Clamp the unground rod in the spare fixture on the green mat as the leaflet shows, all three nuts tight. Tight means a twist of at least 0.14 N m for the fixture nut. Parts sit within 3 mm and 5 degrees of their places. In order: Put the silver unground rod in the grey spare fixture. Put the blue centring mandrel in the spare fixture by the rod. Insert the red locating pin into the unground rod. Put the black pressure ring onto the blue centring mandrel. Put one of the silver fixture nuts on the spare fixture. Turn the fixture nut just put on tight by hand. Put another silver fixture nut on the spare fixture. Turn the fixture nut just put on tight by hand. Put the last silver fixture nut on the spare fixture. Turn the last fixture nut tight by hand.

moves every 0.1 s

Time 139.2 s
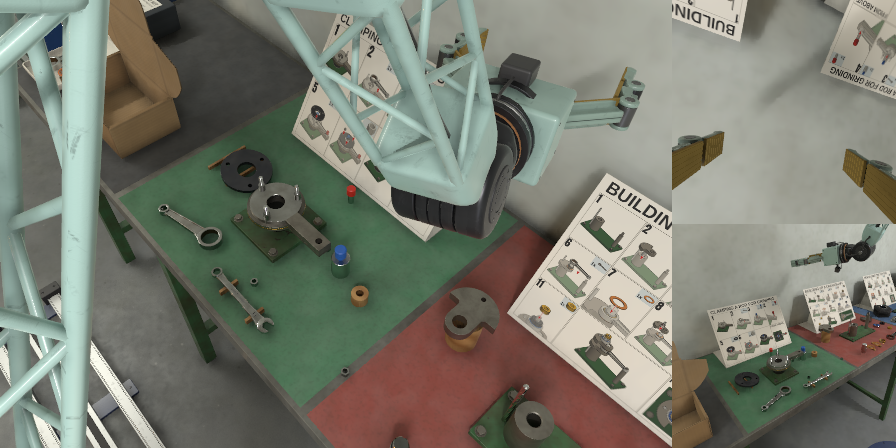C551 R568607407552521583415504552176e476489297

hold
R496501501499497501500
R491502501497493502460
R483506501495490503460
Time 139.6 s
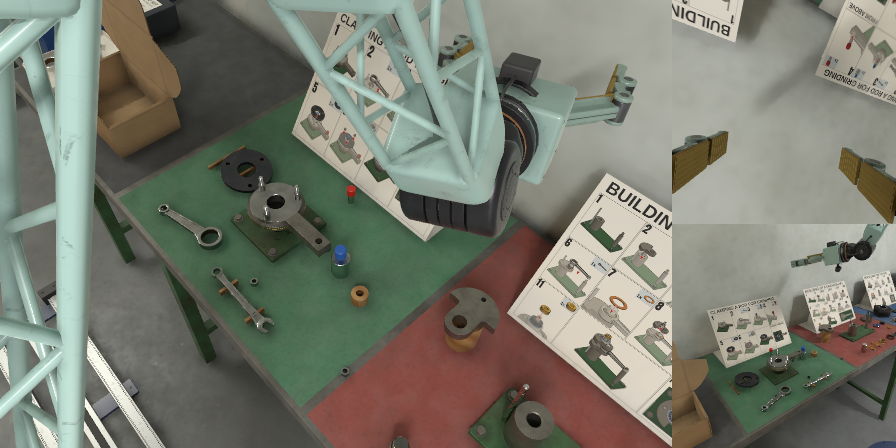C551 R566608407547524585412504547160e476489296

R475510502493489504460
R465516505492489504460
R458521506491488504460
R452525506491487505460
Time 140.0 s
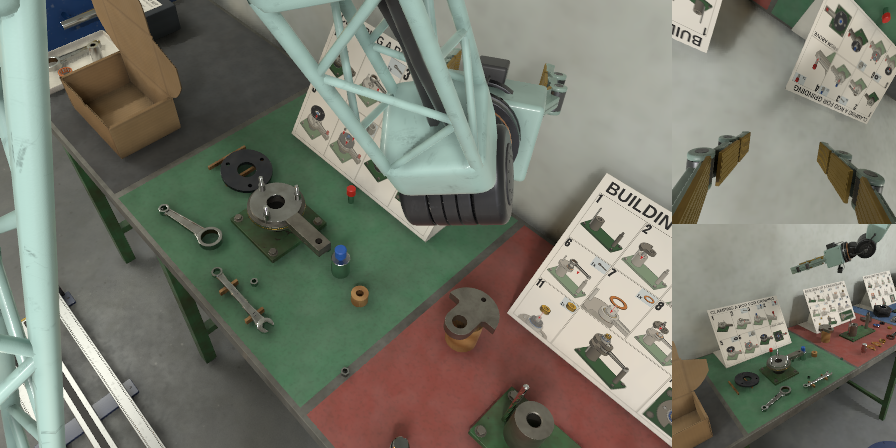C551 R551615409532535588406504533102e473487294

R450527506490486505460
R448527506490486504460
R447528507490486504461
R448529507490486504500
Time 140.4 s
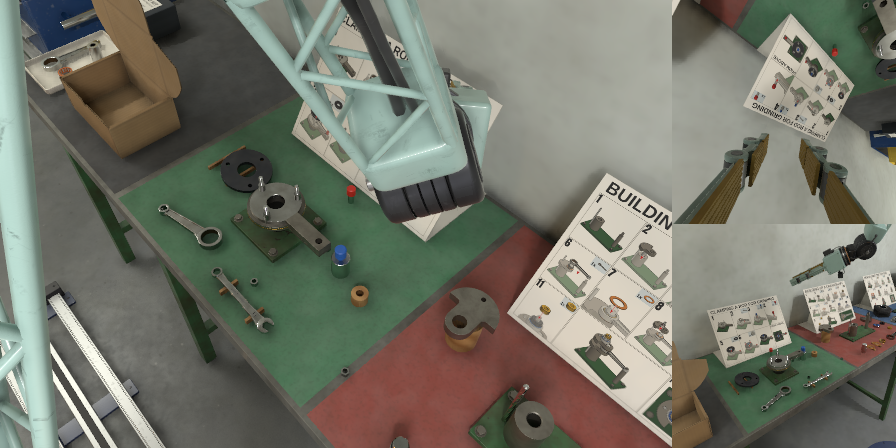C551 R530626412515548587401502516045e470487295

R448529507490486504500
R449530507490486503500
R448529506490486503500
R448530506490485503500
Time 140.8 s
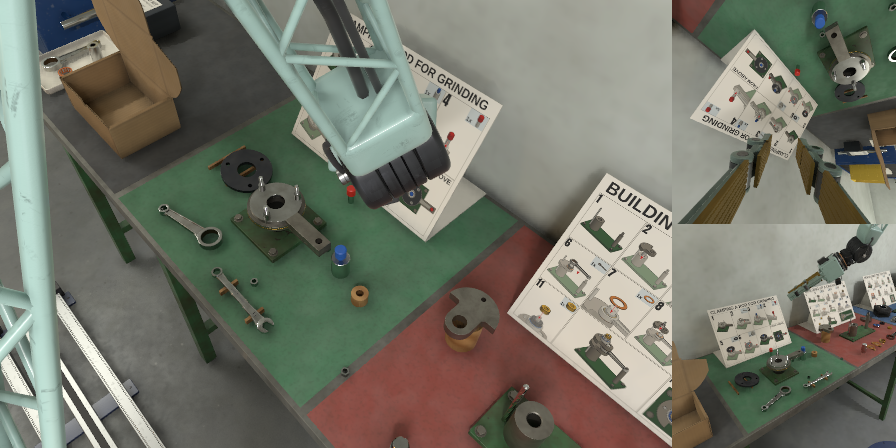C551 R509638415498559581400500498042e468488300

R449530506490485502500
R450531507490485502500
R449531507490485501500
R450531507490485501500
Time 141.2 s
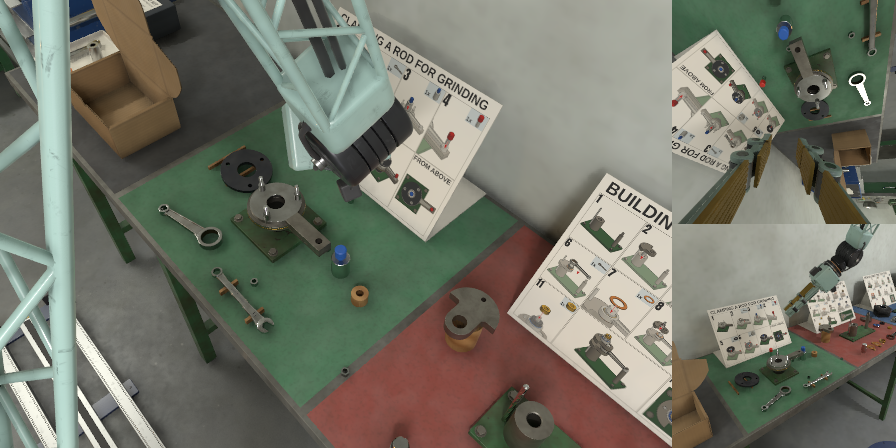C551 R488651418483569570402498479042e467490309

R450532506491485500500
R450532506491484500500
R450533506491484499500
R451533507491484498500
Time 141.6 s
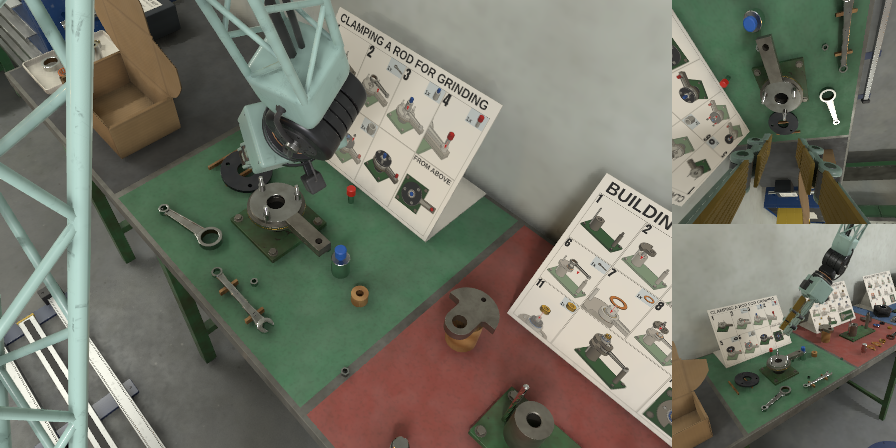C551 R468664421472578556409496459042e465494321

R451534507491484497500
R452534506492484496500
R453534506493483495500
R455535506493483495500
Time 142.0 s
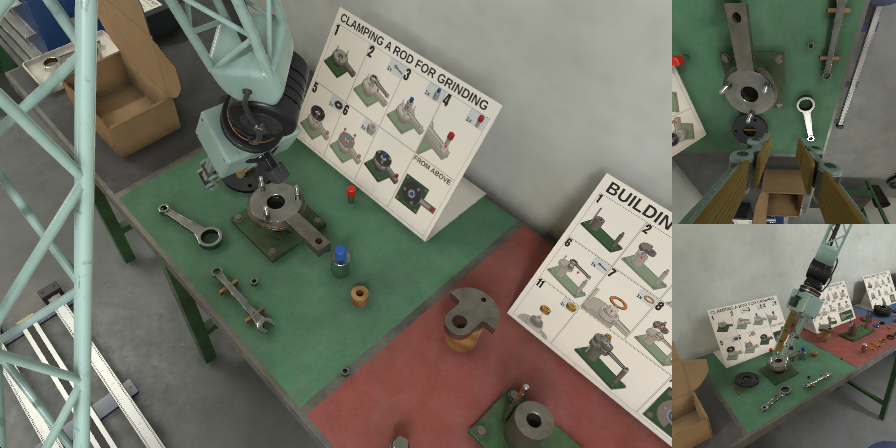C551 R448678423466586539420496440042e460500337

R459535506493483494500
R464533505494484493500
R470530505496486493500
R478524504497489493500
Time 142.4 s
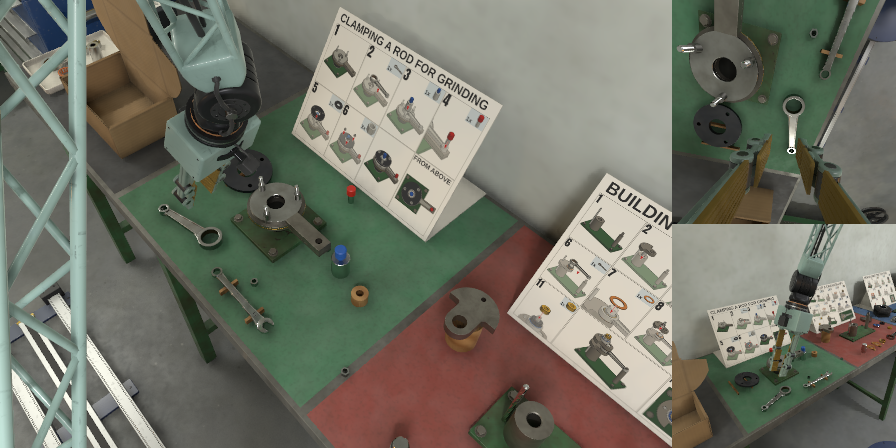C551 R435691426468591526433497425042e451508352

R487520503498491494500
R492513501499493495500
R497508501499496497500
R498503500
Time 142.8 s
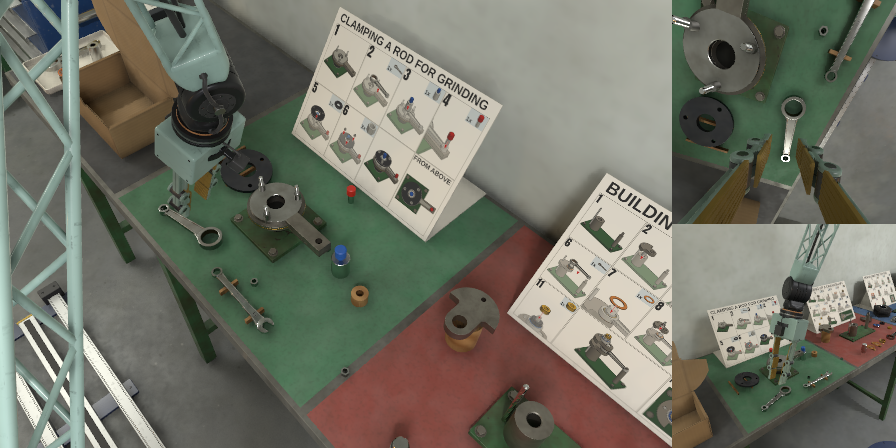C551 R431697426472594520442500419042e447511358

R500501500
hold
hold
R497505500
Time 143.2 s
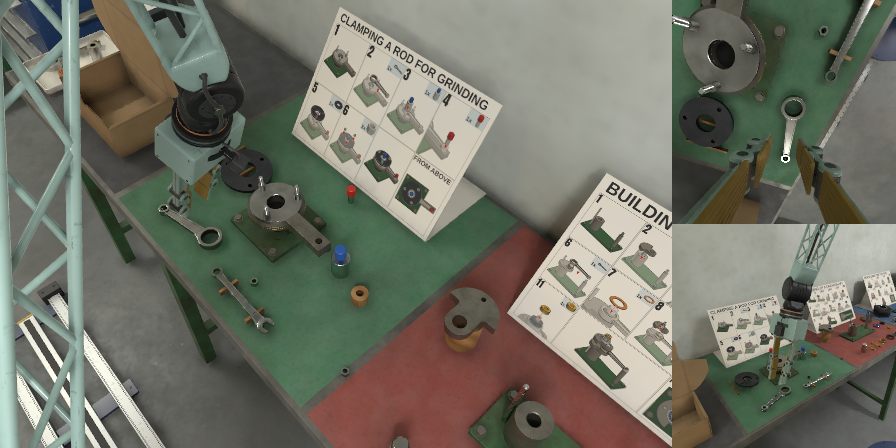C551 R431697427472594520441500419042e447512358

R494512500501499500500
R491520501
R490523502
R489523502
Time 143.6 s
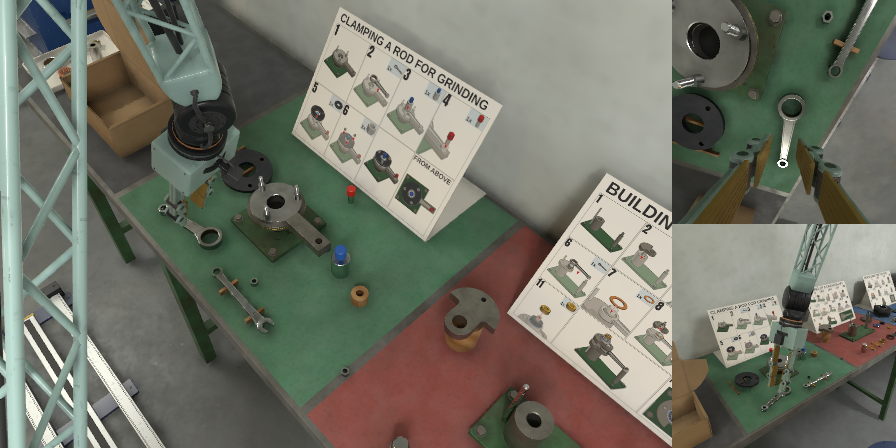C551 R427706427472594520442500418042e445516364

R489522502
R492519502
R495516503
R497510503
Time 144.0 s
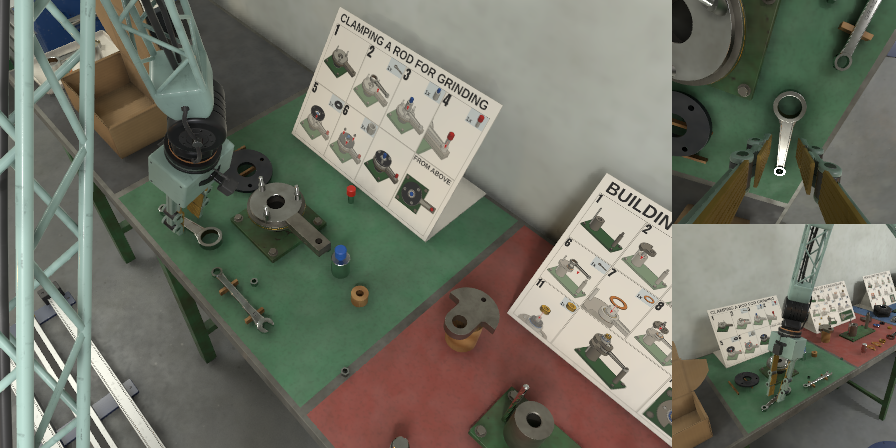C551 R424713428472594520442500418042e444522371

R498506502
R499503501
hold
hold
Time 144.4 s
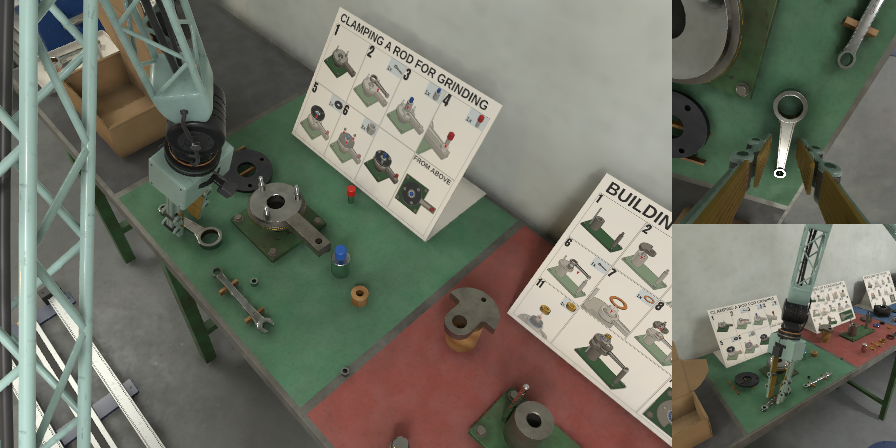C551 R424715428472594520442500418042e443524373

R500500500500500500460
R500500500500499500460
R500500500500499500460
R500500500500500500469
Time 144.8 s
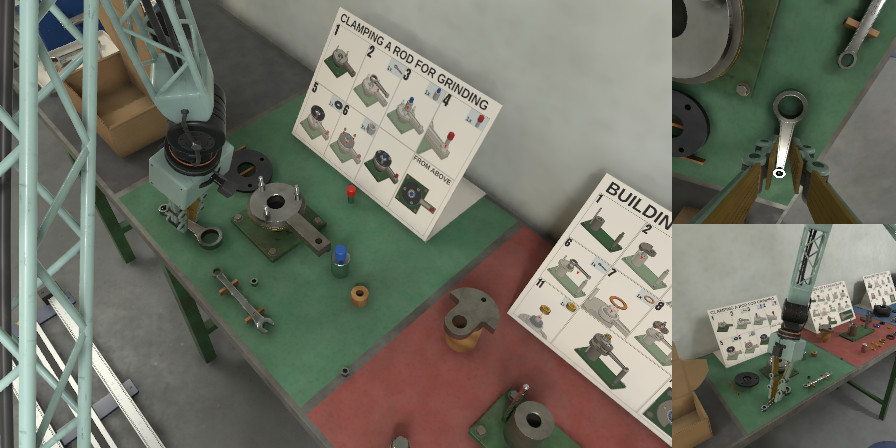C551 R424715428472594520443500418019e444524373

hold
hold
hold
hold
R500494500
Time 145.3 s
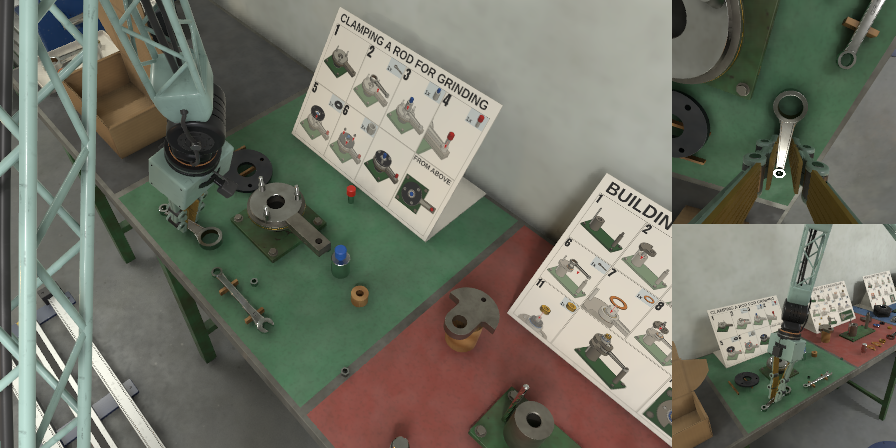C551 R424714428472594520443500418018e443524373

R500488500500498499500
R501486499501493497500
R502489500501487495500
R503490500501483494500
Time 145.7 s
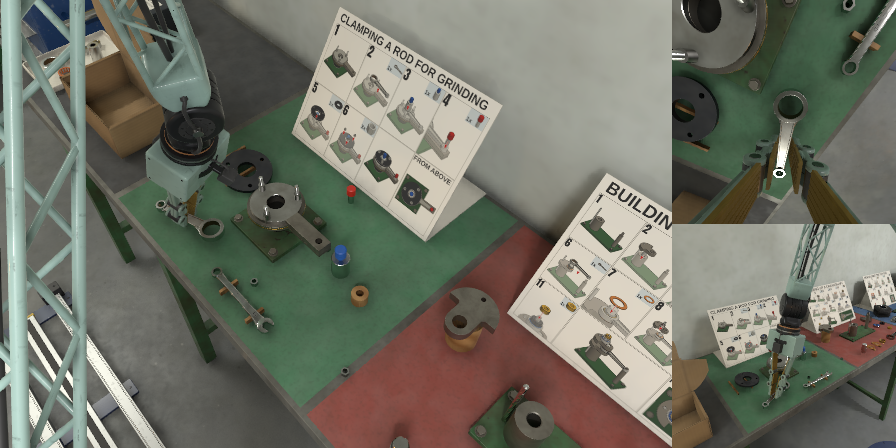C551 R424709428474595518454504411018e442520369

R504488499501482493500
R506487499502482493500
R508486498501482493500
R510485498501481493500
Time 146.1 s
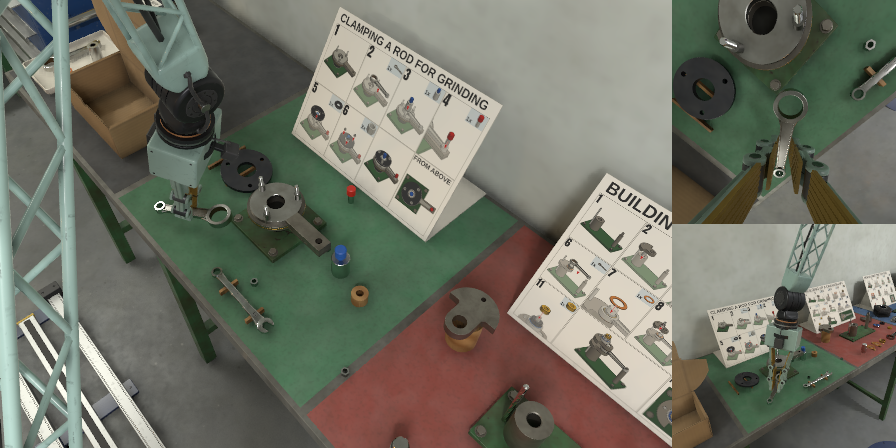C551 R427704428479597514480509403018e441516365

R511484498501481493500
R512484498500481494500
R513484498500481494500
R514483498500481494500
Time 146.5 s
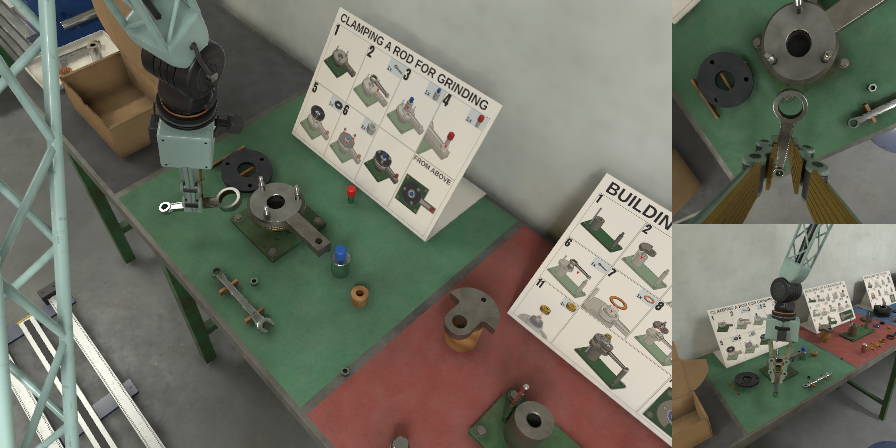C551 R432697427483598510508511401018e441512360

R515483497500482494500
R516483497499482494500
R516483497498481495500
R517483497498481495500
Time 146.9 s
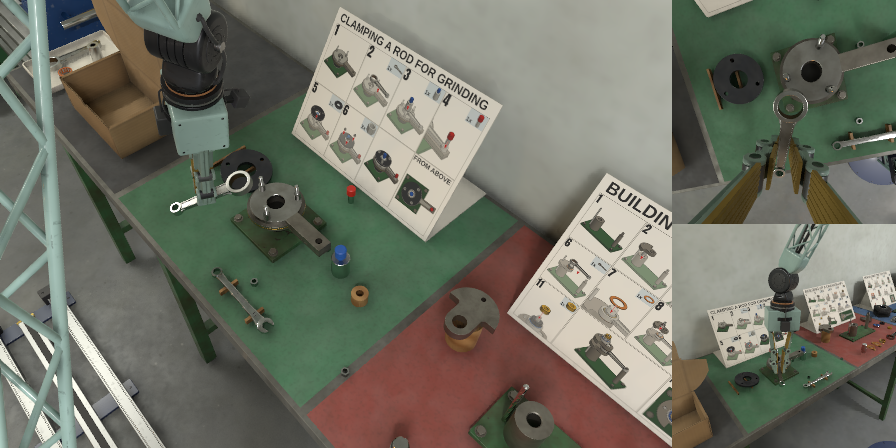C551 R439690425488599505536509407018e442509355

R518484497498481495500
R518484497499481495500
R518484497498481495500
R519484497498480496500
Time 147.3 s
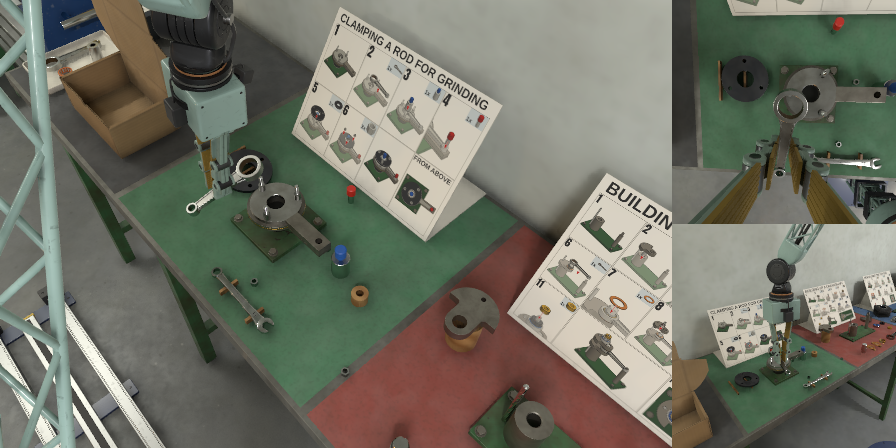C551 R446683424493600501560505420018e443506351

R519485497497480496500
R519487497497481496500
R519487497497481496500
R519489497497481496500
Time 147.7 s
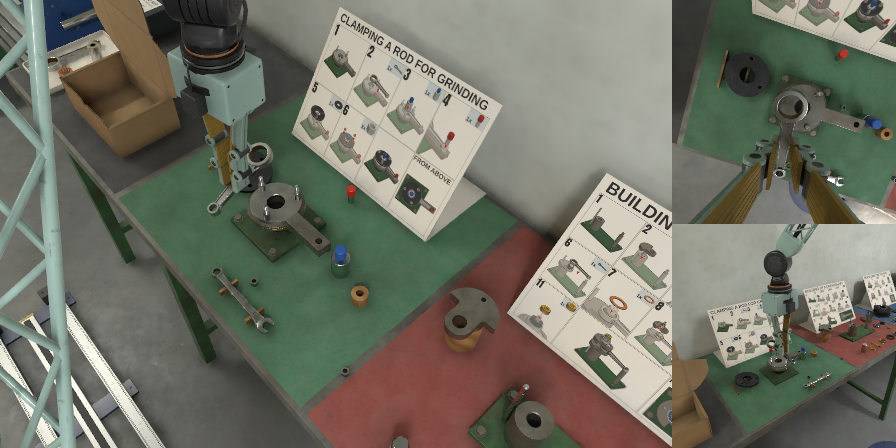C551 R454678423498600496581499441018e445505349

R519490497497481497500
R519491497497481497500
R519492497496481497500
R518494497496481497500
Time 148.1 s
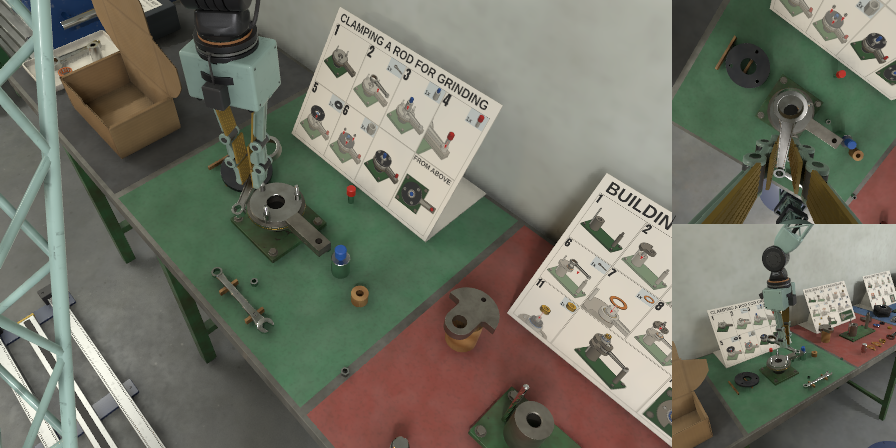C551 R462674421503600491594494466018e446505348

R518496497496481497500
R517498497496481497500
R516499497495481498500
R515502497495481498500
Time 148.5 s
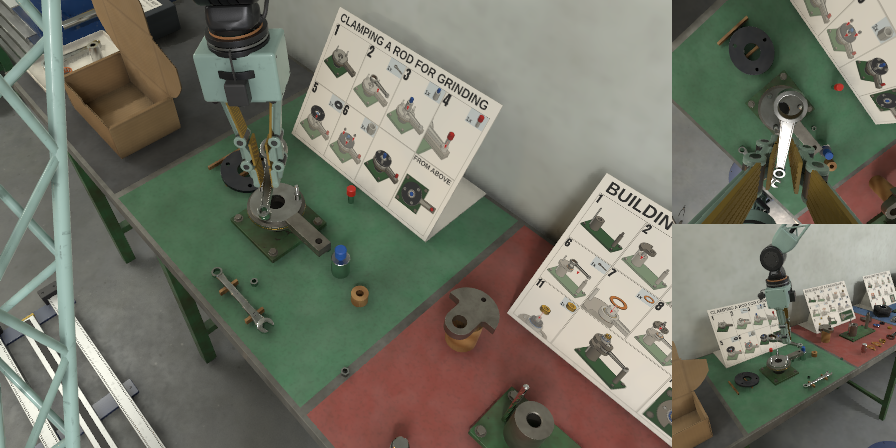C551 R469673420508599487599491493018e448506349

R515504498495481498500
R514506498495481498500
R513508498495481499500
R511511498494481499500
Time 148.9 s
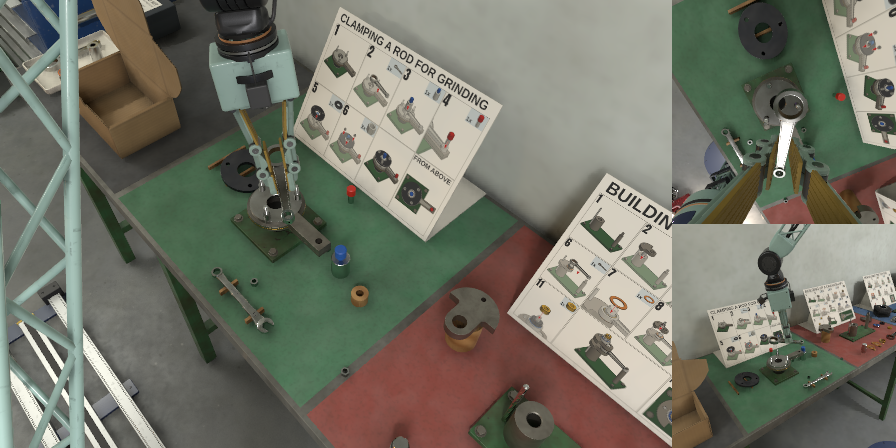C551 R475676419513598482597491522018e449508353

R511513498494481499500
R509517499494482499500
R508519498494482500500
R506522499494481500500
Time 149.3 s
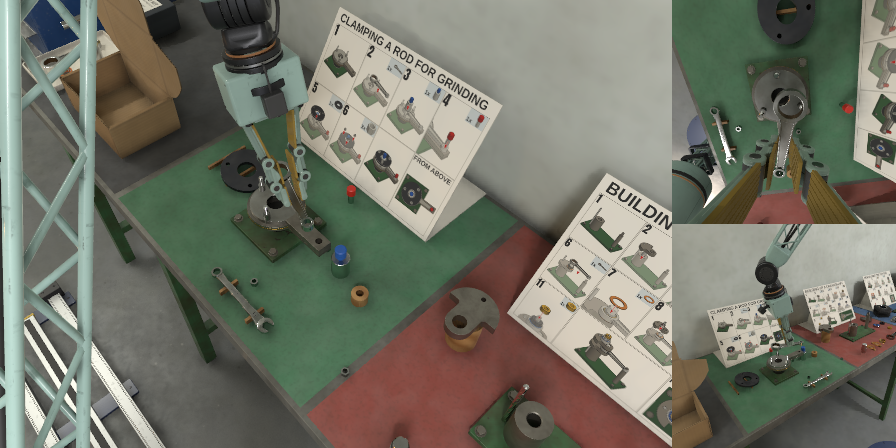C551 R479683418517596478589494544018e450513360

R504524499494482500500
R502522500495485500500
R502519500496488501500
R501512500497492501500
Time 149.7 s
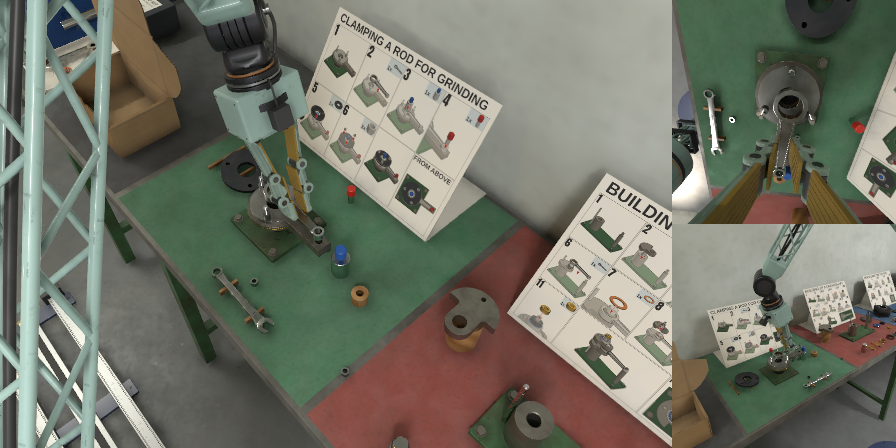C551 R480693418522594474576500565018e450520368

R500507500499496500500
hold
hold
hold
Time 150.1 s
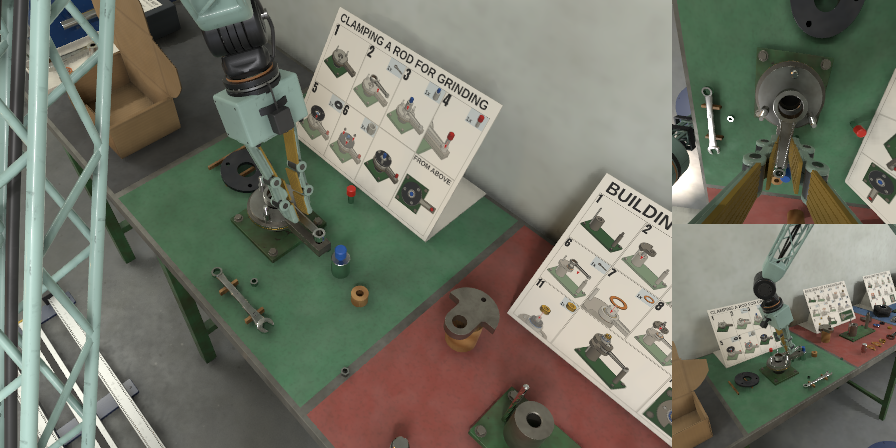C551 R480694418523594474575500566018e449521369

R499502500500499501500
R499505500
R499506500
R499505500
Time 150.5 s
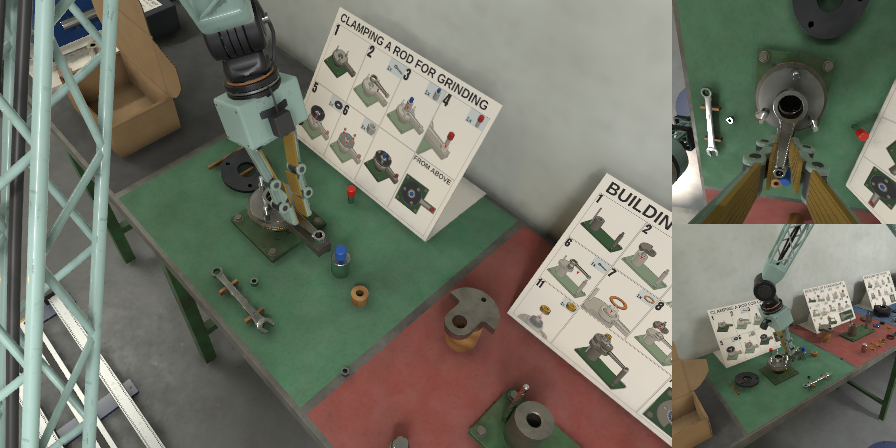C551 R480696418522594474574501567018e449522370

R500504500
R500504500
hold
hold
R500500500500500500515
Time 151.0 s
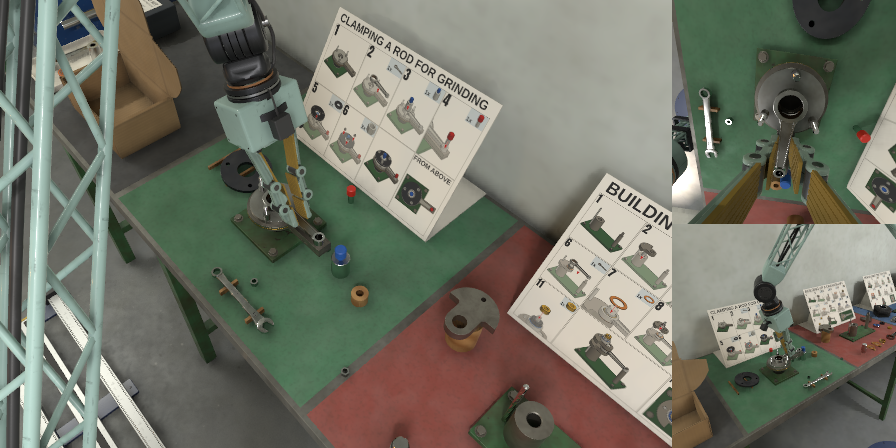C551 R480697418522594474574501567018e450522371

R500500500500500500514
hold
hold
R500499500
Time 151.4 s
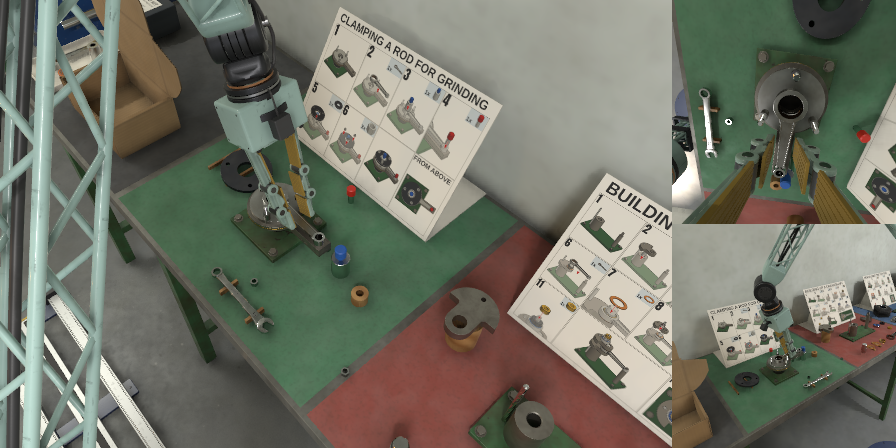C551 R480697418522594474574501567032e450522371

R498494502
R498489503501500501500
R500488500504499505500
R506491496507497510500
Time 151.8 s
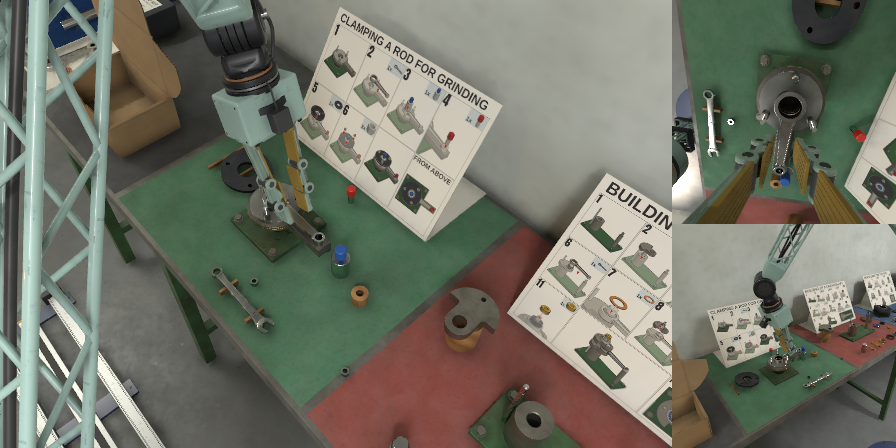C551 R479694419521595476574501568032e450520368

R514494489510496514500
R522495484512496515511
R527496479512496515500
R528497478512496514500
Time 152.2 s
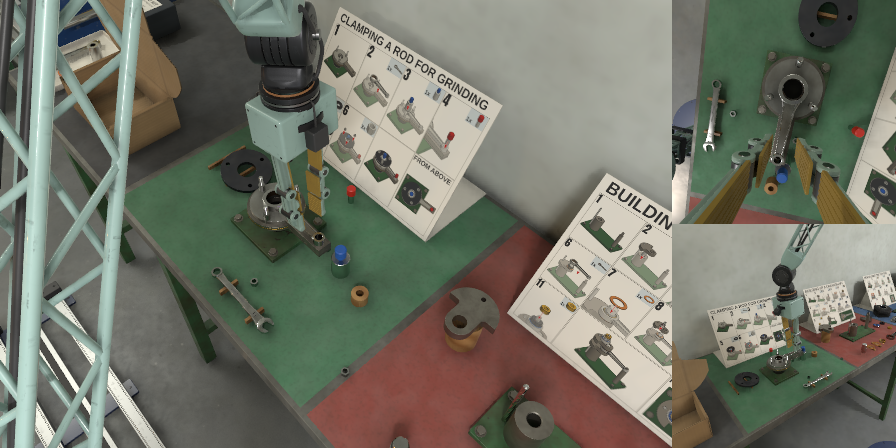C551 R486692413503600492569504572043e462511354

R528499479511497512500
R527499479510497511500
R524500481509497510500
R521502483508497510500
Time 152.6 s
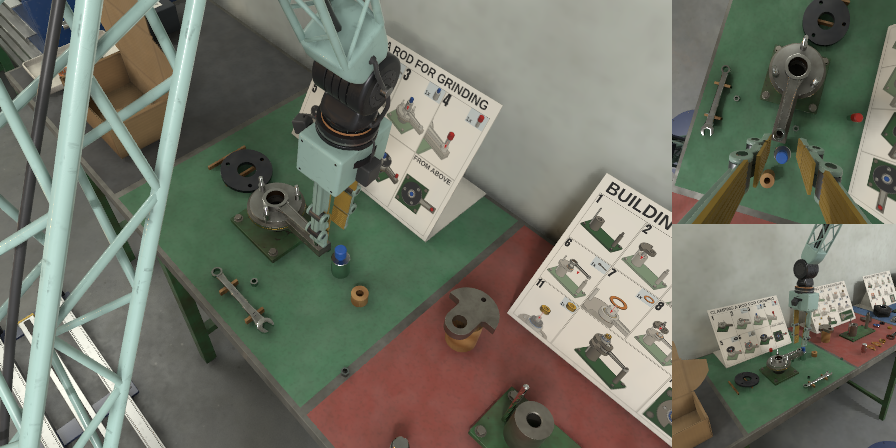C551 R497692404487599507565503576043e477508343

R518502485508497510500
R516503486509497510500
R513503490509497509500
R508503494509497508500
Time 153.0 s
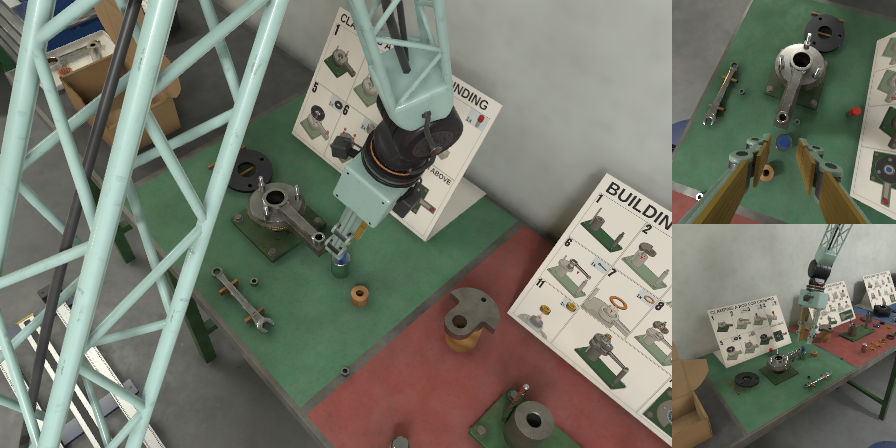C551 R504692399474595518561502579043e490510337

R504502498506498506500
R501501499504499503500
hold
hold
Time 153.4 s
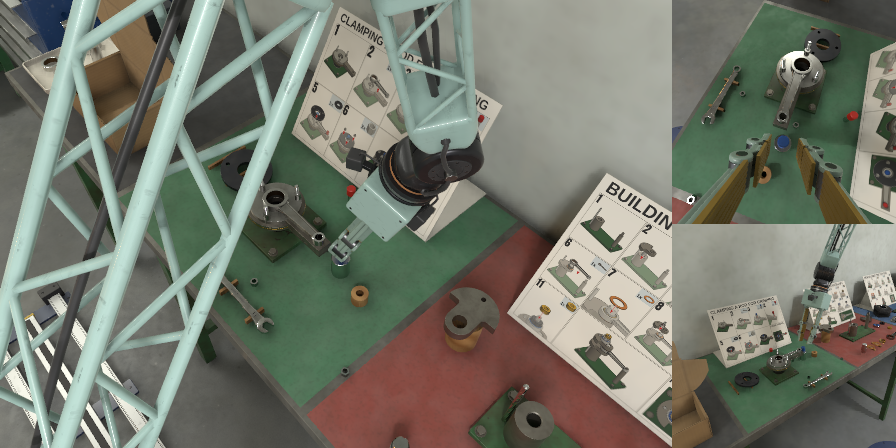C551 R505693398468592524559500580043e495511335

hold
R499505500
R498510501
R496515503499500501500
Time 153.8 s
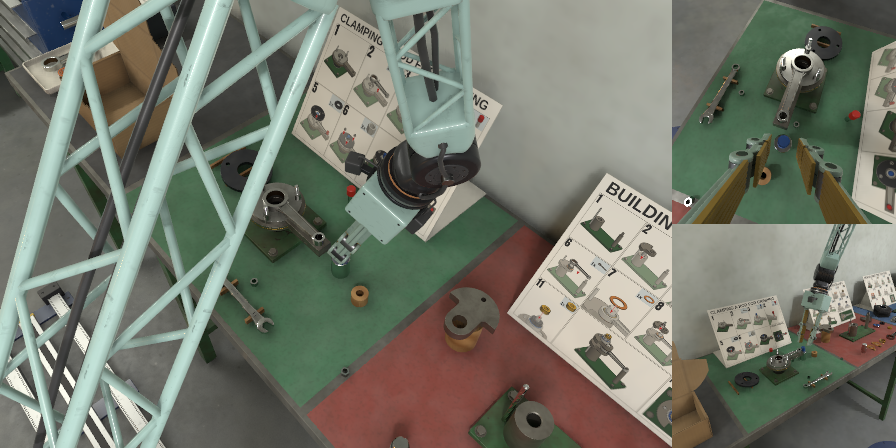C551 R504696398468592524559500580043e496512337

R495516503
R495515503
R495512502
R497508502
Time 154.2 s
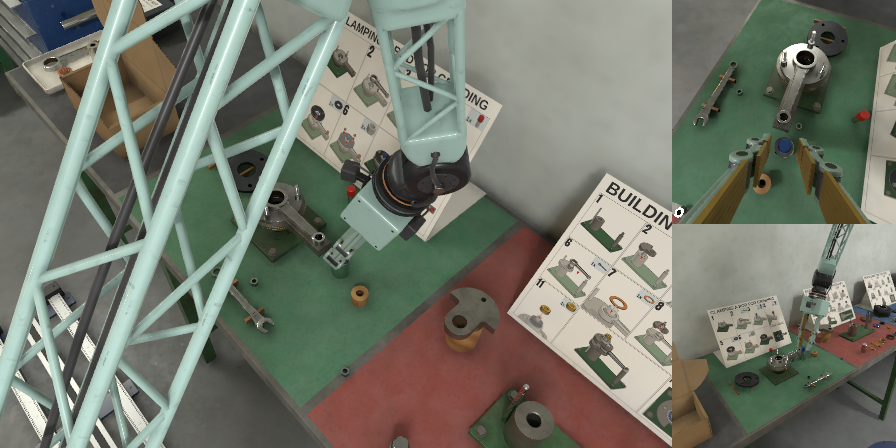C551 R502702399467592523559501581043e498516342

R499506502
hold
hold
hold
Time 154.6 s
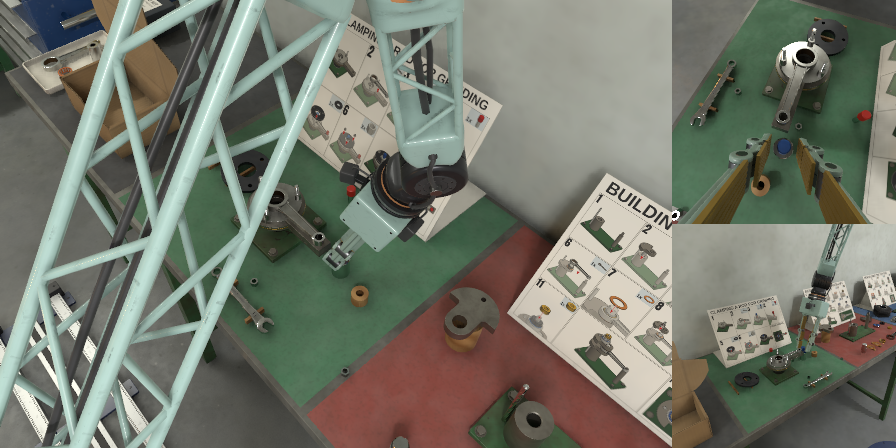C551 R502703400468592523559501580043e498517343

R499500500501500500460
R500500500500500500460
R500500500500500500460
hold
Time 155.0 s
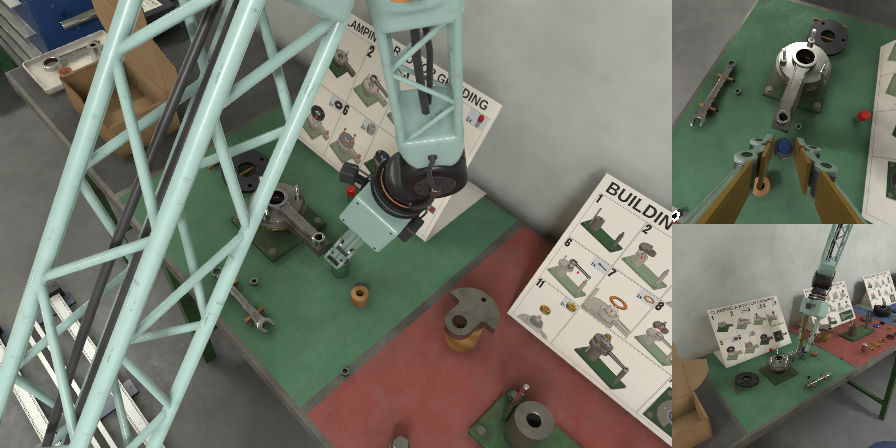C551 R502703400468592523559501580027e498517343

R500500500500500500465
hold
hold
hold
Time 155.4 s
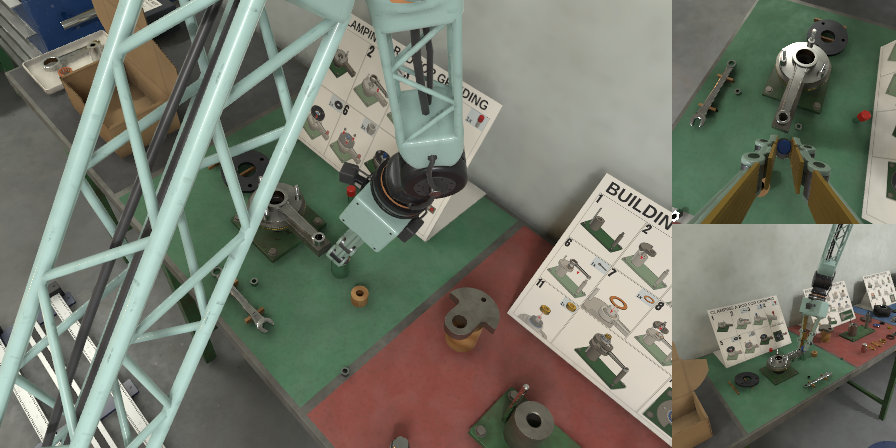C551 R502703400468592523559501580021e499517343

hold
hold
R500493500
R500486500
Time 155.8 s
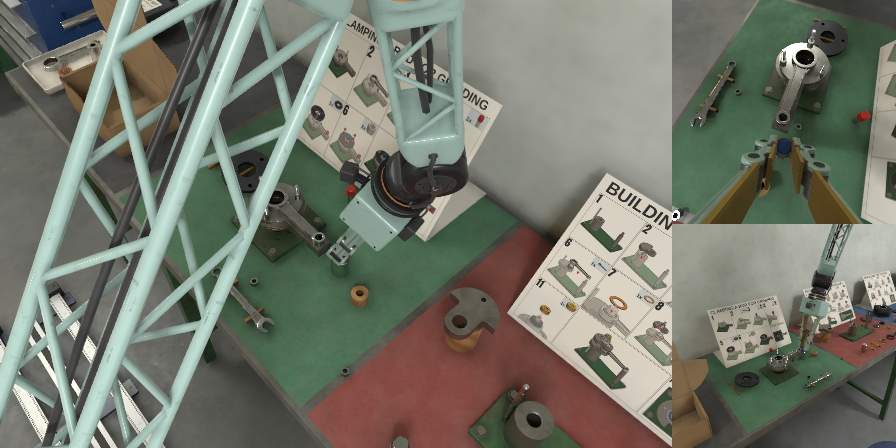C551 R502701400468592523559501580021e498517342

R500476500
R499469498
R493467490
R486468481
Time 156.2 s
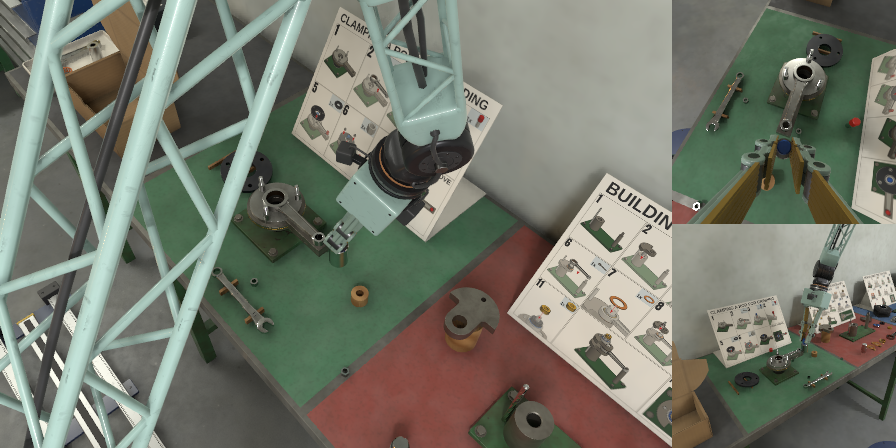C551 R500689397468592523560500580021e492509335

R475469481500503500500
R467466486499506500500
R461466499499510500500
R460468511499514500500
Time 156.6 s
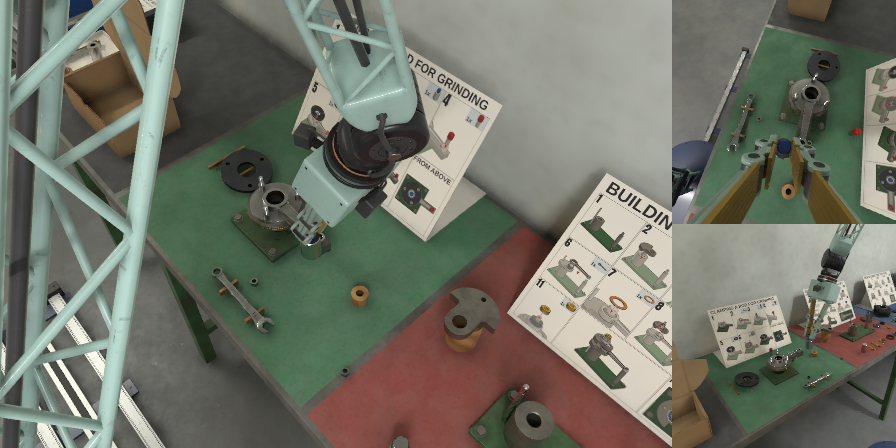C551 R486676394473593527569499572021e477498323

R463473524499516501500
R467477533499517501500
R472485541500517502500
R476493545502516502500
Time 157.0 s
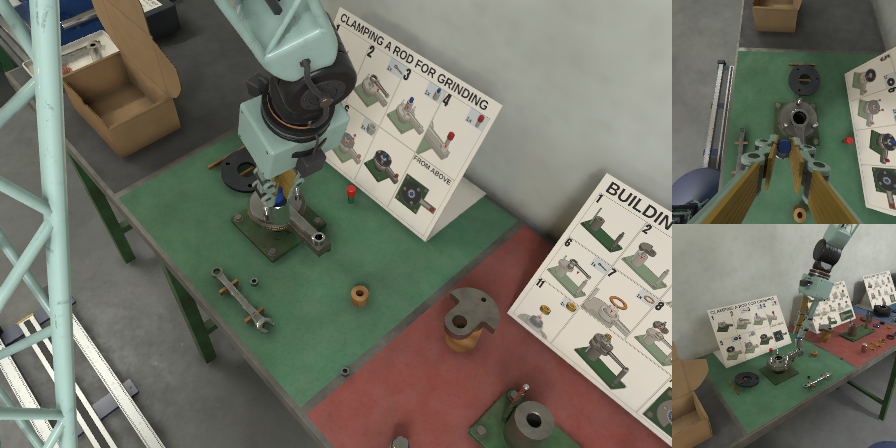C551 R473668408481593530585500553021e461493320

R484504546503515502500
R490511542503514502500
R496517534503512501500
R499518525503510501500
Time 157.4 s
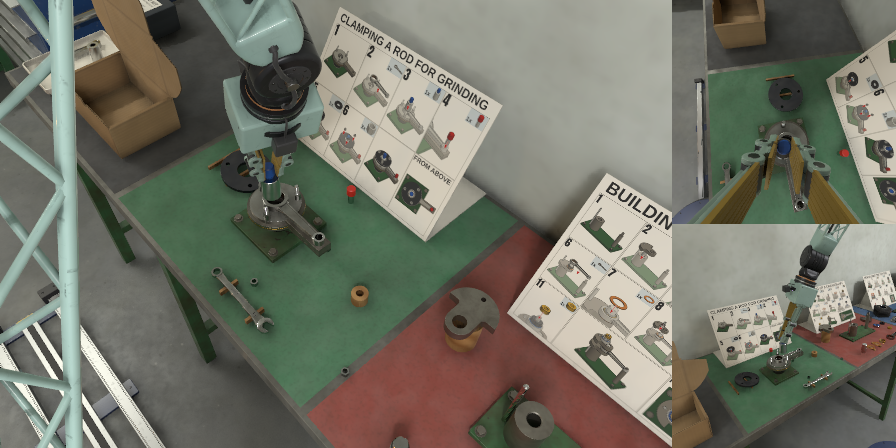C551 R469674424486593535593500537021e458497331

R501517516502507501500
R502514510501505501500
R502508506501503500500
R502503503
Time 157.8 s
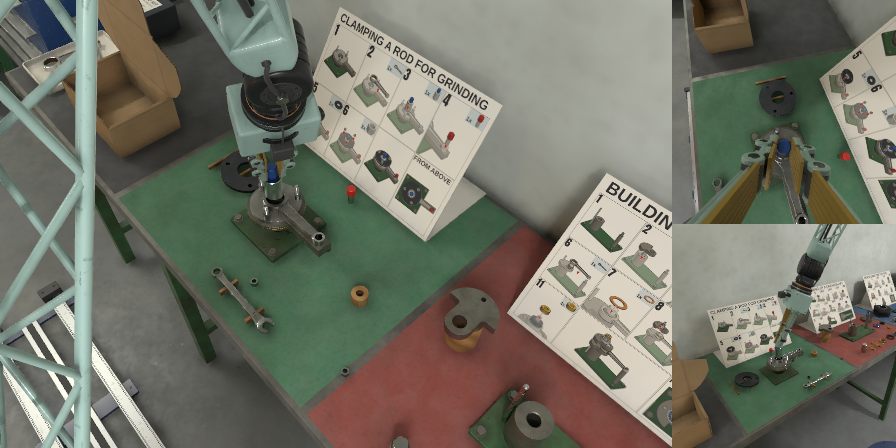C551 R470679429488592537595500530021e459501338

R501501500
hold
hold
R500499500500501500500
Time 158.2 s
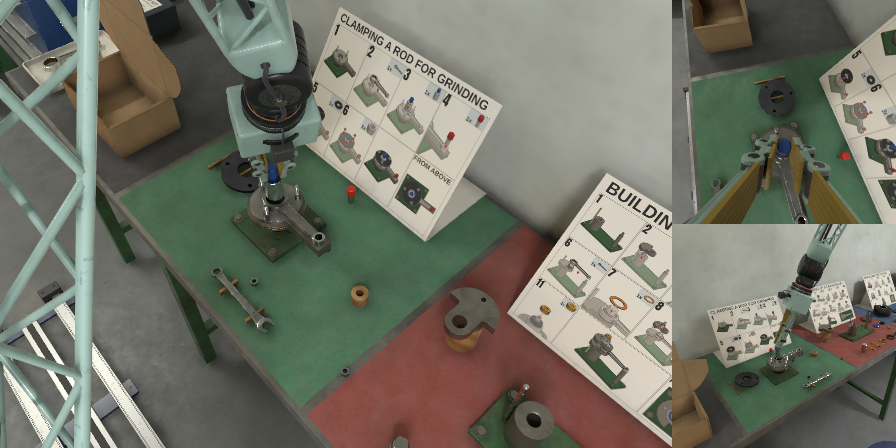C551 R470680429488592538595500530021e459501339

R500499500
hold
hold
R500501499
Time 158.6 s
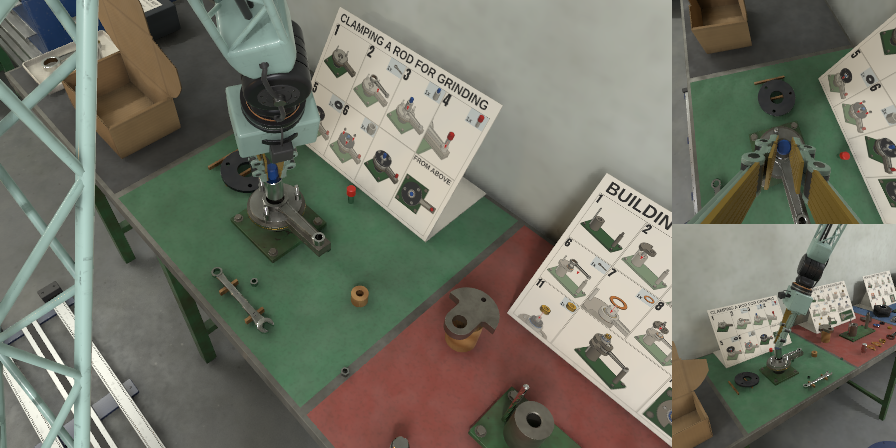C551 R470680429488592538596500530021e459501339

R499504498501499500500
R499505499
R500505499
R500506500
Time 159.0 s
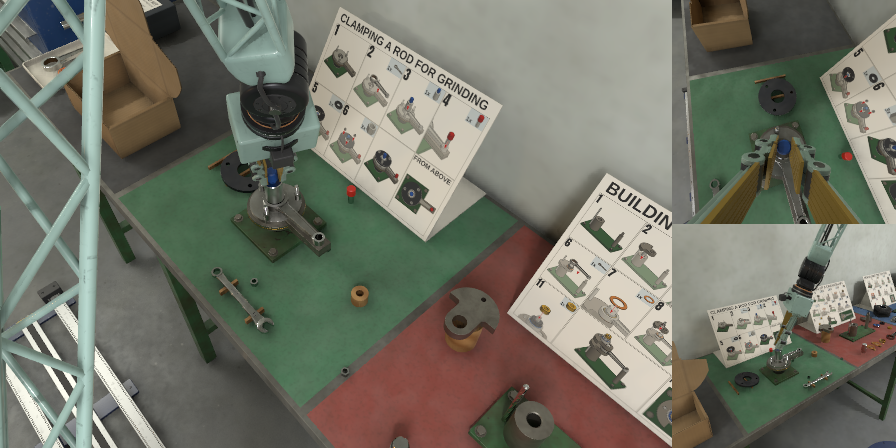C551 R470682428488592538595500530021e460502340

R500506500
R500506500
R500506499
R500508500
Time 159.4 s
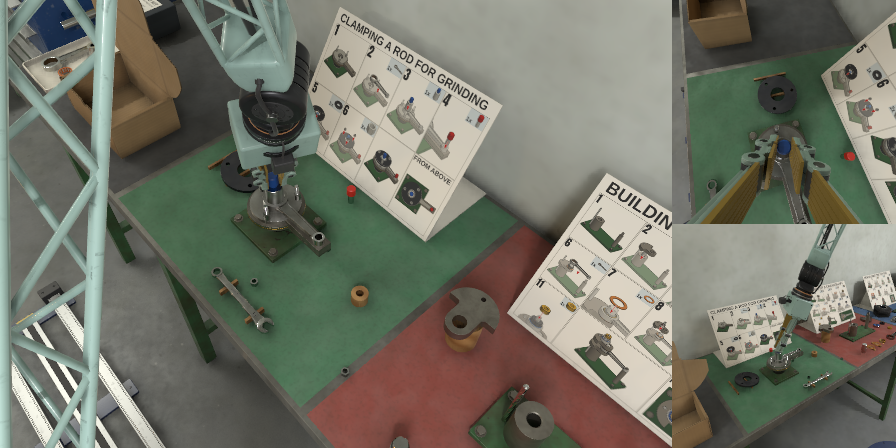C551 R470685428488592538595500530021e461504343

R500509500
R500509500
R500508499
R500506499
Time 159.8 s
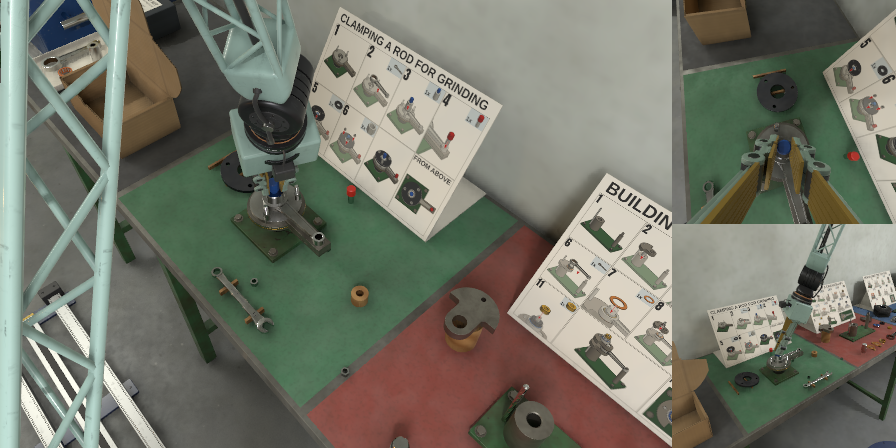C551 R470689428488592538595500531021e462506346

R500505500
hold
hold
R500501499500500500514
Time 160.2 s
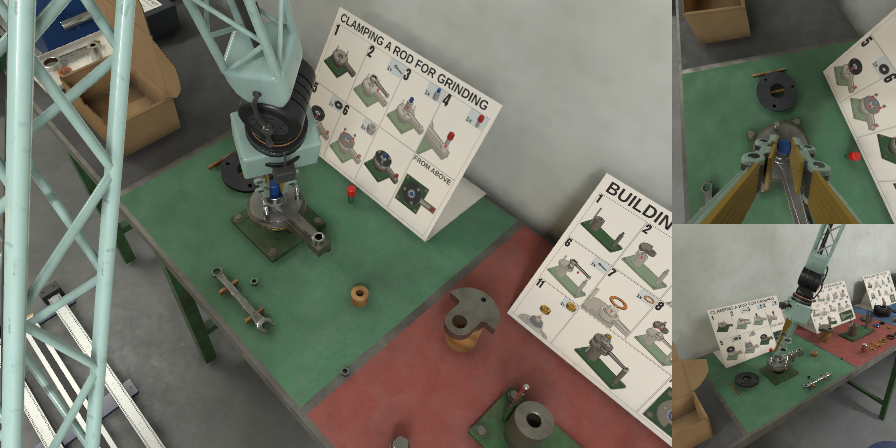C551 R470690428488592538595500530021e463507347

R500501500500500500512
hold
hold
R500499499
R500494497
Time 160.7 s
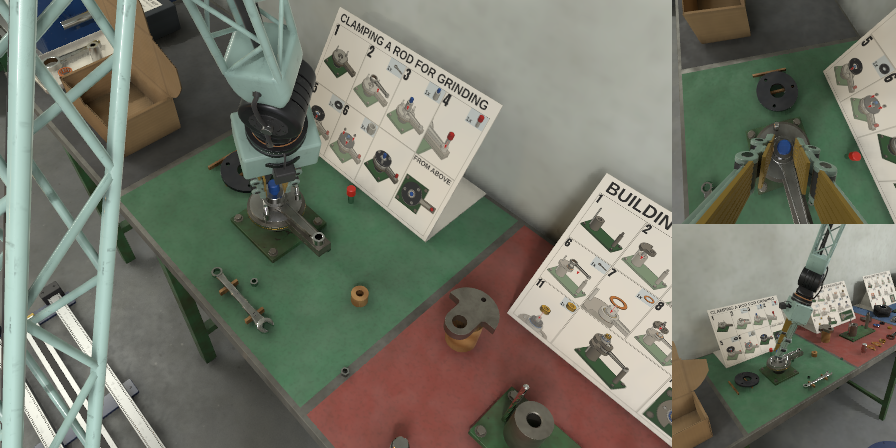C551 R470690428488592538595500530033e463507347

R502488495
R507481494
R515478497500500500508
R529485503
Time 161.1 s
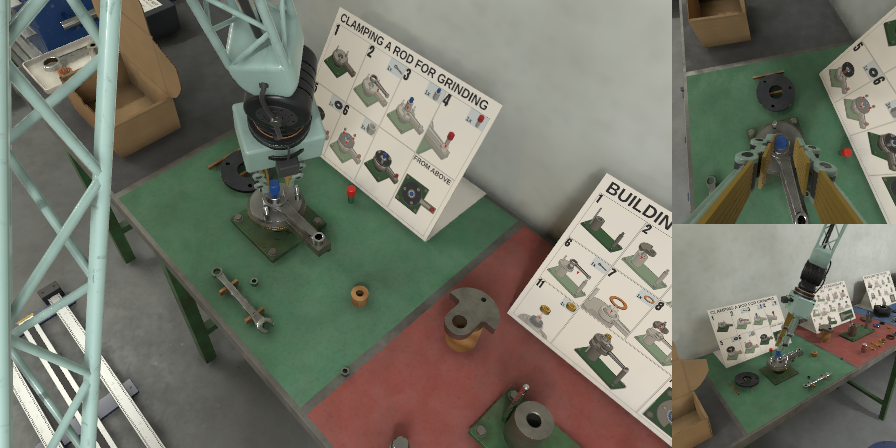C551 R473683427488591539595499530033e462503340

R542496510
R549508515
R549514517
R546520518501501500500
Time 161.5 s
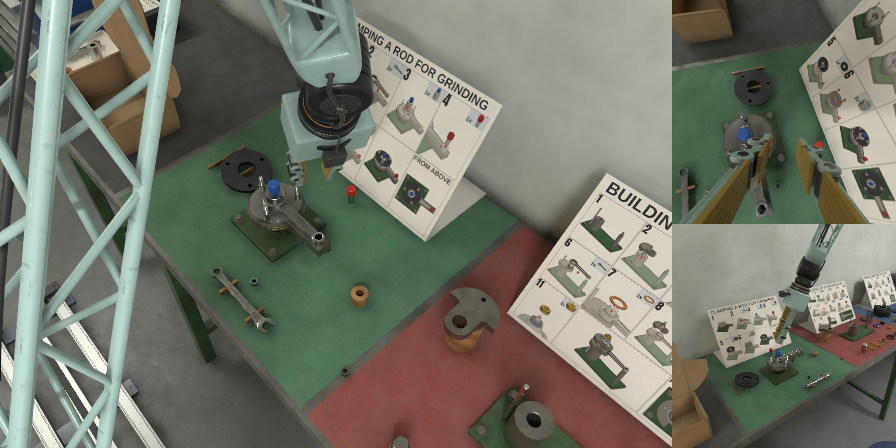C551 R491685431487592538595501531041e473507343

R541523518
R533523515
R525521514
R515519510
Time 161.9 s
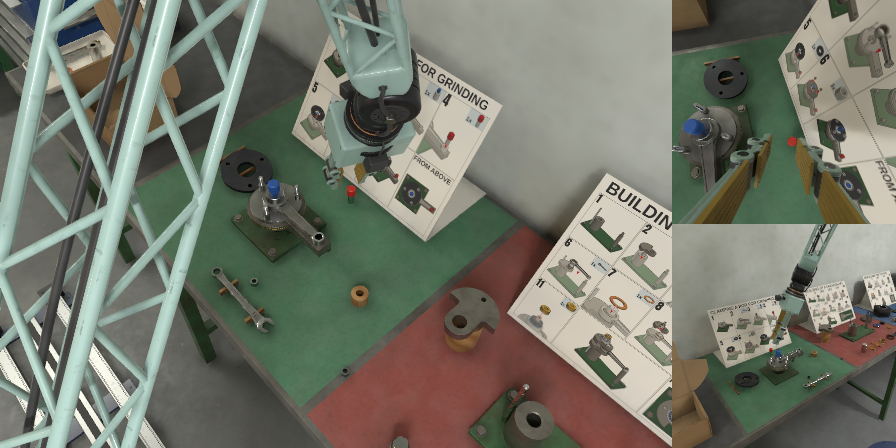C551 R505694437486591538595502531041e485517351

R508515507
R502510504
R501505503
hold
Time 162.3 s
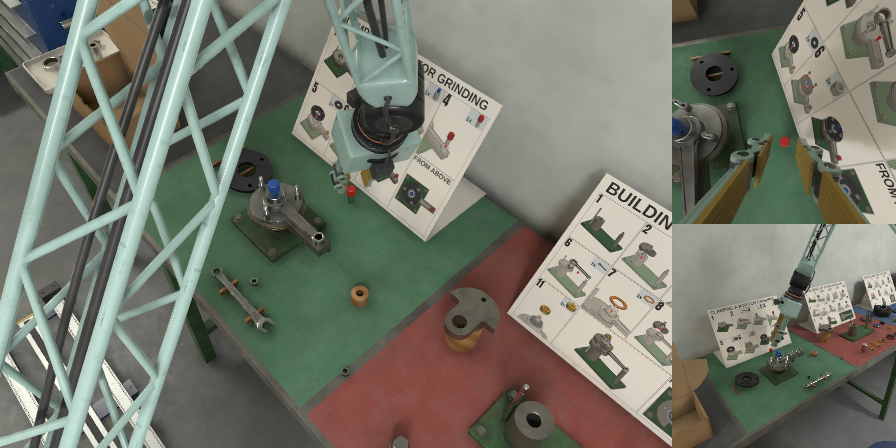C551 R508699439487591539595501530041e488520355

hold
hold
R499504502
R499509504501500500500
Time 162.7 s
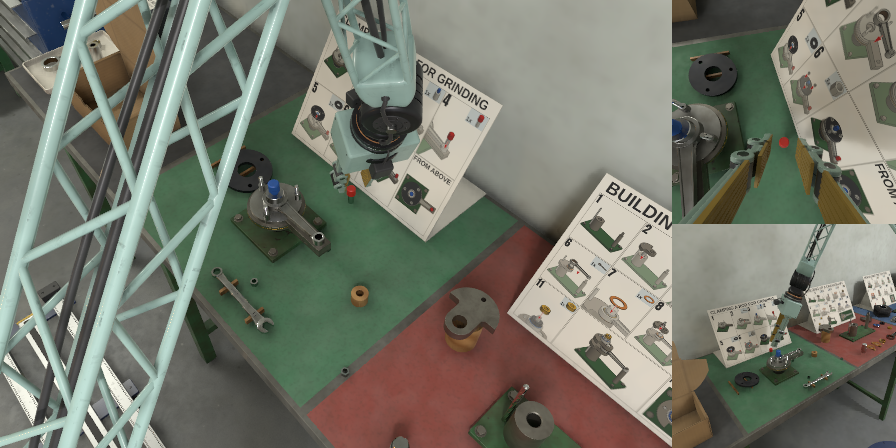C551 R508699440488591539595500530041e487521355

R499514507
R498515507
R498514507
R499511505
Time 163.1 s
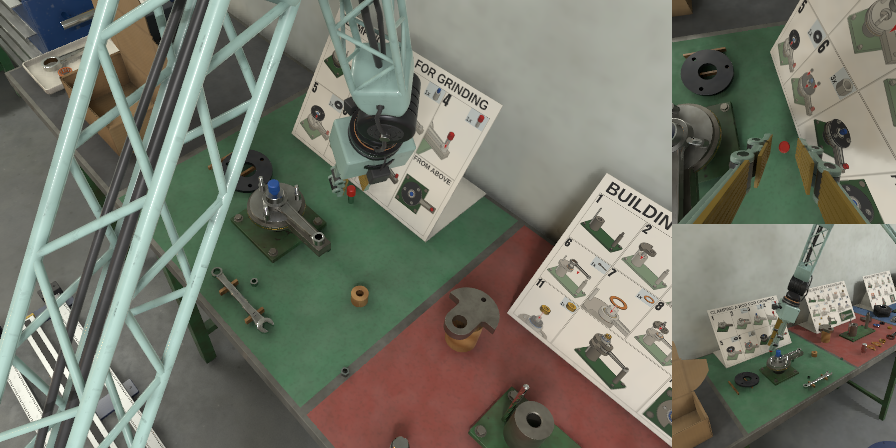C551 R507705442487591539595500530041e489525360

R500508503
R500506502
hold
R500500501
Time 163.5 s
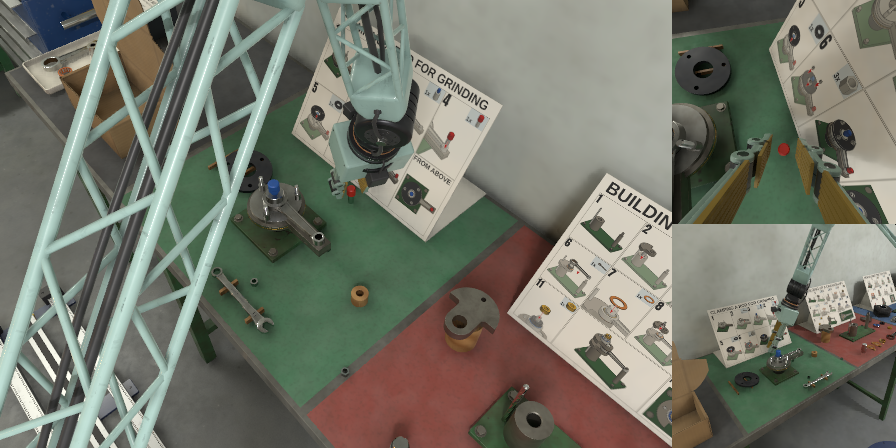C551 R507708443488591540595500530041e489527362

hold
R500500500500500500460
hold
hold
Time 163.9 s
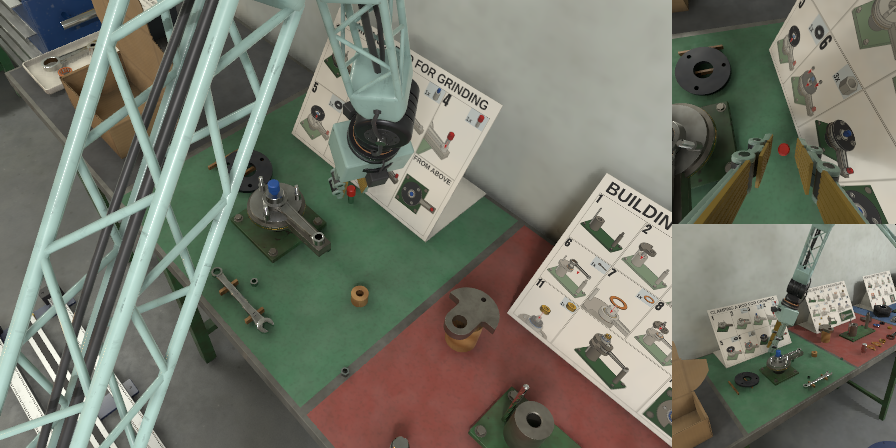C551 R507708443488591540595500530033e489527362

hold
hold
hold
hold
hold
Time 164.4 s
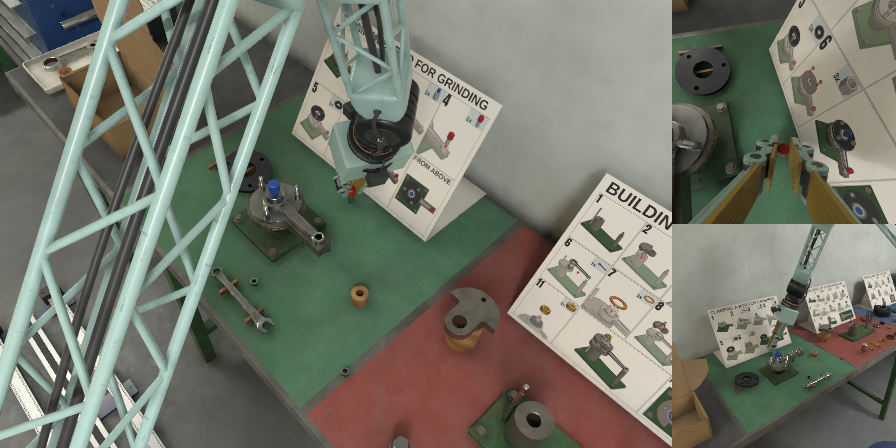C551 R507708443488591540595500530017e489527362

R500494500
R500487499500501500500
R498478494500502500500
R495475488500504500500
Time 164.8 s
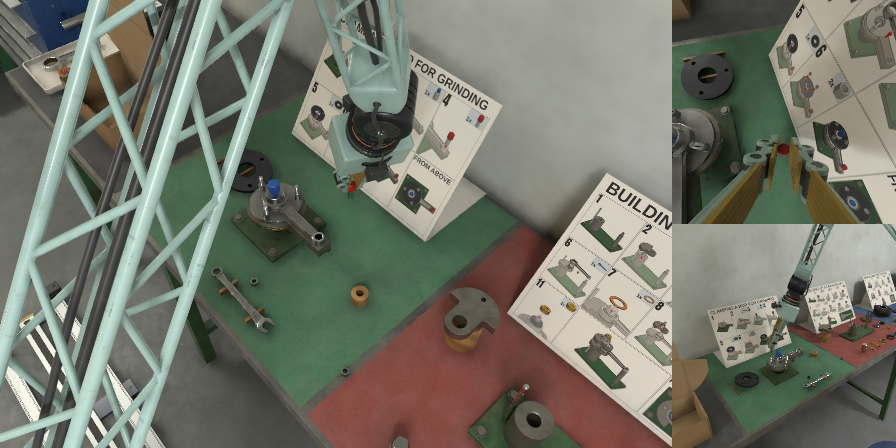C551 R506702442489591540596500528017e488523358

R491472478500505500500
R486473467499505500500
R483476459499504500500
R481480455498504500500
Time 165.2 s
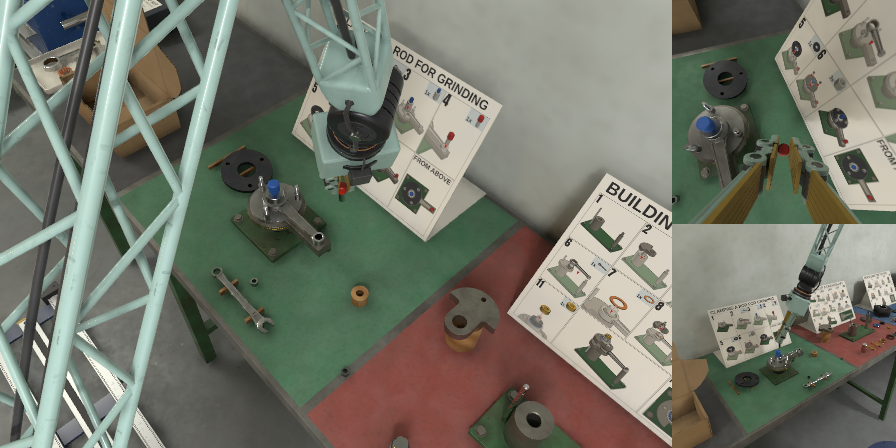C551 R501691428493590542598498521017e480511346

R482484455498504501500
R482488457498504501500
R484492462498504501500
R486496468498503501500
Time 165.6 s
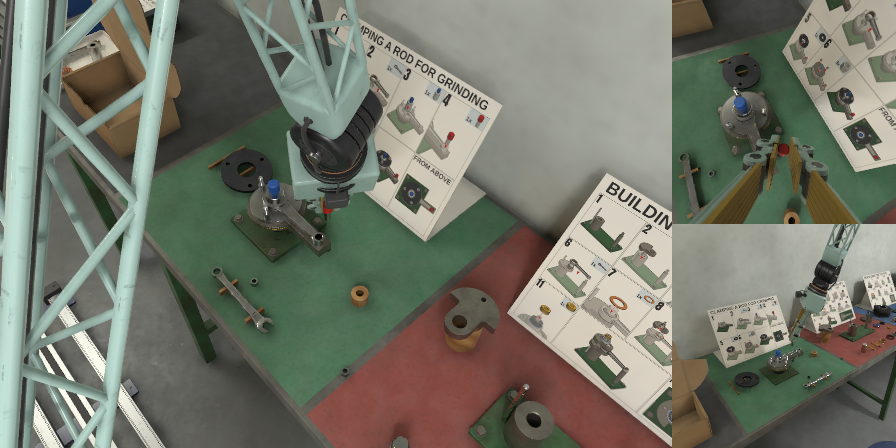C551 R494685412495591542599498514017e473502334

R489499476498503501500
R492501482499503501500
R495503489499502501500
R498503495499502500500
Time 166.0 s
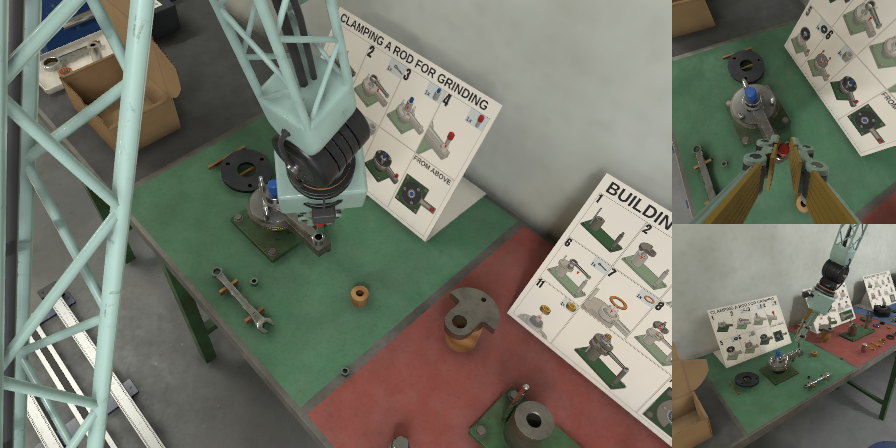C551 R491684406496591542599499510017e471499330

R499503498
hold
hold
hold
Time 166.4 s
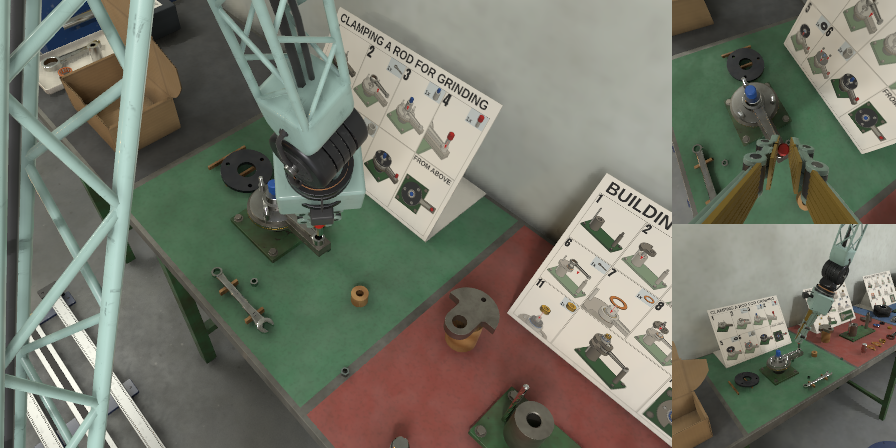C551 R491685405497591541600499509017e471499330

R499502500501499501500
R499505500
R499506500
R499506500500500501500
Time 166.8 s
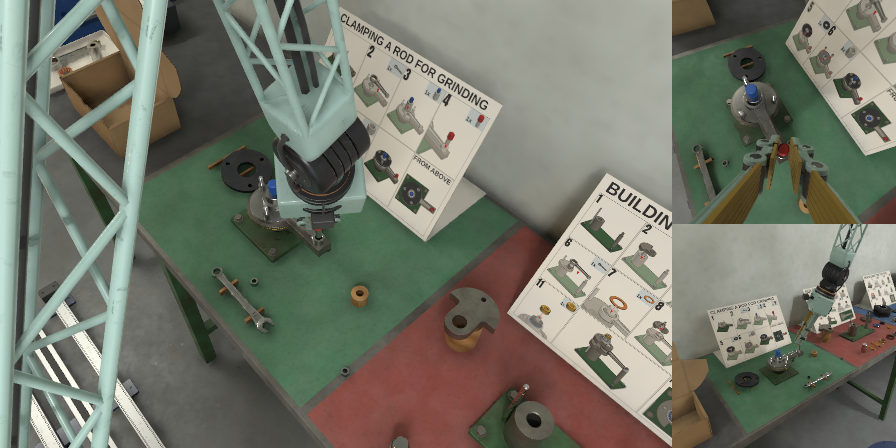C551 R491687405496591542599500510017e472500332

R500506500
R501507500
R500508500
R500508500
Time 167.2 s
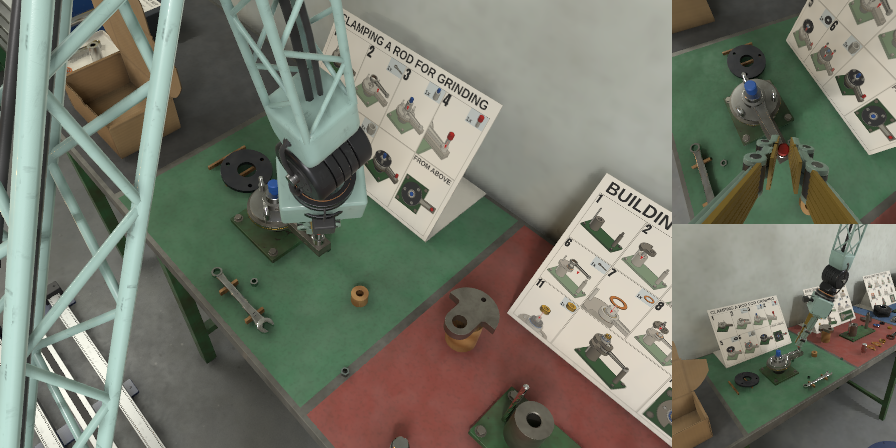C551 R491690405495591542599501510017e474502334

R500507500
R500507500
R500506500
R500506501
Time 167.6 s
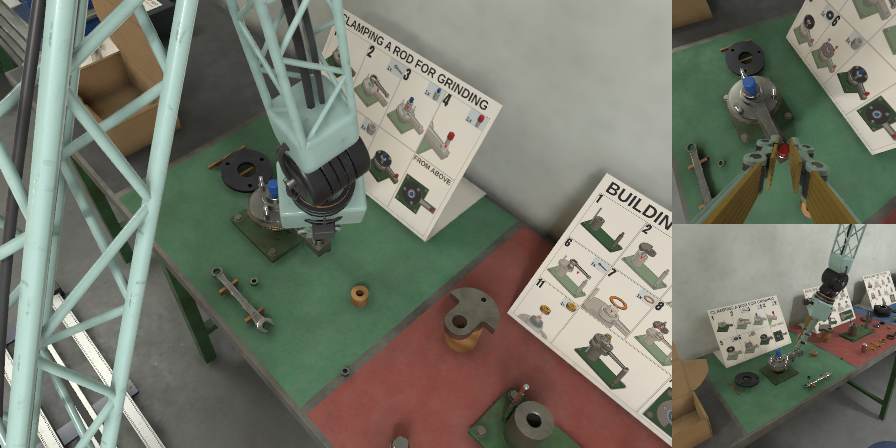C551 R491693405495591541599501510017e476504337

R500504500
R500503500
R500502500
hold
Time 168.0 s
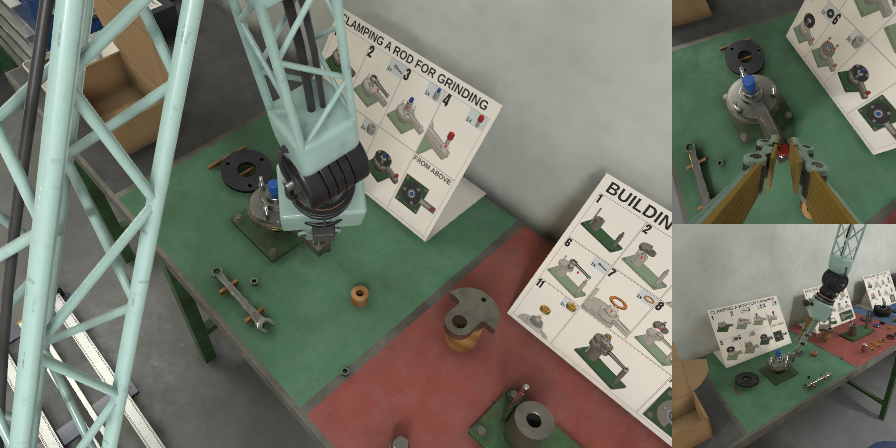C551 R491694405495591542600501510017e476505338

hold
R500501500500500500514
R500501500500500500512
hold
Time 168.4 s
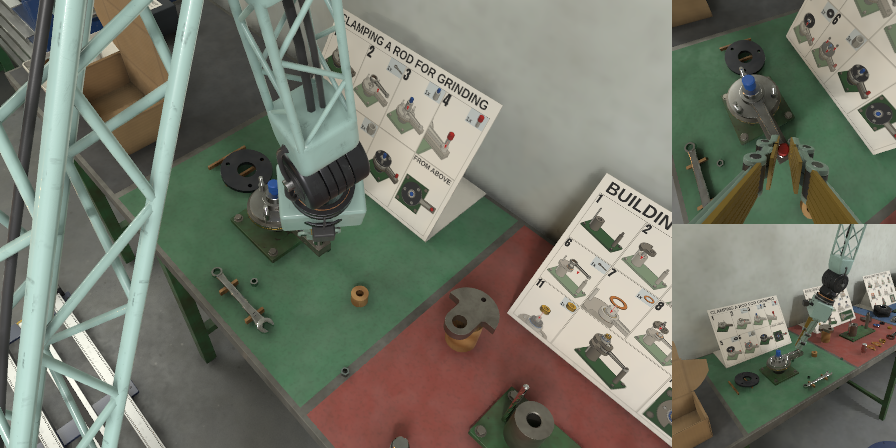C551 R491694405495591542600501510021e476505338

hold
hold
hold
R500499500
R500494497
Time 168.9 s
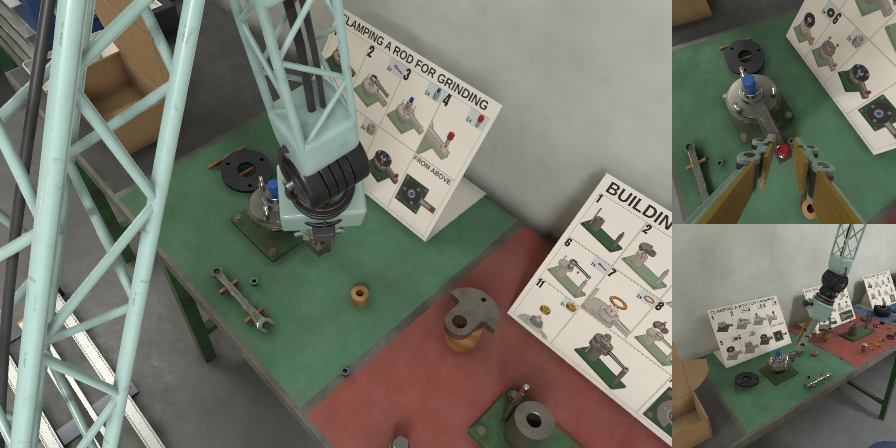C551 R491694405495591542600501510029e476505338

R500488495
R499484496499496499500
R497484500499492499500
R493486508498489499500
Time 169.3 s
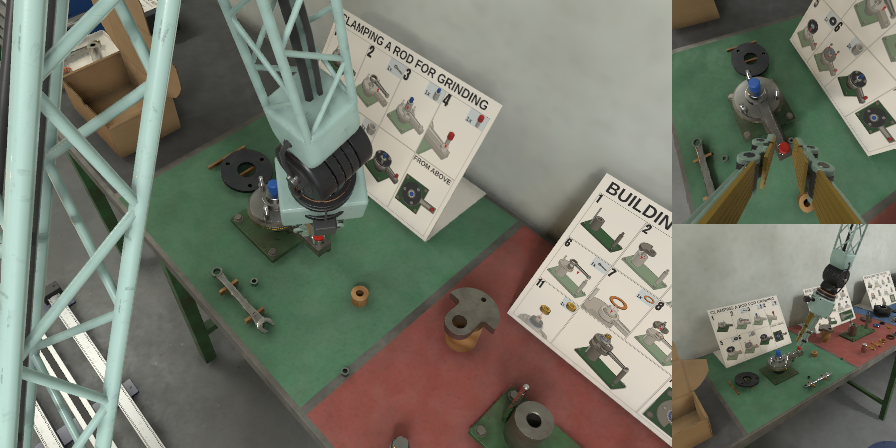C551 R490688404494591541599500515029e474501332

R488488515498488499540
R481493527498486499540
R475495538499484500540
R471498545499484500540
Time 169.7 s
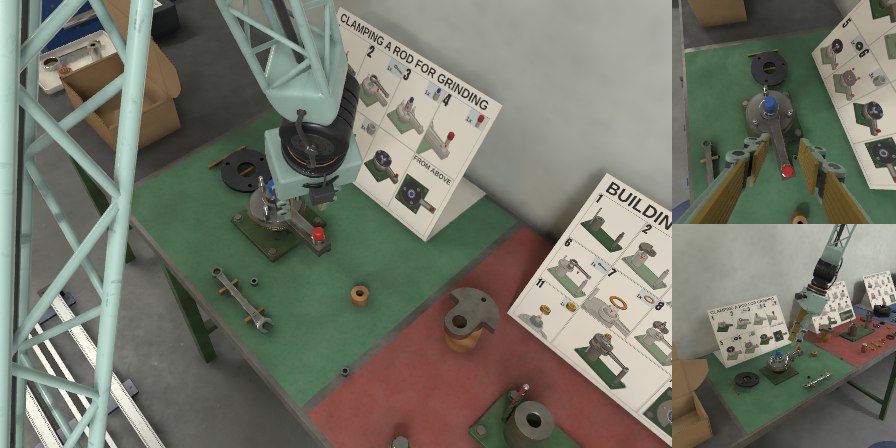C551 R483684414488592537594499534057e469501335

R470502548500485500540
R469505548501486500540
R470508548502486501540
R469511548502486501532
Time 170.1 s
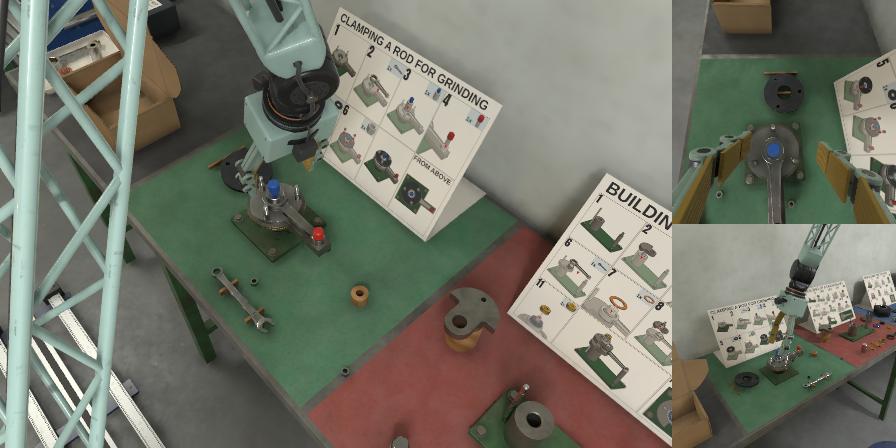C551 R471687434481593531585499553114e465508348

R470514547502487501500
R471519544503487501500
R473521541504486502500
R478523534504487502500
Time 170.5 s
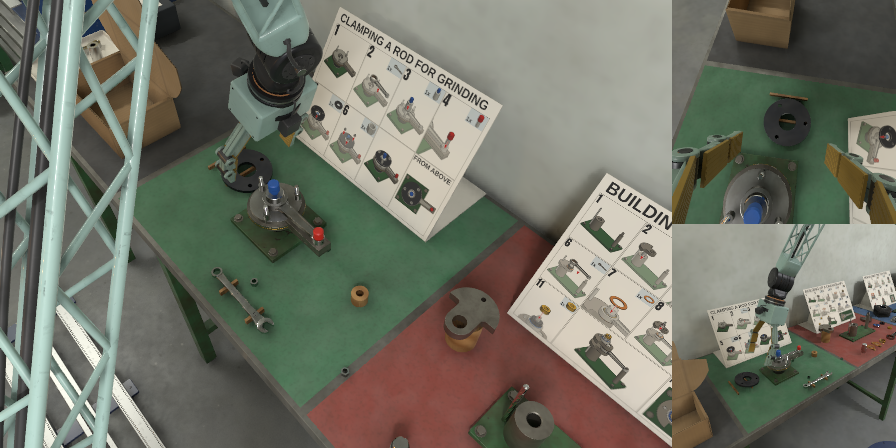C551 R460694452476593528573499569132e462519364

R482523526503488502500
R487521517503490502500
R492518511503493502500
R496512505503495501500
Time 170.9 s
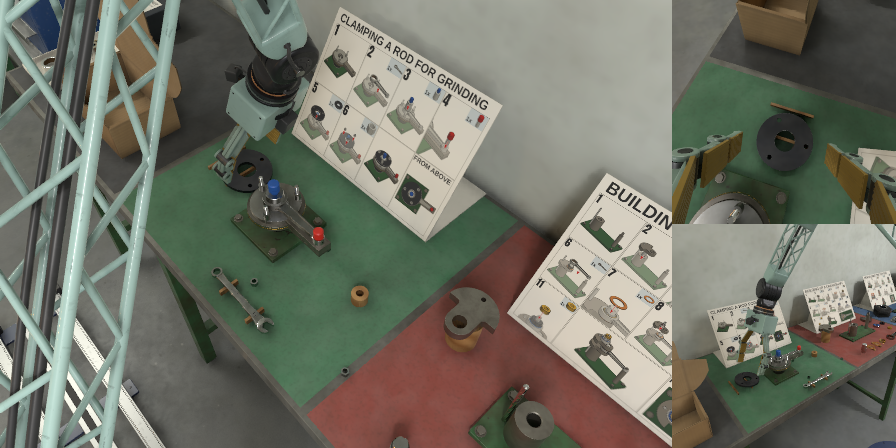C551 R454703460470592525562499579132e462528374

R498506502
R499503501502499501500
hold
hold
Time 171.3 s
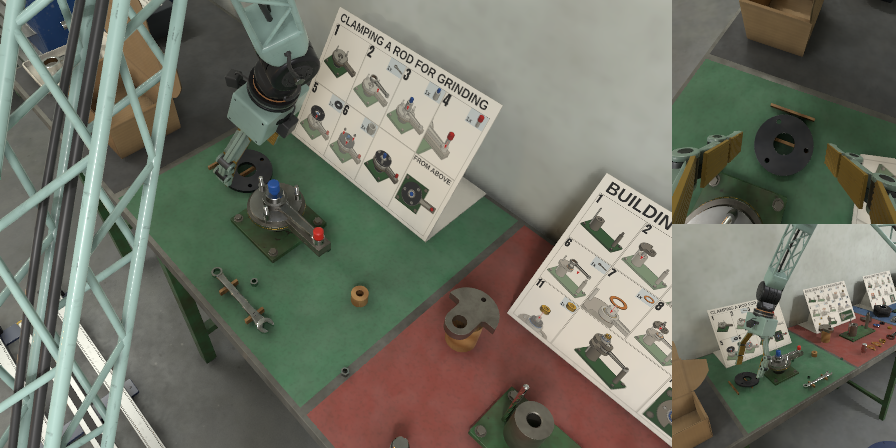C551 R453705461469591526559497580132e462530375

hold
R499505501
R498510503
R496515505500500499500
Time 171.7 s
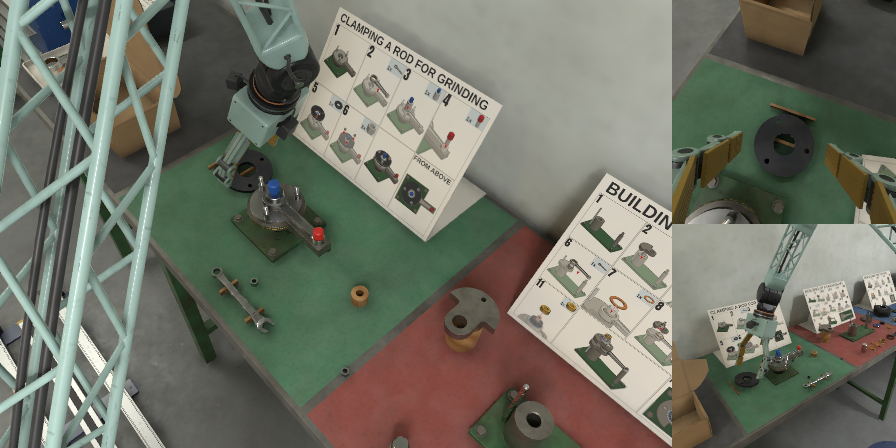C551 R453706461469591526560497580132e463531377

R495515505
R494514504
R496513503501501500500
R497509502
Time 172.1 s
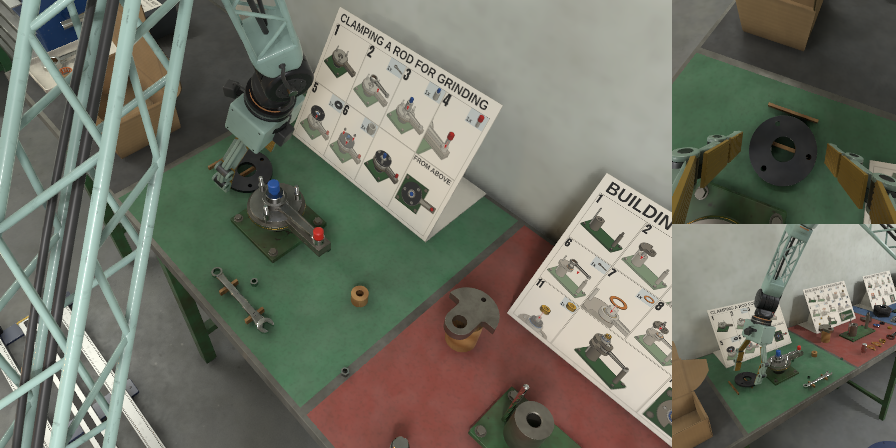C551 R451713463469592526560497580132e462535381

R498505501
R499502501
hold
hold
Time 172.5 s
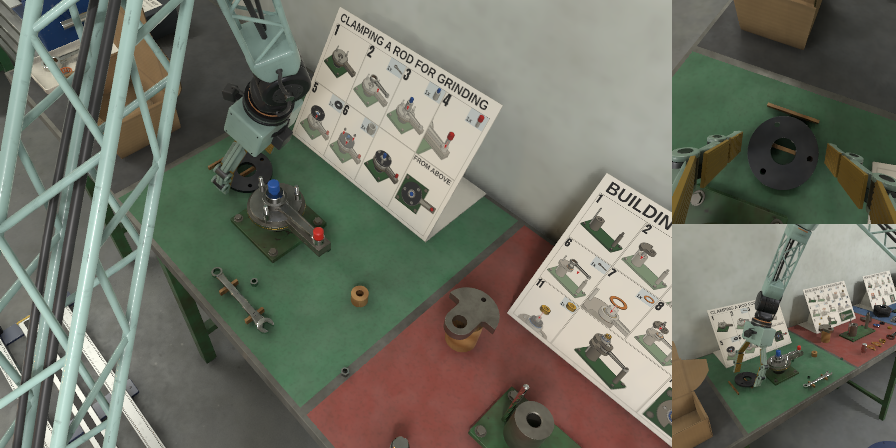C551 R450714464470591527560496580132e461536382

R500500500500500500460
R500500500500500500460
R500500500500500500460
R500500500500500500460
R500500500500500500460
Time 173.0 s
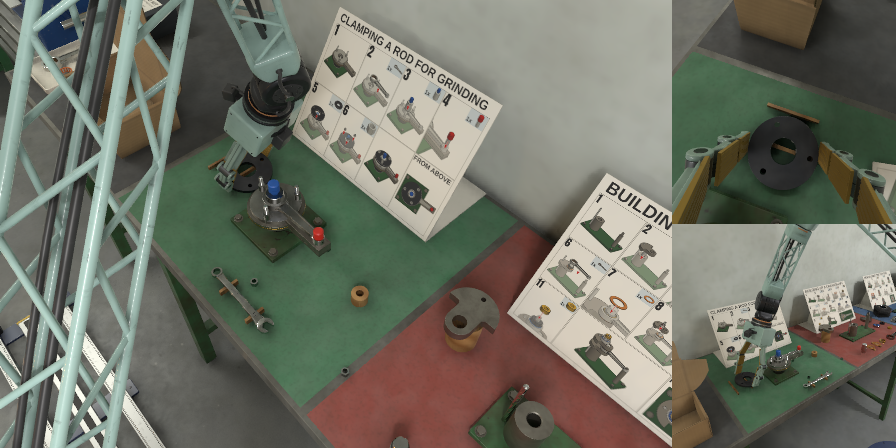C551 R450714464470591527560497580111e461536382

R500500500500500500490
R500500500500500500490
R501500500500500500490
R500500500
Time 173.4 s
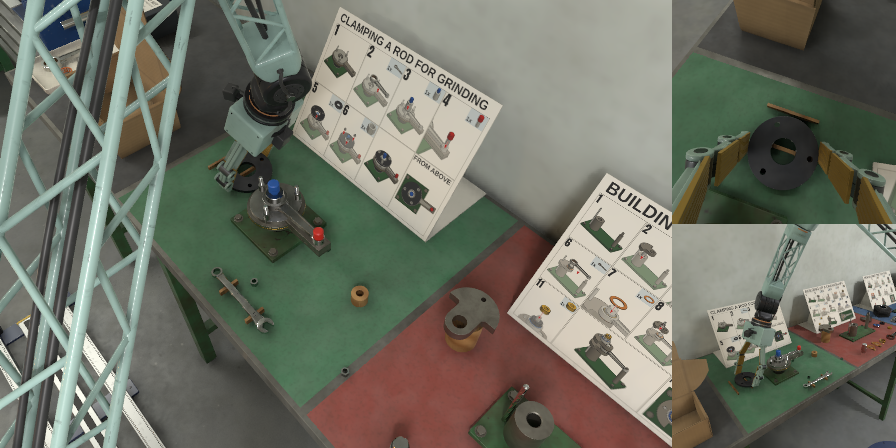C551 R450714464469591527560497580111e462536382

hold
R500500500
hold
hold
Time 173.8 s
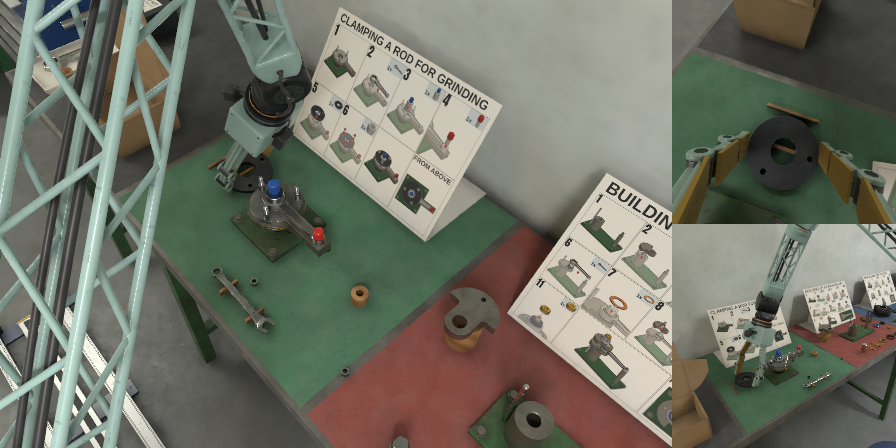C551 R450714464469591527560497580111e462536382

hold
hold
R500494500
R500487500
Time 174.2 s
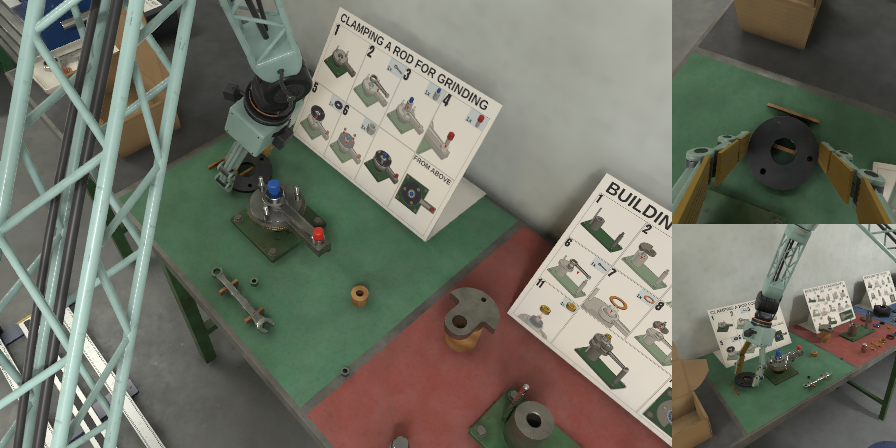C551 R450714464469591527560497580111e462536381

R501476499499503499500
R502467498498507498500
R504458494496510498500
R506454489495513498500
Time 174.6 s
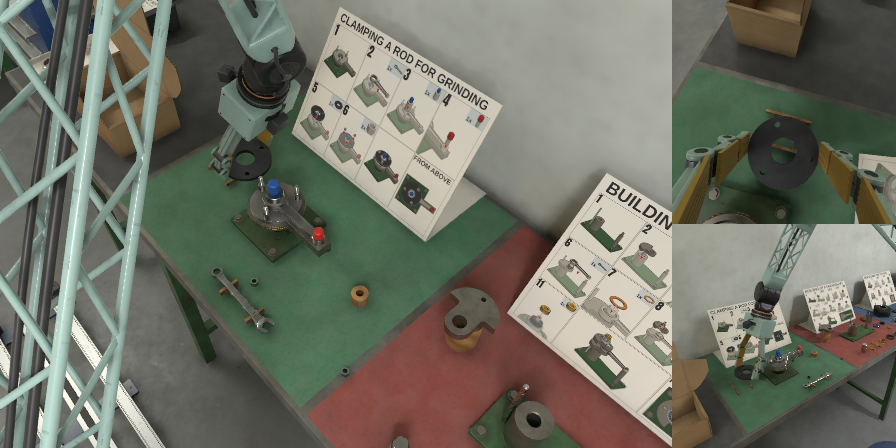C551 R451702463473593527567498574111e458527374

R510455482495516498500
R513460477495517498500
R516467472495518498500
R519474469495518498500
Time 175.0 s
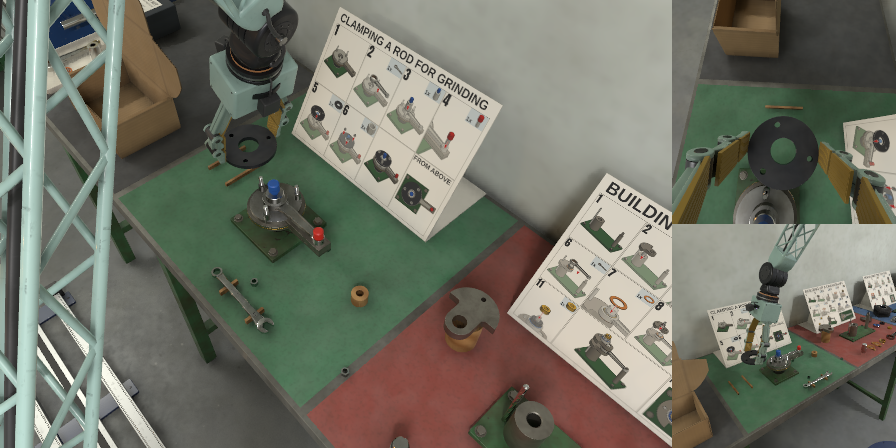C551 R456686454482595526583500556111e455514359

R520483466495517497500
R520489465496515497500
R517496470497510498500
R514500475498506499500
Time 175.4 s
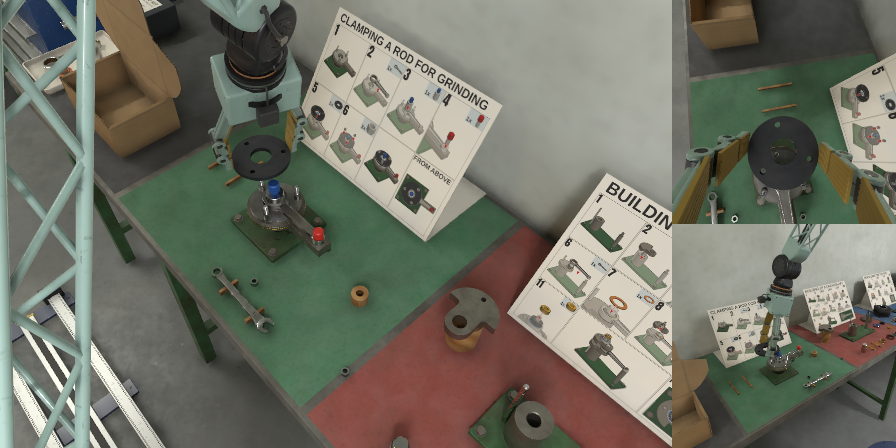C551 R464681440490596526593499537111e454506349

R513506477
R513511477
R511513482
R506513489
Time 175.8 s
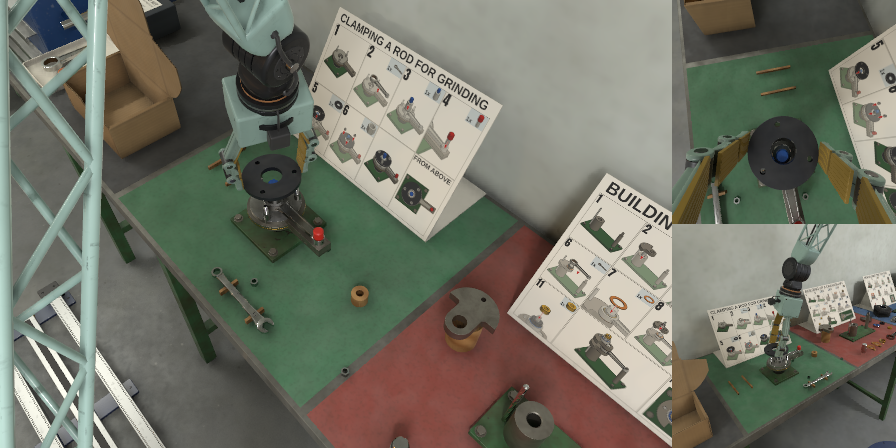C551 R468685432491596526594500535111e458506347

R502509495
R501505497
hold
hold
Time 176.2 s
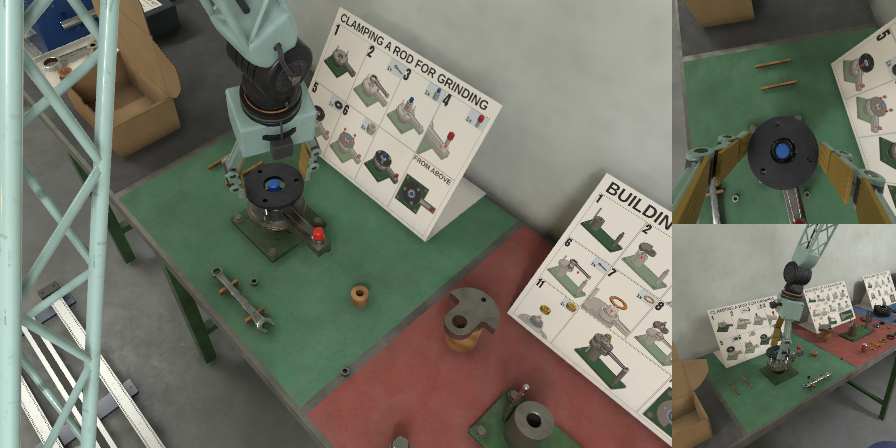C551 R469689430491596525594500535111e459507349

hold
R500500500499501500500
R499501499
R499503499
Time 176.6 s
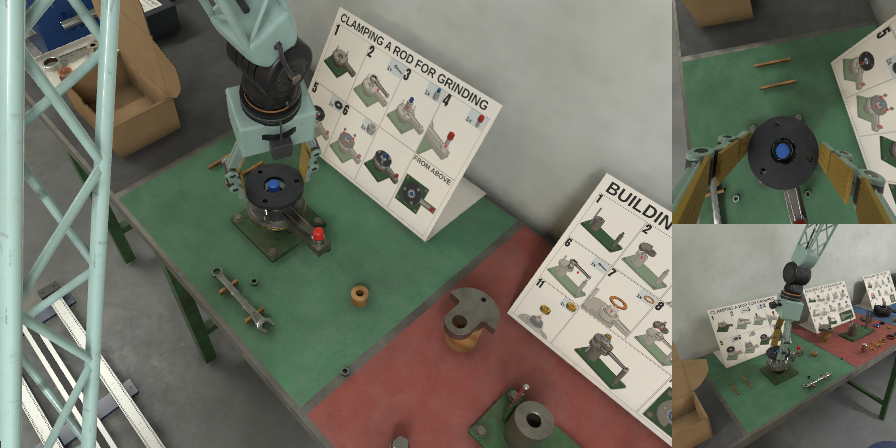C551 R469689430491597524594500534111e459508350

R500503499
R500505500
R500506500
R500506500
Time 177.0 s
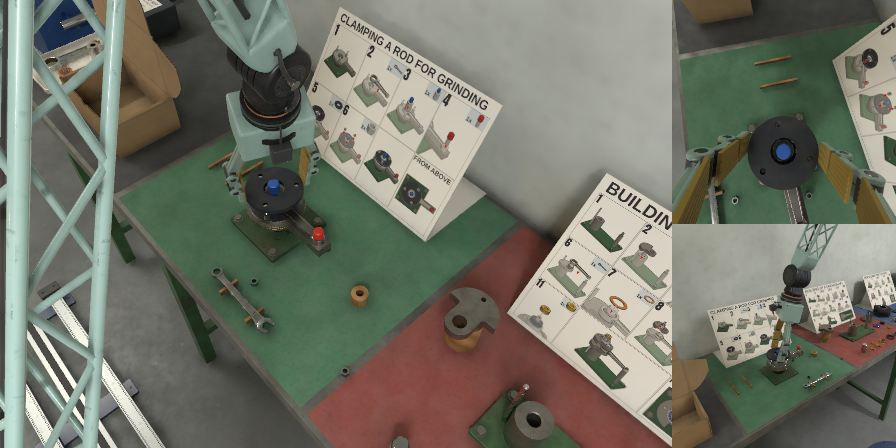C551 R469692430491597524594500534111e459509352

R500506499
R500505499
R500504500
R500503500
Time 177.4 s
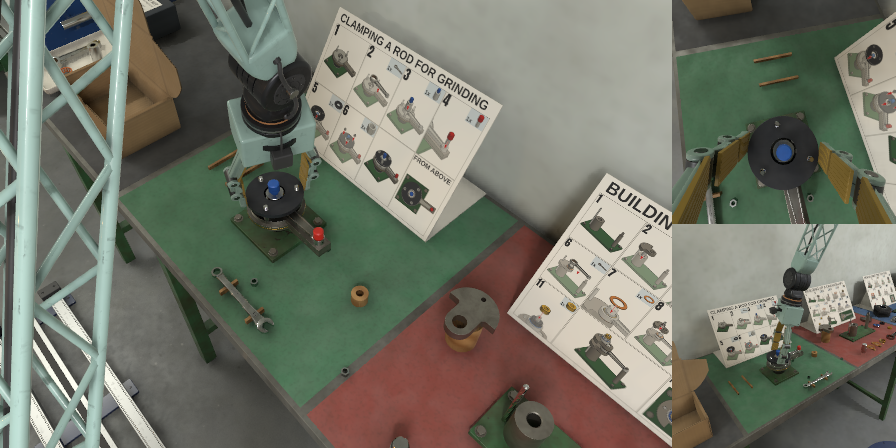C551 R469695430491597524594500534111e460510354

R500502500
hold
hold
R500500500500500500514
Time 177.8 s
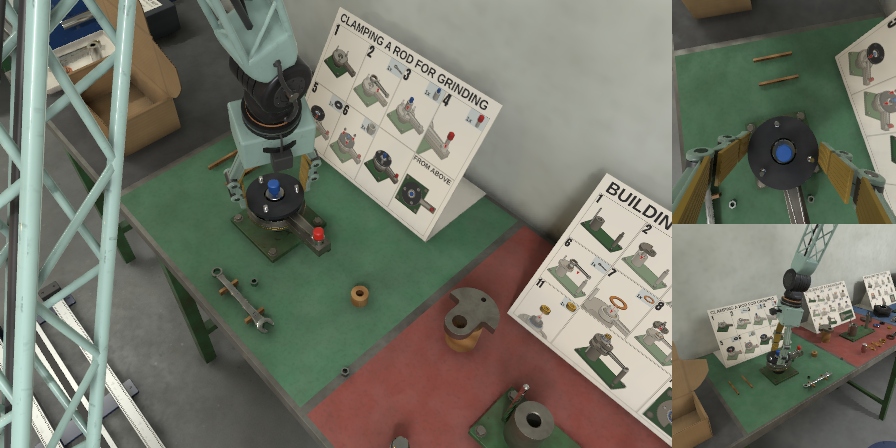C551 R469696430491597524594500534111e460511354

R500500500500500500512
hold
hold
hold
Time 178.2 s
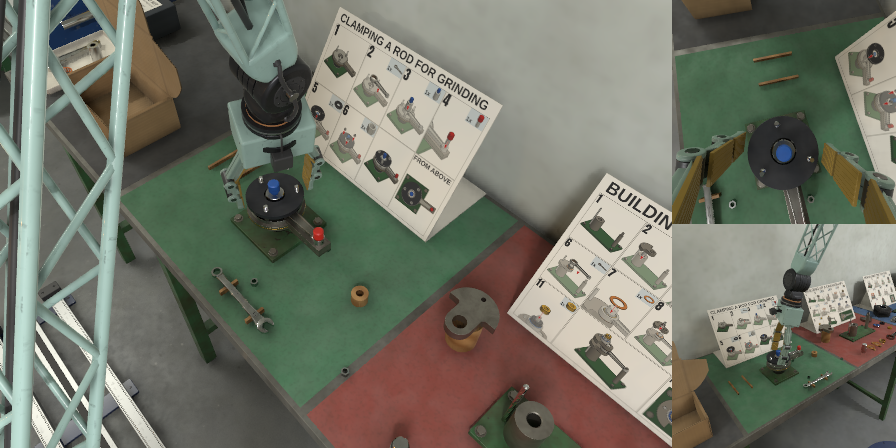C551 R469696430491597524594500534123e460511354

R501495498
R501488497500498500500
R501480494499493498500
R500476491498487496460
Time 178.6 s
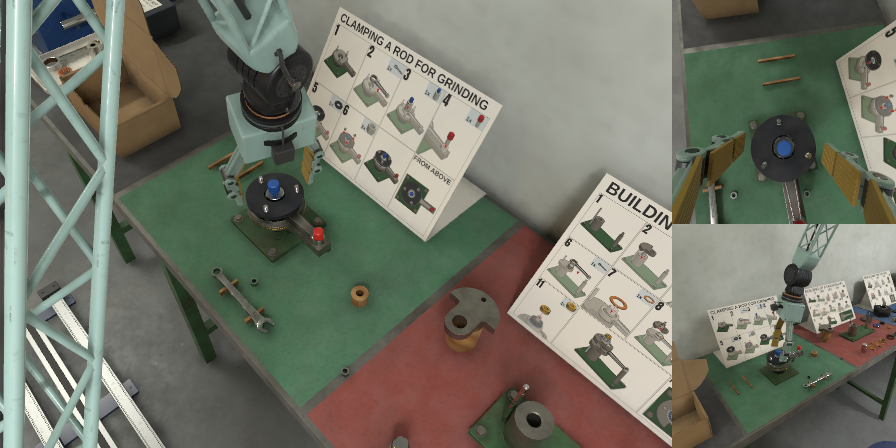C551 R469690429491597523591499541123e459508351

R499477486497484495460
R497481481497483495460
R495488478497482495460
R494493475496482495460
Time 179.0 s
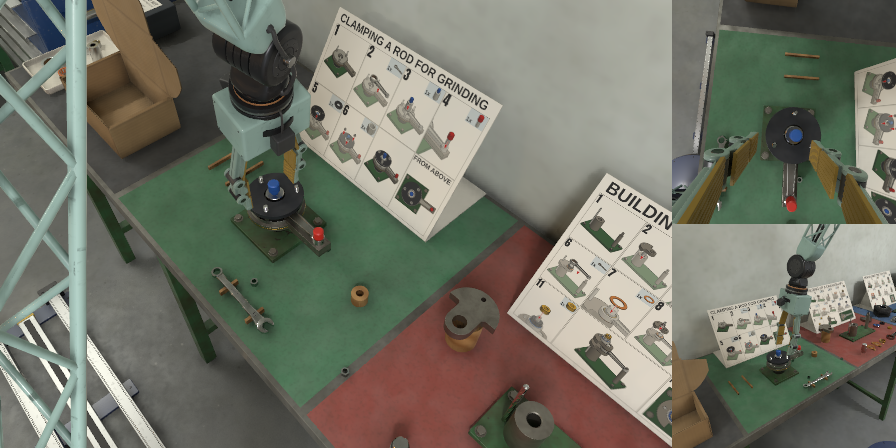C551 R468683421493598518578494562078e456502342

R494499473496482495460
R493504471496482496460
R492510471496482496470
R492514471495482496500
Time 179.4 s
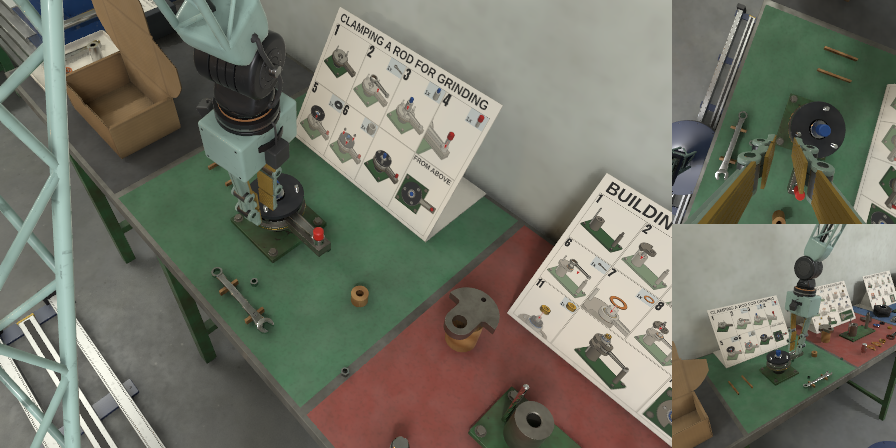C551 R465684410495599513561492579028e453500339

R492518472495482496500
R492520474496482497500
R493525476496482497500
R494527479495482497500
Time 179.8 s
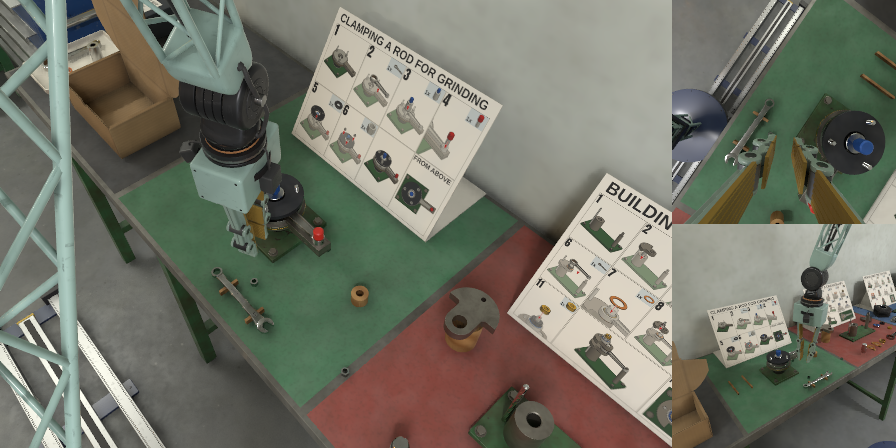C551 R462694398498600506535495594027e452502343

R495529484495483498500
R496528488496485498500
R498524493497488499500
R499517496497491499500
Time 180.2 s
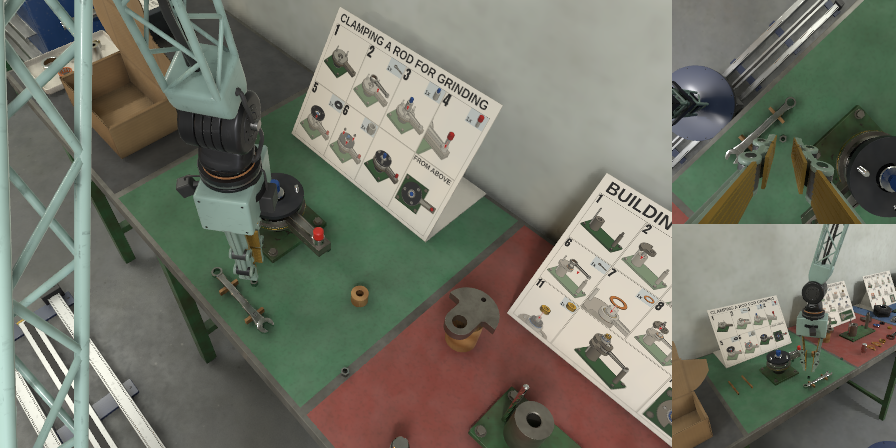C551 R460705394499600501515499599027e452509353

R500510499498494499500
R499506500499497500500
R500502499500499500500
hold
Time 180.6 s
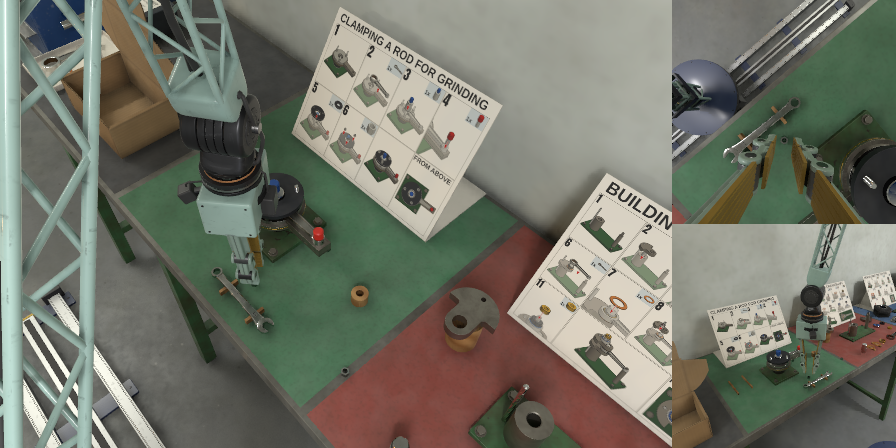C551 R460707394500600500511500599027e452511356

hold
hold
R500504501
R499509501500499500500
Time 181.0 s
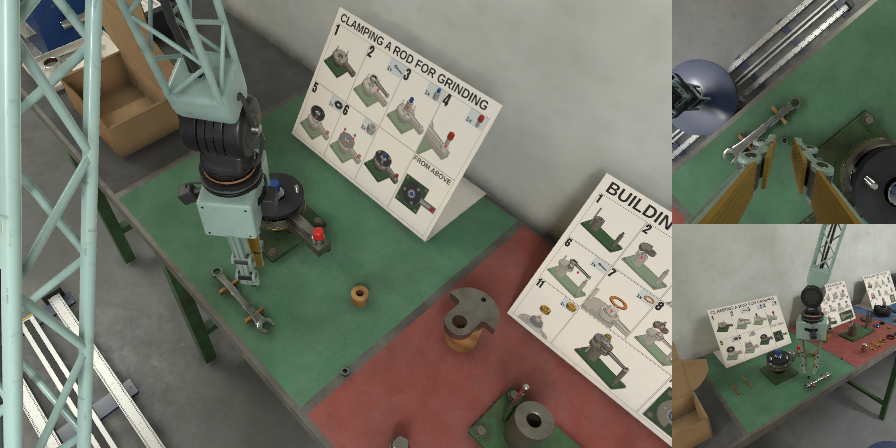C551 R460708394500600500511500599027e453511356

R499514501
R500515500501499499500
R500514500
R500511500
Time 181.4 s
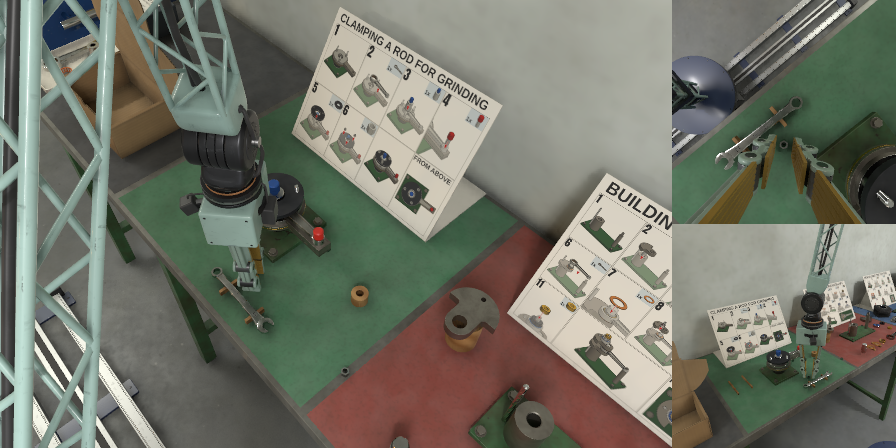C551 R460714394500600500509500600027e453515362

R500508500500500500500
R500505500
R500502500
hold
hold
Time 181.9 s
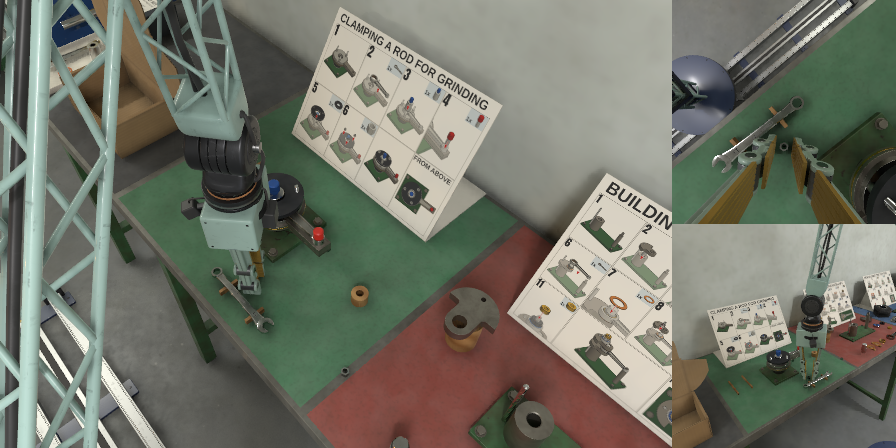C551 R460716394500600500509500600027e454517364

R500500500500500500473
hold
hold
hold
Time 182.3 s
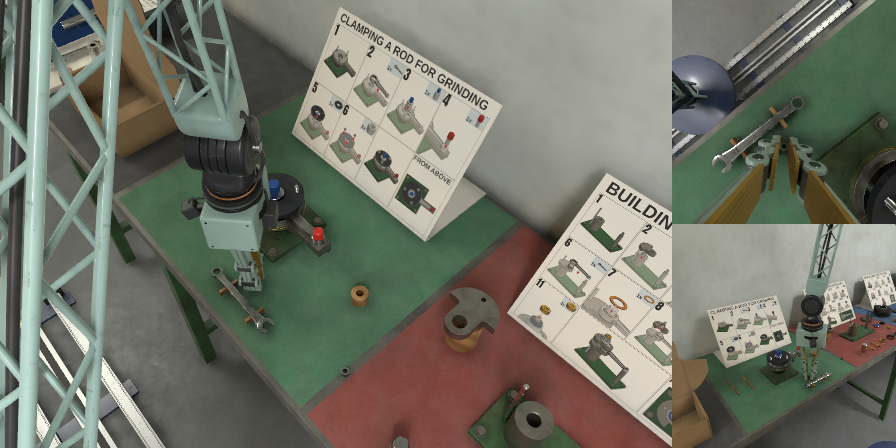C551 R460716394500600500509500600012e454517364

hold
hold
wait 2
R500494500
R500487501500499500500
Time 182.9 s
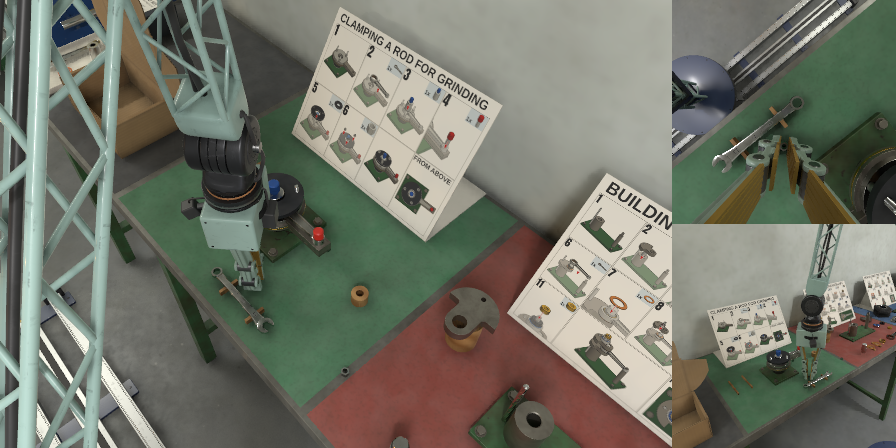C551 R460715394500600500509500600011e453517363

R501477501500496500500
R502471503499492500500
R504463507499488500500
R506459512499485500500
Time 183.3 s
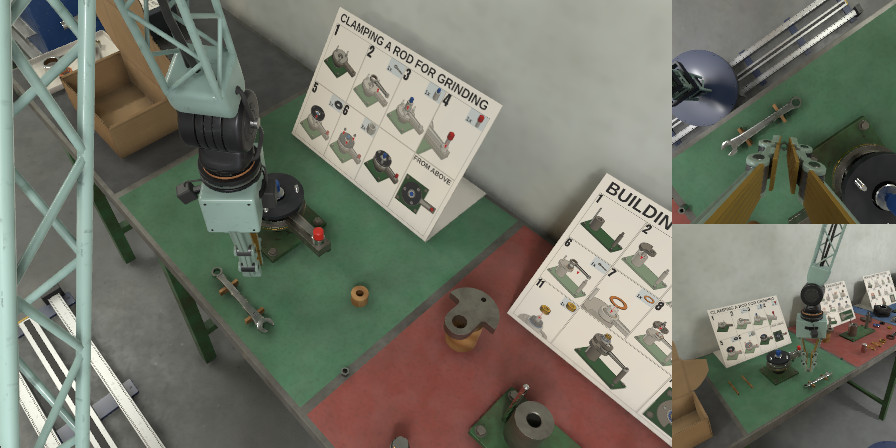C551 R461703395501600501499499600011e452509353

R510459520499483500500
R513462527499482500500
R516469533499482500500
R518476535500482500500
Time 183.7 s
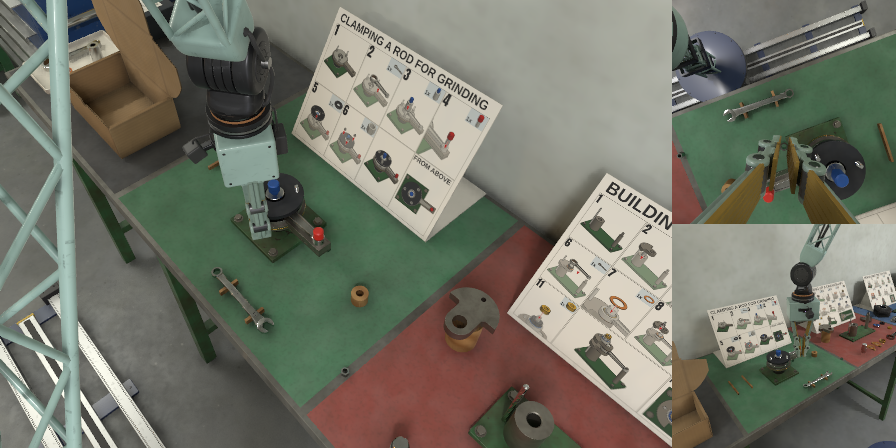C551 R466687405500600500474500596011e452503344

R519483537500481500500
R519489538501481500500
R518496538501481500500
R517502535501481500500
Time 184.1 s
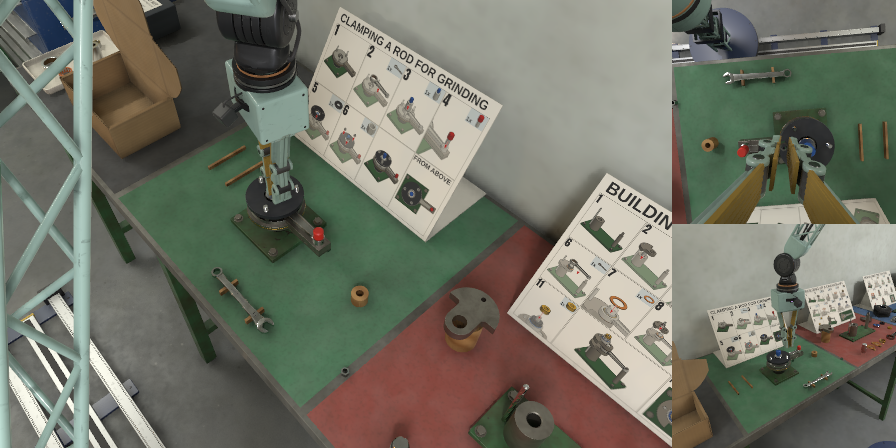C551 R473682419499600499452501587011e455506349

R515507530501481499500
R513511525502482499500
R509513517502484499500
R506513510502487500500
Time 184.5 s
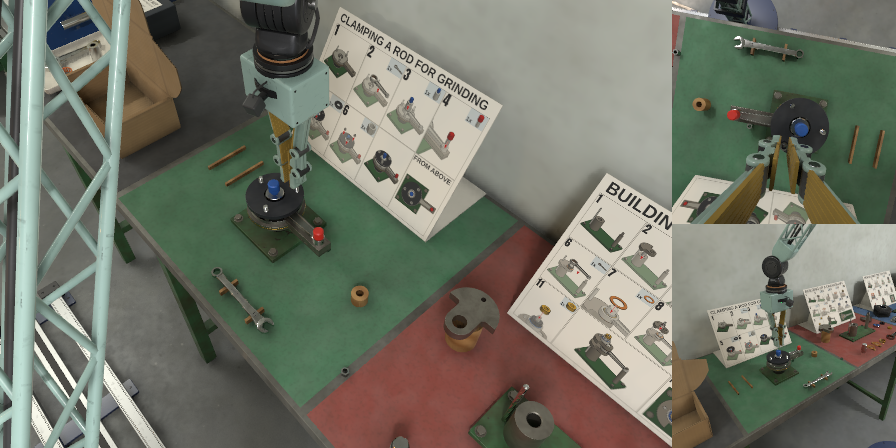C551 R479685431500600498428501570011e459512357

R502510504501491500500
R501506502501495499500
hold
hold
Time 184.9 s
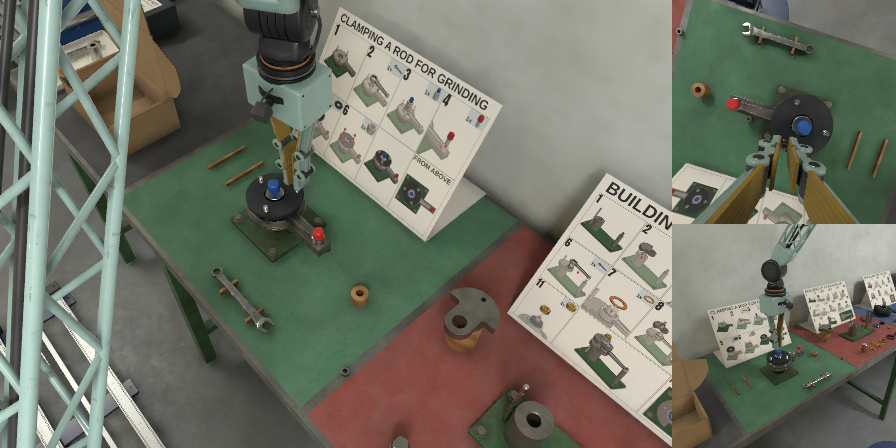C551 R480688432500600500422501563011e459514359

hold
R500502500500499501500
R500503500
R500504500
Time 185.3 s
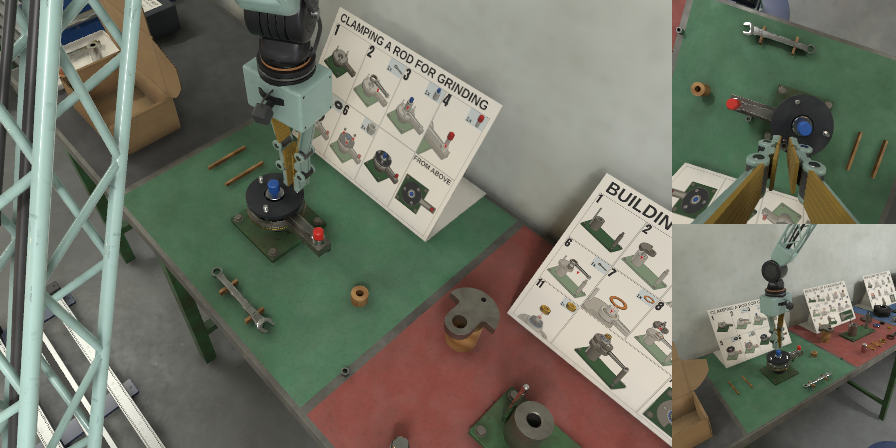C551 R480689432500600500422500562011e460514359

R500504500
R500505500
R500505500
R500505500
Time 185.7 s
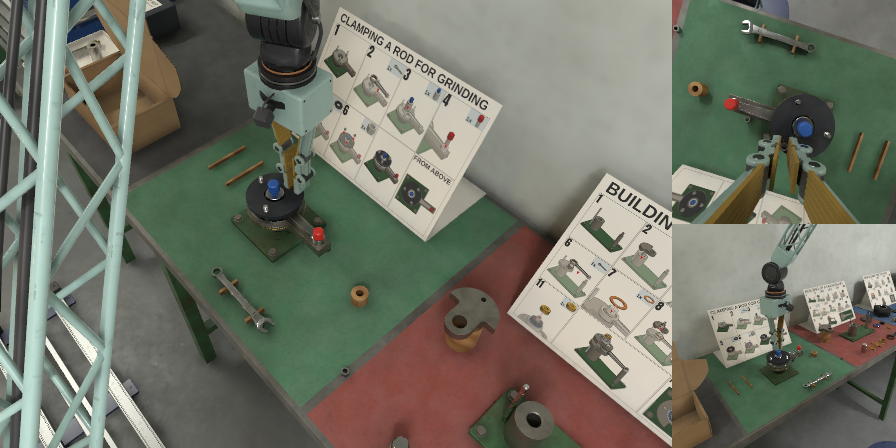C551 R480691432500600500422500562011e460515360

R500505500
R500504500
hold
hold
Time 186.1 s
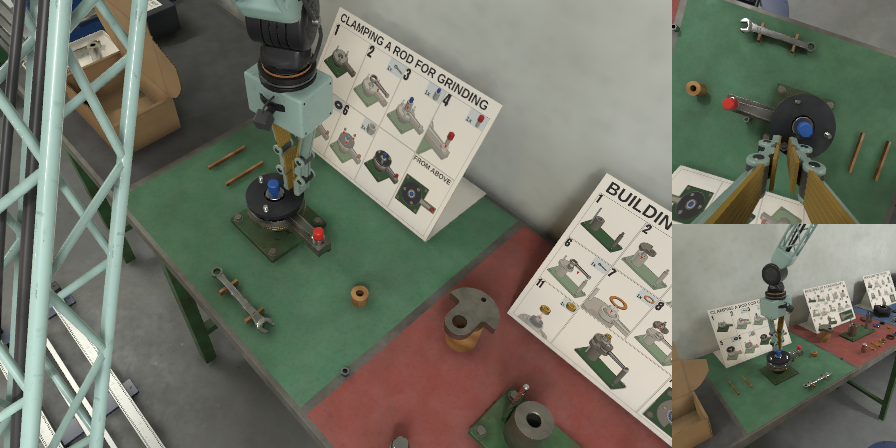C551 R480692432499600500422500562011e460516360

R500502499500517500500
R500502499500534500500
R500502500500543500500
R500502500500543500500
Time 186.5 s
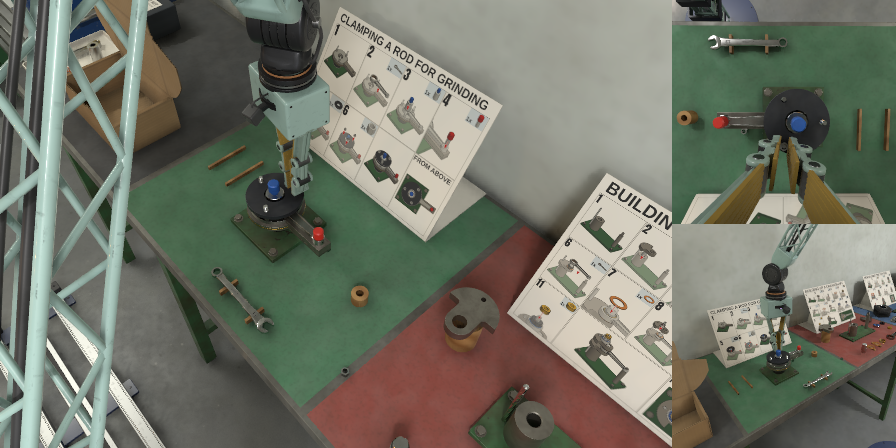C551 R480692432499600500451499587011e460515360

R500502500500543500500
R500502500500542500500
R500502500500542500500
R500502500500543500500
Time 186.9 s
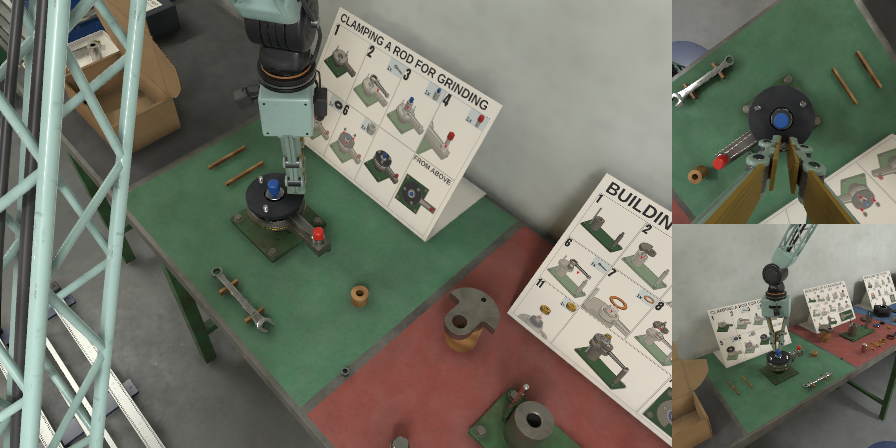C551 R480692432500600501510499599011e460515360

R500502500500543500500
R500502500500543500500
R500502500500542500500
R500502500500542500500
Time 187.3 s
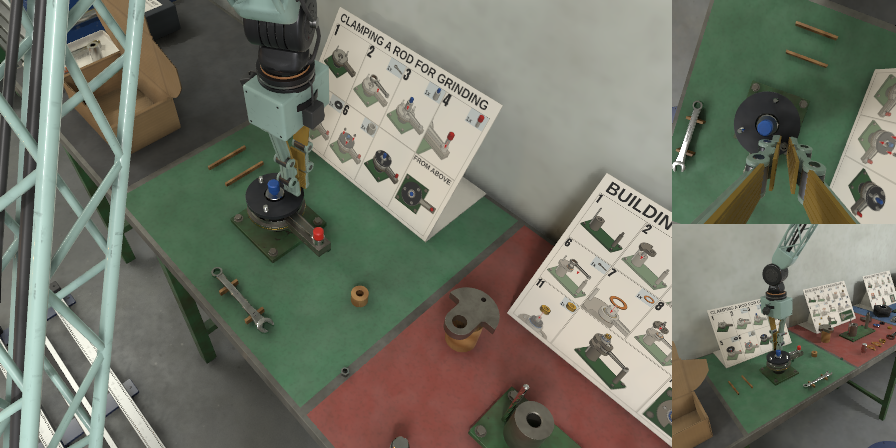C551 R480692432500600501560499580011e460515360

R500502500500543500500
R500502500500543500500
R501502500500543500500
R501501500501542500500
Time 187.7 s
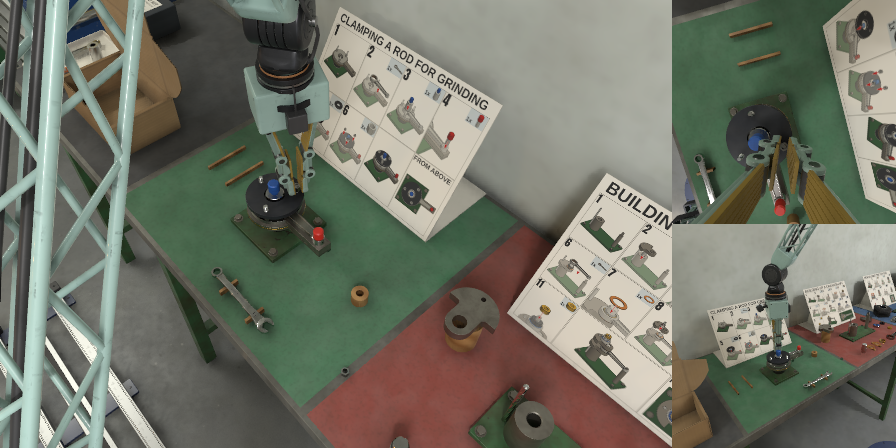C551 R480692432501600500597499524011e459515360

R501501500501542501500
R500501500500543500500
R501501500500543500500
R500501500500543500500
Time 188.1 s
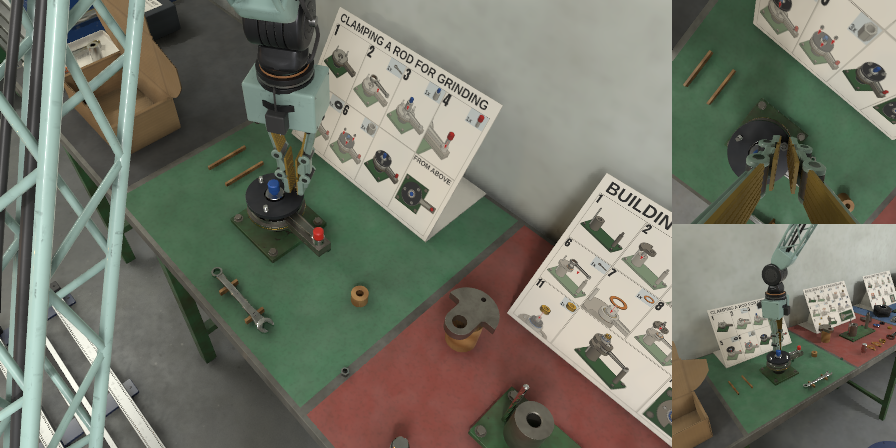C551 R480692432501600500593499463011e459515360

R501501500501542500500
R501501500500542500500
R501501500500542500500
R501501500500542500500
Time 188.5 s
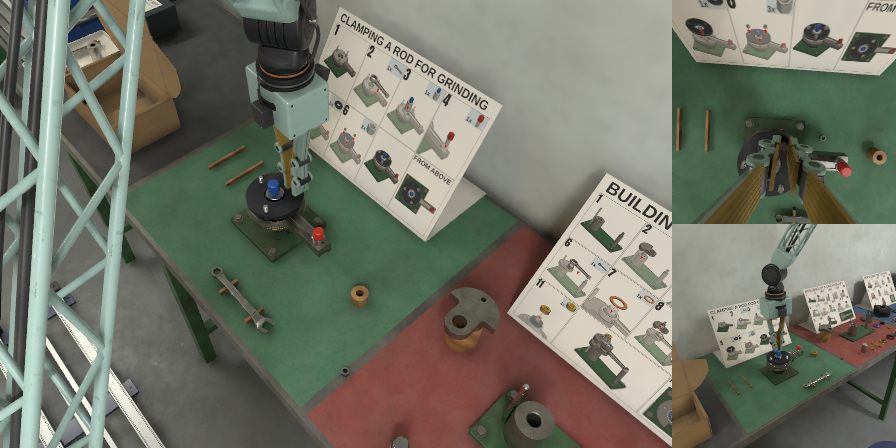C551 R480692432500600499555499416011e460516361

R501501500500543500500
R501501500500543500500
R501501500501542500500
R501501500501542500500
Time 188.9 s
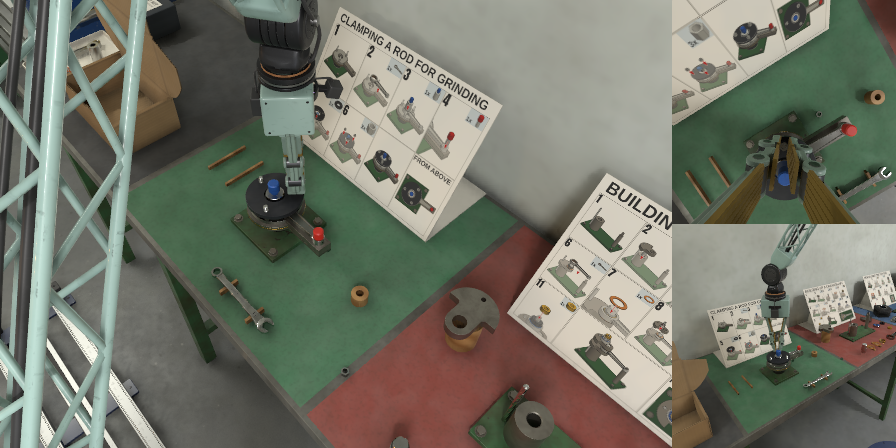C551 R480692432500600500496500400011e460516361

R501501500500542500500
R501501500500542500500
R501501500500542499500
R501501500500542500500
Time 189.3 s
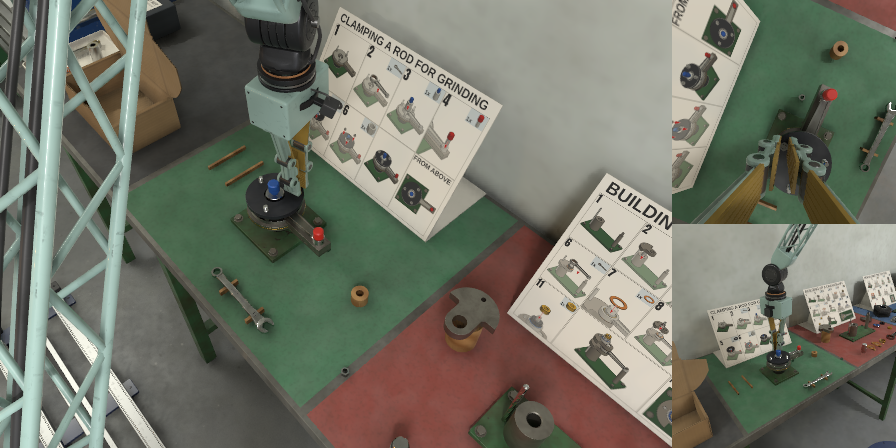C551 R480692432500600500439500420011e460516361

R501501500500542500500
R501501499500542500500
R500501499500540500514
R501501499500528500510
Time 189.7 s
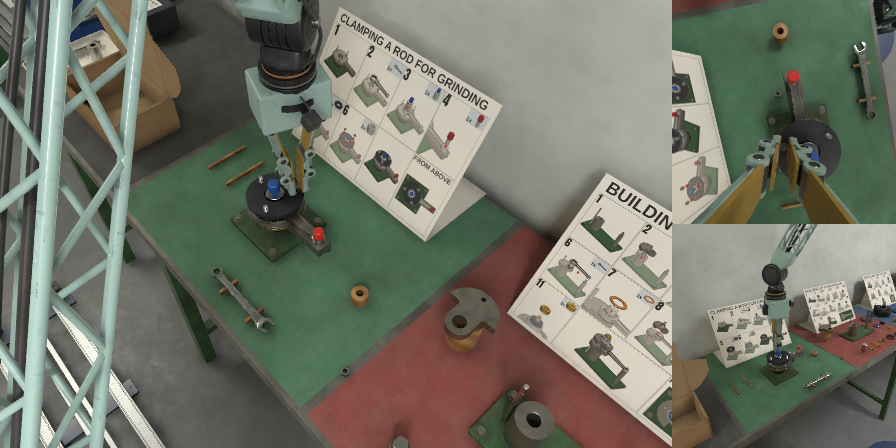C551 R480692432499600500405499469011e460516360

R500501499500513500500
hold
hold
hold
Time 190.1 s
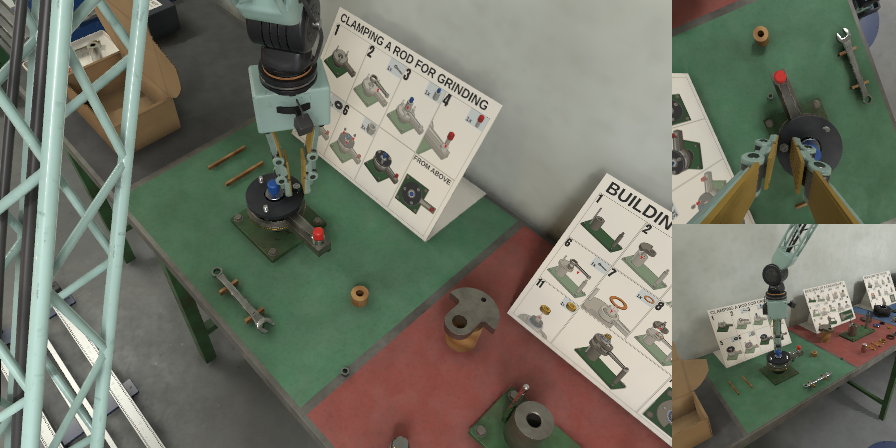C551 R480692432499600500402499480022e460516360

hold
R500500501500483500500
R500500501500466500500
R500500500500457500500
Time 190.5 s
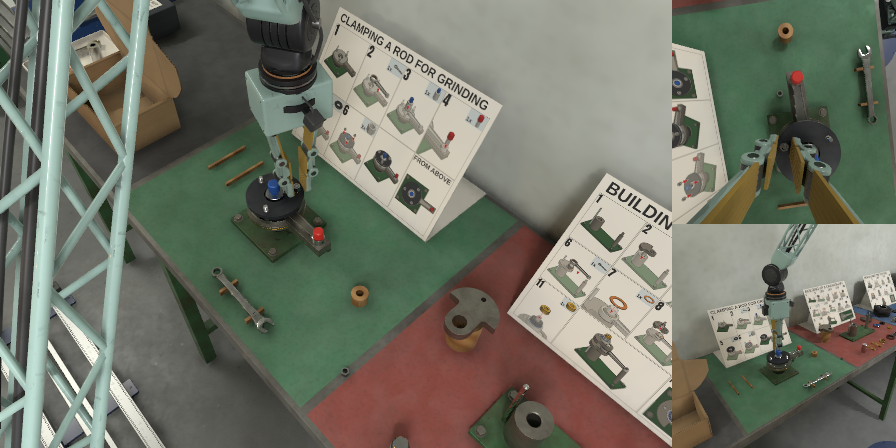C551 R480692432499600500413499451022e460516361

R500499500500457500500
R500499500500458500500
R500499500500458500500
R500500500500458499500
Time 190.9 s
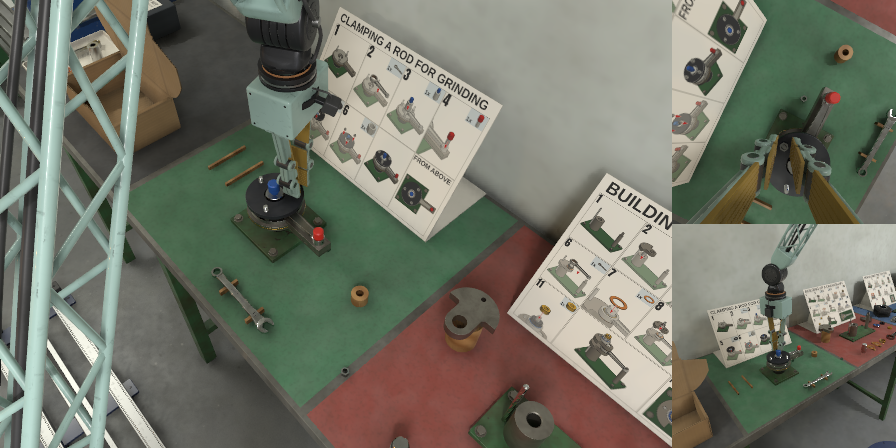C551 R480692432500600500458500409022e460516361

R501500500500458499500
R500500500500458500500
R500500500500457500500
R500500500500458500500
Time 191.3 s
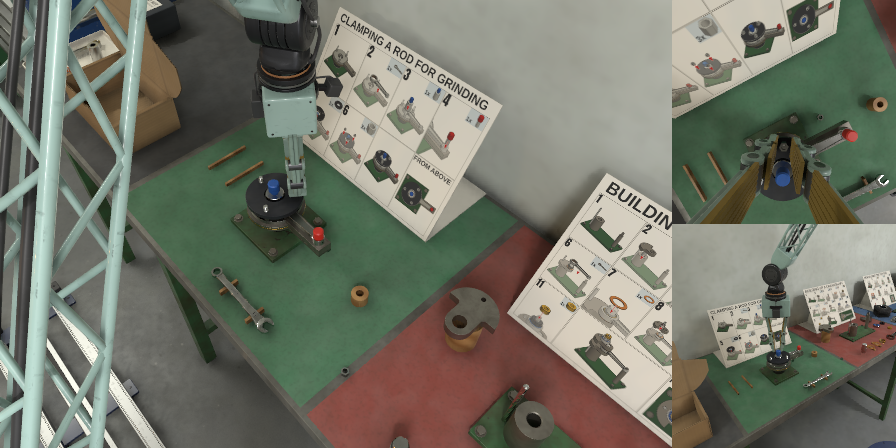C551 R480692432500600500519500402022e460515360

R500500500500458500500
R501500500500458500500
R500500500500458500500
R500500500500458500500
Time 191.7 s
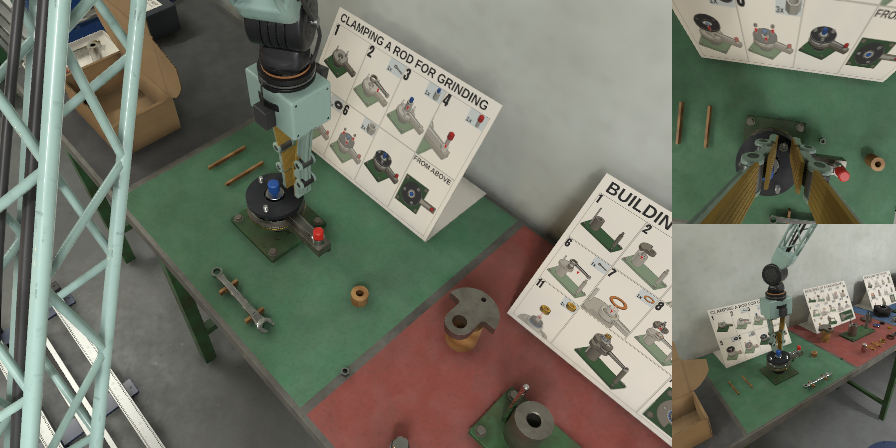C551 R480692432500600500572500430022e460515360

R500500500500458500500
R500500500500458500500
R500500500500458500500
R500500500500458500500
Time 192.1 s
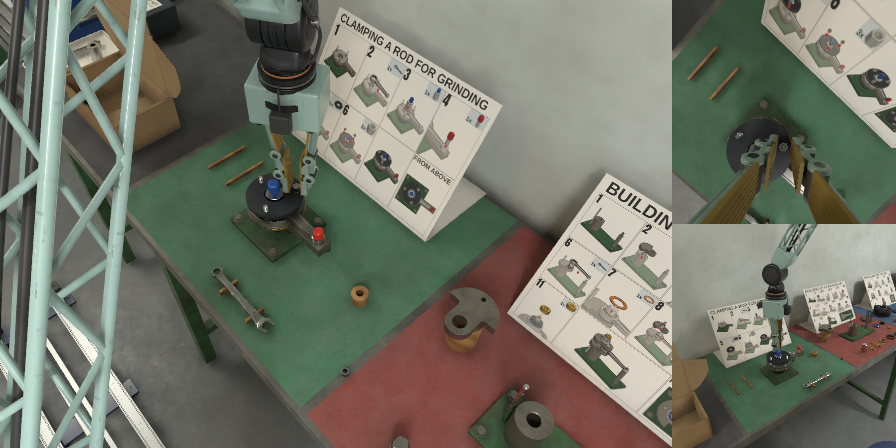C551 R480692432500600500599500484022e460515360

R500500500500458499500
R500500500500457499500
R500500500500457500500
R500500500500458500500
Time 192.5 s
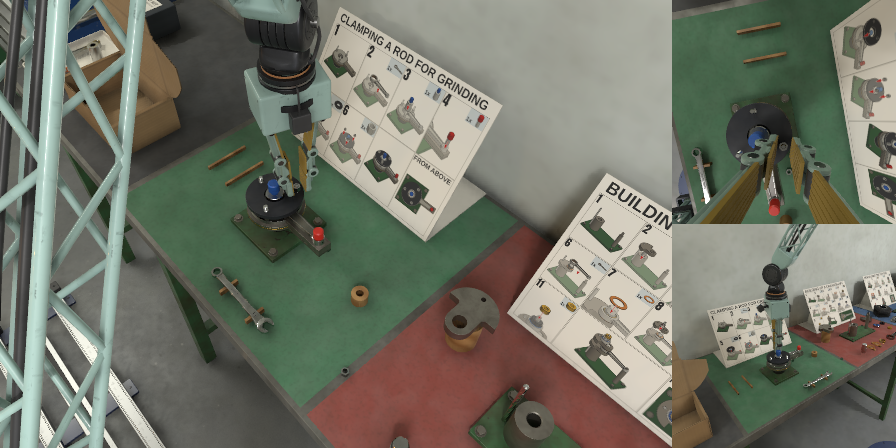C551 R480692432500600500589500545022e460515360

R500500500500458500500
R499500500500458500500
R500500500500458500500
R500500500500458500500
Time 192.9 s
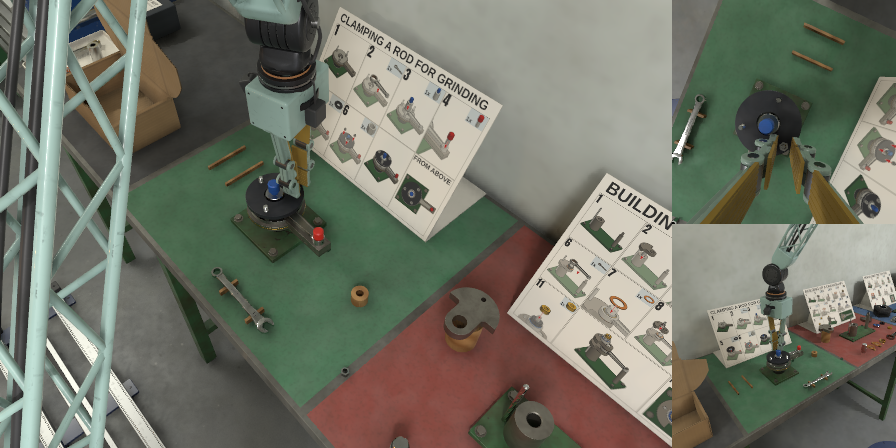C551 R480692432500600500547500588022e460515360

R500500500500458500500
R500500500500458500500
R500500500500458500500
R500500500500458500500
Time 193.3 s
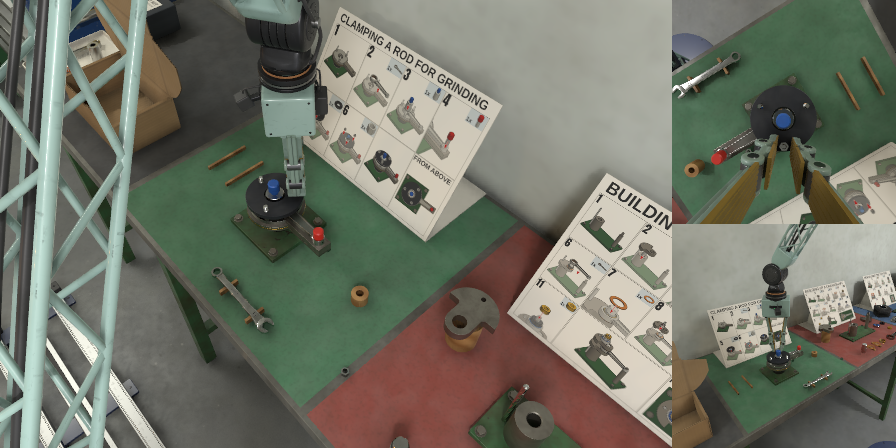C551 R480692432500600500487500599022e460515360

R500500500500457500500
R500500500500458500500
R500500500500463500478
R500500500500477500500
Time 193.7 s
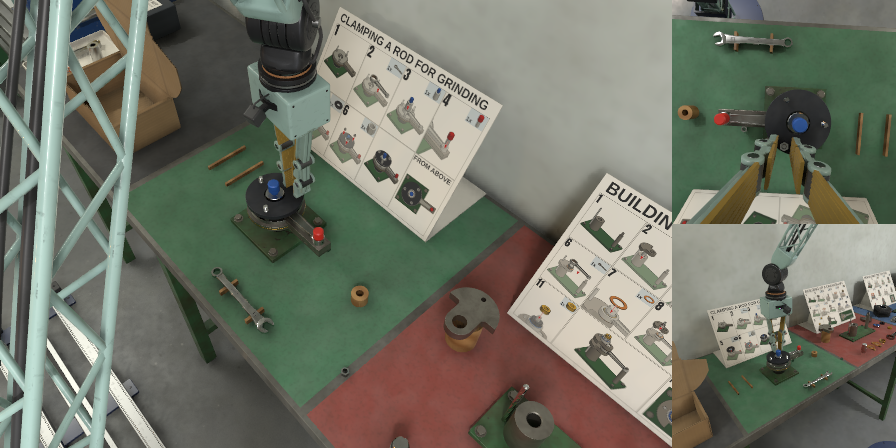C551 R480692432499600500436500577018e460515360

R500500500500491500500
hold
R500500500500500500500
hold
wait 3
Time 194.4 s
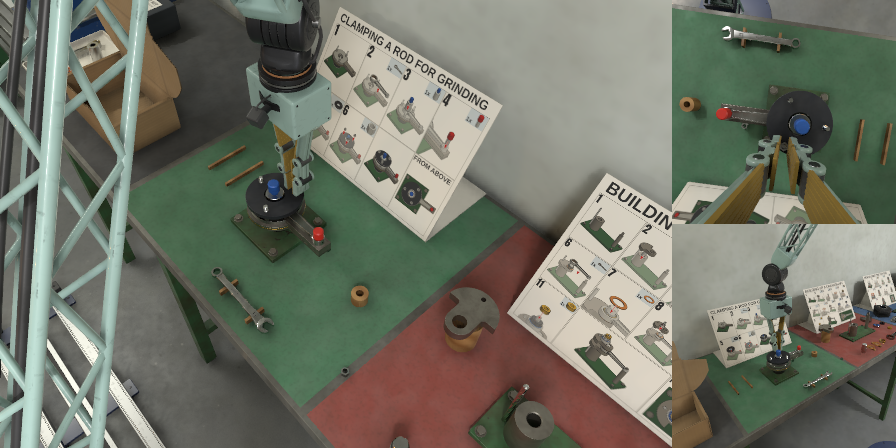C551 R480692432500600500433500575011e460516360

R500500500500517500500
R500500500500534500500
R500500500500543500500
R500500500500543500500
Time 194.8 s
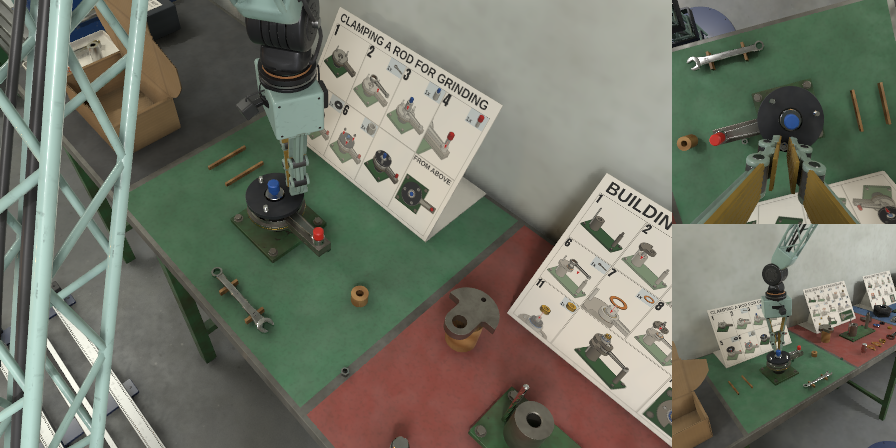C551 R480692432500600500475500597011e460515360

R500500500500542500500
R500500500500542500500
R500500500500542500500
R500500501500542500500
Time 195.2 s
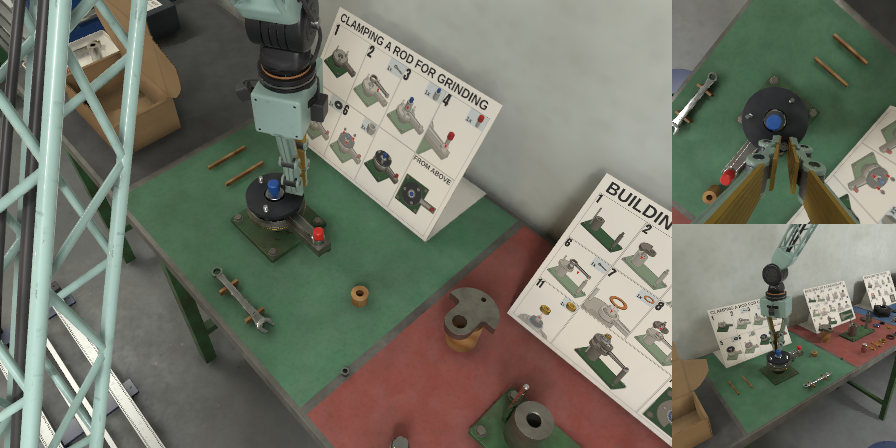C551 R480692432500600500535500594011e460515360

R500500501500542500500
R500500501500542500500
R500500501500542500500
R501500501500543500500
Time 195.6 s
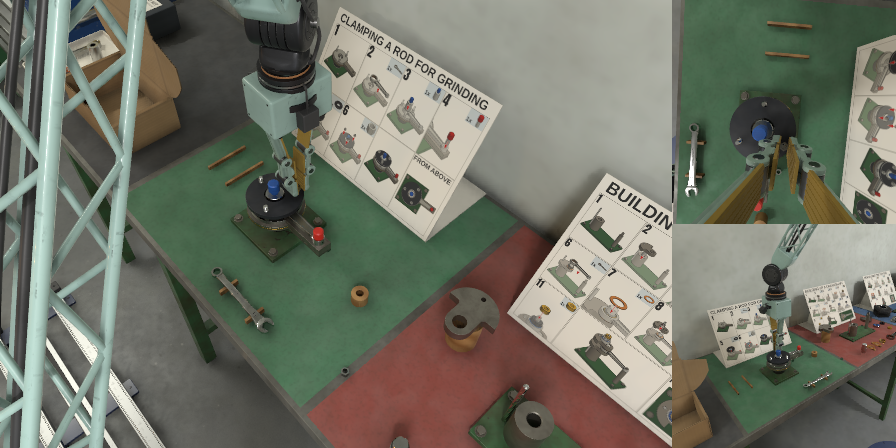C551 R480692432500600500583500556011e460515360

R501500501500543500500
R501500501500542500500
R500500501500542500500
R501500501500542500500
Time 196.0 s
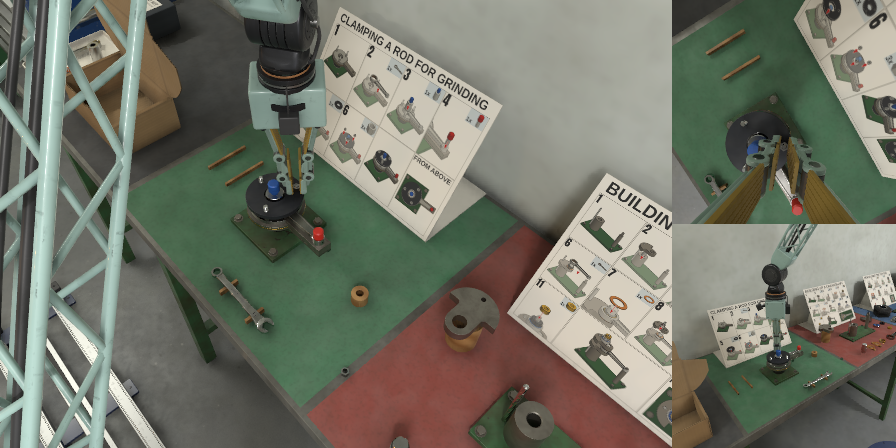C551 R480692432500600500600500497011e460516361

R501500501500542500500
R501500501500542500500
R501500501500542499500
R501500501501543499500
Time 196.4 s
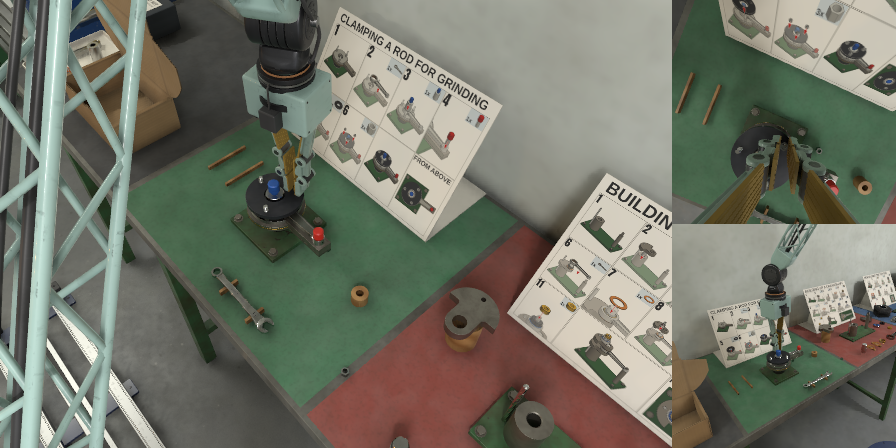C551 R480692432500600499585500447011e460516361

R501500501501543500500
R501500501500542500500
R501500501500542500500
R501500500500542500500
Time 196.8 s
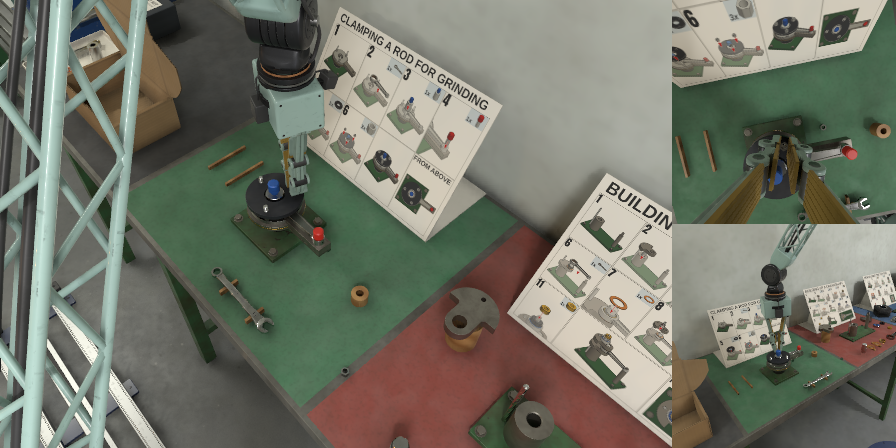C551 R480692432500600499530499405011e460516361

R501500500501542500500
R501500500500542500500
R501500500500543499500
R501500500500543500500
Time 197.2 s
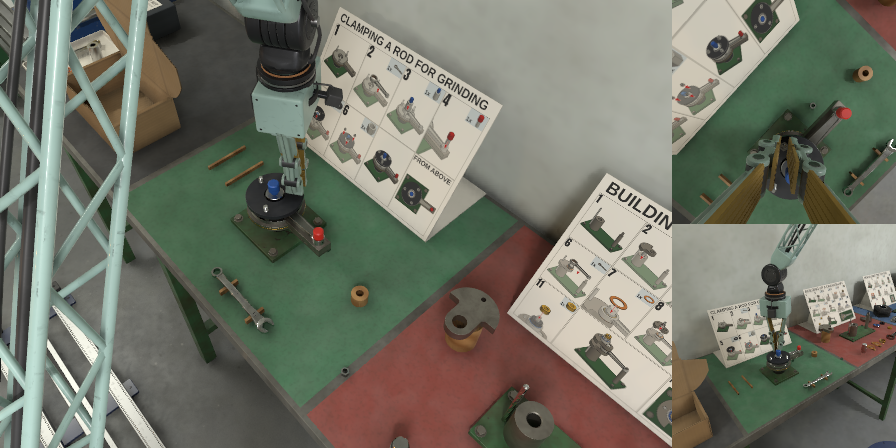C551 R480692432500600499469499405011e460516361

R501500500500542500500
R501500500500542500500
R501500500500542499500
R501500500500542499500
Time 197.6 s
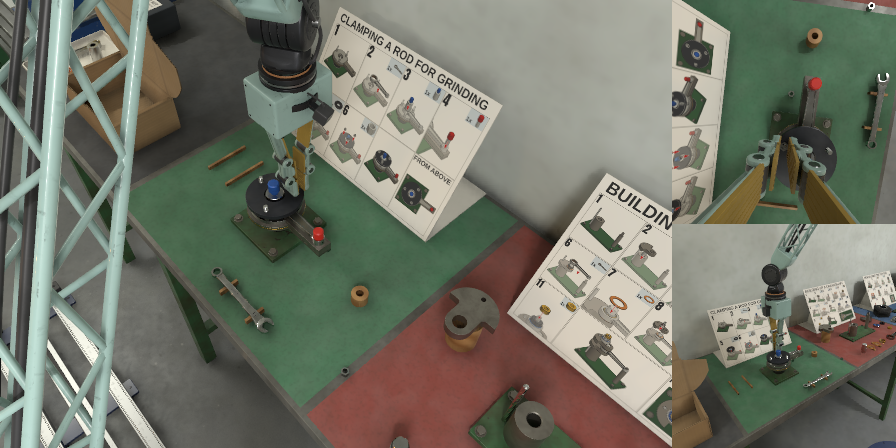C551 R480692432500600500420499440011e460516361

R501500500500542500500
R501500500500538500514
R501500500500523500510
R501500500500509499500
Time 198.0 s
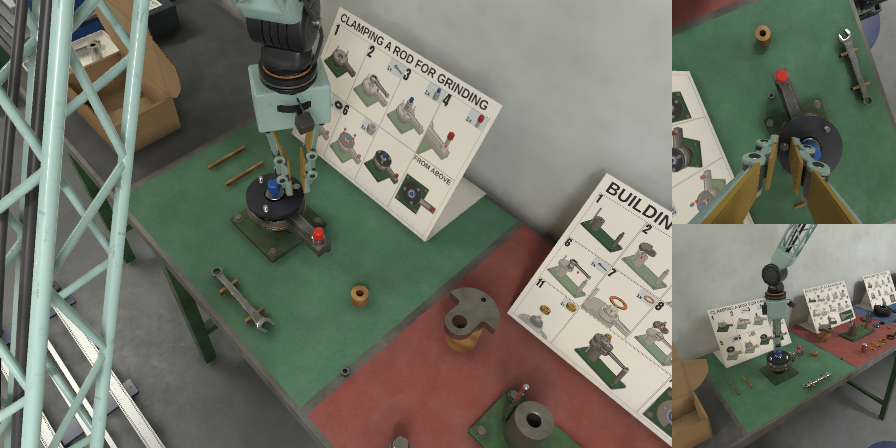C551 R480692432499600500402499480025e460516361

R500500500
hold
hold
hold
hold
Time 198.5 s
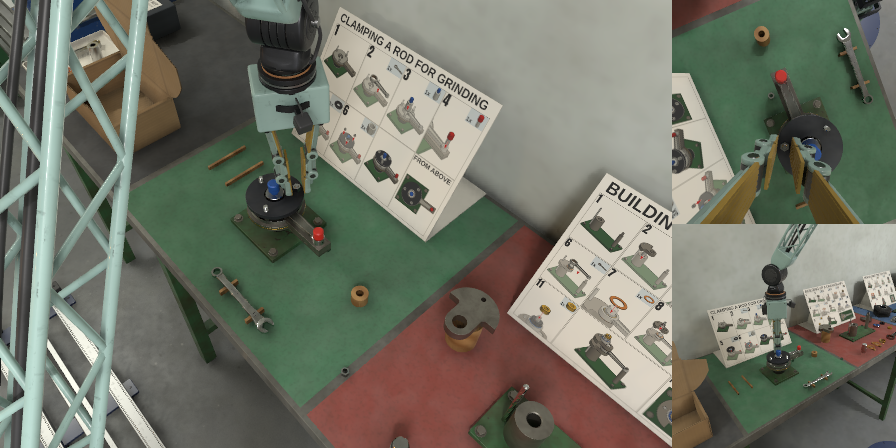C551 R480692432500600500402500480022e460516361

hold
R500500500500483500500
R500500500500466500500
R500500500500457500500
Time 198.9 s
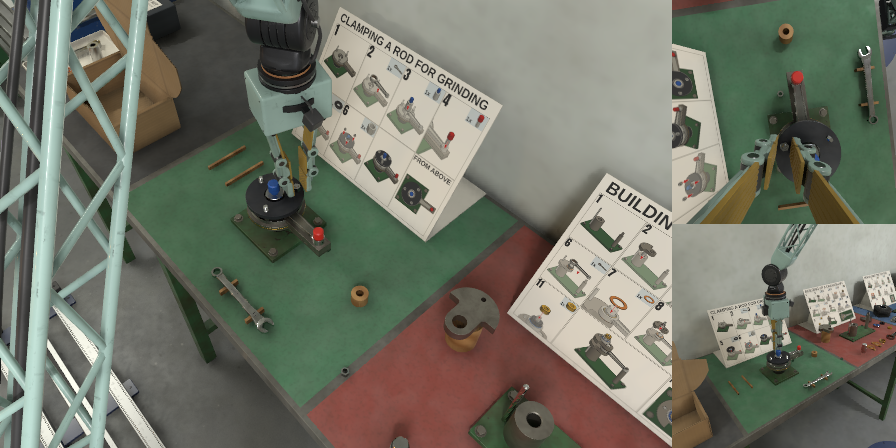C551 R480692432500600500413500451022e460516361

R500500500500457500500
R500500500500458500500
R500500500500458500500
R500500500500458500500
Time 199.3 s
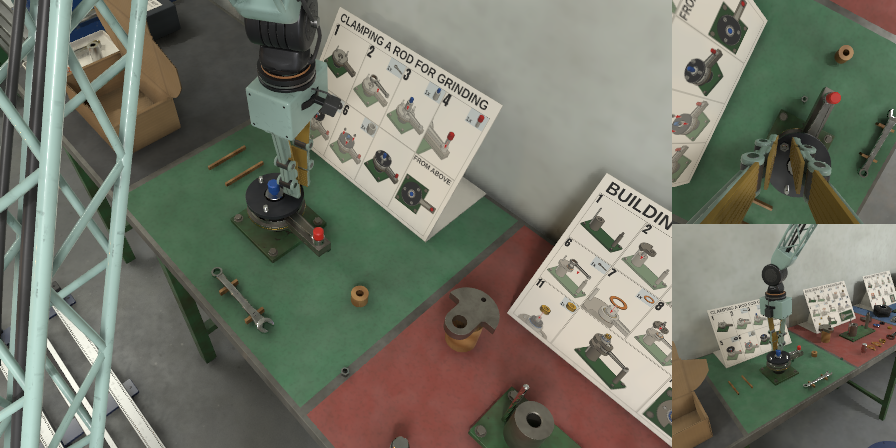C551 R480692432500600500458500409022e460516361

R500500500500458500500
R500500500500457500500
R500500500500457500500
R500500500500458500500
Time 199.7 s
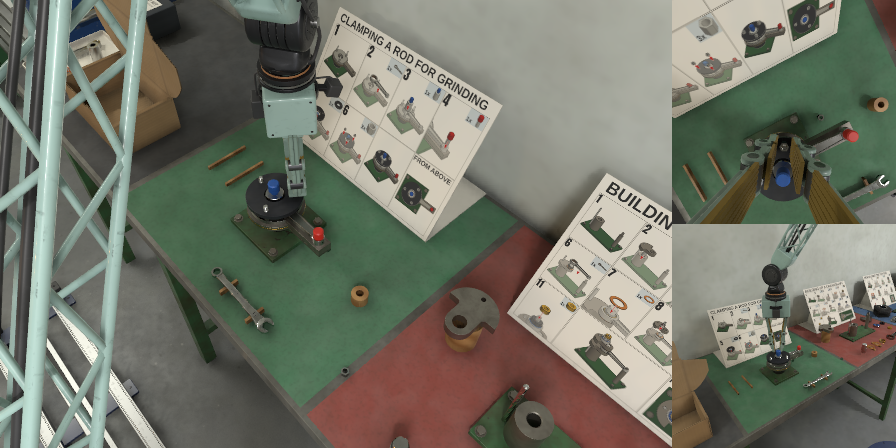C551 R480692432500600500519500402022e460516361

R500500500499458500500
R500500500499458500500
R500500500500458500500
R500500500500458500500
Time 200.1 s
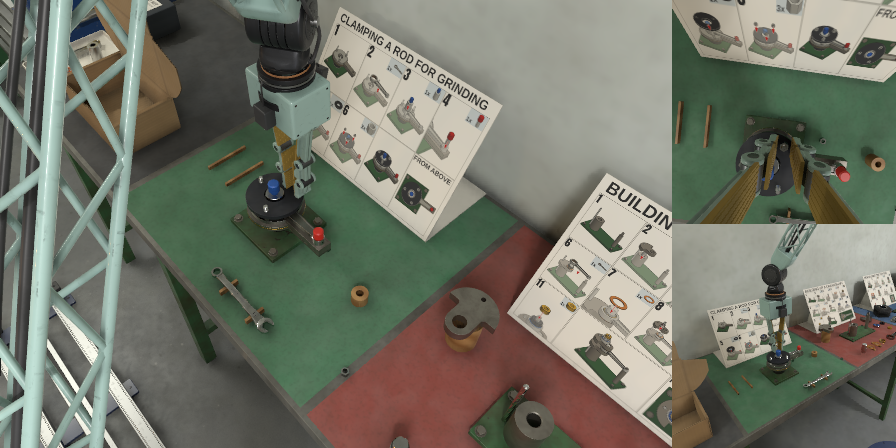C551 R480692432500600500572500430022e460516361

R500500500500458500500
R500500500500458500500
R500500499500458500500
R500499500500458500500
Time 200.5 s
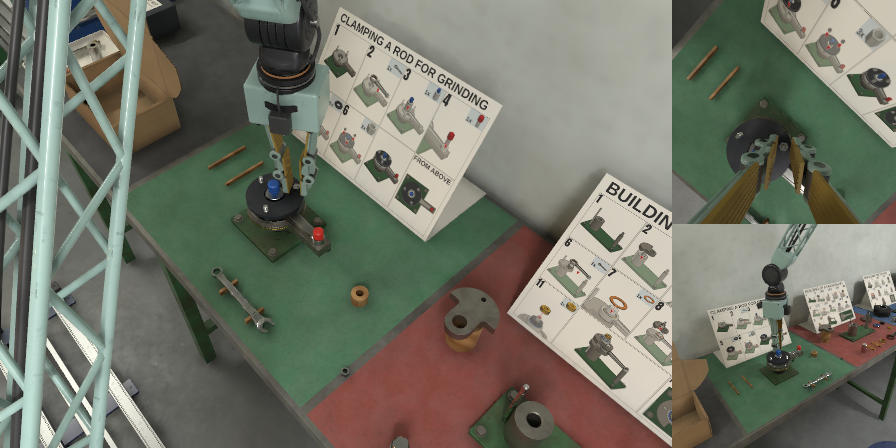C551 R480692432500600500599500485022e460516361

R500500501500457500500
R500500500500457500500
R500500500500458500500
R500500500500458500500
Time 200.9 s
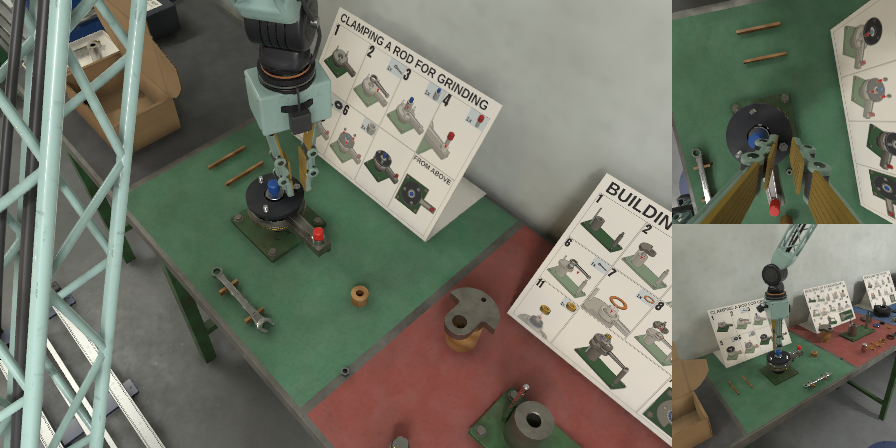C551 R480692432500600500589500545022e460516361

R500500500500458500500
R500500500500458500500
R500500500500458500500
R500500500500458500500
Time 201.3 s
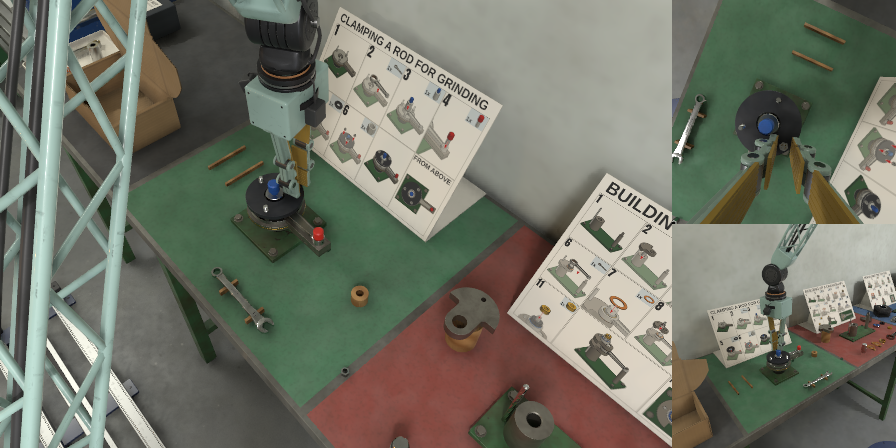C551 R480692432500600500547500588022e460516361

R500500500500458500500
R500500500500458500500
R500500500500458500500
R500500500500458500500
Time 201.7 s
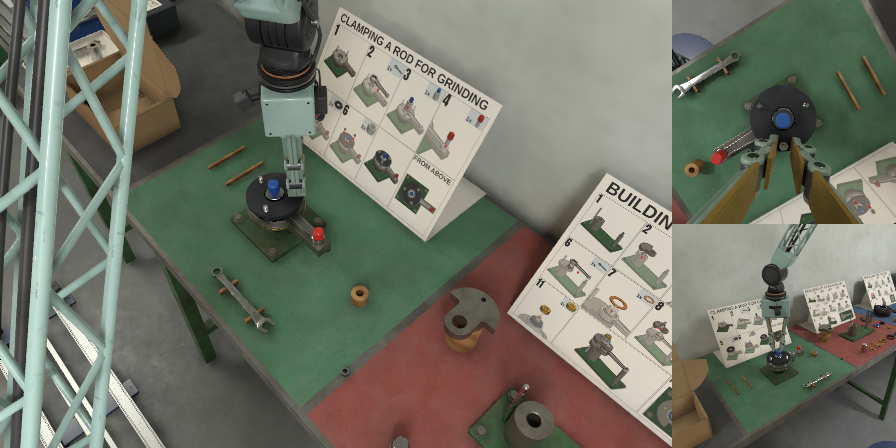C551 R480692432500600500487500599022e460516361

R500500500500457500500
R500500500500457500500
R500500500500463500478
R500500500500477500500
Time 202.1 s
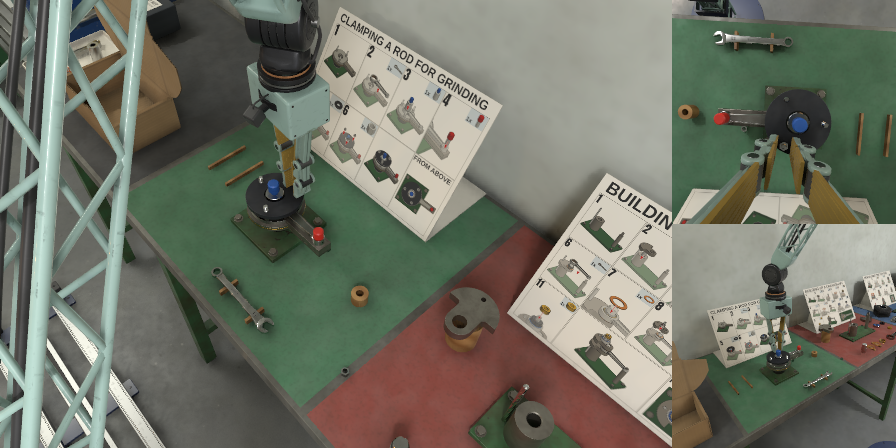C551 R480692432500600500436500577021e460516361

R500500500500491500500
hold
hold
hold
hold
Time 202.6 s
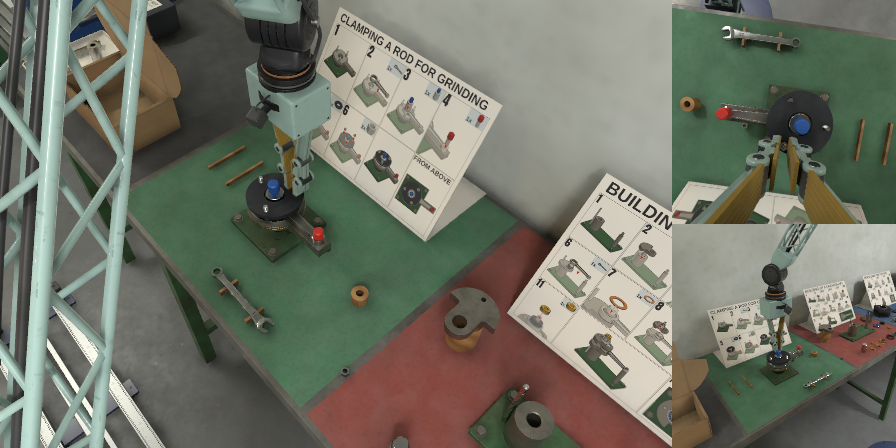C551 R480692432500600500433500575012e460516361

R500500500500517500500
R500500500500534500500
R500500500501542500500
R500500500501543500500
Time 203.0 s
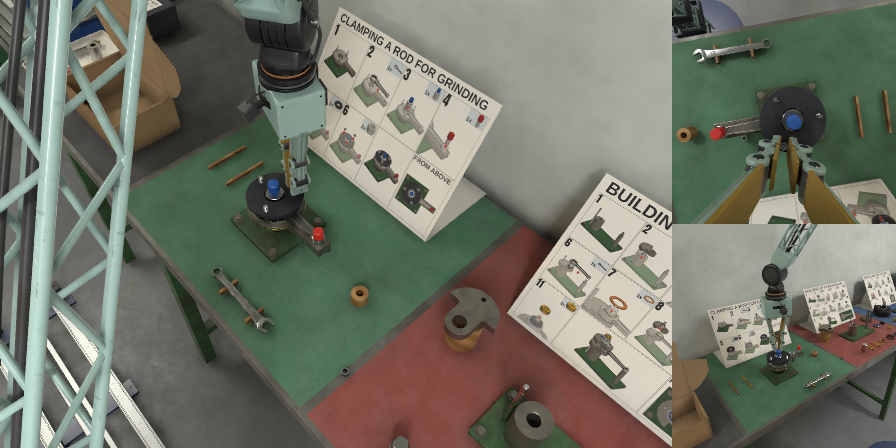C551 R480692432500600500467500594011e460515360

R500500500500542500500
R500500500500542501500
R500500500500542501500
R500500501500542500500
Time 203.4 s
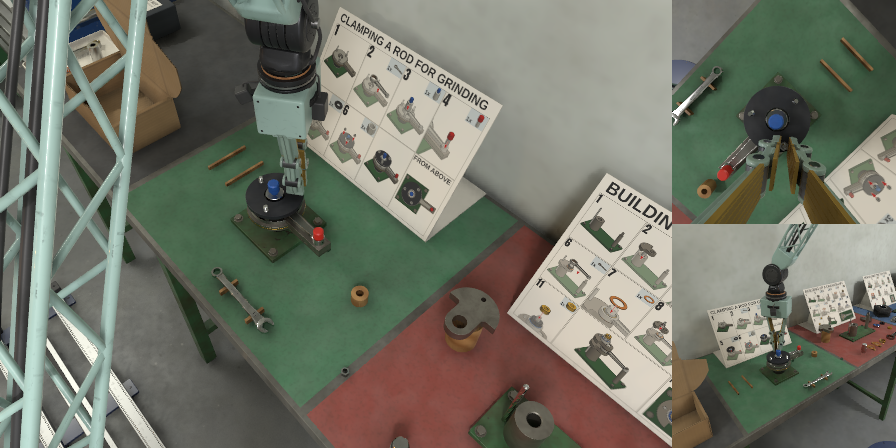C551 R480692432500600500528500596011e460515360

R500500501500542500500
R500500501500542500500
R500500501501542500500
R500500501501542500500
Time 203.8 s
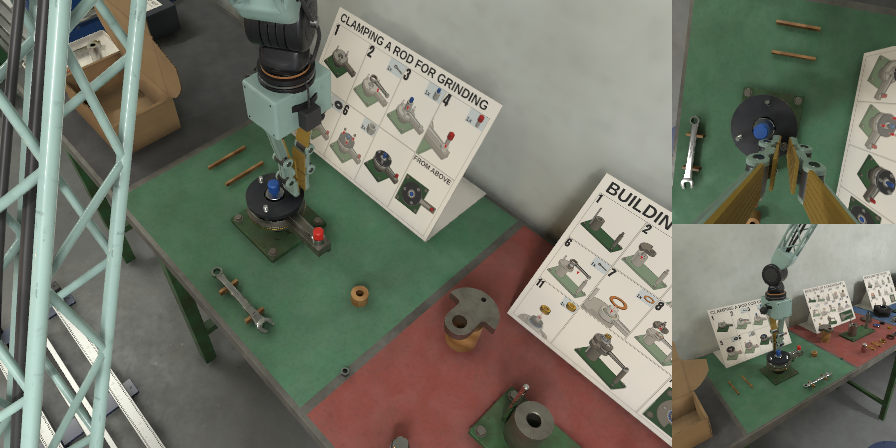C551 R480692432500600500578500562011e460515361

R500500501501542500500
R501500501500542500500
R501500501500542500500
R501500501500542500500
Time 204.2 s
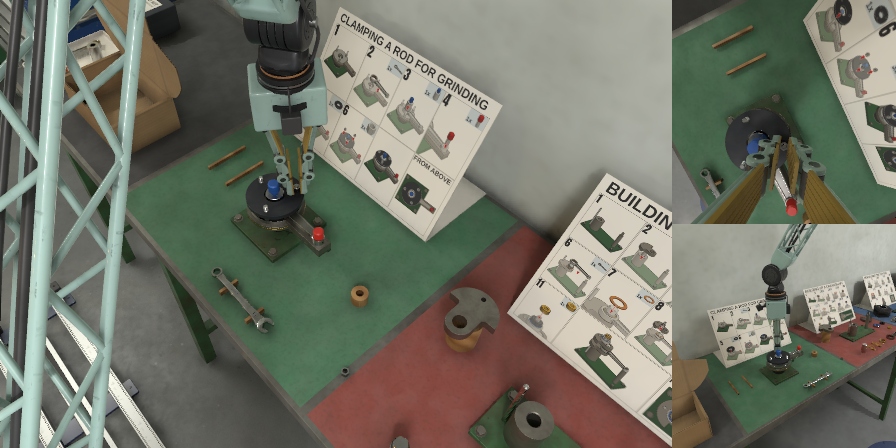C551 R480692432501600500600499506011e460516361

R501500501501542500500
R501500501501542500500
R501500501501542500500
R501500501500542500500
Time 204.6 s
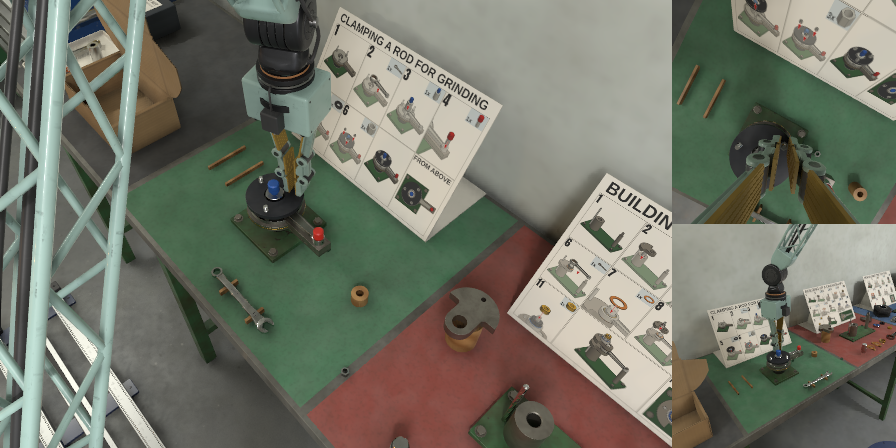C551 R480692432500600500585499447011e460516361

R501501501500543500500
R501501501500542500500
R501501501501542500500
R501501501501542500500
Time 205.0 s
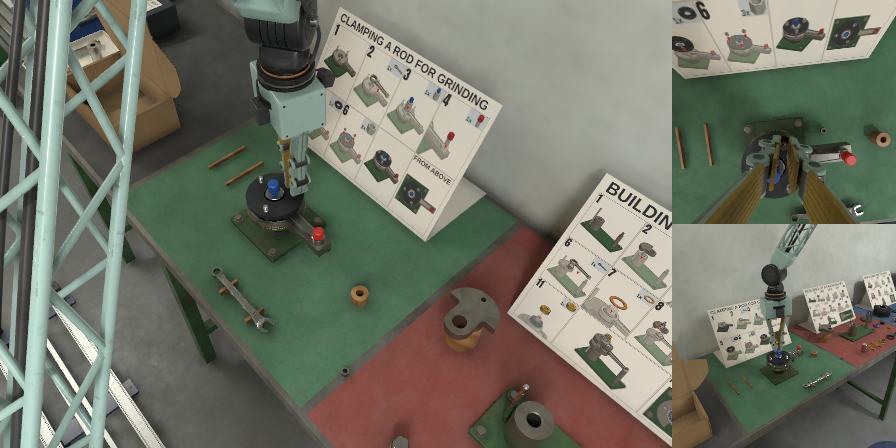C551 R480692432500600499539499408011e460516361

R501501500500542500500
R501501500500542500500
R501501500500542500500
R501501500500542500500
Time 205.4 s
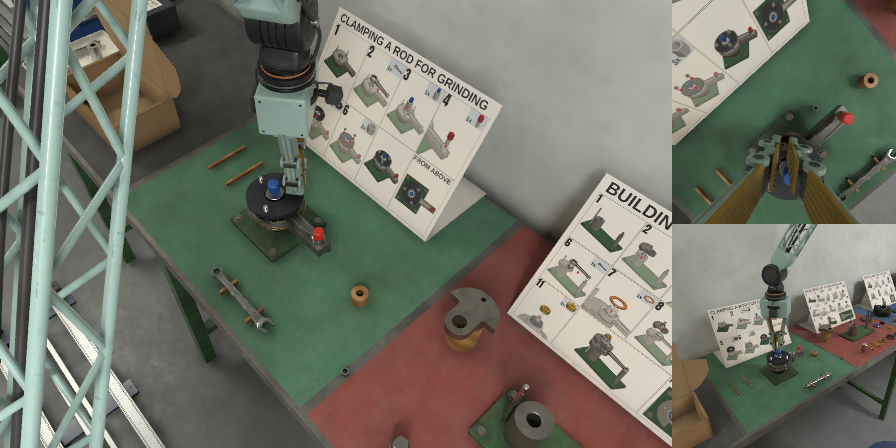C551 R480692432500600500486500401011e460516361

R501501500500542500500
R501501500500542500500
R501501500500543500500
R501501500500543500500
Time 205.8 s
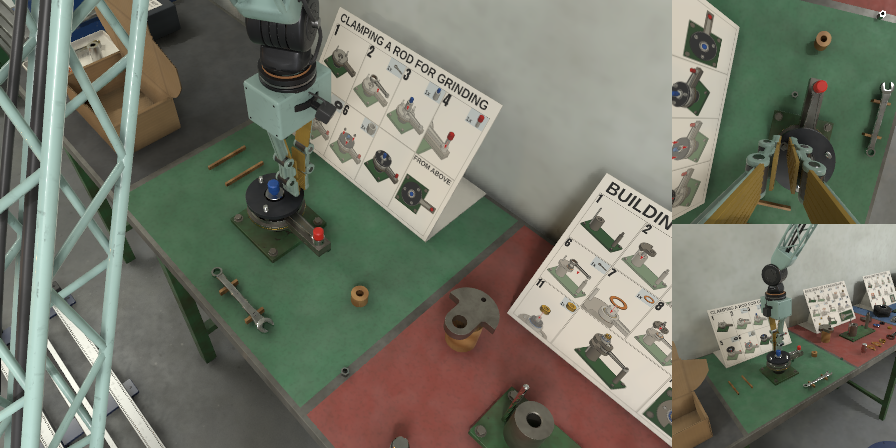C551 R480692432499600500426499433011e460516361

R501501500500542500500
R501501500500537500514
R501501500500523500510
hold
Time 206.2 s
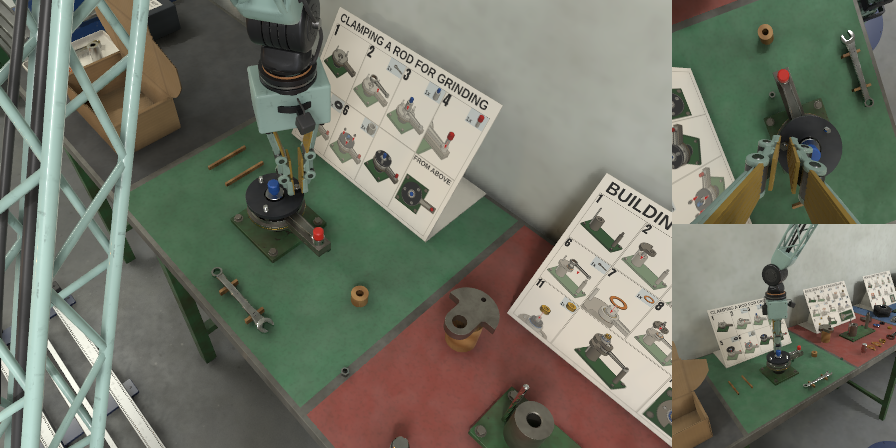C551 R480692432499600500403499478018e460516361

R500500500500501500500
hold
hold
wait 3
R500500500500483500500
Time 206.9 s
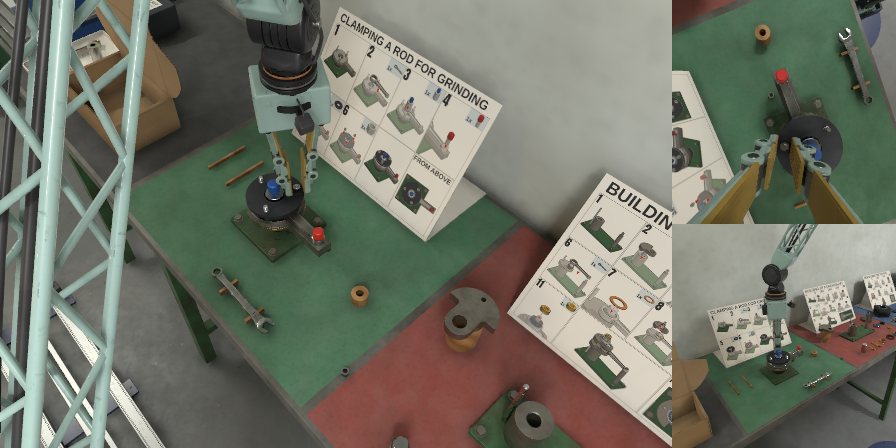C551 R480692432499600500402499479022e460516361

R500500500500466500500
R500500500500458500500
R500499500500457499500
R500499500500457499500
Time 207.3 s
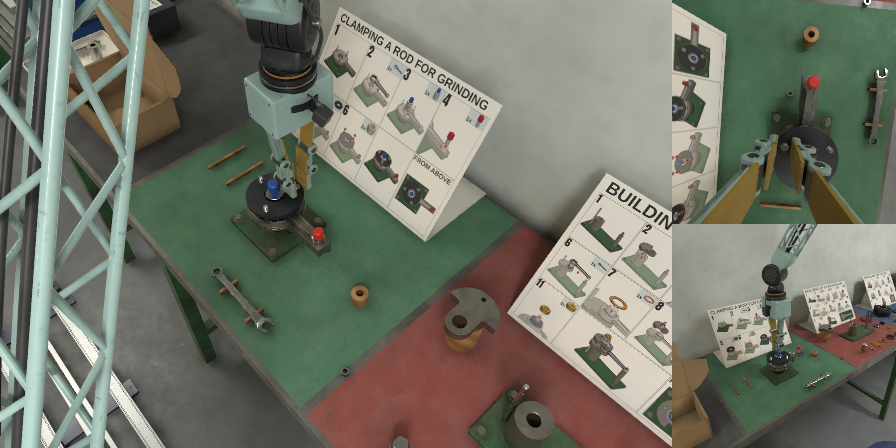C551 R480692432500600500428500431022e460516361

R500499500500458500500
R500500500499458500500
R500500500500458500500
R500500500500458500500
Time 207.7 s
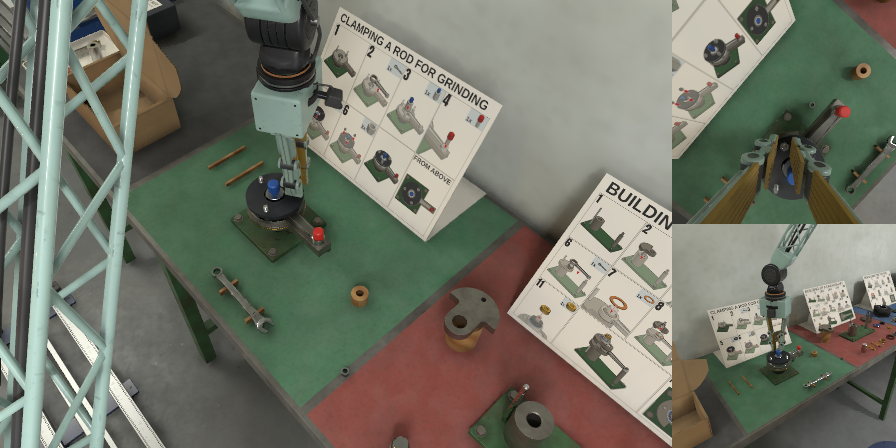C551 R480692432500600500481500402022e460516361

R501500499500458500500
R500500500500458500500
R500500500500458500500
R500500500500458500500
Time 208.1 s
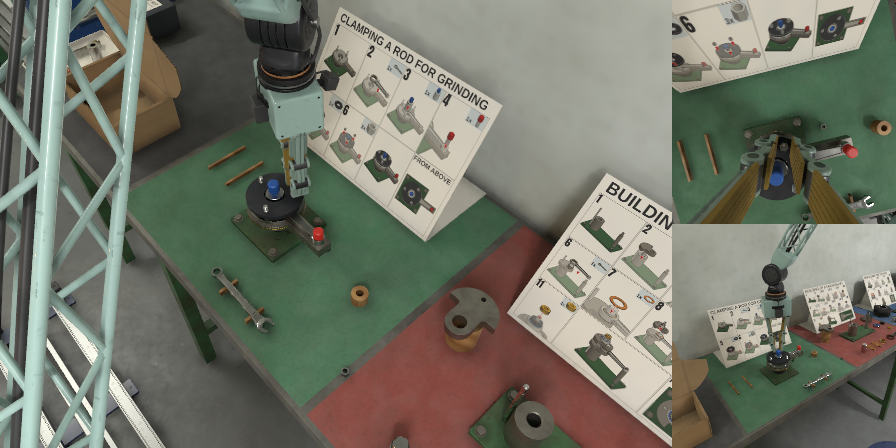C551 R480692432500600500541500409022e460516361

R500500500500458500500
R500500500500458500500
R500500500500457500500
R500500500500457500500
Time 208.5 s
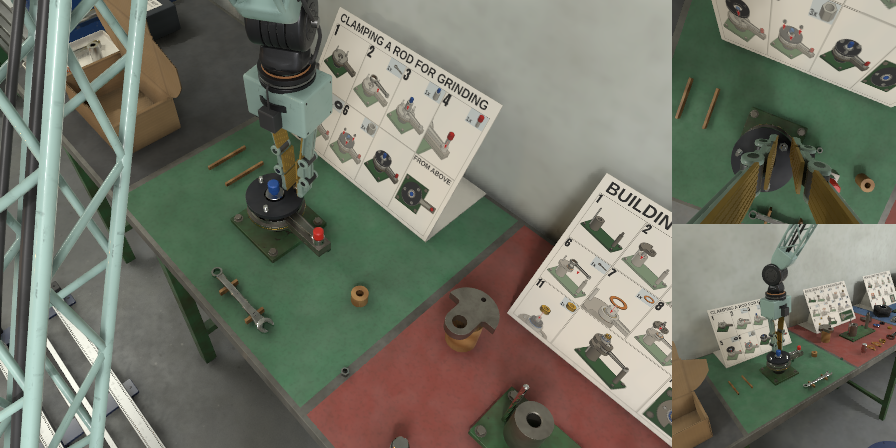C551 R480692432500600500586500450022e460516360

R500500500500458500500
R500500500500458500500
R500500500500458499500
R500500500500458499500
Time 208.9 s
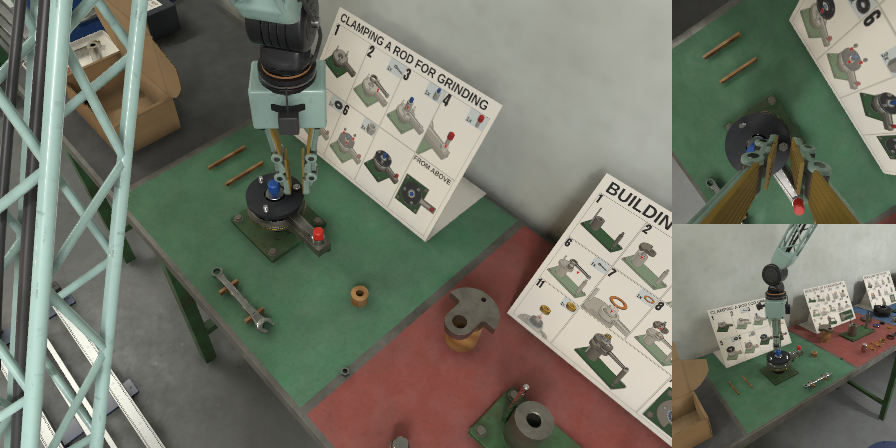C551 R480692432500600500600500509022e460515360

R500500500500458500500
R500500500500458500500
R500500500500458500500
R500500500500458500500
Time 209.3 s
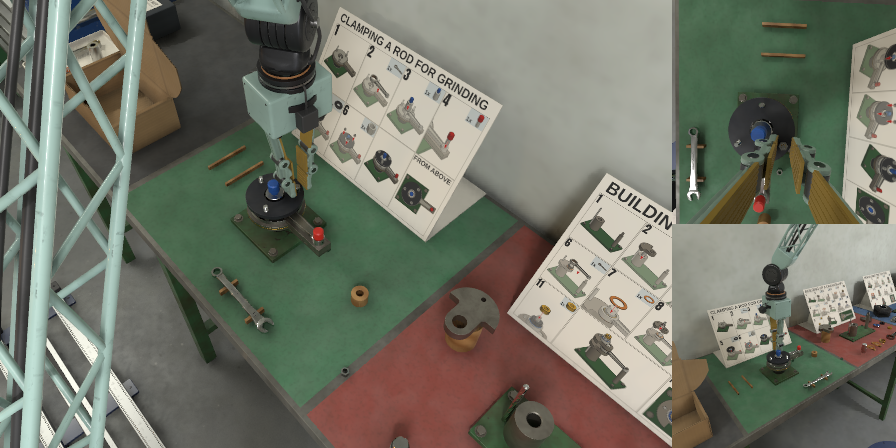C551 R480692432500600500576499565022e460515360

R500501500500458500500
R500500500500458500500
R500499500500457500500
R500500500500457500500
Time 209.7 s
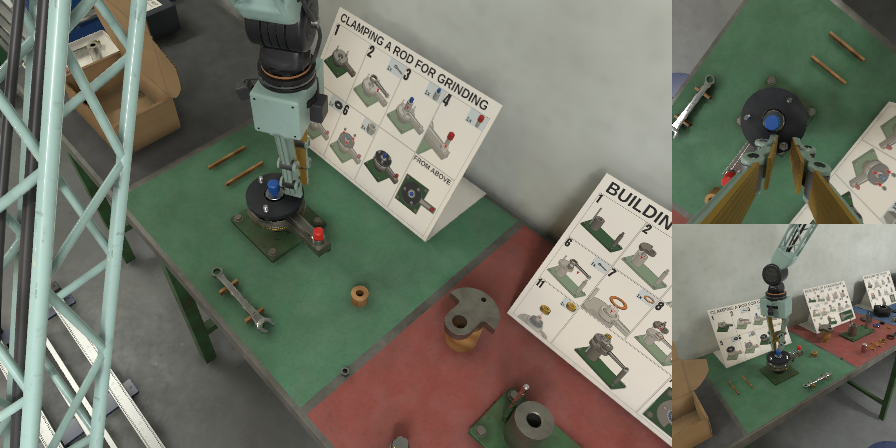C551 R480692432500600500524500597022e460515360

R500500500500458500500
R500500500500458500500
R500500500500458500500
R500500500500458500500
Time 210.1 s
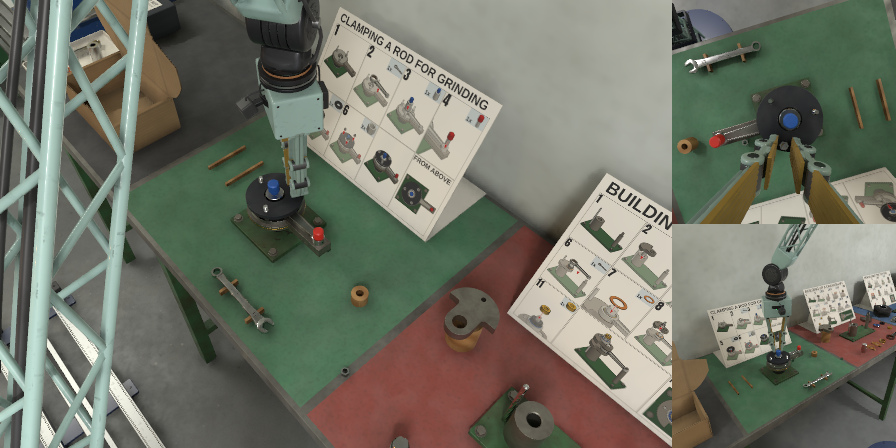C551 R480692432500600500463500593022e460515360

R500500500500463500478
R500500500500477500500
R500500500500491500500
hold
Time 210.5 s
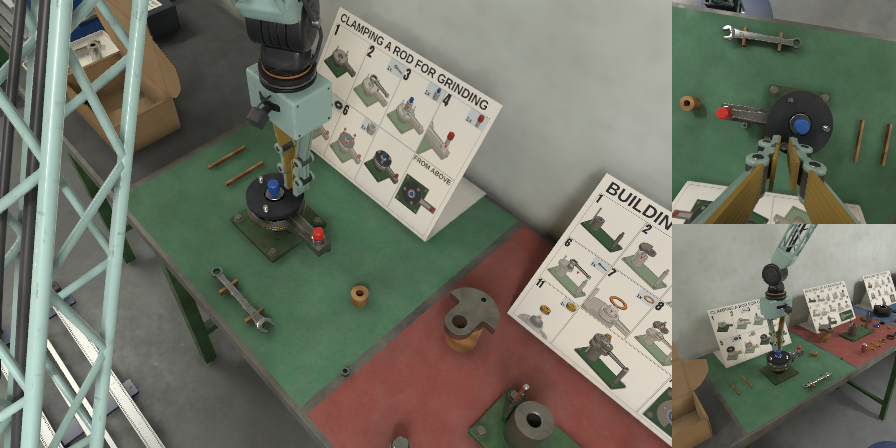C551 R480692432500600500432500574012e460516360

hold
hold
hold
R500500500500517500500
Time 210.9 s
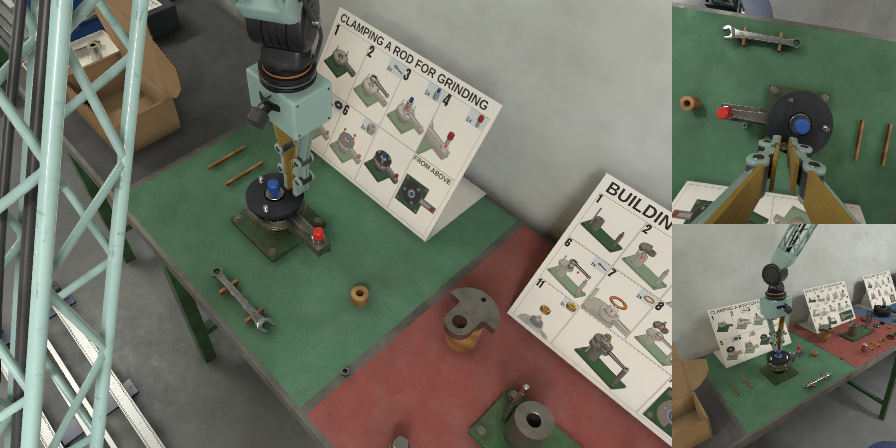C551 R480692432500600500434500575011e460516360

R500500500500534500500
R500500500500542500500
R500500500500542500500
R500500500500542500500
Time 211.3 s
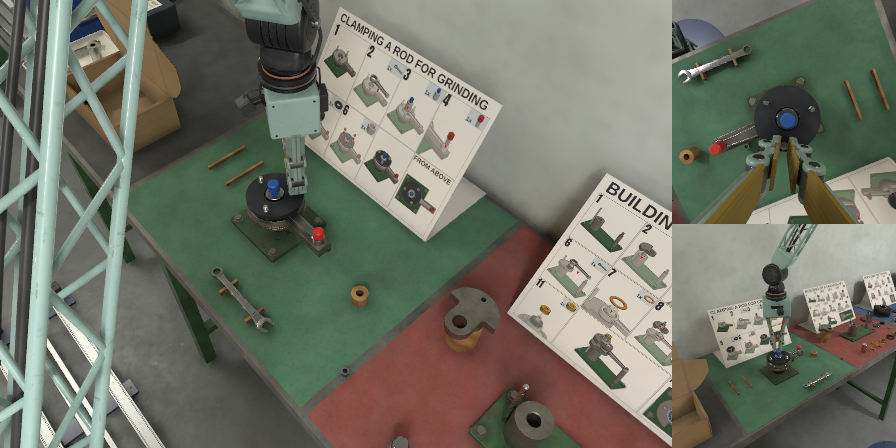C551 R480692432500600500488500599011e460515360

R500500500500542500500
R500500500500542500500
R500500501500541500500
R500500501500541500500
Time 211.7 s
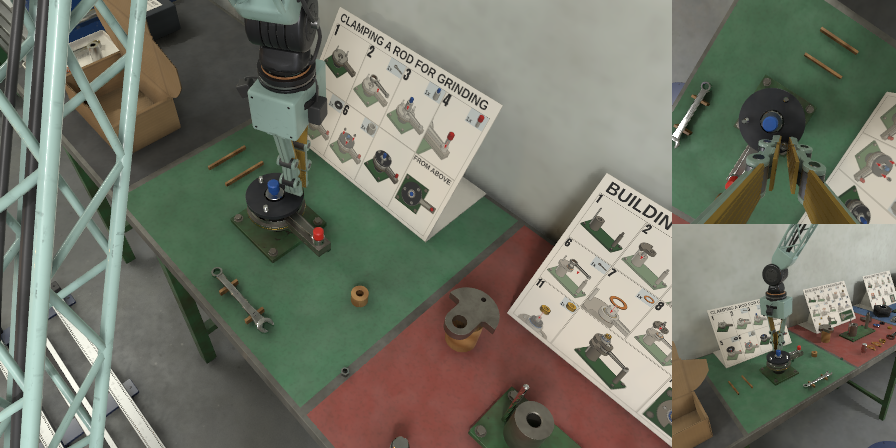C551 R480692432500600500547500588011e460515360

R500500501500542500500
R500500501500542500500
R500500501500542500500
R500500501500542500500
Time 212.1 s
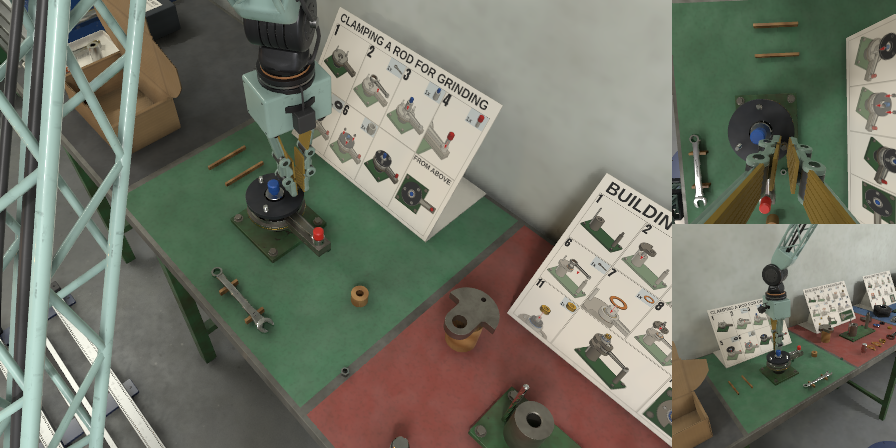C551 R480692432500600500589500545011e460515361

R501500501500542500500
R501500501501542500500
R501500501501542500500
R501500501501542500500
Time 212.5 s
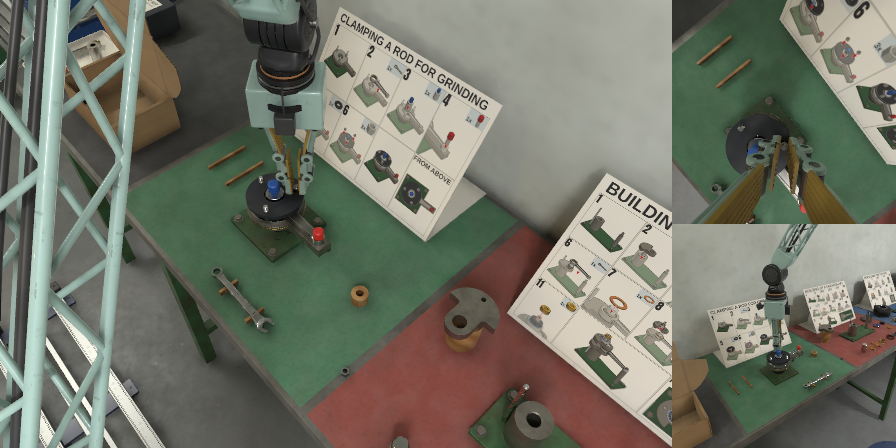C551 R480692432500600500599500485011e460515361

R501500501500542500500
R501500501500542500500
R501500501500541500500
R501500501500541500500
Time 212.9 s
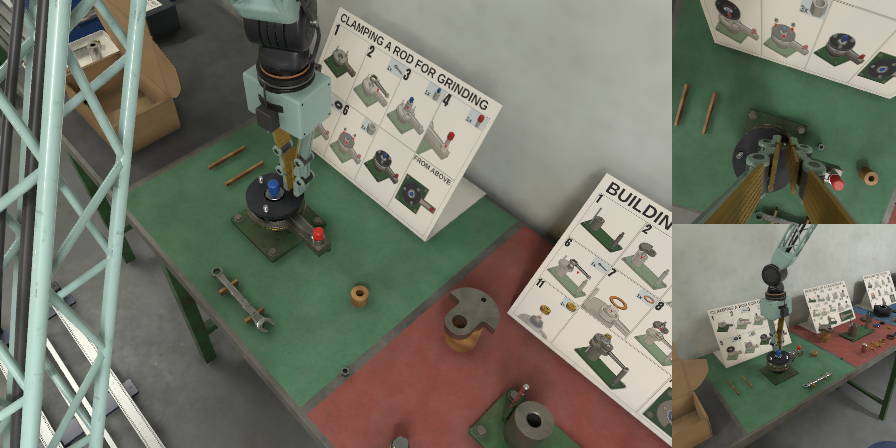C551 R480692432500600500573500432011e460516361

R501500501500542500500
R501500501500542500500
R501500501500542500500
R501500500500542499500
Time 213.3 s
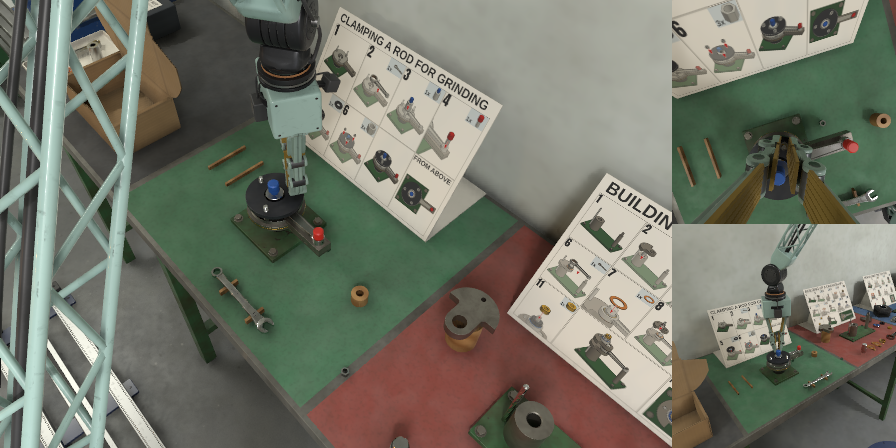C551 R480692432500600499521499402011e460516361

R501500500500542499500
R501500500501542500500
R501500500501534500500
R501500500500518500500
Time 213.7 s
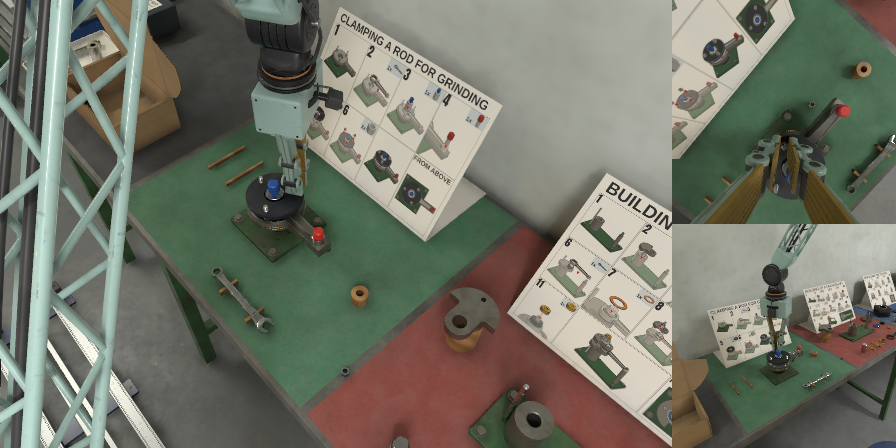C551 R480692432500600500470500405012e460516361

hold
hold
R501500500501514500500
R501501500501526500500
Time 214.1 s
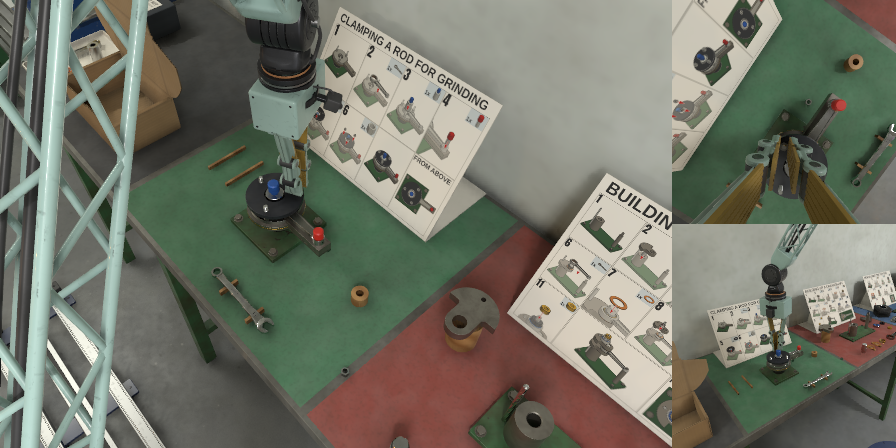C551 R480692432500600500458500409013e460516361

R500501500500521500500
R500501501500509500500
hold
hold
R500501501500500500514
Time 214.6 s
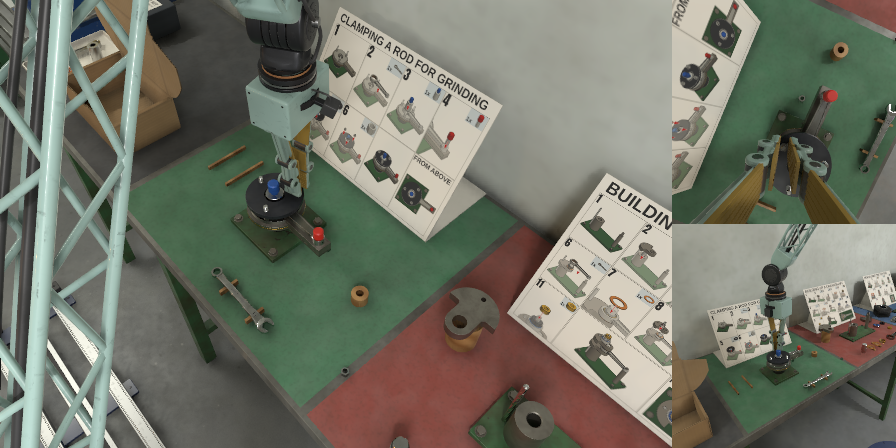C551 R480692432500600499446500416013e460516361

R500501501500500500509
hold
hold
R499499500
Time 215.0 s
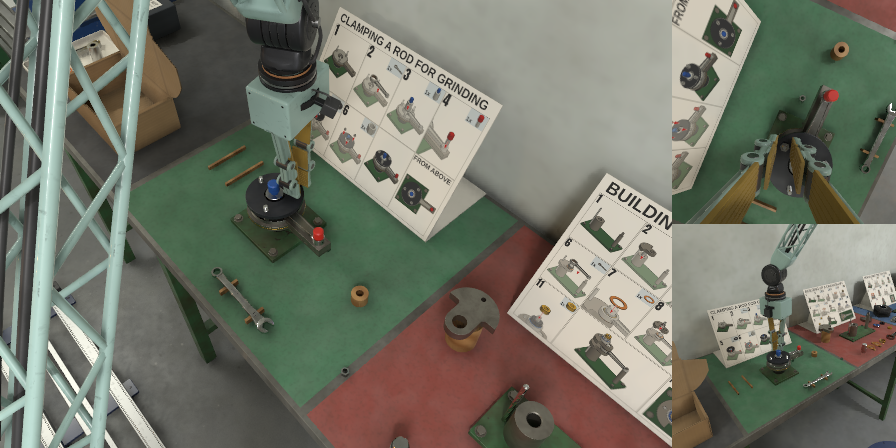C551 R480692432500600499446499416022e460516361

R499493500
R500488500500499500500
R501488499499495502500
R502493499498490504500
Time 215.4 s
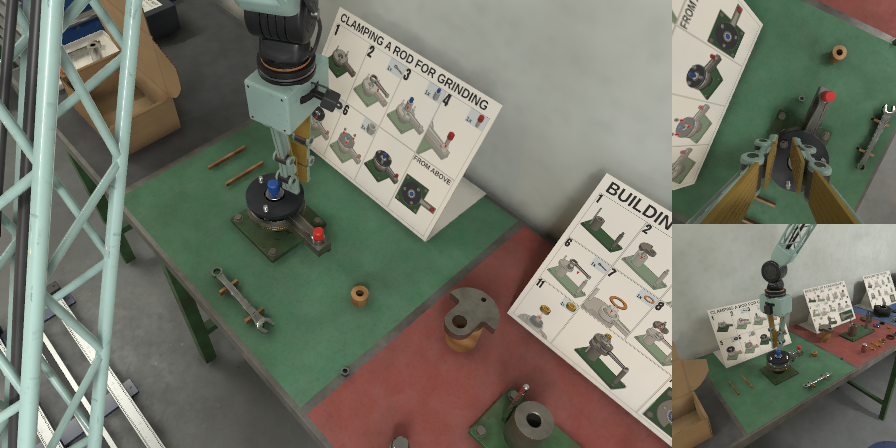C551 R480689432499600499449499414022e460514359

R505497498497486506500
R507497496496483507504
R510498495496483508500
R512500494497483508500
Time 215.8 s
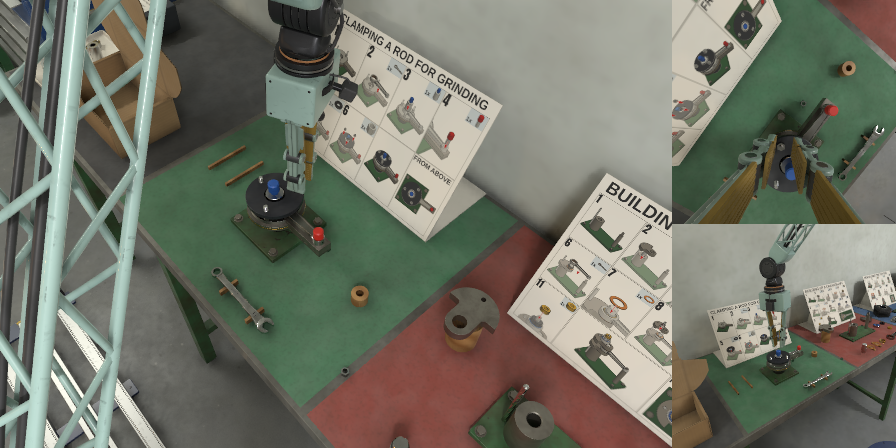C551 R483687430491599493470491405026e465516360

R514502493498483508500
R516503492498483509500
R516505492498484509500
R517507491498484509500
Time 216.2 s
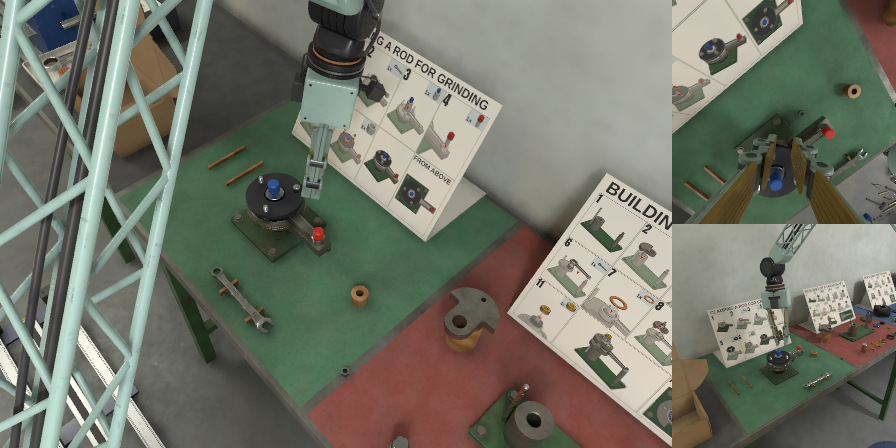C551 R489688427481597488495487401026e473521362

R516508490499484509500
R516510490499484509500
R514513490499484509500
R513514490500484509500
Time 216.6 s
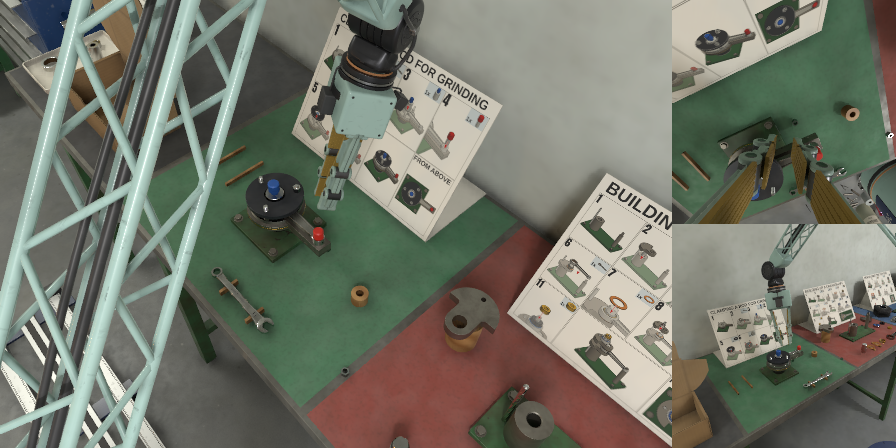C551 R495692423472594481520487403026e483527365

R511517490500484509500
R509518490501484510500
R505522491501484510500
R503523492501485510500
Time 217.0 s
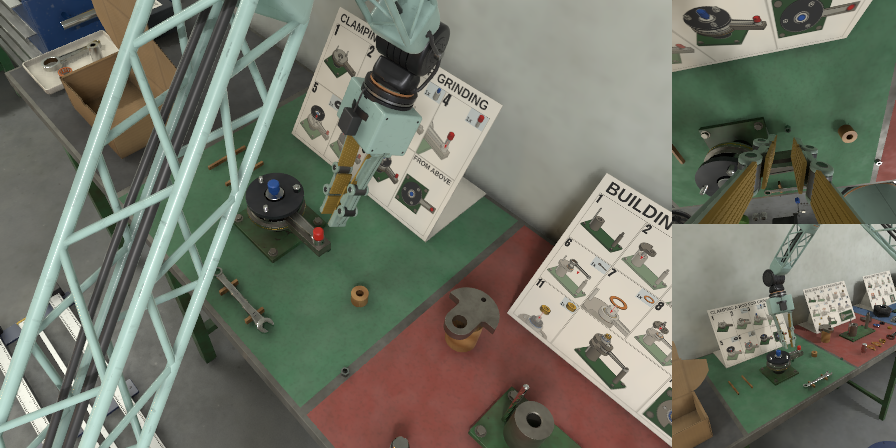C551 R499700419464590475544493410026e491536370

R500521494501488508500
R498517496501491507500
R498510497501495504500
R499506499501498502500
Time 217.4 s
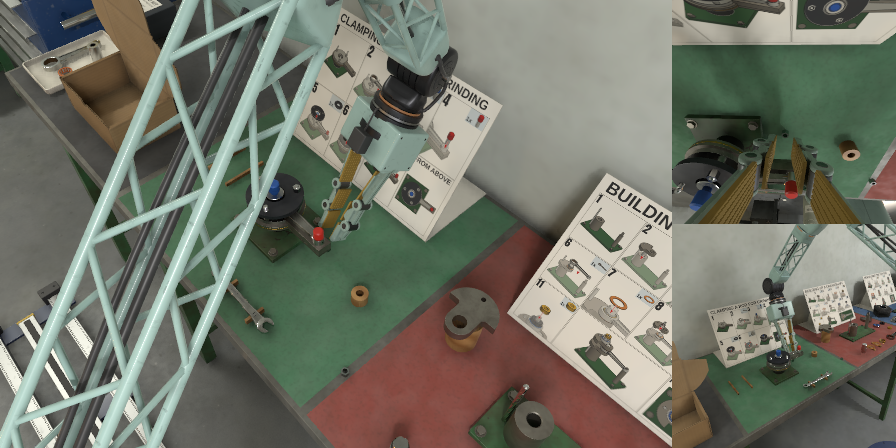C551 R499707417459586471556499417026e496544375

R499502499
hold
hold
hold
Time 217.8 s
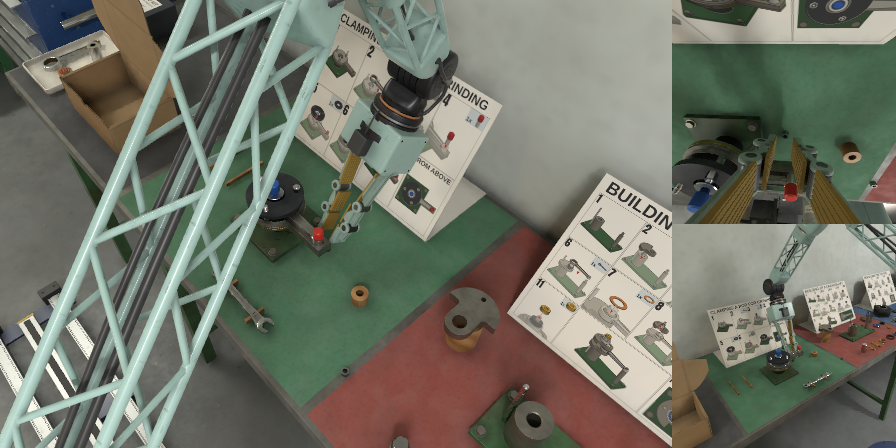C551 R498707417459586472557500418026e496544375

R498503498
R496507497
R494511495
R494513495
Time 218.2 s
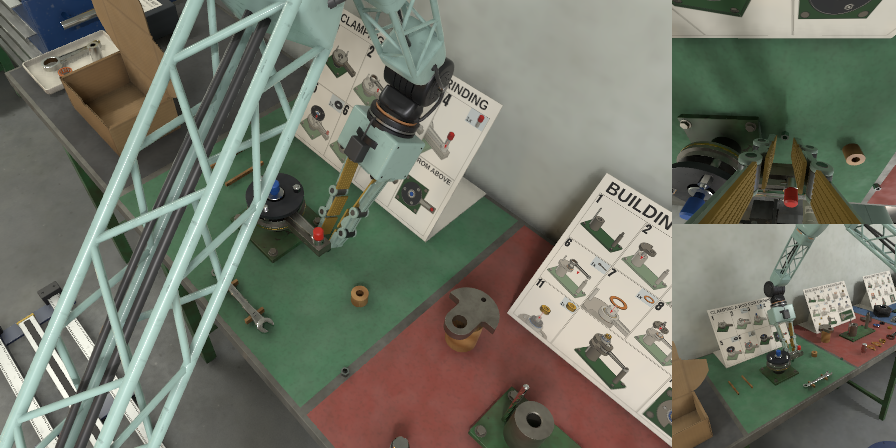C551 R497711416459586472557500418026e496545375

R494512495
R495510497
R496507498
R498505499
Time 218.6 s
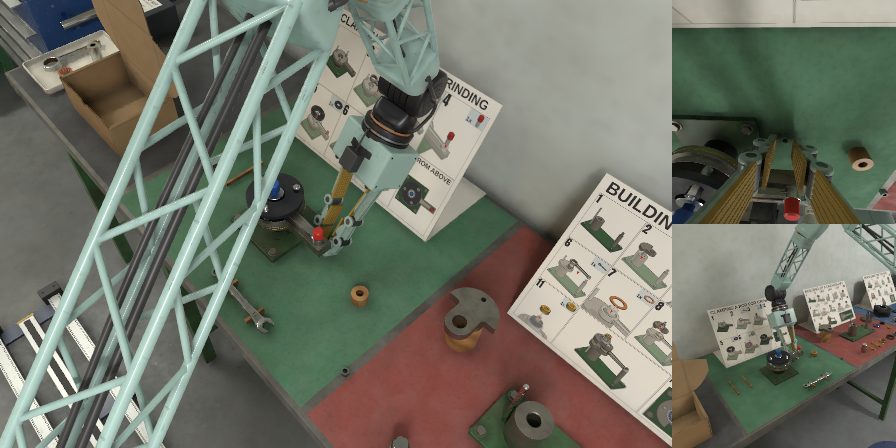C551 R495715414458586472557500418026e496546377

hold
hold
R500499500500501499473
hold
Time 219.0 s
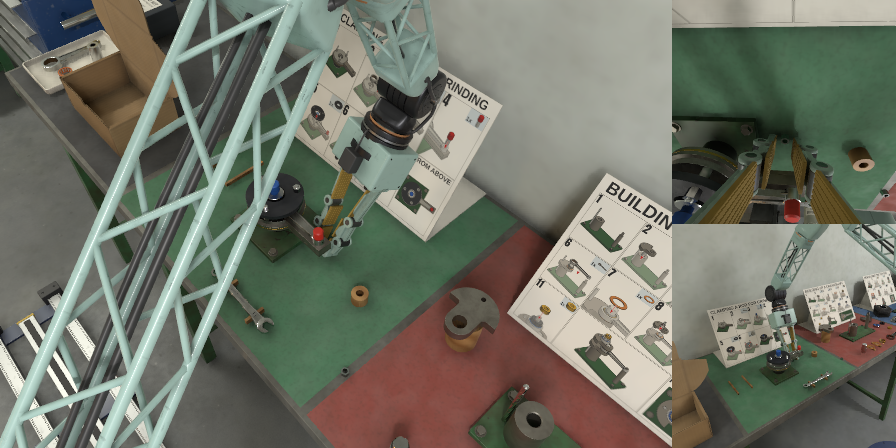C551 R495715414459587472556500417026e496546377

R500500500500500500500
hold
hold
hold
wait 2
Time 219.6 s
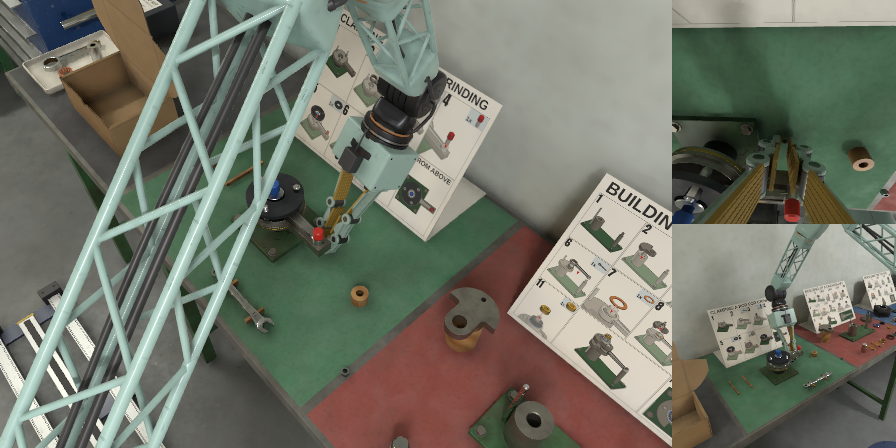C551 R495715414459587472556500417011e496546377

R502494502
R506487504
R510478507
R512473509500499500500
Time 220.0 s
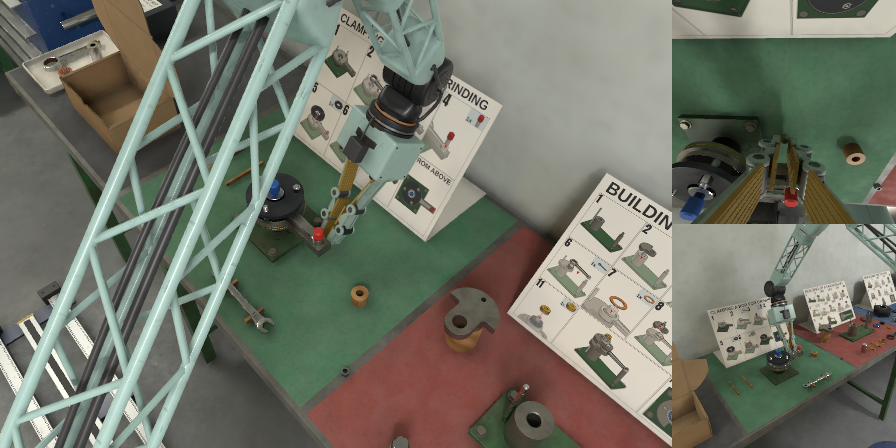C551 R497710416459587472556500417011e496544375

R510466509500495500500
R504461508501490499500
R490461507501484499500
R474466505500481498500
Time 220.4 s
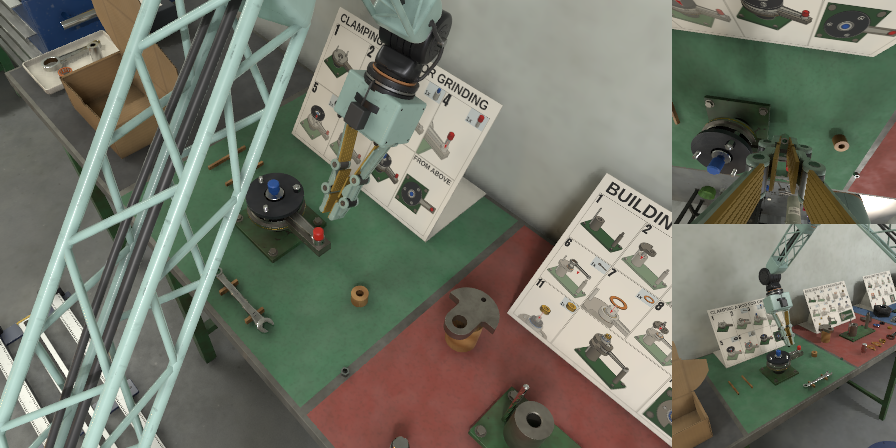C551 R497693419465588468569501427011e490537371

R461474503499480498500
R453481502499480499500
R452490501499481500500
R455495500498483501500
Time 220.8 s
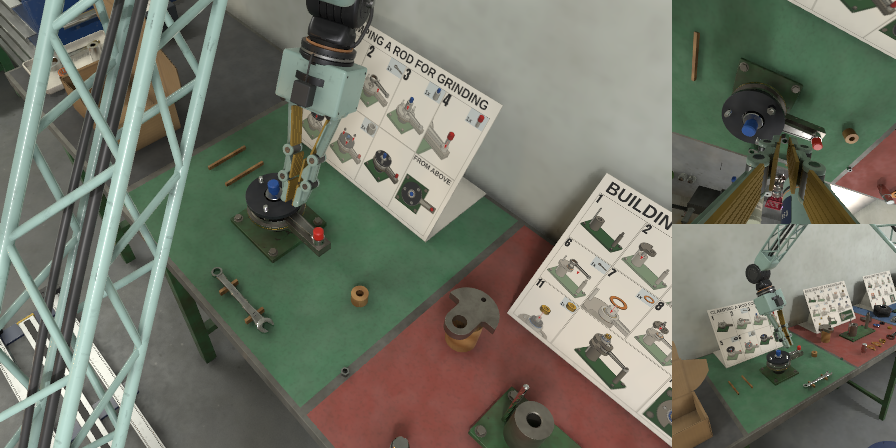C551 R478686420477589460586499449011e472530373

R462499499498485502500
R470502499498486502500
R480504499498488502500
R488504500498490502500
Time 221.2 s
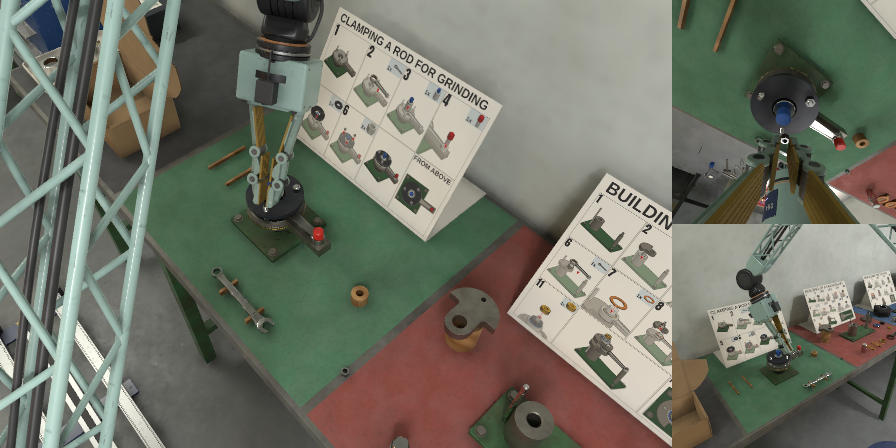C551 R467687420485587453594499467011e461530377

R494502500499493502500
R498501500500496501500
hold
hold
hold
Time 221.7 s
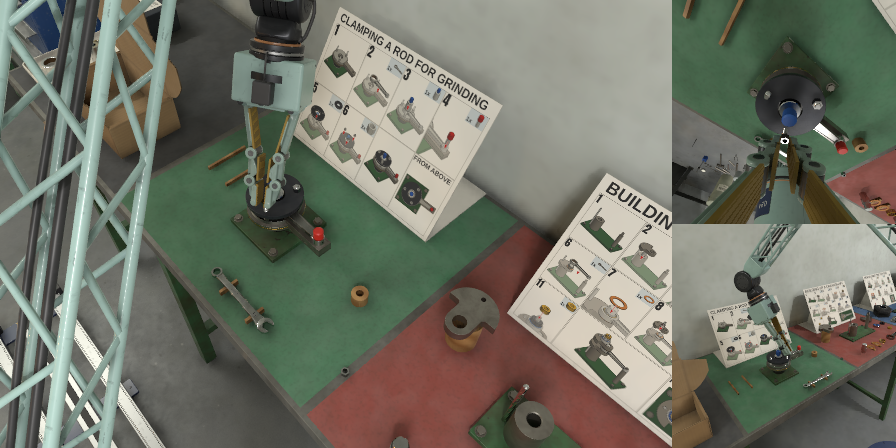C551 R466687420486587452596500472011e459531378

R499501500
R499502500499500500500
R499504500
R500504500
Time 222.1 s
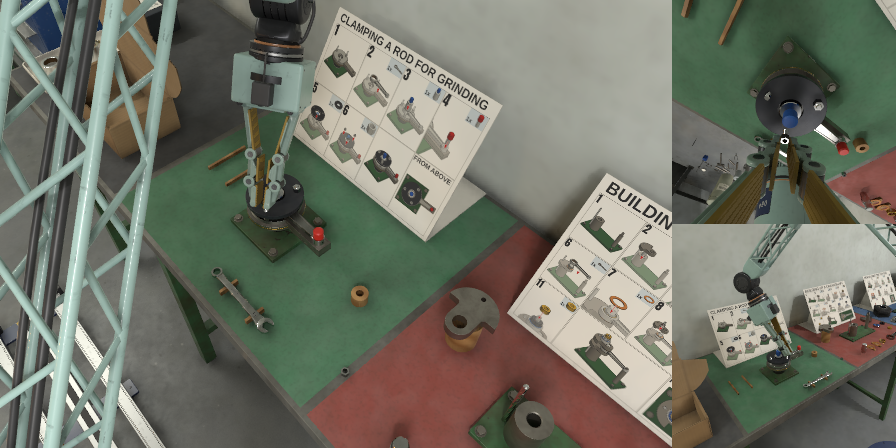C551 R466688420486586452596500472011e459532379

R500505500
R500505500
R500506500
R500505499
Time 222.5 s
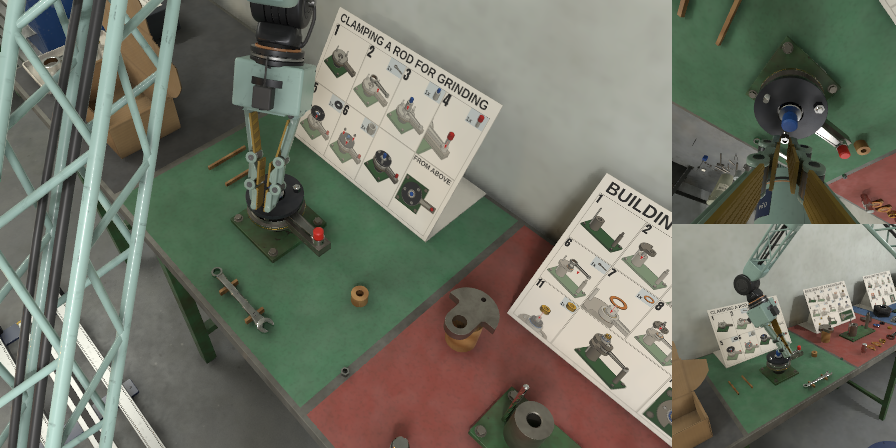C551 R466690420486586451596500472011e459533380

R499504500
hold
hold
R499502499500500500515
R499502499500500500510
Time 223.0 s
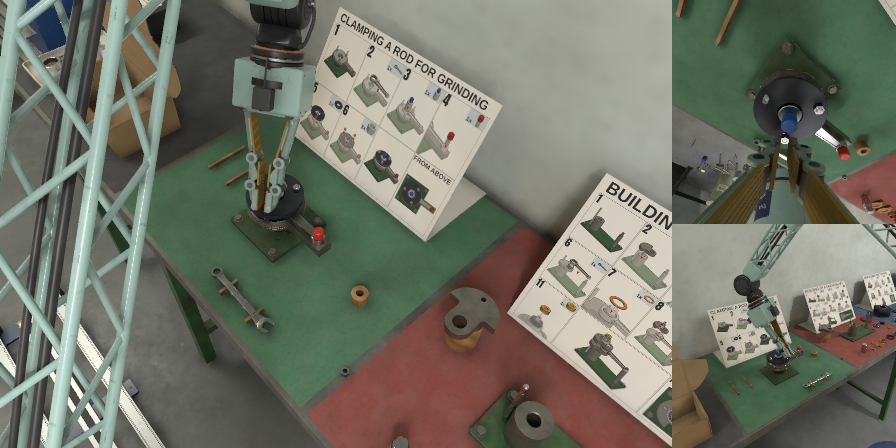C551 R466691420486586452596500472011e459533380

hold
R500501500
R501497502501499501500
R501493504
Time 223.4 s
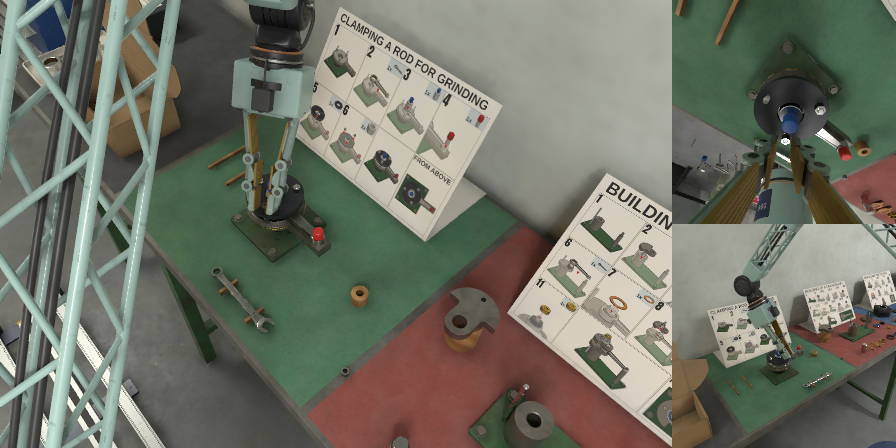C551 R466691420486587452596500473022e459533380

R501491504502495502500
R501494503504490504500
R500496501506486506500
R500496501507484507500
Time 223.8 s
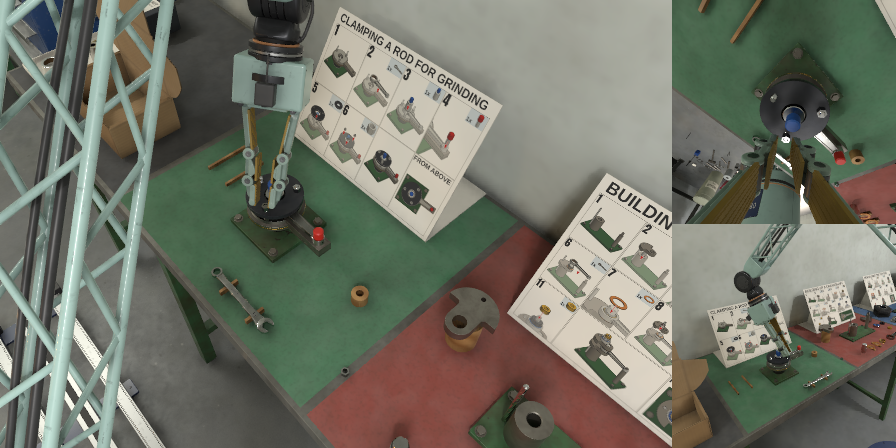C551 R466688421487588455599507485022e458531377

R500495500507483507500
R500496500507483507500
R500496500507483506500
R500495500507483506500
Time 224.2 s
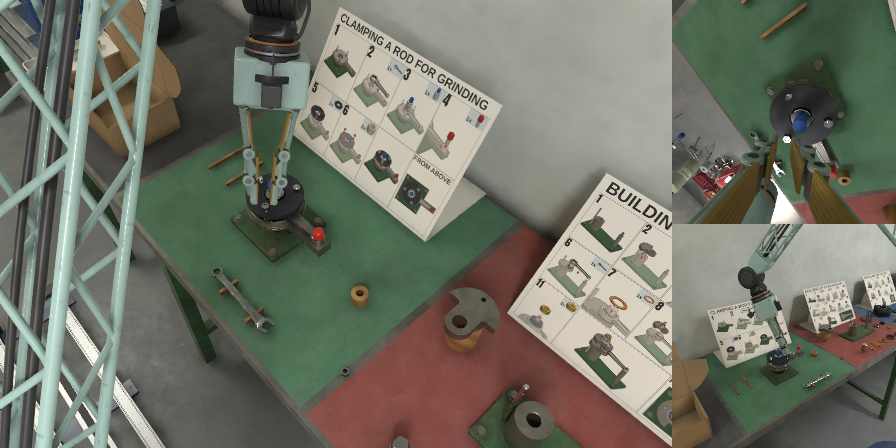C551 R466686422489591461598517511022e457526373

R500495499507482506500
R500496500507482506500
R500496499506482505500
R500496499506483504500
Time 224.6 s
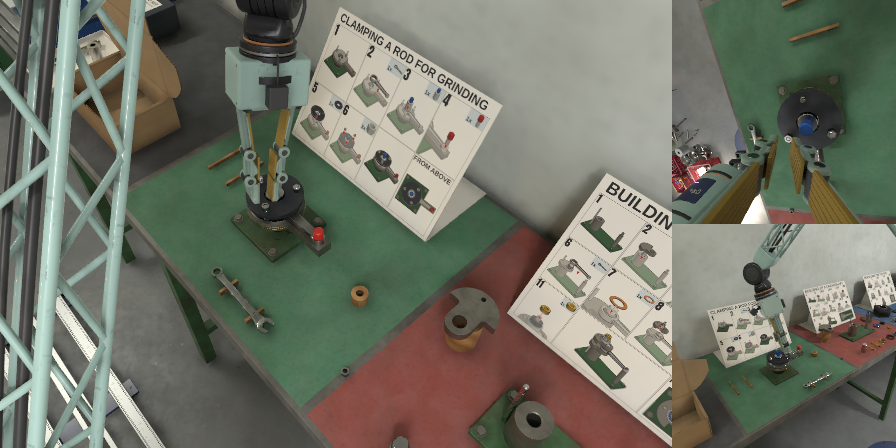C551 R466685421490594467590522538022e456521368

R500497499506482504500
R499496499507482504500
R499497499506482504500
R500498498506482504500
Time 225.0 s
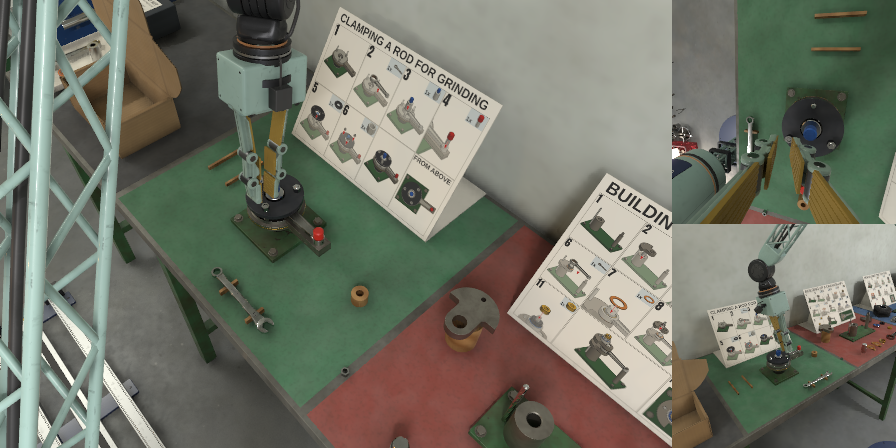C551 R466683421493596473575523562022e455517363

R500498500506482504500
R500498499506482503500
R499499499506482502500
R500500499506481502500
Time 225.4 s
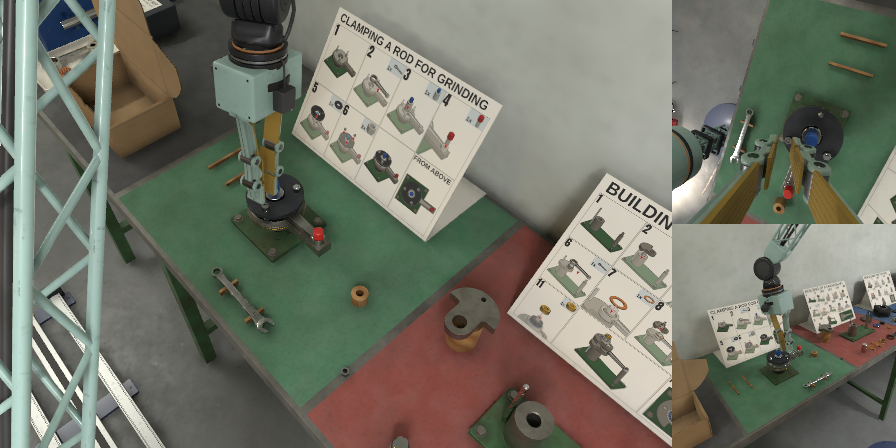C551 R466683420494598480555520581022e453513359

R500500499506481502500
R500501499506481502500
R499502498505482502500
R500502499505482501500
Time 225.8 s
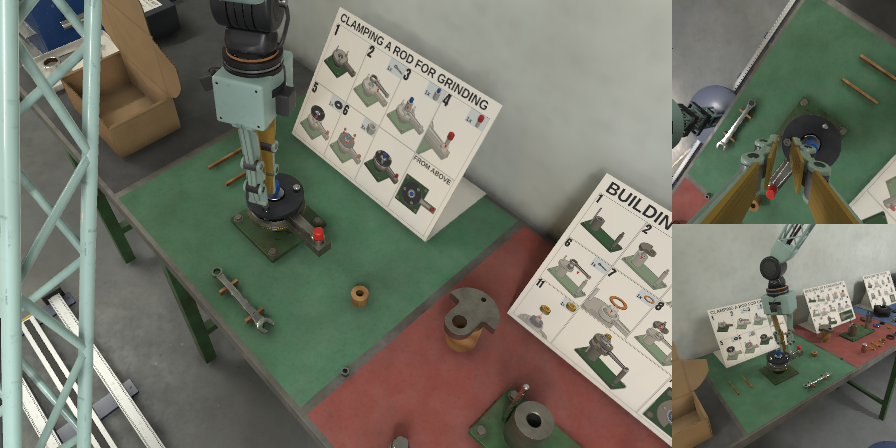C551 R466683420496599487530514594022e453510356

R500503499505481501500
R500504499506481501500
R500505499506481500500
R500506499505481500500
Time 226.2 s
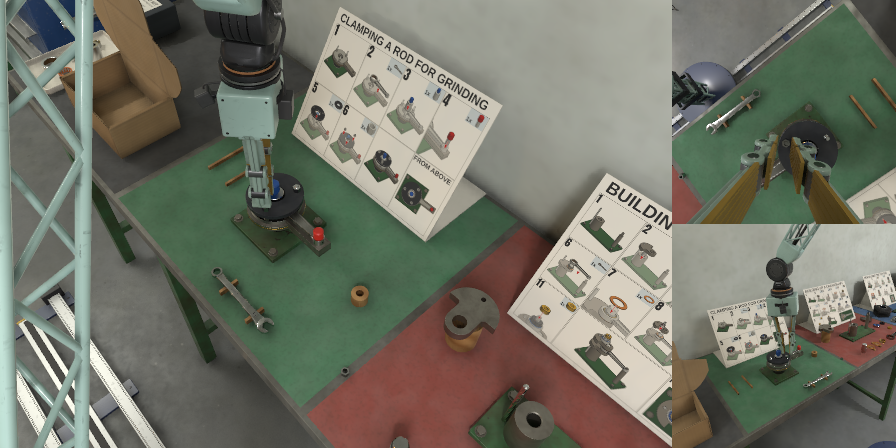C551 R466685420498600494503507600022e452509353

R499507499505482499500
R500508500504484499500
R500506500503487499500
R500504501502492500500
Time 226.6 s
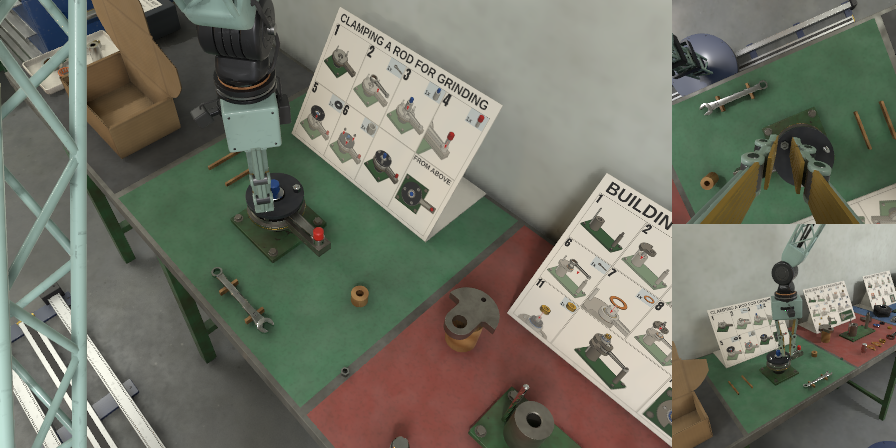C551 R466688419500600499479501598022e451508352

R500501500502496500500
hold
hold
hold
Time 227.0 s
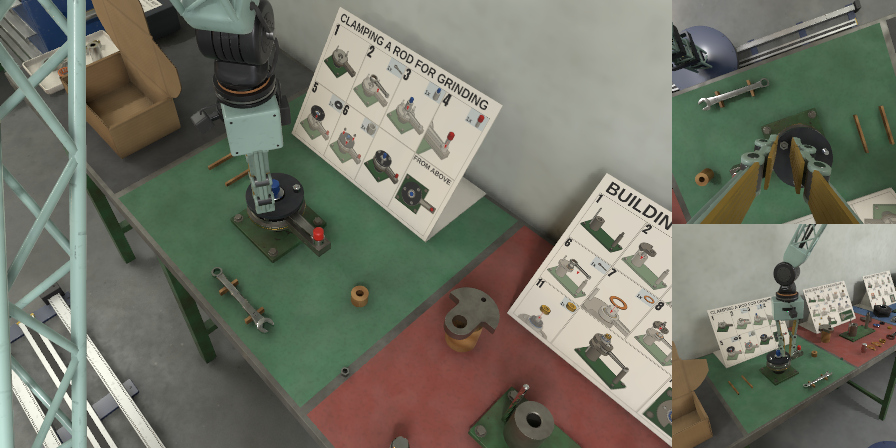C551 R466688419500600500475500597022e451508352

R501505501499503500500
R502508501499504500500
R502510501500503500500
R501506499
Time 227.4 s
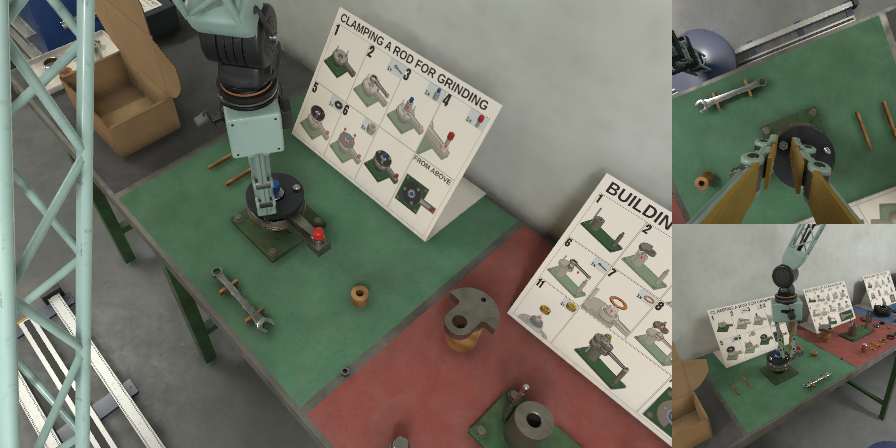C551 R466691420500600499479500598022e452509354

hold
R500501500
hold
R499500500500500500478
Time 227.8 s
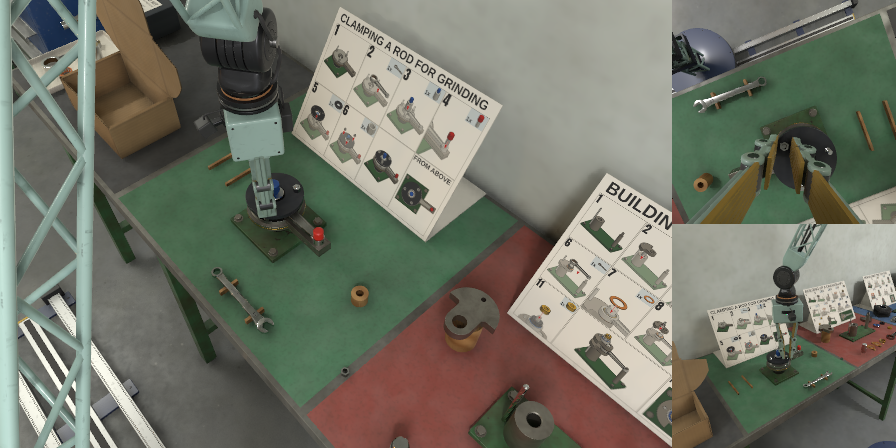C551 R466692420500600500479500598022e452510354

hold
R500500500
hold
hold
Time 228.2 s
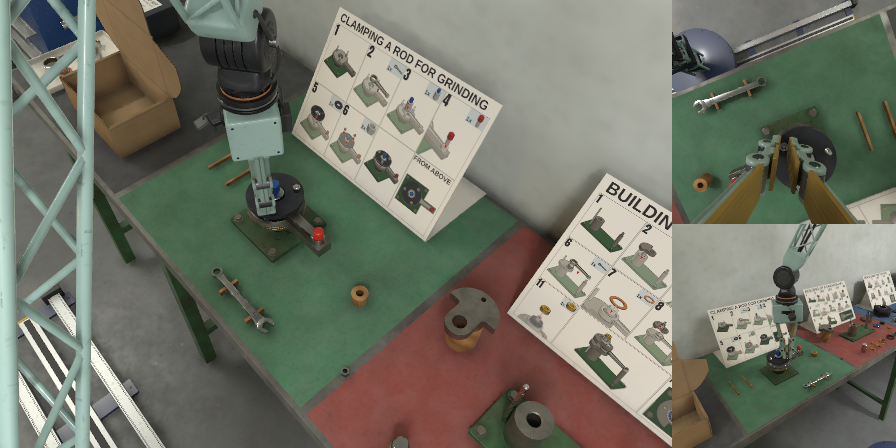C551 R466692420500600500479500598012e452510354

hold
hold
hold
R500500500499517500500
R500500500499535500500
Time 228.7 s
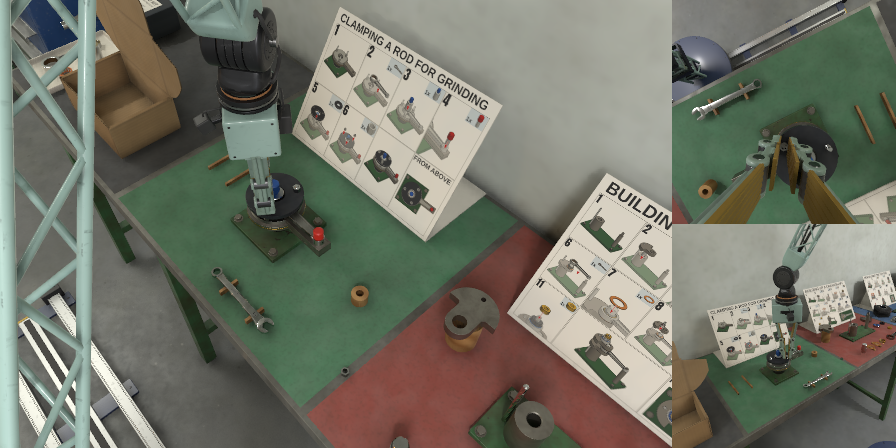C551 R466692420500600500495500600011e452510355

R500500500500543500500
R500500500500542500500
R500500500500542500500
R500500500500542500500
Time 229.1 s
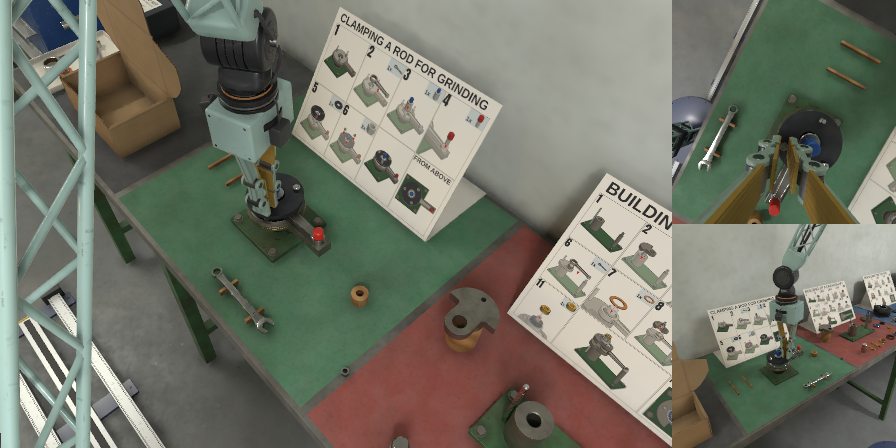C551 R466692420500600500554500584011e452510355

R500500500500542500500
R500500500500542500500
R500500500500542500500
R500500500500542500500
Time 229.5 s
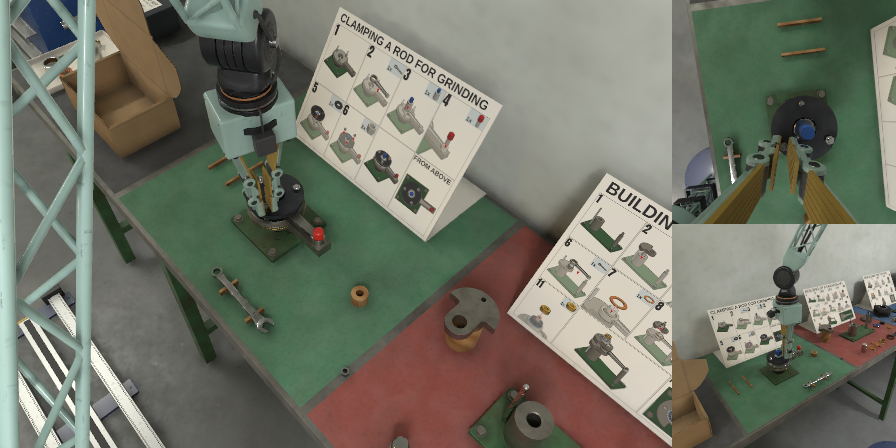C551 R466692420500600500593500537011e452510355

R500500500500542500500
R500500500500543500500
R500500501500542500500
R501500500500542500500
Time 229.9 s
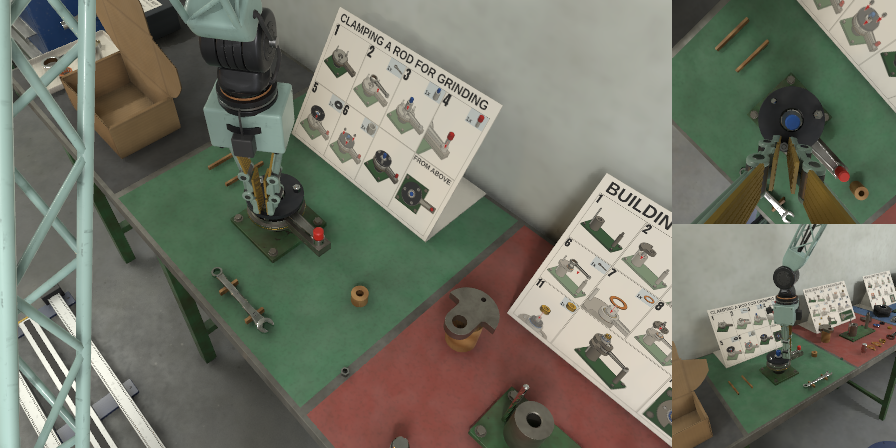C551 R466692420500600500597500477011e452510355

R501500500500542500500
R501500500500542500500
R500500501500542500500
R501500500500542500500
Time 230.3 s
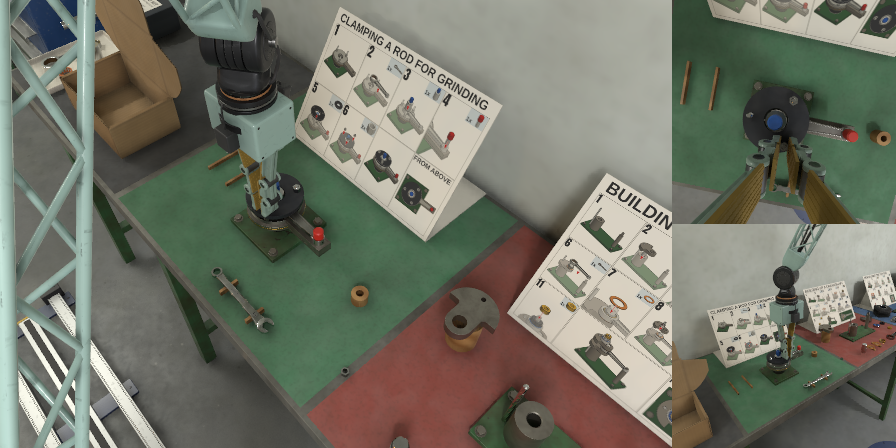C551 R466692420500600500566500425011e452510355

R501500500501542500500
R501500500501542500500
R501500500500543500500
R501500500500543500500
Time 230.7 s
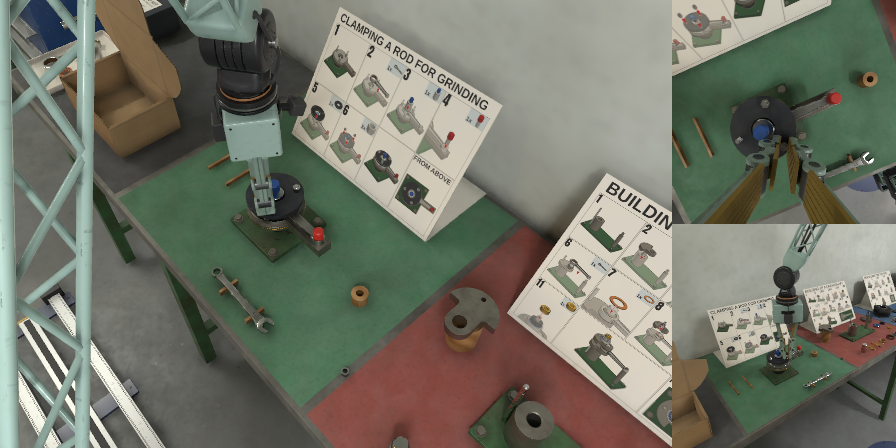C551 R466692420500600500510500400011e452510354

R501500500500542500500
R501500500500542500500
R501500500500542500500
R501500500500542500500
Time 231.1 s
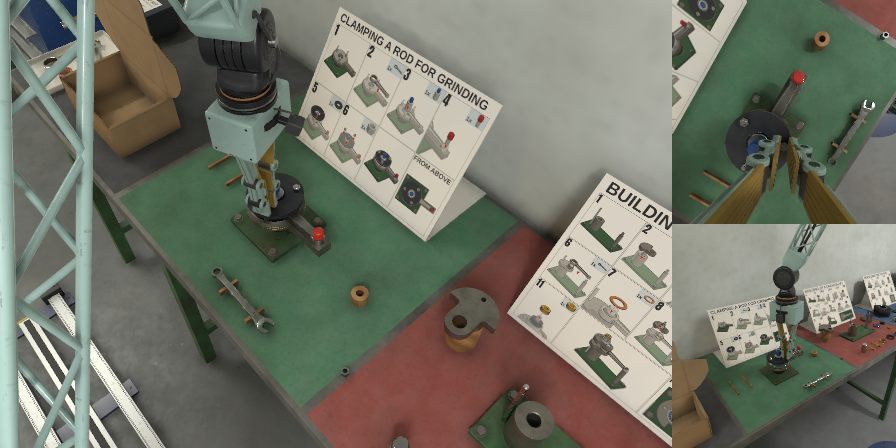C551 R466692420500600500451500413011e452510355

R501500500500542500500
R501500500500542500500
R501500500500542499500
R501500500500540500514
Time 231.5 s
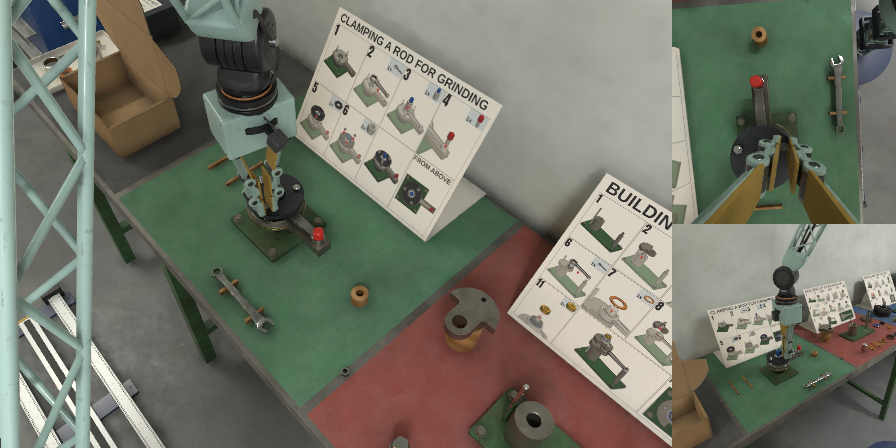C551 R466692420500600500410500457011e452510355

R501500500500526500510
R501500500500511500500
hold
R500500500500500499500
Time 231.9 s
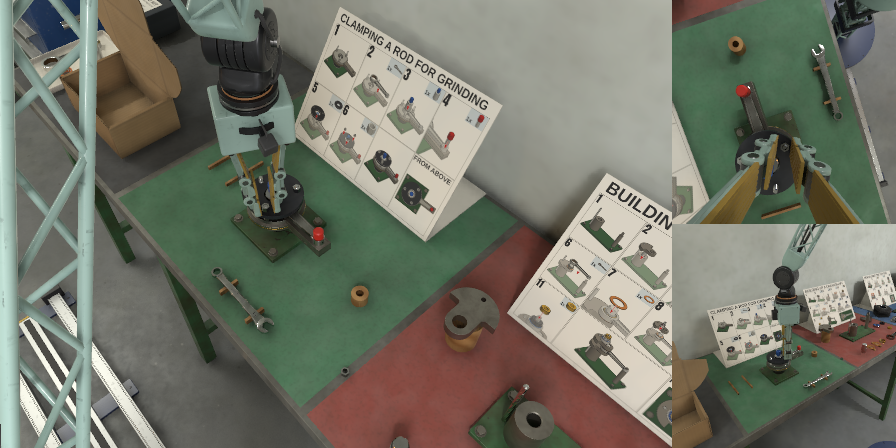C551 R466692420500600500404500473022e452510355

hold
hold
hold
hold
R500500500500483500500
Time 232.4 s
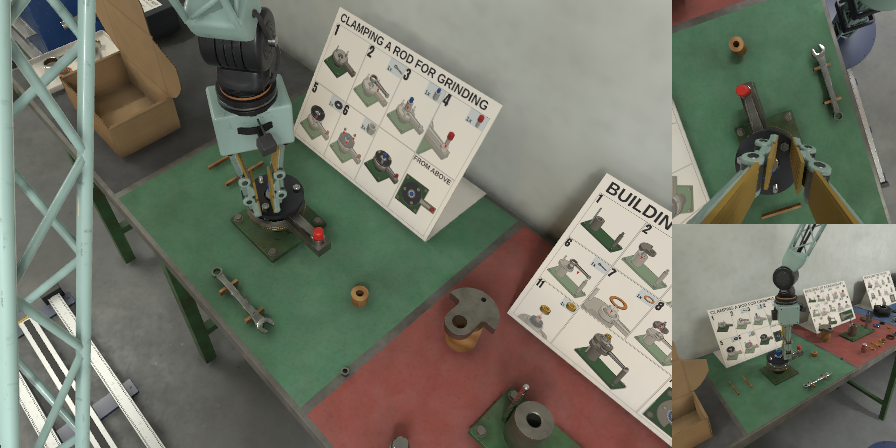C551 R466692420501600500404501473022e452510355

R500500500500466500500
R500500500500458500500
R500500499500457500500
R500500499500457500500
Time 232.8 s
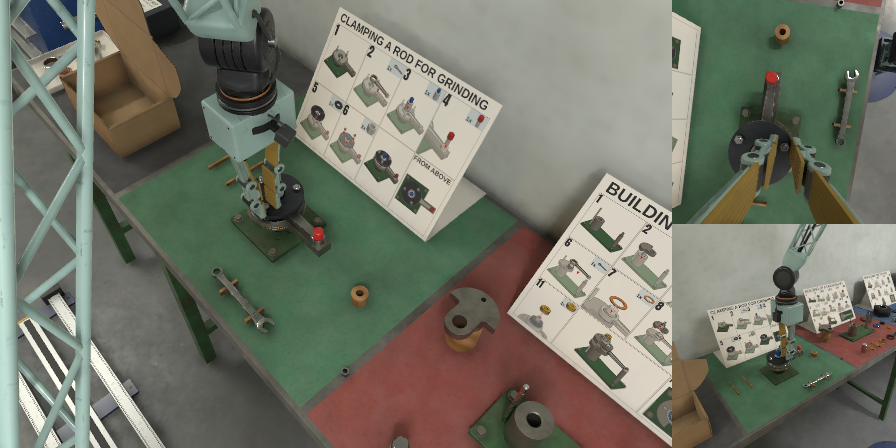C551 R466692420501600500432501427022e452510355

R500500500500457500500
R500500501500458500500
R500500501500458500500
R500500500500458500500
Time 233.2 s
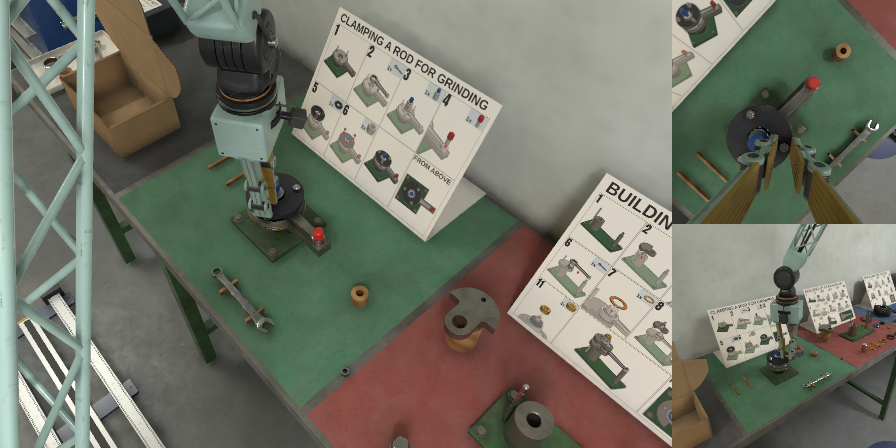C551 R466692420500600501487501401022e452510354

R500500500500458500500
R500500500499458500500
R500500500499458500500
R500500500500458500500
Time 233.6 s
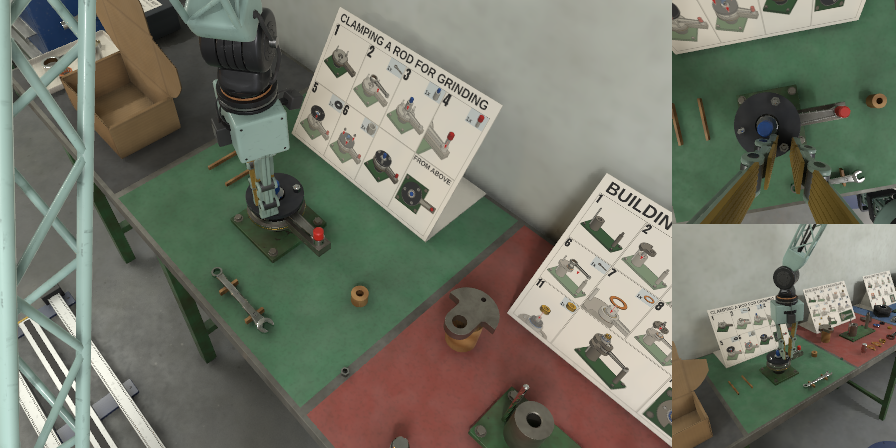C551 R466692420500600500547500411022e452510355

R500500500500458500500
R500500500500458500500
R500500500500458500500
R500500499500458500500
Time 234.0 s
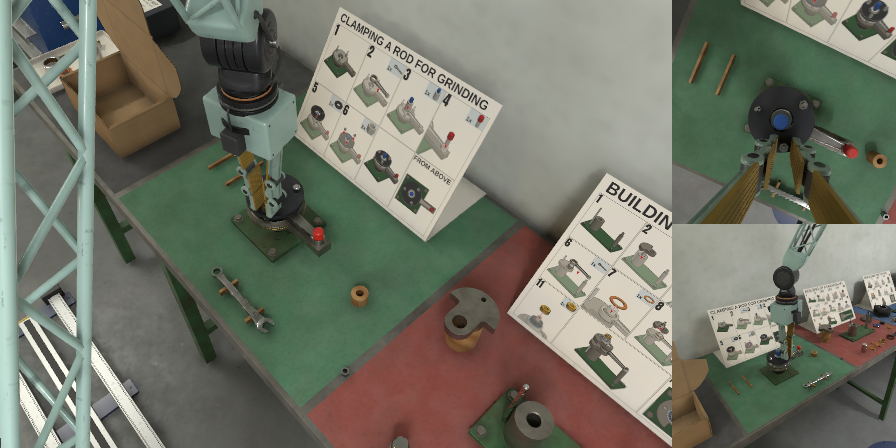C551 R466692420500600500589500455022e452510355

R500500500500457500500
R500500500500457500500
R500500500500458500500
R500500500500458500500
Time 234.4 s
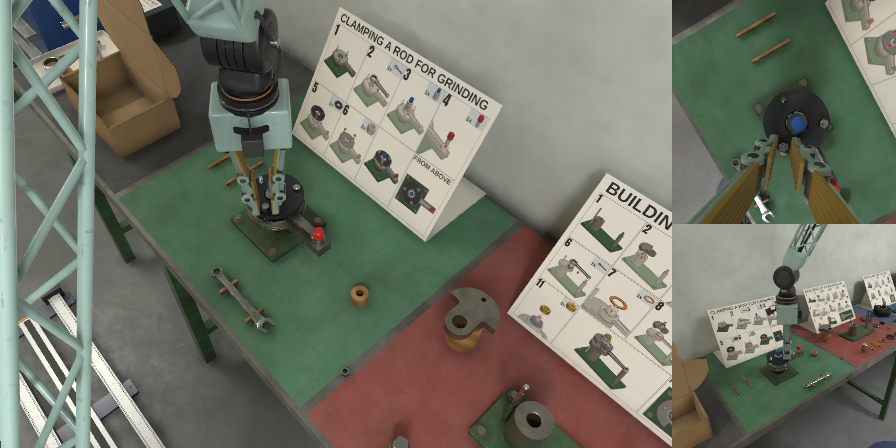C551 R466692420500600500599500515022e452510354

R500500500500458500500
R500500500500458500500
R500500500500458500500
R500500500500458500500
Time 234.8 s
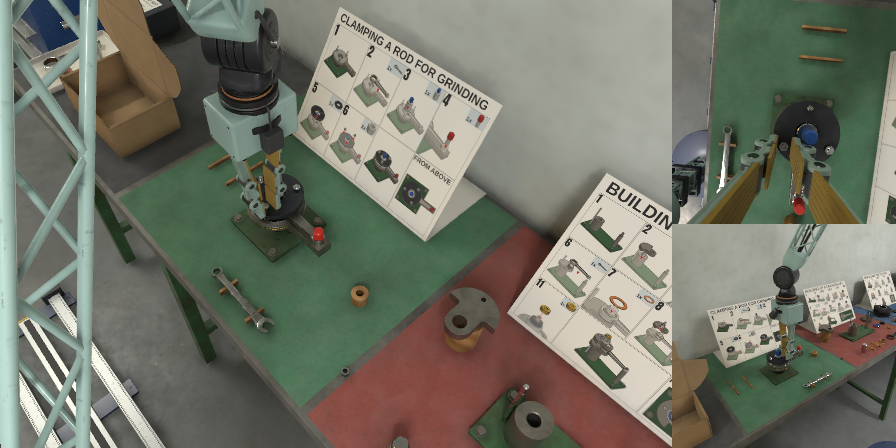C551 R466692420499600500572500569022e452510355

R500500500500458500500
R500500500500458500500
R500500500500457500500
R500500500500457500500
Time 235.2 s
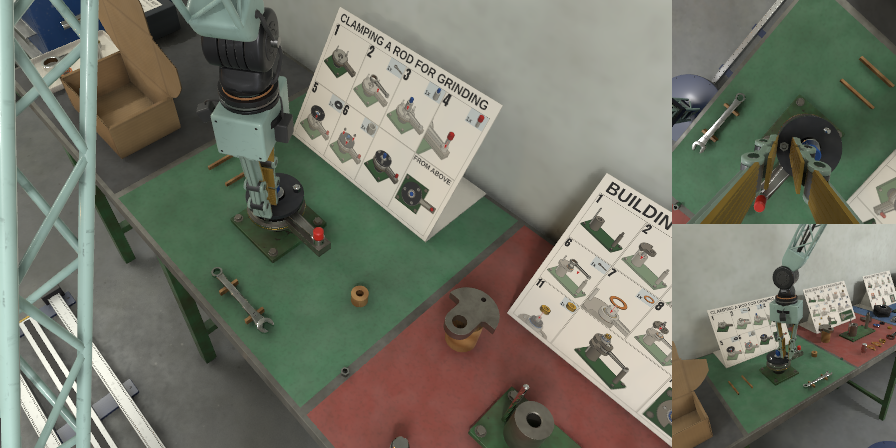C551 R466692420500600499519501598022e452510355

R500500500500458500500
R500501501500458500500
R500500500500458500500
R500499500501458500500
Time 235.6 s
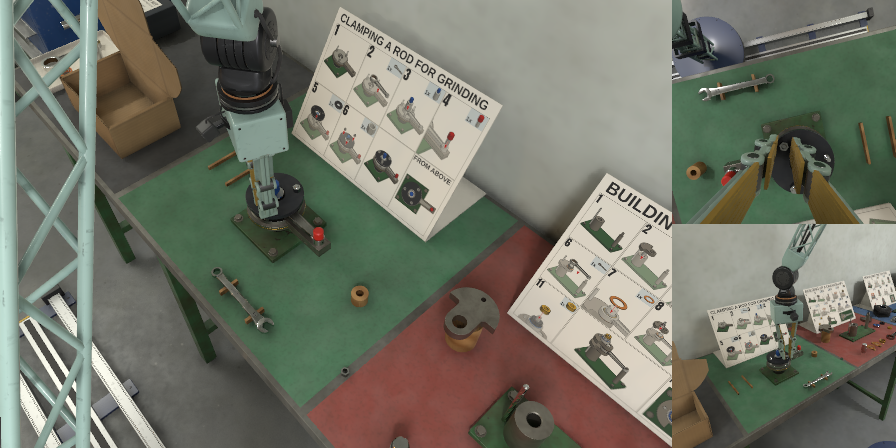C551 R466692420500600499458501591022e452510355

R500500500501463500478
R500500500500477500500
R500500500499491500500
hold
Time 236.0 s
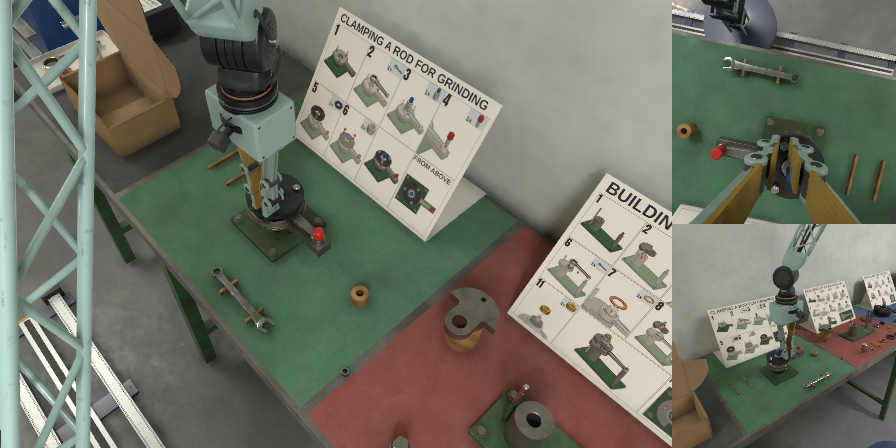C551 R466692420500600499428500570012e452510355

hold
hold
hold
R500500499500517500500
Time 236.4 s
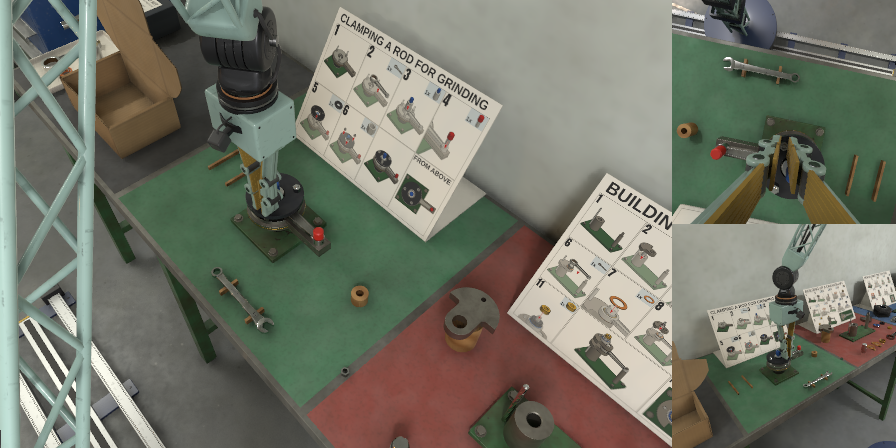C551 R466692420500600499430500571011e452510355

R500500499500534500500
R500500500500542500500
R500500500500543500500
R500500500500543500500
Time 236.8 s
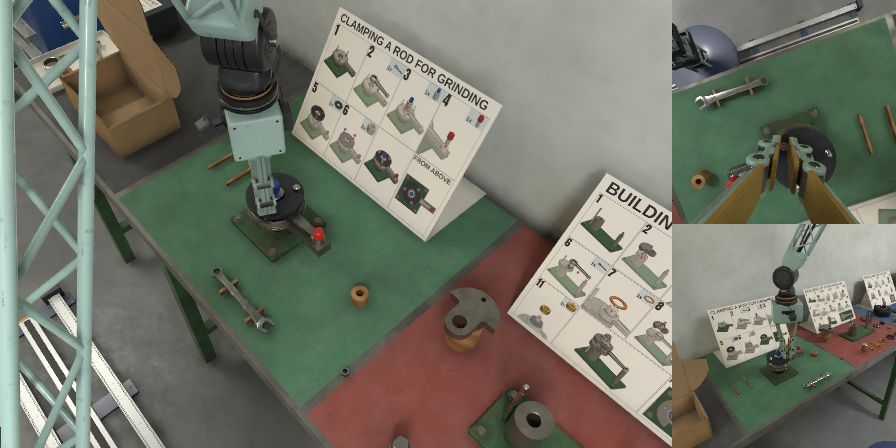C551 R466692420500600500483500599011e452510355

R500500500500542500500
R500500500500542500500
R500500500500542500500
R500500500500542500500
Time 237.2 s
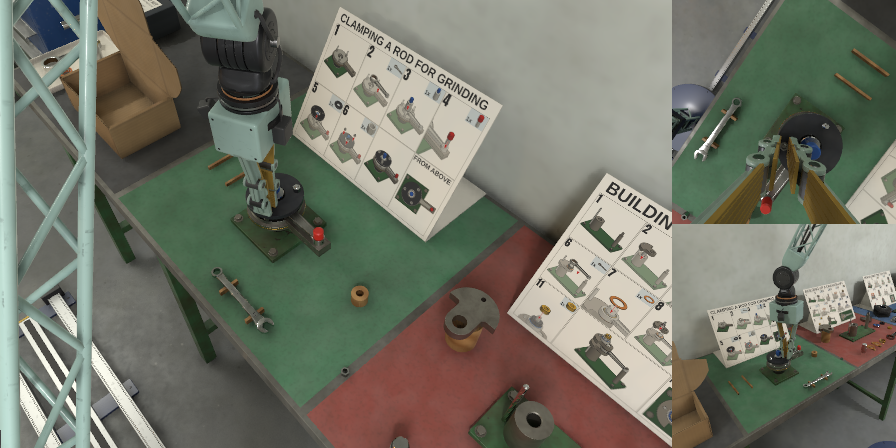C551 R466692420500600499543501590011e452510355

R500500500500542500500
R500500500500542500500
R500500501500542500500
R500500501500542500500
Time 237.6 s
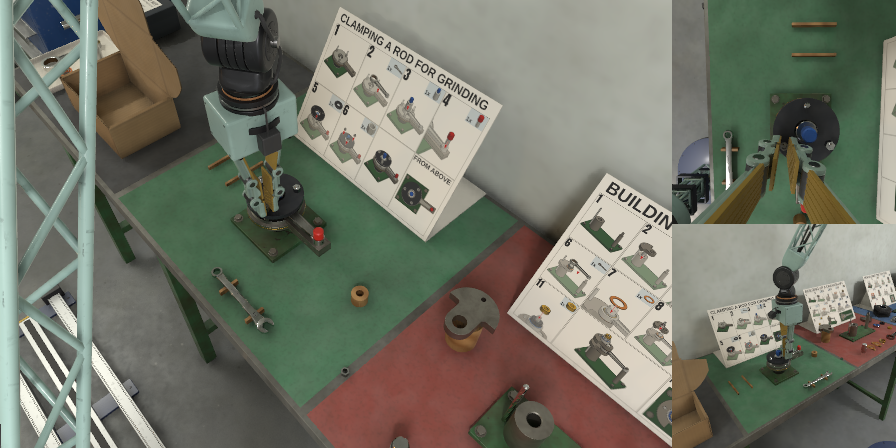C551 R466692419500600499587501549011e452510355

R500500501501542500500
R500500501501543500500
R500500501500543500500
R500500501500542500500
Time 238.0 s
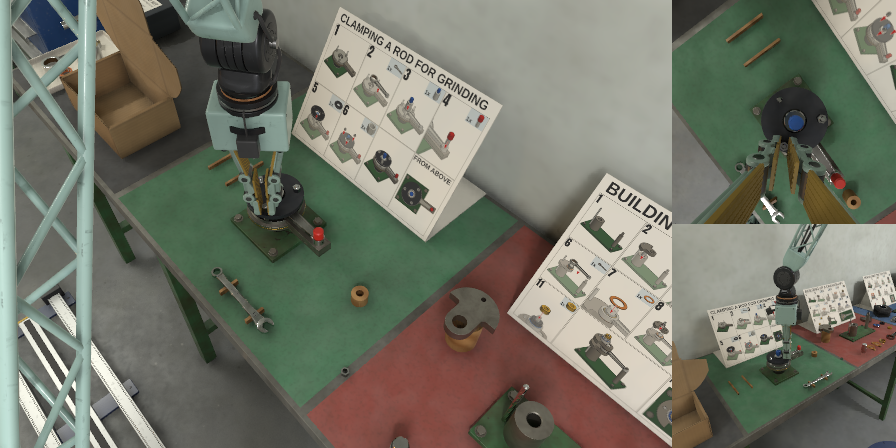C551 R466692419500600500599500489011e452510355

R501500501500542500500
R501500501500542500500
R501500501500542500500
R501500501501542500500
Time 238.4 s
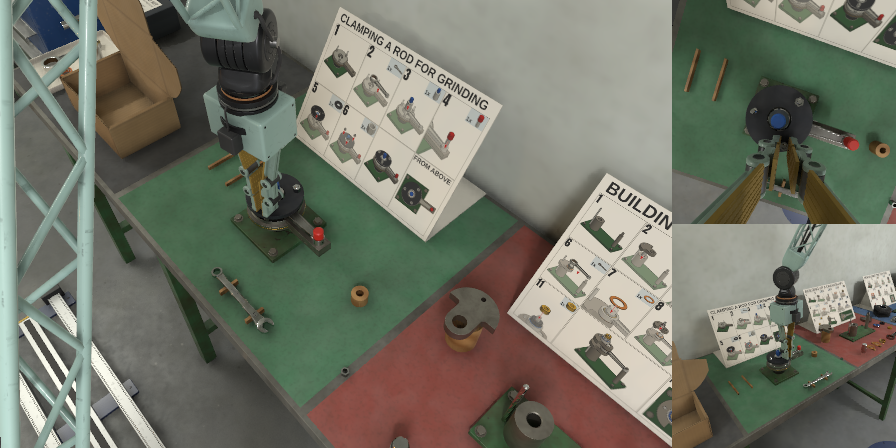C551 R466692420500600500575500434011e452510355

R501500501501542499500
R501500501500542500500
R501500501500542500500
R501500501500542500500
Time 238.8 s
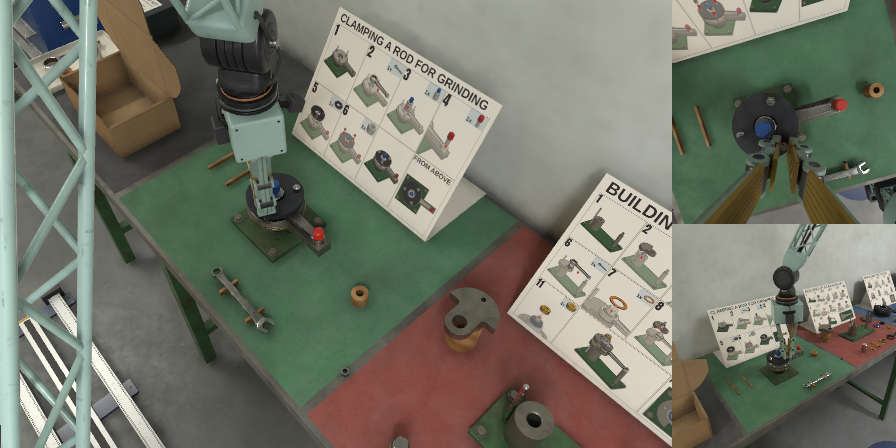C551 R466692420500600500523500403011e452510355

R501500500500542499500
R501500500500542500500
R501500500501542500500
R501500500501542500500
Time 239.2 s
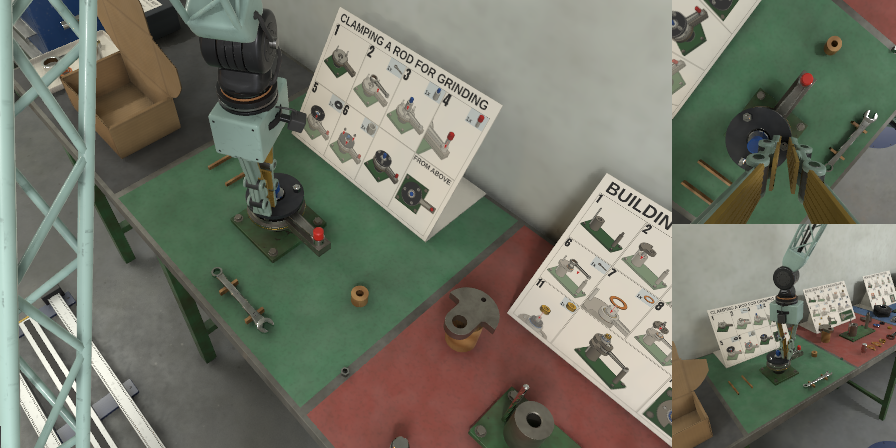C551 R466692420500600500462500407011e452510355

R501500500500542499500
R501500500500542500500
R501500500500543500500
R501500500500542500500
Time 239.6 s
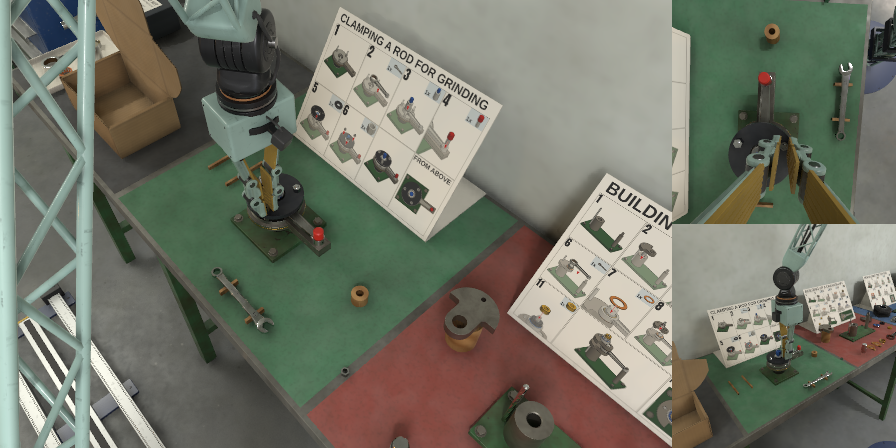C551 R466692420500600500415500447011e452510355

R501500500500537500515
R501500500500523500510
R501500499500509500500
R501500499500502500500
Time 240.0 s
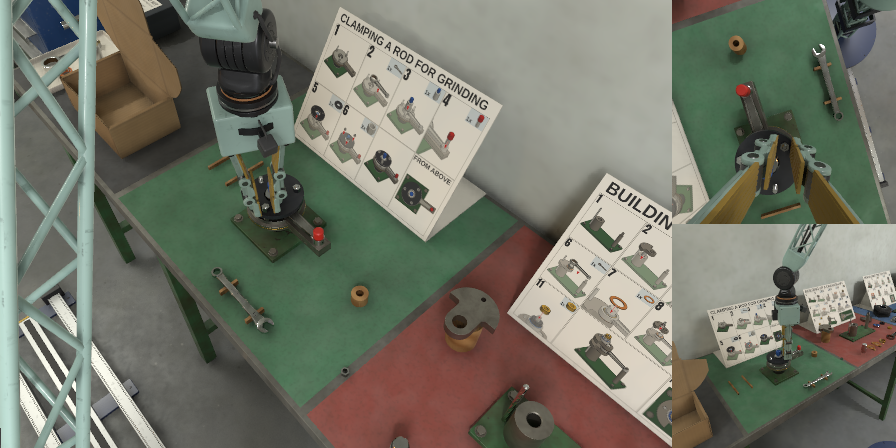C551 R466692420500600500404500473022e452510355

hold
hold
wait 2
R500500500500483500500
R500500500500465500500
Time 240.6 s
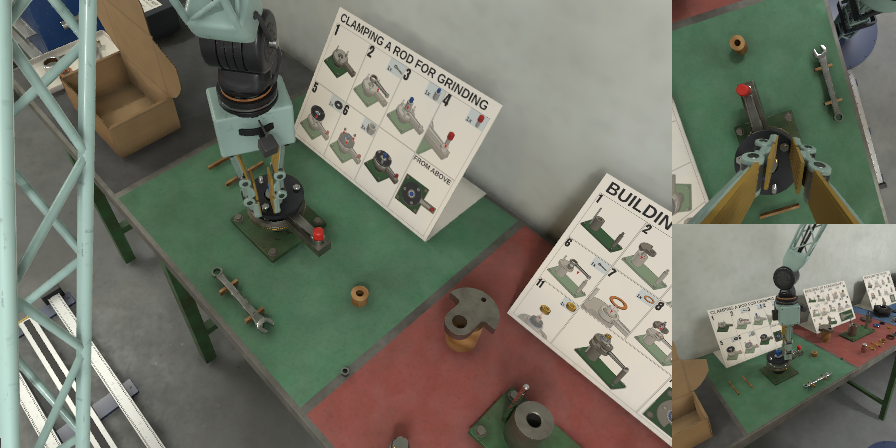C551 R466692420500600500406500465022e452510355

R500500500500457500500
R500500500500457500500
R500500500500458500500
R500500500500458500500
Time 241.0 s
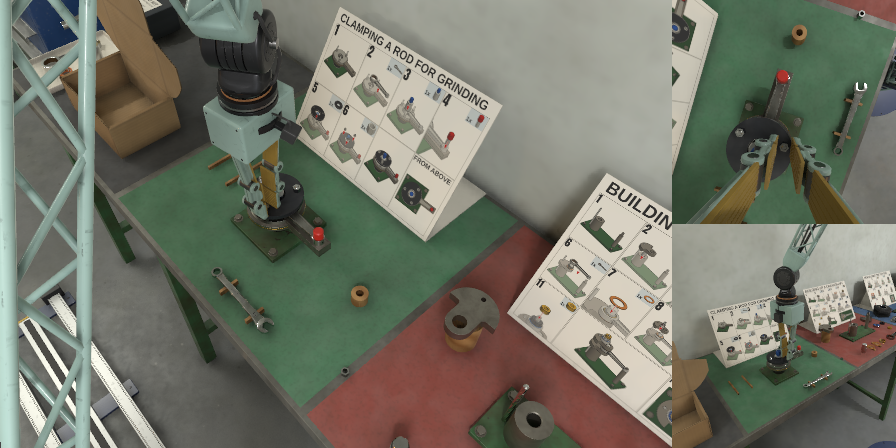C551 R466692420500600500444500417022e452510355

R500499500500458500500
R500499501500458500500
R500500501500458500500
R500501500500457500500
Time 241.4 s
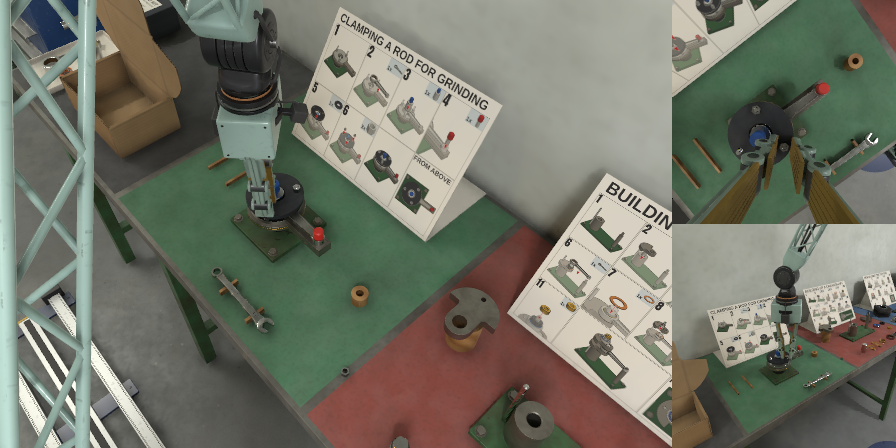C551 R466692420500600500502500400022e452510355

R500500499500457500500
R500500500500458500500
R500500500500458500500
R500500500500458500500
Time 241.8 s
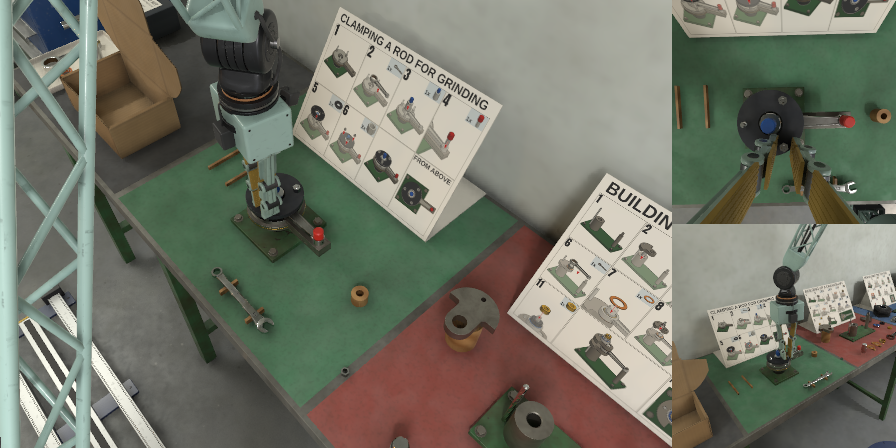C551 R466692420500600500560500420022e452510355

R500500500500458500500
R500500500500458499500
R500500500500458499500
R499499500500458500500
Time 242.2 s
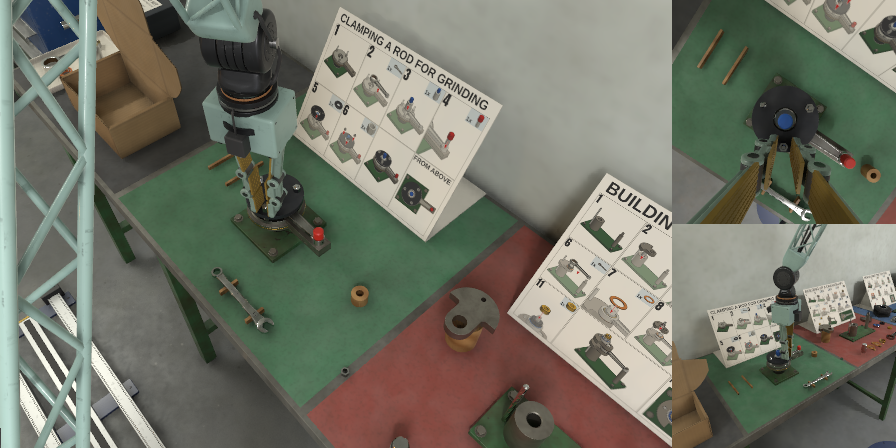C551 R466692420500600500593500462022e452510355

R500500500500458500500
R500501500500457500500
R500500500500457500500
R500500500500458500500
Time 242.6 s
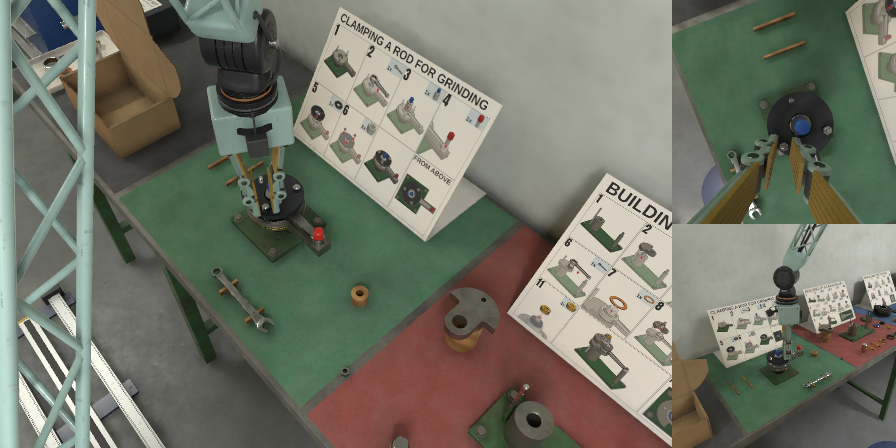C551 R466692420500600500595500531022e452510355

R500500500500458500500
R500500500500458500500
R500500500500458500500
R500500500500458500500
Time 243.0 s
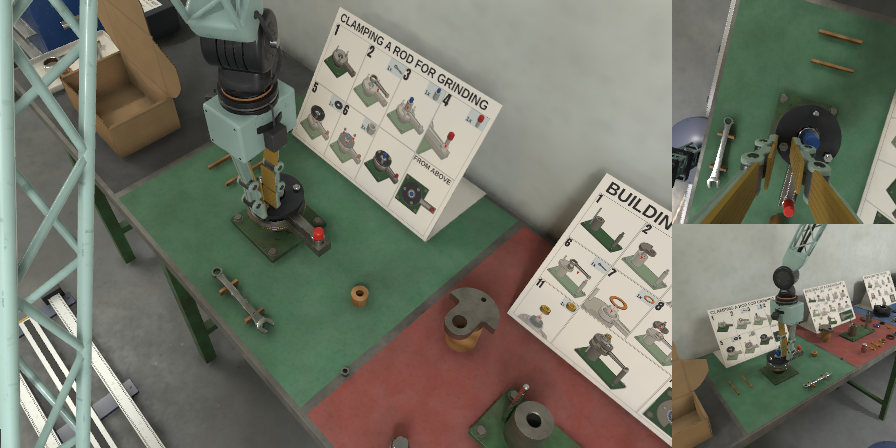C551 R466692420500600500560500580022e452510355

R500500500500458500500
R500500500500458500500
R500500500500458500500
R500500500500458500500
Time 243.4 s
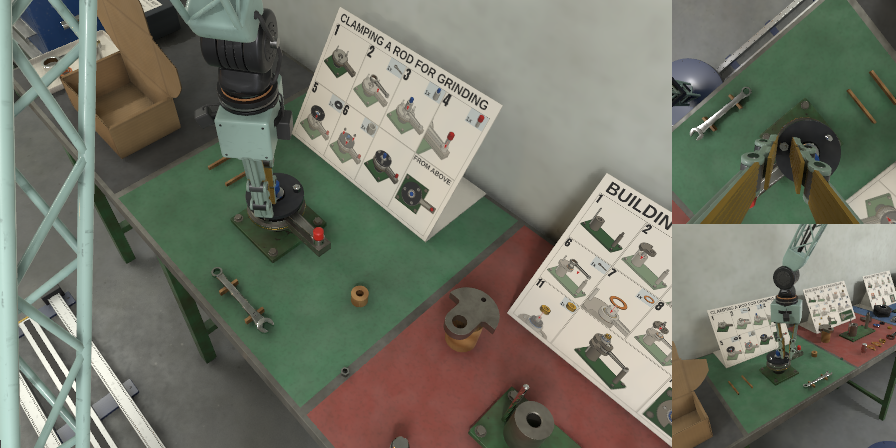C551 R466692420500600500503500600022e452510355

R500500500500458500500
R500500500500457500500
R500500500500457500500
R500500500500463500478
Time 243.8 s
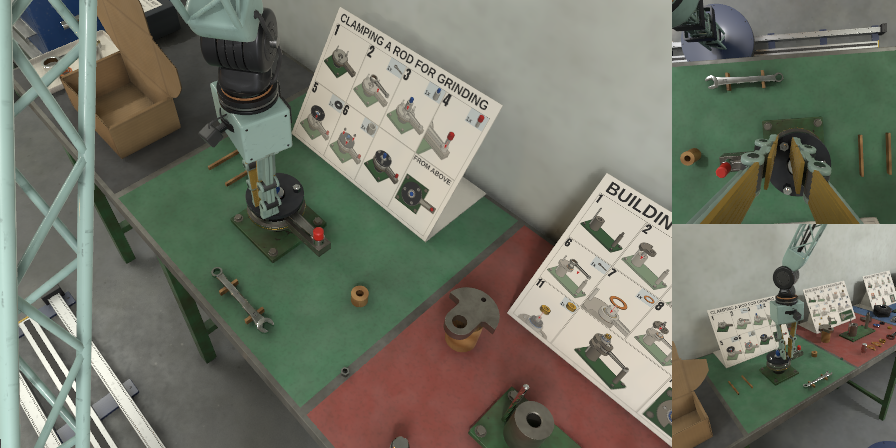C551 R466692420500600500444500583022e452510355

R500500500500478500500
R500500500500491500500
hold
hold
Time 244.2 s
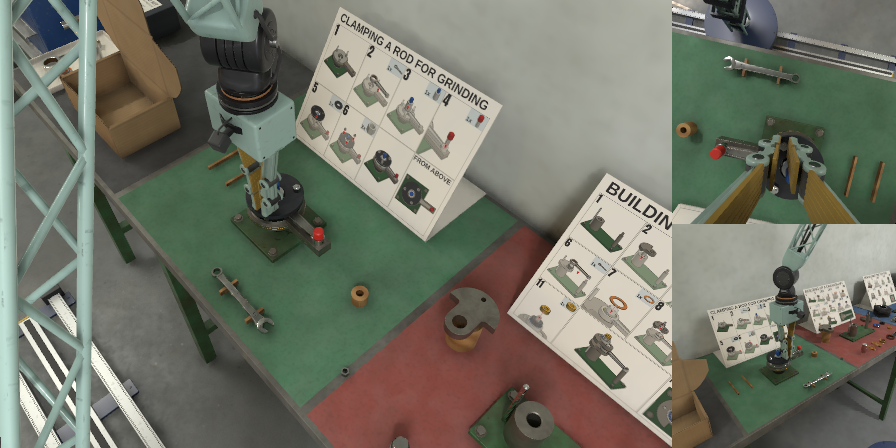C551 R466692420500600500428500569012e452510355

hold
hold
R500500500500517500500
R500500500500535500500
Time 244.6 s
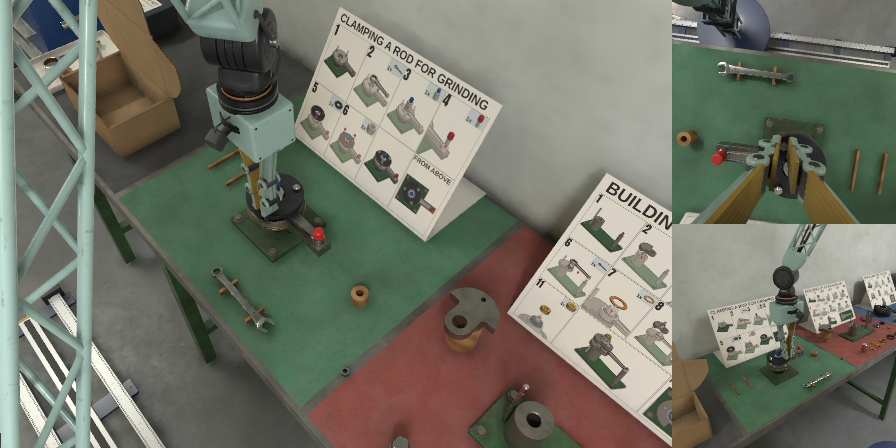C551 R466692420500600500440500580011e452510355

R500500500500543500500
R500500500500542500500
R500500500500542500500
R500500500500542500500
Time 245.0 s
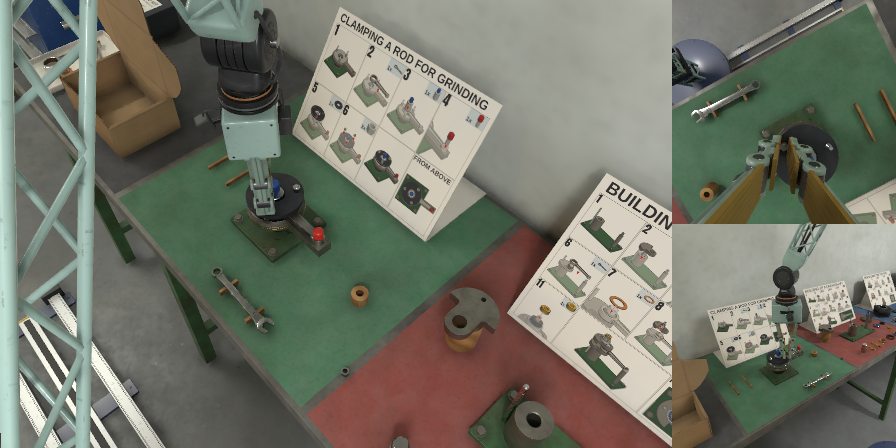C551 R466692420500600500498500600011e452510355

R500500500500542500500
R500500500500542500500
R500500500500542500500
R500500500500542500500
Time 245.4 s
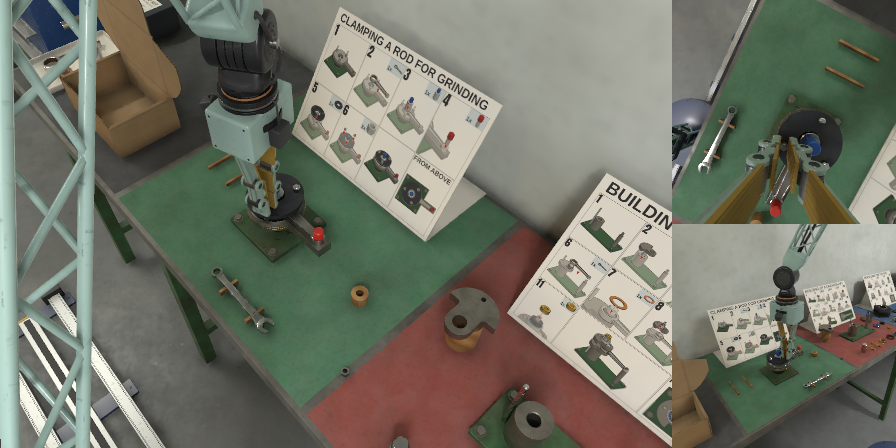C551 R466692420500600500556500583011e452510355

R500500500500543500500
R500500500500543500500
R500500500500542500500
R500500500500542500500
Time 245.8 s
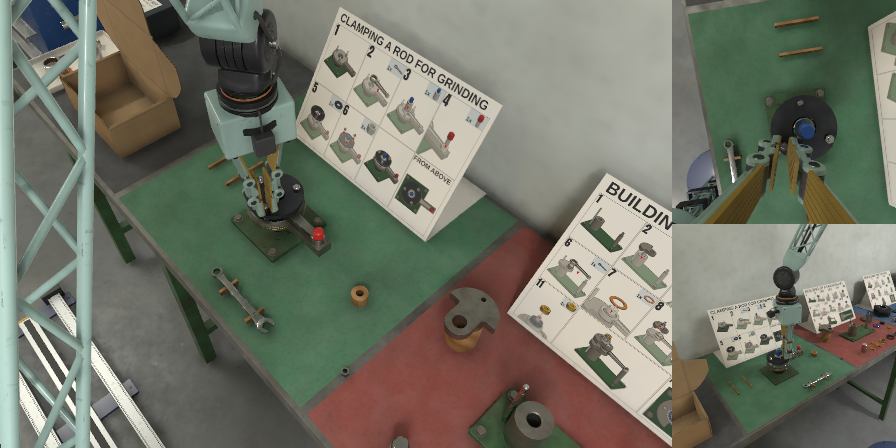C551 R466692420500600500594500535011e452510355

R500500500500542500500
R501500500500542500500
R501500500500542500500
R500500500500543500500
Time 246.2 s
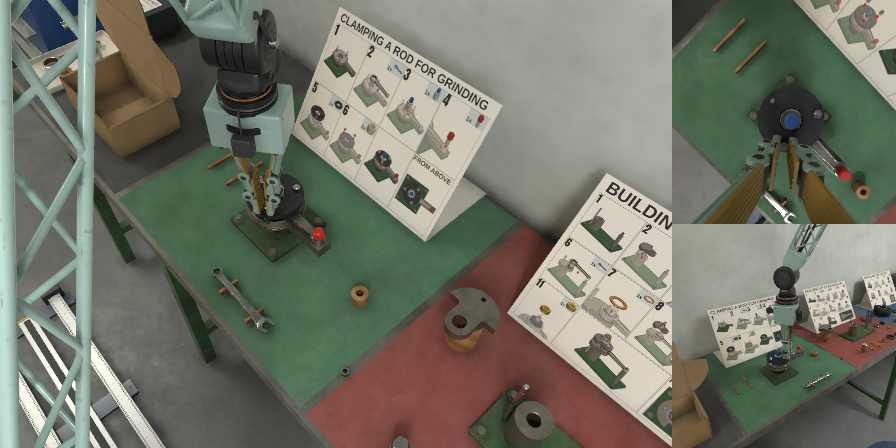C551 R466692420500600500597500474011e452510355

R500500500500543500500
R500500500500542500500
R501500500500542500500
R501500500500542500500
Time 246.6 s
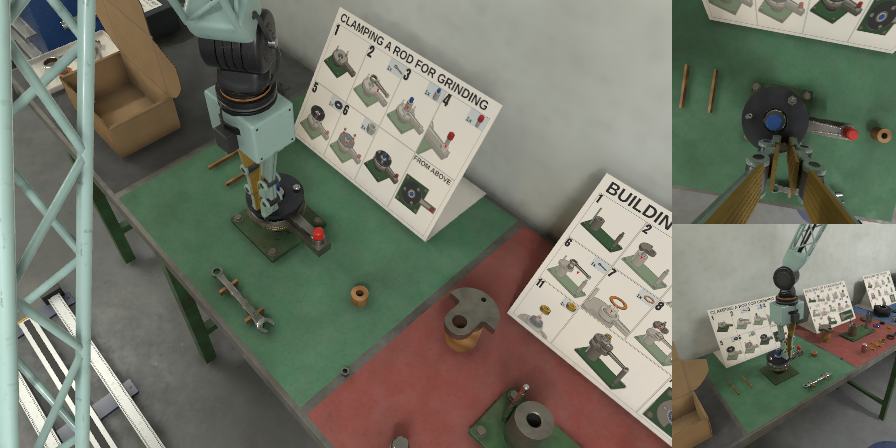C551 R466692420500600500564500423011e452510355

R501500500500542500500
R501500500500542500500
R501500500500543500500
R501500500500543500500
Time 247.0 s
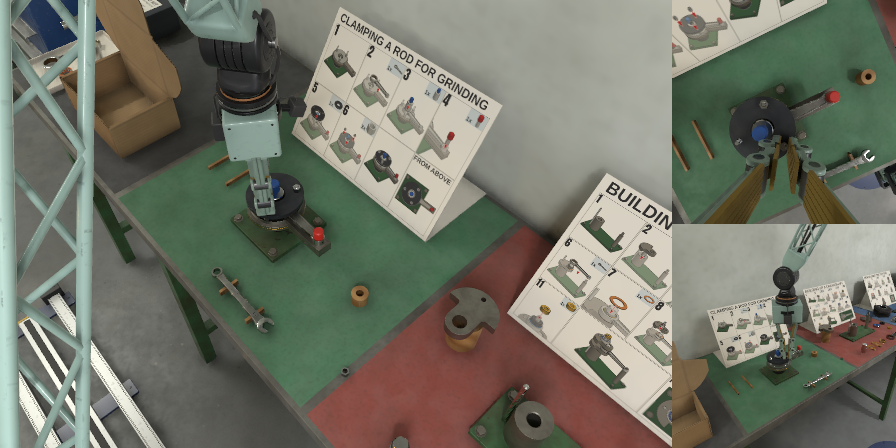C551 R466692420500600500507500400011e452510355

R501500500500542500500
R501500500500542500500
R501500500500542500500
R501500500500543500500
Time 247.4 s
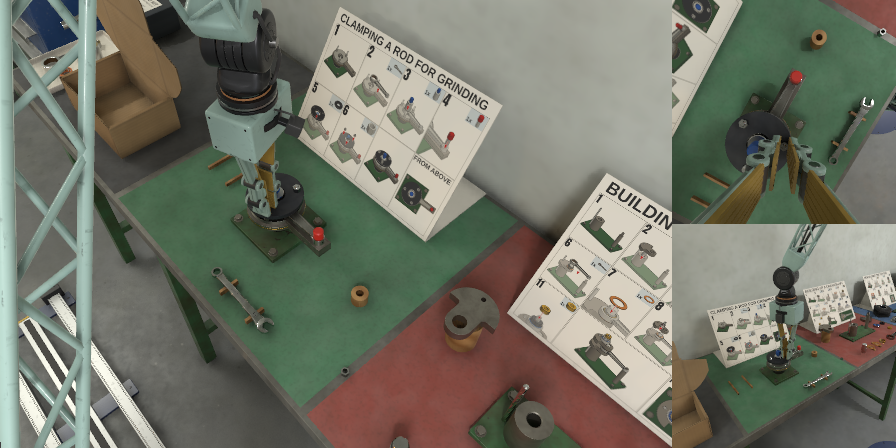C551 R466692420500600500448500415011e452510355

R501500500500542500500
R501500500500542500500
R501500500500542500500
R501500500500538500515
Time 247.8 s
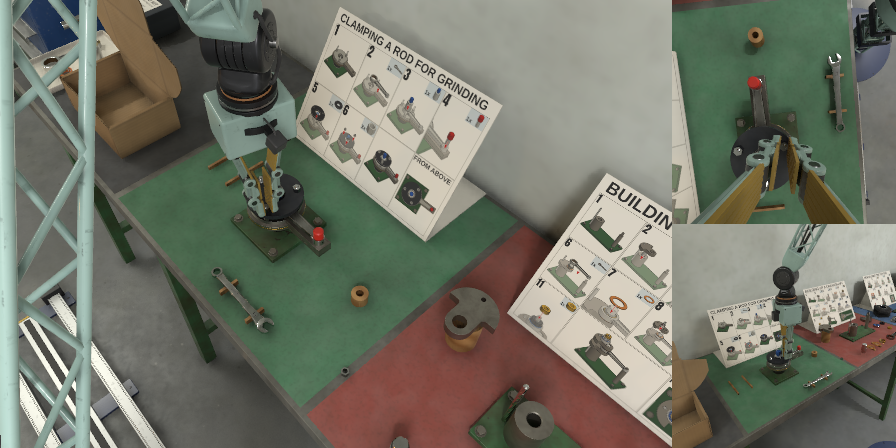C551 R466692420500600500408500460011e452510355

R501500500500523499510
R501500500500509499500
hold
hold
hold
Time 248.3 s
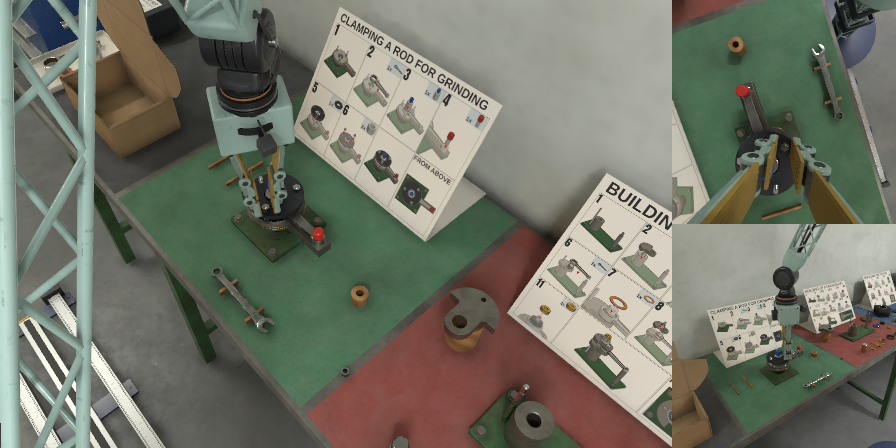C551 R466692420501600500404501473022e452510355

hold
R500500500500483500500
R499500500500466500500
R500500500500457500500
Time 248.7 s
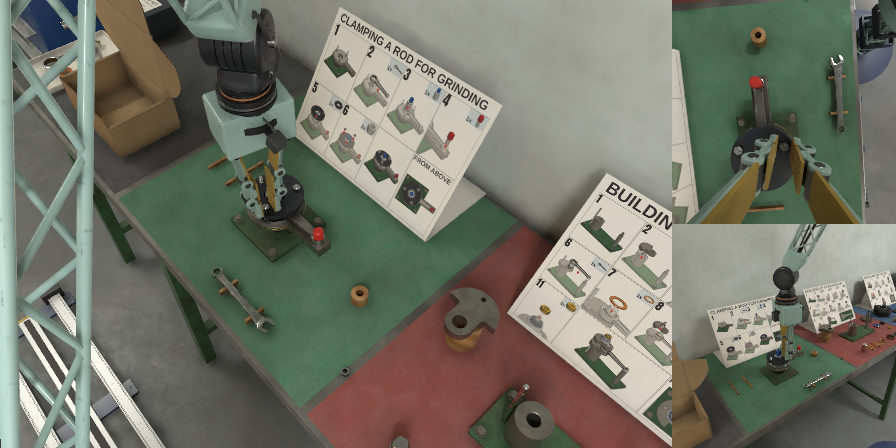C551 R466692420501600500416501445022e452510355

R500500500500457500500
R500500500500458500500
R500499500500458500500
R500499500500458500500
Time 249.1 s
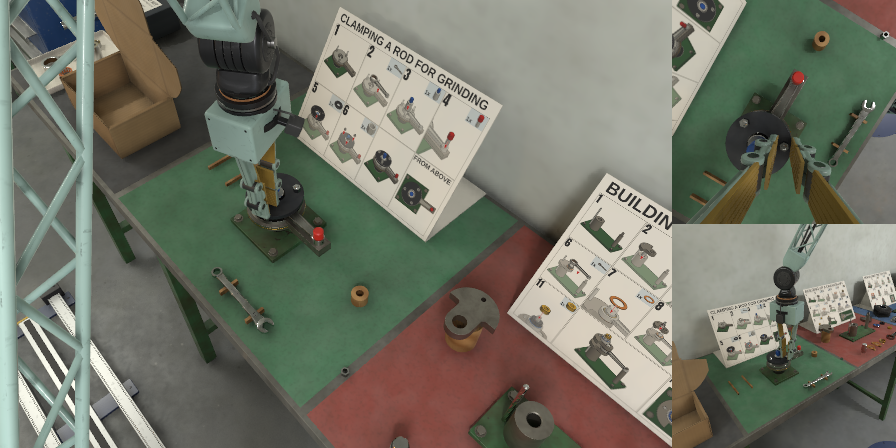C551 R466692420501600500464501407022e452510355

R500500500500458500500
R500500500500458500500
R500500500499458500500
R500500500499457500500
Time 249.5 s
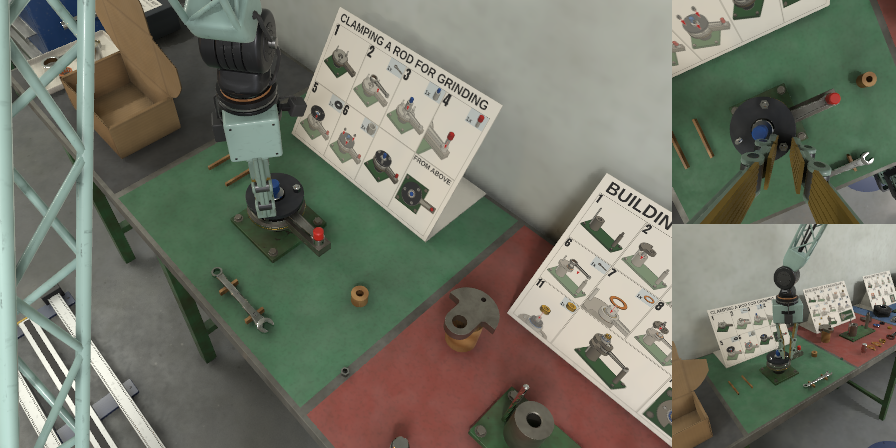C551 R466692419500600500517500401022e452510354

R500501501500457500500
R500500500500458500500
R500499500500458500500
R500500500500458500500
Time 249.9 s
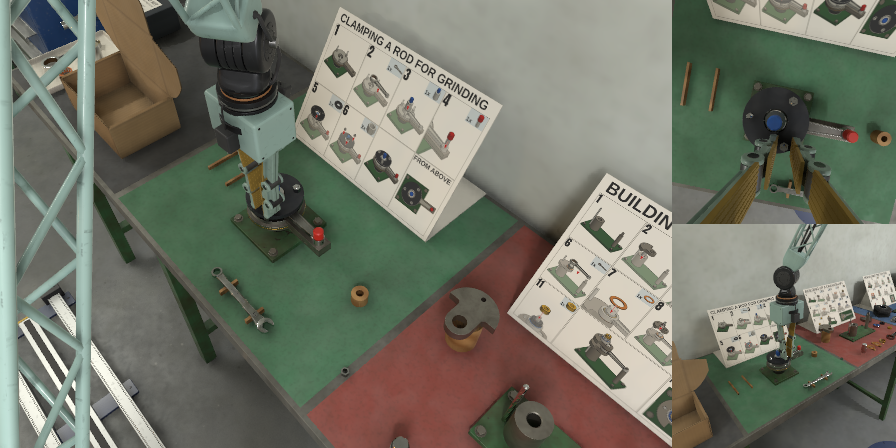C551 R466692420500600500577500436022e452510355

R500500500500458500500
R500500500500458500500
R500500500500458500500
R500500500500458500500
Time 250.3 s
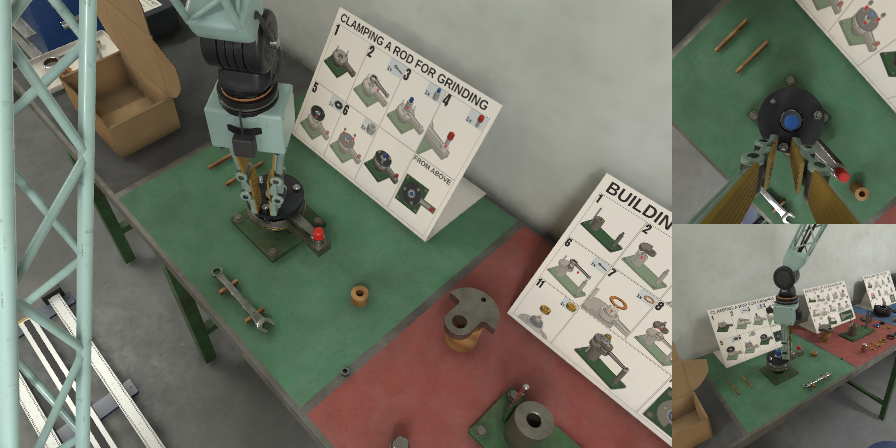C551 R466692420500600500600500491022e452510355

R500500500500458500500
R500500500500457500500
R500500500500457500500
R500500500500458500500
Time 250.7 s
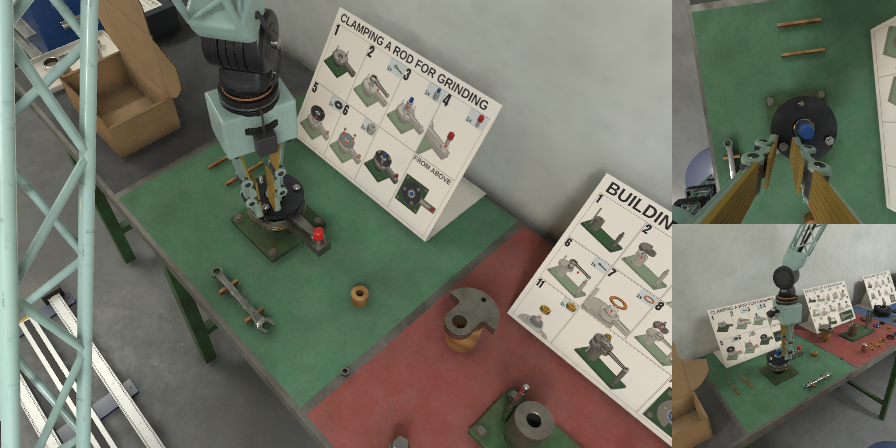C551 R466692420499600500586501551022e452510355

R500500500500458500500
R500500500500458500500
R500500500500458500500
R500500500500458499500
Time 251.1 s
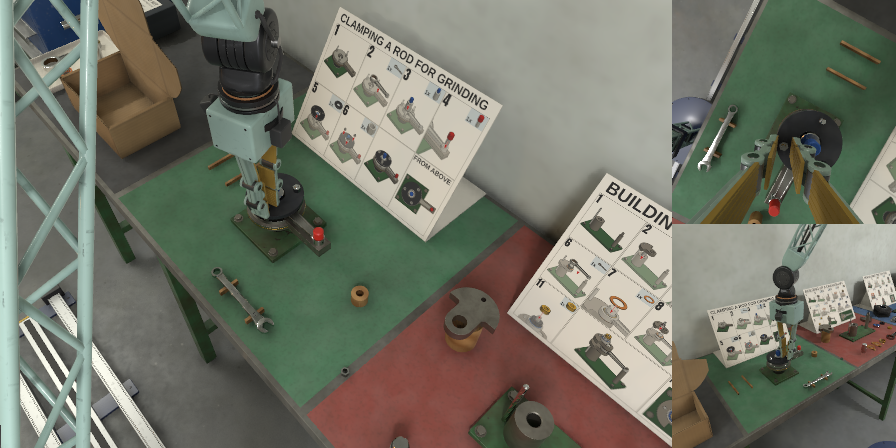C551 R466692420499600500541501591022e452510355

R500500500500458500500
R500500500500458500500
R500500500500458500500
R500500500500457500500
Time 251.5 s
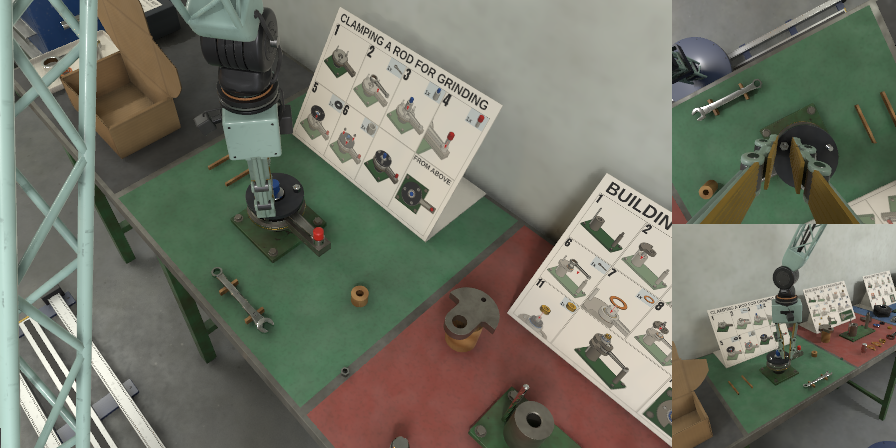C551 R466692420500600500481500598022e452510355

R500500500500458500500
R500501500500458500500
R500500500500463500478
R500500500500477500500
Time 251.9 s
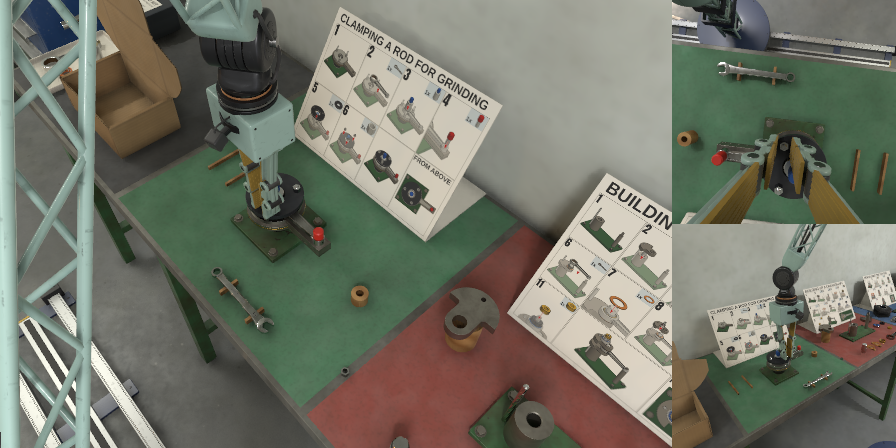C551 R466692420500600499431500573022e452510355

R500500500500491500500
hold
hold
hold
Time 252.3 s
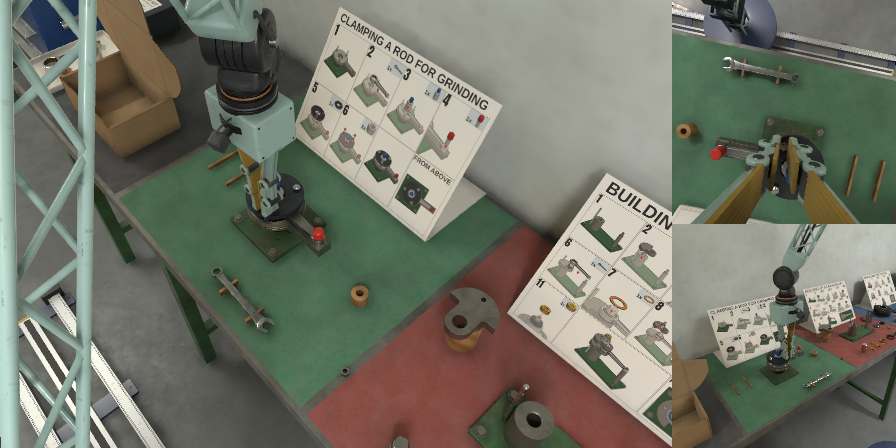C551 R466692420500600500429500570012e452510355

hold
R500500500500517500500
R500500500500534500500
R500500500500542500500
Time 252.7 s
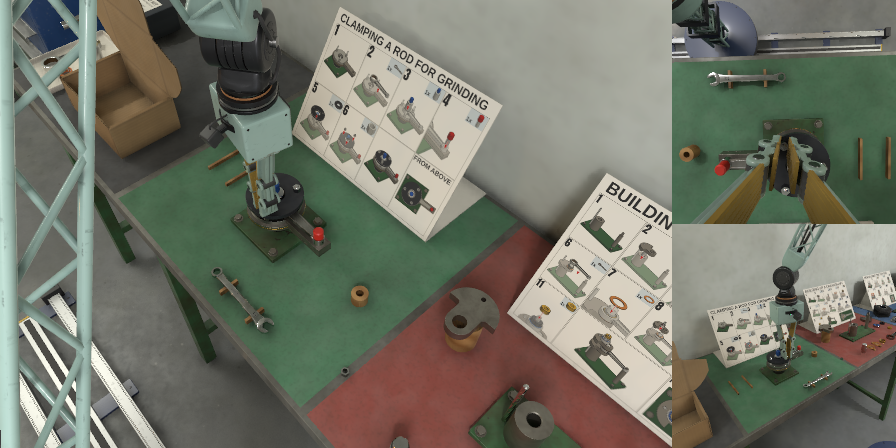C551 R466692420500600500454500589011e452510355

R500500500500542500500
R500500500500542500500
R500500500500542500500
R500500500500541500500
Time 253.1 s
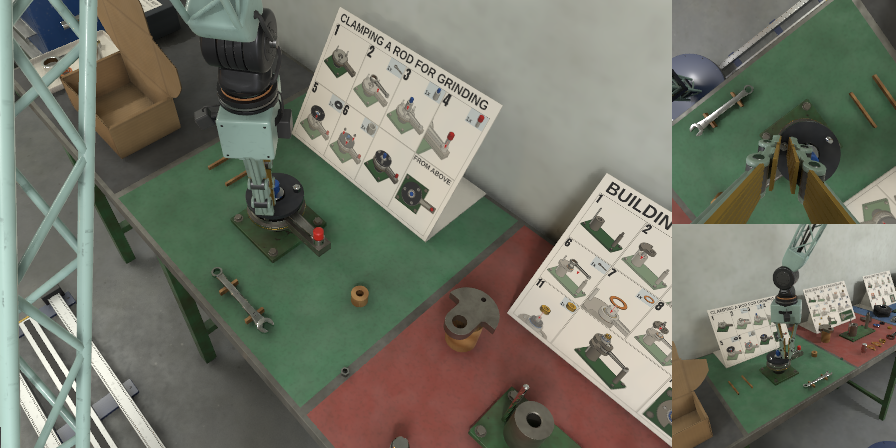C551 R466692420500600500513500599011e452510355

R500500500500541500500
R500500500500542500500
R500500500500542500500
R500500500500542500500
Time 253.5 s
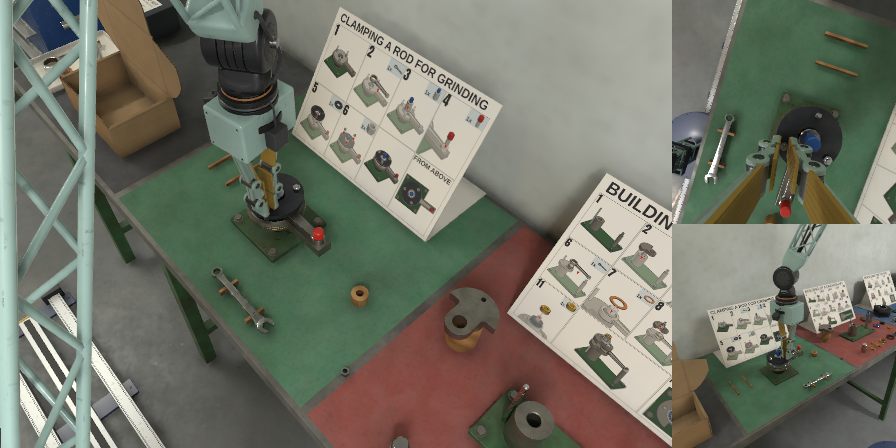C551 R466692420500600500568500574011e452510355

R500500500500542500500
R500500500500542500500
R500500500500542500500
R500500500500542500500
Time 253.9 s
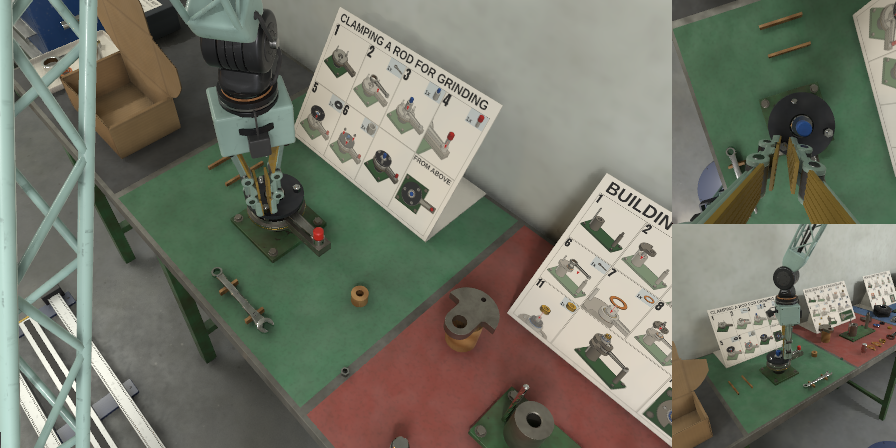C551 R466692420500600500598500521011e452510355

R500500500500541500500
R500500500500541500500
R501500500500542500500
R501500500500542500500
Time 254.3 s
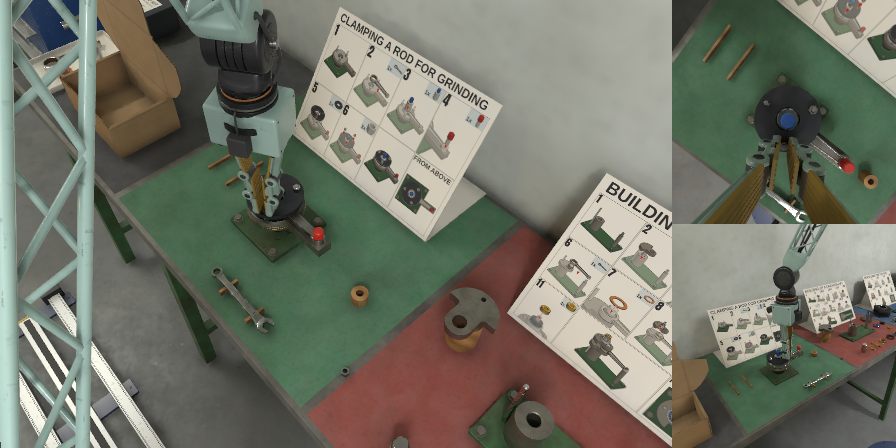C551 R466692420500600500592500462011e452510355

R501500500500542500500
R500500500500542500500
R500500500500542500500
R501500500500542500500
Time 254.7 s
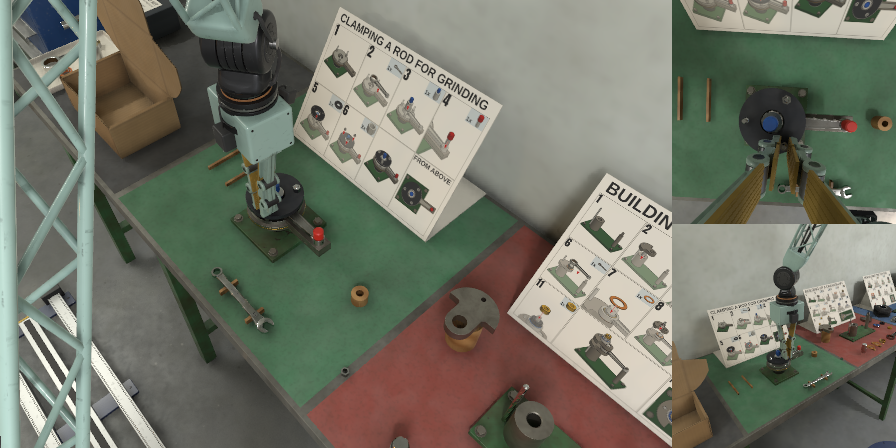C551 R466692420500600500554500416011e452510355

R501500500500542500500
R501500500500542500500
R501500500500542500500
R501500500500542500500
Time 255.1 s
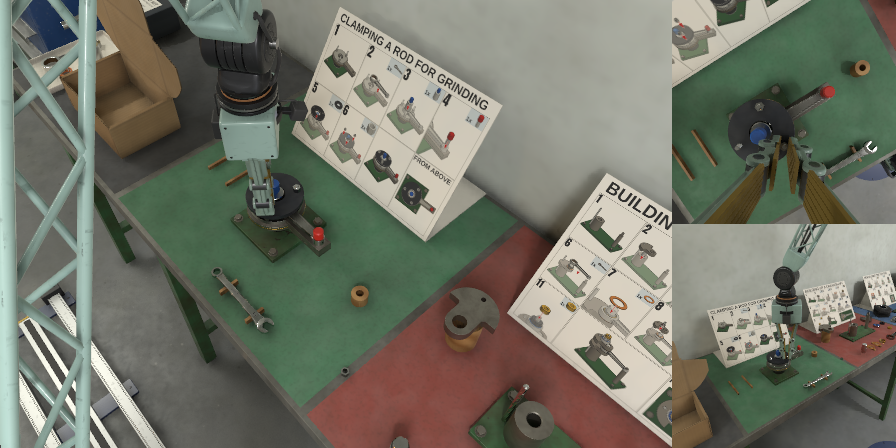C551 R466692420500600500497500400012e452510355

R501500500500543500500
R500500500500543500500
R500500500500543500500
R500500500500543500500
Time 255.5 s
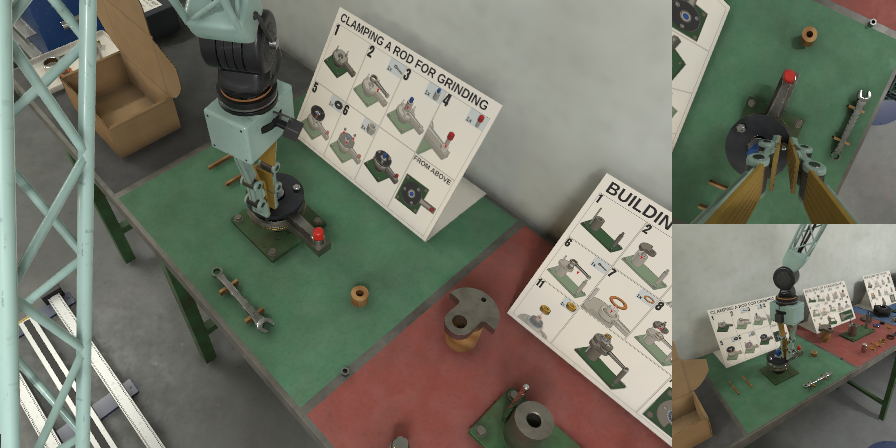C551 R466692420500600500446500416012e452510355

R501500500500543500500
R501500500500533500500
hold
R500500501500504499500
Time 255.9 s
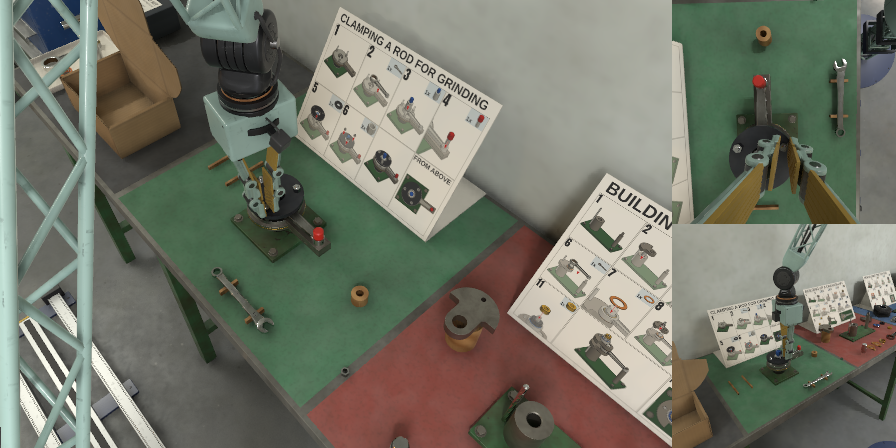C551 R466692419500600500415500447013e452510355

hold
hold
R500500501501502501500
R500500501501514501500
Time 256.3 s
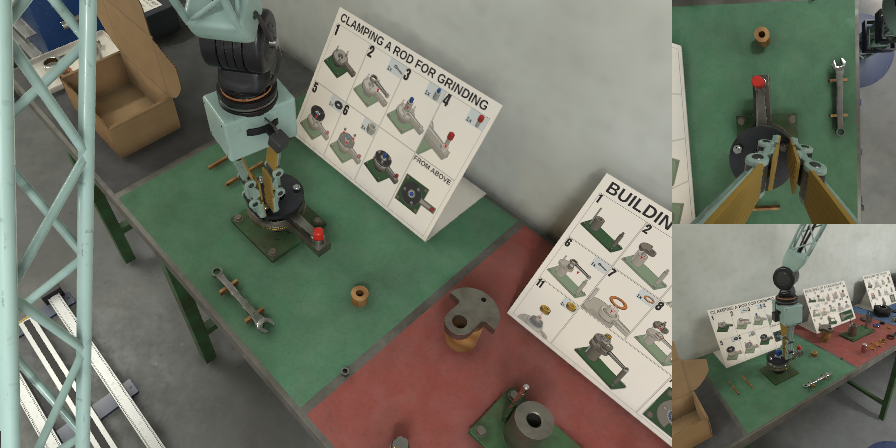C551 R466692419500600500414500450013e452510355

R500500501500524500500
R500500501500519499500
hold
R500500501501501500500
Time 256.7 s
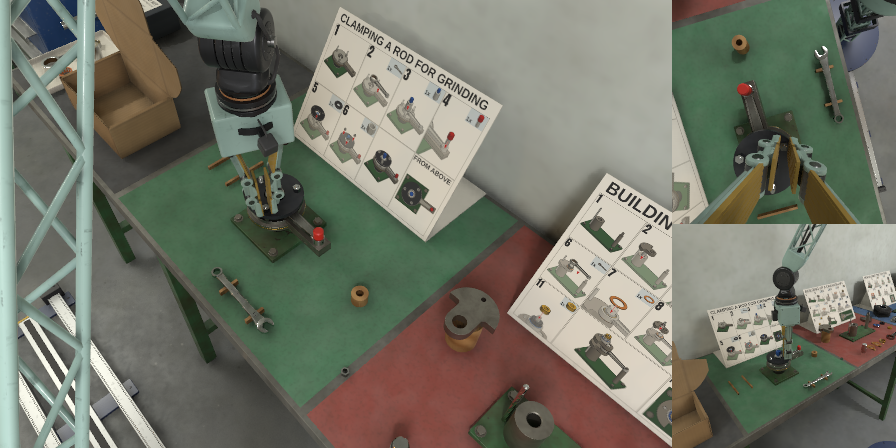C551 R466692420501600499405500469013e452510355

hold
hold
R501500501500500500514
R500500501500500500509
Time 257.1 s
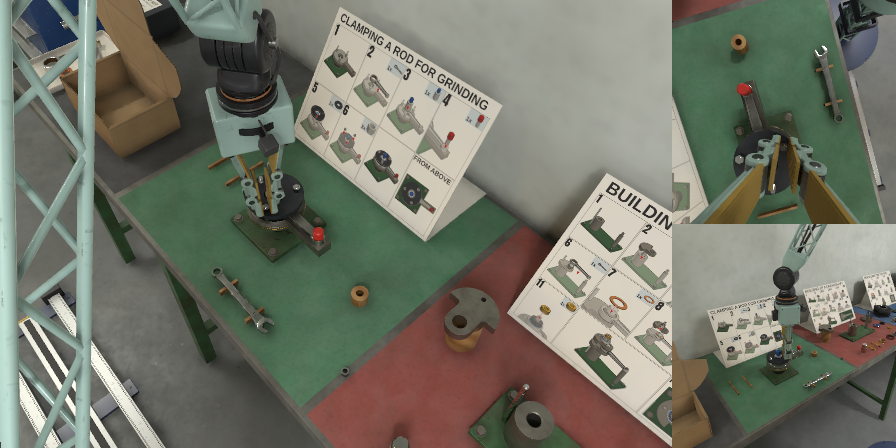C551 R466692420500600500405500470013e452510355

hold
R500500500
hold
R500494499
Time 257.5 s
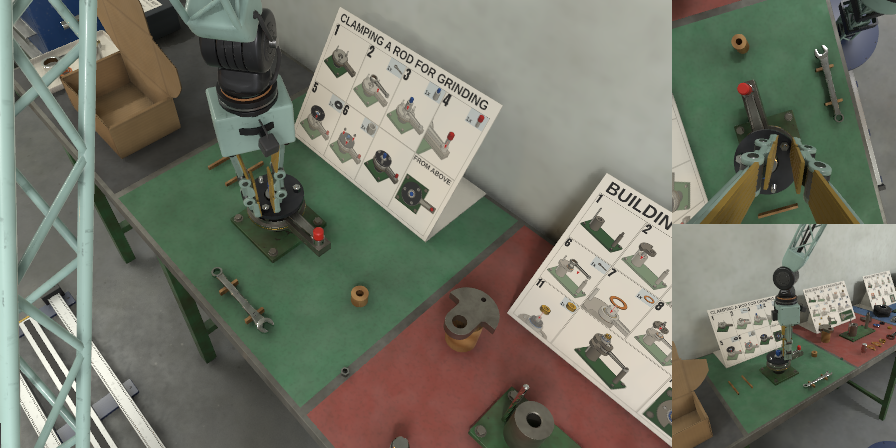C551 R466692420500600500405500470022e452510355

R500488499500499500500
R501488498500494501500
R502494498499488501500
R504498494498483502500
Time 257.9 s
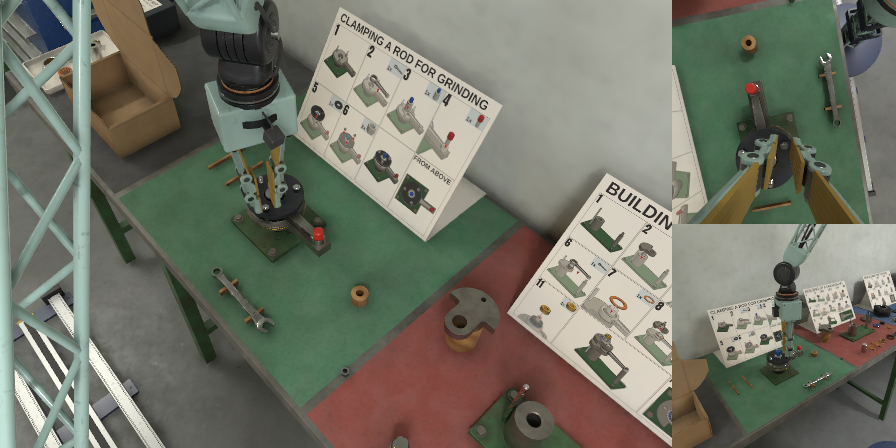C551 R467688419499600499409499459022e452508352

R506499489498481502504
R509500485499481503500
R511501482499482503500
R513501478499482503500
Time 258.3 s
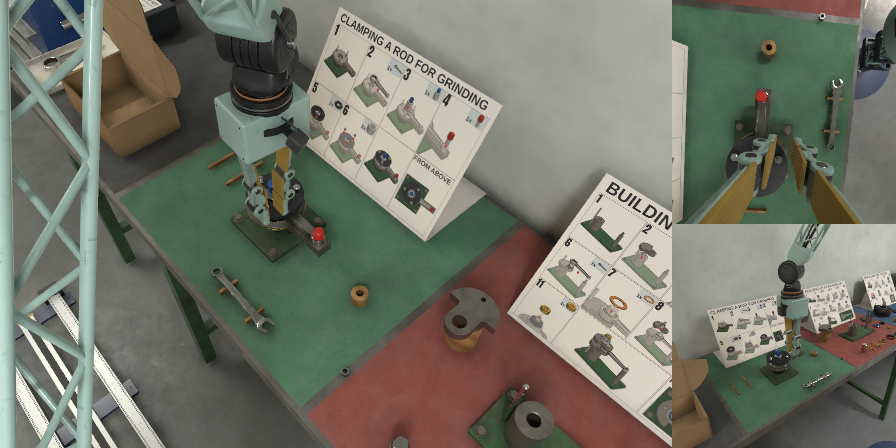C551 R470688412496600497424495436026e456507350

R515502476499481503500
R517503472499481503500
R518504471499481502500
R518504468499481502500
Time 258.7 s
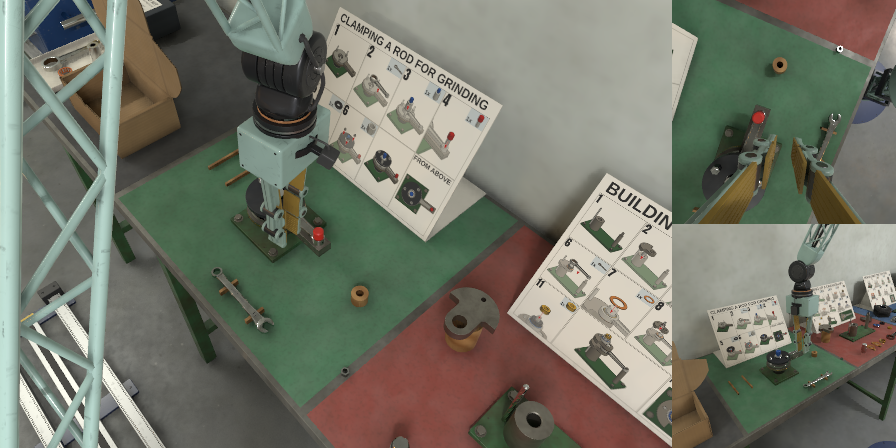C551 R477690401493600496445492417026e461505346

R519505467498481503500
R520506466498482503500
R521507466499482503500
R520507464499481503500
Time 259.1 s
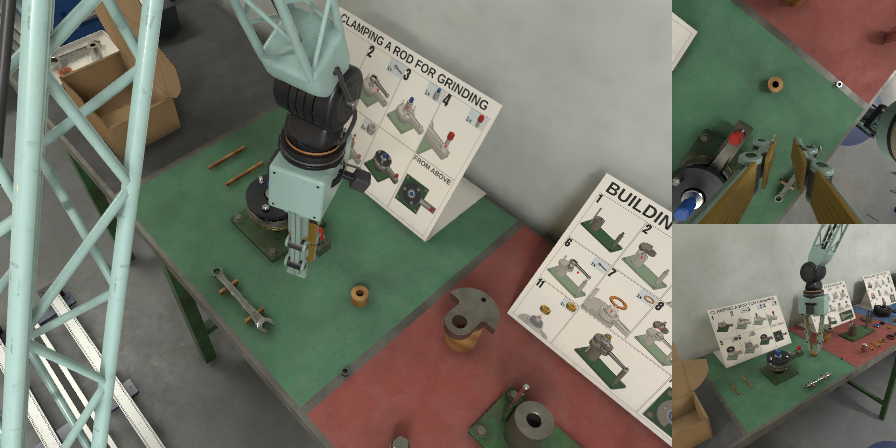C551 R484692388489599494466490406026e469505341

R521507465499481502500
R520508466499481502500
R520508466500481503500
R519509467500481503500
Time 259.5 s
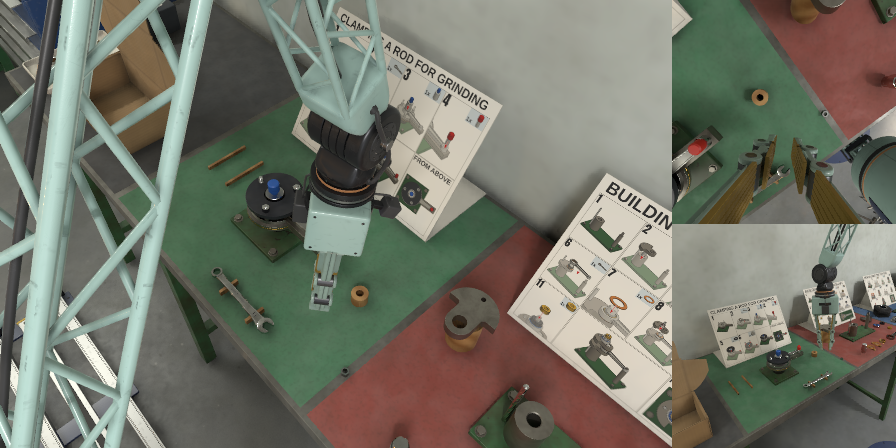C551 R494696372486599492497491400026e478505337

R518510468499481503500
R516510470499481503500
R516511473500482503500
R514511475500482503500
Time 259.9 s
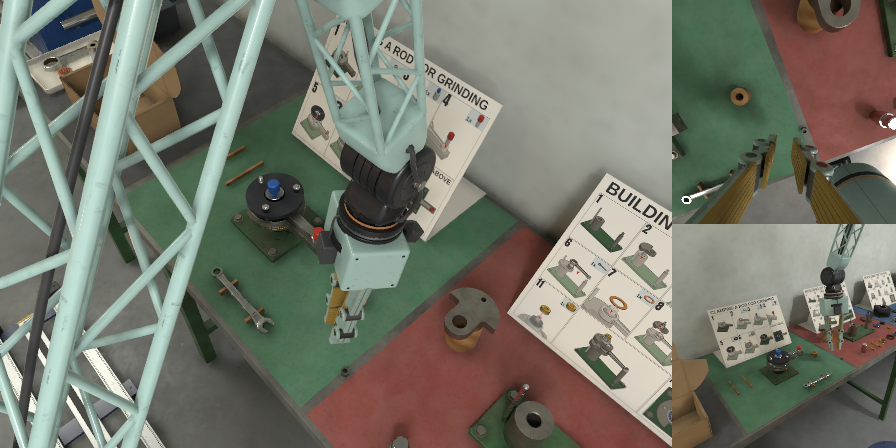C551 R500700360483598489524494403026e487507334

R512511478500481503500
R509511482500481503500
R507511485501482503500
R505511490501483503500
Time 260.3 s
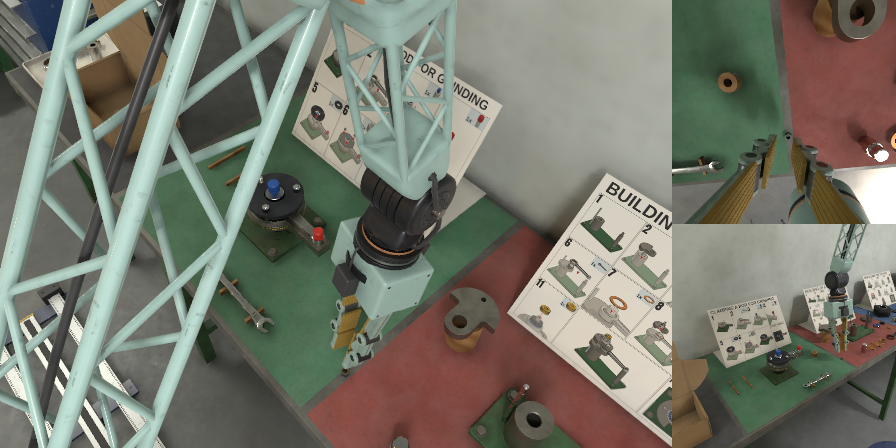C551 R503704353481597487546497411026e494510334

R503509493501485503500
R501506497500490502500
R500504499500495501500
hold
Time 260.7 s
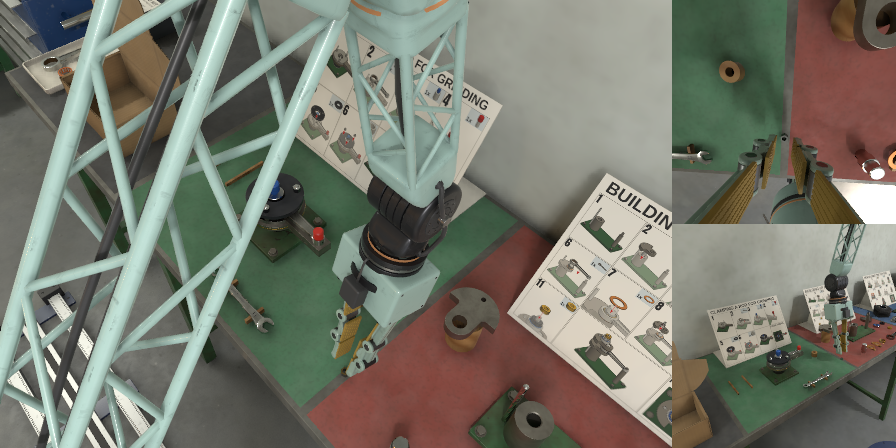C551 R504707351479597485560500420026e498513336

R499500500500499500500
hold
R500500500
hold
R499504499499501500500
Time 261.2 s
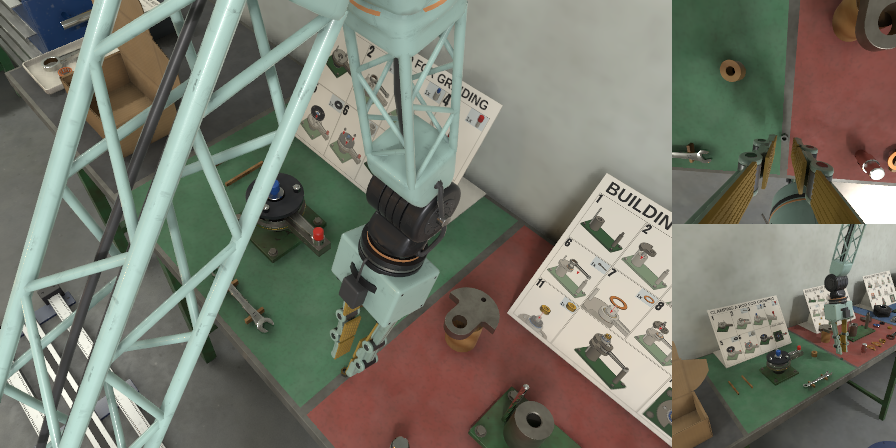C551 R504707351479597485560500420026e498513336

R497509498499502500500
R496513497
R496514496500501499500
R497513497
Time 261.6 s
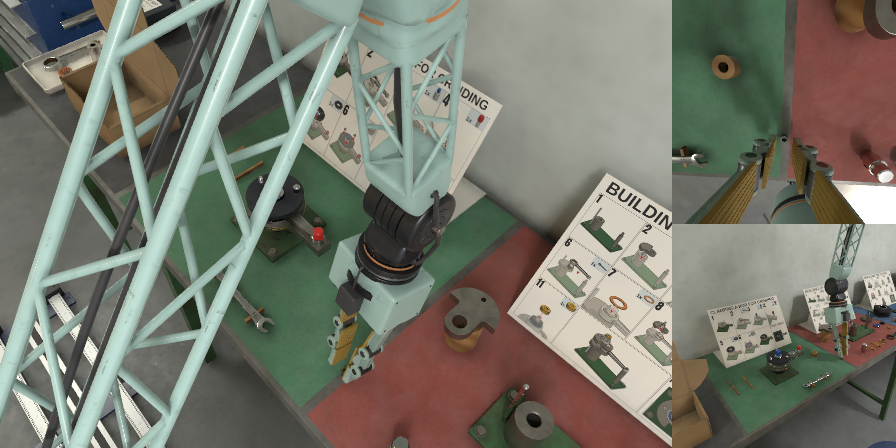C551 R503711350479596484559500419026e500516339

R498512498
R499508499
R499505499
R499502500
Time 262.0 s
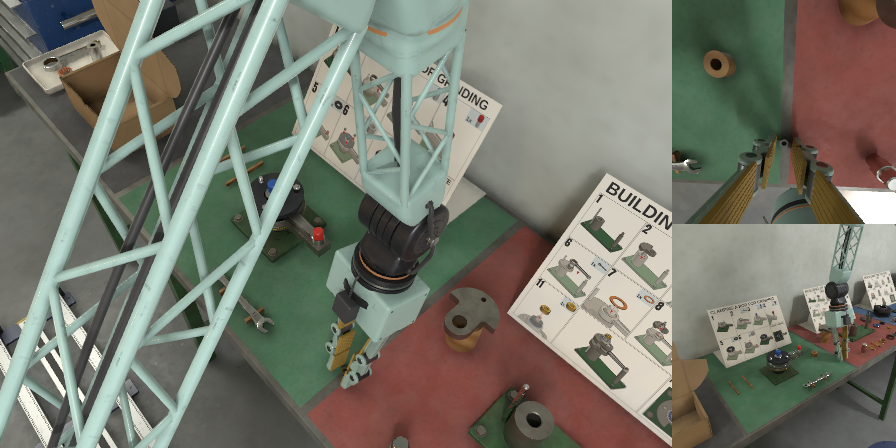C551 R502715349480597484558499419026e502519342

hold
hold
R500500499500500500473
hold
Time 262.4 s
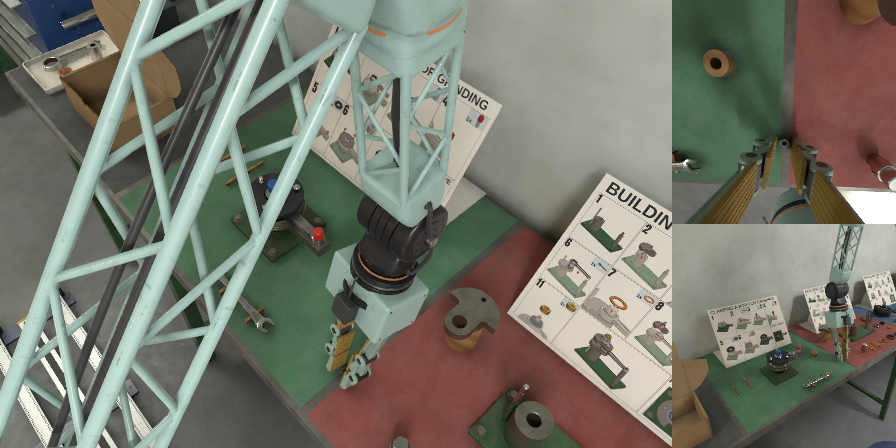C551 R502715349480597484559499419021e502519342

hold
hold
hold
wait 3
R500494500
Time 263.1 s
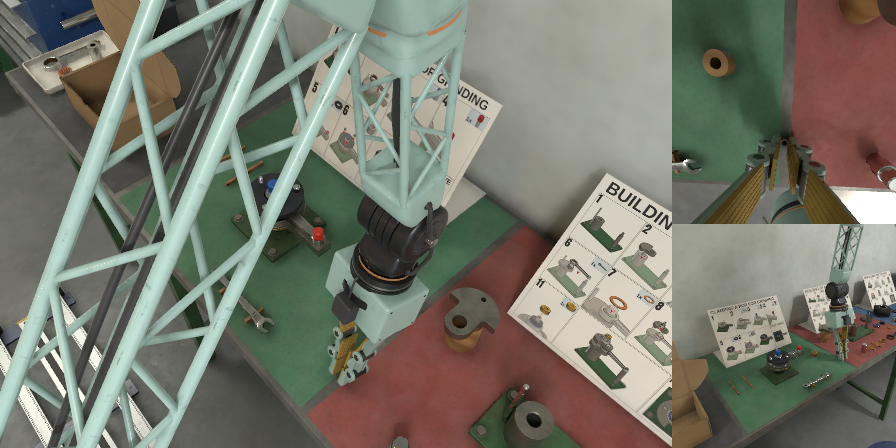C551 R502715349480597484559499419011e502519342

R500488501500499500500
R499485502501493500500
R497486506502487500500
R494485511503483499500
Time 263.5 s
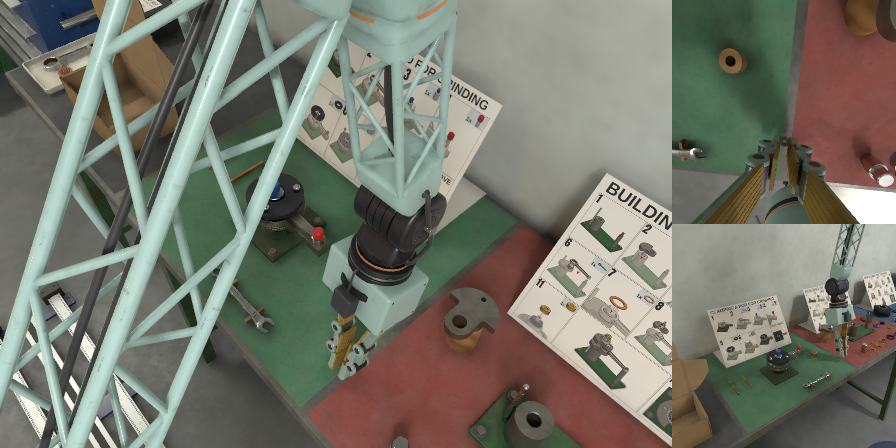C551 R502710350481597484566501425011e497514339

R492483517503482499500
R489481524502482499500
R487481529502481499500
R484480534502481499500
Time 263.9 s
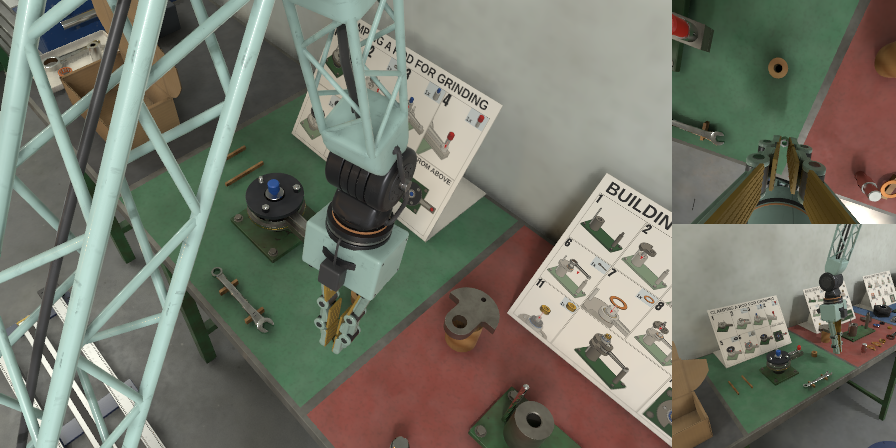C551 R497702359488598483584501445011e485509339

R482480537502481500500
R481480542502482500500
R480481544502482500500
R479482546502482500500
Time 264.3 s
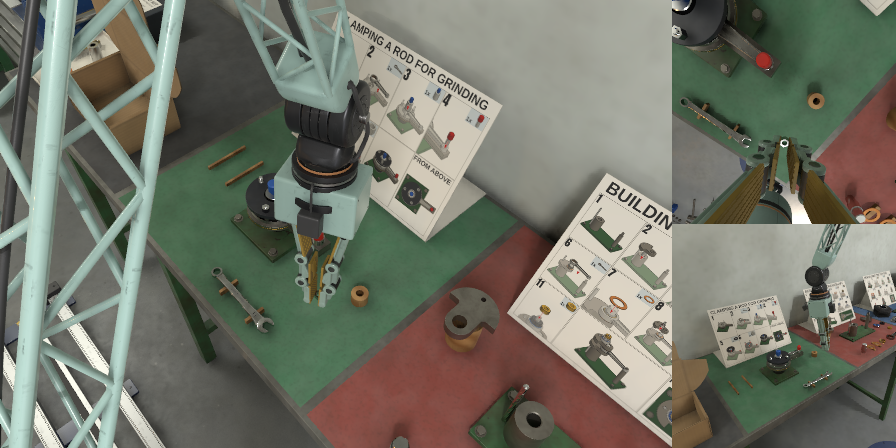C551 R490694376495598482595500470011e471506342

R478483547502482500500
R478483548501482501500
R478485548501482501500
R478487548501482500500
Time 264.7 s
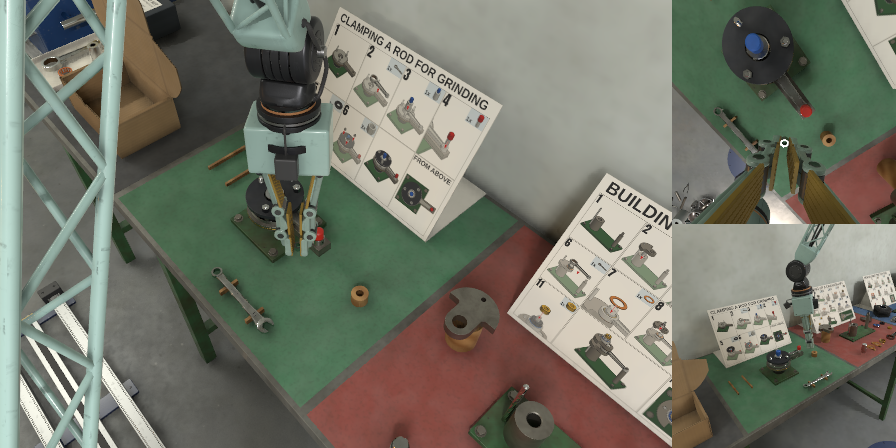C551 R481686396500598482600499496011e460506347

R477488548501482500500
R478489547500481500500
R480492546500481500500
R481495543500482500500
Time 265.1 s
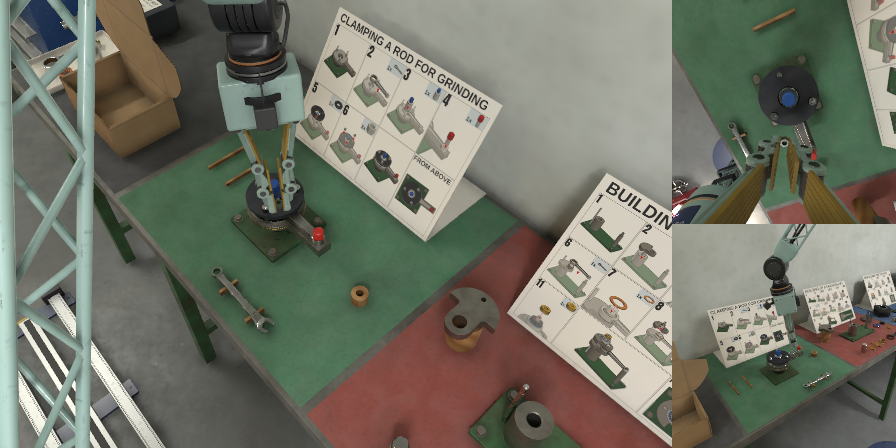C551 R472682415506598481597499524011e451510355

R482498540500482500500
R483501537500481500500
R485504532499481499500
R488508526499481499500
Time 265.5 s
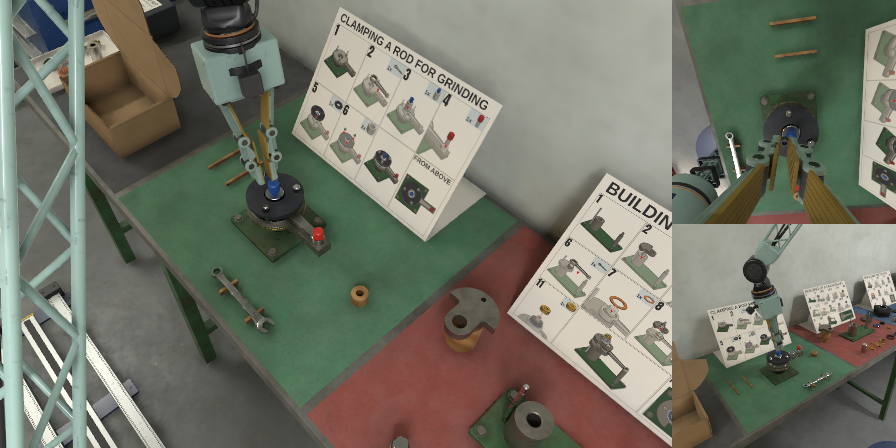C551 R465681431512597481587499549011e445516364

R491511521498482499500
R494513515499483500500
R496513509499486500500
R499510503500490500500
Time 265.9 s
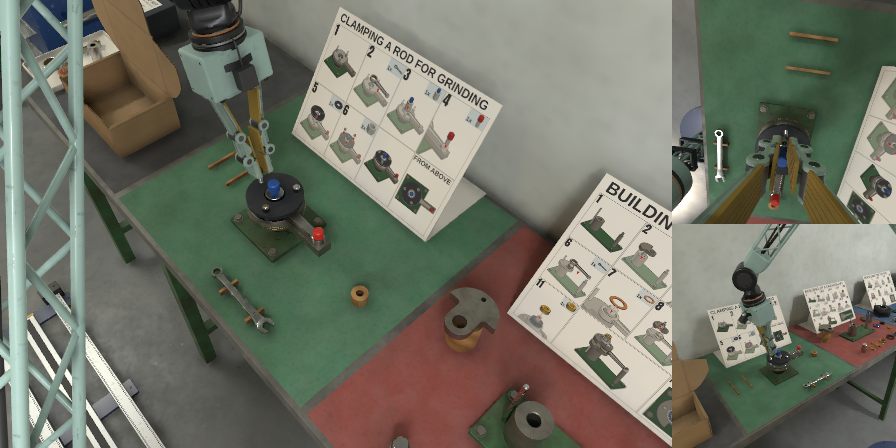C551 R462686437517597480575501567011e441521370

R500506501500495499500
R500503500500498500500
hold
hold
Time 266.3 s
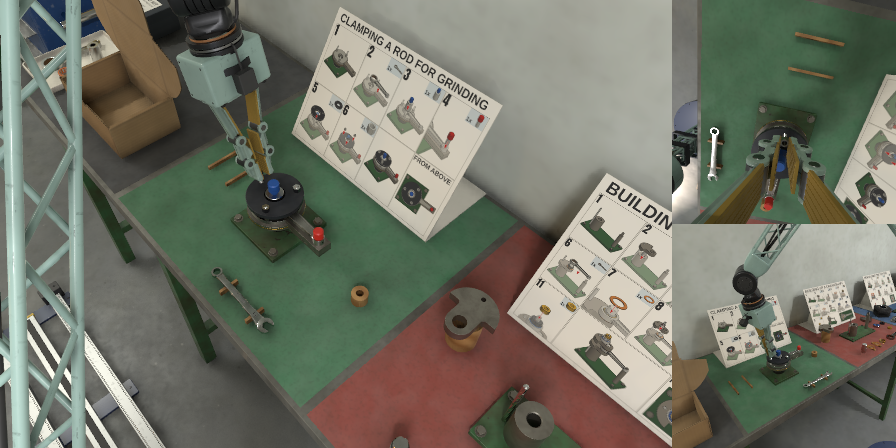C551 R462688438518597482570500572011e440522371

hold
R500501499
R501502499500500499500
R501503499
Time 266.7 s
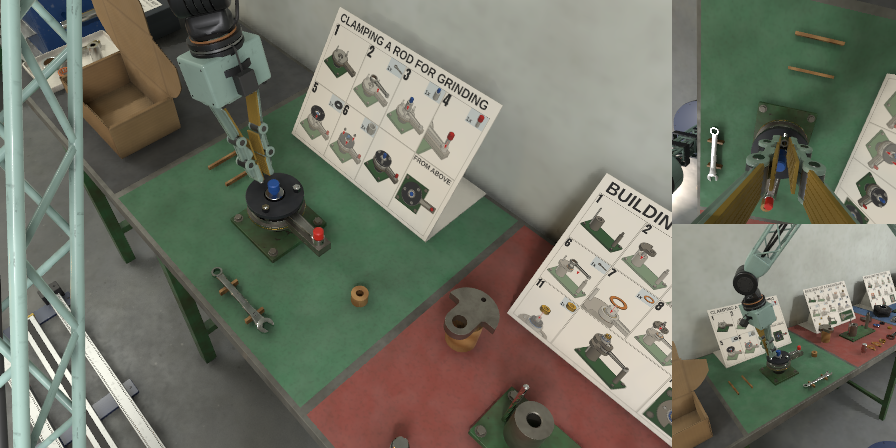C551 R462688438519596482570500572011e440522371

R500504499
R500505500
R500505500
R500506500
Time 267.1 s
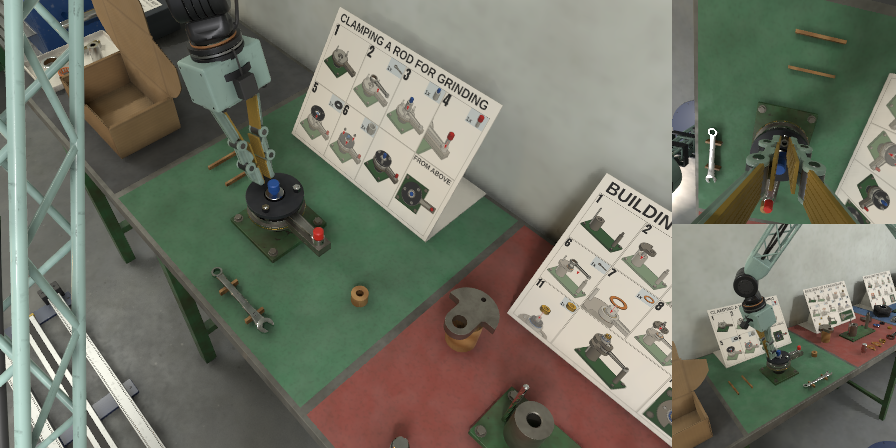C551 R462690438519596482570500572011e440523372

R500505500
R500503500
hold
hold
R500501500500500500514
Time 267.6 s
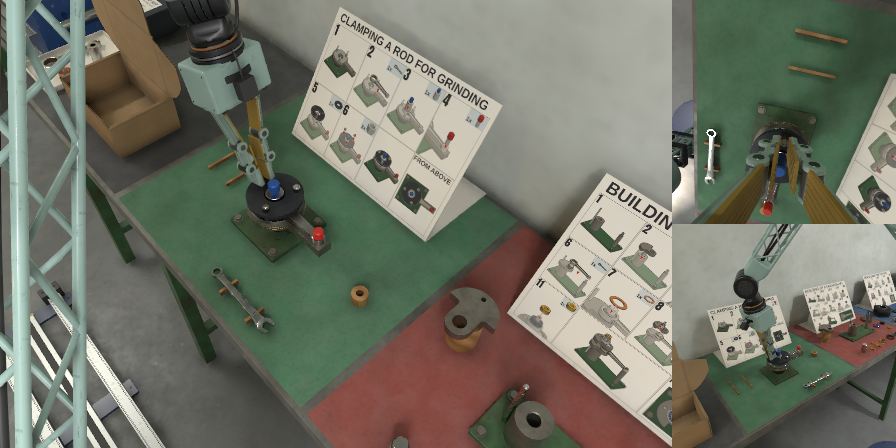C551 R462691438519596482570500572011e440523373

R500501500500500500510
hold
hold
R499497500
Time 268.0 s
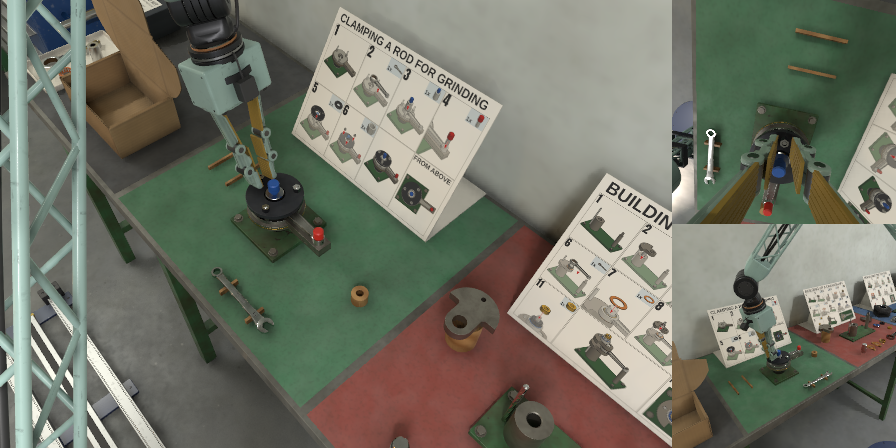C551 R462692438519596481570500572022e440523373

R498492501500499501500
R498487502500495502500
R498485502500490504500
R499486502500486505500
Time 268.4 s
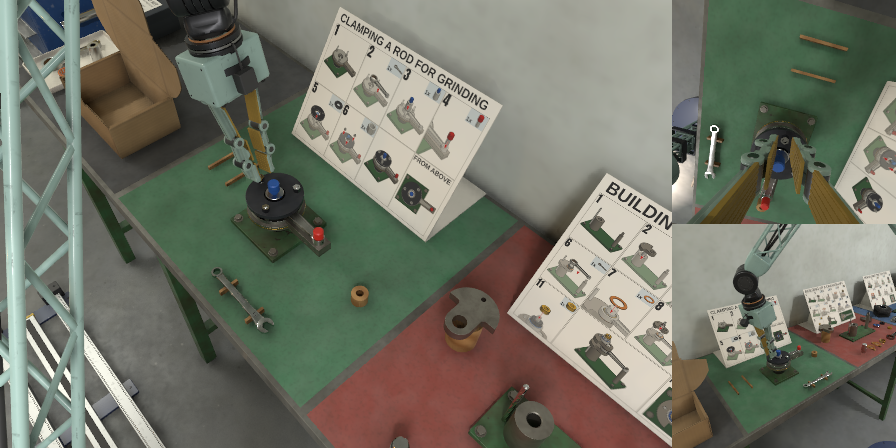C551 R461687438518597483564502577022e440521370

R499488501500483506500
R500491500501482506500
R500495500501482506500
R500497500501483506500
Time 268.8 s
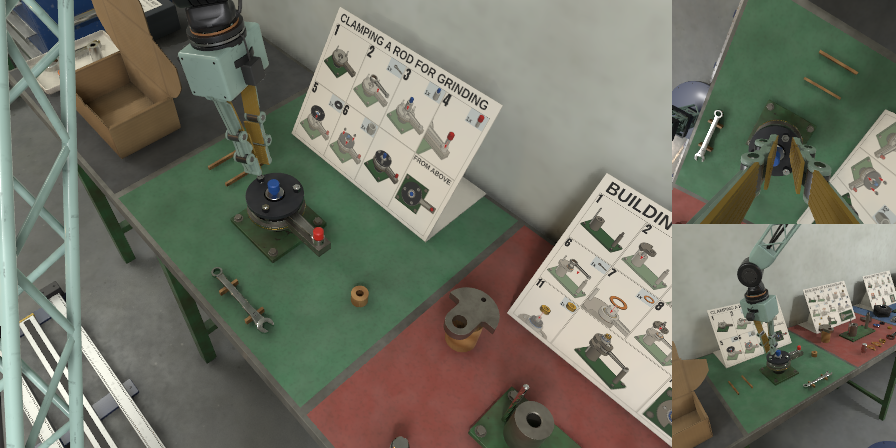C551 R461683439514598488543505590022e442517365

R500500500501483506500
R501502499501482506500
R502504499501482505500
R502505499502482505500
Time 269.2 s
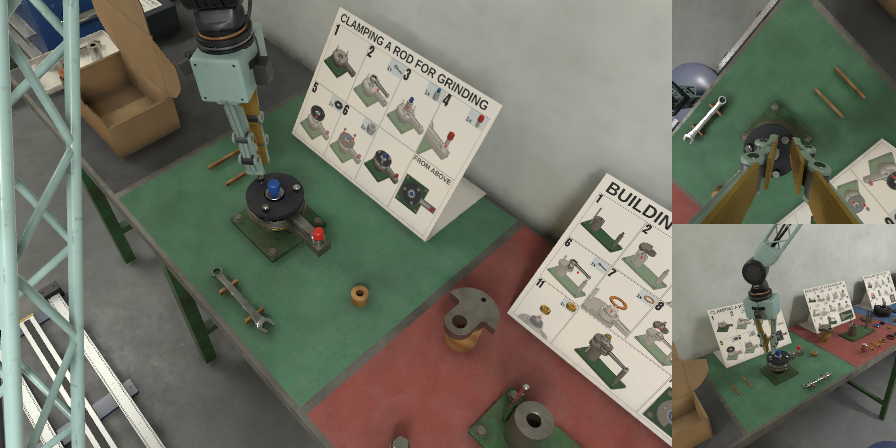C551 R462684438508599492517507598022e444515363

R501506499502482505500
R501507499502482505500
R501507499502482505500
R501507499503484504500
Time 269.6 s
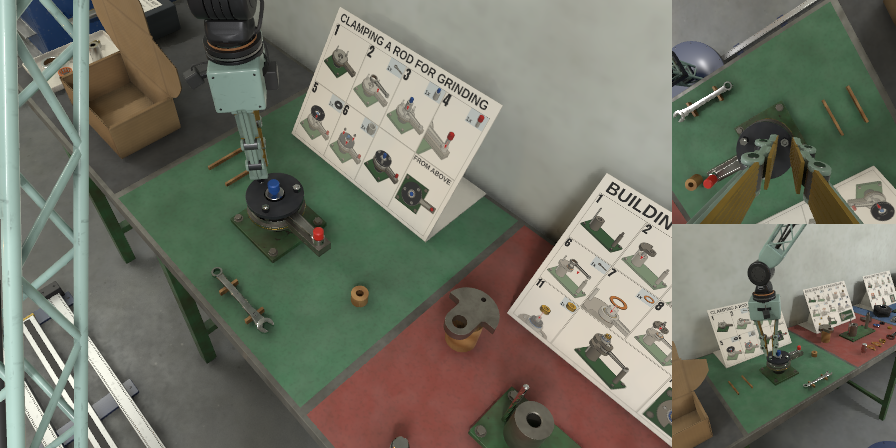C551 R462687438503600496490504599022e447515362

R500506499503485504500
R500504500502488503500
R500502500502493502500
R500501500501497501500
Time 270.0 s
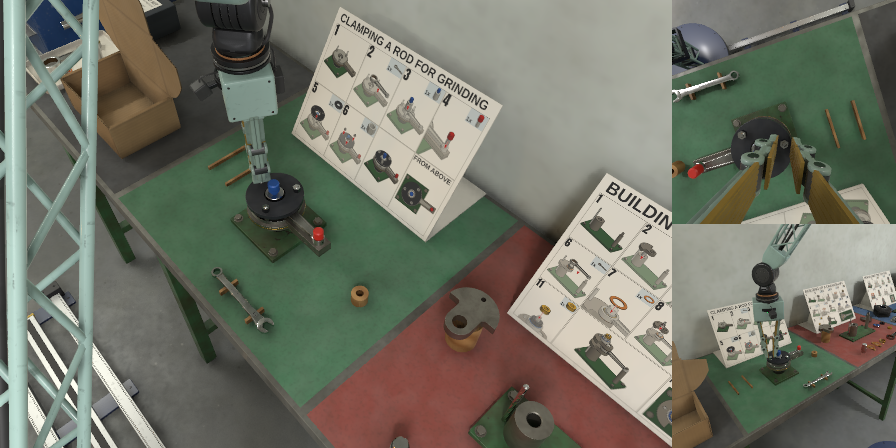C551 R462689438500600500473500596022e449515362

hold
hold
hold
hold
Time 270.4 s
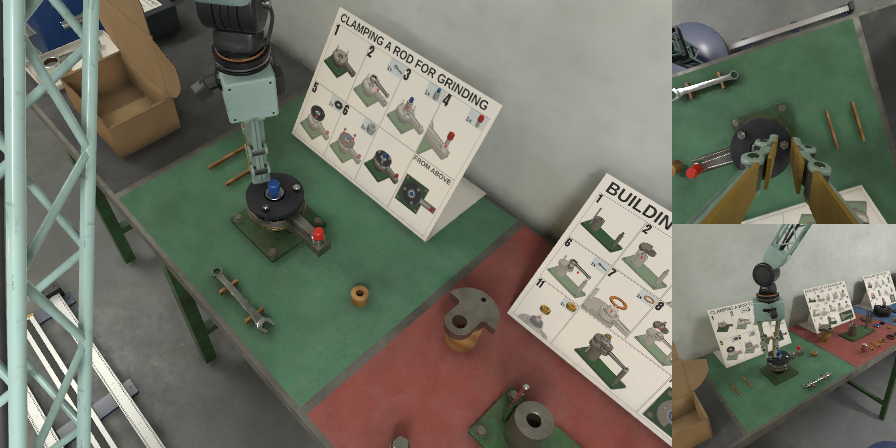C551 R462689438499600500473500596022e449515362

R500504500500499500500
R500507500500499499500
R500508500
R500505500
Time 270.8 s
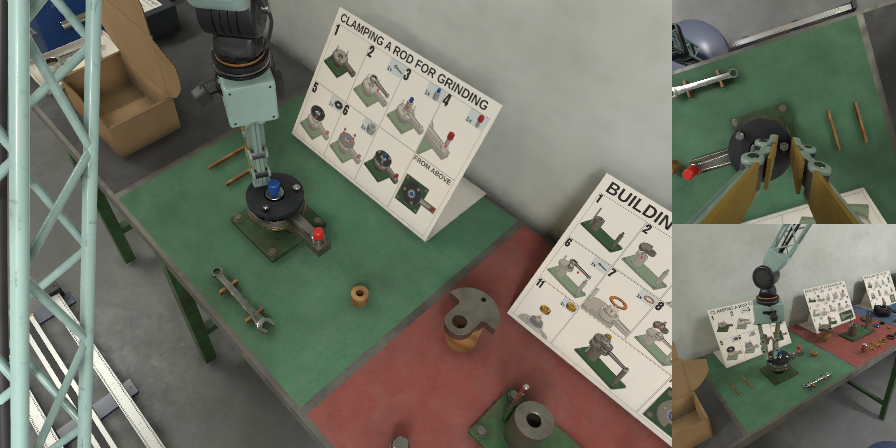C551 R462691438500600500472500596022e449516363

hold
R500501500
R500500500500500500478
hold
R500500500
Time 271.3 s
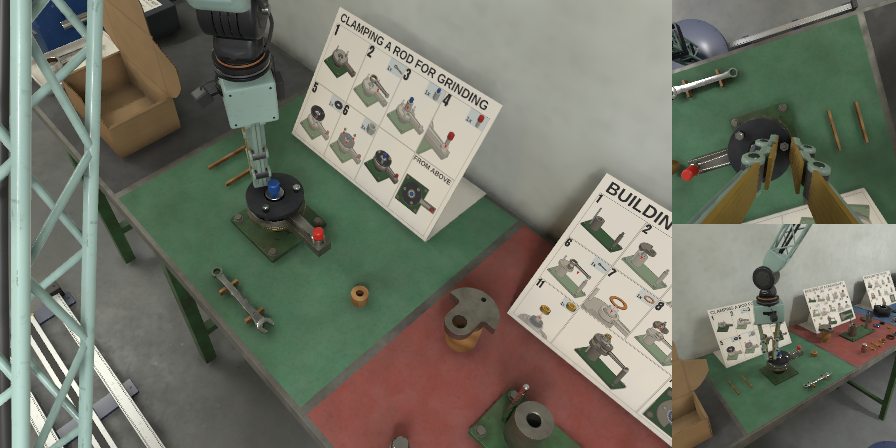C551 R462691438500600500472500596015e449516363

hold
hold
hold
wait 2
R500500499500517500500
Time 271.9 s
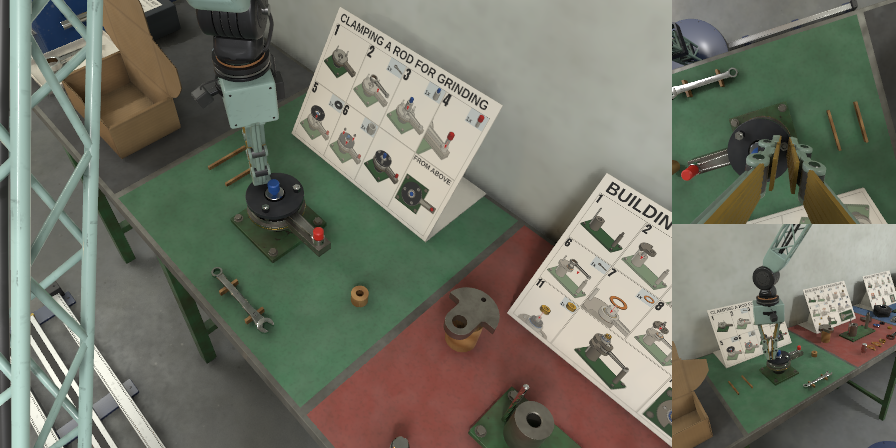C551 R462691438500600500472500596011e449516363

R500500499500534500500
R500500499500542500500
R500500499500543500500
R500500499500543500500
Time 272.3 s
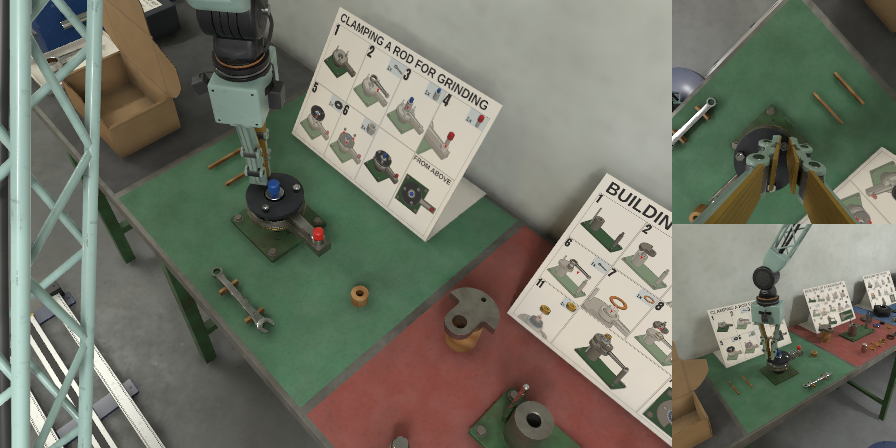C551 R462691438500600500525500597011e449516363

R500500499500543500500
R500500500500543500500
R500500500500543500500
R500500500500543500500
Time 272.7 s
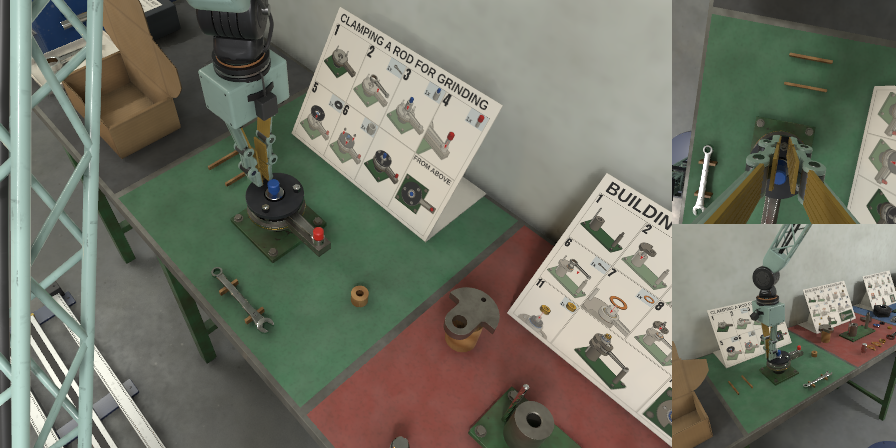C551 R462691438500600500577500564011e449516364

R500500500500543500500
R500500500500543500500
R500500500500542500500
R500500500500542500500
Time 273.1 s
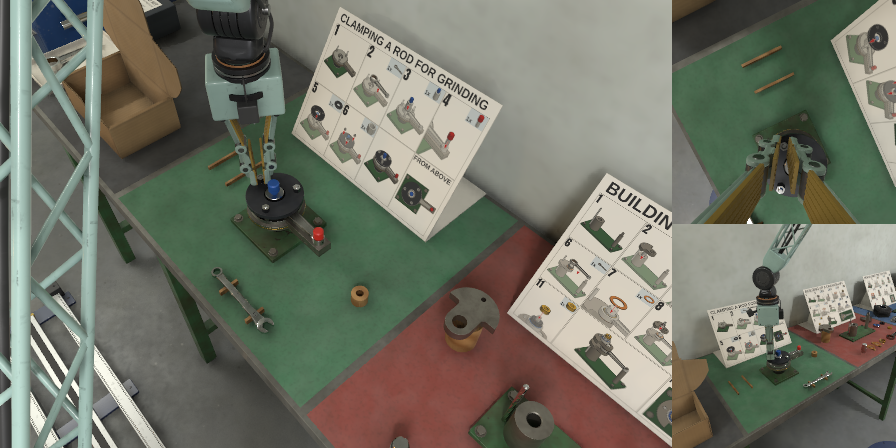C551 R462692438500600500599500514011e449516364

R500500500500543500500
R500500500501543500500
R500500500501542500500
R500500500500542500500
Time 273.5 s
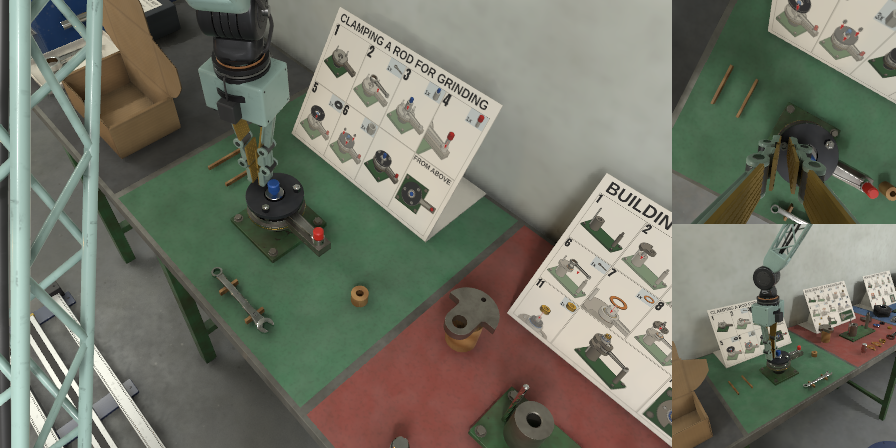C551 R462692438500600501585500447011e449516363

R501500500499543500500
R501500500500543500500
R501500499501542500500
R500501500500542500500
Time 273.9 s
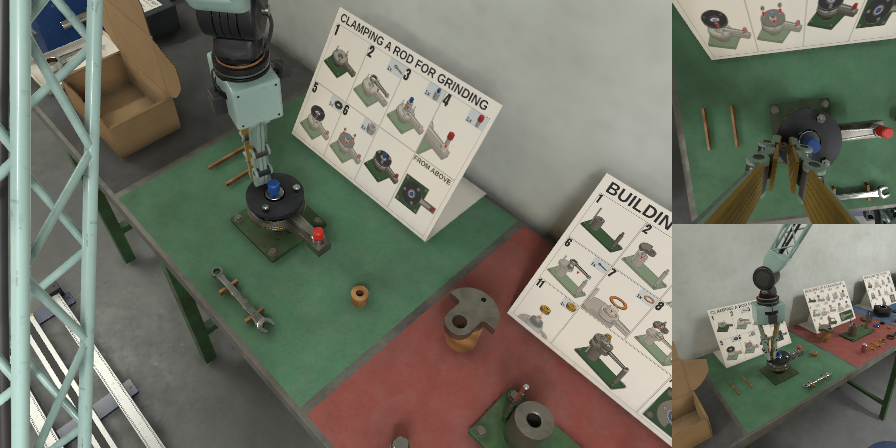C551 R462692438500600500539500408011e449516363

R500501500500543500500
R501501500500543500500
R501501499501542500500
R501501499500542500500
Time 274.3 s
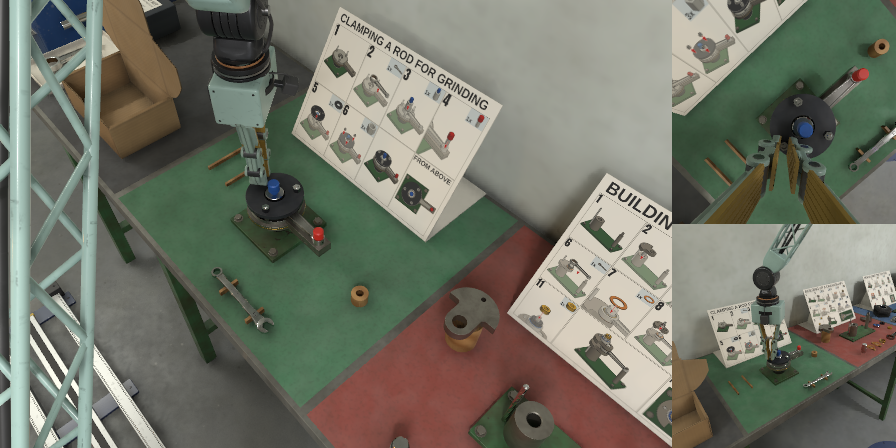C551 R462692438500600500478500403011e449516363

R501501499500542500500
R501501499500543500500
R501501499500543500500
R500501499500542500500
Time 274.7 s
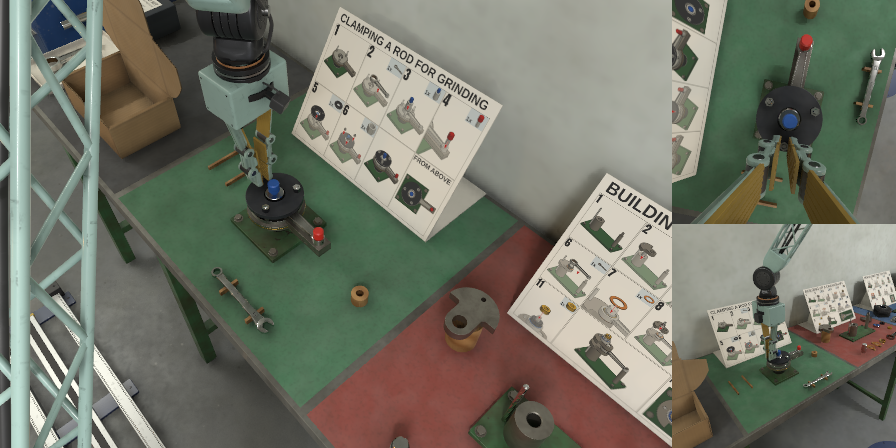C551 R462692438500600500425500434011e449516363

R501501499500539500514
R501501499500526500510
R501500499500512500500
R500500500
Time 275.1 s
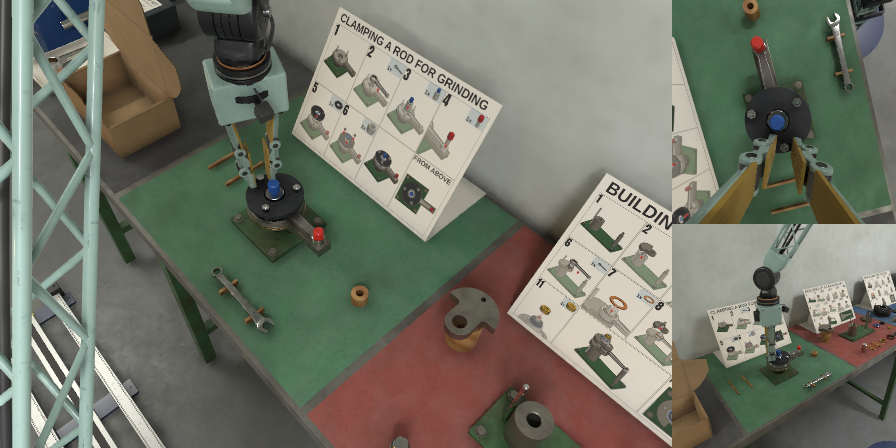C551 R462692438500600500405500468025e450516363

hold
hold
hold
hold
hold
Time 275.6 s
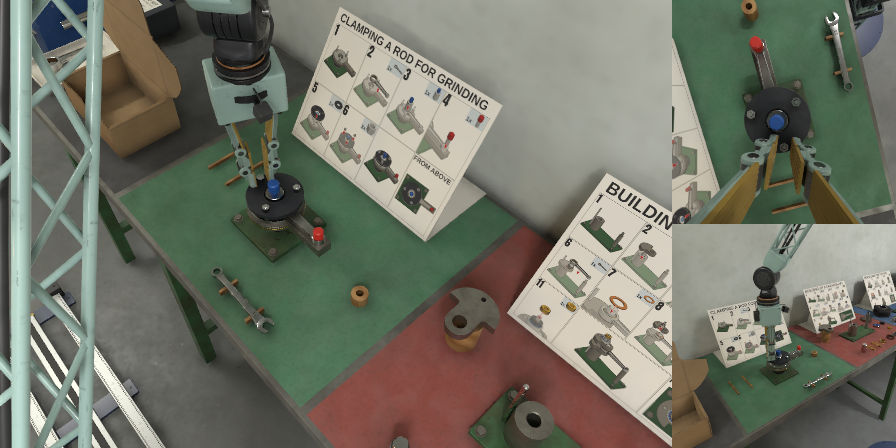C551 R462692438500600500405500468022e449516363

R500500500500483500500
R500500500500466500500
R500500500500457500500
R500500500500457500500
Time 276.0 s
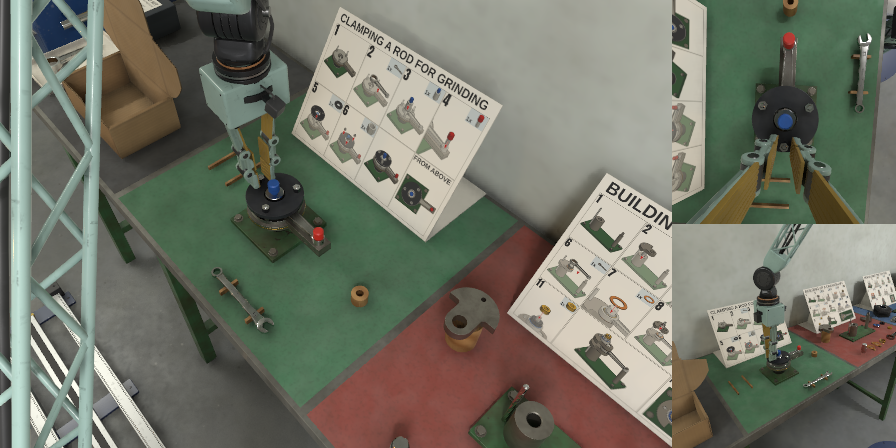C551 R462692438500600500425500434022e450516363

R500500500500457500500
R500500500500458500500
R500500500500458500500
R500500500500458500500
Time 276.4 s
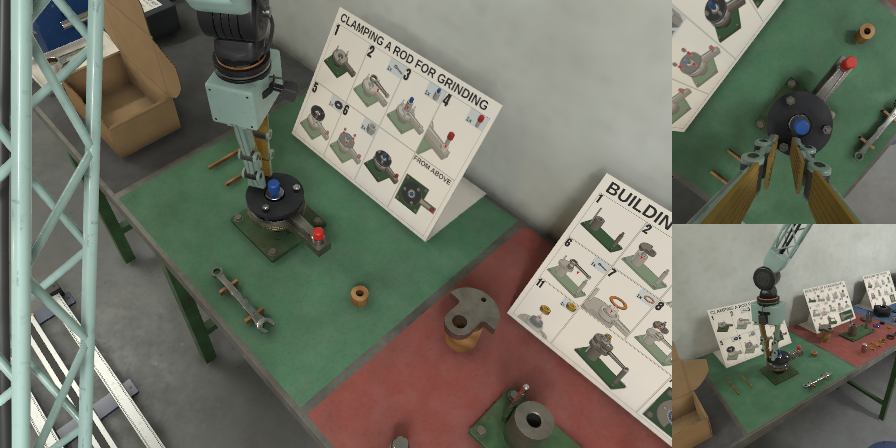C551 R462692438500600500477500403022e450516363

R500500500500458500500
R500500500500458500500
R500500500500458500500
R500500500500458499500
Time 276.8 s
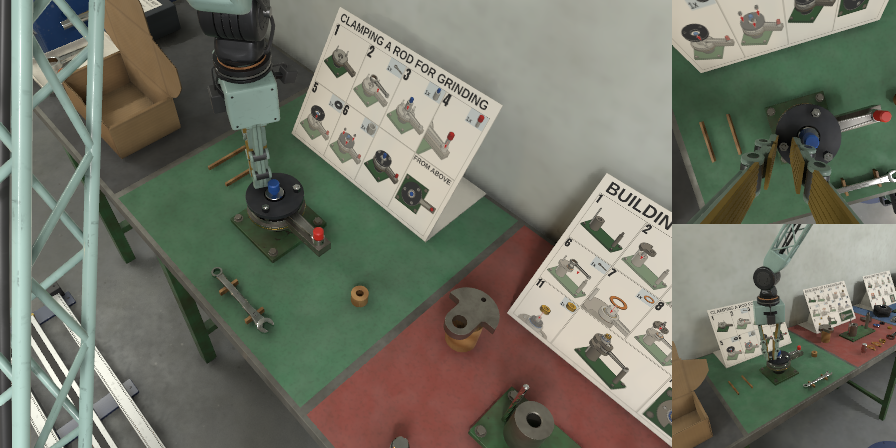C551 R462692438500600500537501407022e450516363

R500500500500458499500
R500500500500457500500
R501500500500457500500
R501500500500458500500
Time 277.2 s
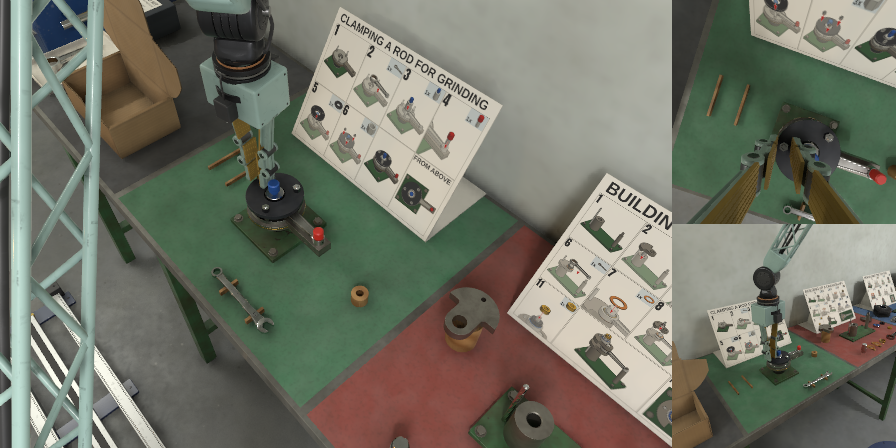C551 R462692438500600500584500446022e450516363

R500500500500458500500
R500500500499458500500
R500500500499458500500
R499500500500458500500
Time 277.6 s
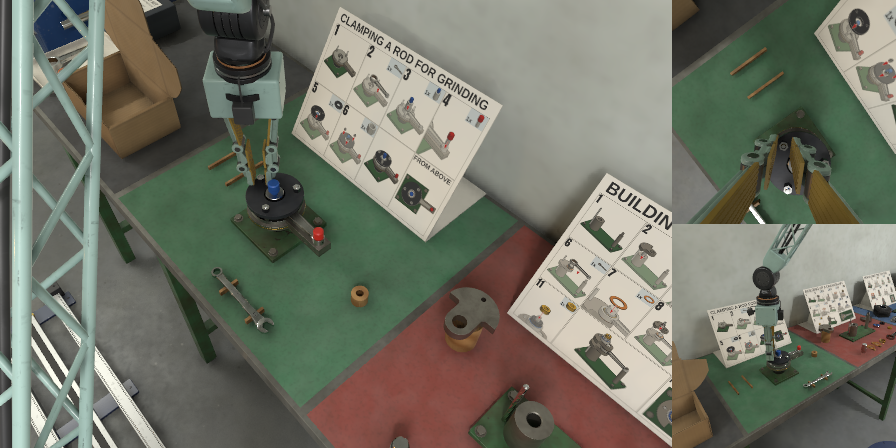C551 R462692438500600500600500505022e450516364

R500500500500458500500
R500500500500458500500
R500500500500458500500
R500500500500458500500
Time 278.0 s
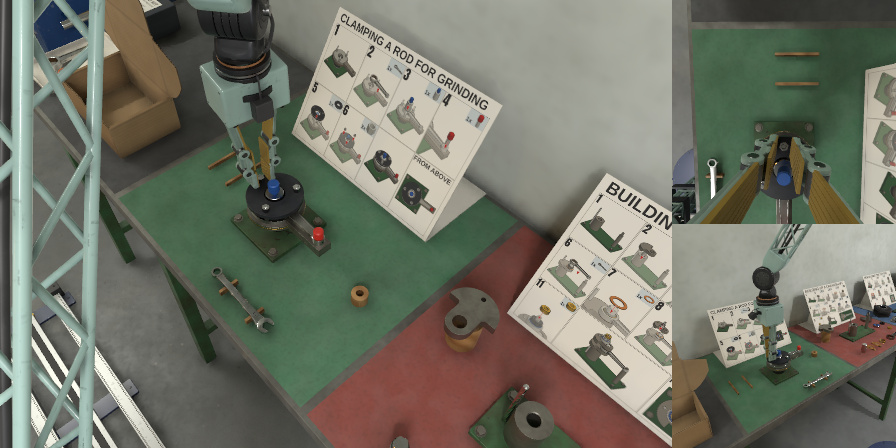C551 R462692438500600500579500562022e450516364

R500500500500458500500
R500500500500458500500
R500500500500457500500
R500500500500457500500
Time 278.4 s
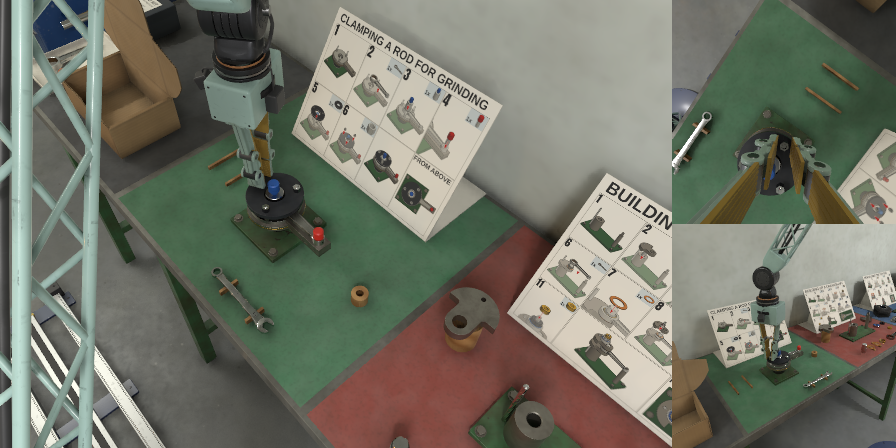C551 R462692438500600500528500596022e449516364

R500500500500458500500
R500500500500458500500
R500500500500458500500
R500500500500458500500
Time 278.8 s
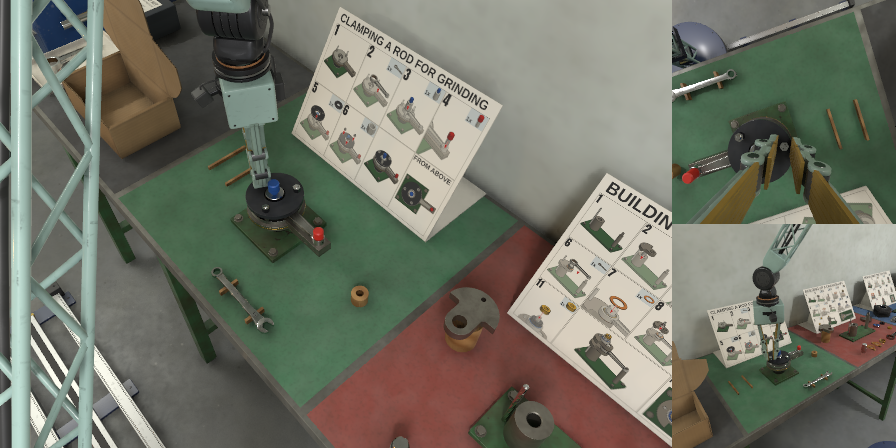C551 R462692438500600500467500595022e449516364

R500500500500458500500
R500500499500462500478
R500500500500477500500
R501500500500491500500
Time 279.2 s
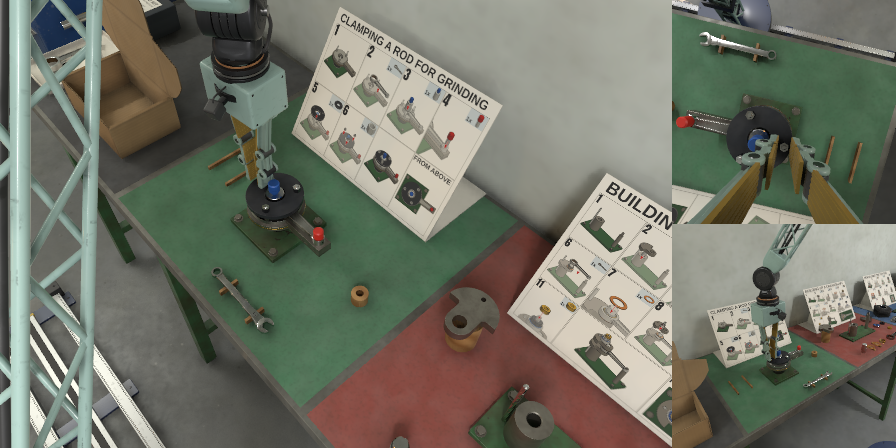C551 R462692438501600500426501567015e449516364

hold
hold
hold
hold
R501500500500518500500
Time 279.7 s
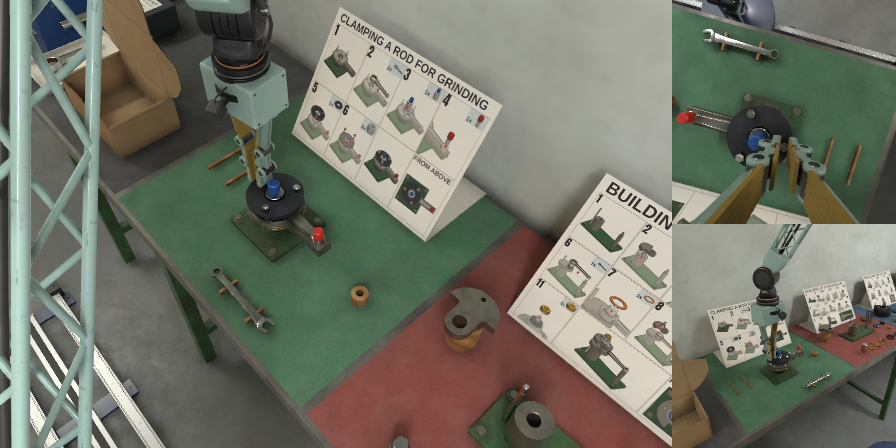C551 R462692438500600500424500565011e449516364

R501500500500535500500
R501500500500543500500
R501500500500543500500
R501500499500544500500
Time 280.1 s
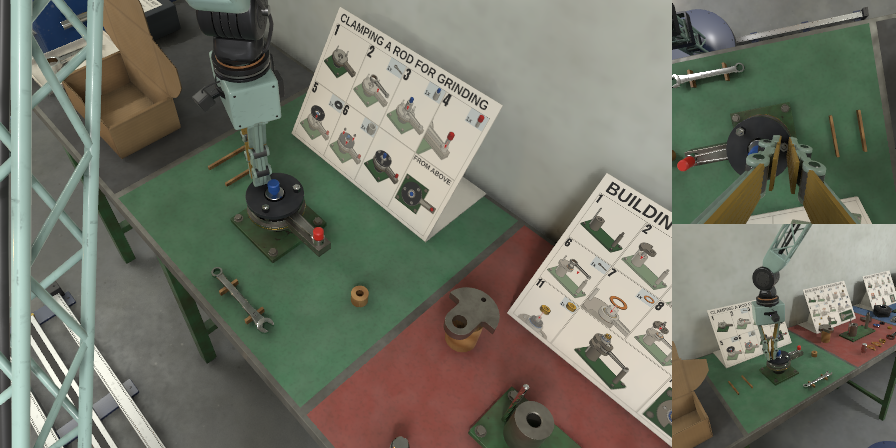C551 R462692438500600500469500595011e449516364

R501500499500544500500
R501500499500544500500
R501500499500543500500
R501500499500543500500
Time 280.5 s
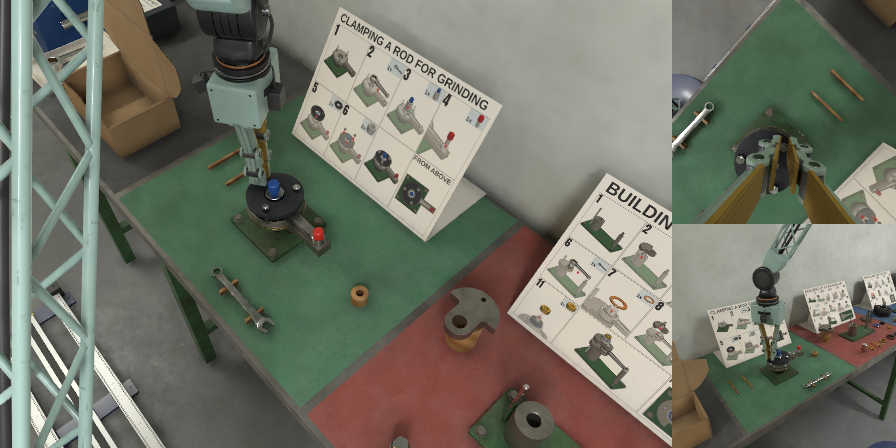C551 R462692438500600500530500595011e449516364

R501500499500544500500
R501500499500544500500
R501500499500543500500
R501500499500543500500
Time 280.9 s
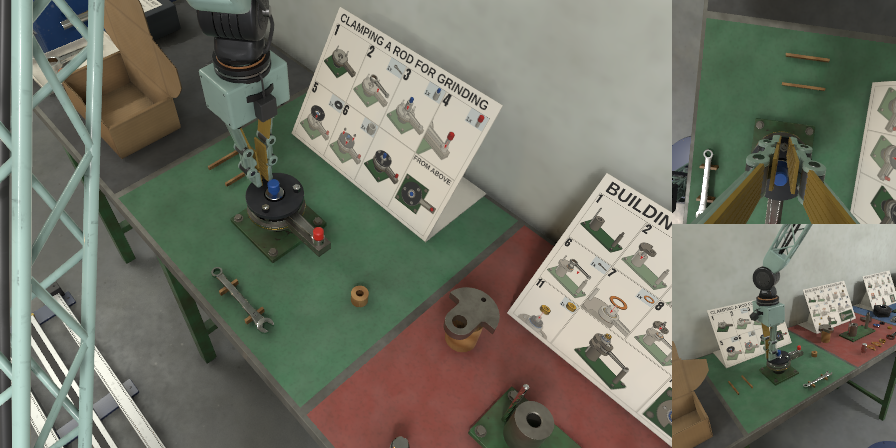C551 R462692438500600500580500560011e450516364

R501500499500544500500
R501500499500544500500
R500500499500544500500
R500500499500543500500
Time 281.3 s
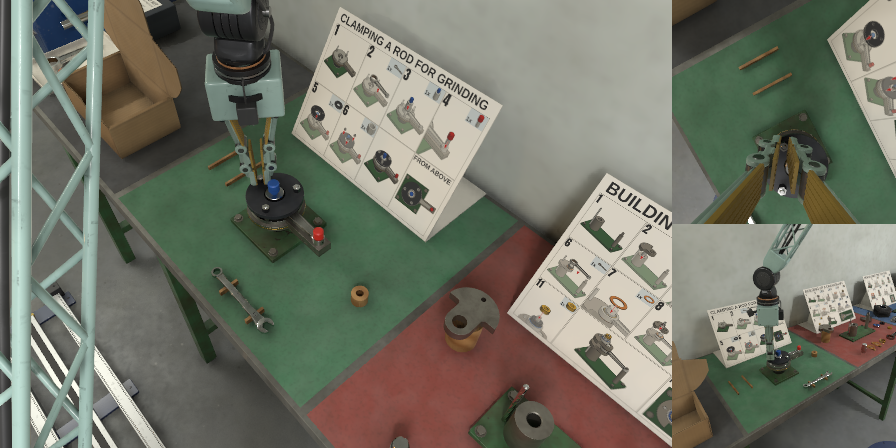C551 R462692438500600500600500503011e449516364

R500500499500543500500
R501500499499543500500
R500500499500544500500
R500500499500544500500
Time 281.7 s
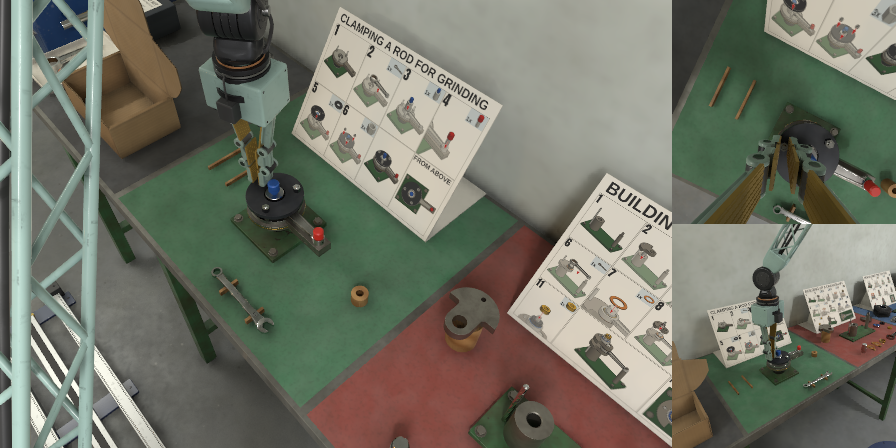C551 R462692438500600500583500444011e449516364

R500500499500543500500
R500500499500543501500
R500500499500543501500
R500500499500543501500
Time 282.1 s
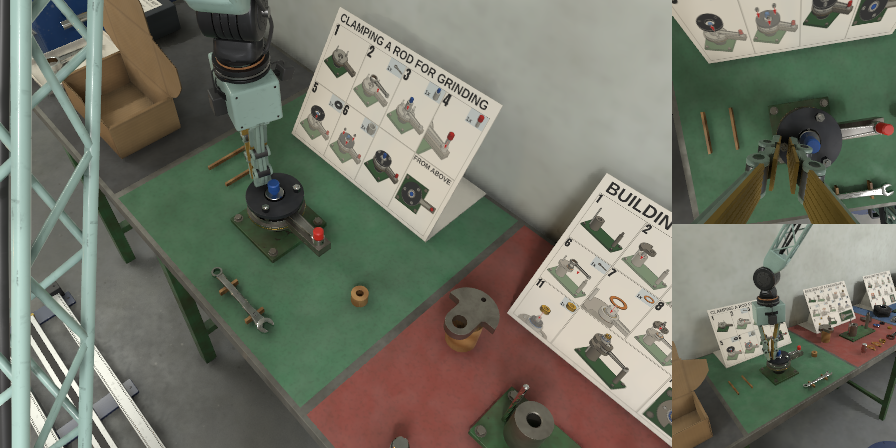C551 R462692438500600500535500406011e449516364

R500500499500543500500
R500500499500543500500
R500500499500542501500
R500500499500542501500
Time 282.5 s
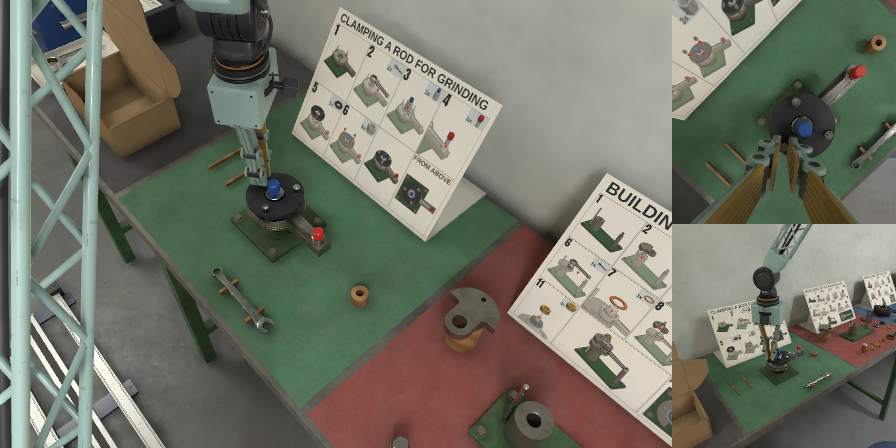C551 R462692438500600500474500404011e449516364

R500500500500543500500
R500500500499543500500
R500500500500543500500
R500500500500542501500
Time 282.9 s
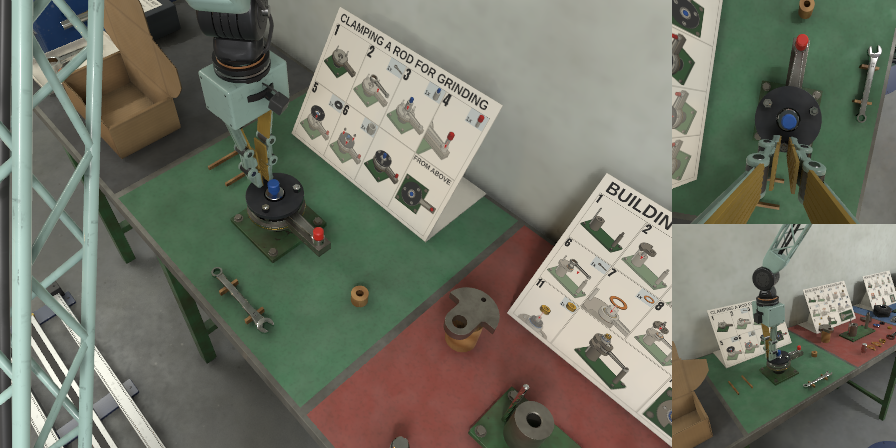C551 R462692438500600500422500437011e449516364

R500500500501537500514
R500500500500523500510
R500500500500509500500
hold
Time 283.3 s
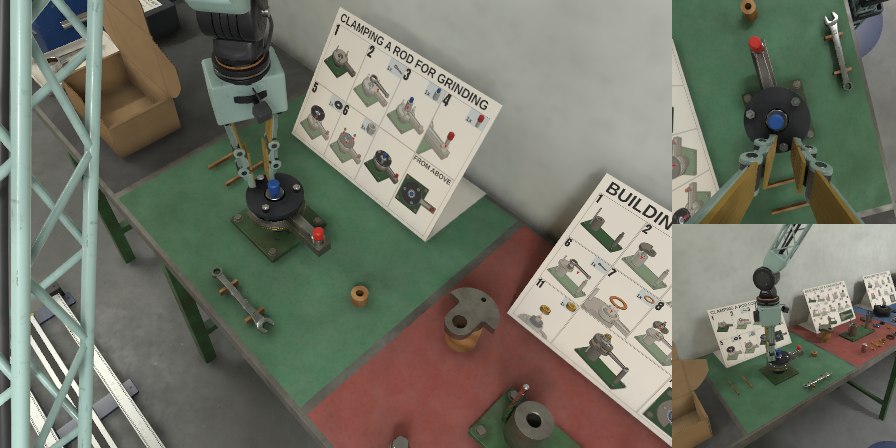C551 R462692438500600500405500469025e449516364

hold
hold
hold
R500500500500483500500
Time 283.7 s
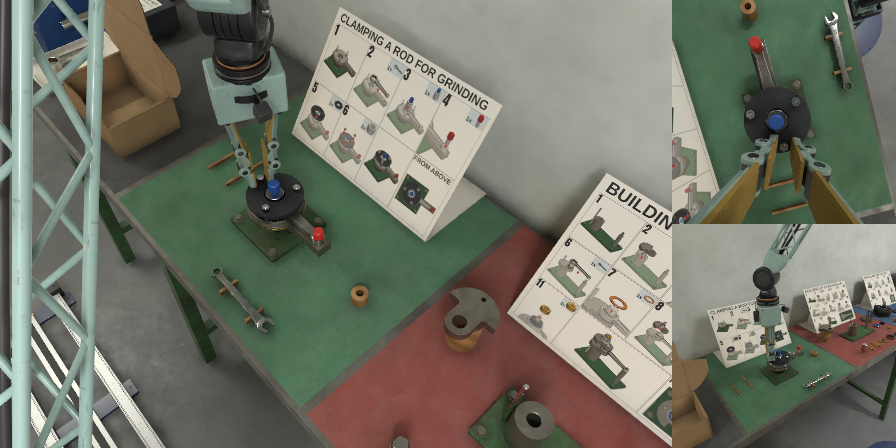C551 R462692438500600500406500467022e450516364

R500500500500466500500
R500500500500458500500
R500500500500457500500
R500500500500457500500
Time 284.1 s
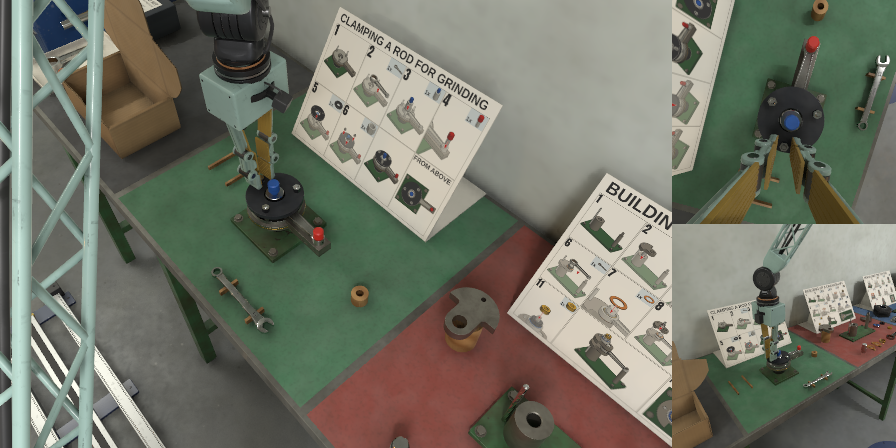C551 R462692438500600500441500419022e450516364

R500500500500458500500
R500500500500458500500
R500500500500458500500
R500500500500458500500
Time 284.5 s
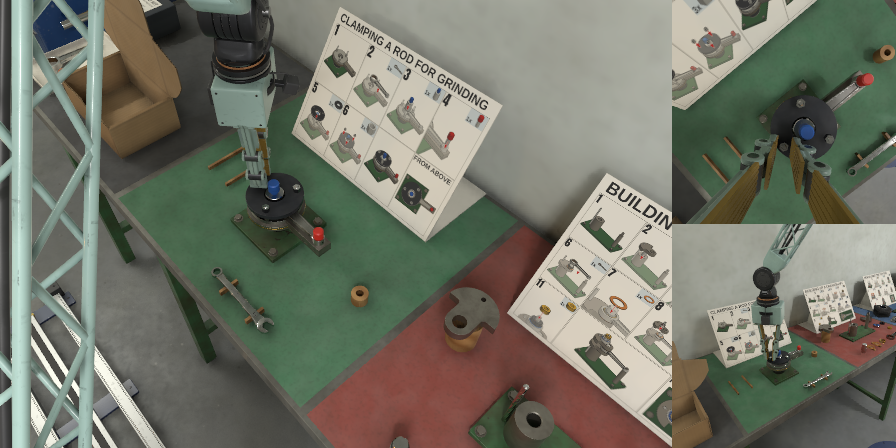C551 R462692438500600500499500400022e450516364

R500500500500458500500
R500500500500457500500
R500500500500457500500
R500500500500458500500
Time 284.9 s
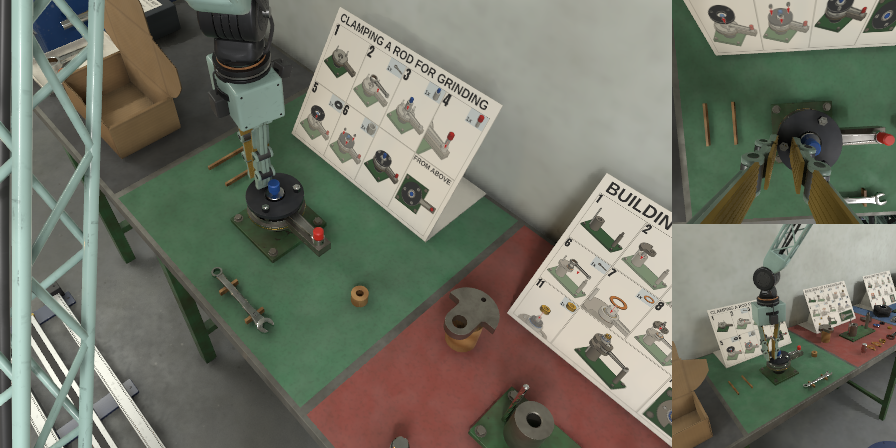C551 R462692438500600500557500418022e450516364

R500500500500458500500
R501500500500458500500
R501500499500458500500
R500500500500458500500
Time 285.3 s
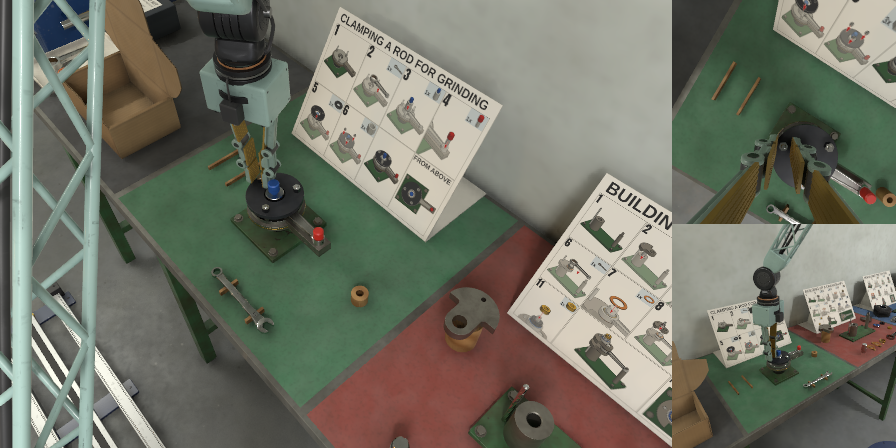C551 R462692438500600500594500466022e450516364

R500500500500458500500
R500500500500458500500
R500500500500458500500
R500500500500457500500
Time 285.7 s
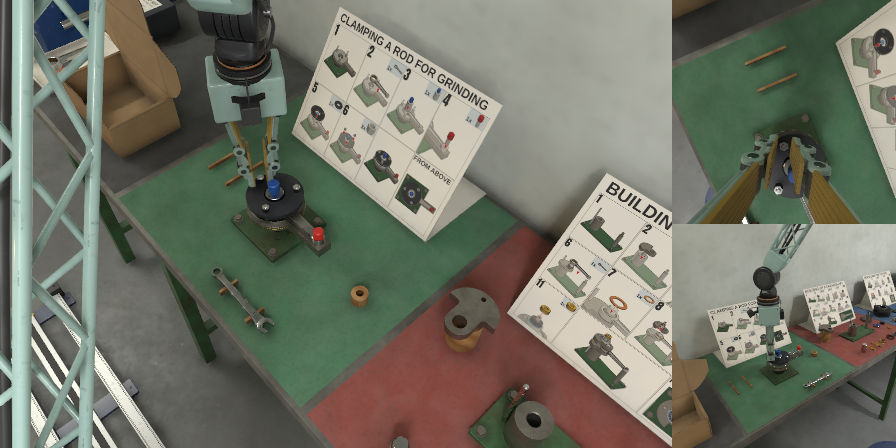C551 R462692438500600500596500526022e450516364

R500500500500457499500
R500500500500458499500
R500500500500458500500
R500500500500458500500
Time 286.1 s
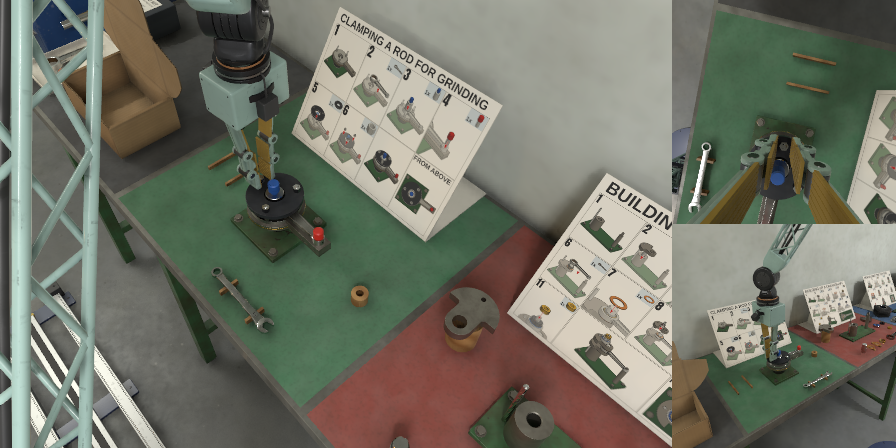C551 R462692438500600500563500578022e449516364

R500500500500458500500
R499500500500458500500
R500500500500458500500
R500500500500458500500
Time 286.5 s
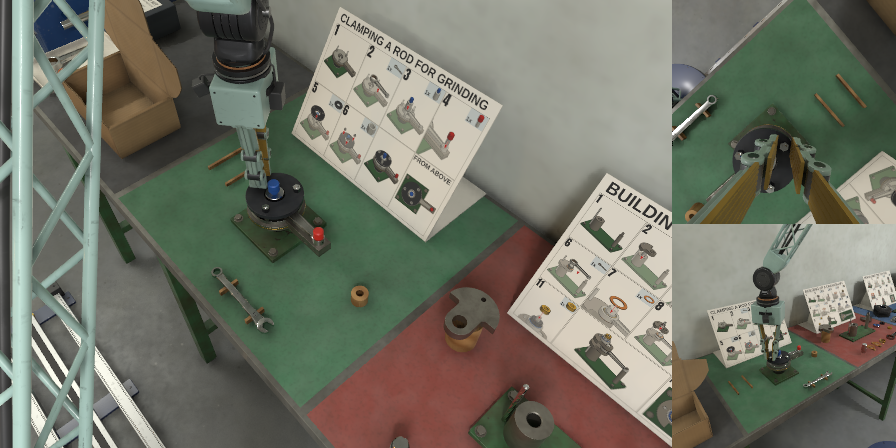C551 R462692438500600500507500600022e450516364

R500499500500458500500
R500500500500458500500
R500500500500458500500
R500500500500458500500
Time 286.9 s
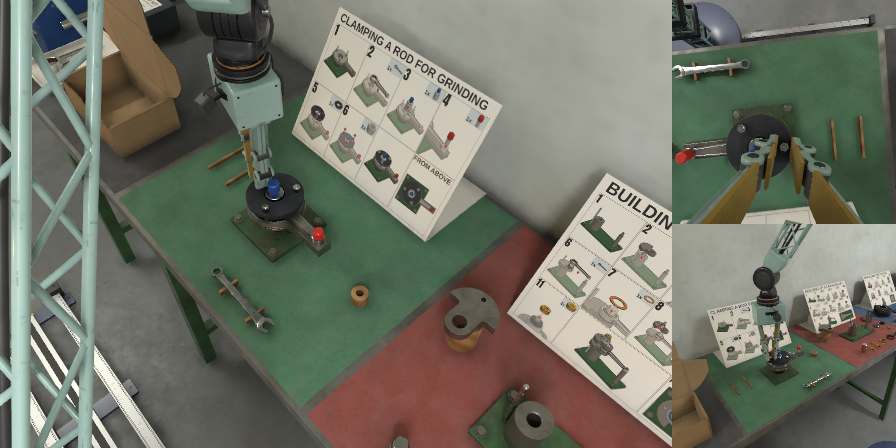C551 R462692438500600500448500585022e449516364

R500501500500462500478
R500500500500477500500
R501500500500491500500
hold
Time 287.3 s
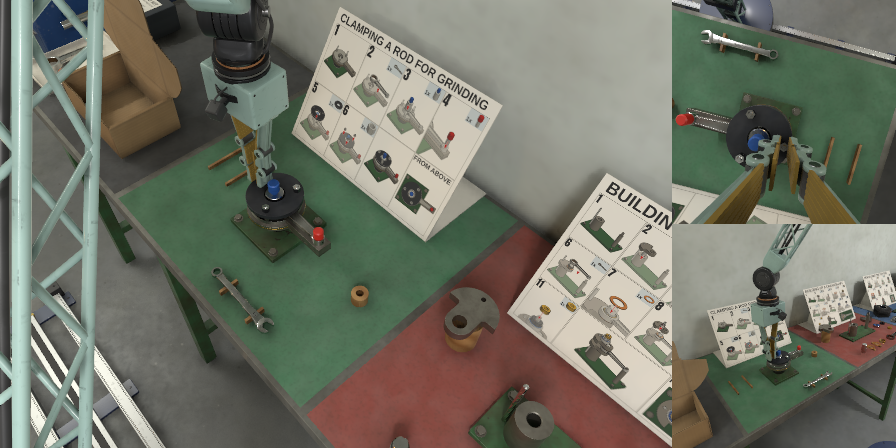C551 R462692438500600500425500566012e449516364

hold
hold
hold
R501500500500517500500
R501500500500535500500
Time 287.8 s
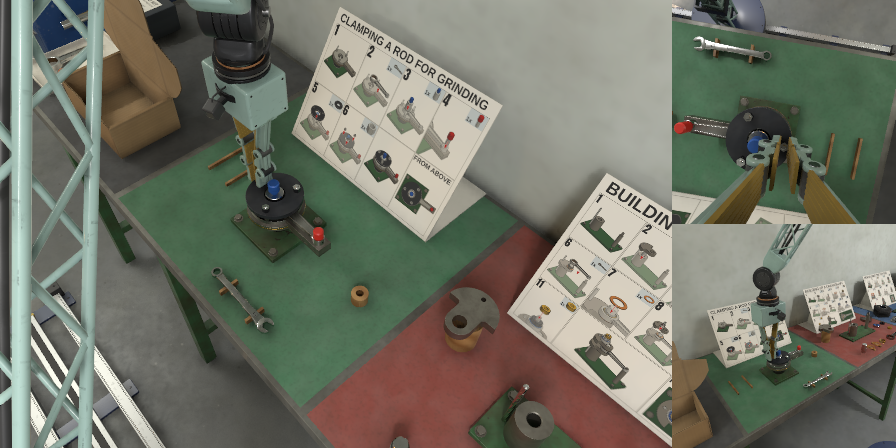C551 R462692438500600500436500577011e450516364

R501500500500543500500
R501500500500543500500
R501500500500543500500
R501500500500543500500
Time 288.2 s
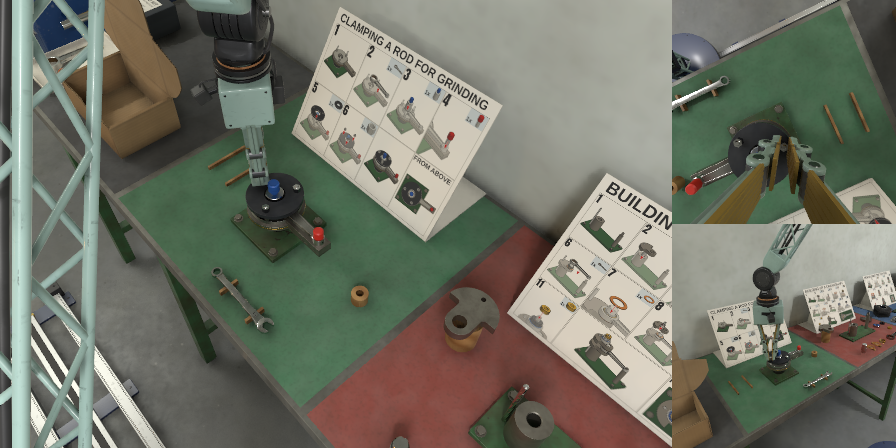C551 R462692438500600500493500600011e450516364

R501500499500543500500
R501500499500544500500
R501500499500544500500
R501500499500543500500
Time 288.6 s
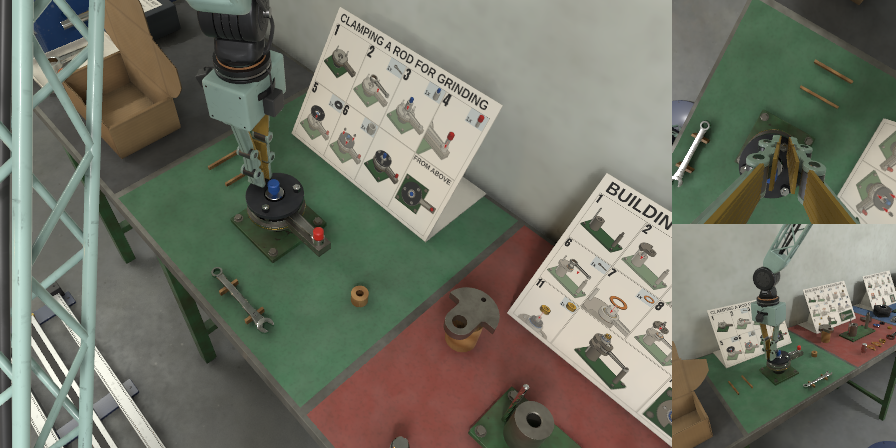C551 R462692438500600500552500585011e450516364

R501500499500543500500
R501500499499543500500
R501500499499543500500
R501500499499543500500
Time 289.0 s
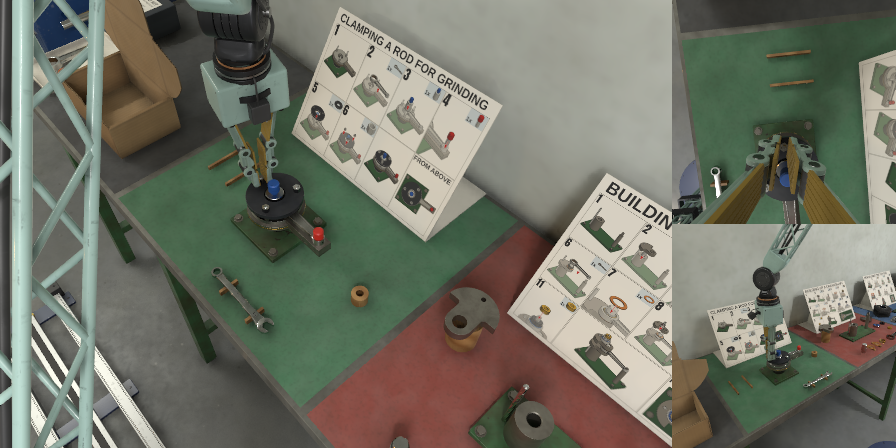C551 R462692438500600500592500540011e450516364

R501500499500543500500
R500500499500543500500
R500500499500543500500
R500500499500543500500
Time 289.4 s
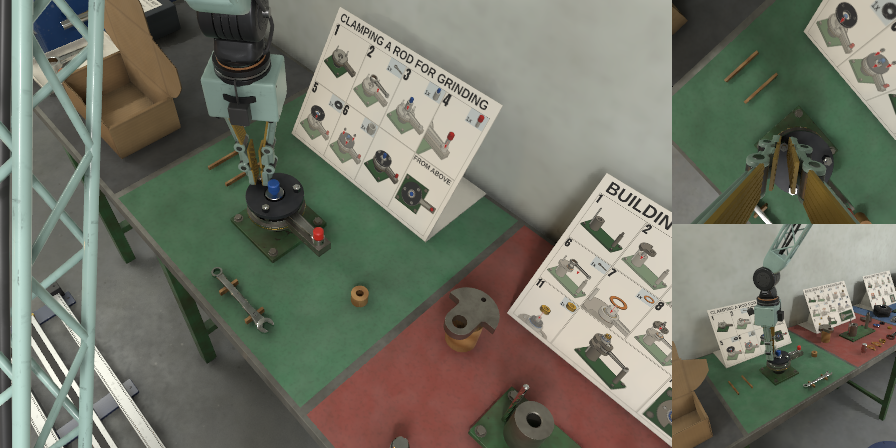C551 R462692438500600500598500479011e450516364

R500500499500543500500
R500500499500544500500
R500500499500544500500
R500500499500543500500
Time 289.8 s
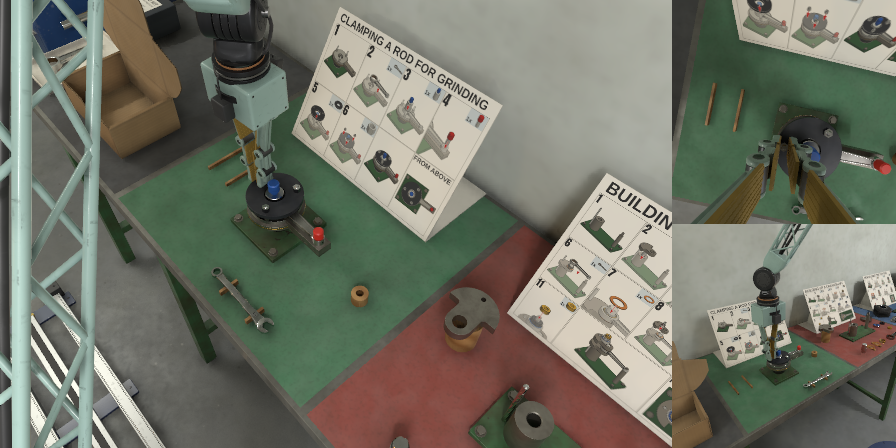C551 R462692438500600500567500426011e449516364

R500500499500543501500
R500500499500543501500
R500500499500543501500
R500500499500543500500
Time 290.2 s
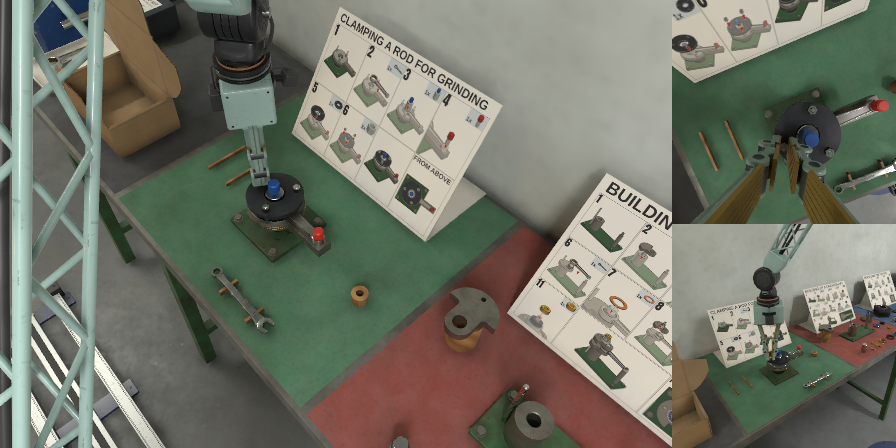C551 R462692438500600500512500401011e450516364

R500500499500543500500
R500500499500543500500
R500500500500543500500
R500500500500543501500
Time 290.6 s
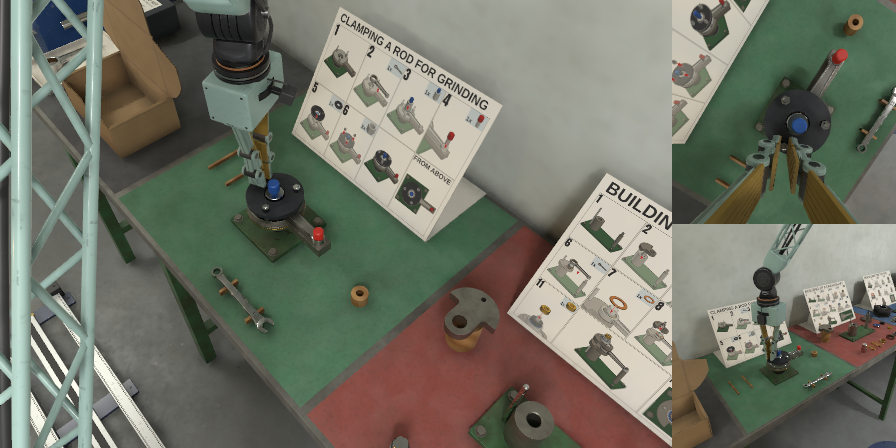C551 R462692438501600500452501412011e449516364

R500500500500543501500
R500500500500542500500
R500500500500542500500
R500500500500537500514
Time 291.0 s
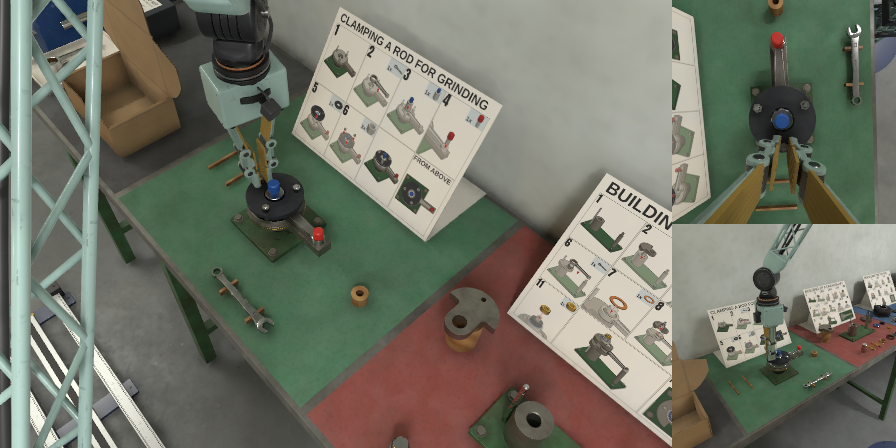C551 R462692438500600500410500456011e449516364

R500500500500523501510
R500500500500509500500
hold
hold
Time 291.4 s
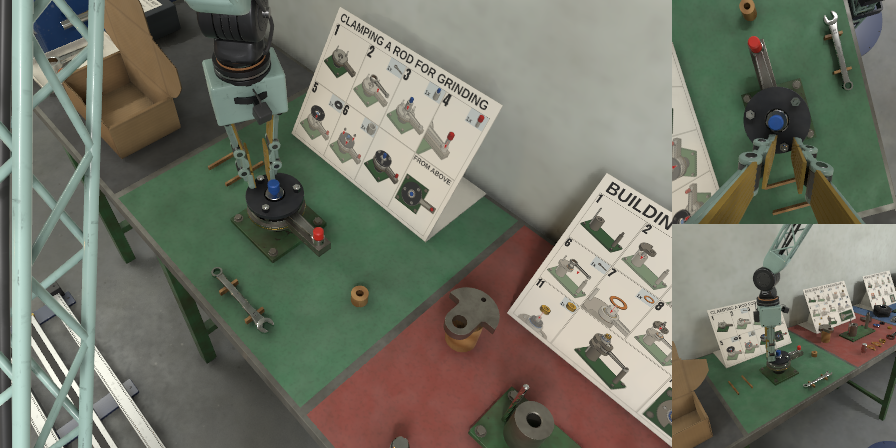C551 R462692438500600500405500469026e450516364

hold
hold
hold
hold
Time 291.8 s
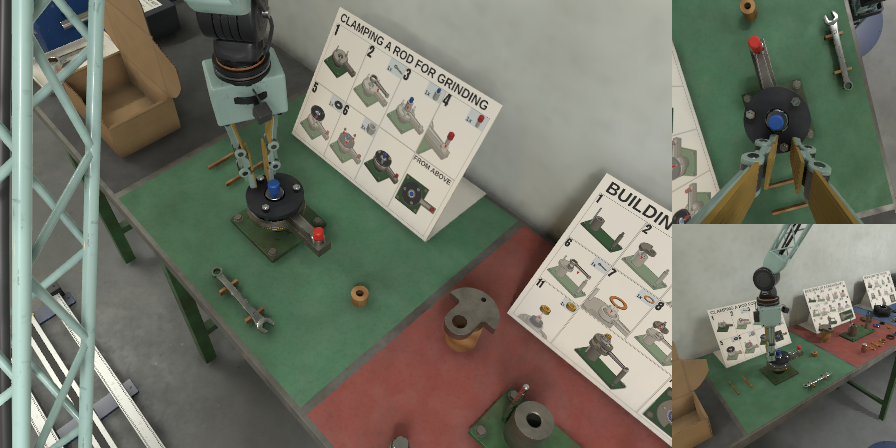C551 R462692438500600500405500469022e449516364

R500500500500483500500
R500500500500466500500
R500500500500458500500
R500499500500457500500
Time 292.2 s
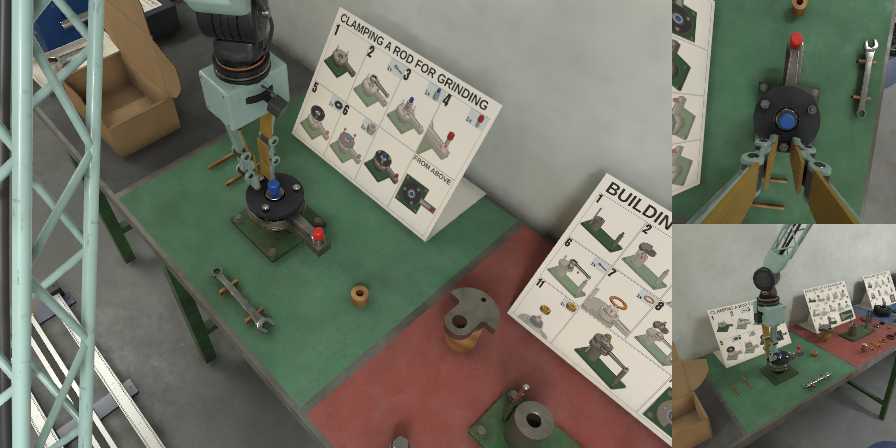C551 R462692438500600500429500429022e449516364

R500499500500457500500
R500499500500458500500
R500500500500458500500
R500500500500458500500
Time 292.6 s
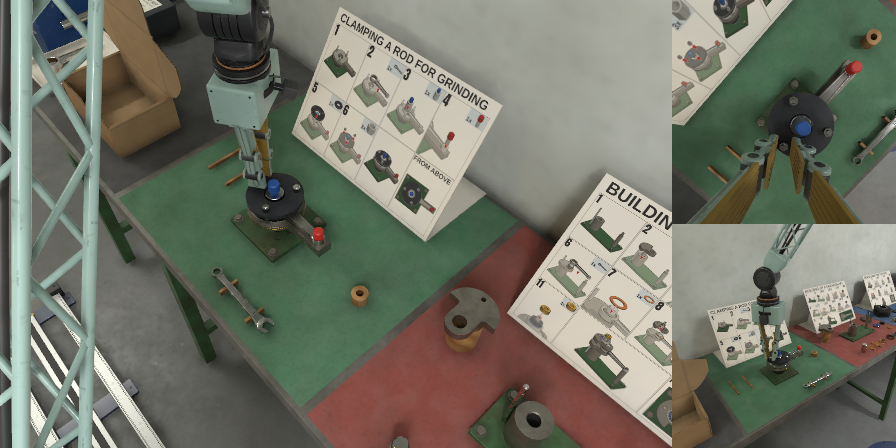C551 R462692438500600500483500401022e450516364

R500500500500458500500
R500500500500458500500
R500500500500457500500
R500500500500457500500
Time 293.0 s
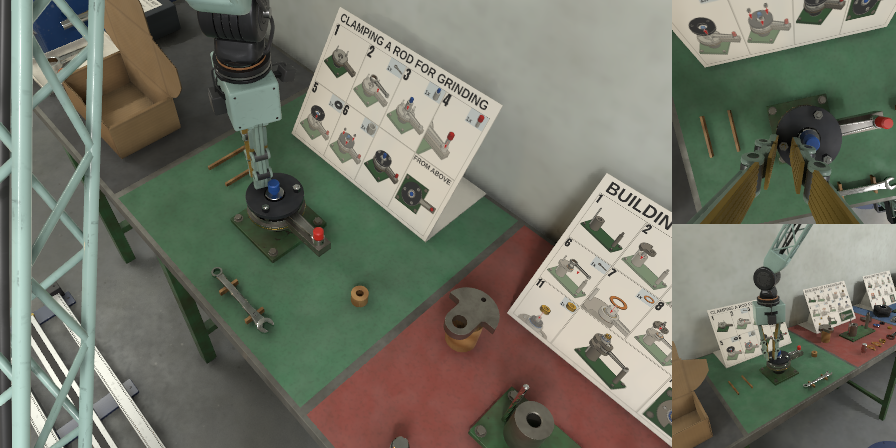C551 R462692438500600500544501410022e450516363

R500500500500458500500
R500500500500458499500
R501500500500458499500
R501500500500458500500
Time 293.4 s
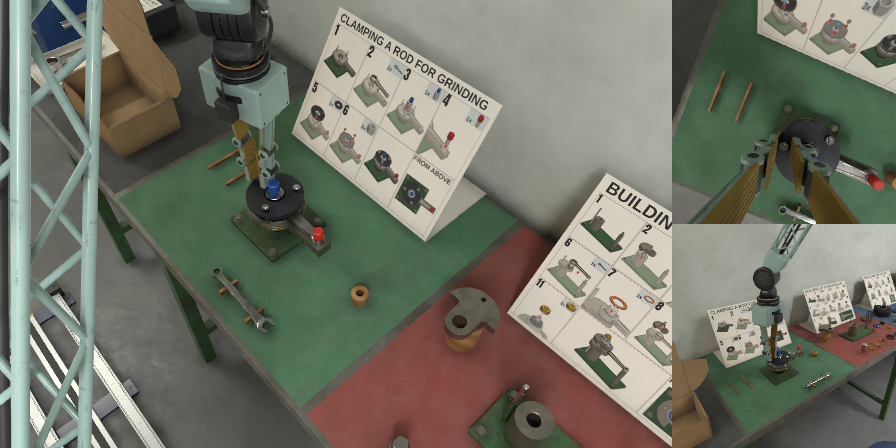C551 R462692438500600500588500452022e449516364

R500500500499458500500
R500500500500457500500
R500500500500457500500
R500500499500458500500
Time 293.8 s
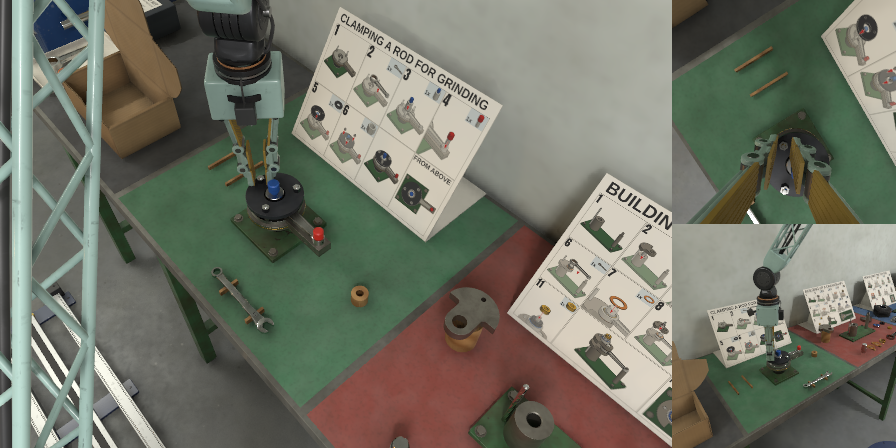C551 R462692438500600500599500512022e450516364

R500500500500458500500
R500500500500458500500
R500500500500458500500
R500500500500458500500
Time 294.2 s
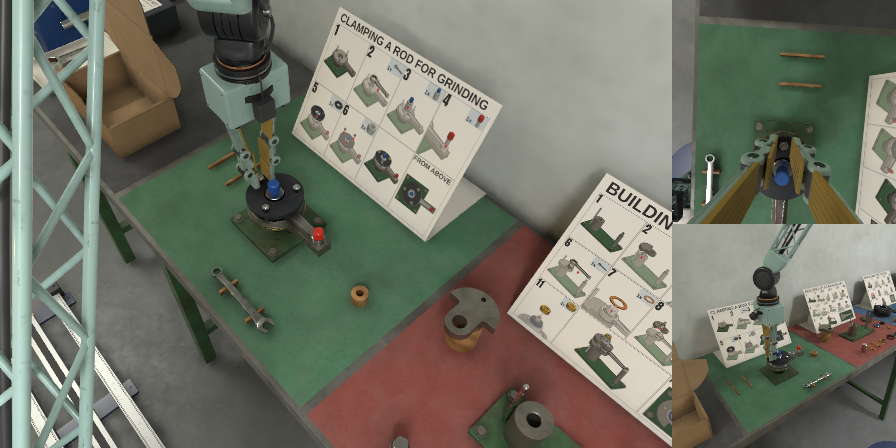C551 R462692438500600500574500567022e450516364

R500500500500458500500
R500500500500458500500
R500500500500458500500
R500500500500457500500
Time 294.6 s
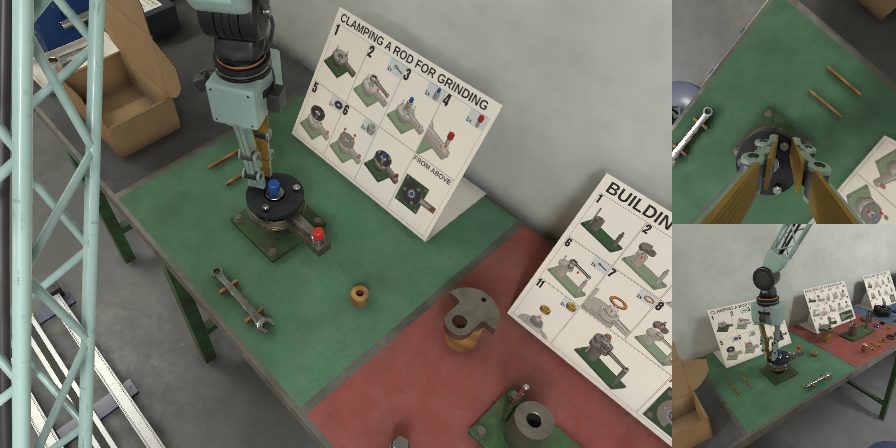C551 R462692438500600500522500598022e450516364

R500500500500458500500
R500500500500458500500
R500500500500458500500
R500500500500458500500
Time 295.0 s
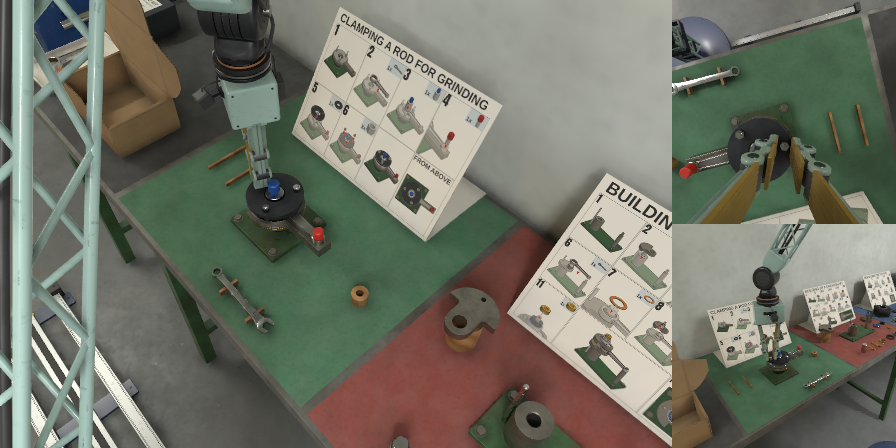C551 R462692438500600500461500592022e450516364

R500500500500458500500
R500500500500462500478
R500500500500477500500
R501500500501491500500
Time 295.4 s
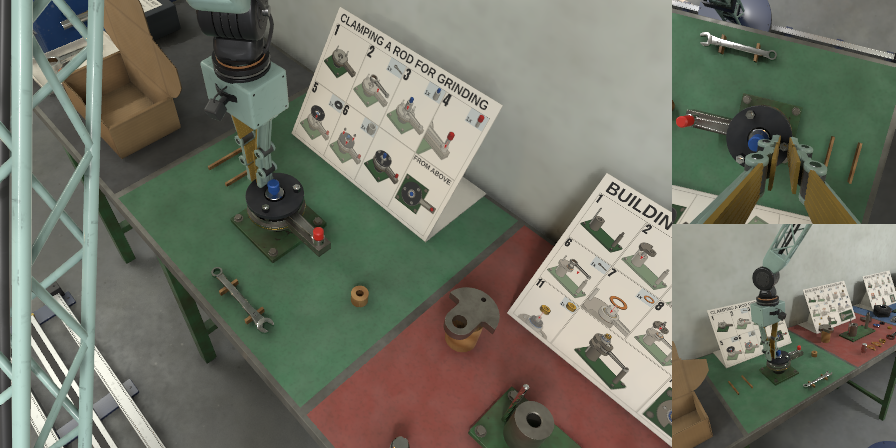C551 R462692438500600500427500568014e449516364

hold
hold
hold
hold
R500500500499518500500
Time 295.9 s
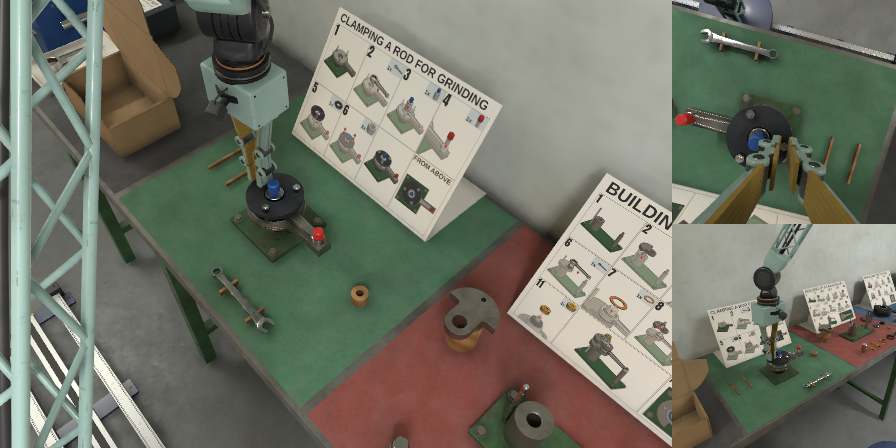C551 R462692438500600501425500566011e450516363

R500500500499535500500
R501500500500543500500
R501500499500543500500
R501500499500542500500
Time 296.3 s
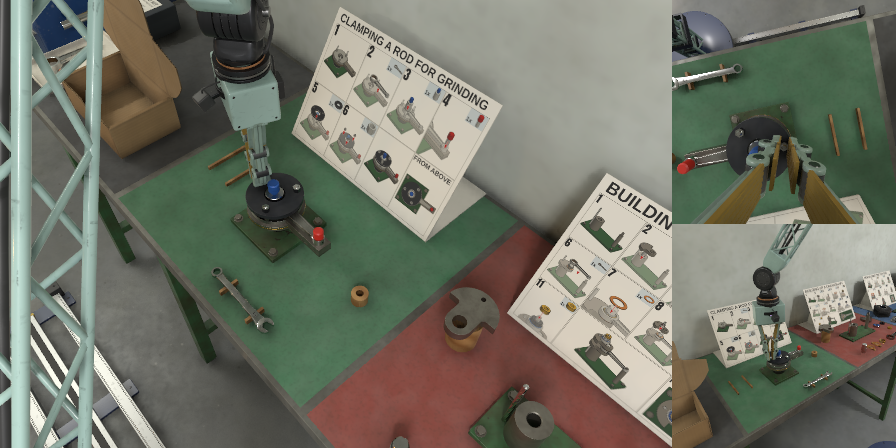C551 R462692438500600500471500596011e450516364

R501500500500542500500
R501500499500543500500
R501500499500543500500
R501500499500543500500
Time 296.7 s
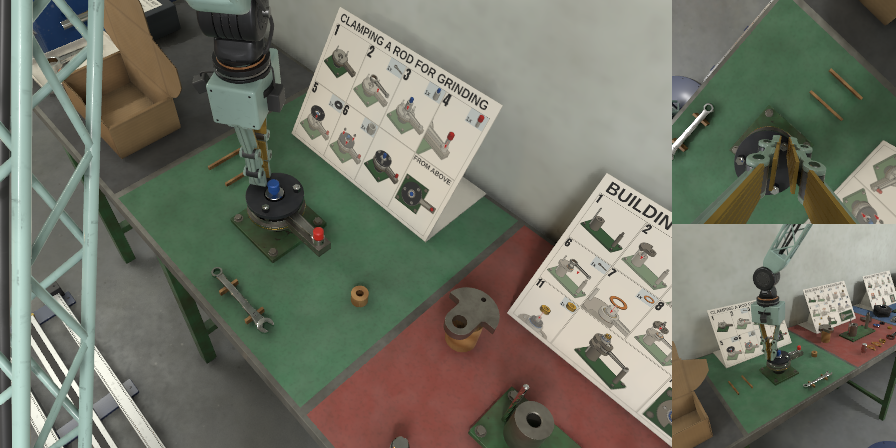C551 R462692438500600500532500595011e450516364

R501500499500542500500
R501500499500542500500
R501500499500543500500
R501500499499543500500
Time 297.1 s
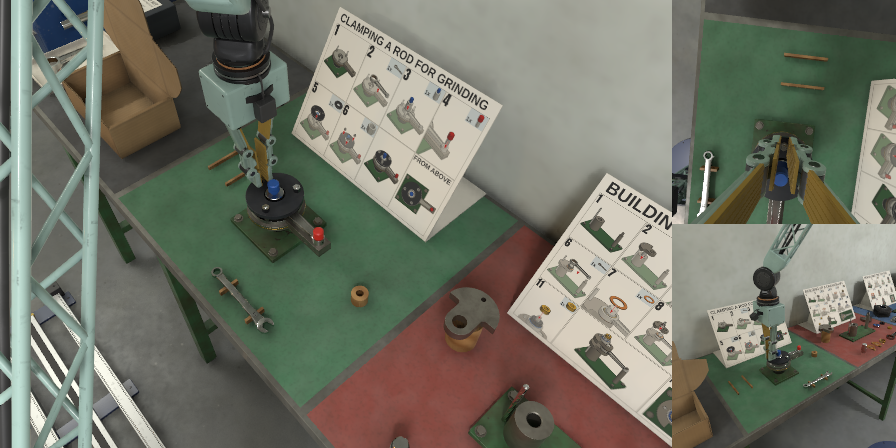C551 R462692438500600500581500558011e450516364

R501500499499542500500
R500500499500542500500
R500500499500543500500
R500500499500543500500
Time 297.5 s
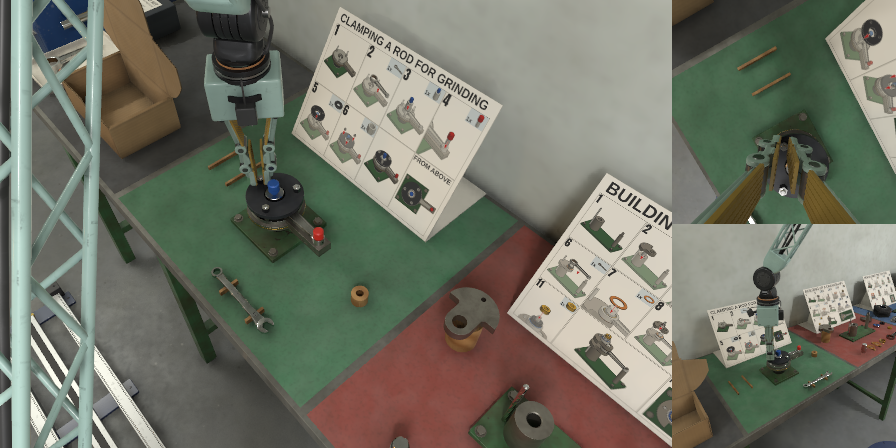C551 R462692438500600500600500501011e449516364

R501500499499542500500
R500500499500542500500
R500500499500543500500
R500500499500543500500
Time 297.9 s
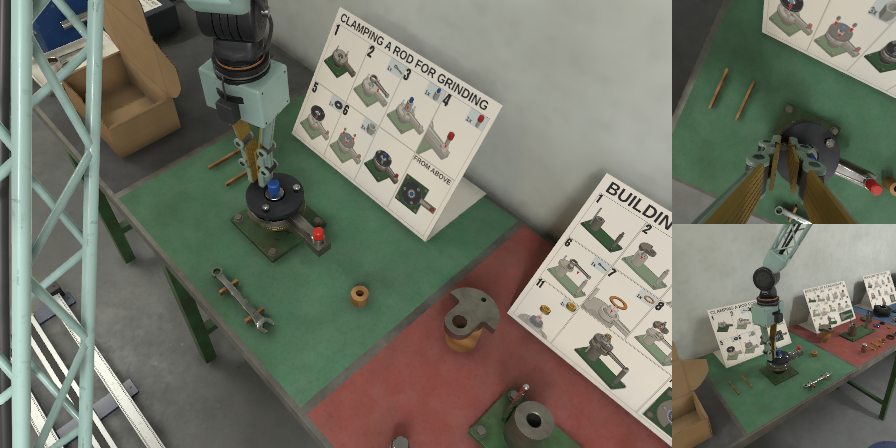C551 R462692438500600500582500442011e449516364

R500500499500543501500
R500500499500542501500
R500500499500542501500
R500500499500543500500
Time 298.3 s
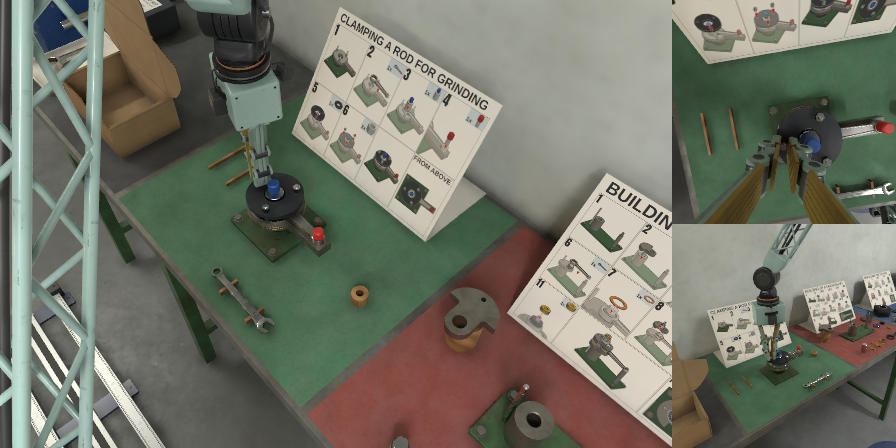C551 R462692438500600500534500406011e450516364

R500500499500543500500
R500500499500543500500
R500500499500543501500
R500500499500535501500
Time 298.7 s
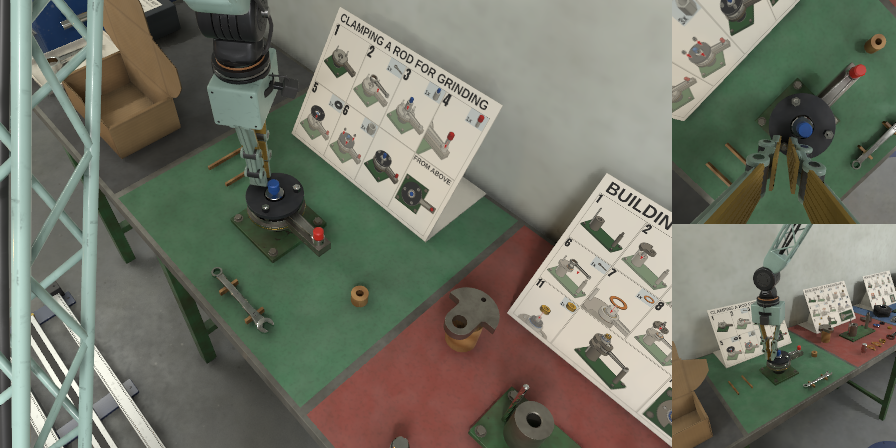C551 R462692438500600500473501404012e449516364

R500500500500519500500
hold
hold
R500500499500501501500
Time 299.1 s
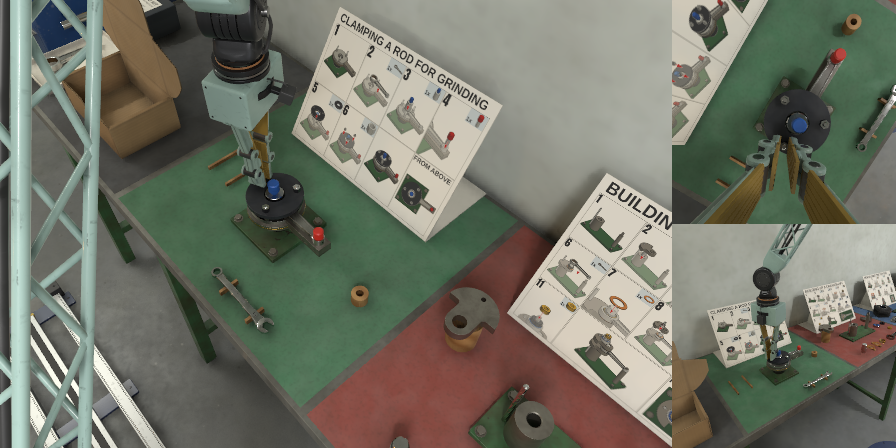C551 R462692438501600500458500409012e449516364

hold
hold
R500500500499514500500
R500500500499526500500
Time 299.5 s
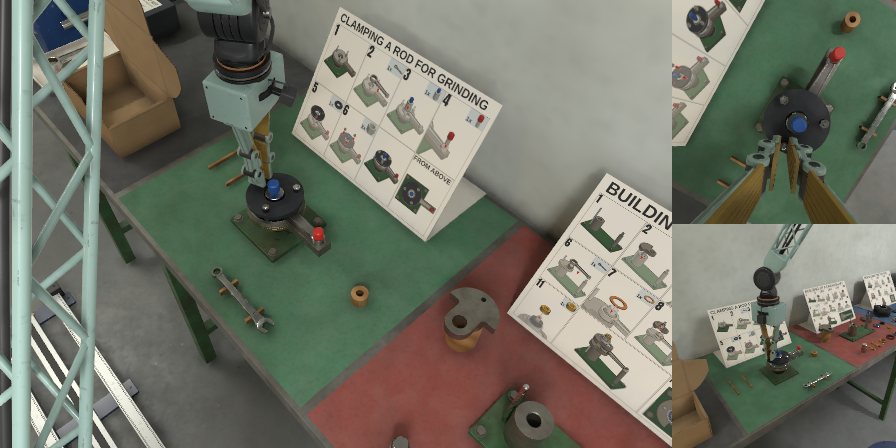C551 R462692438500600500452500412012e450516364

R500500500500521500500
hold
hold
hold
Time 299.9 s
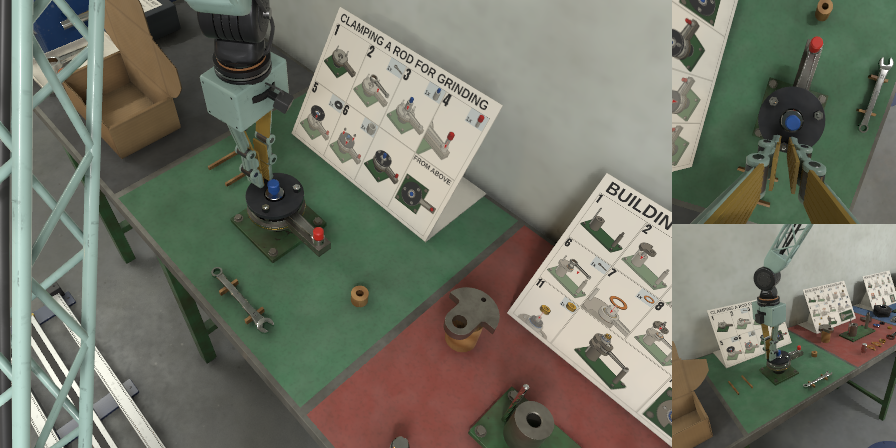C551 R462692438500600501437500422012e450516363

R500500500499515500500
R500500500500526500500
R500500500500521500500
hold
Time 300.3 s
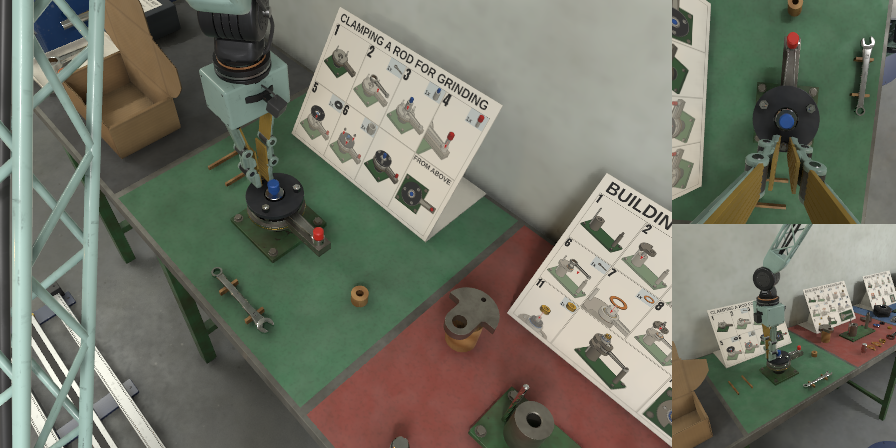C551 R462692438500600500421500439013e450516364

R500500500500502500500
hold
R500500500500501500515
R500500500500501500510
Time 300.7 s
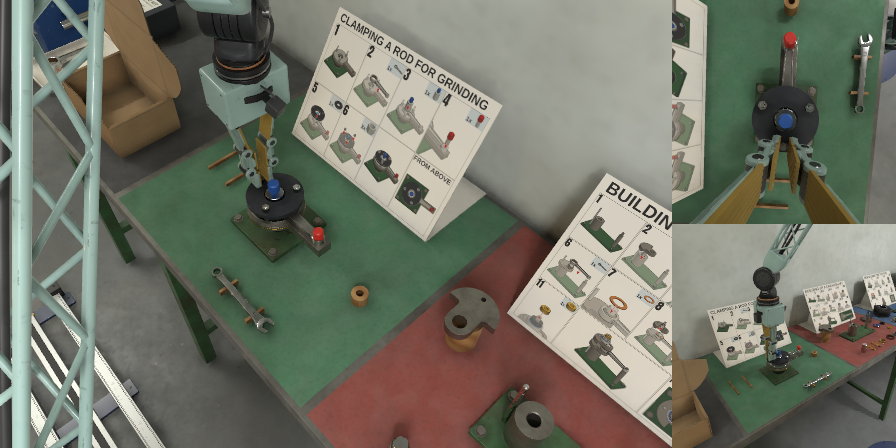C551 R462692438500600500420500440013e450516364

hold
hold
hold
R500495500
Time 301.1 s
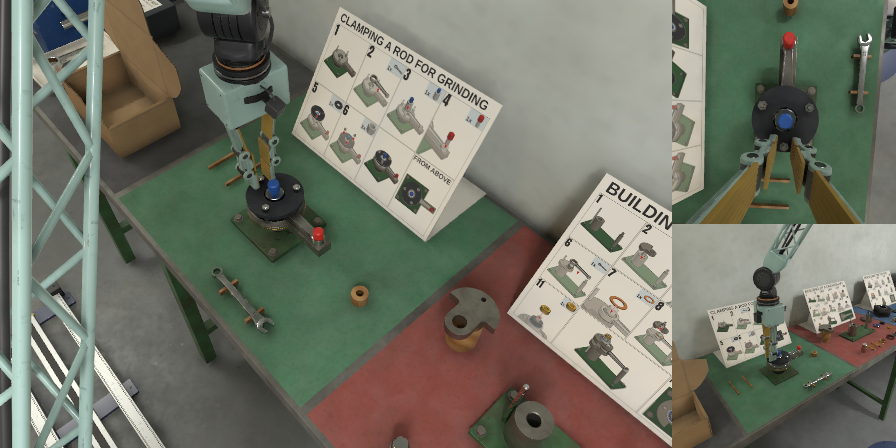C551 R462692438500600500420500440023e450516364

R500488499
R500482495504500502500
R500480489507500504537
R500476480510500505500
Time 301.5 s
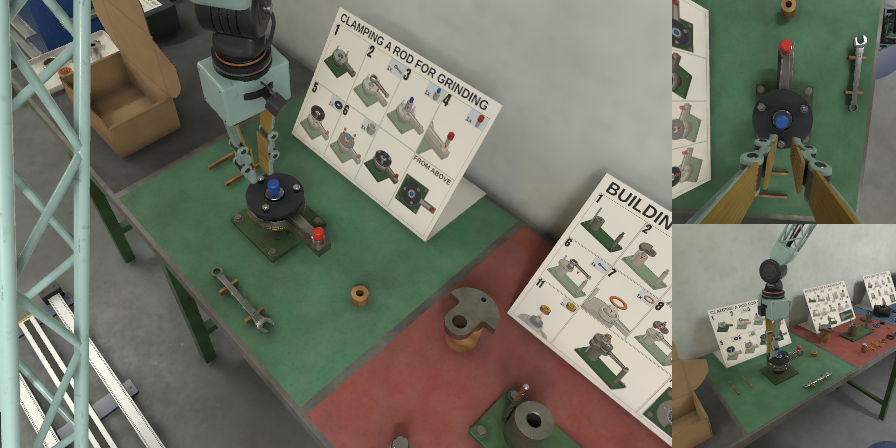C551 R462685435497600507420502441023e450511357

R499472473510500505500
R498469466510500505500
R499468463509500505500
R499471464508500505500
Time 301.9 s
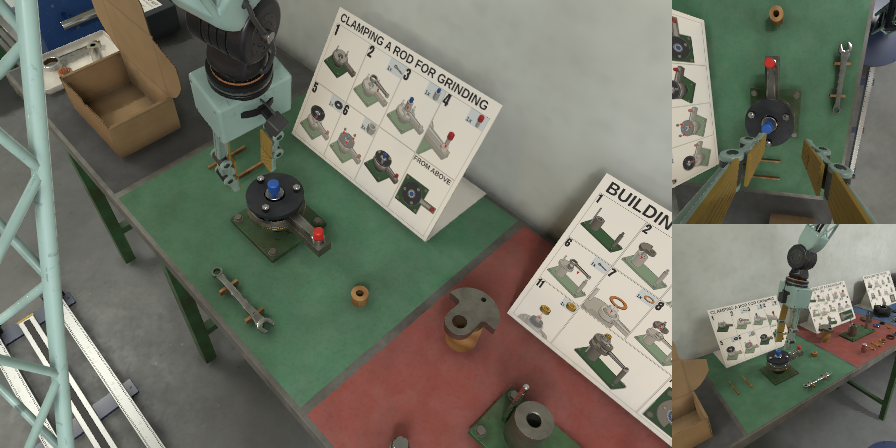C551 R461672421491597522419506441060e451498335

R499474467507500505500
R499480472506500505500
R499484477506499504500
R499489483505499504500
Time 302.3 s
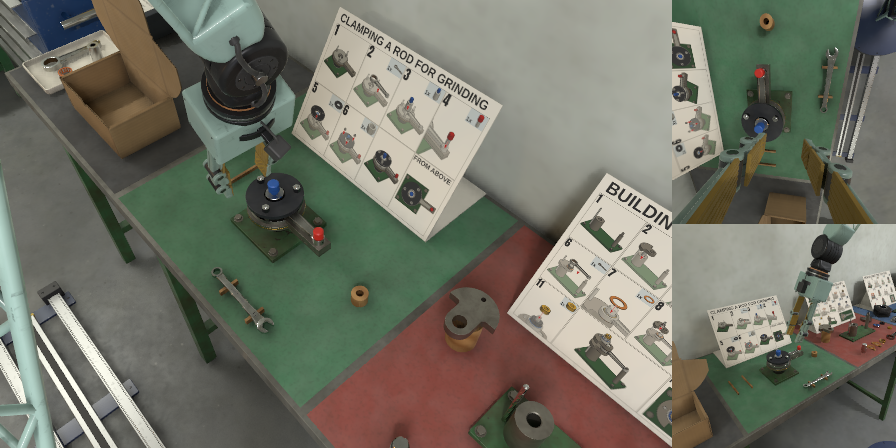C551 R461664410486593533419509442060e450490317

R498493488504500503500
R499497494503500503500
R500499497
hold
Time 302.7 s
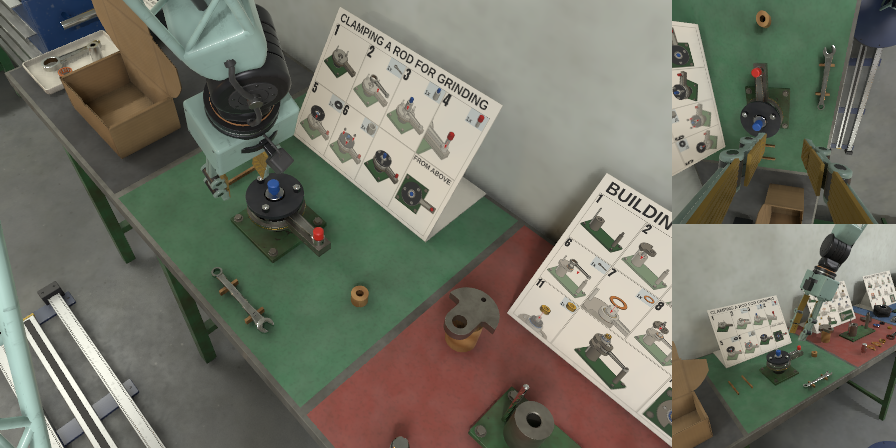C551 R461662407483591537419509442060e451488312

hold
R500500500500500500500
hold
hold
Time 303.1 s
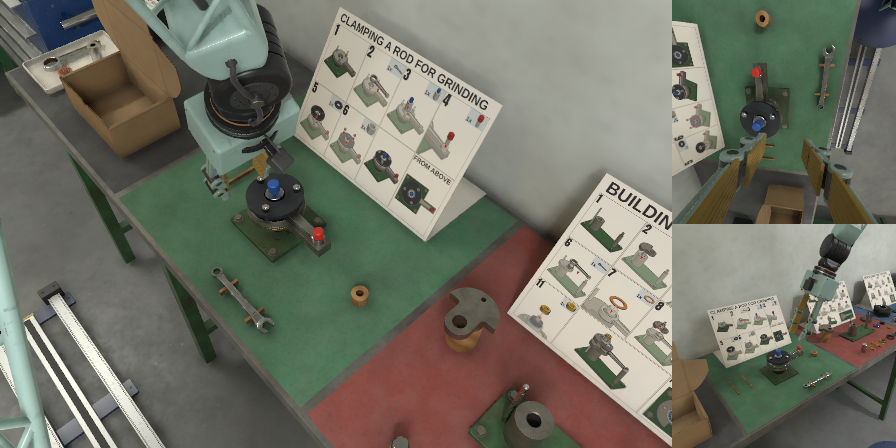C551 R461662407483591537419509442060e451488312

hold
hold
hold
hold
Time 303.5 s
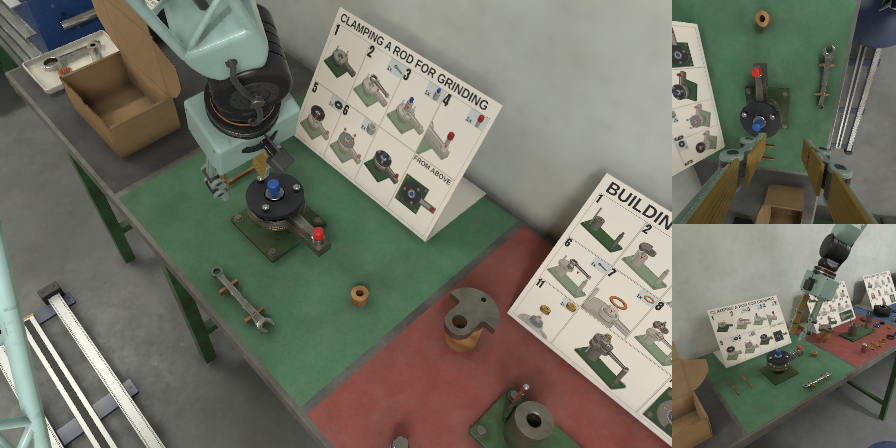C551 R461662407483591537419509442060e451488312

hold
hold
hold
hold
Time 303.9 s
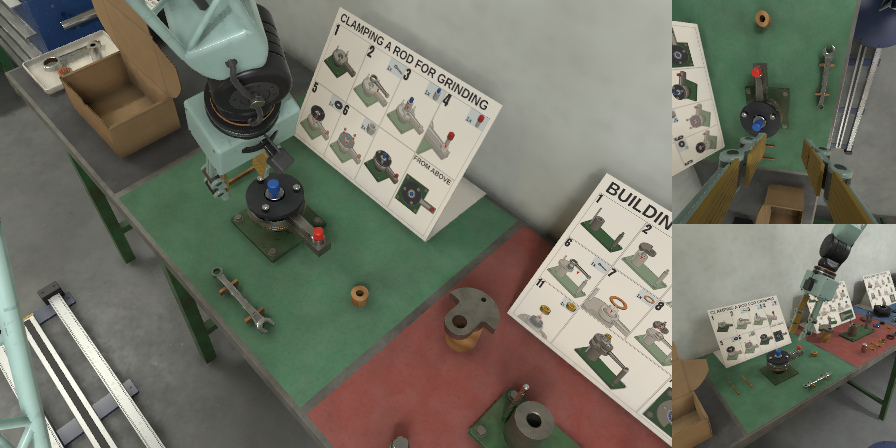C551 R461662407483591537419509442060e451488312

done
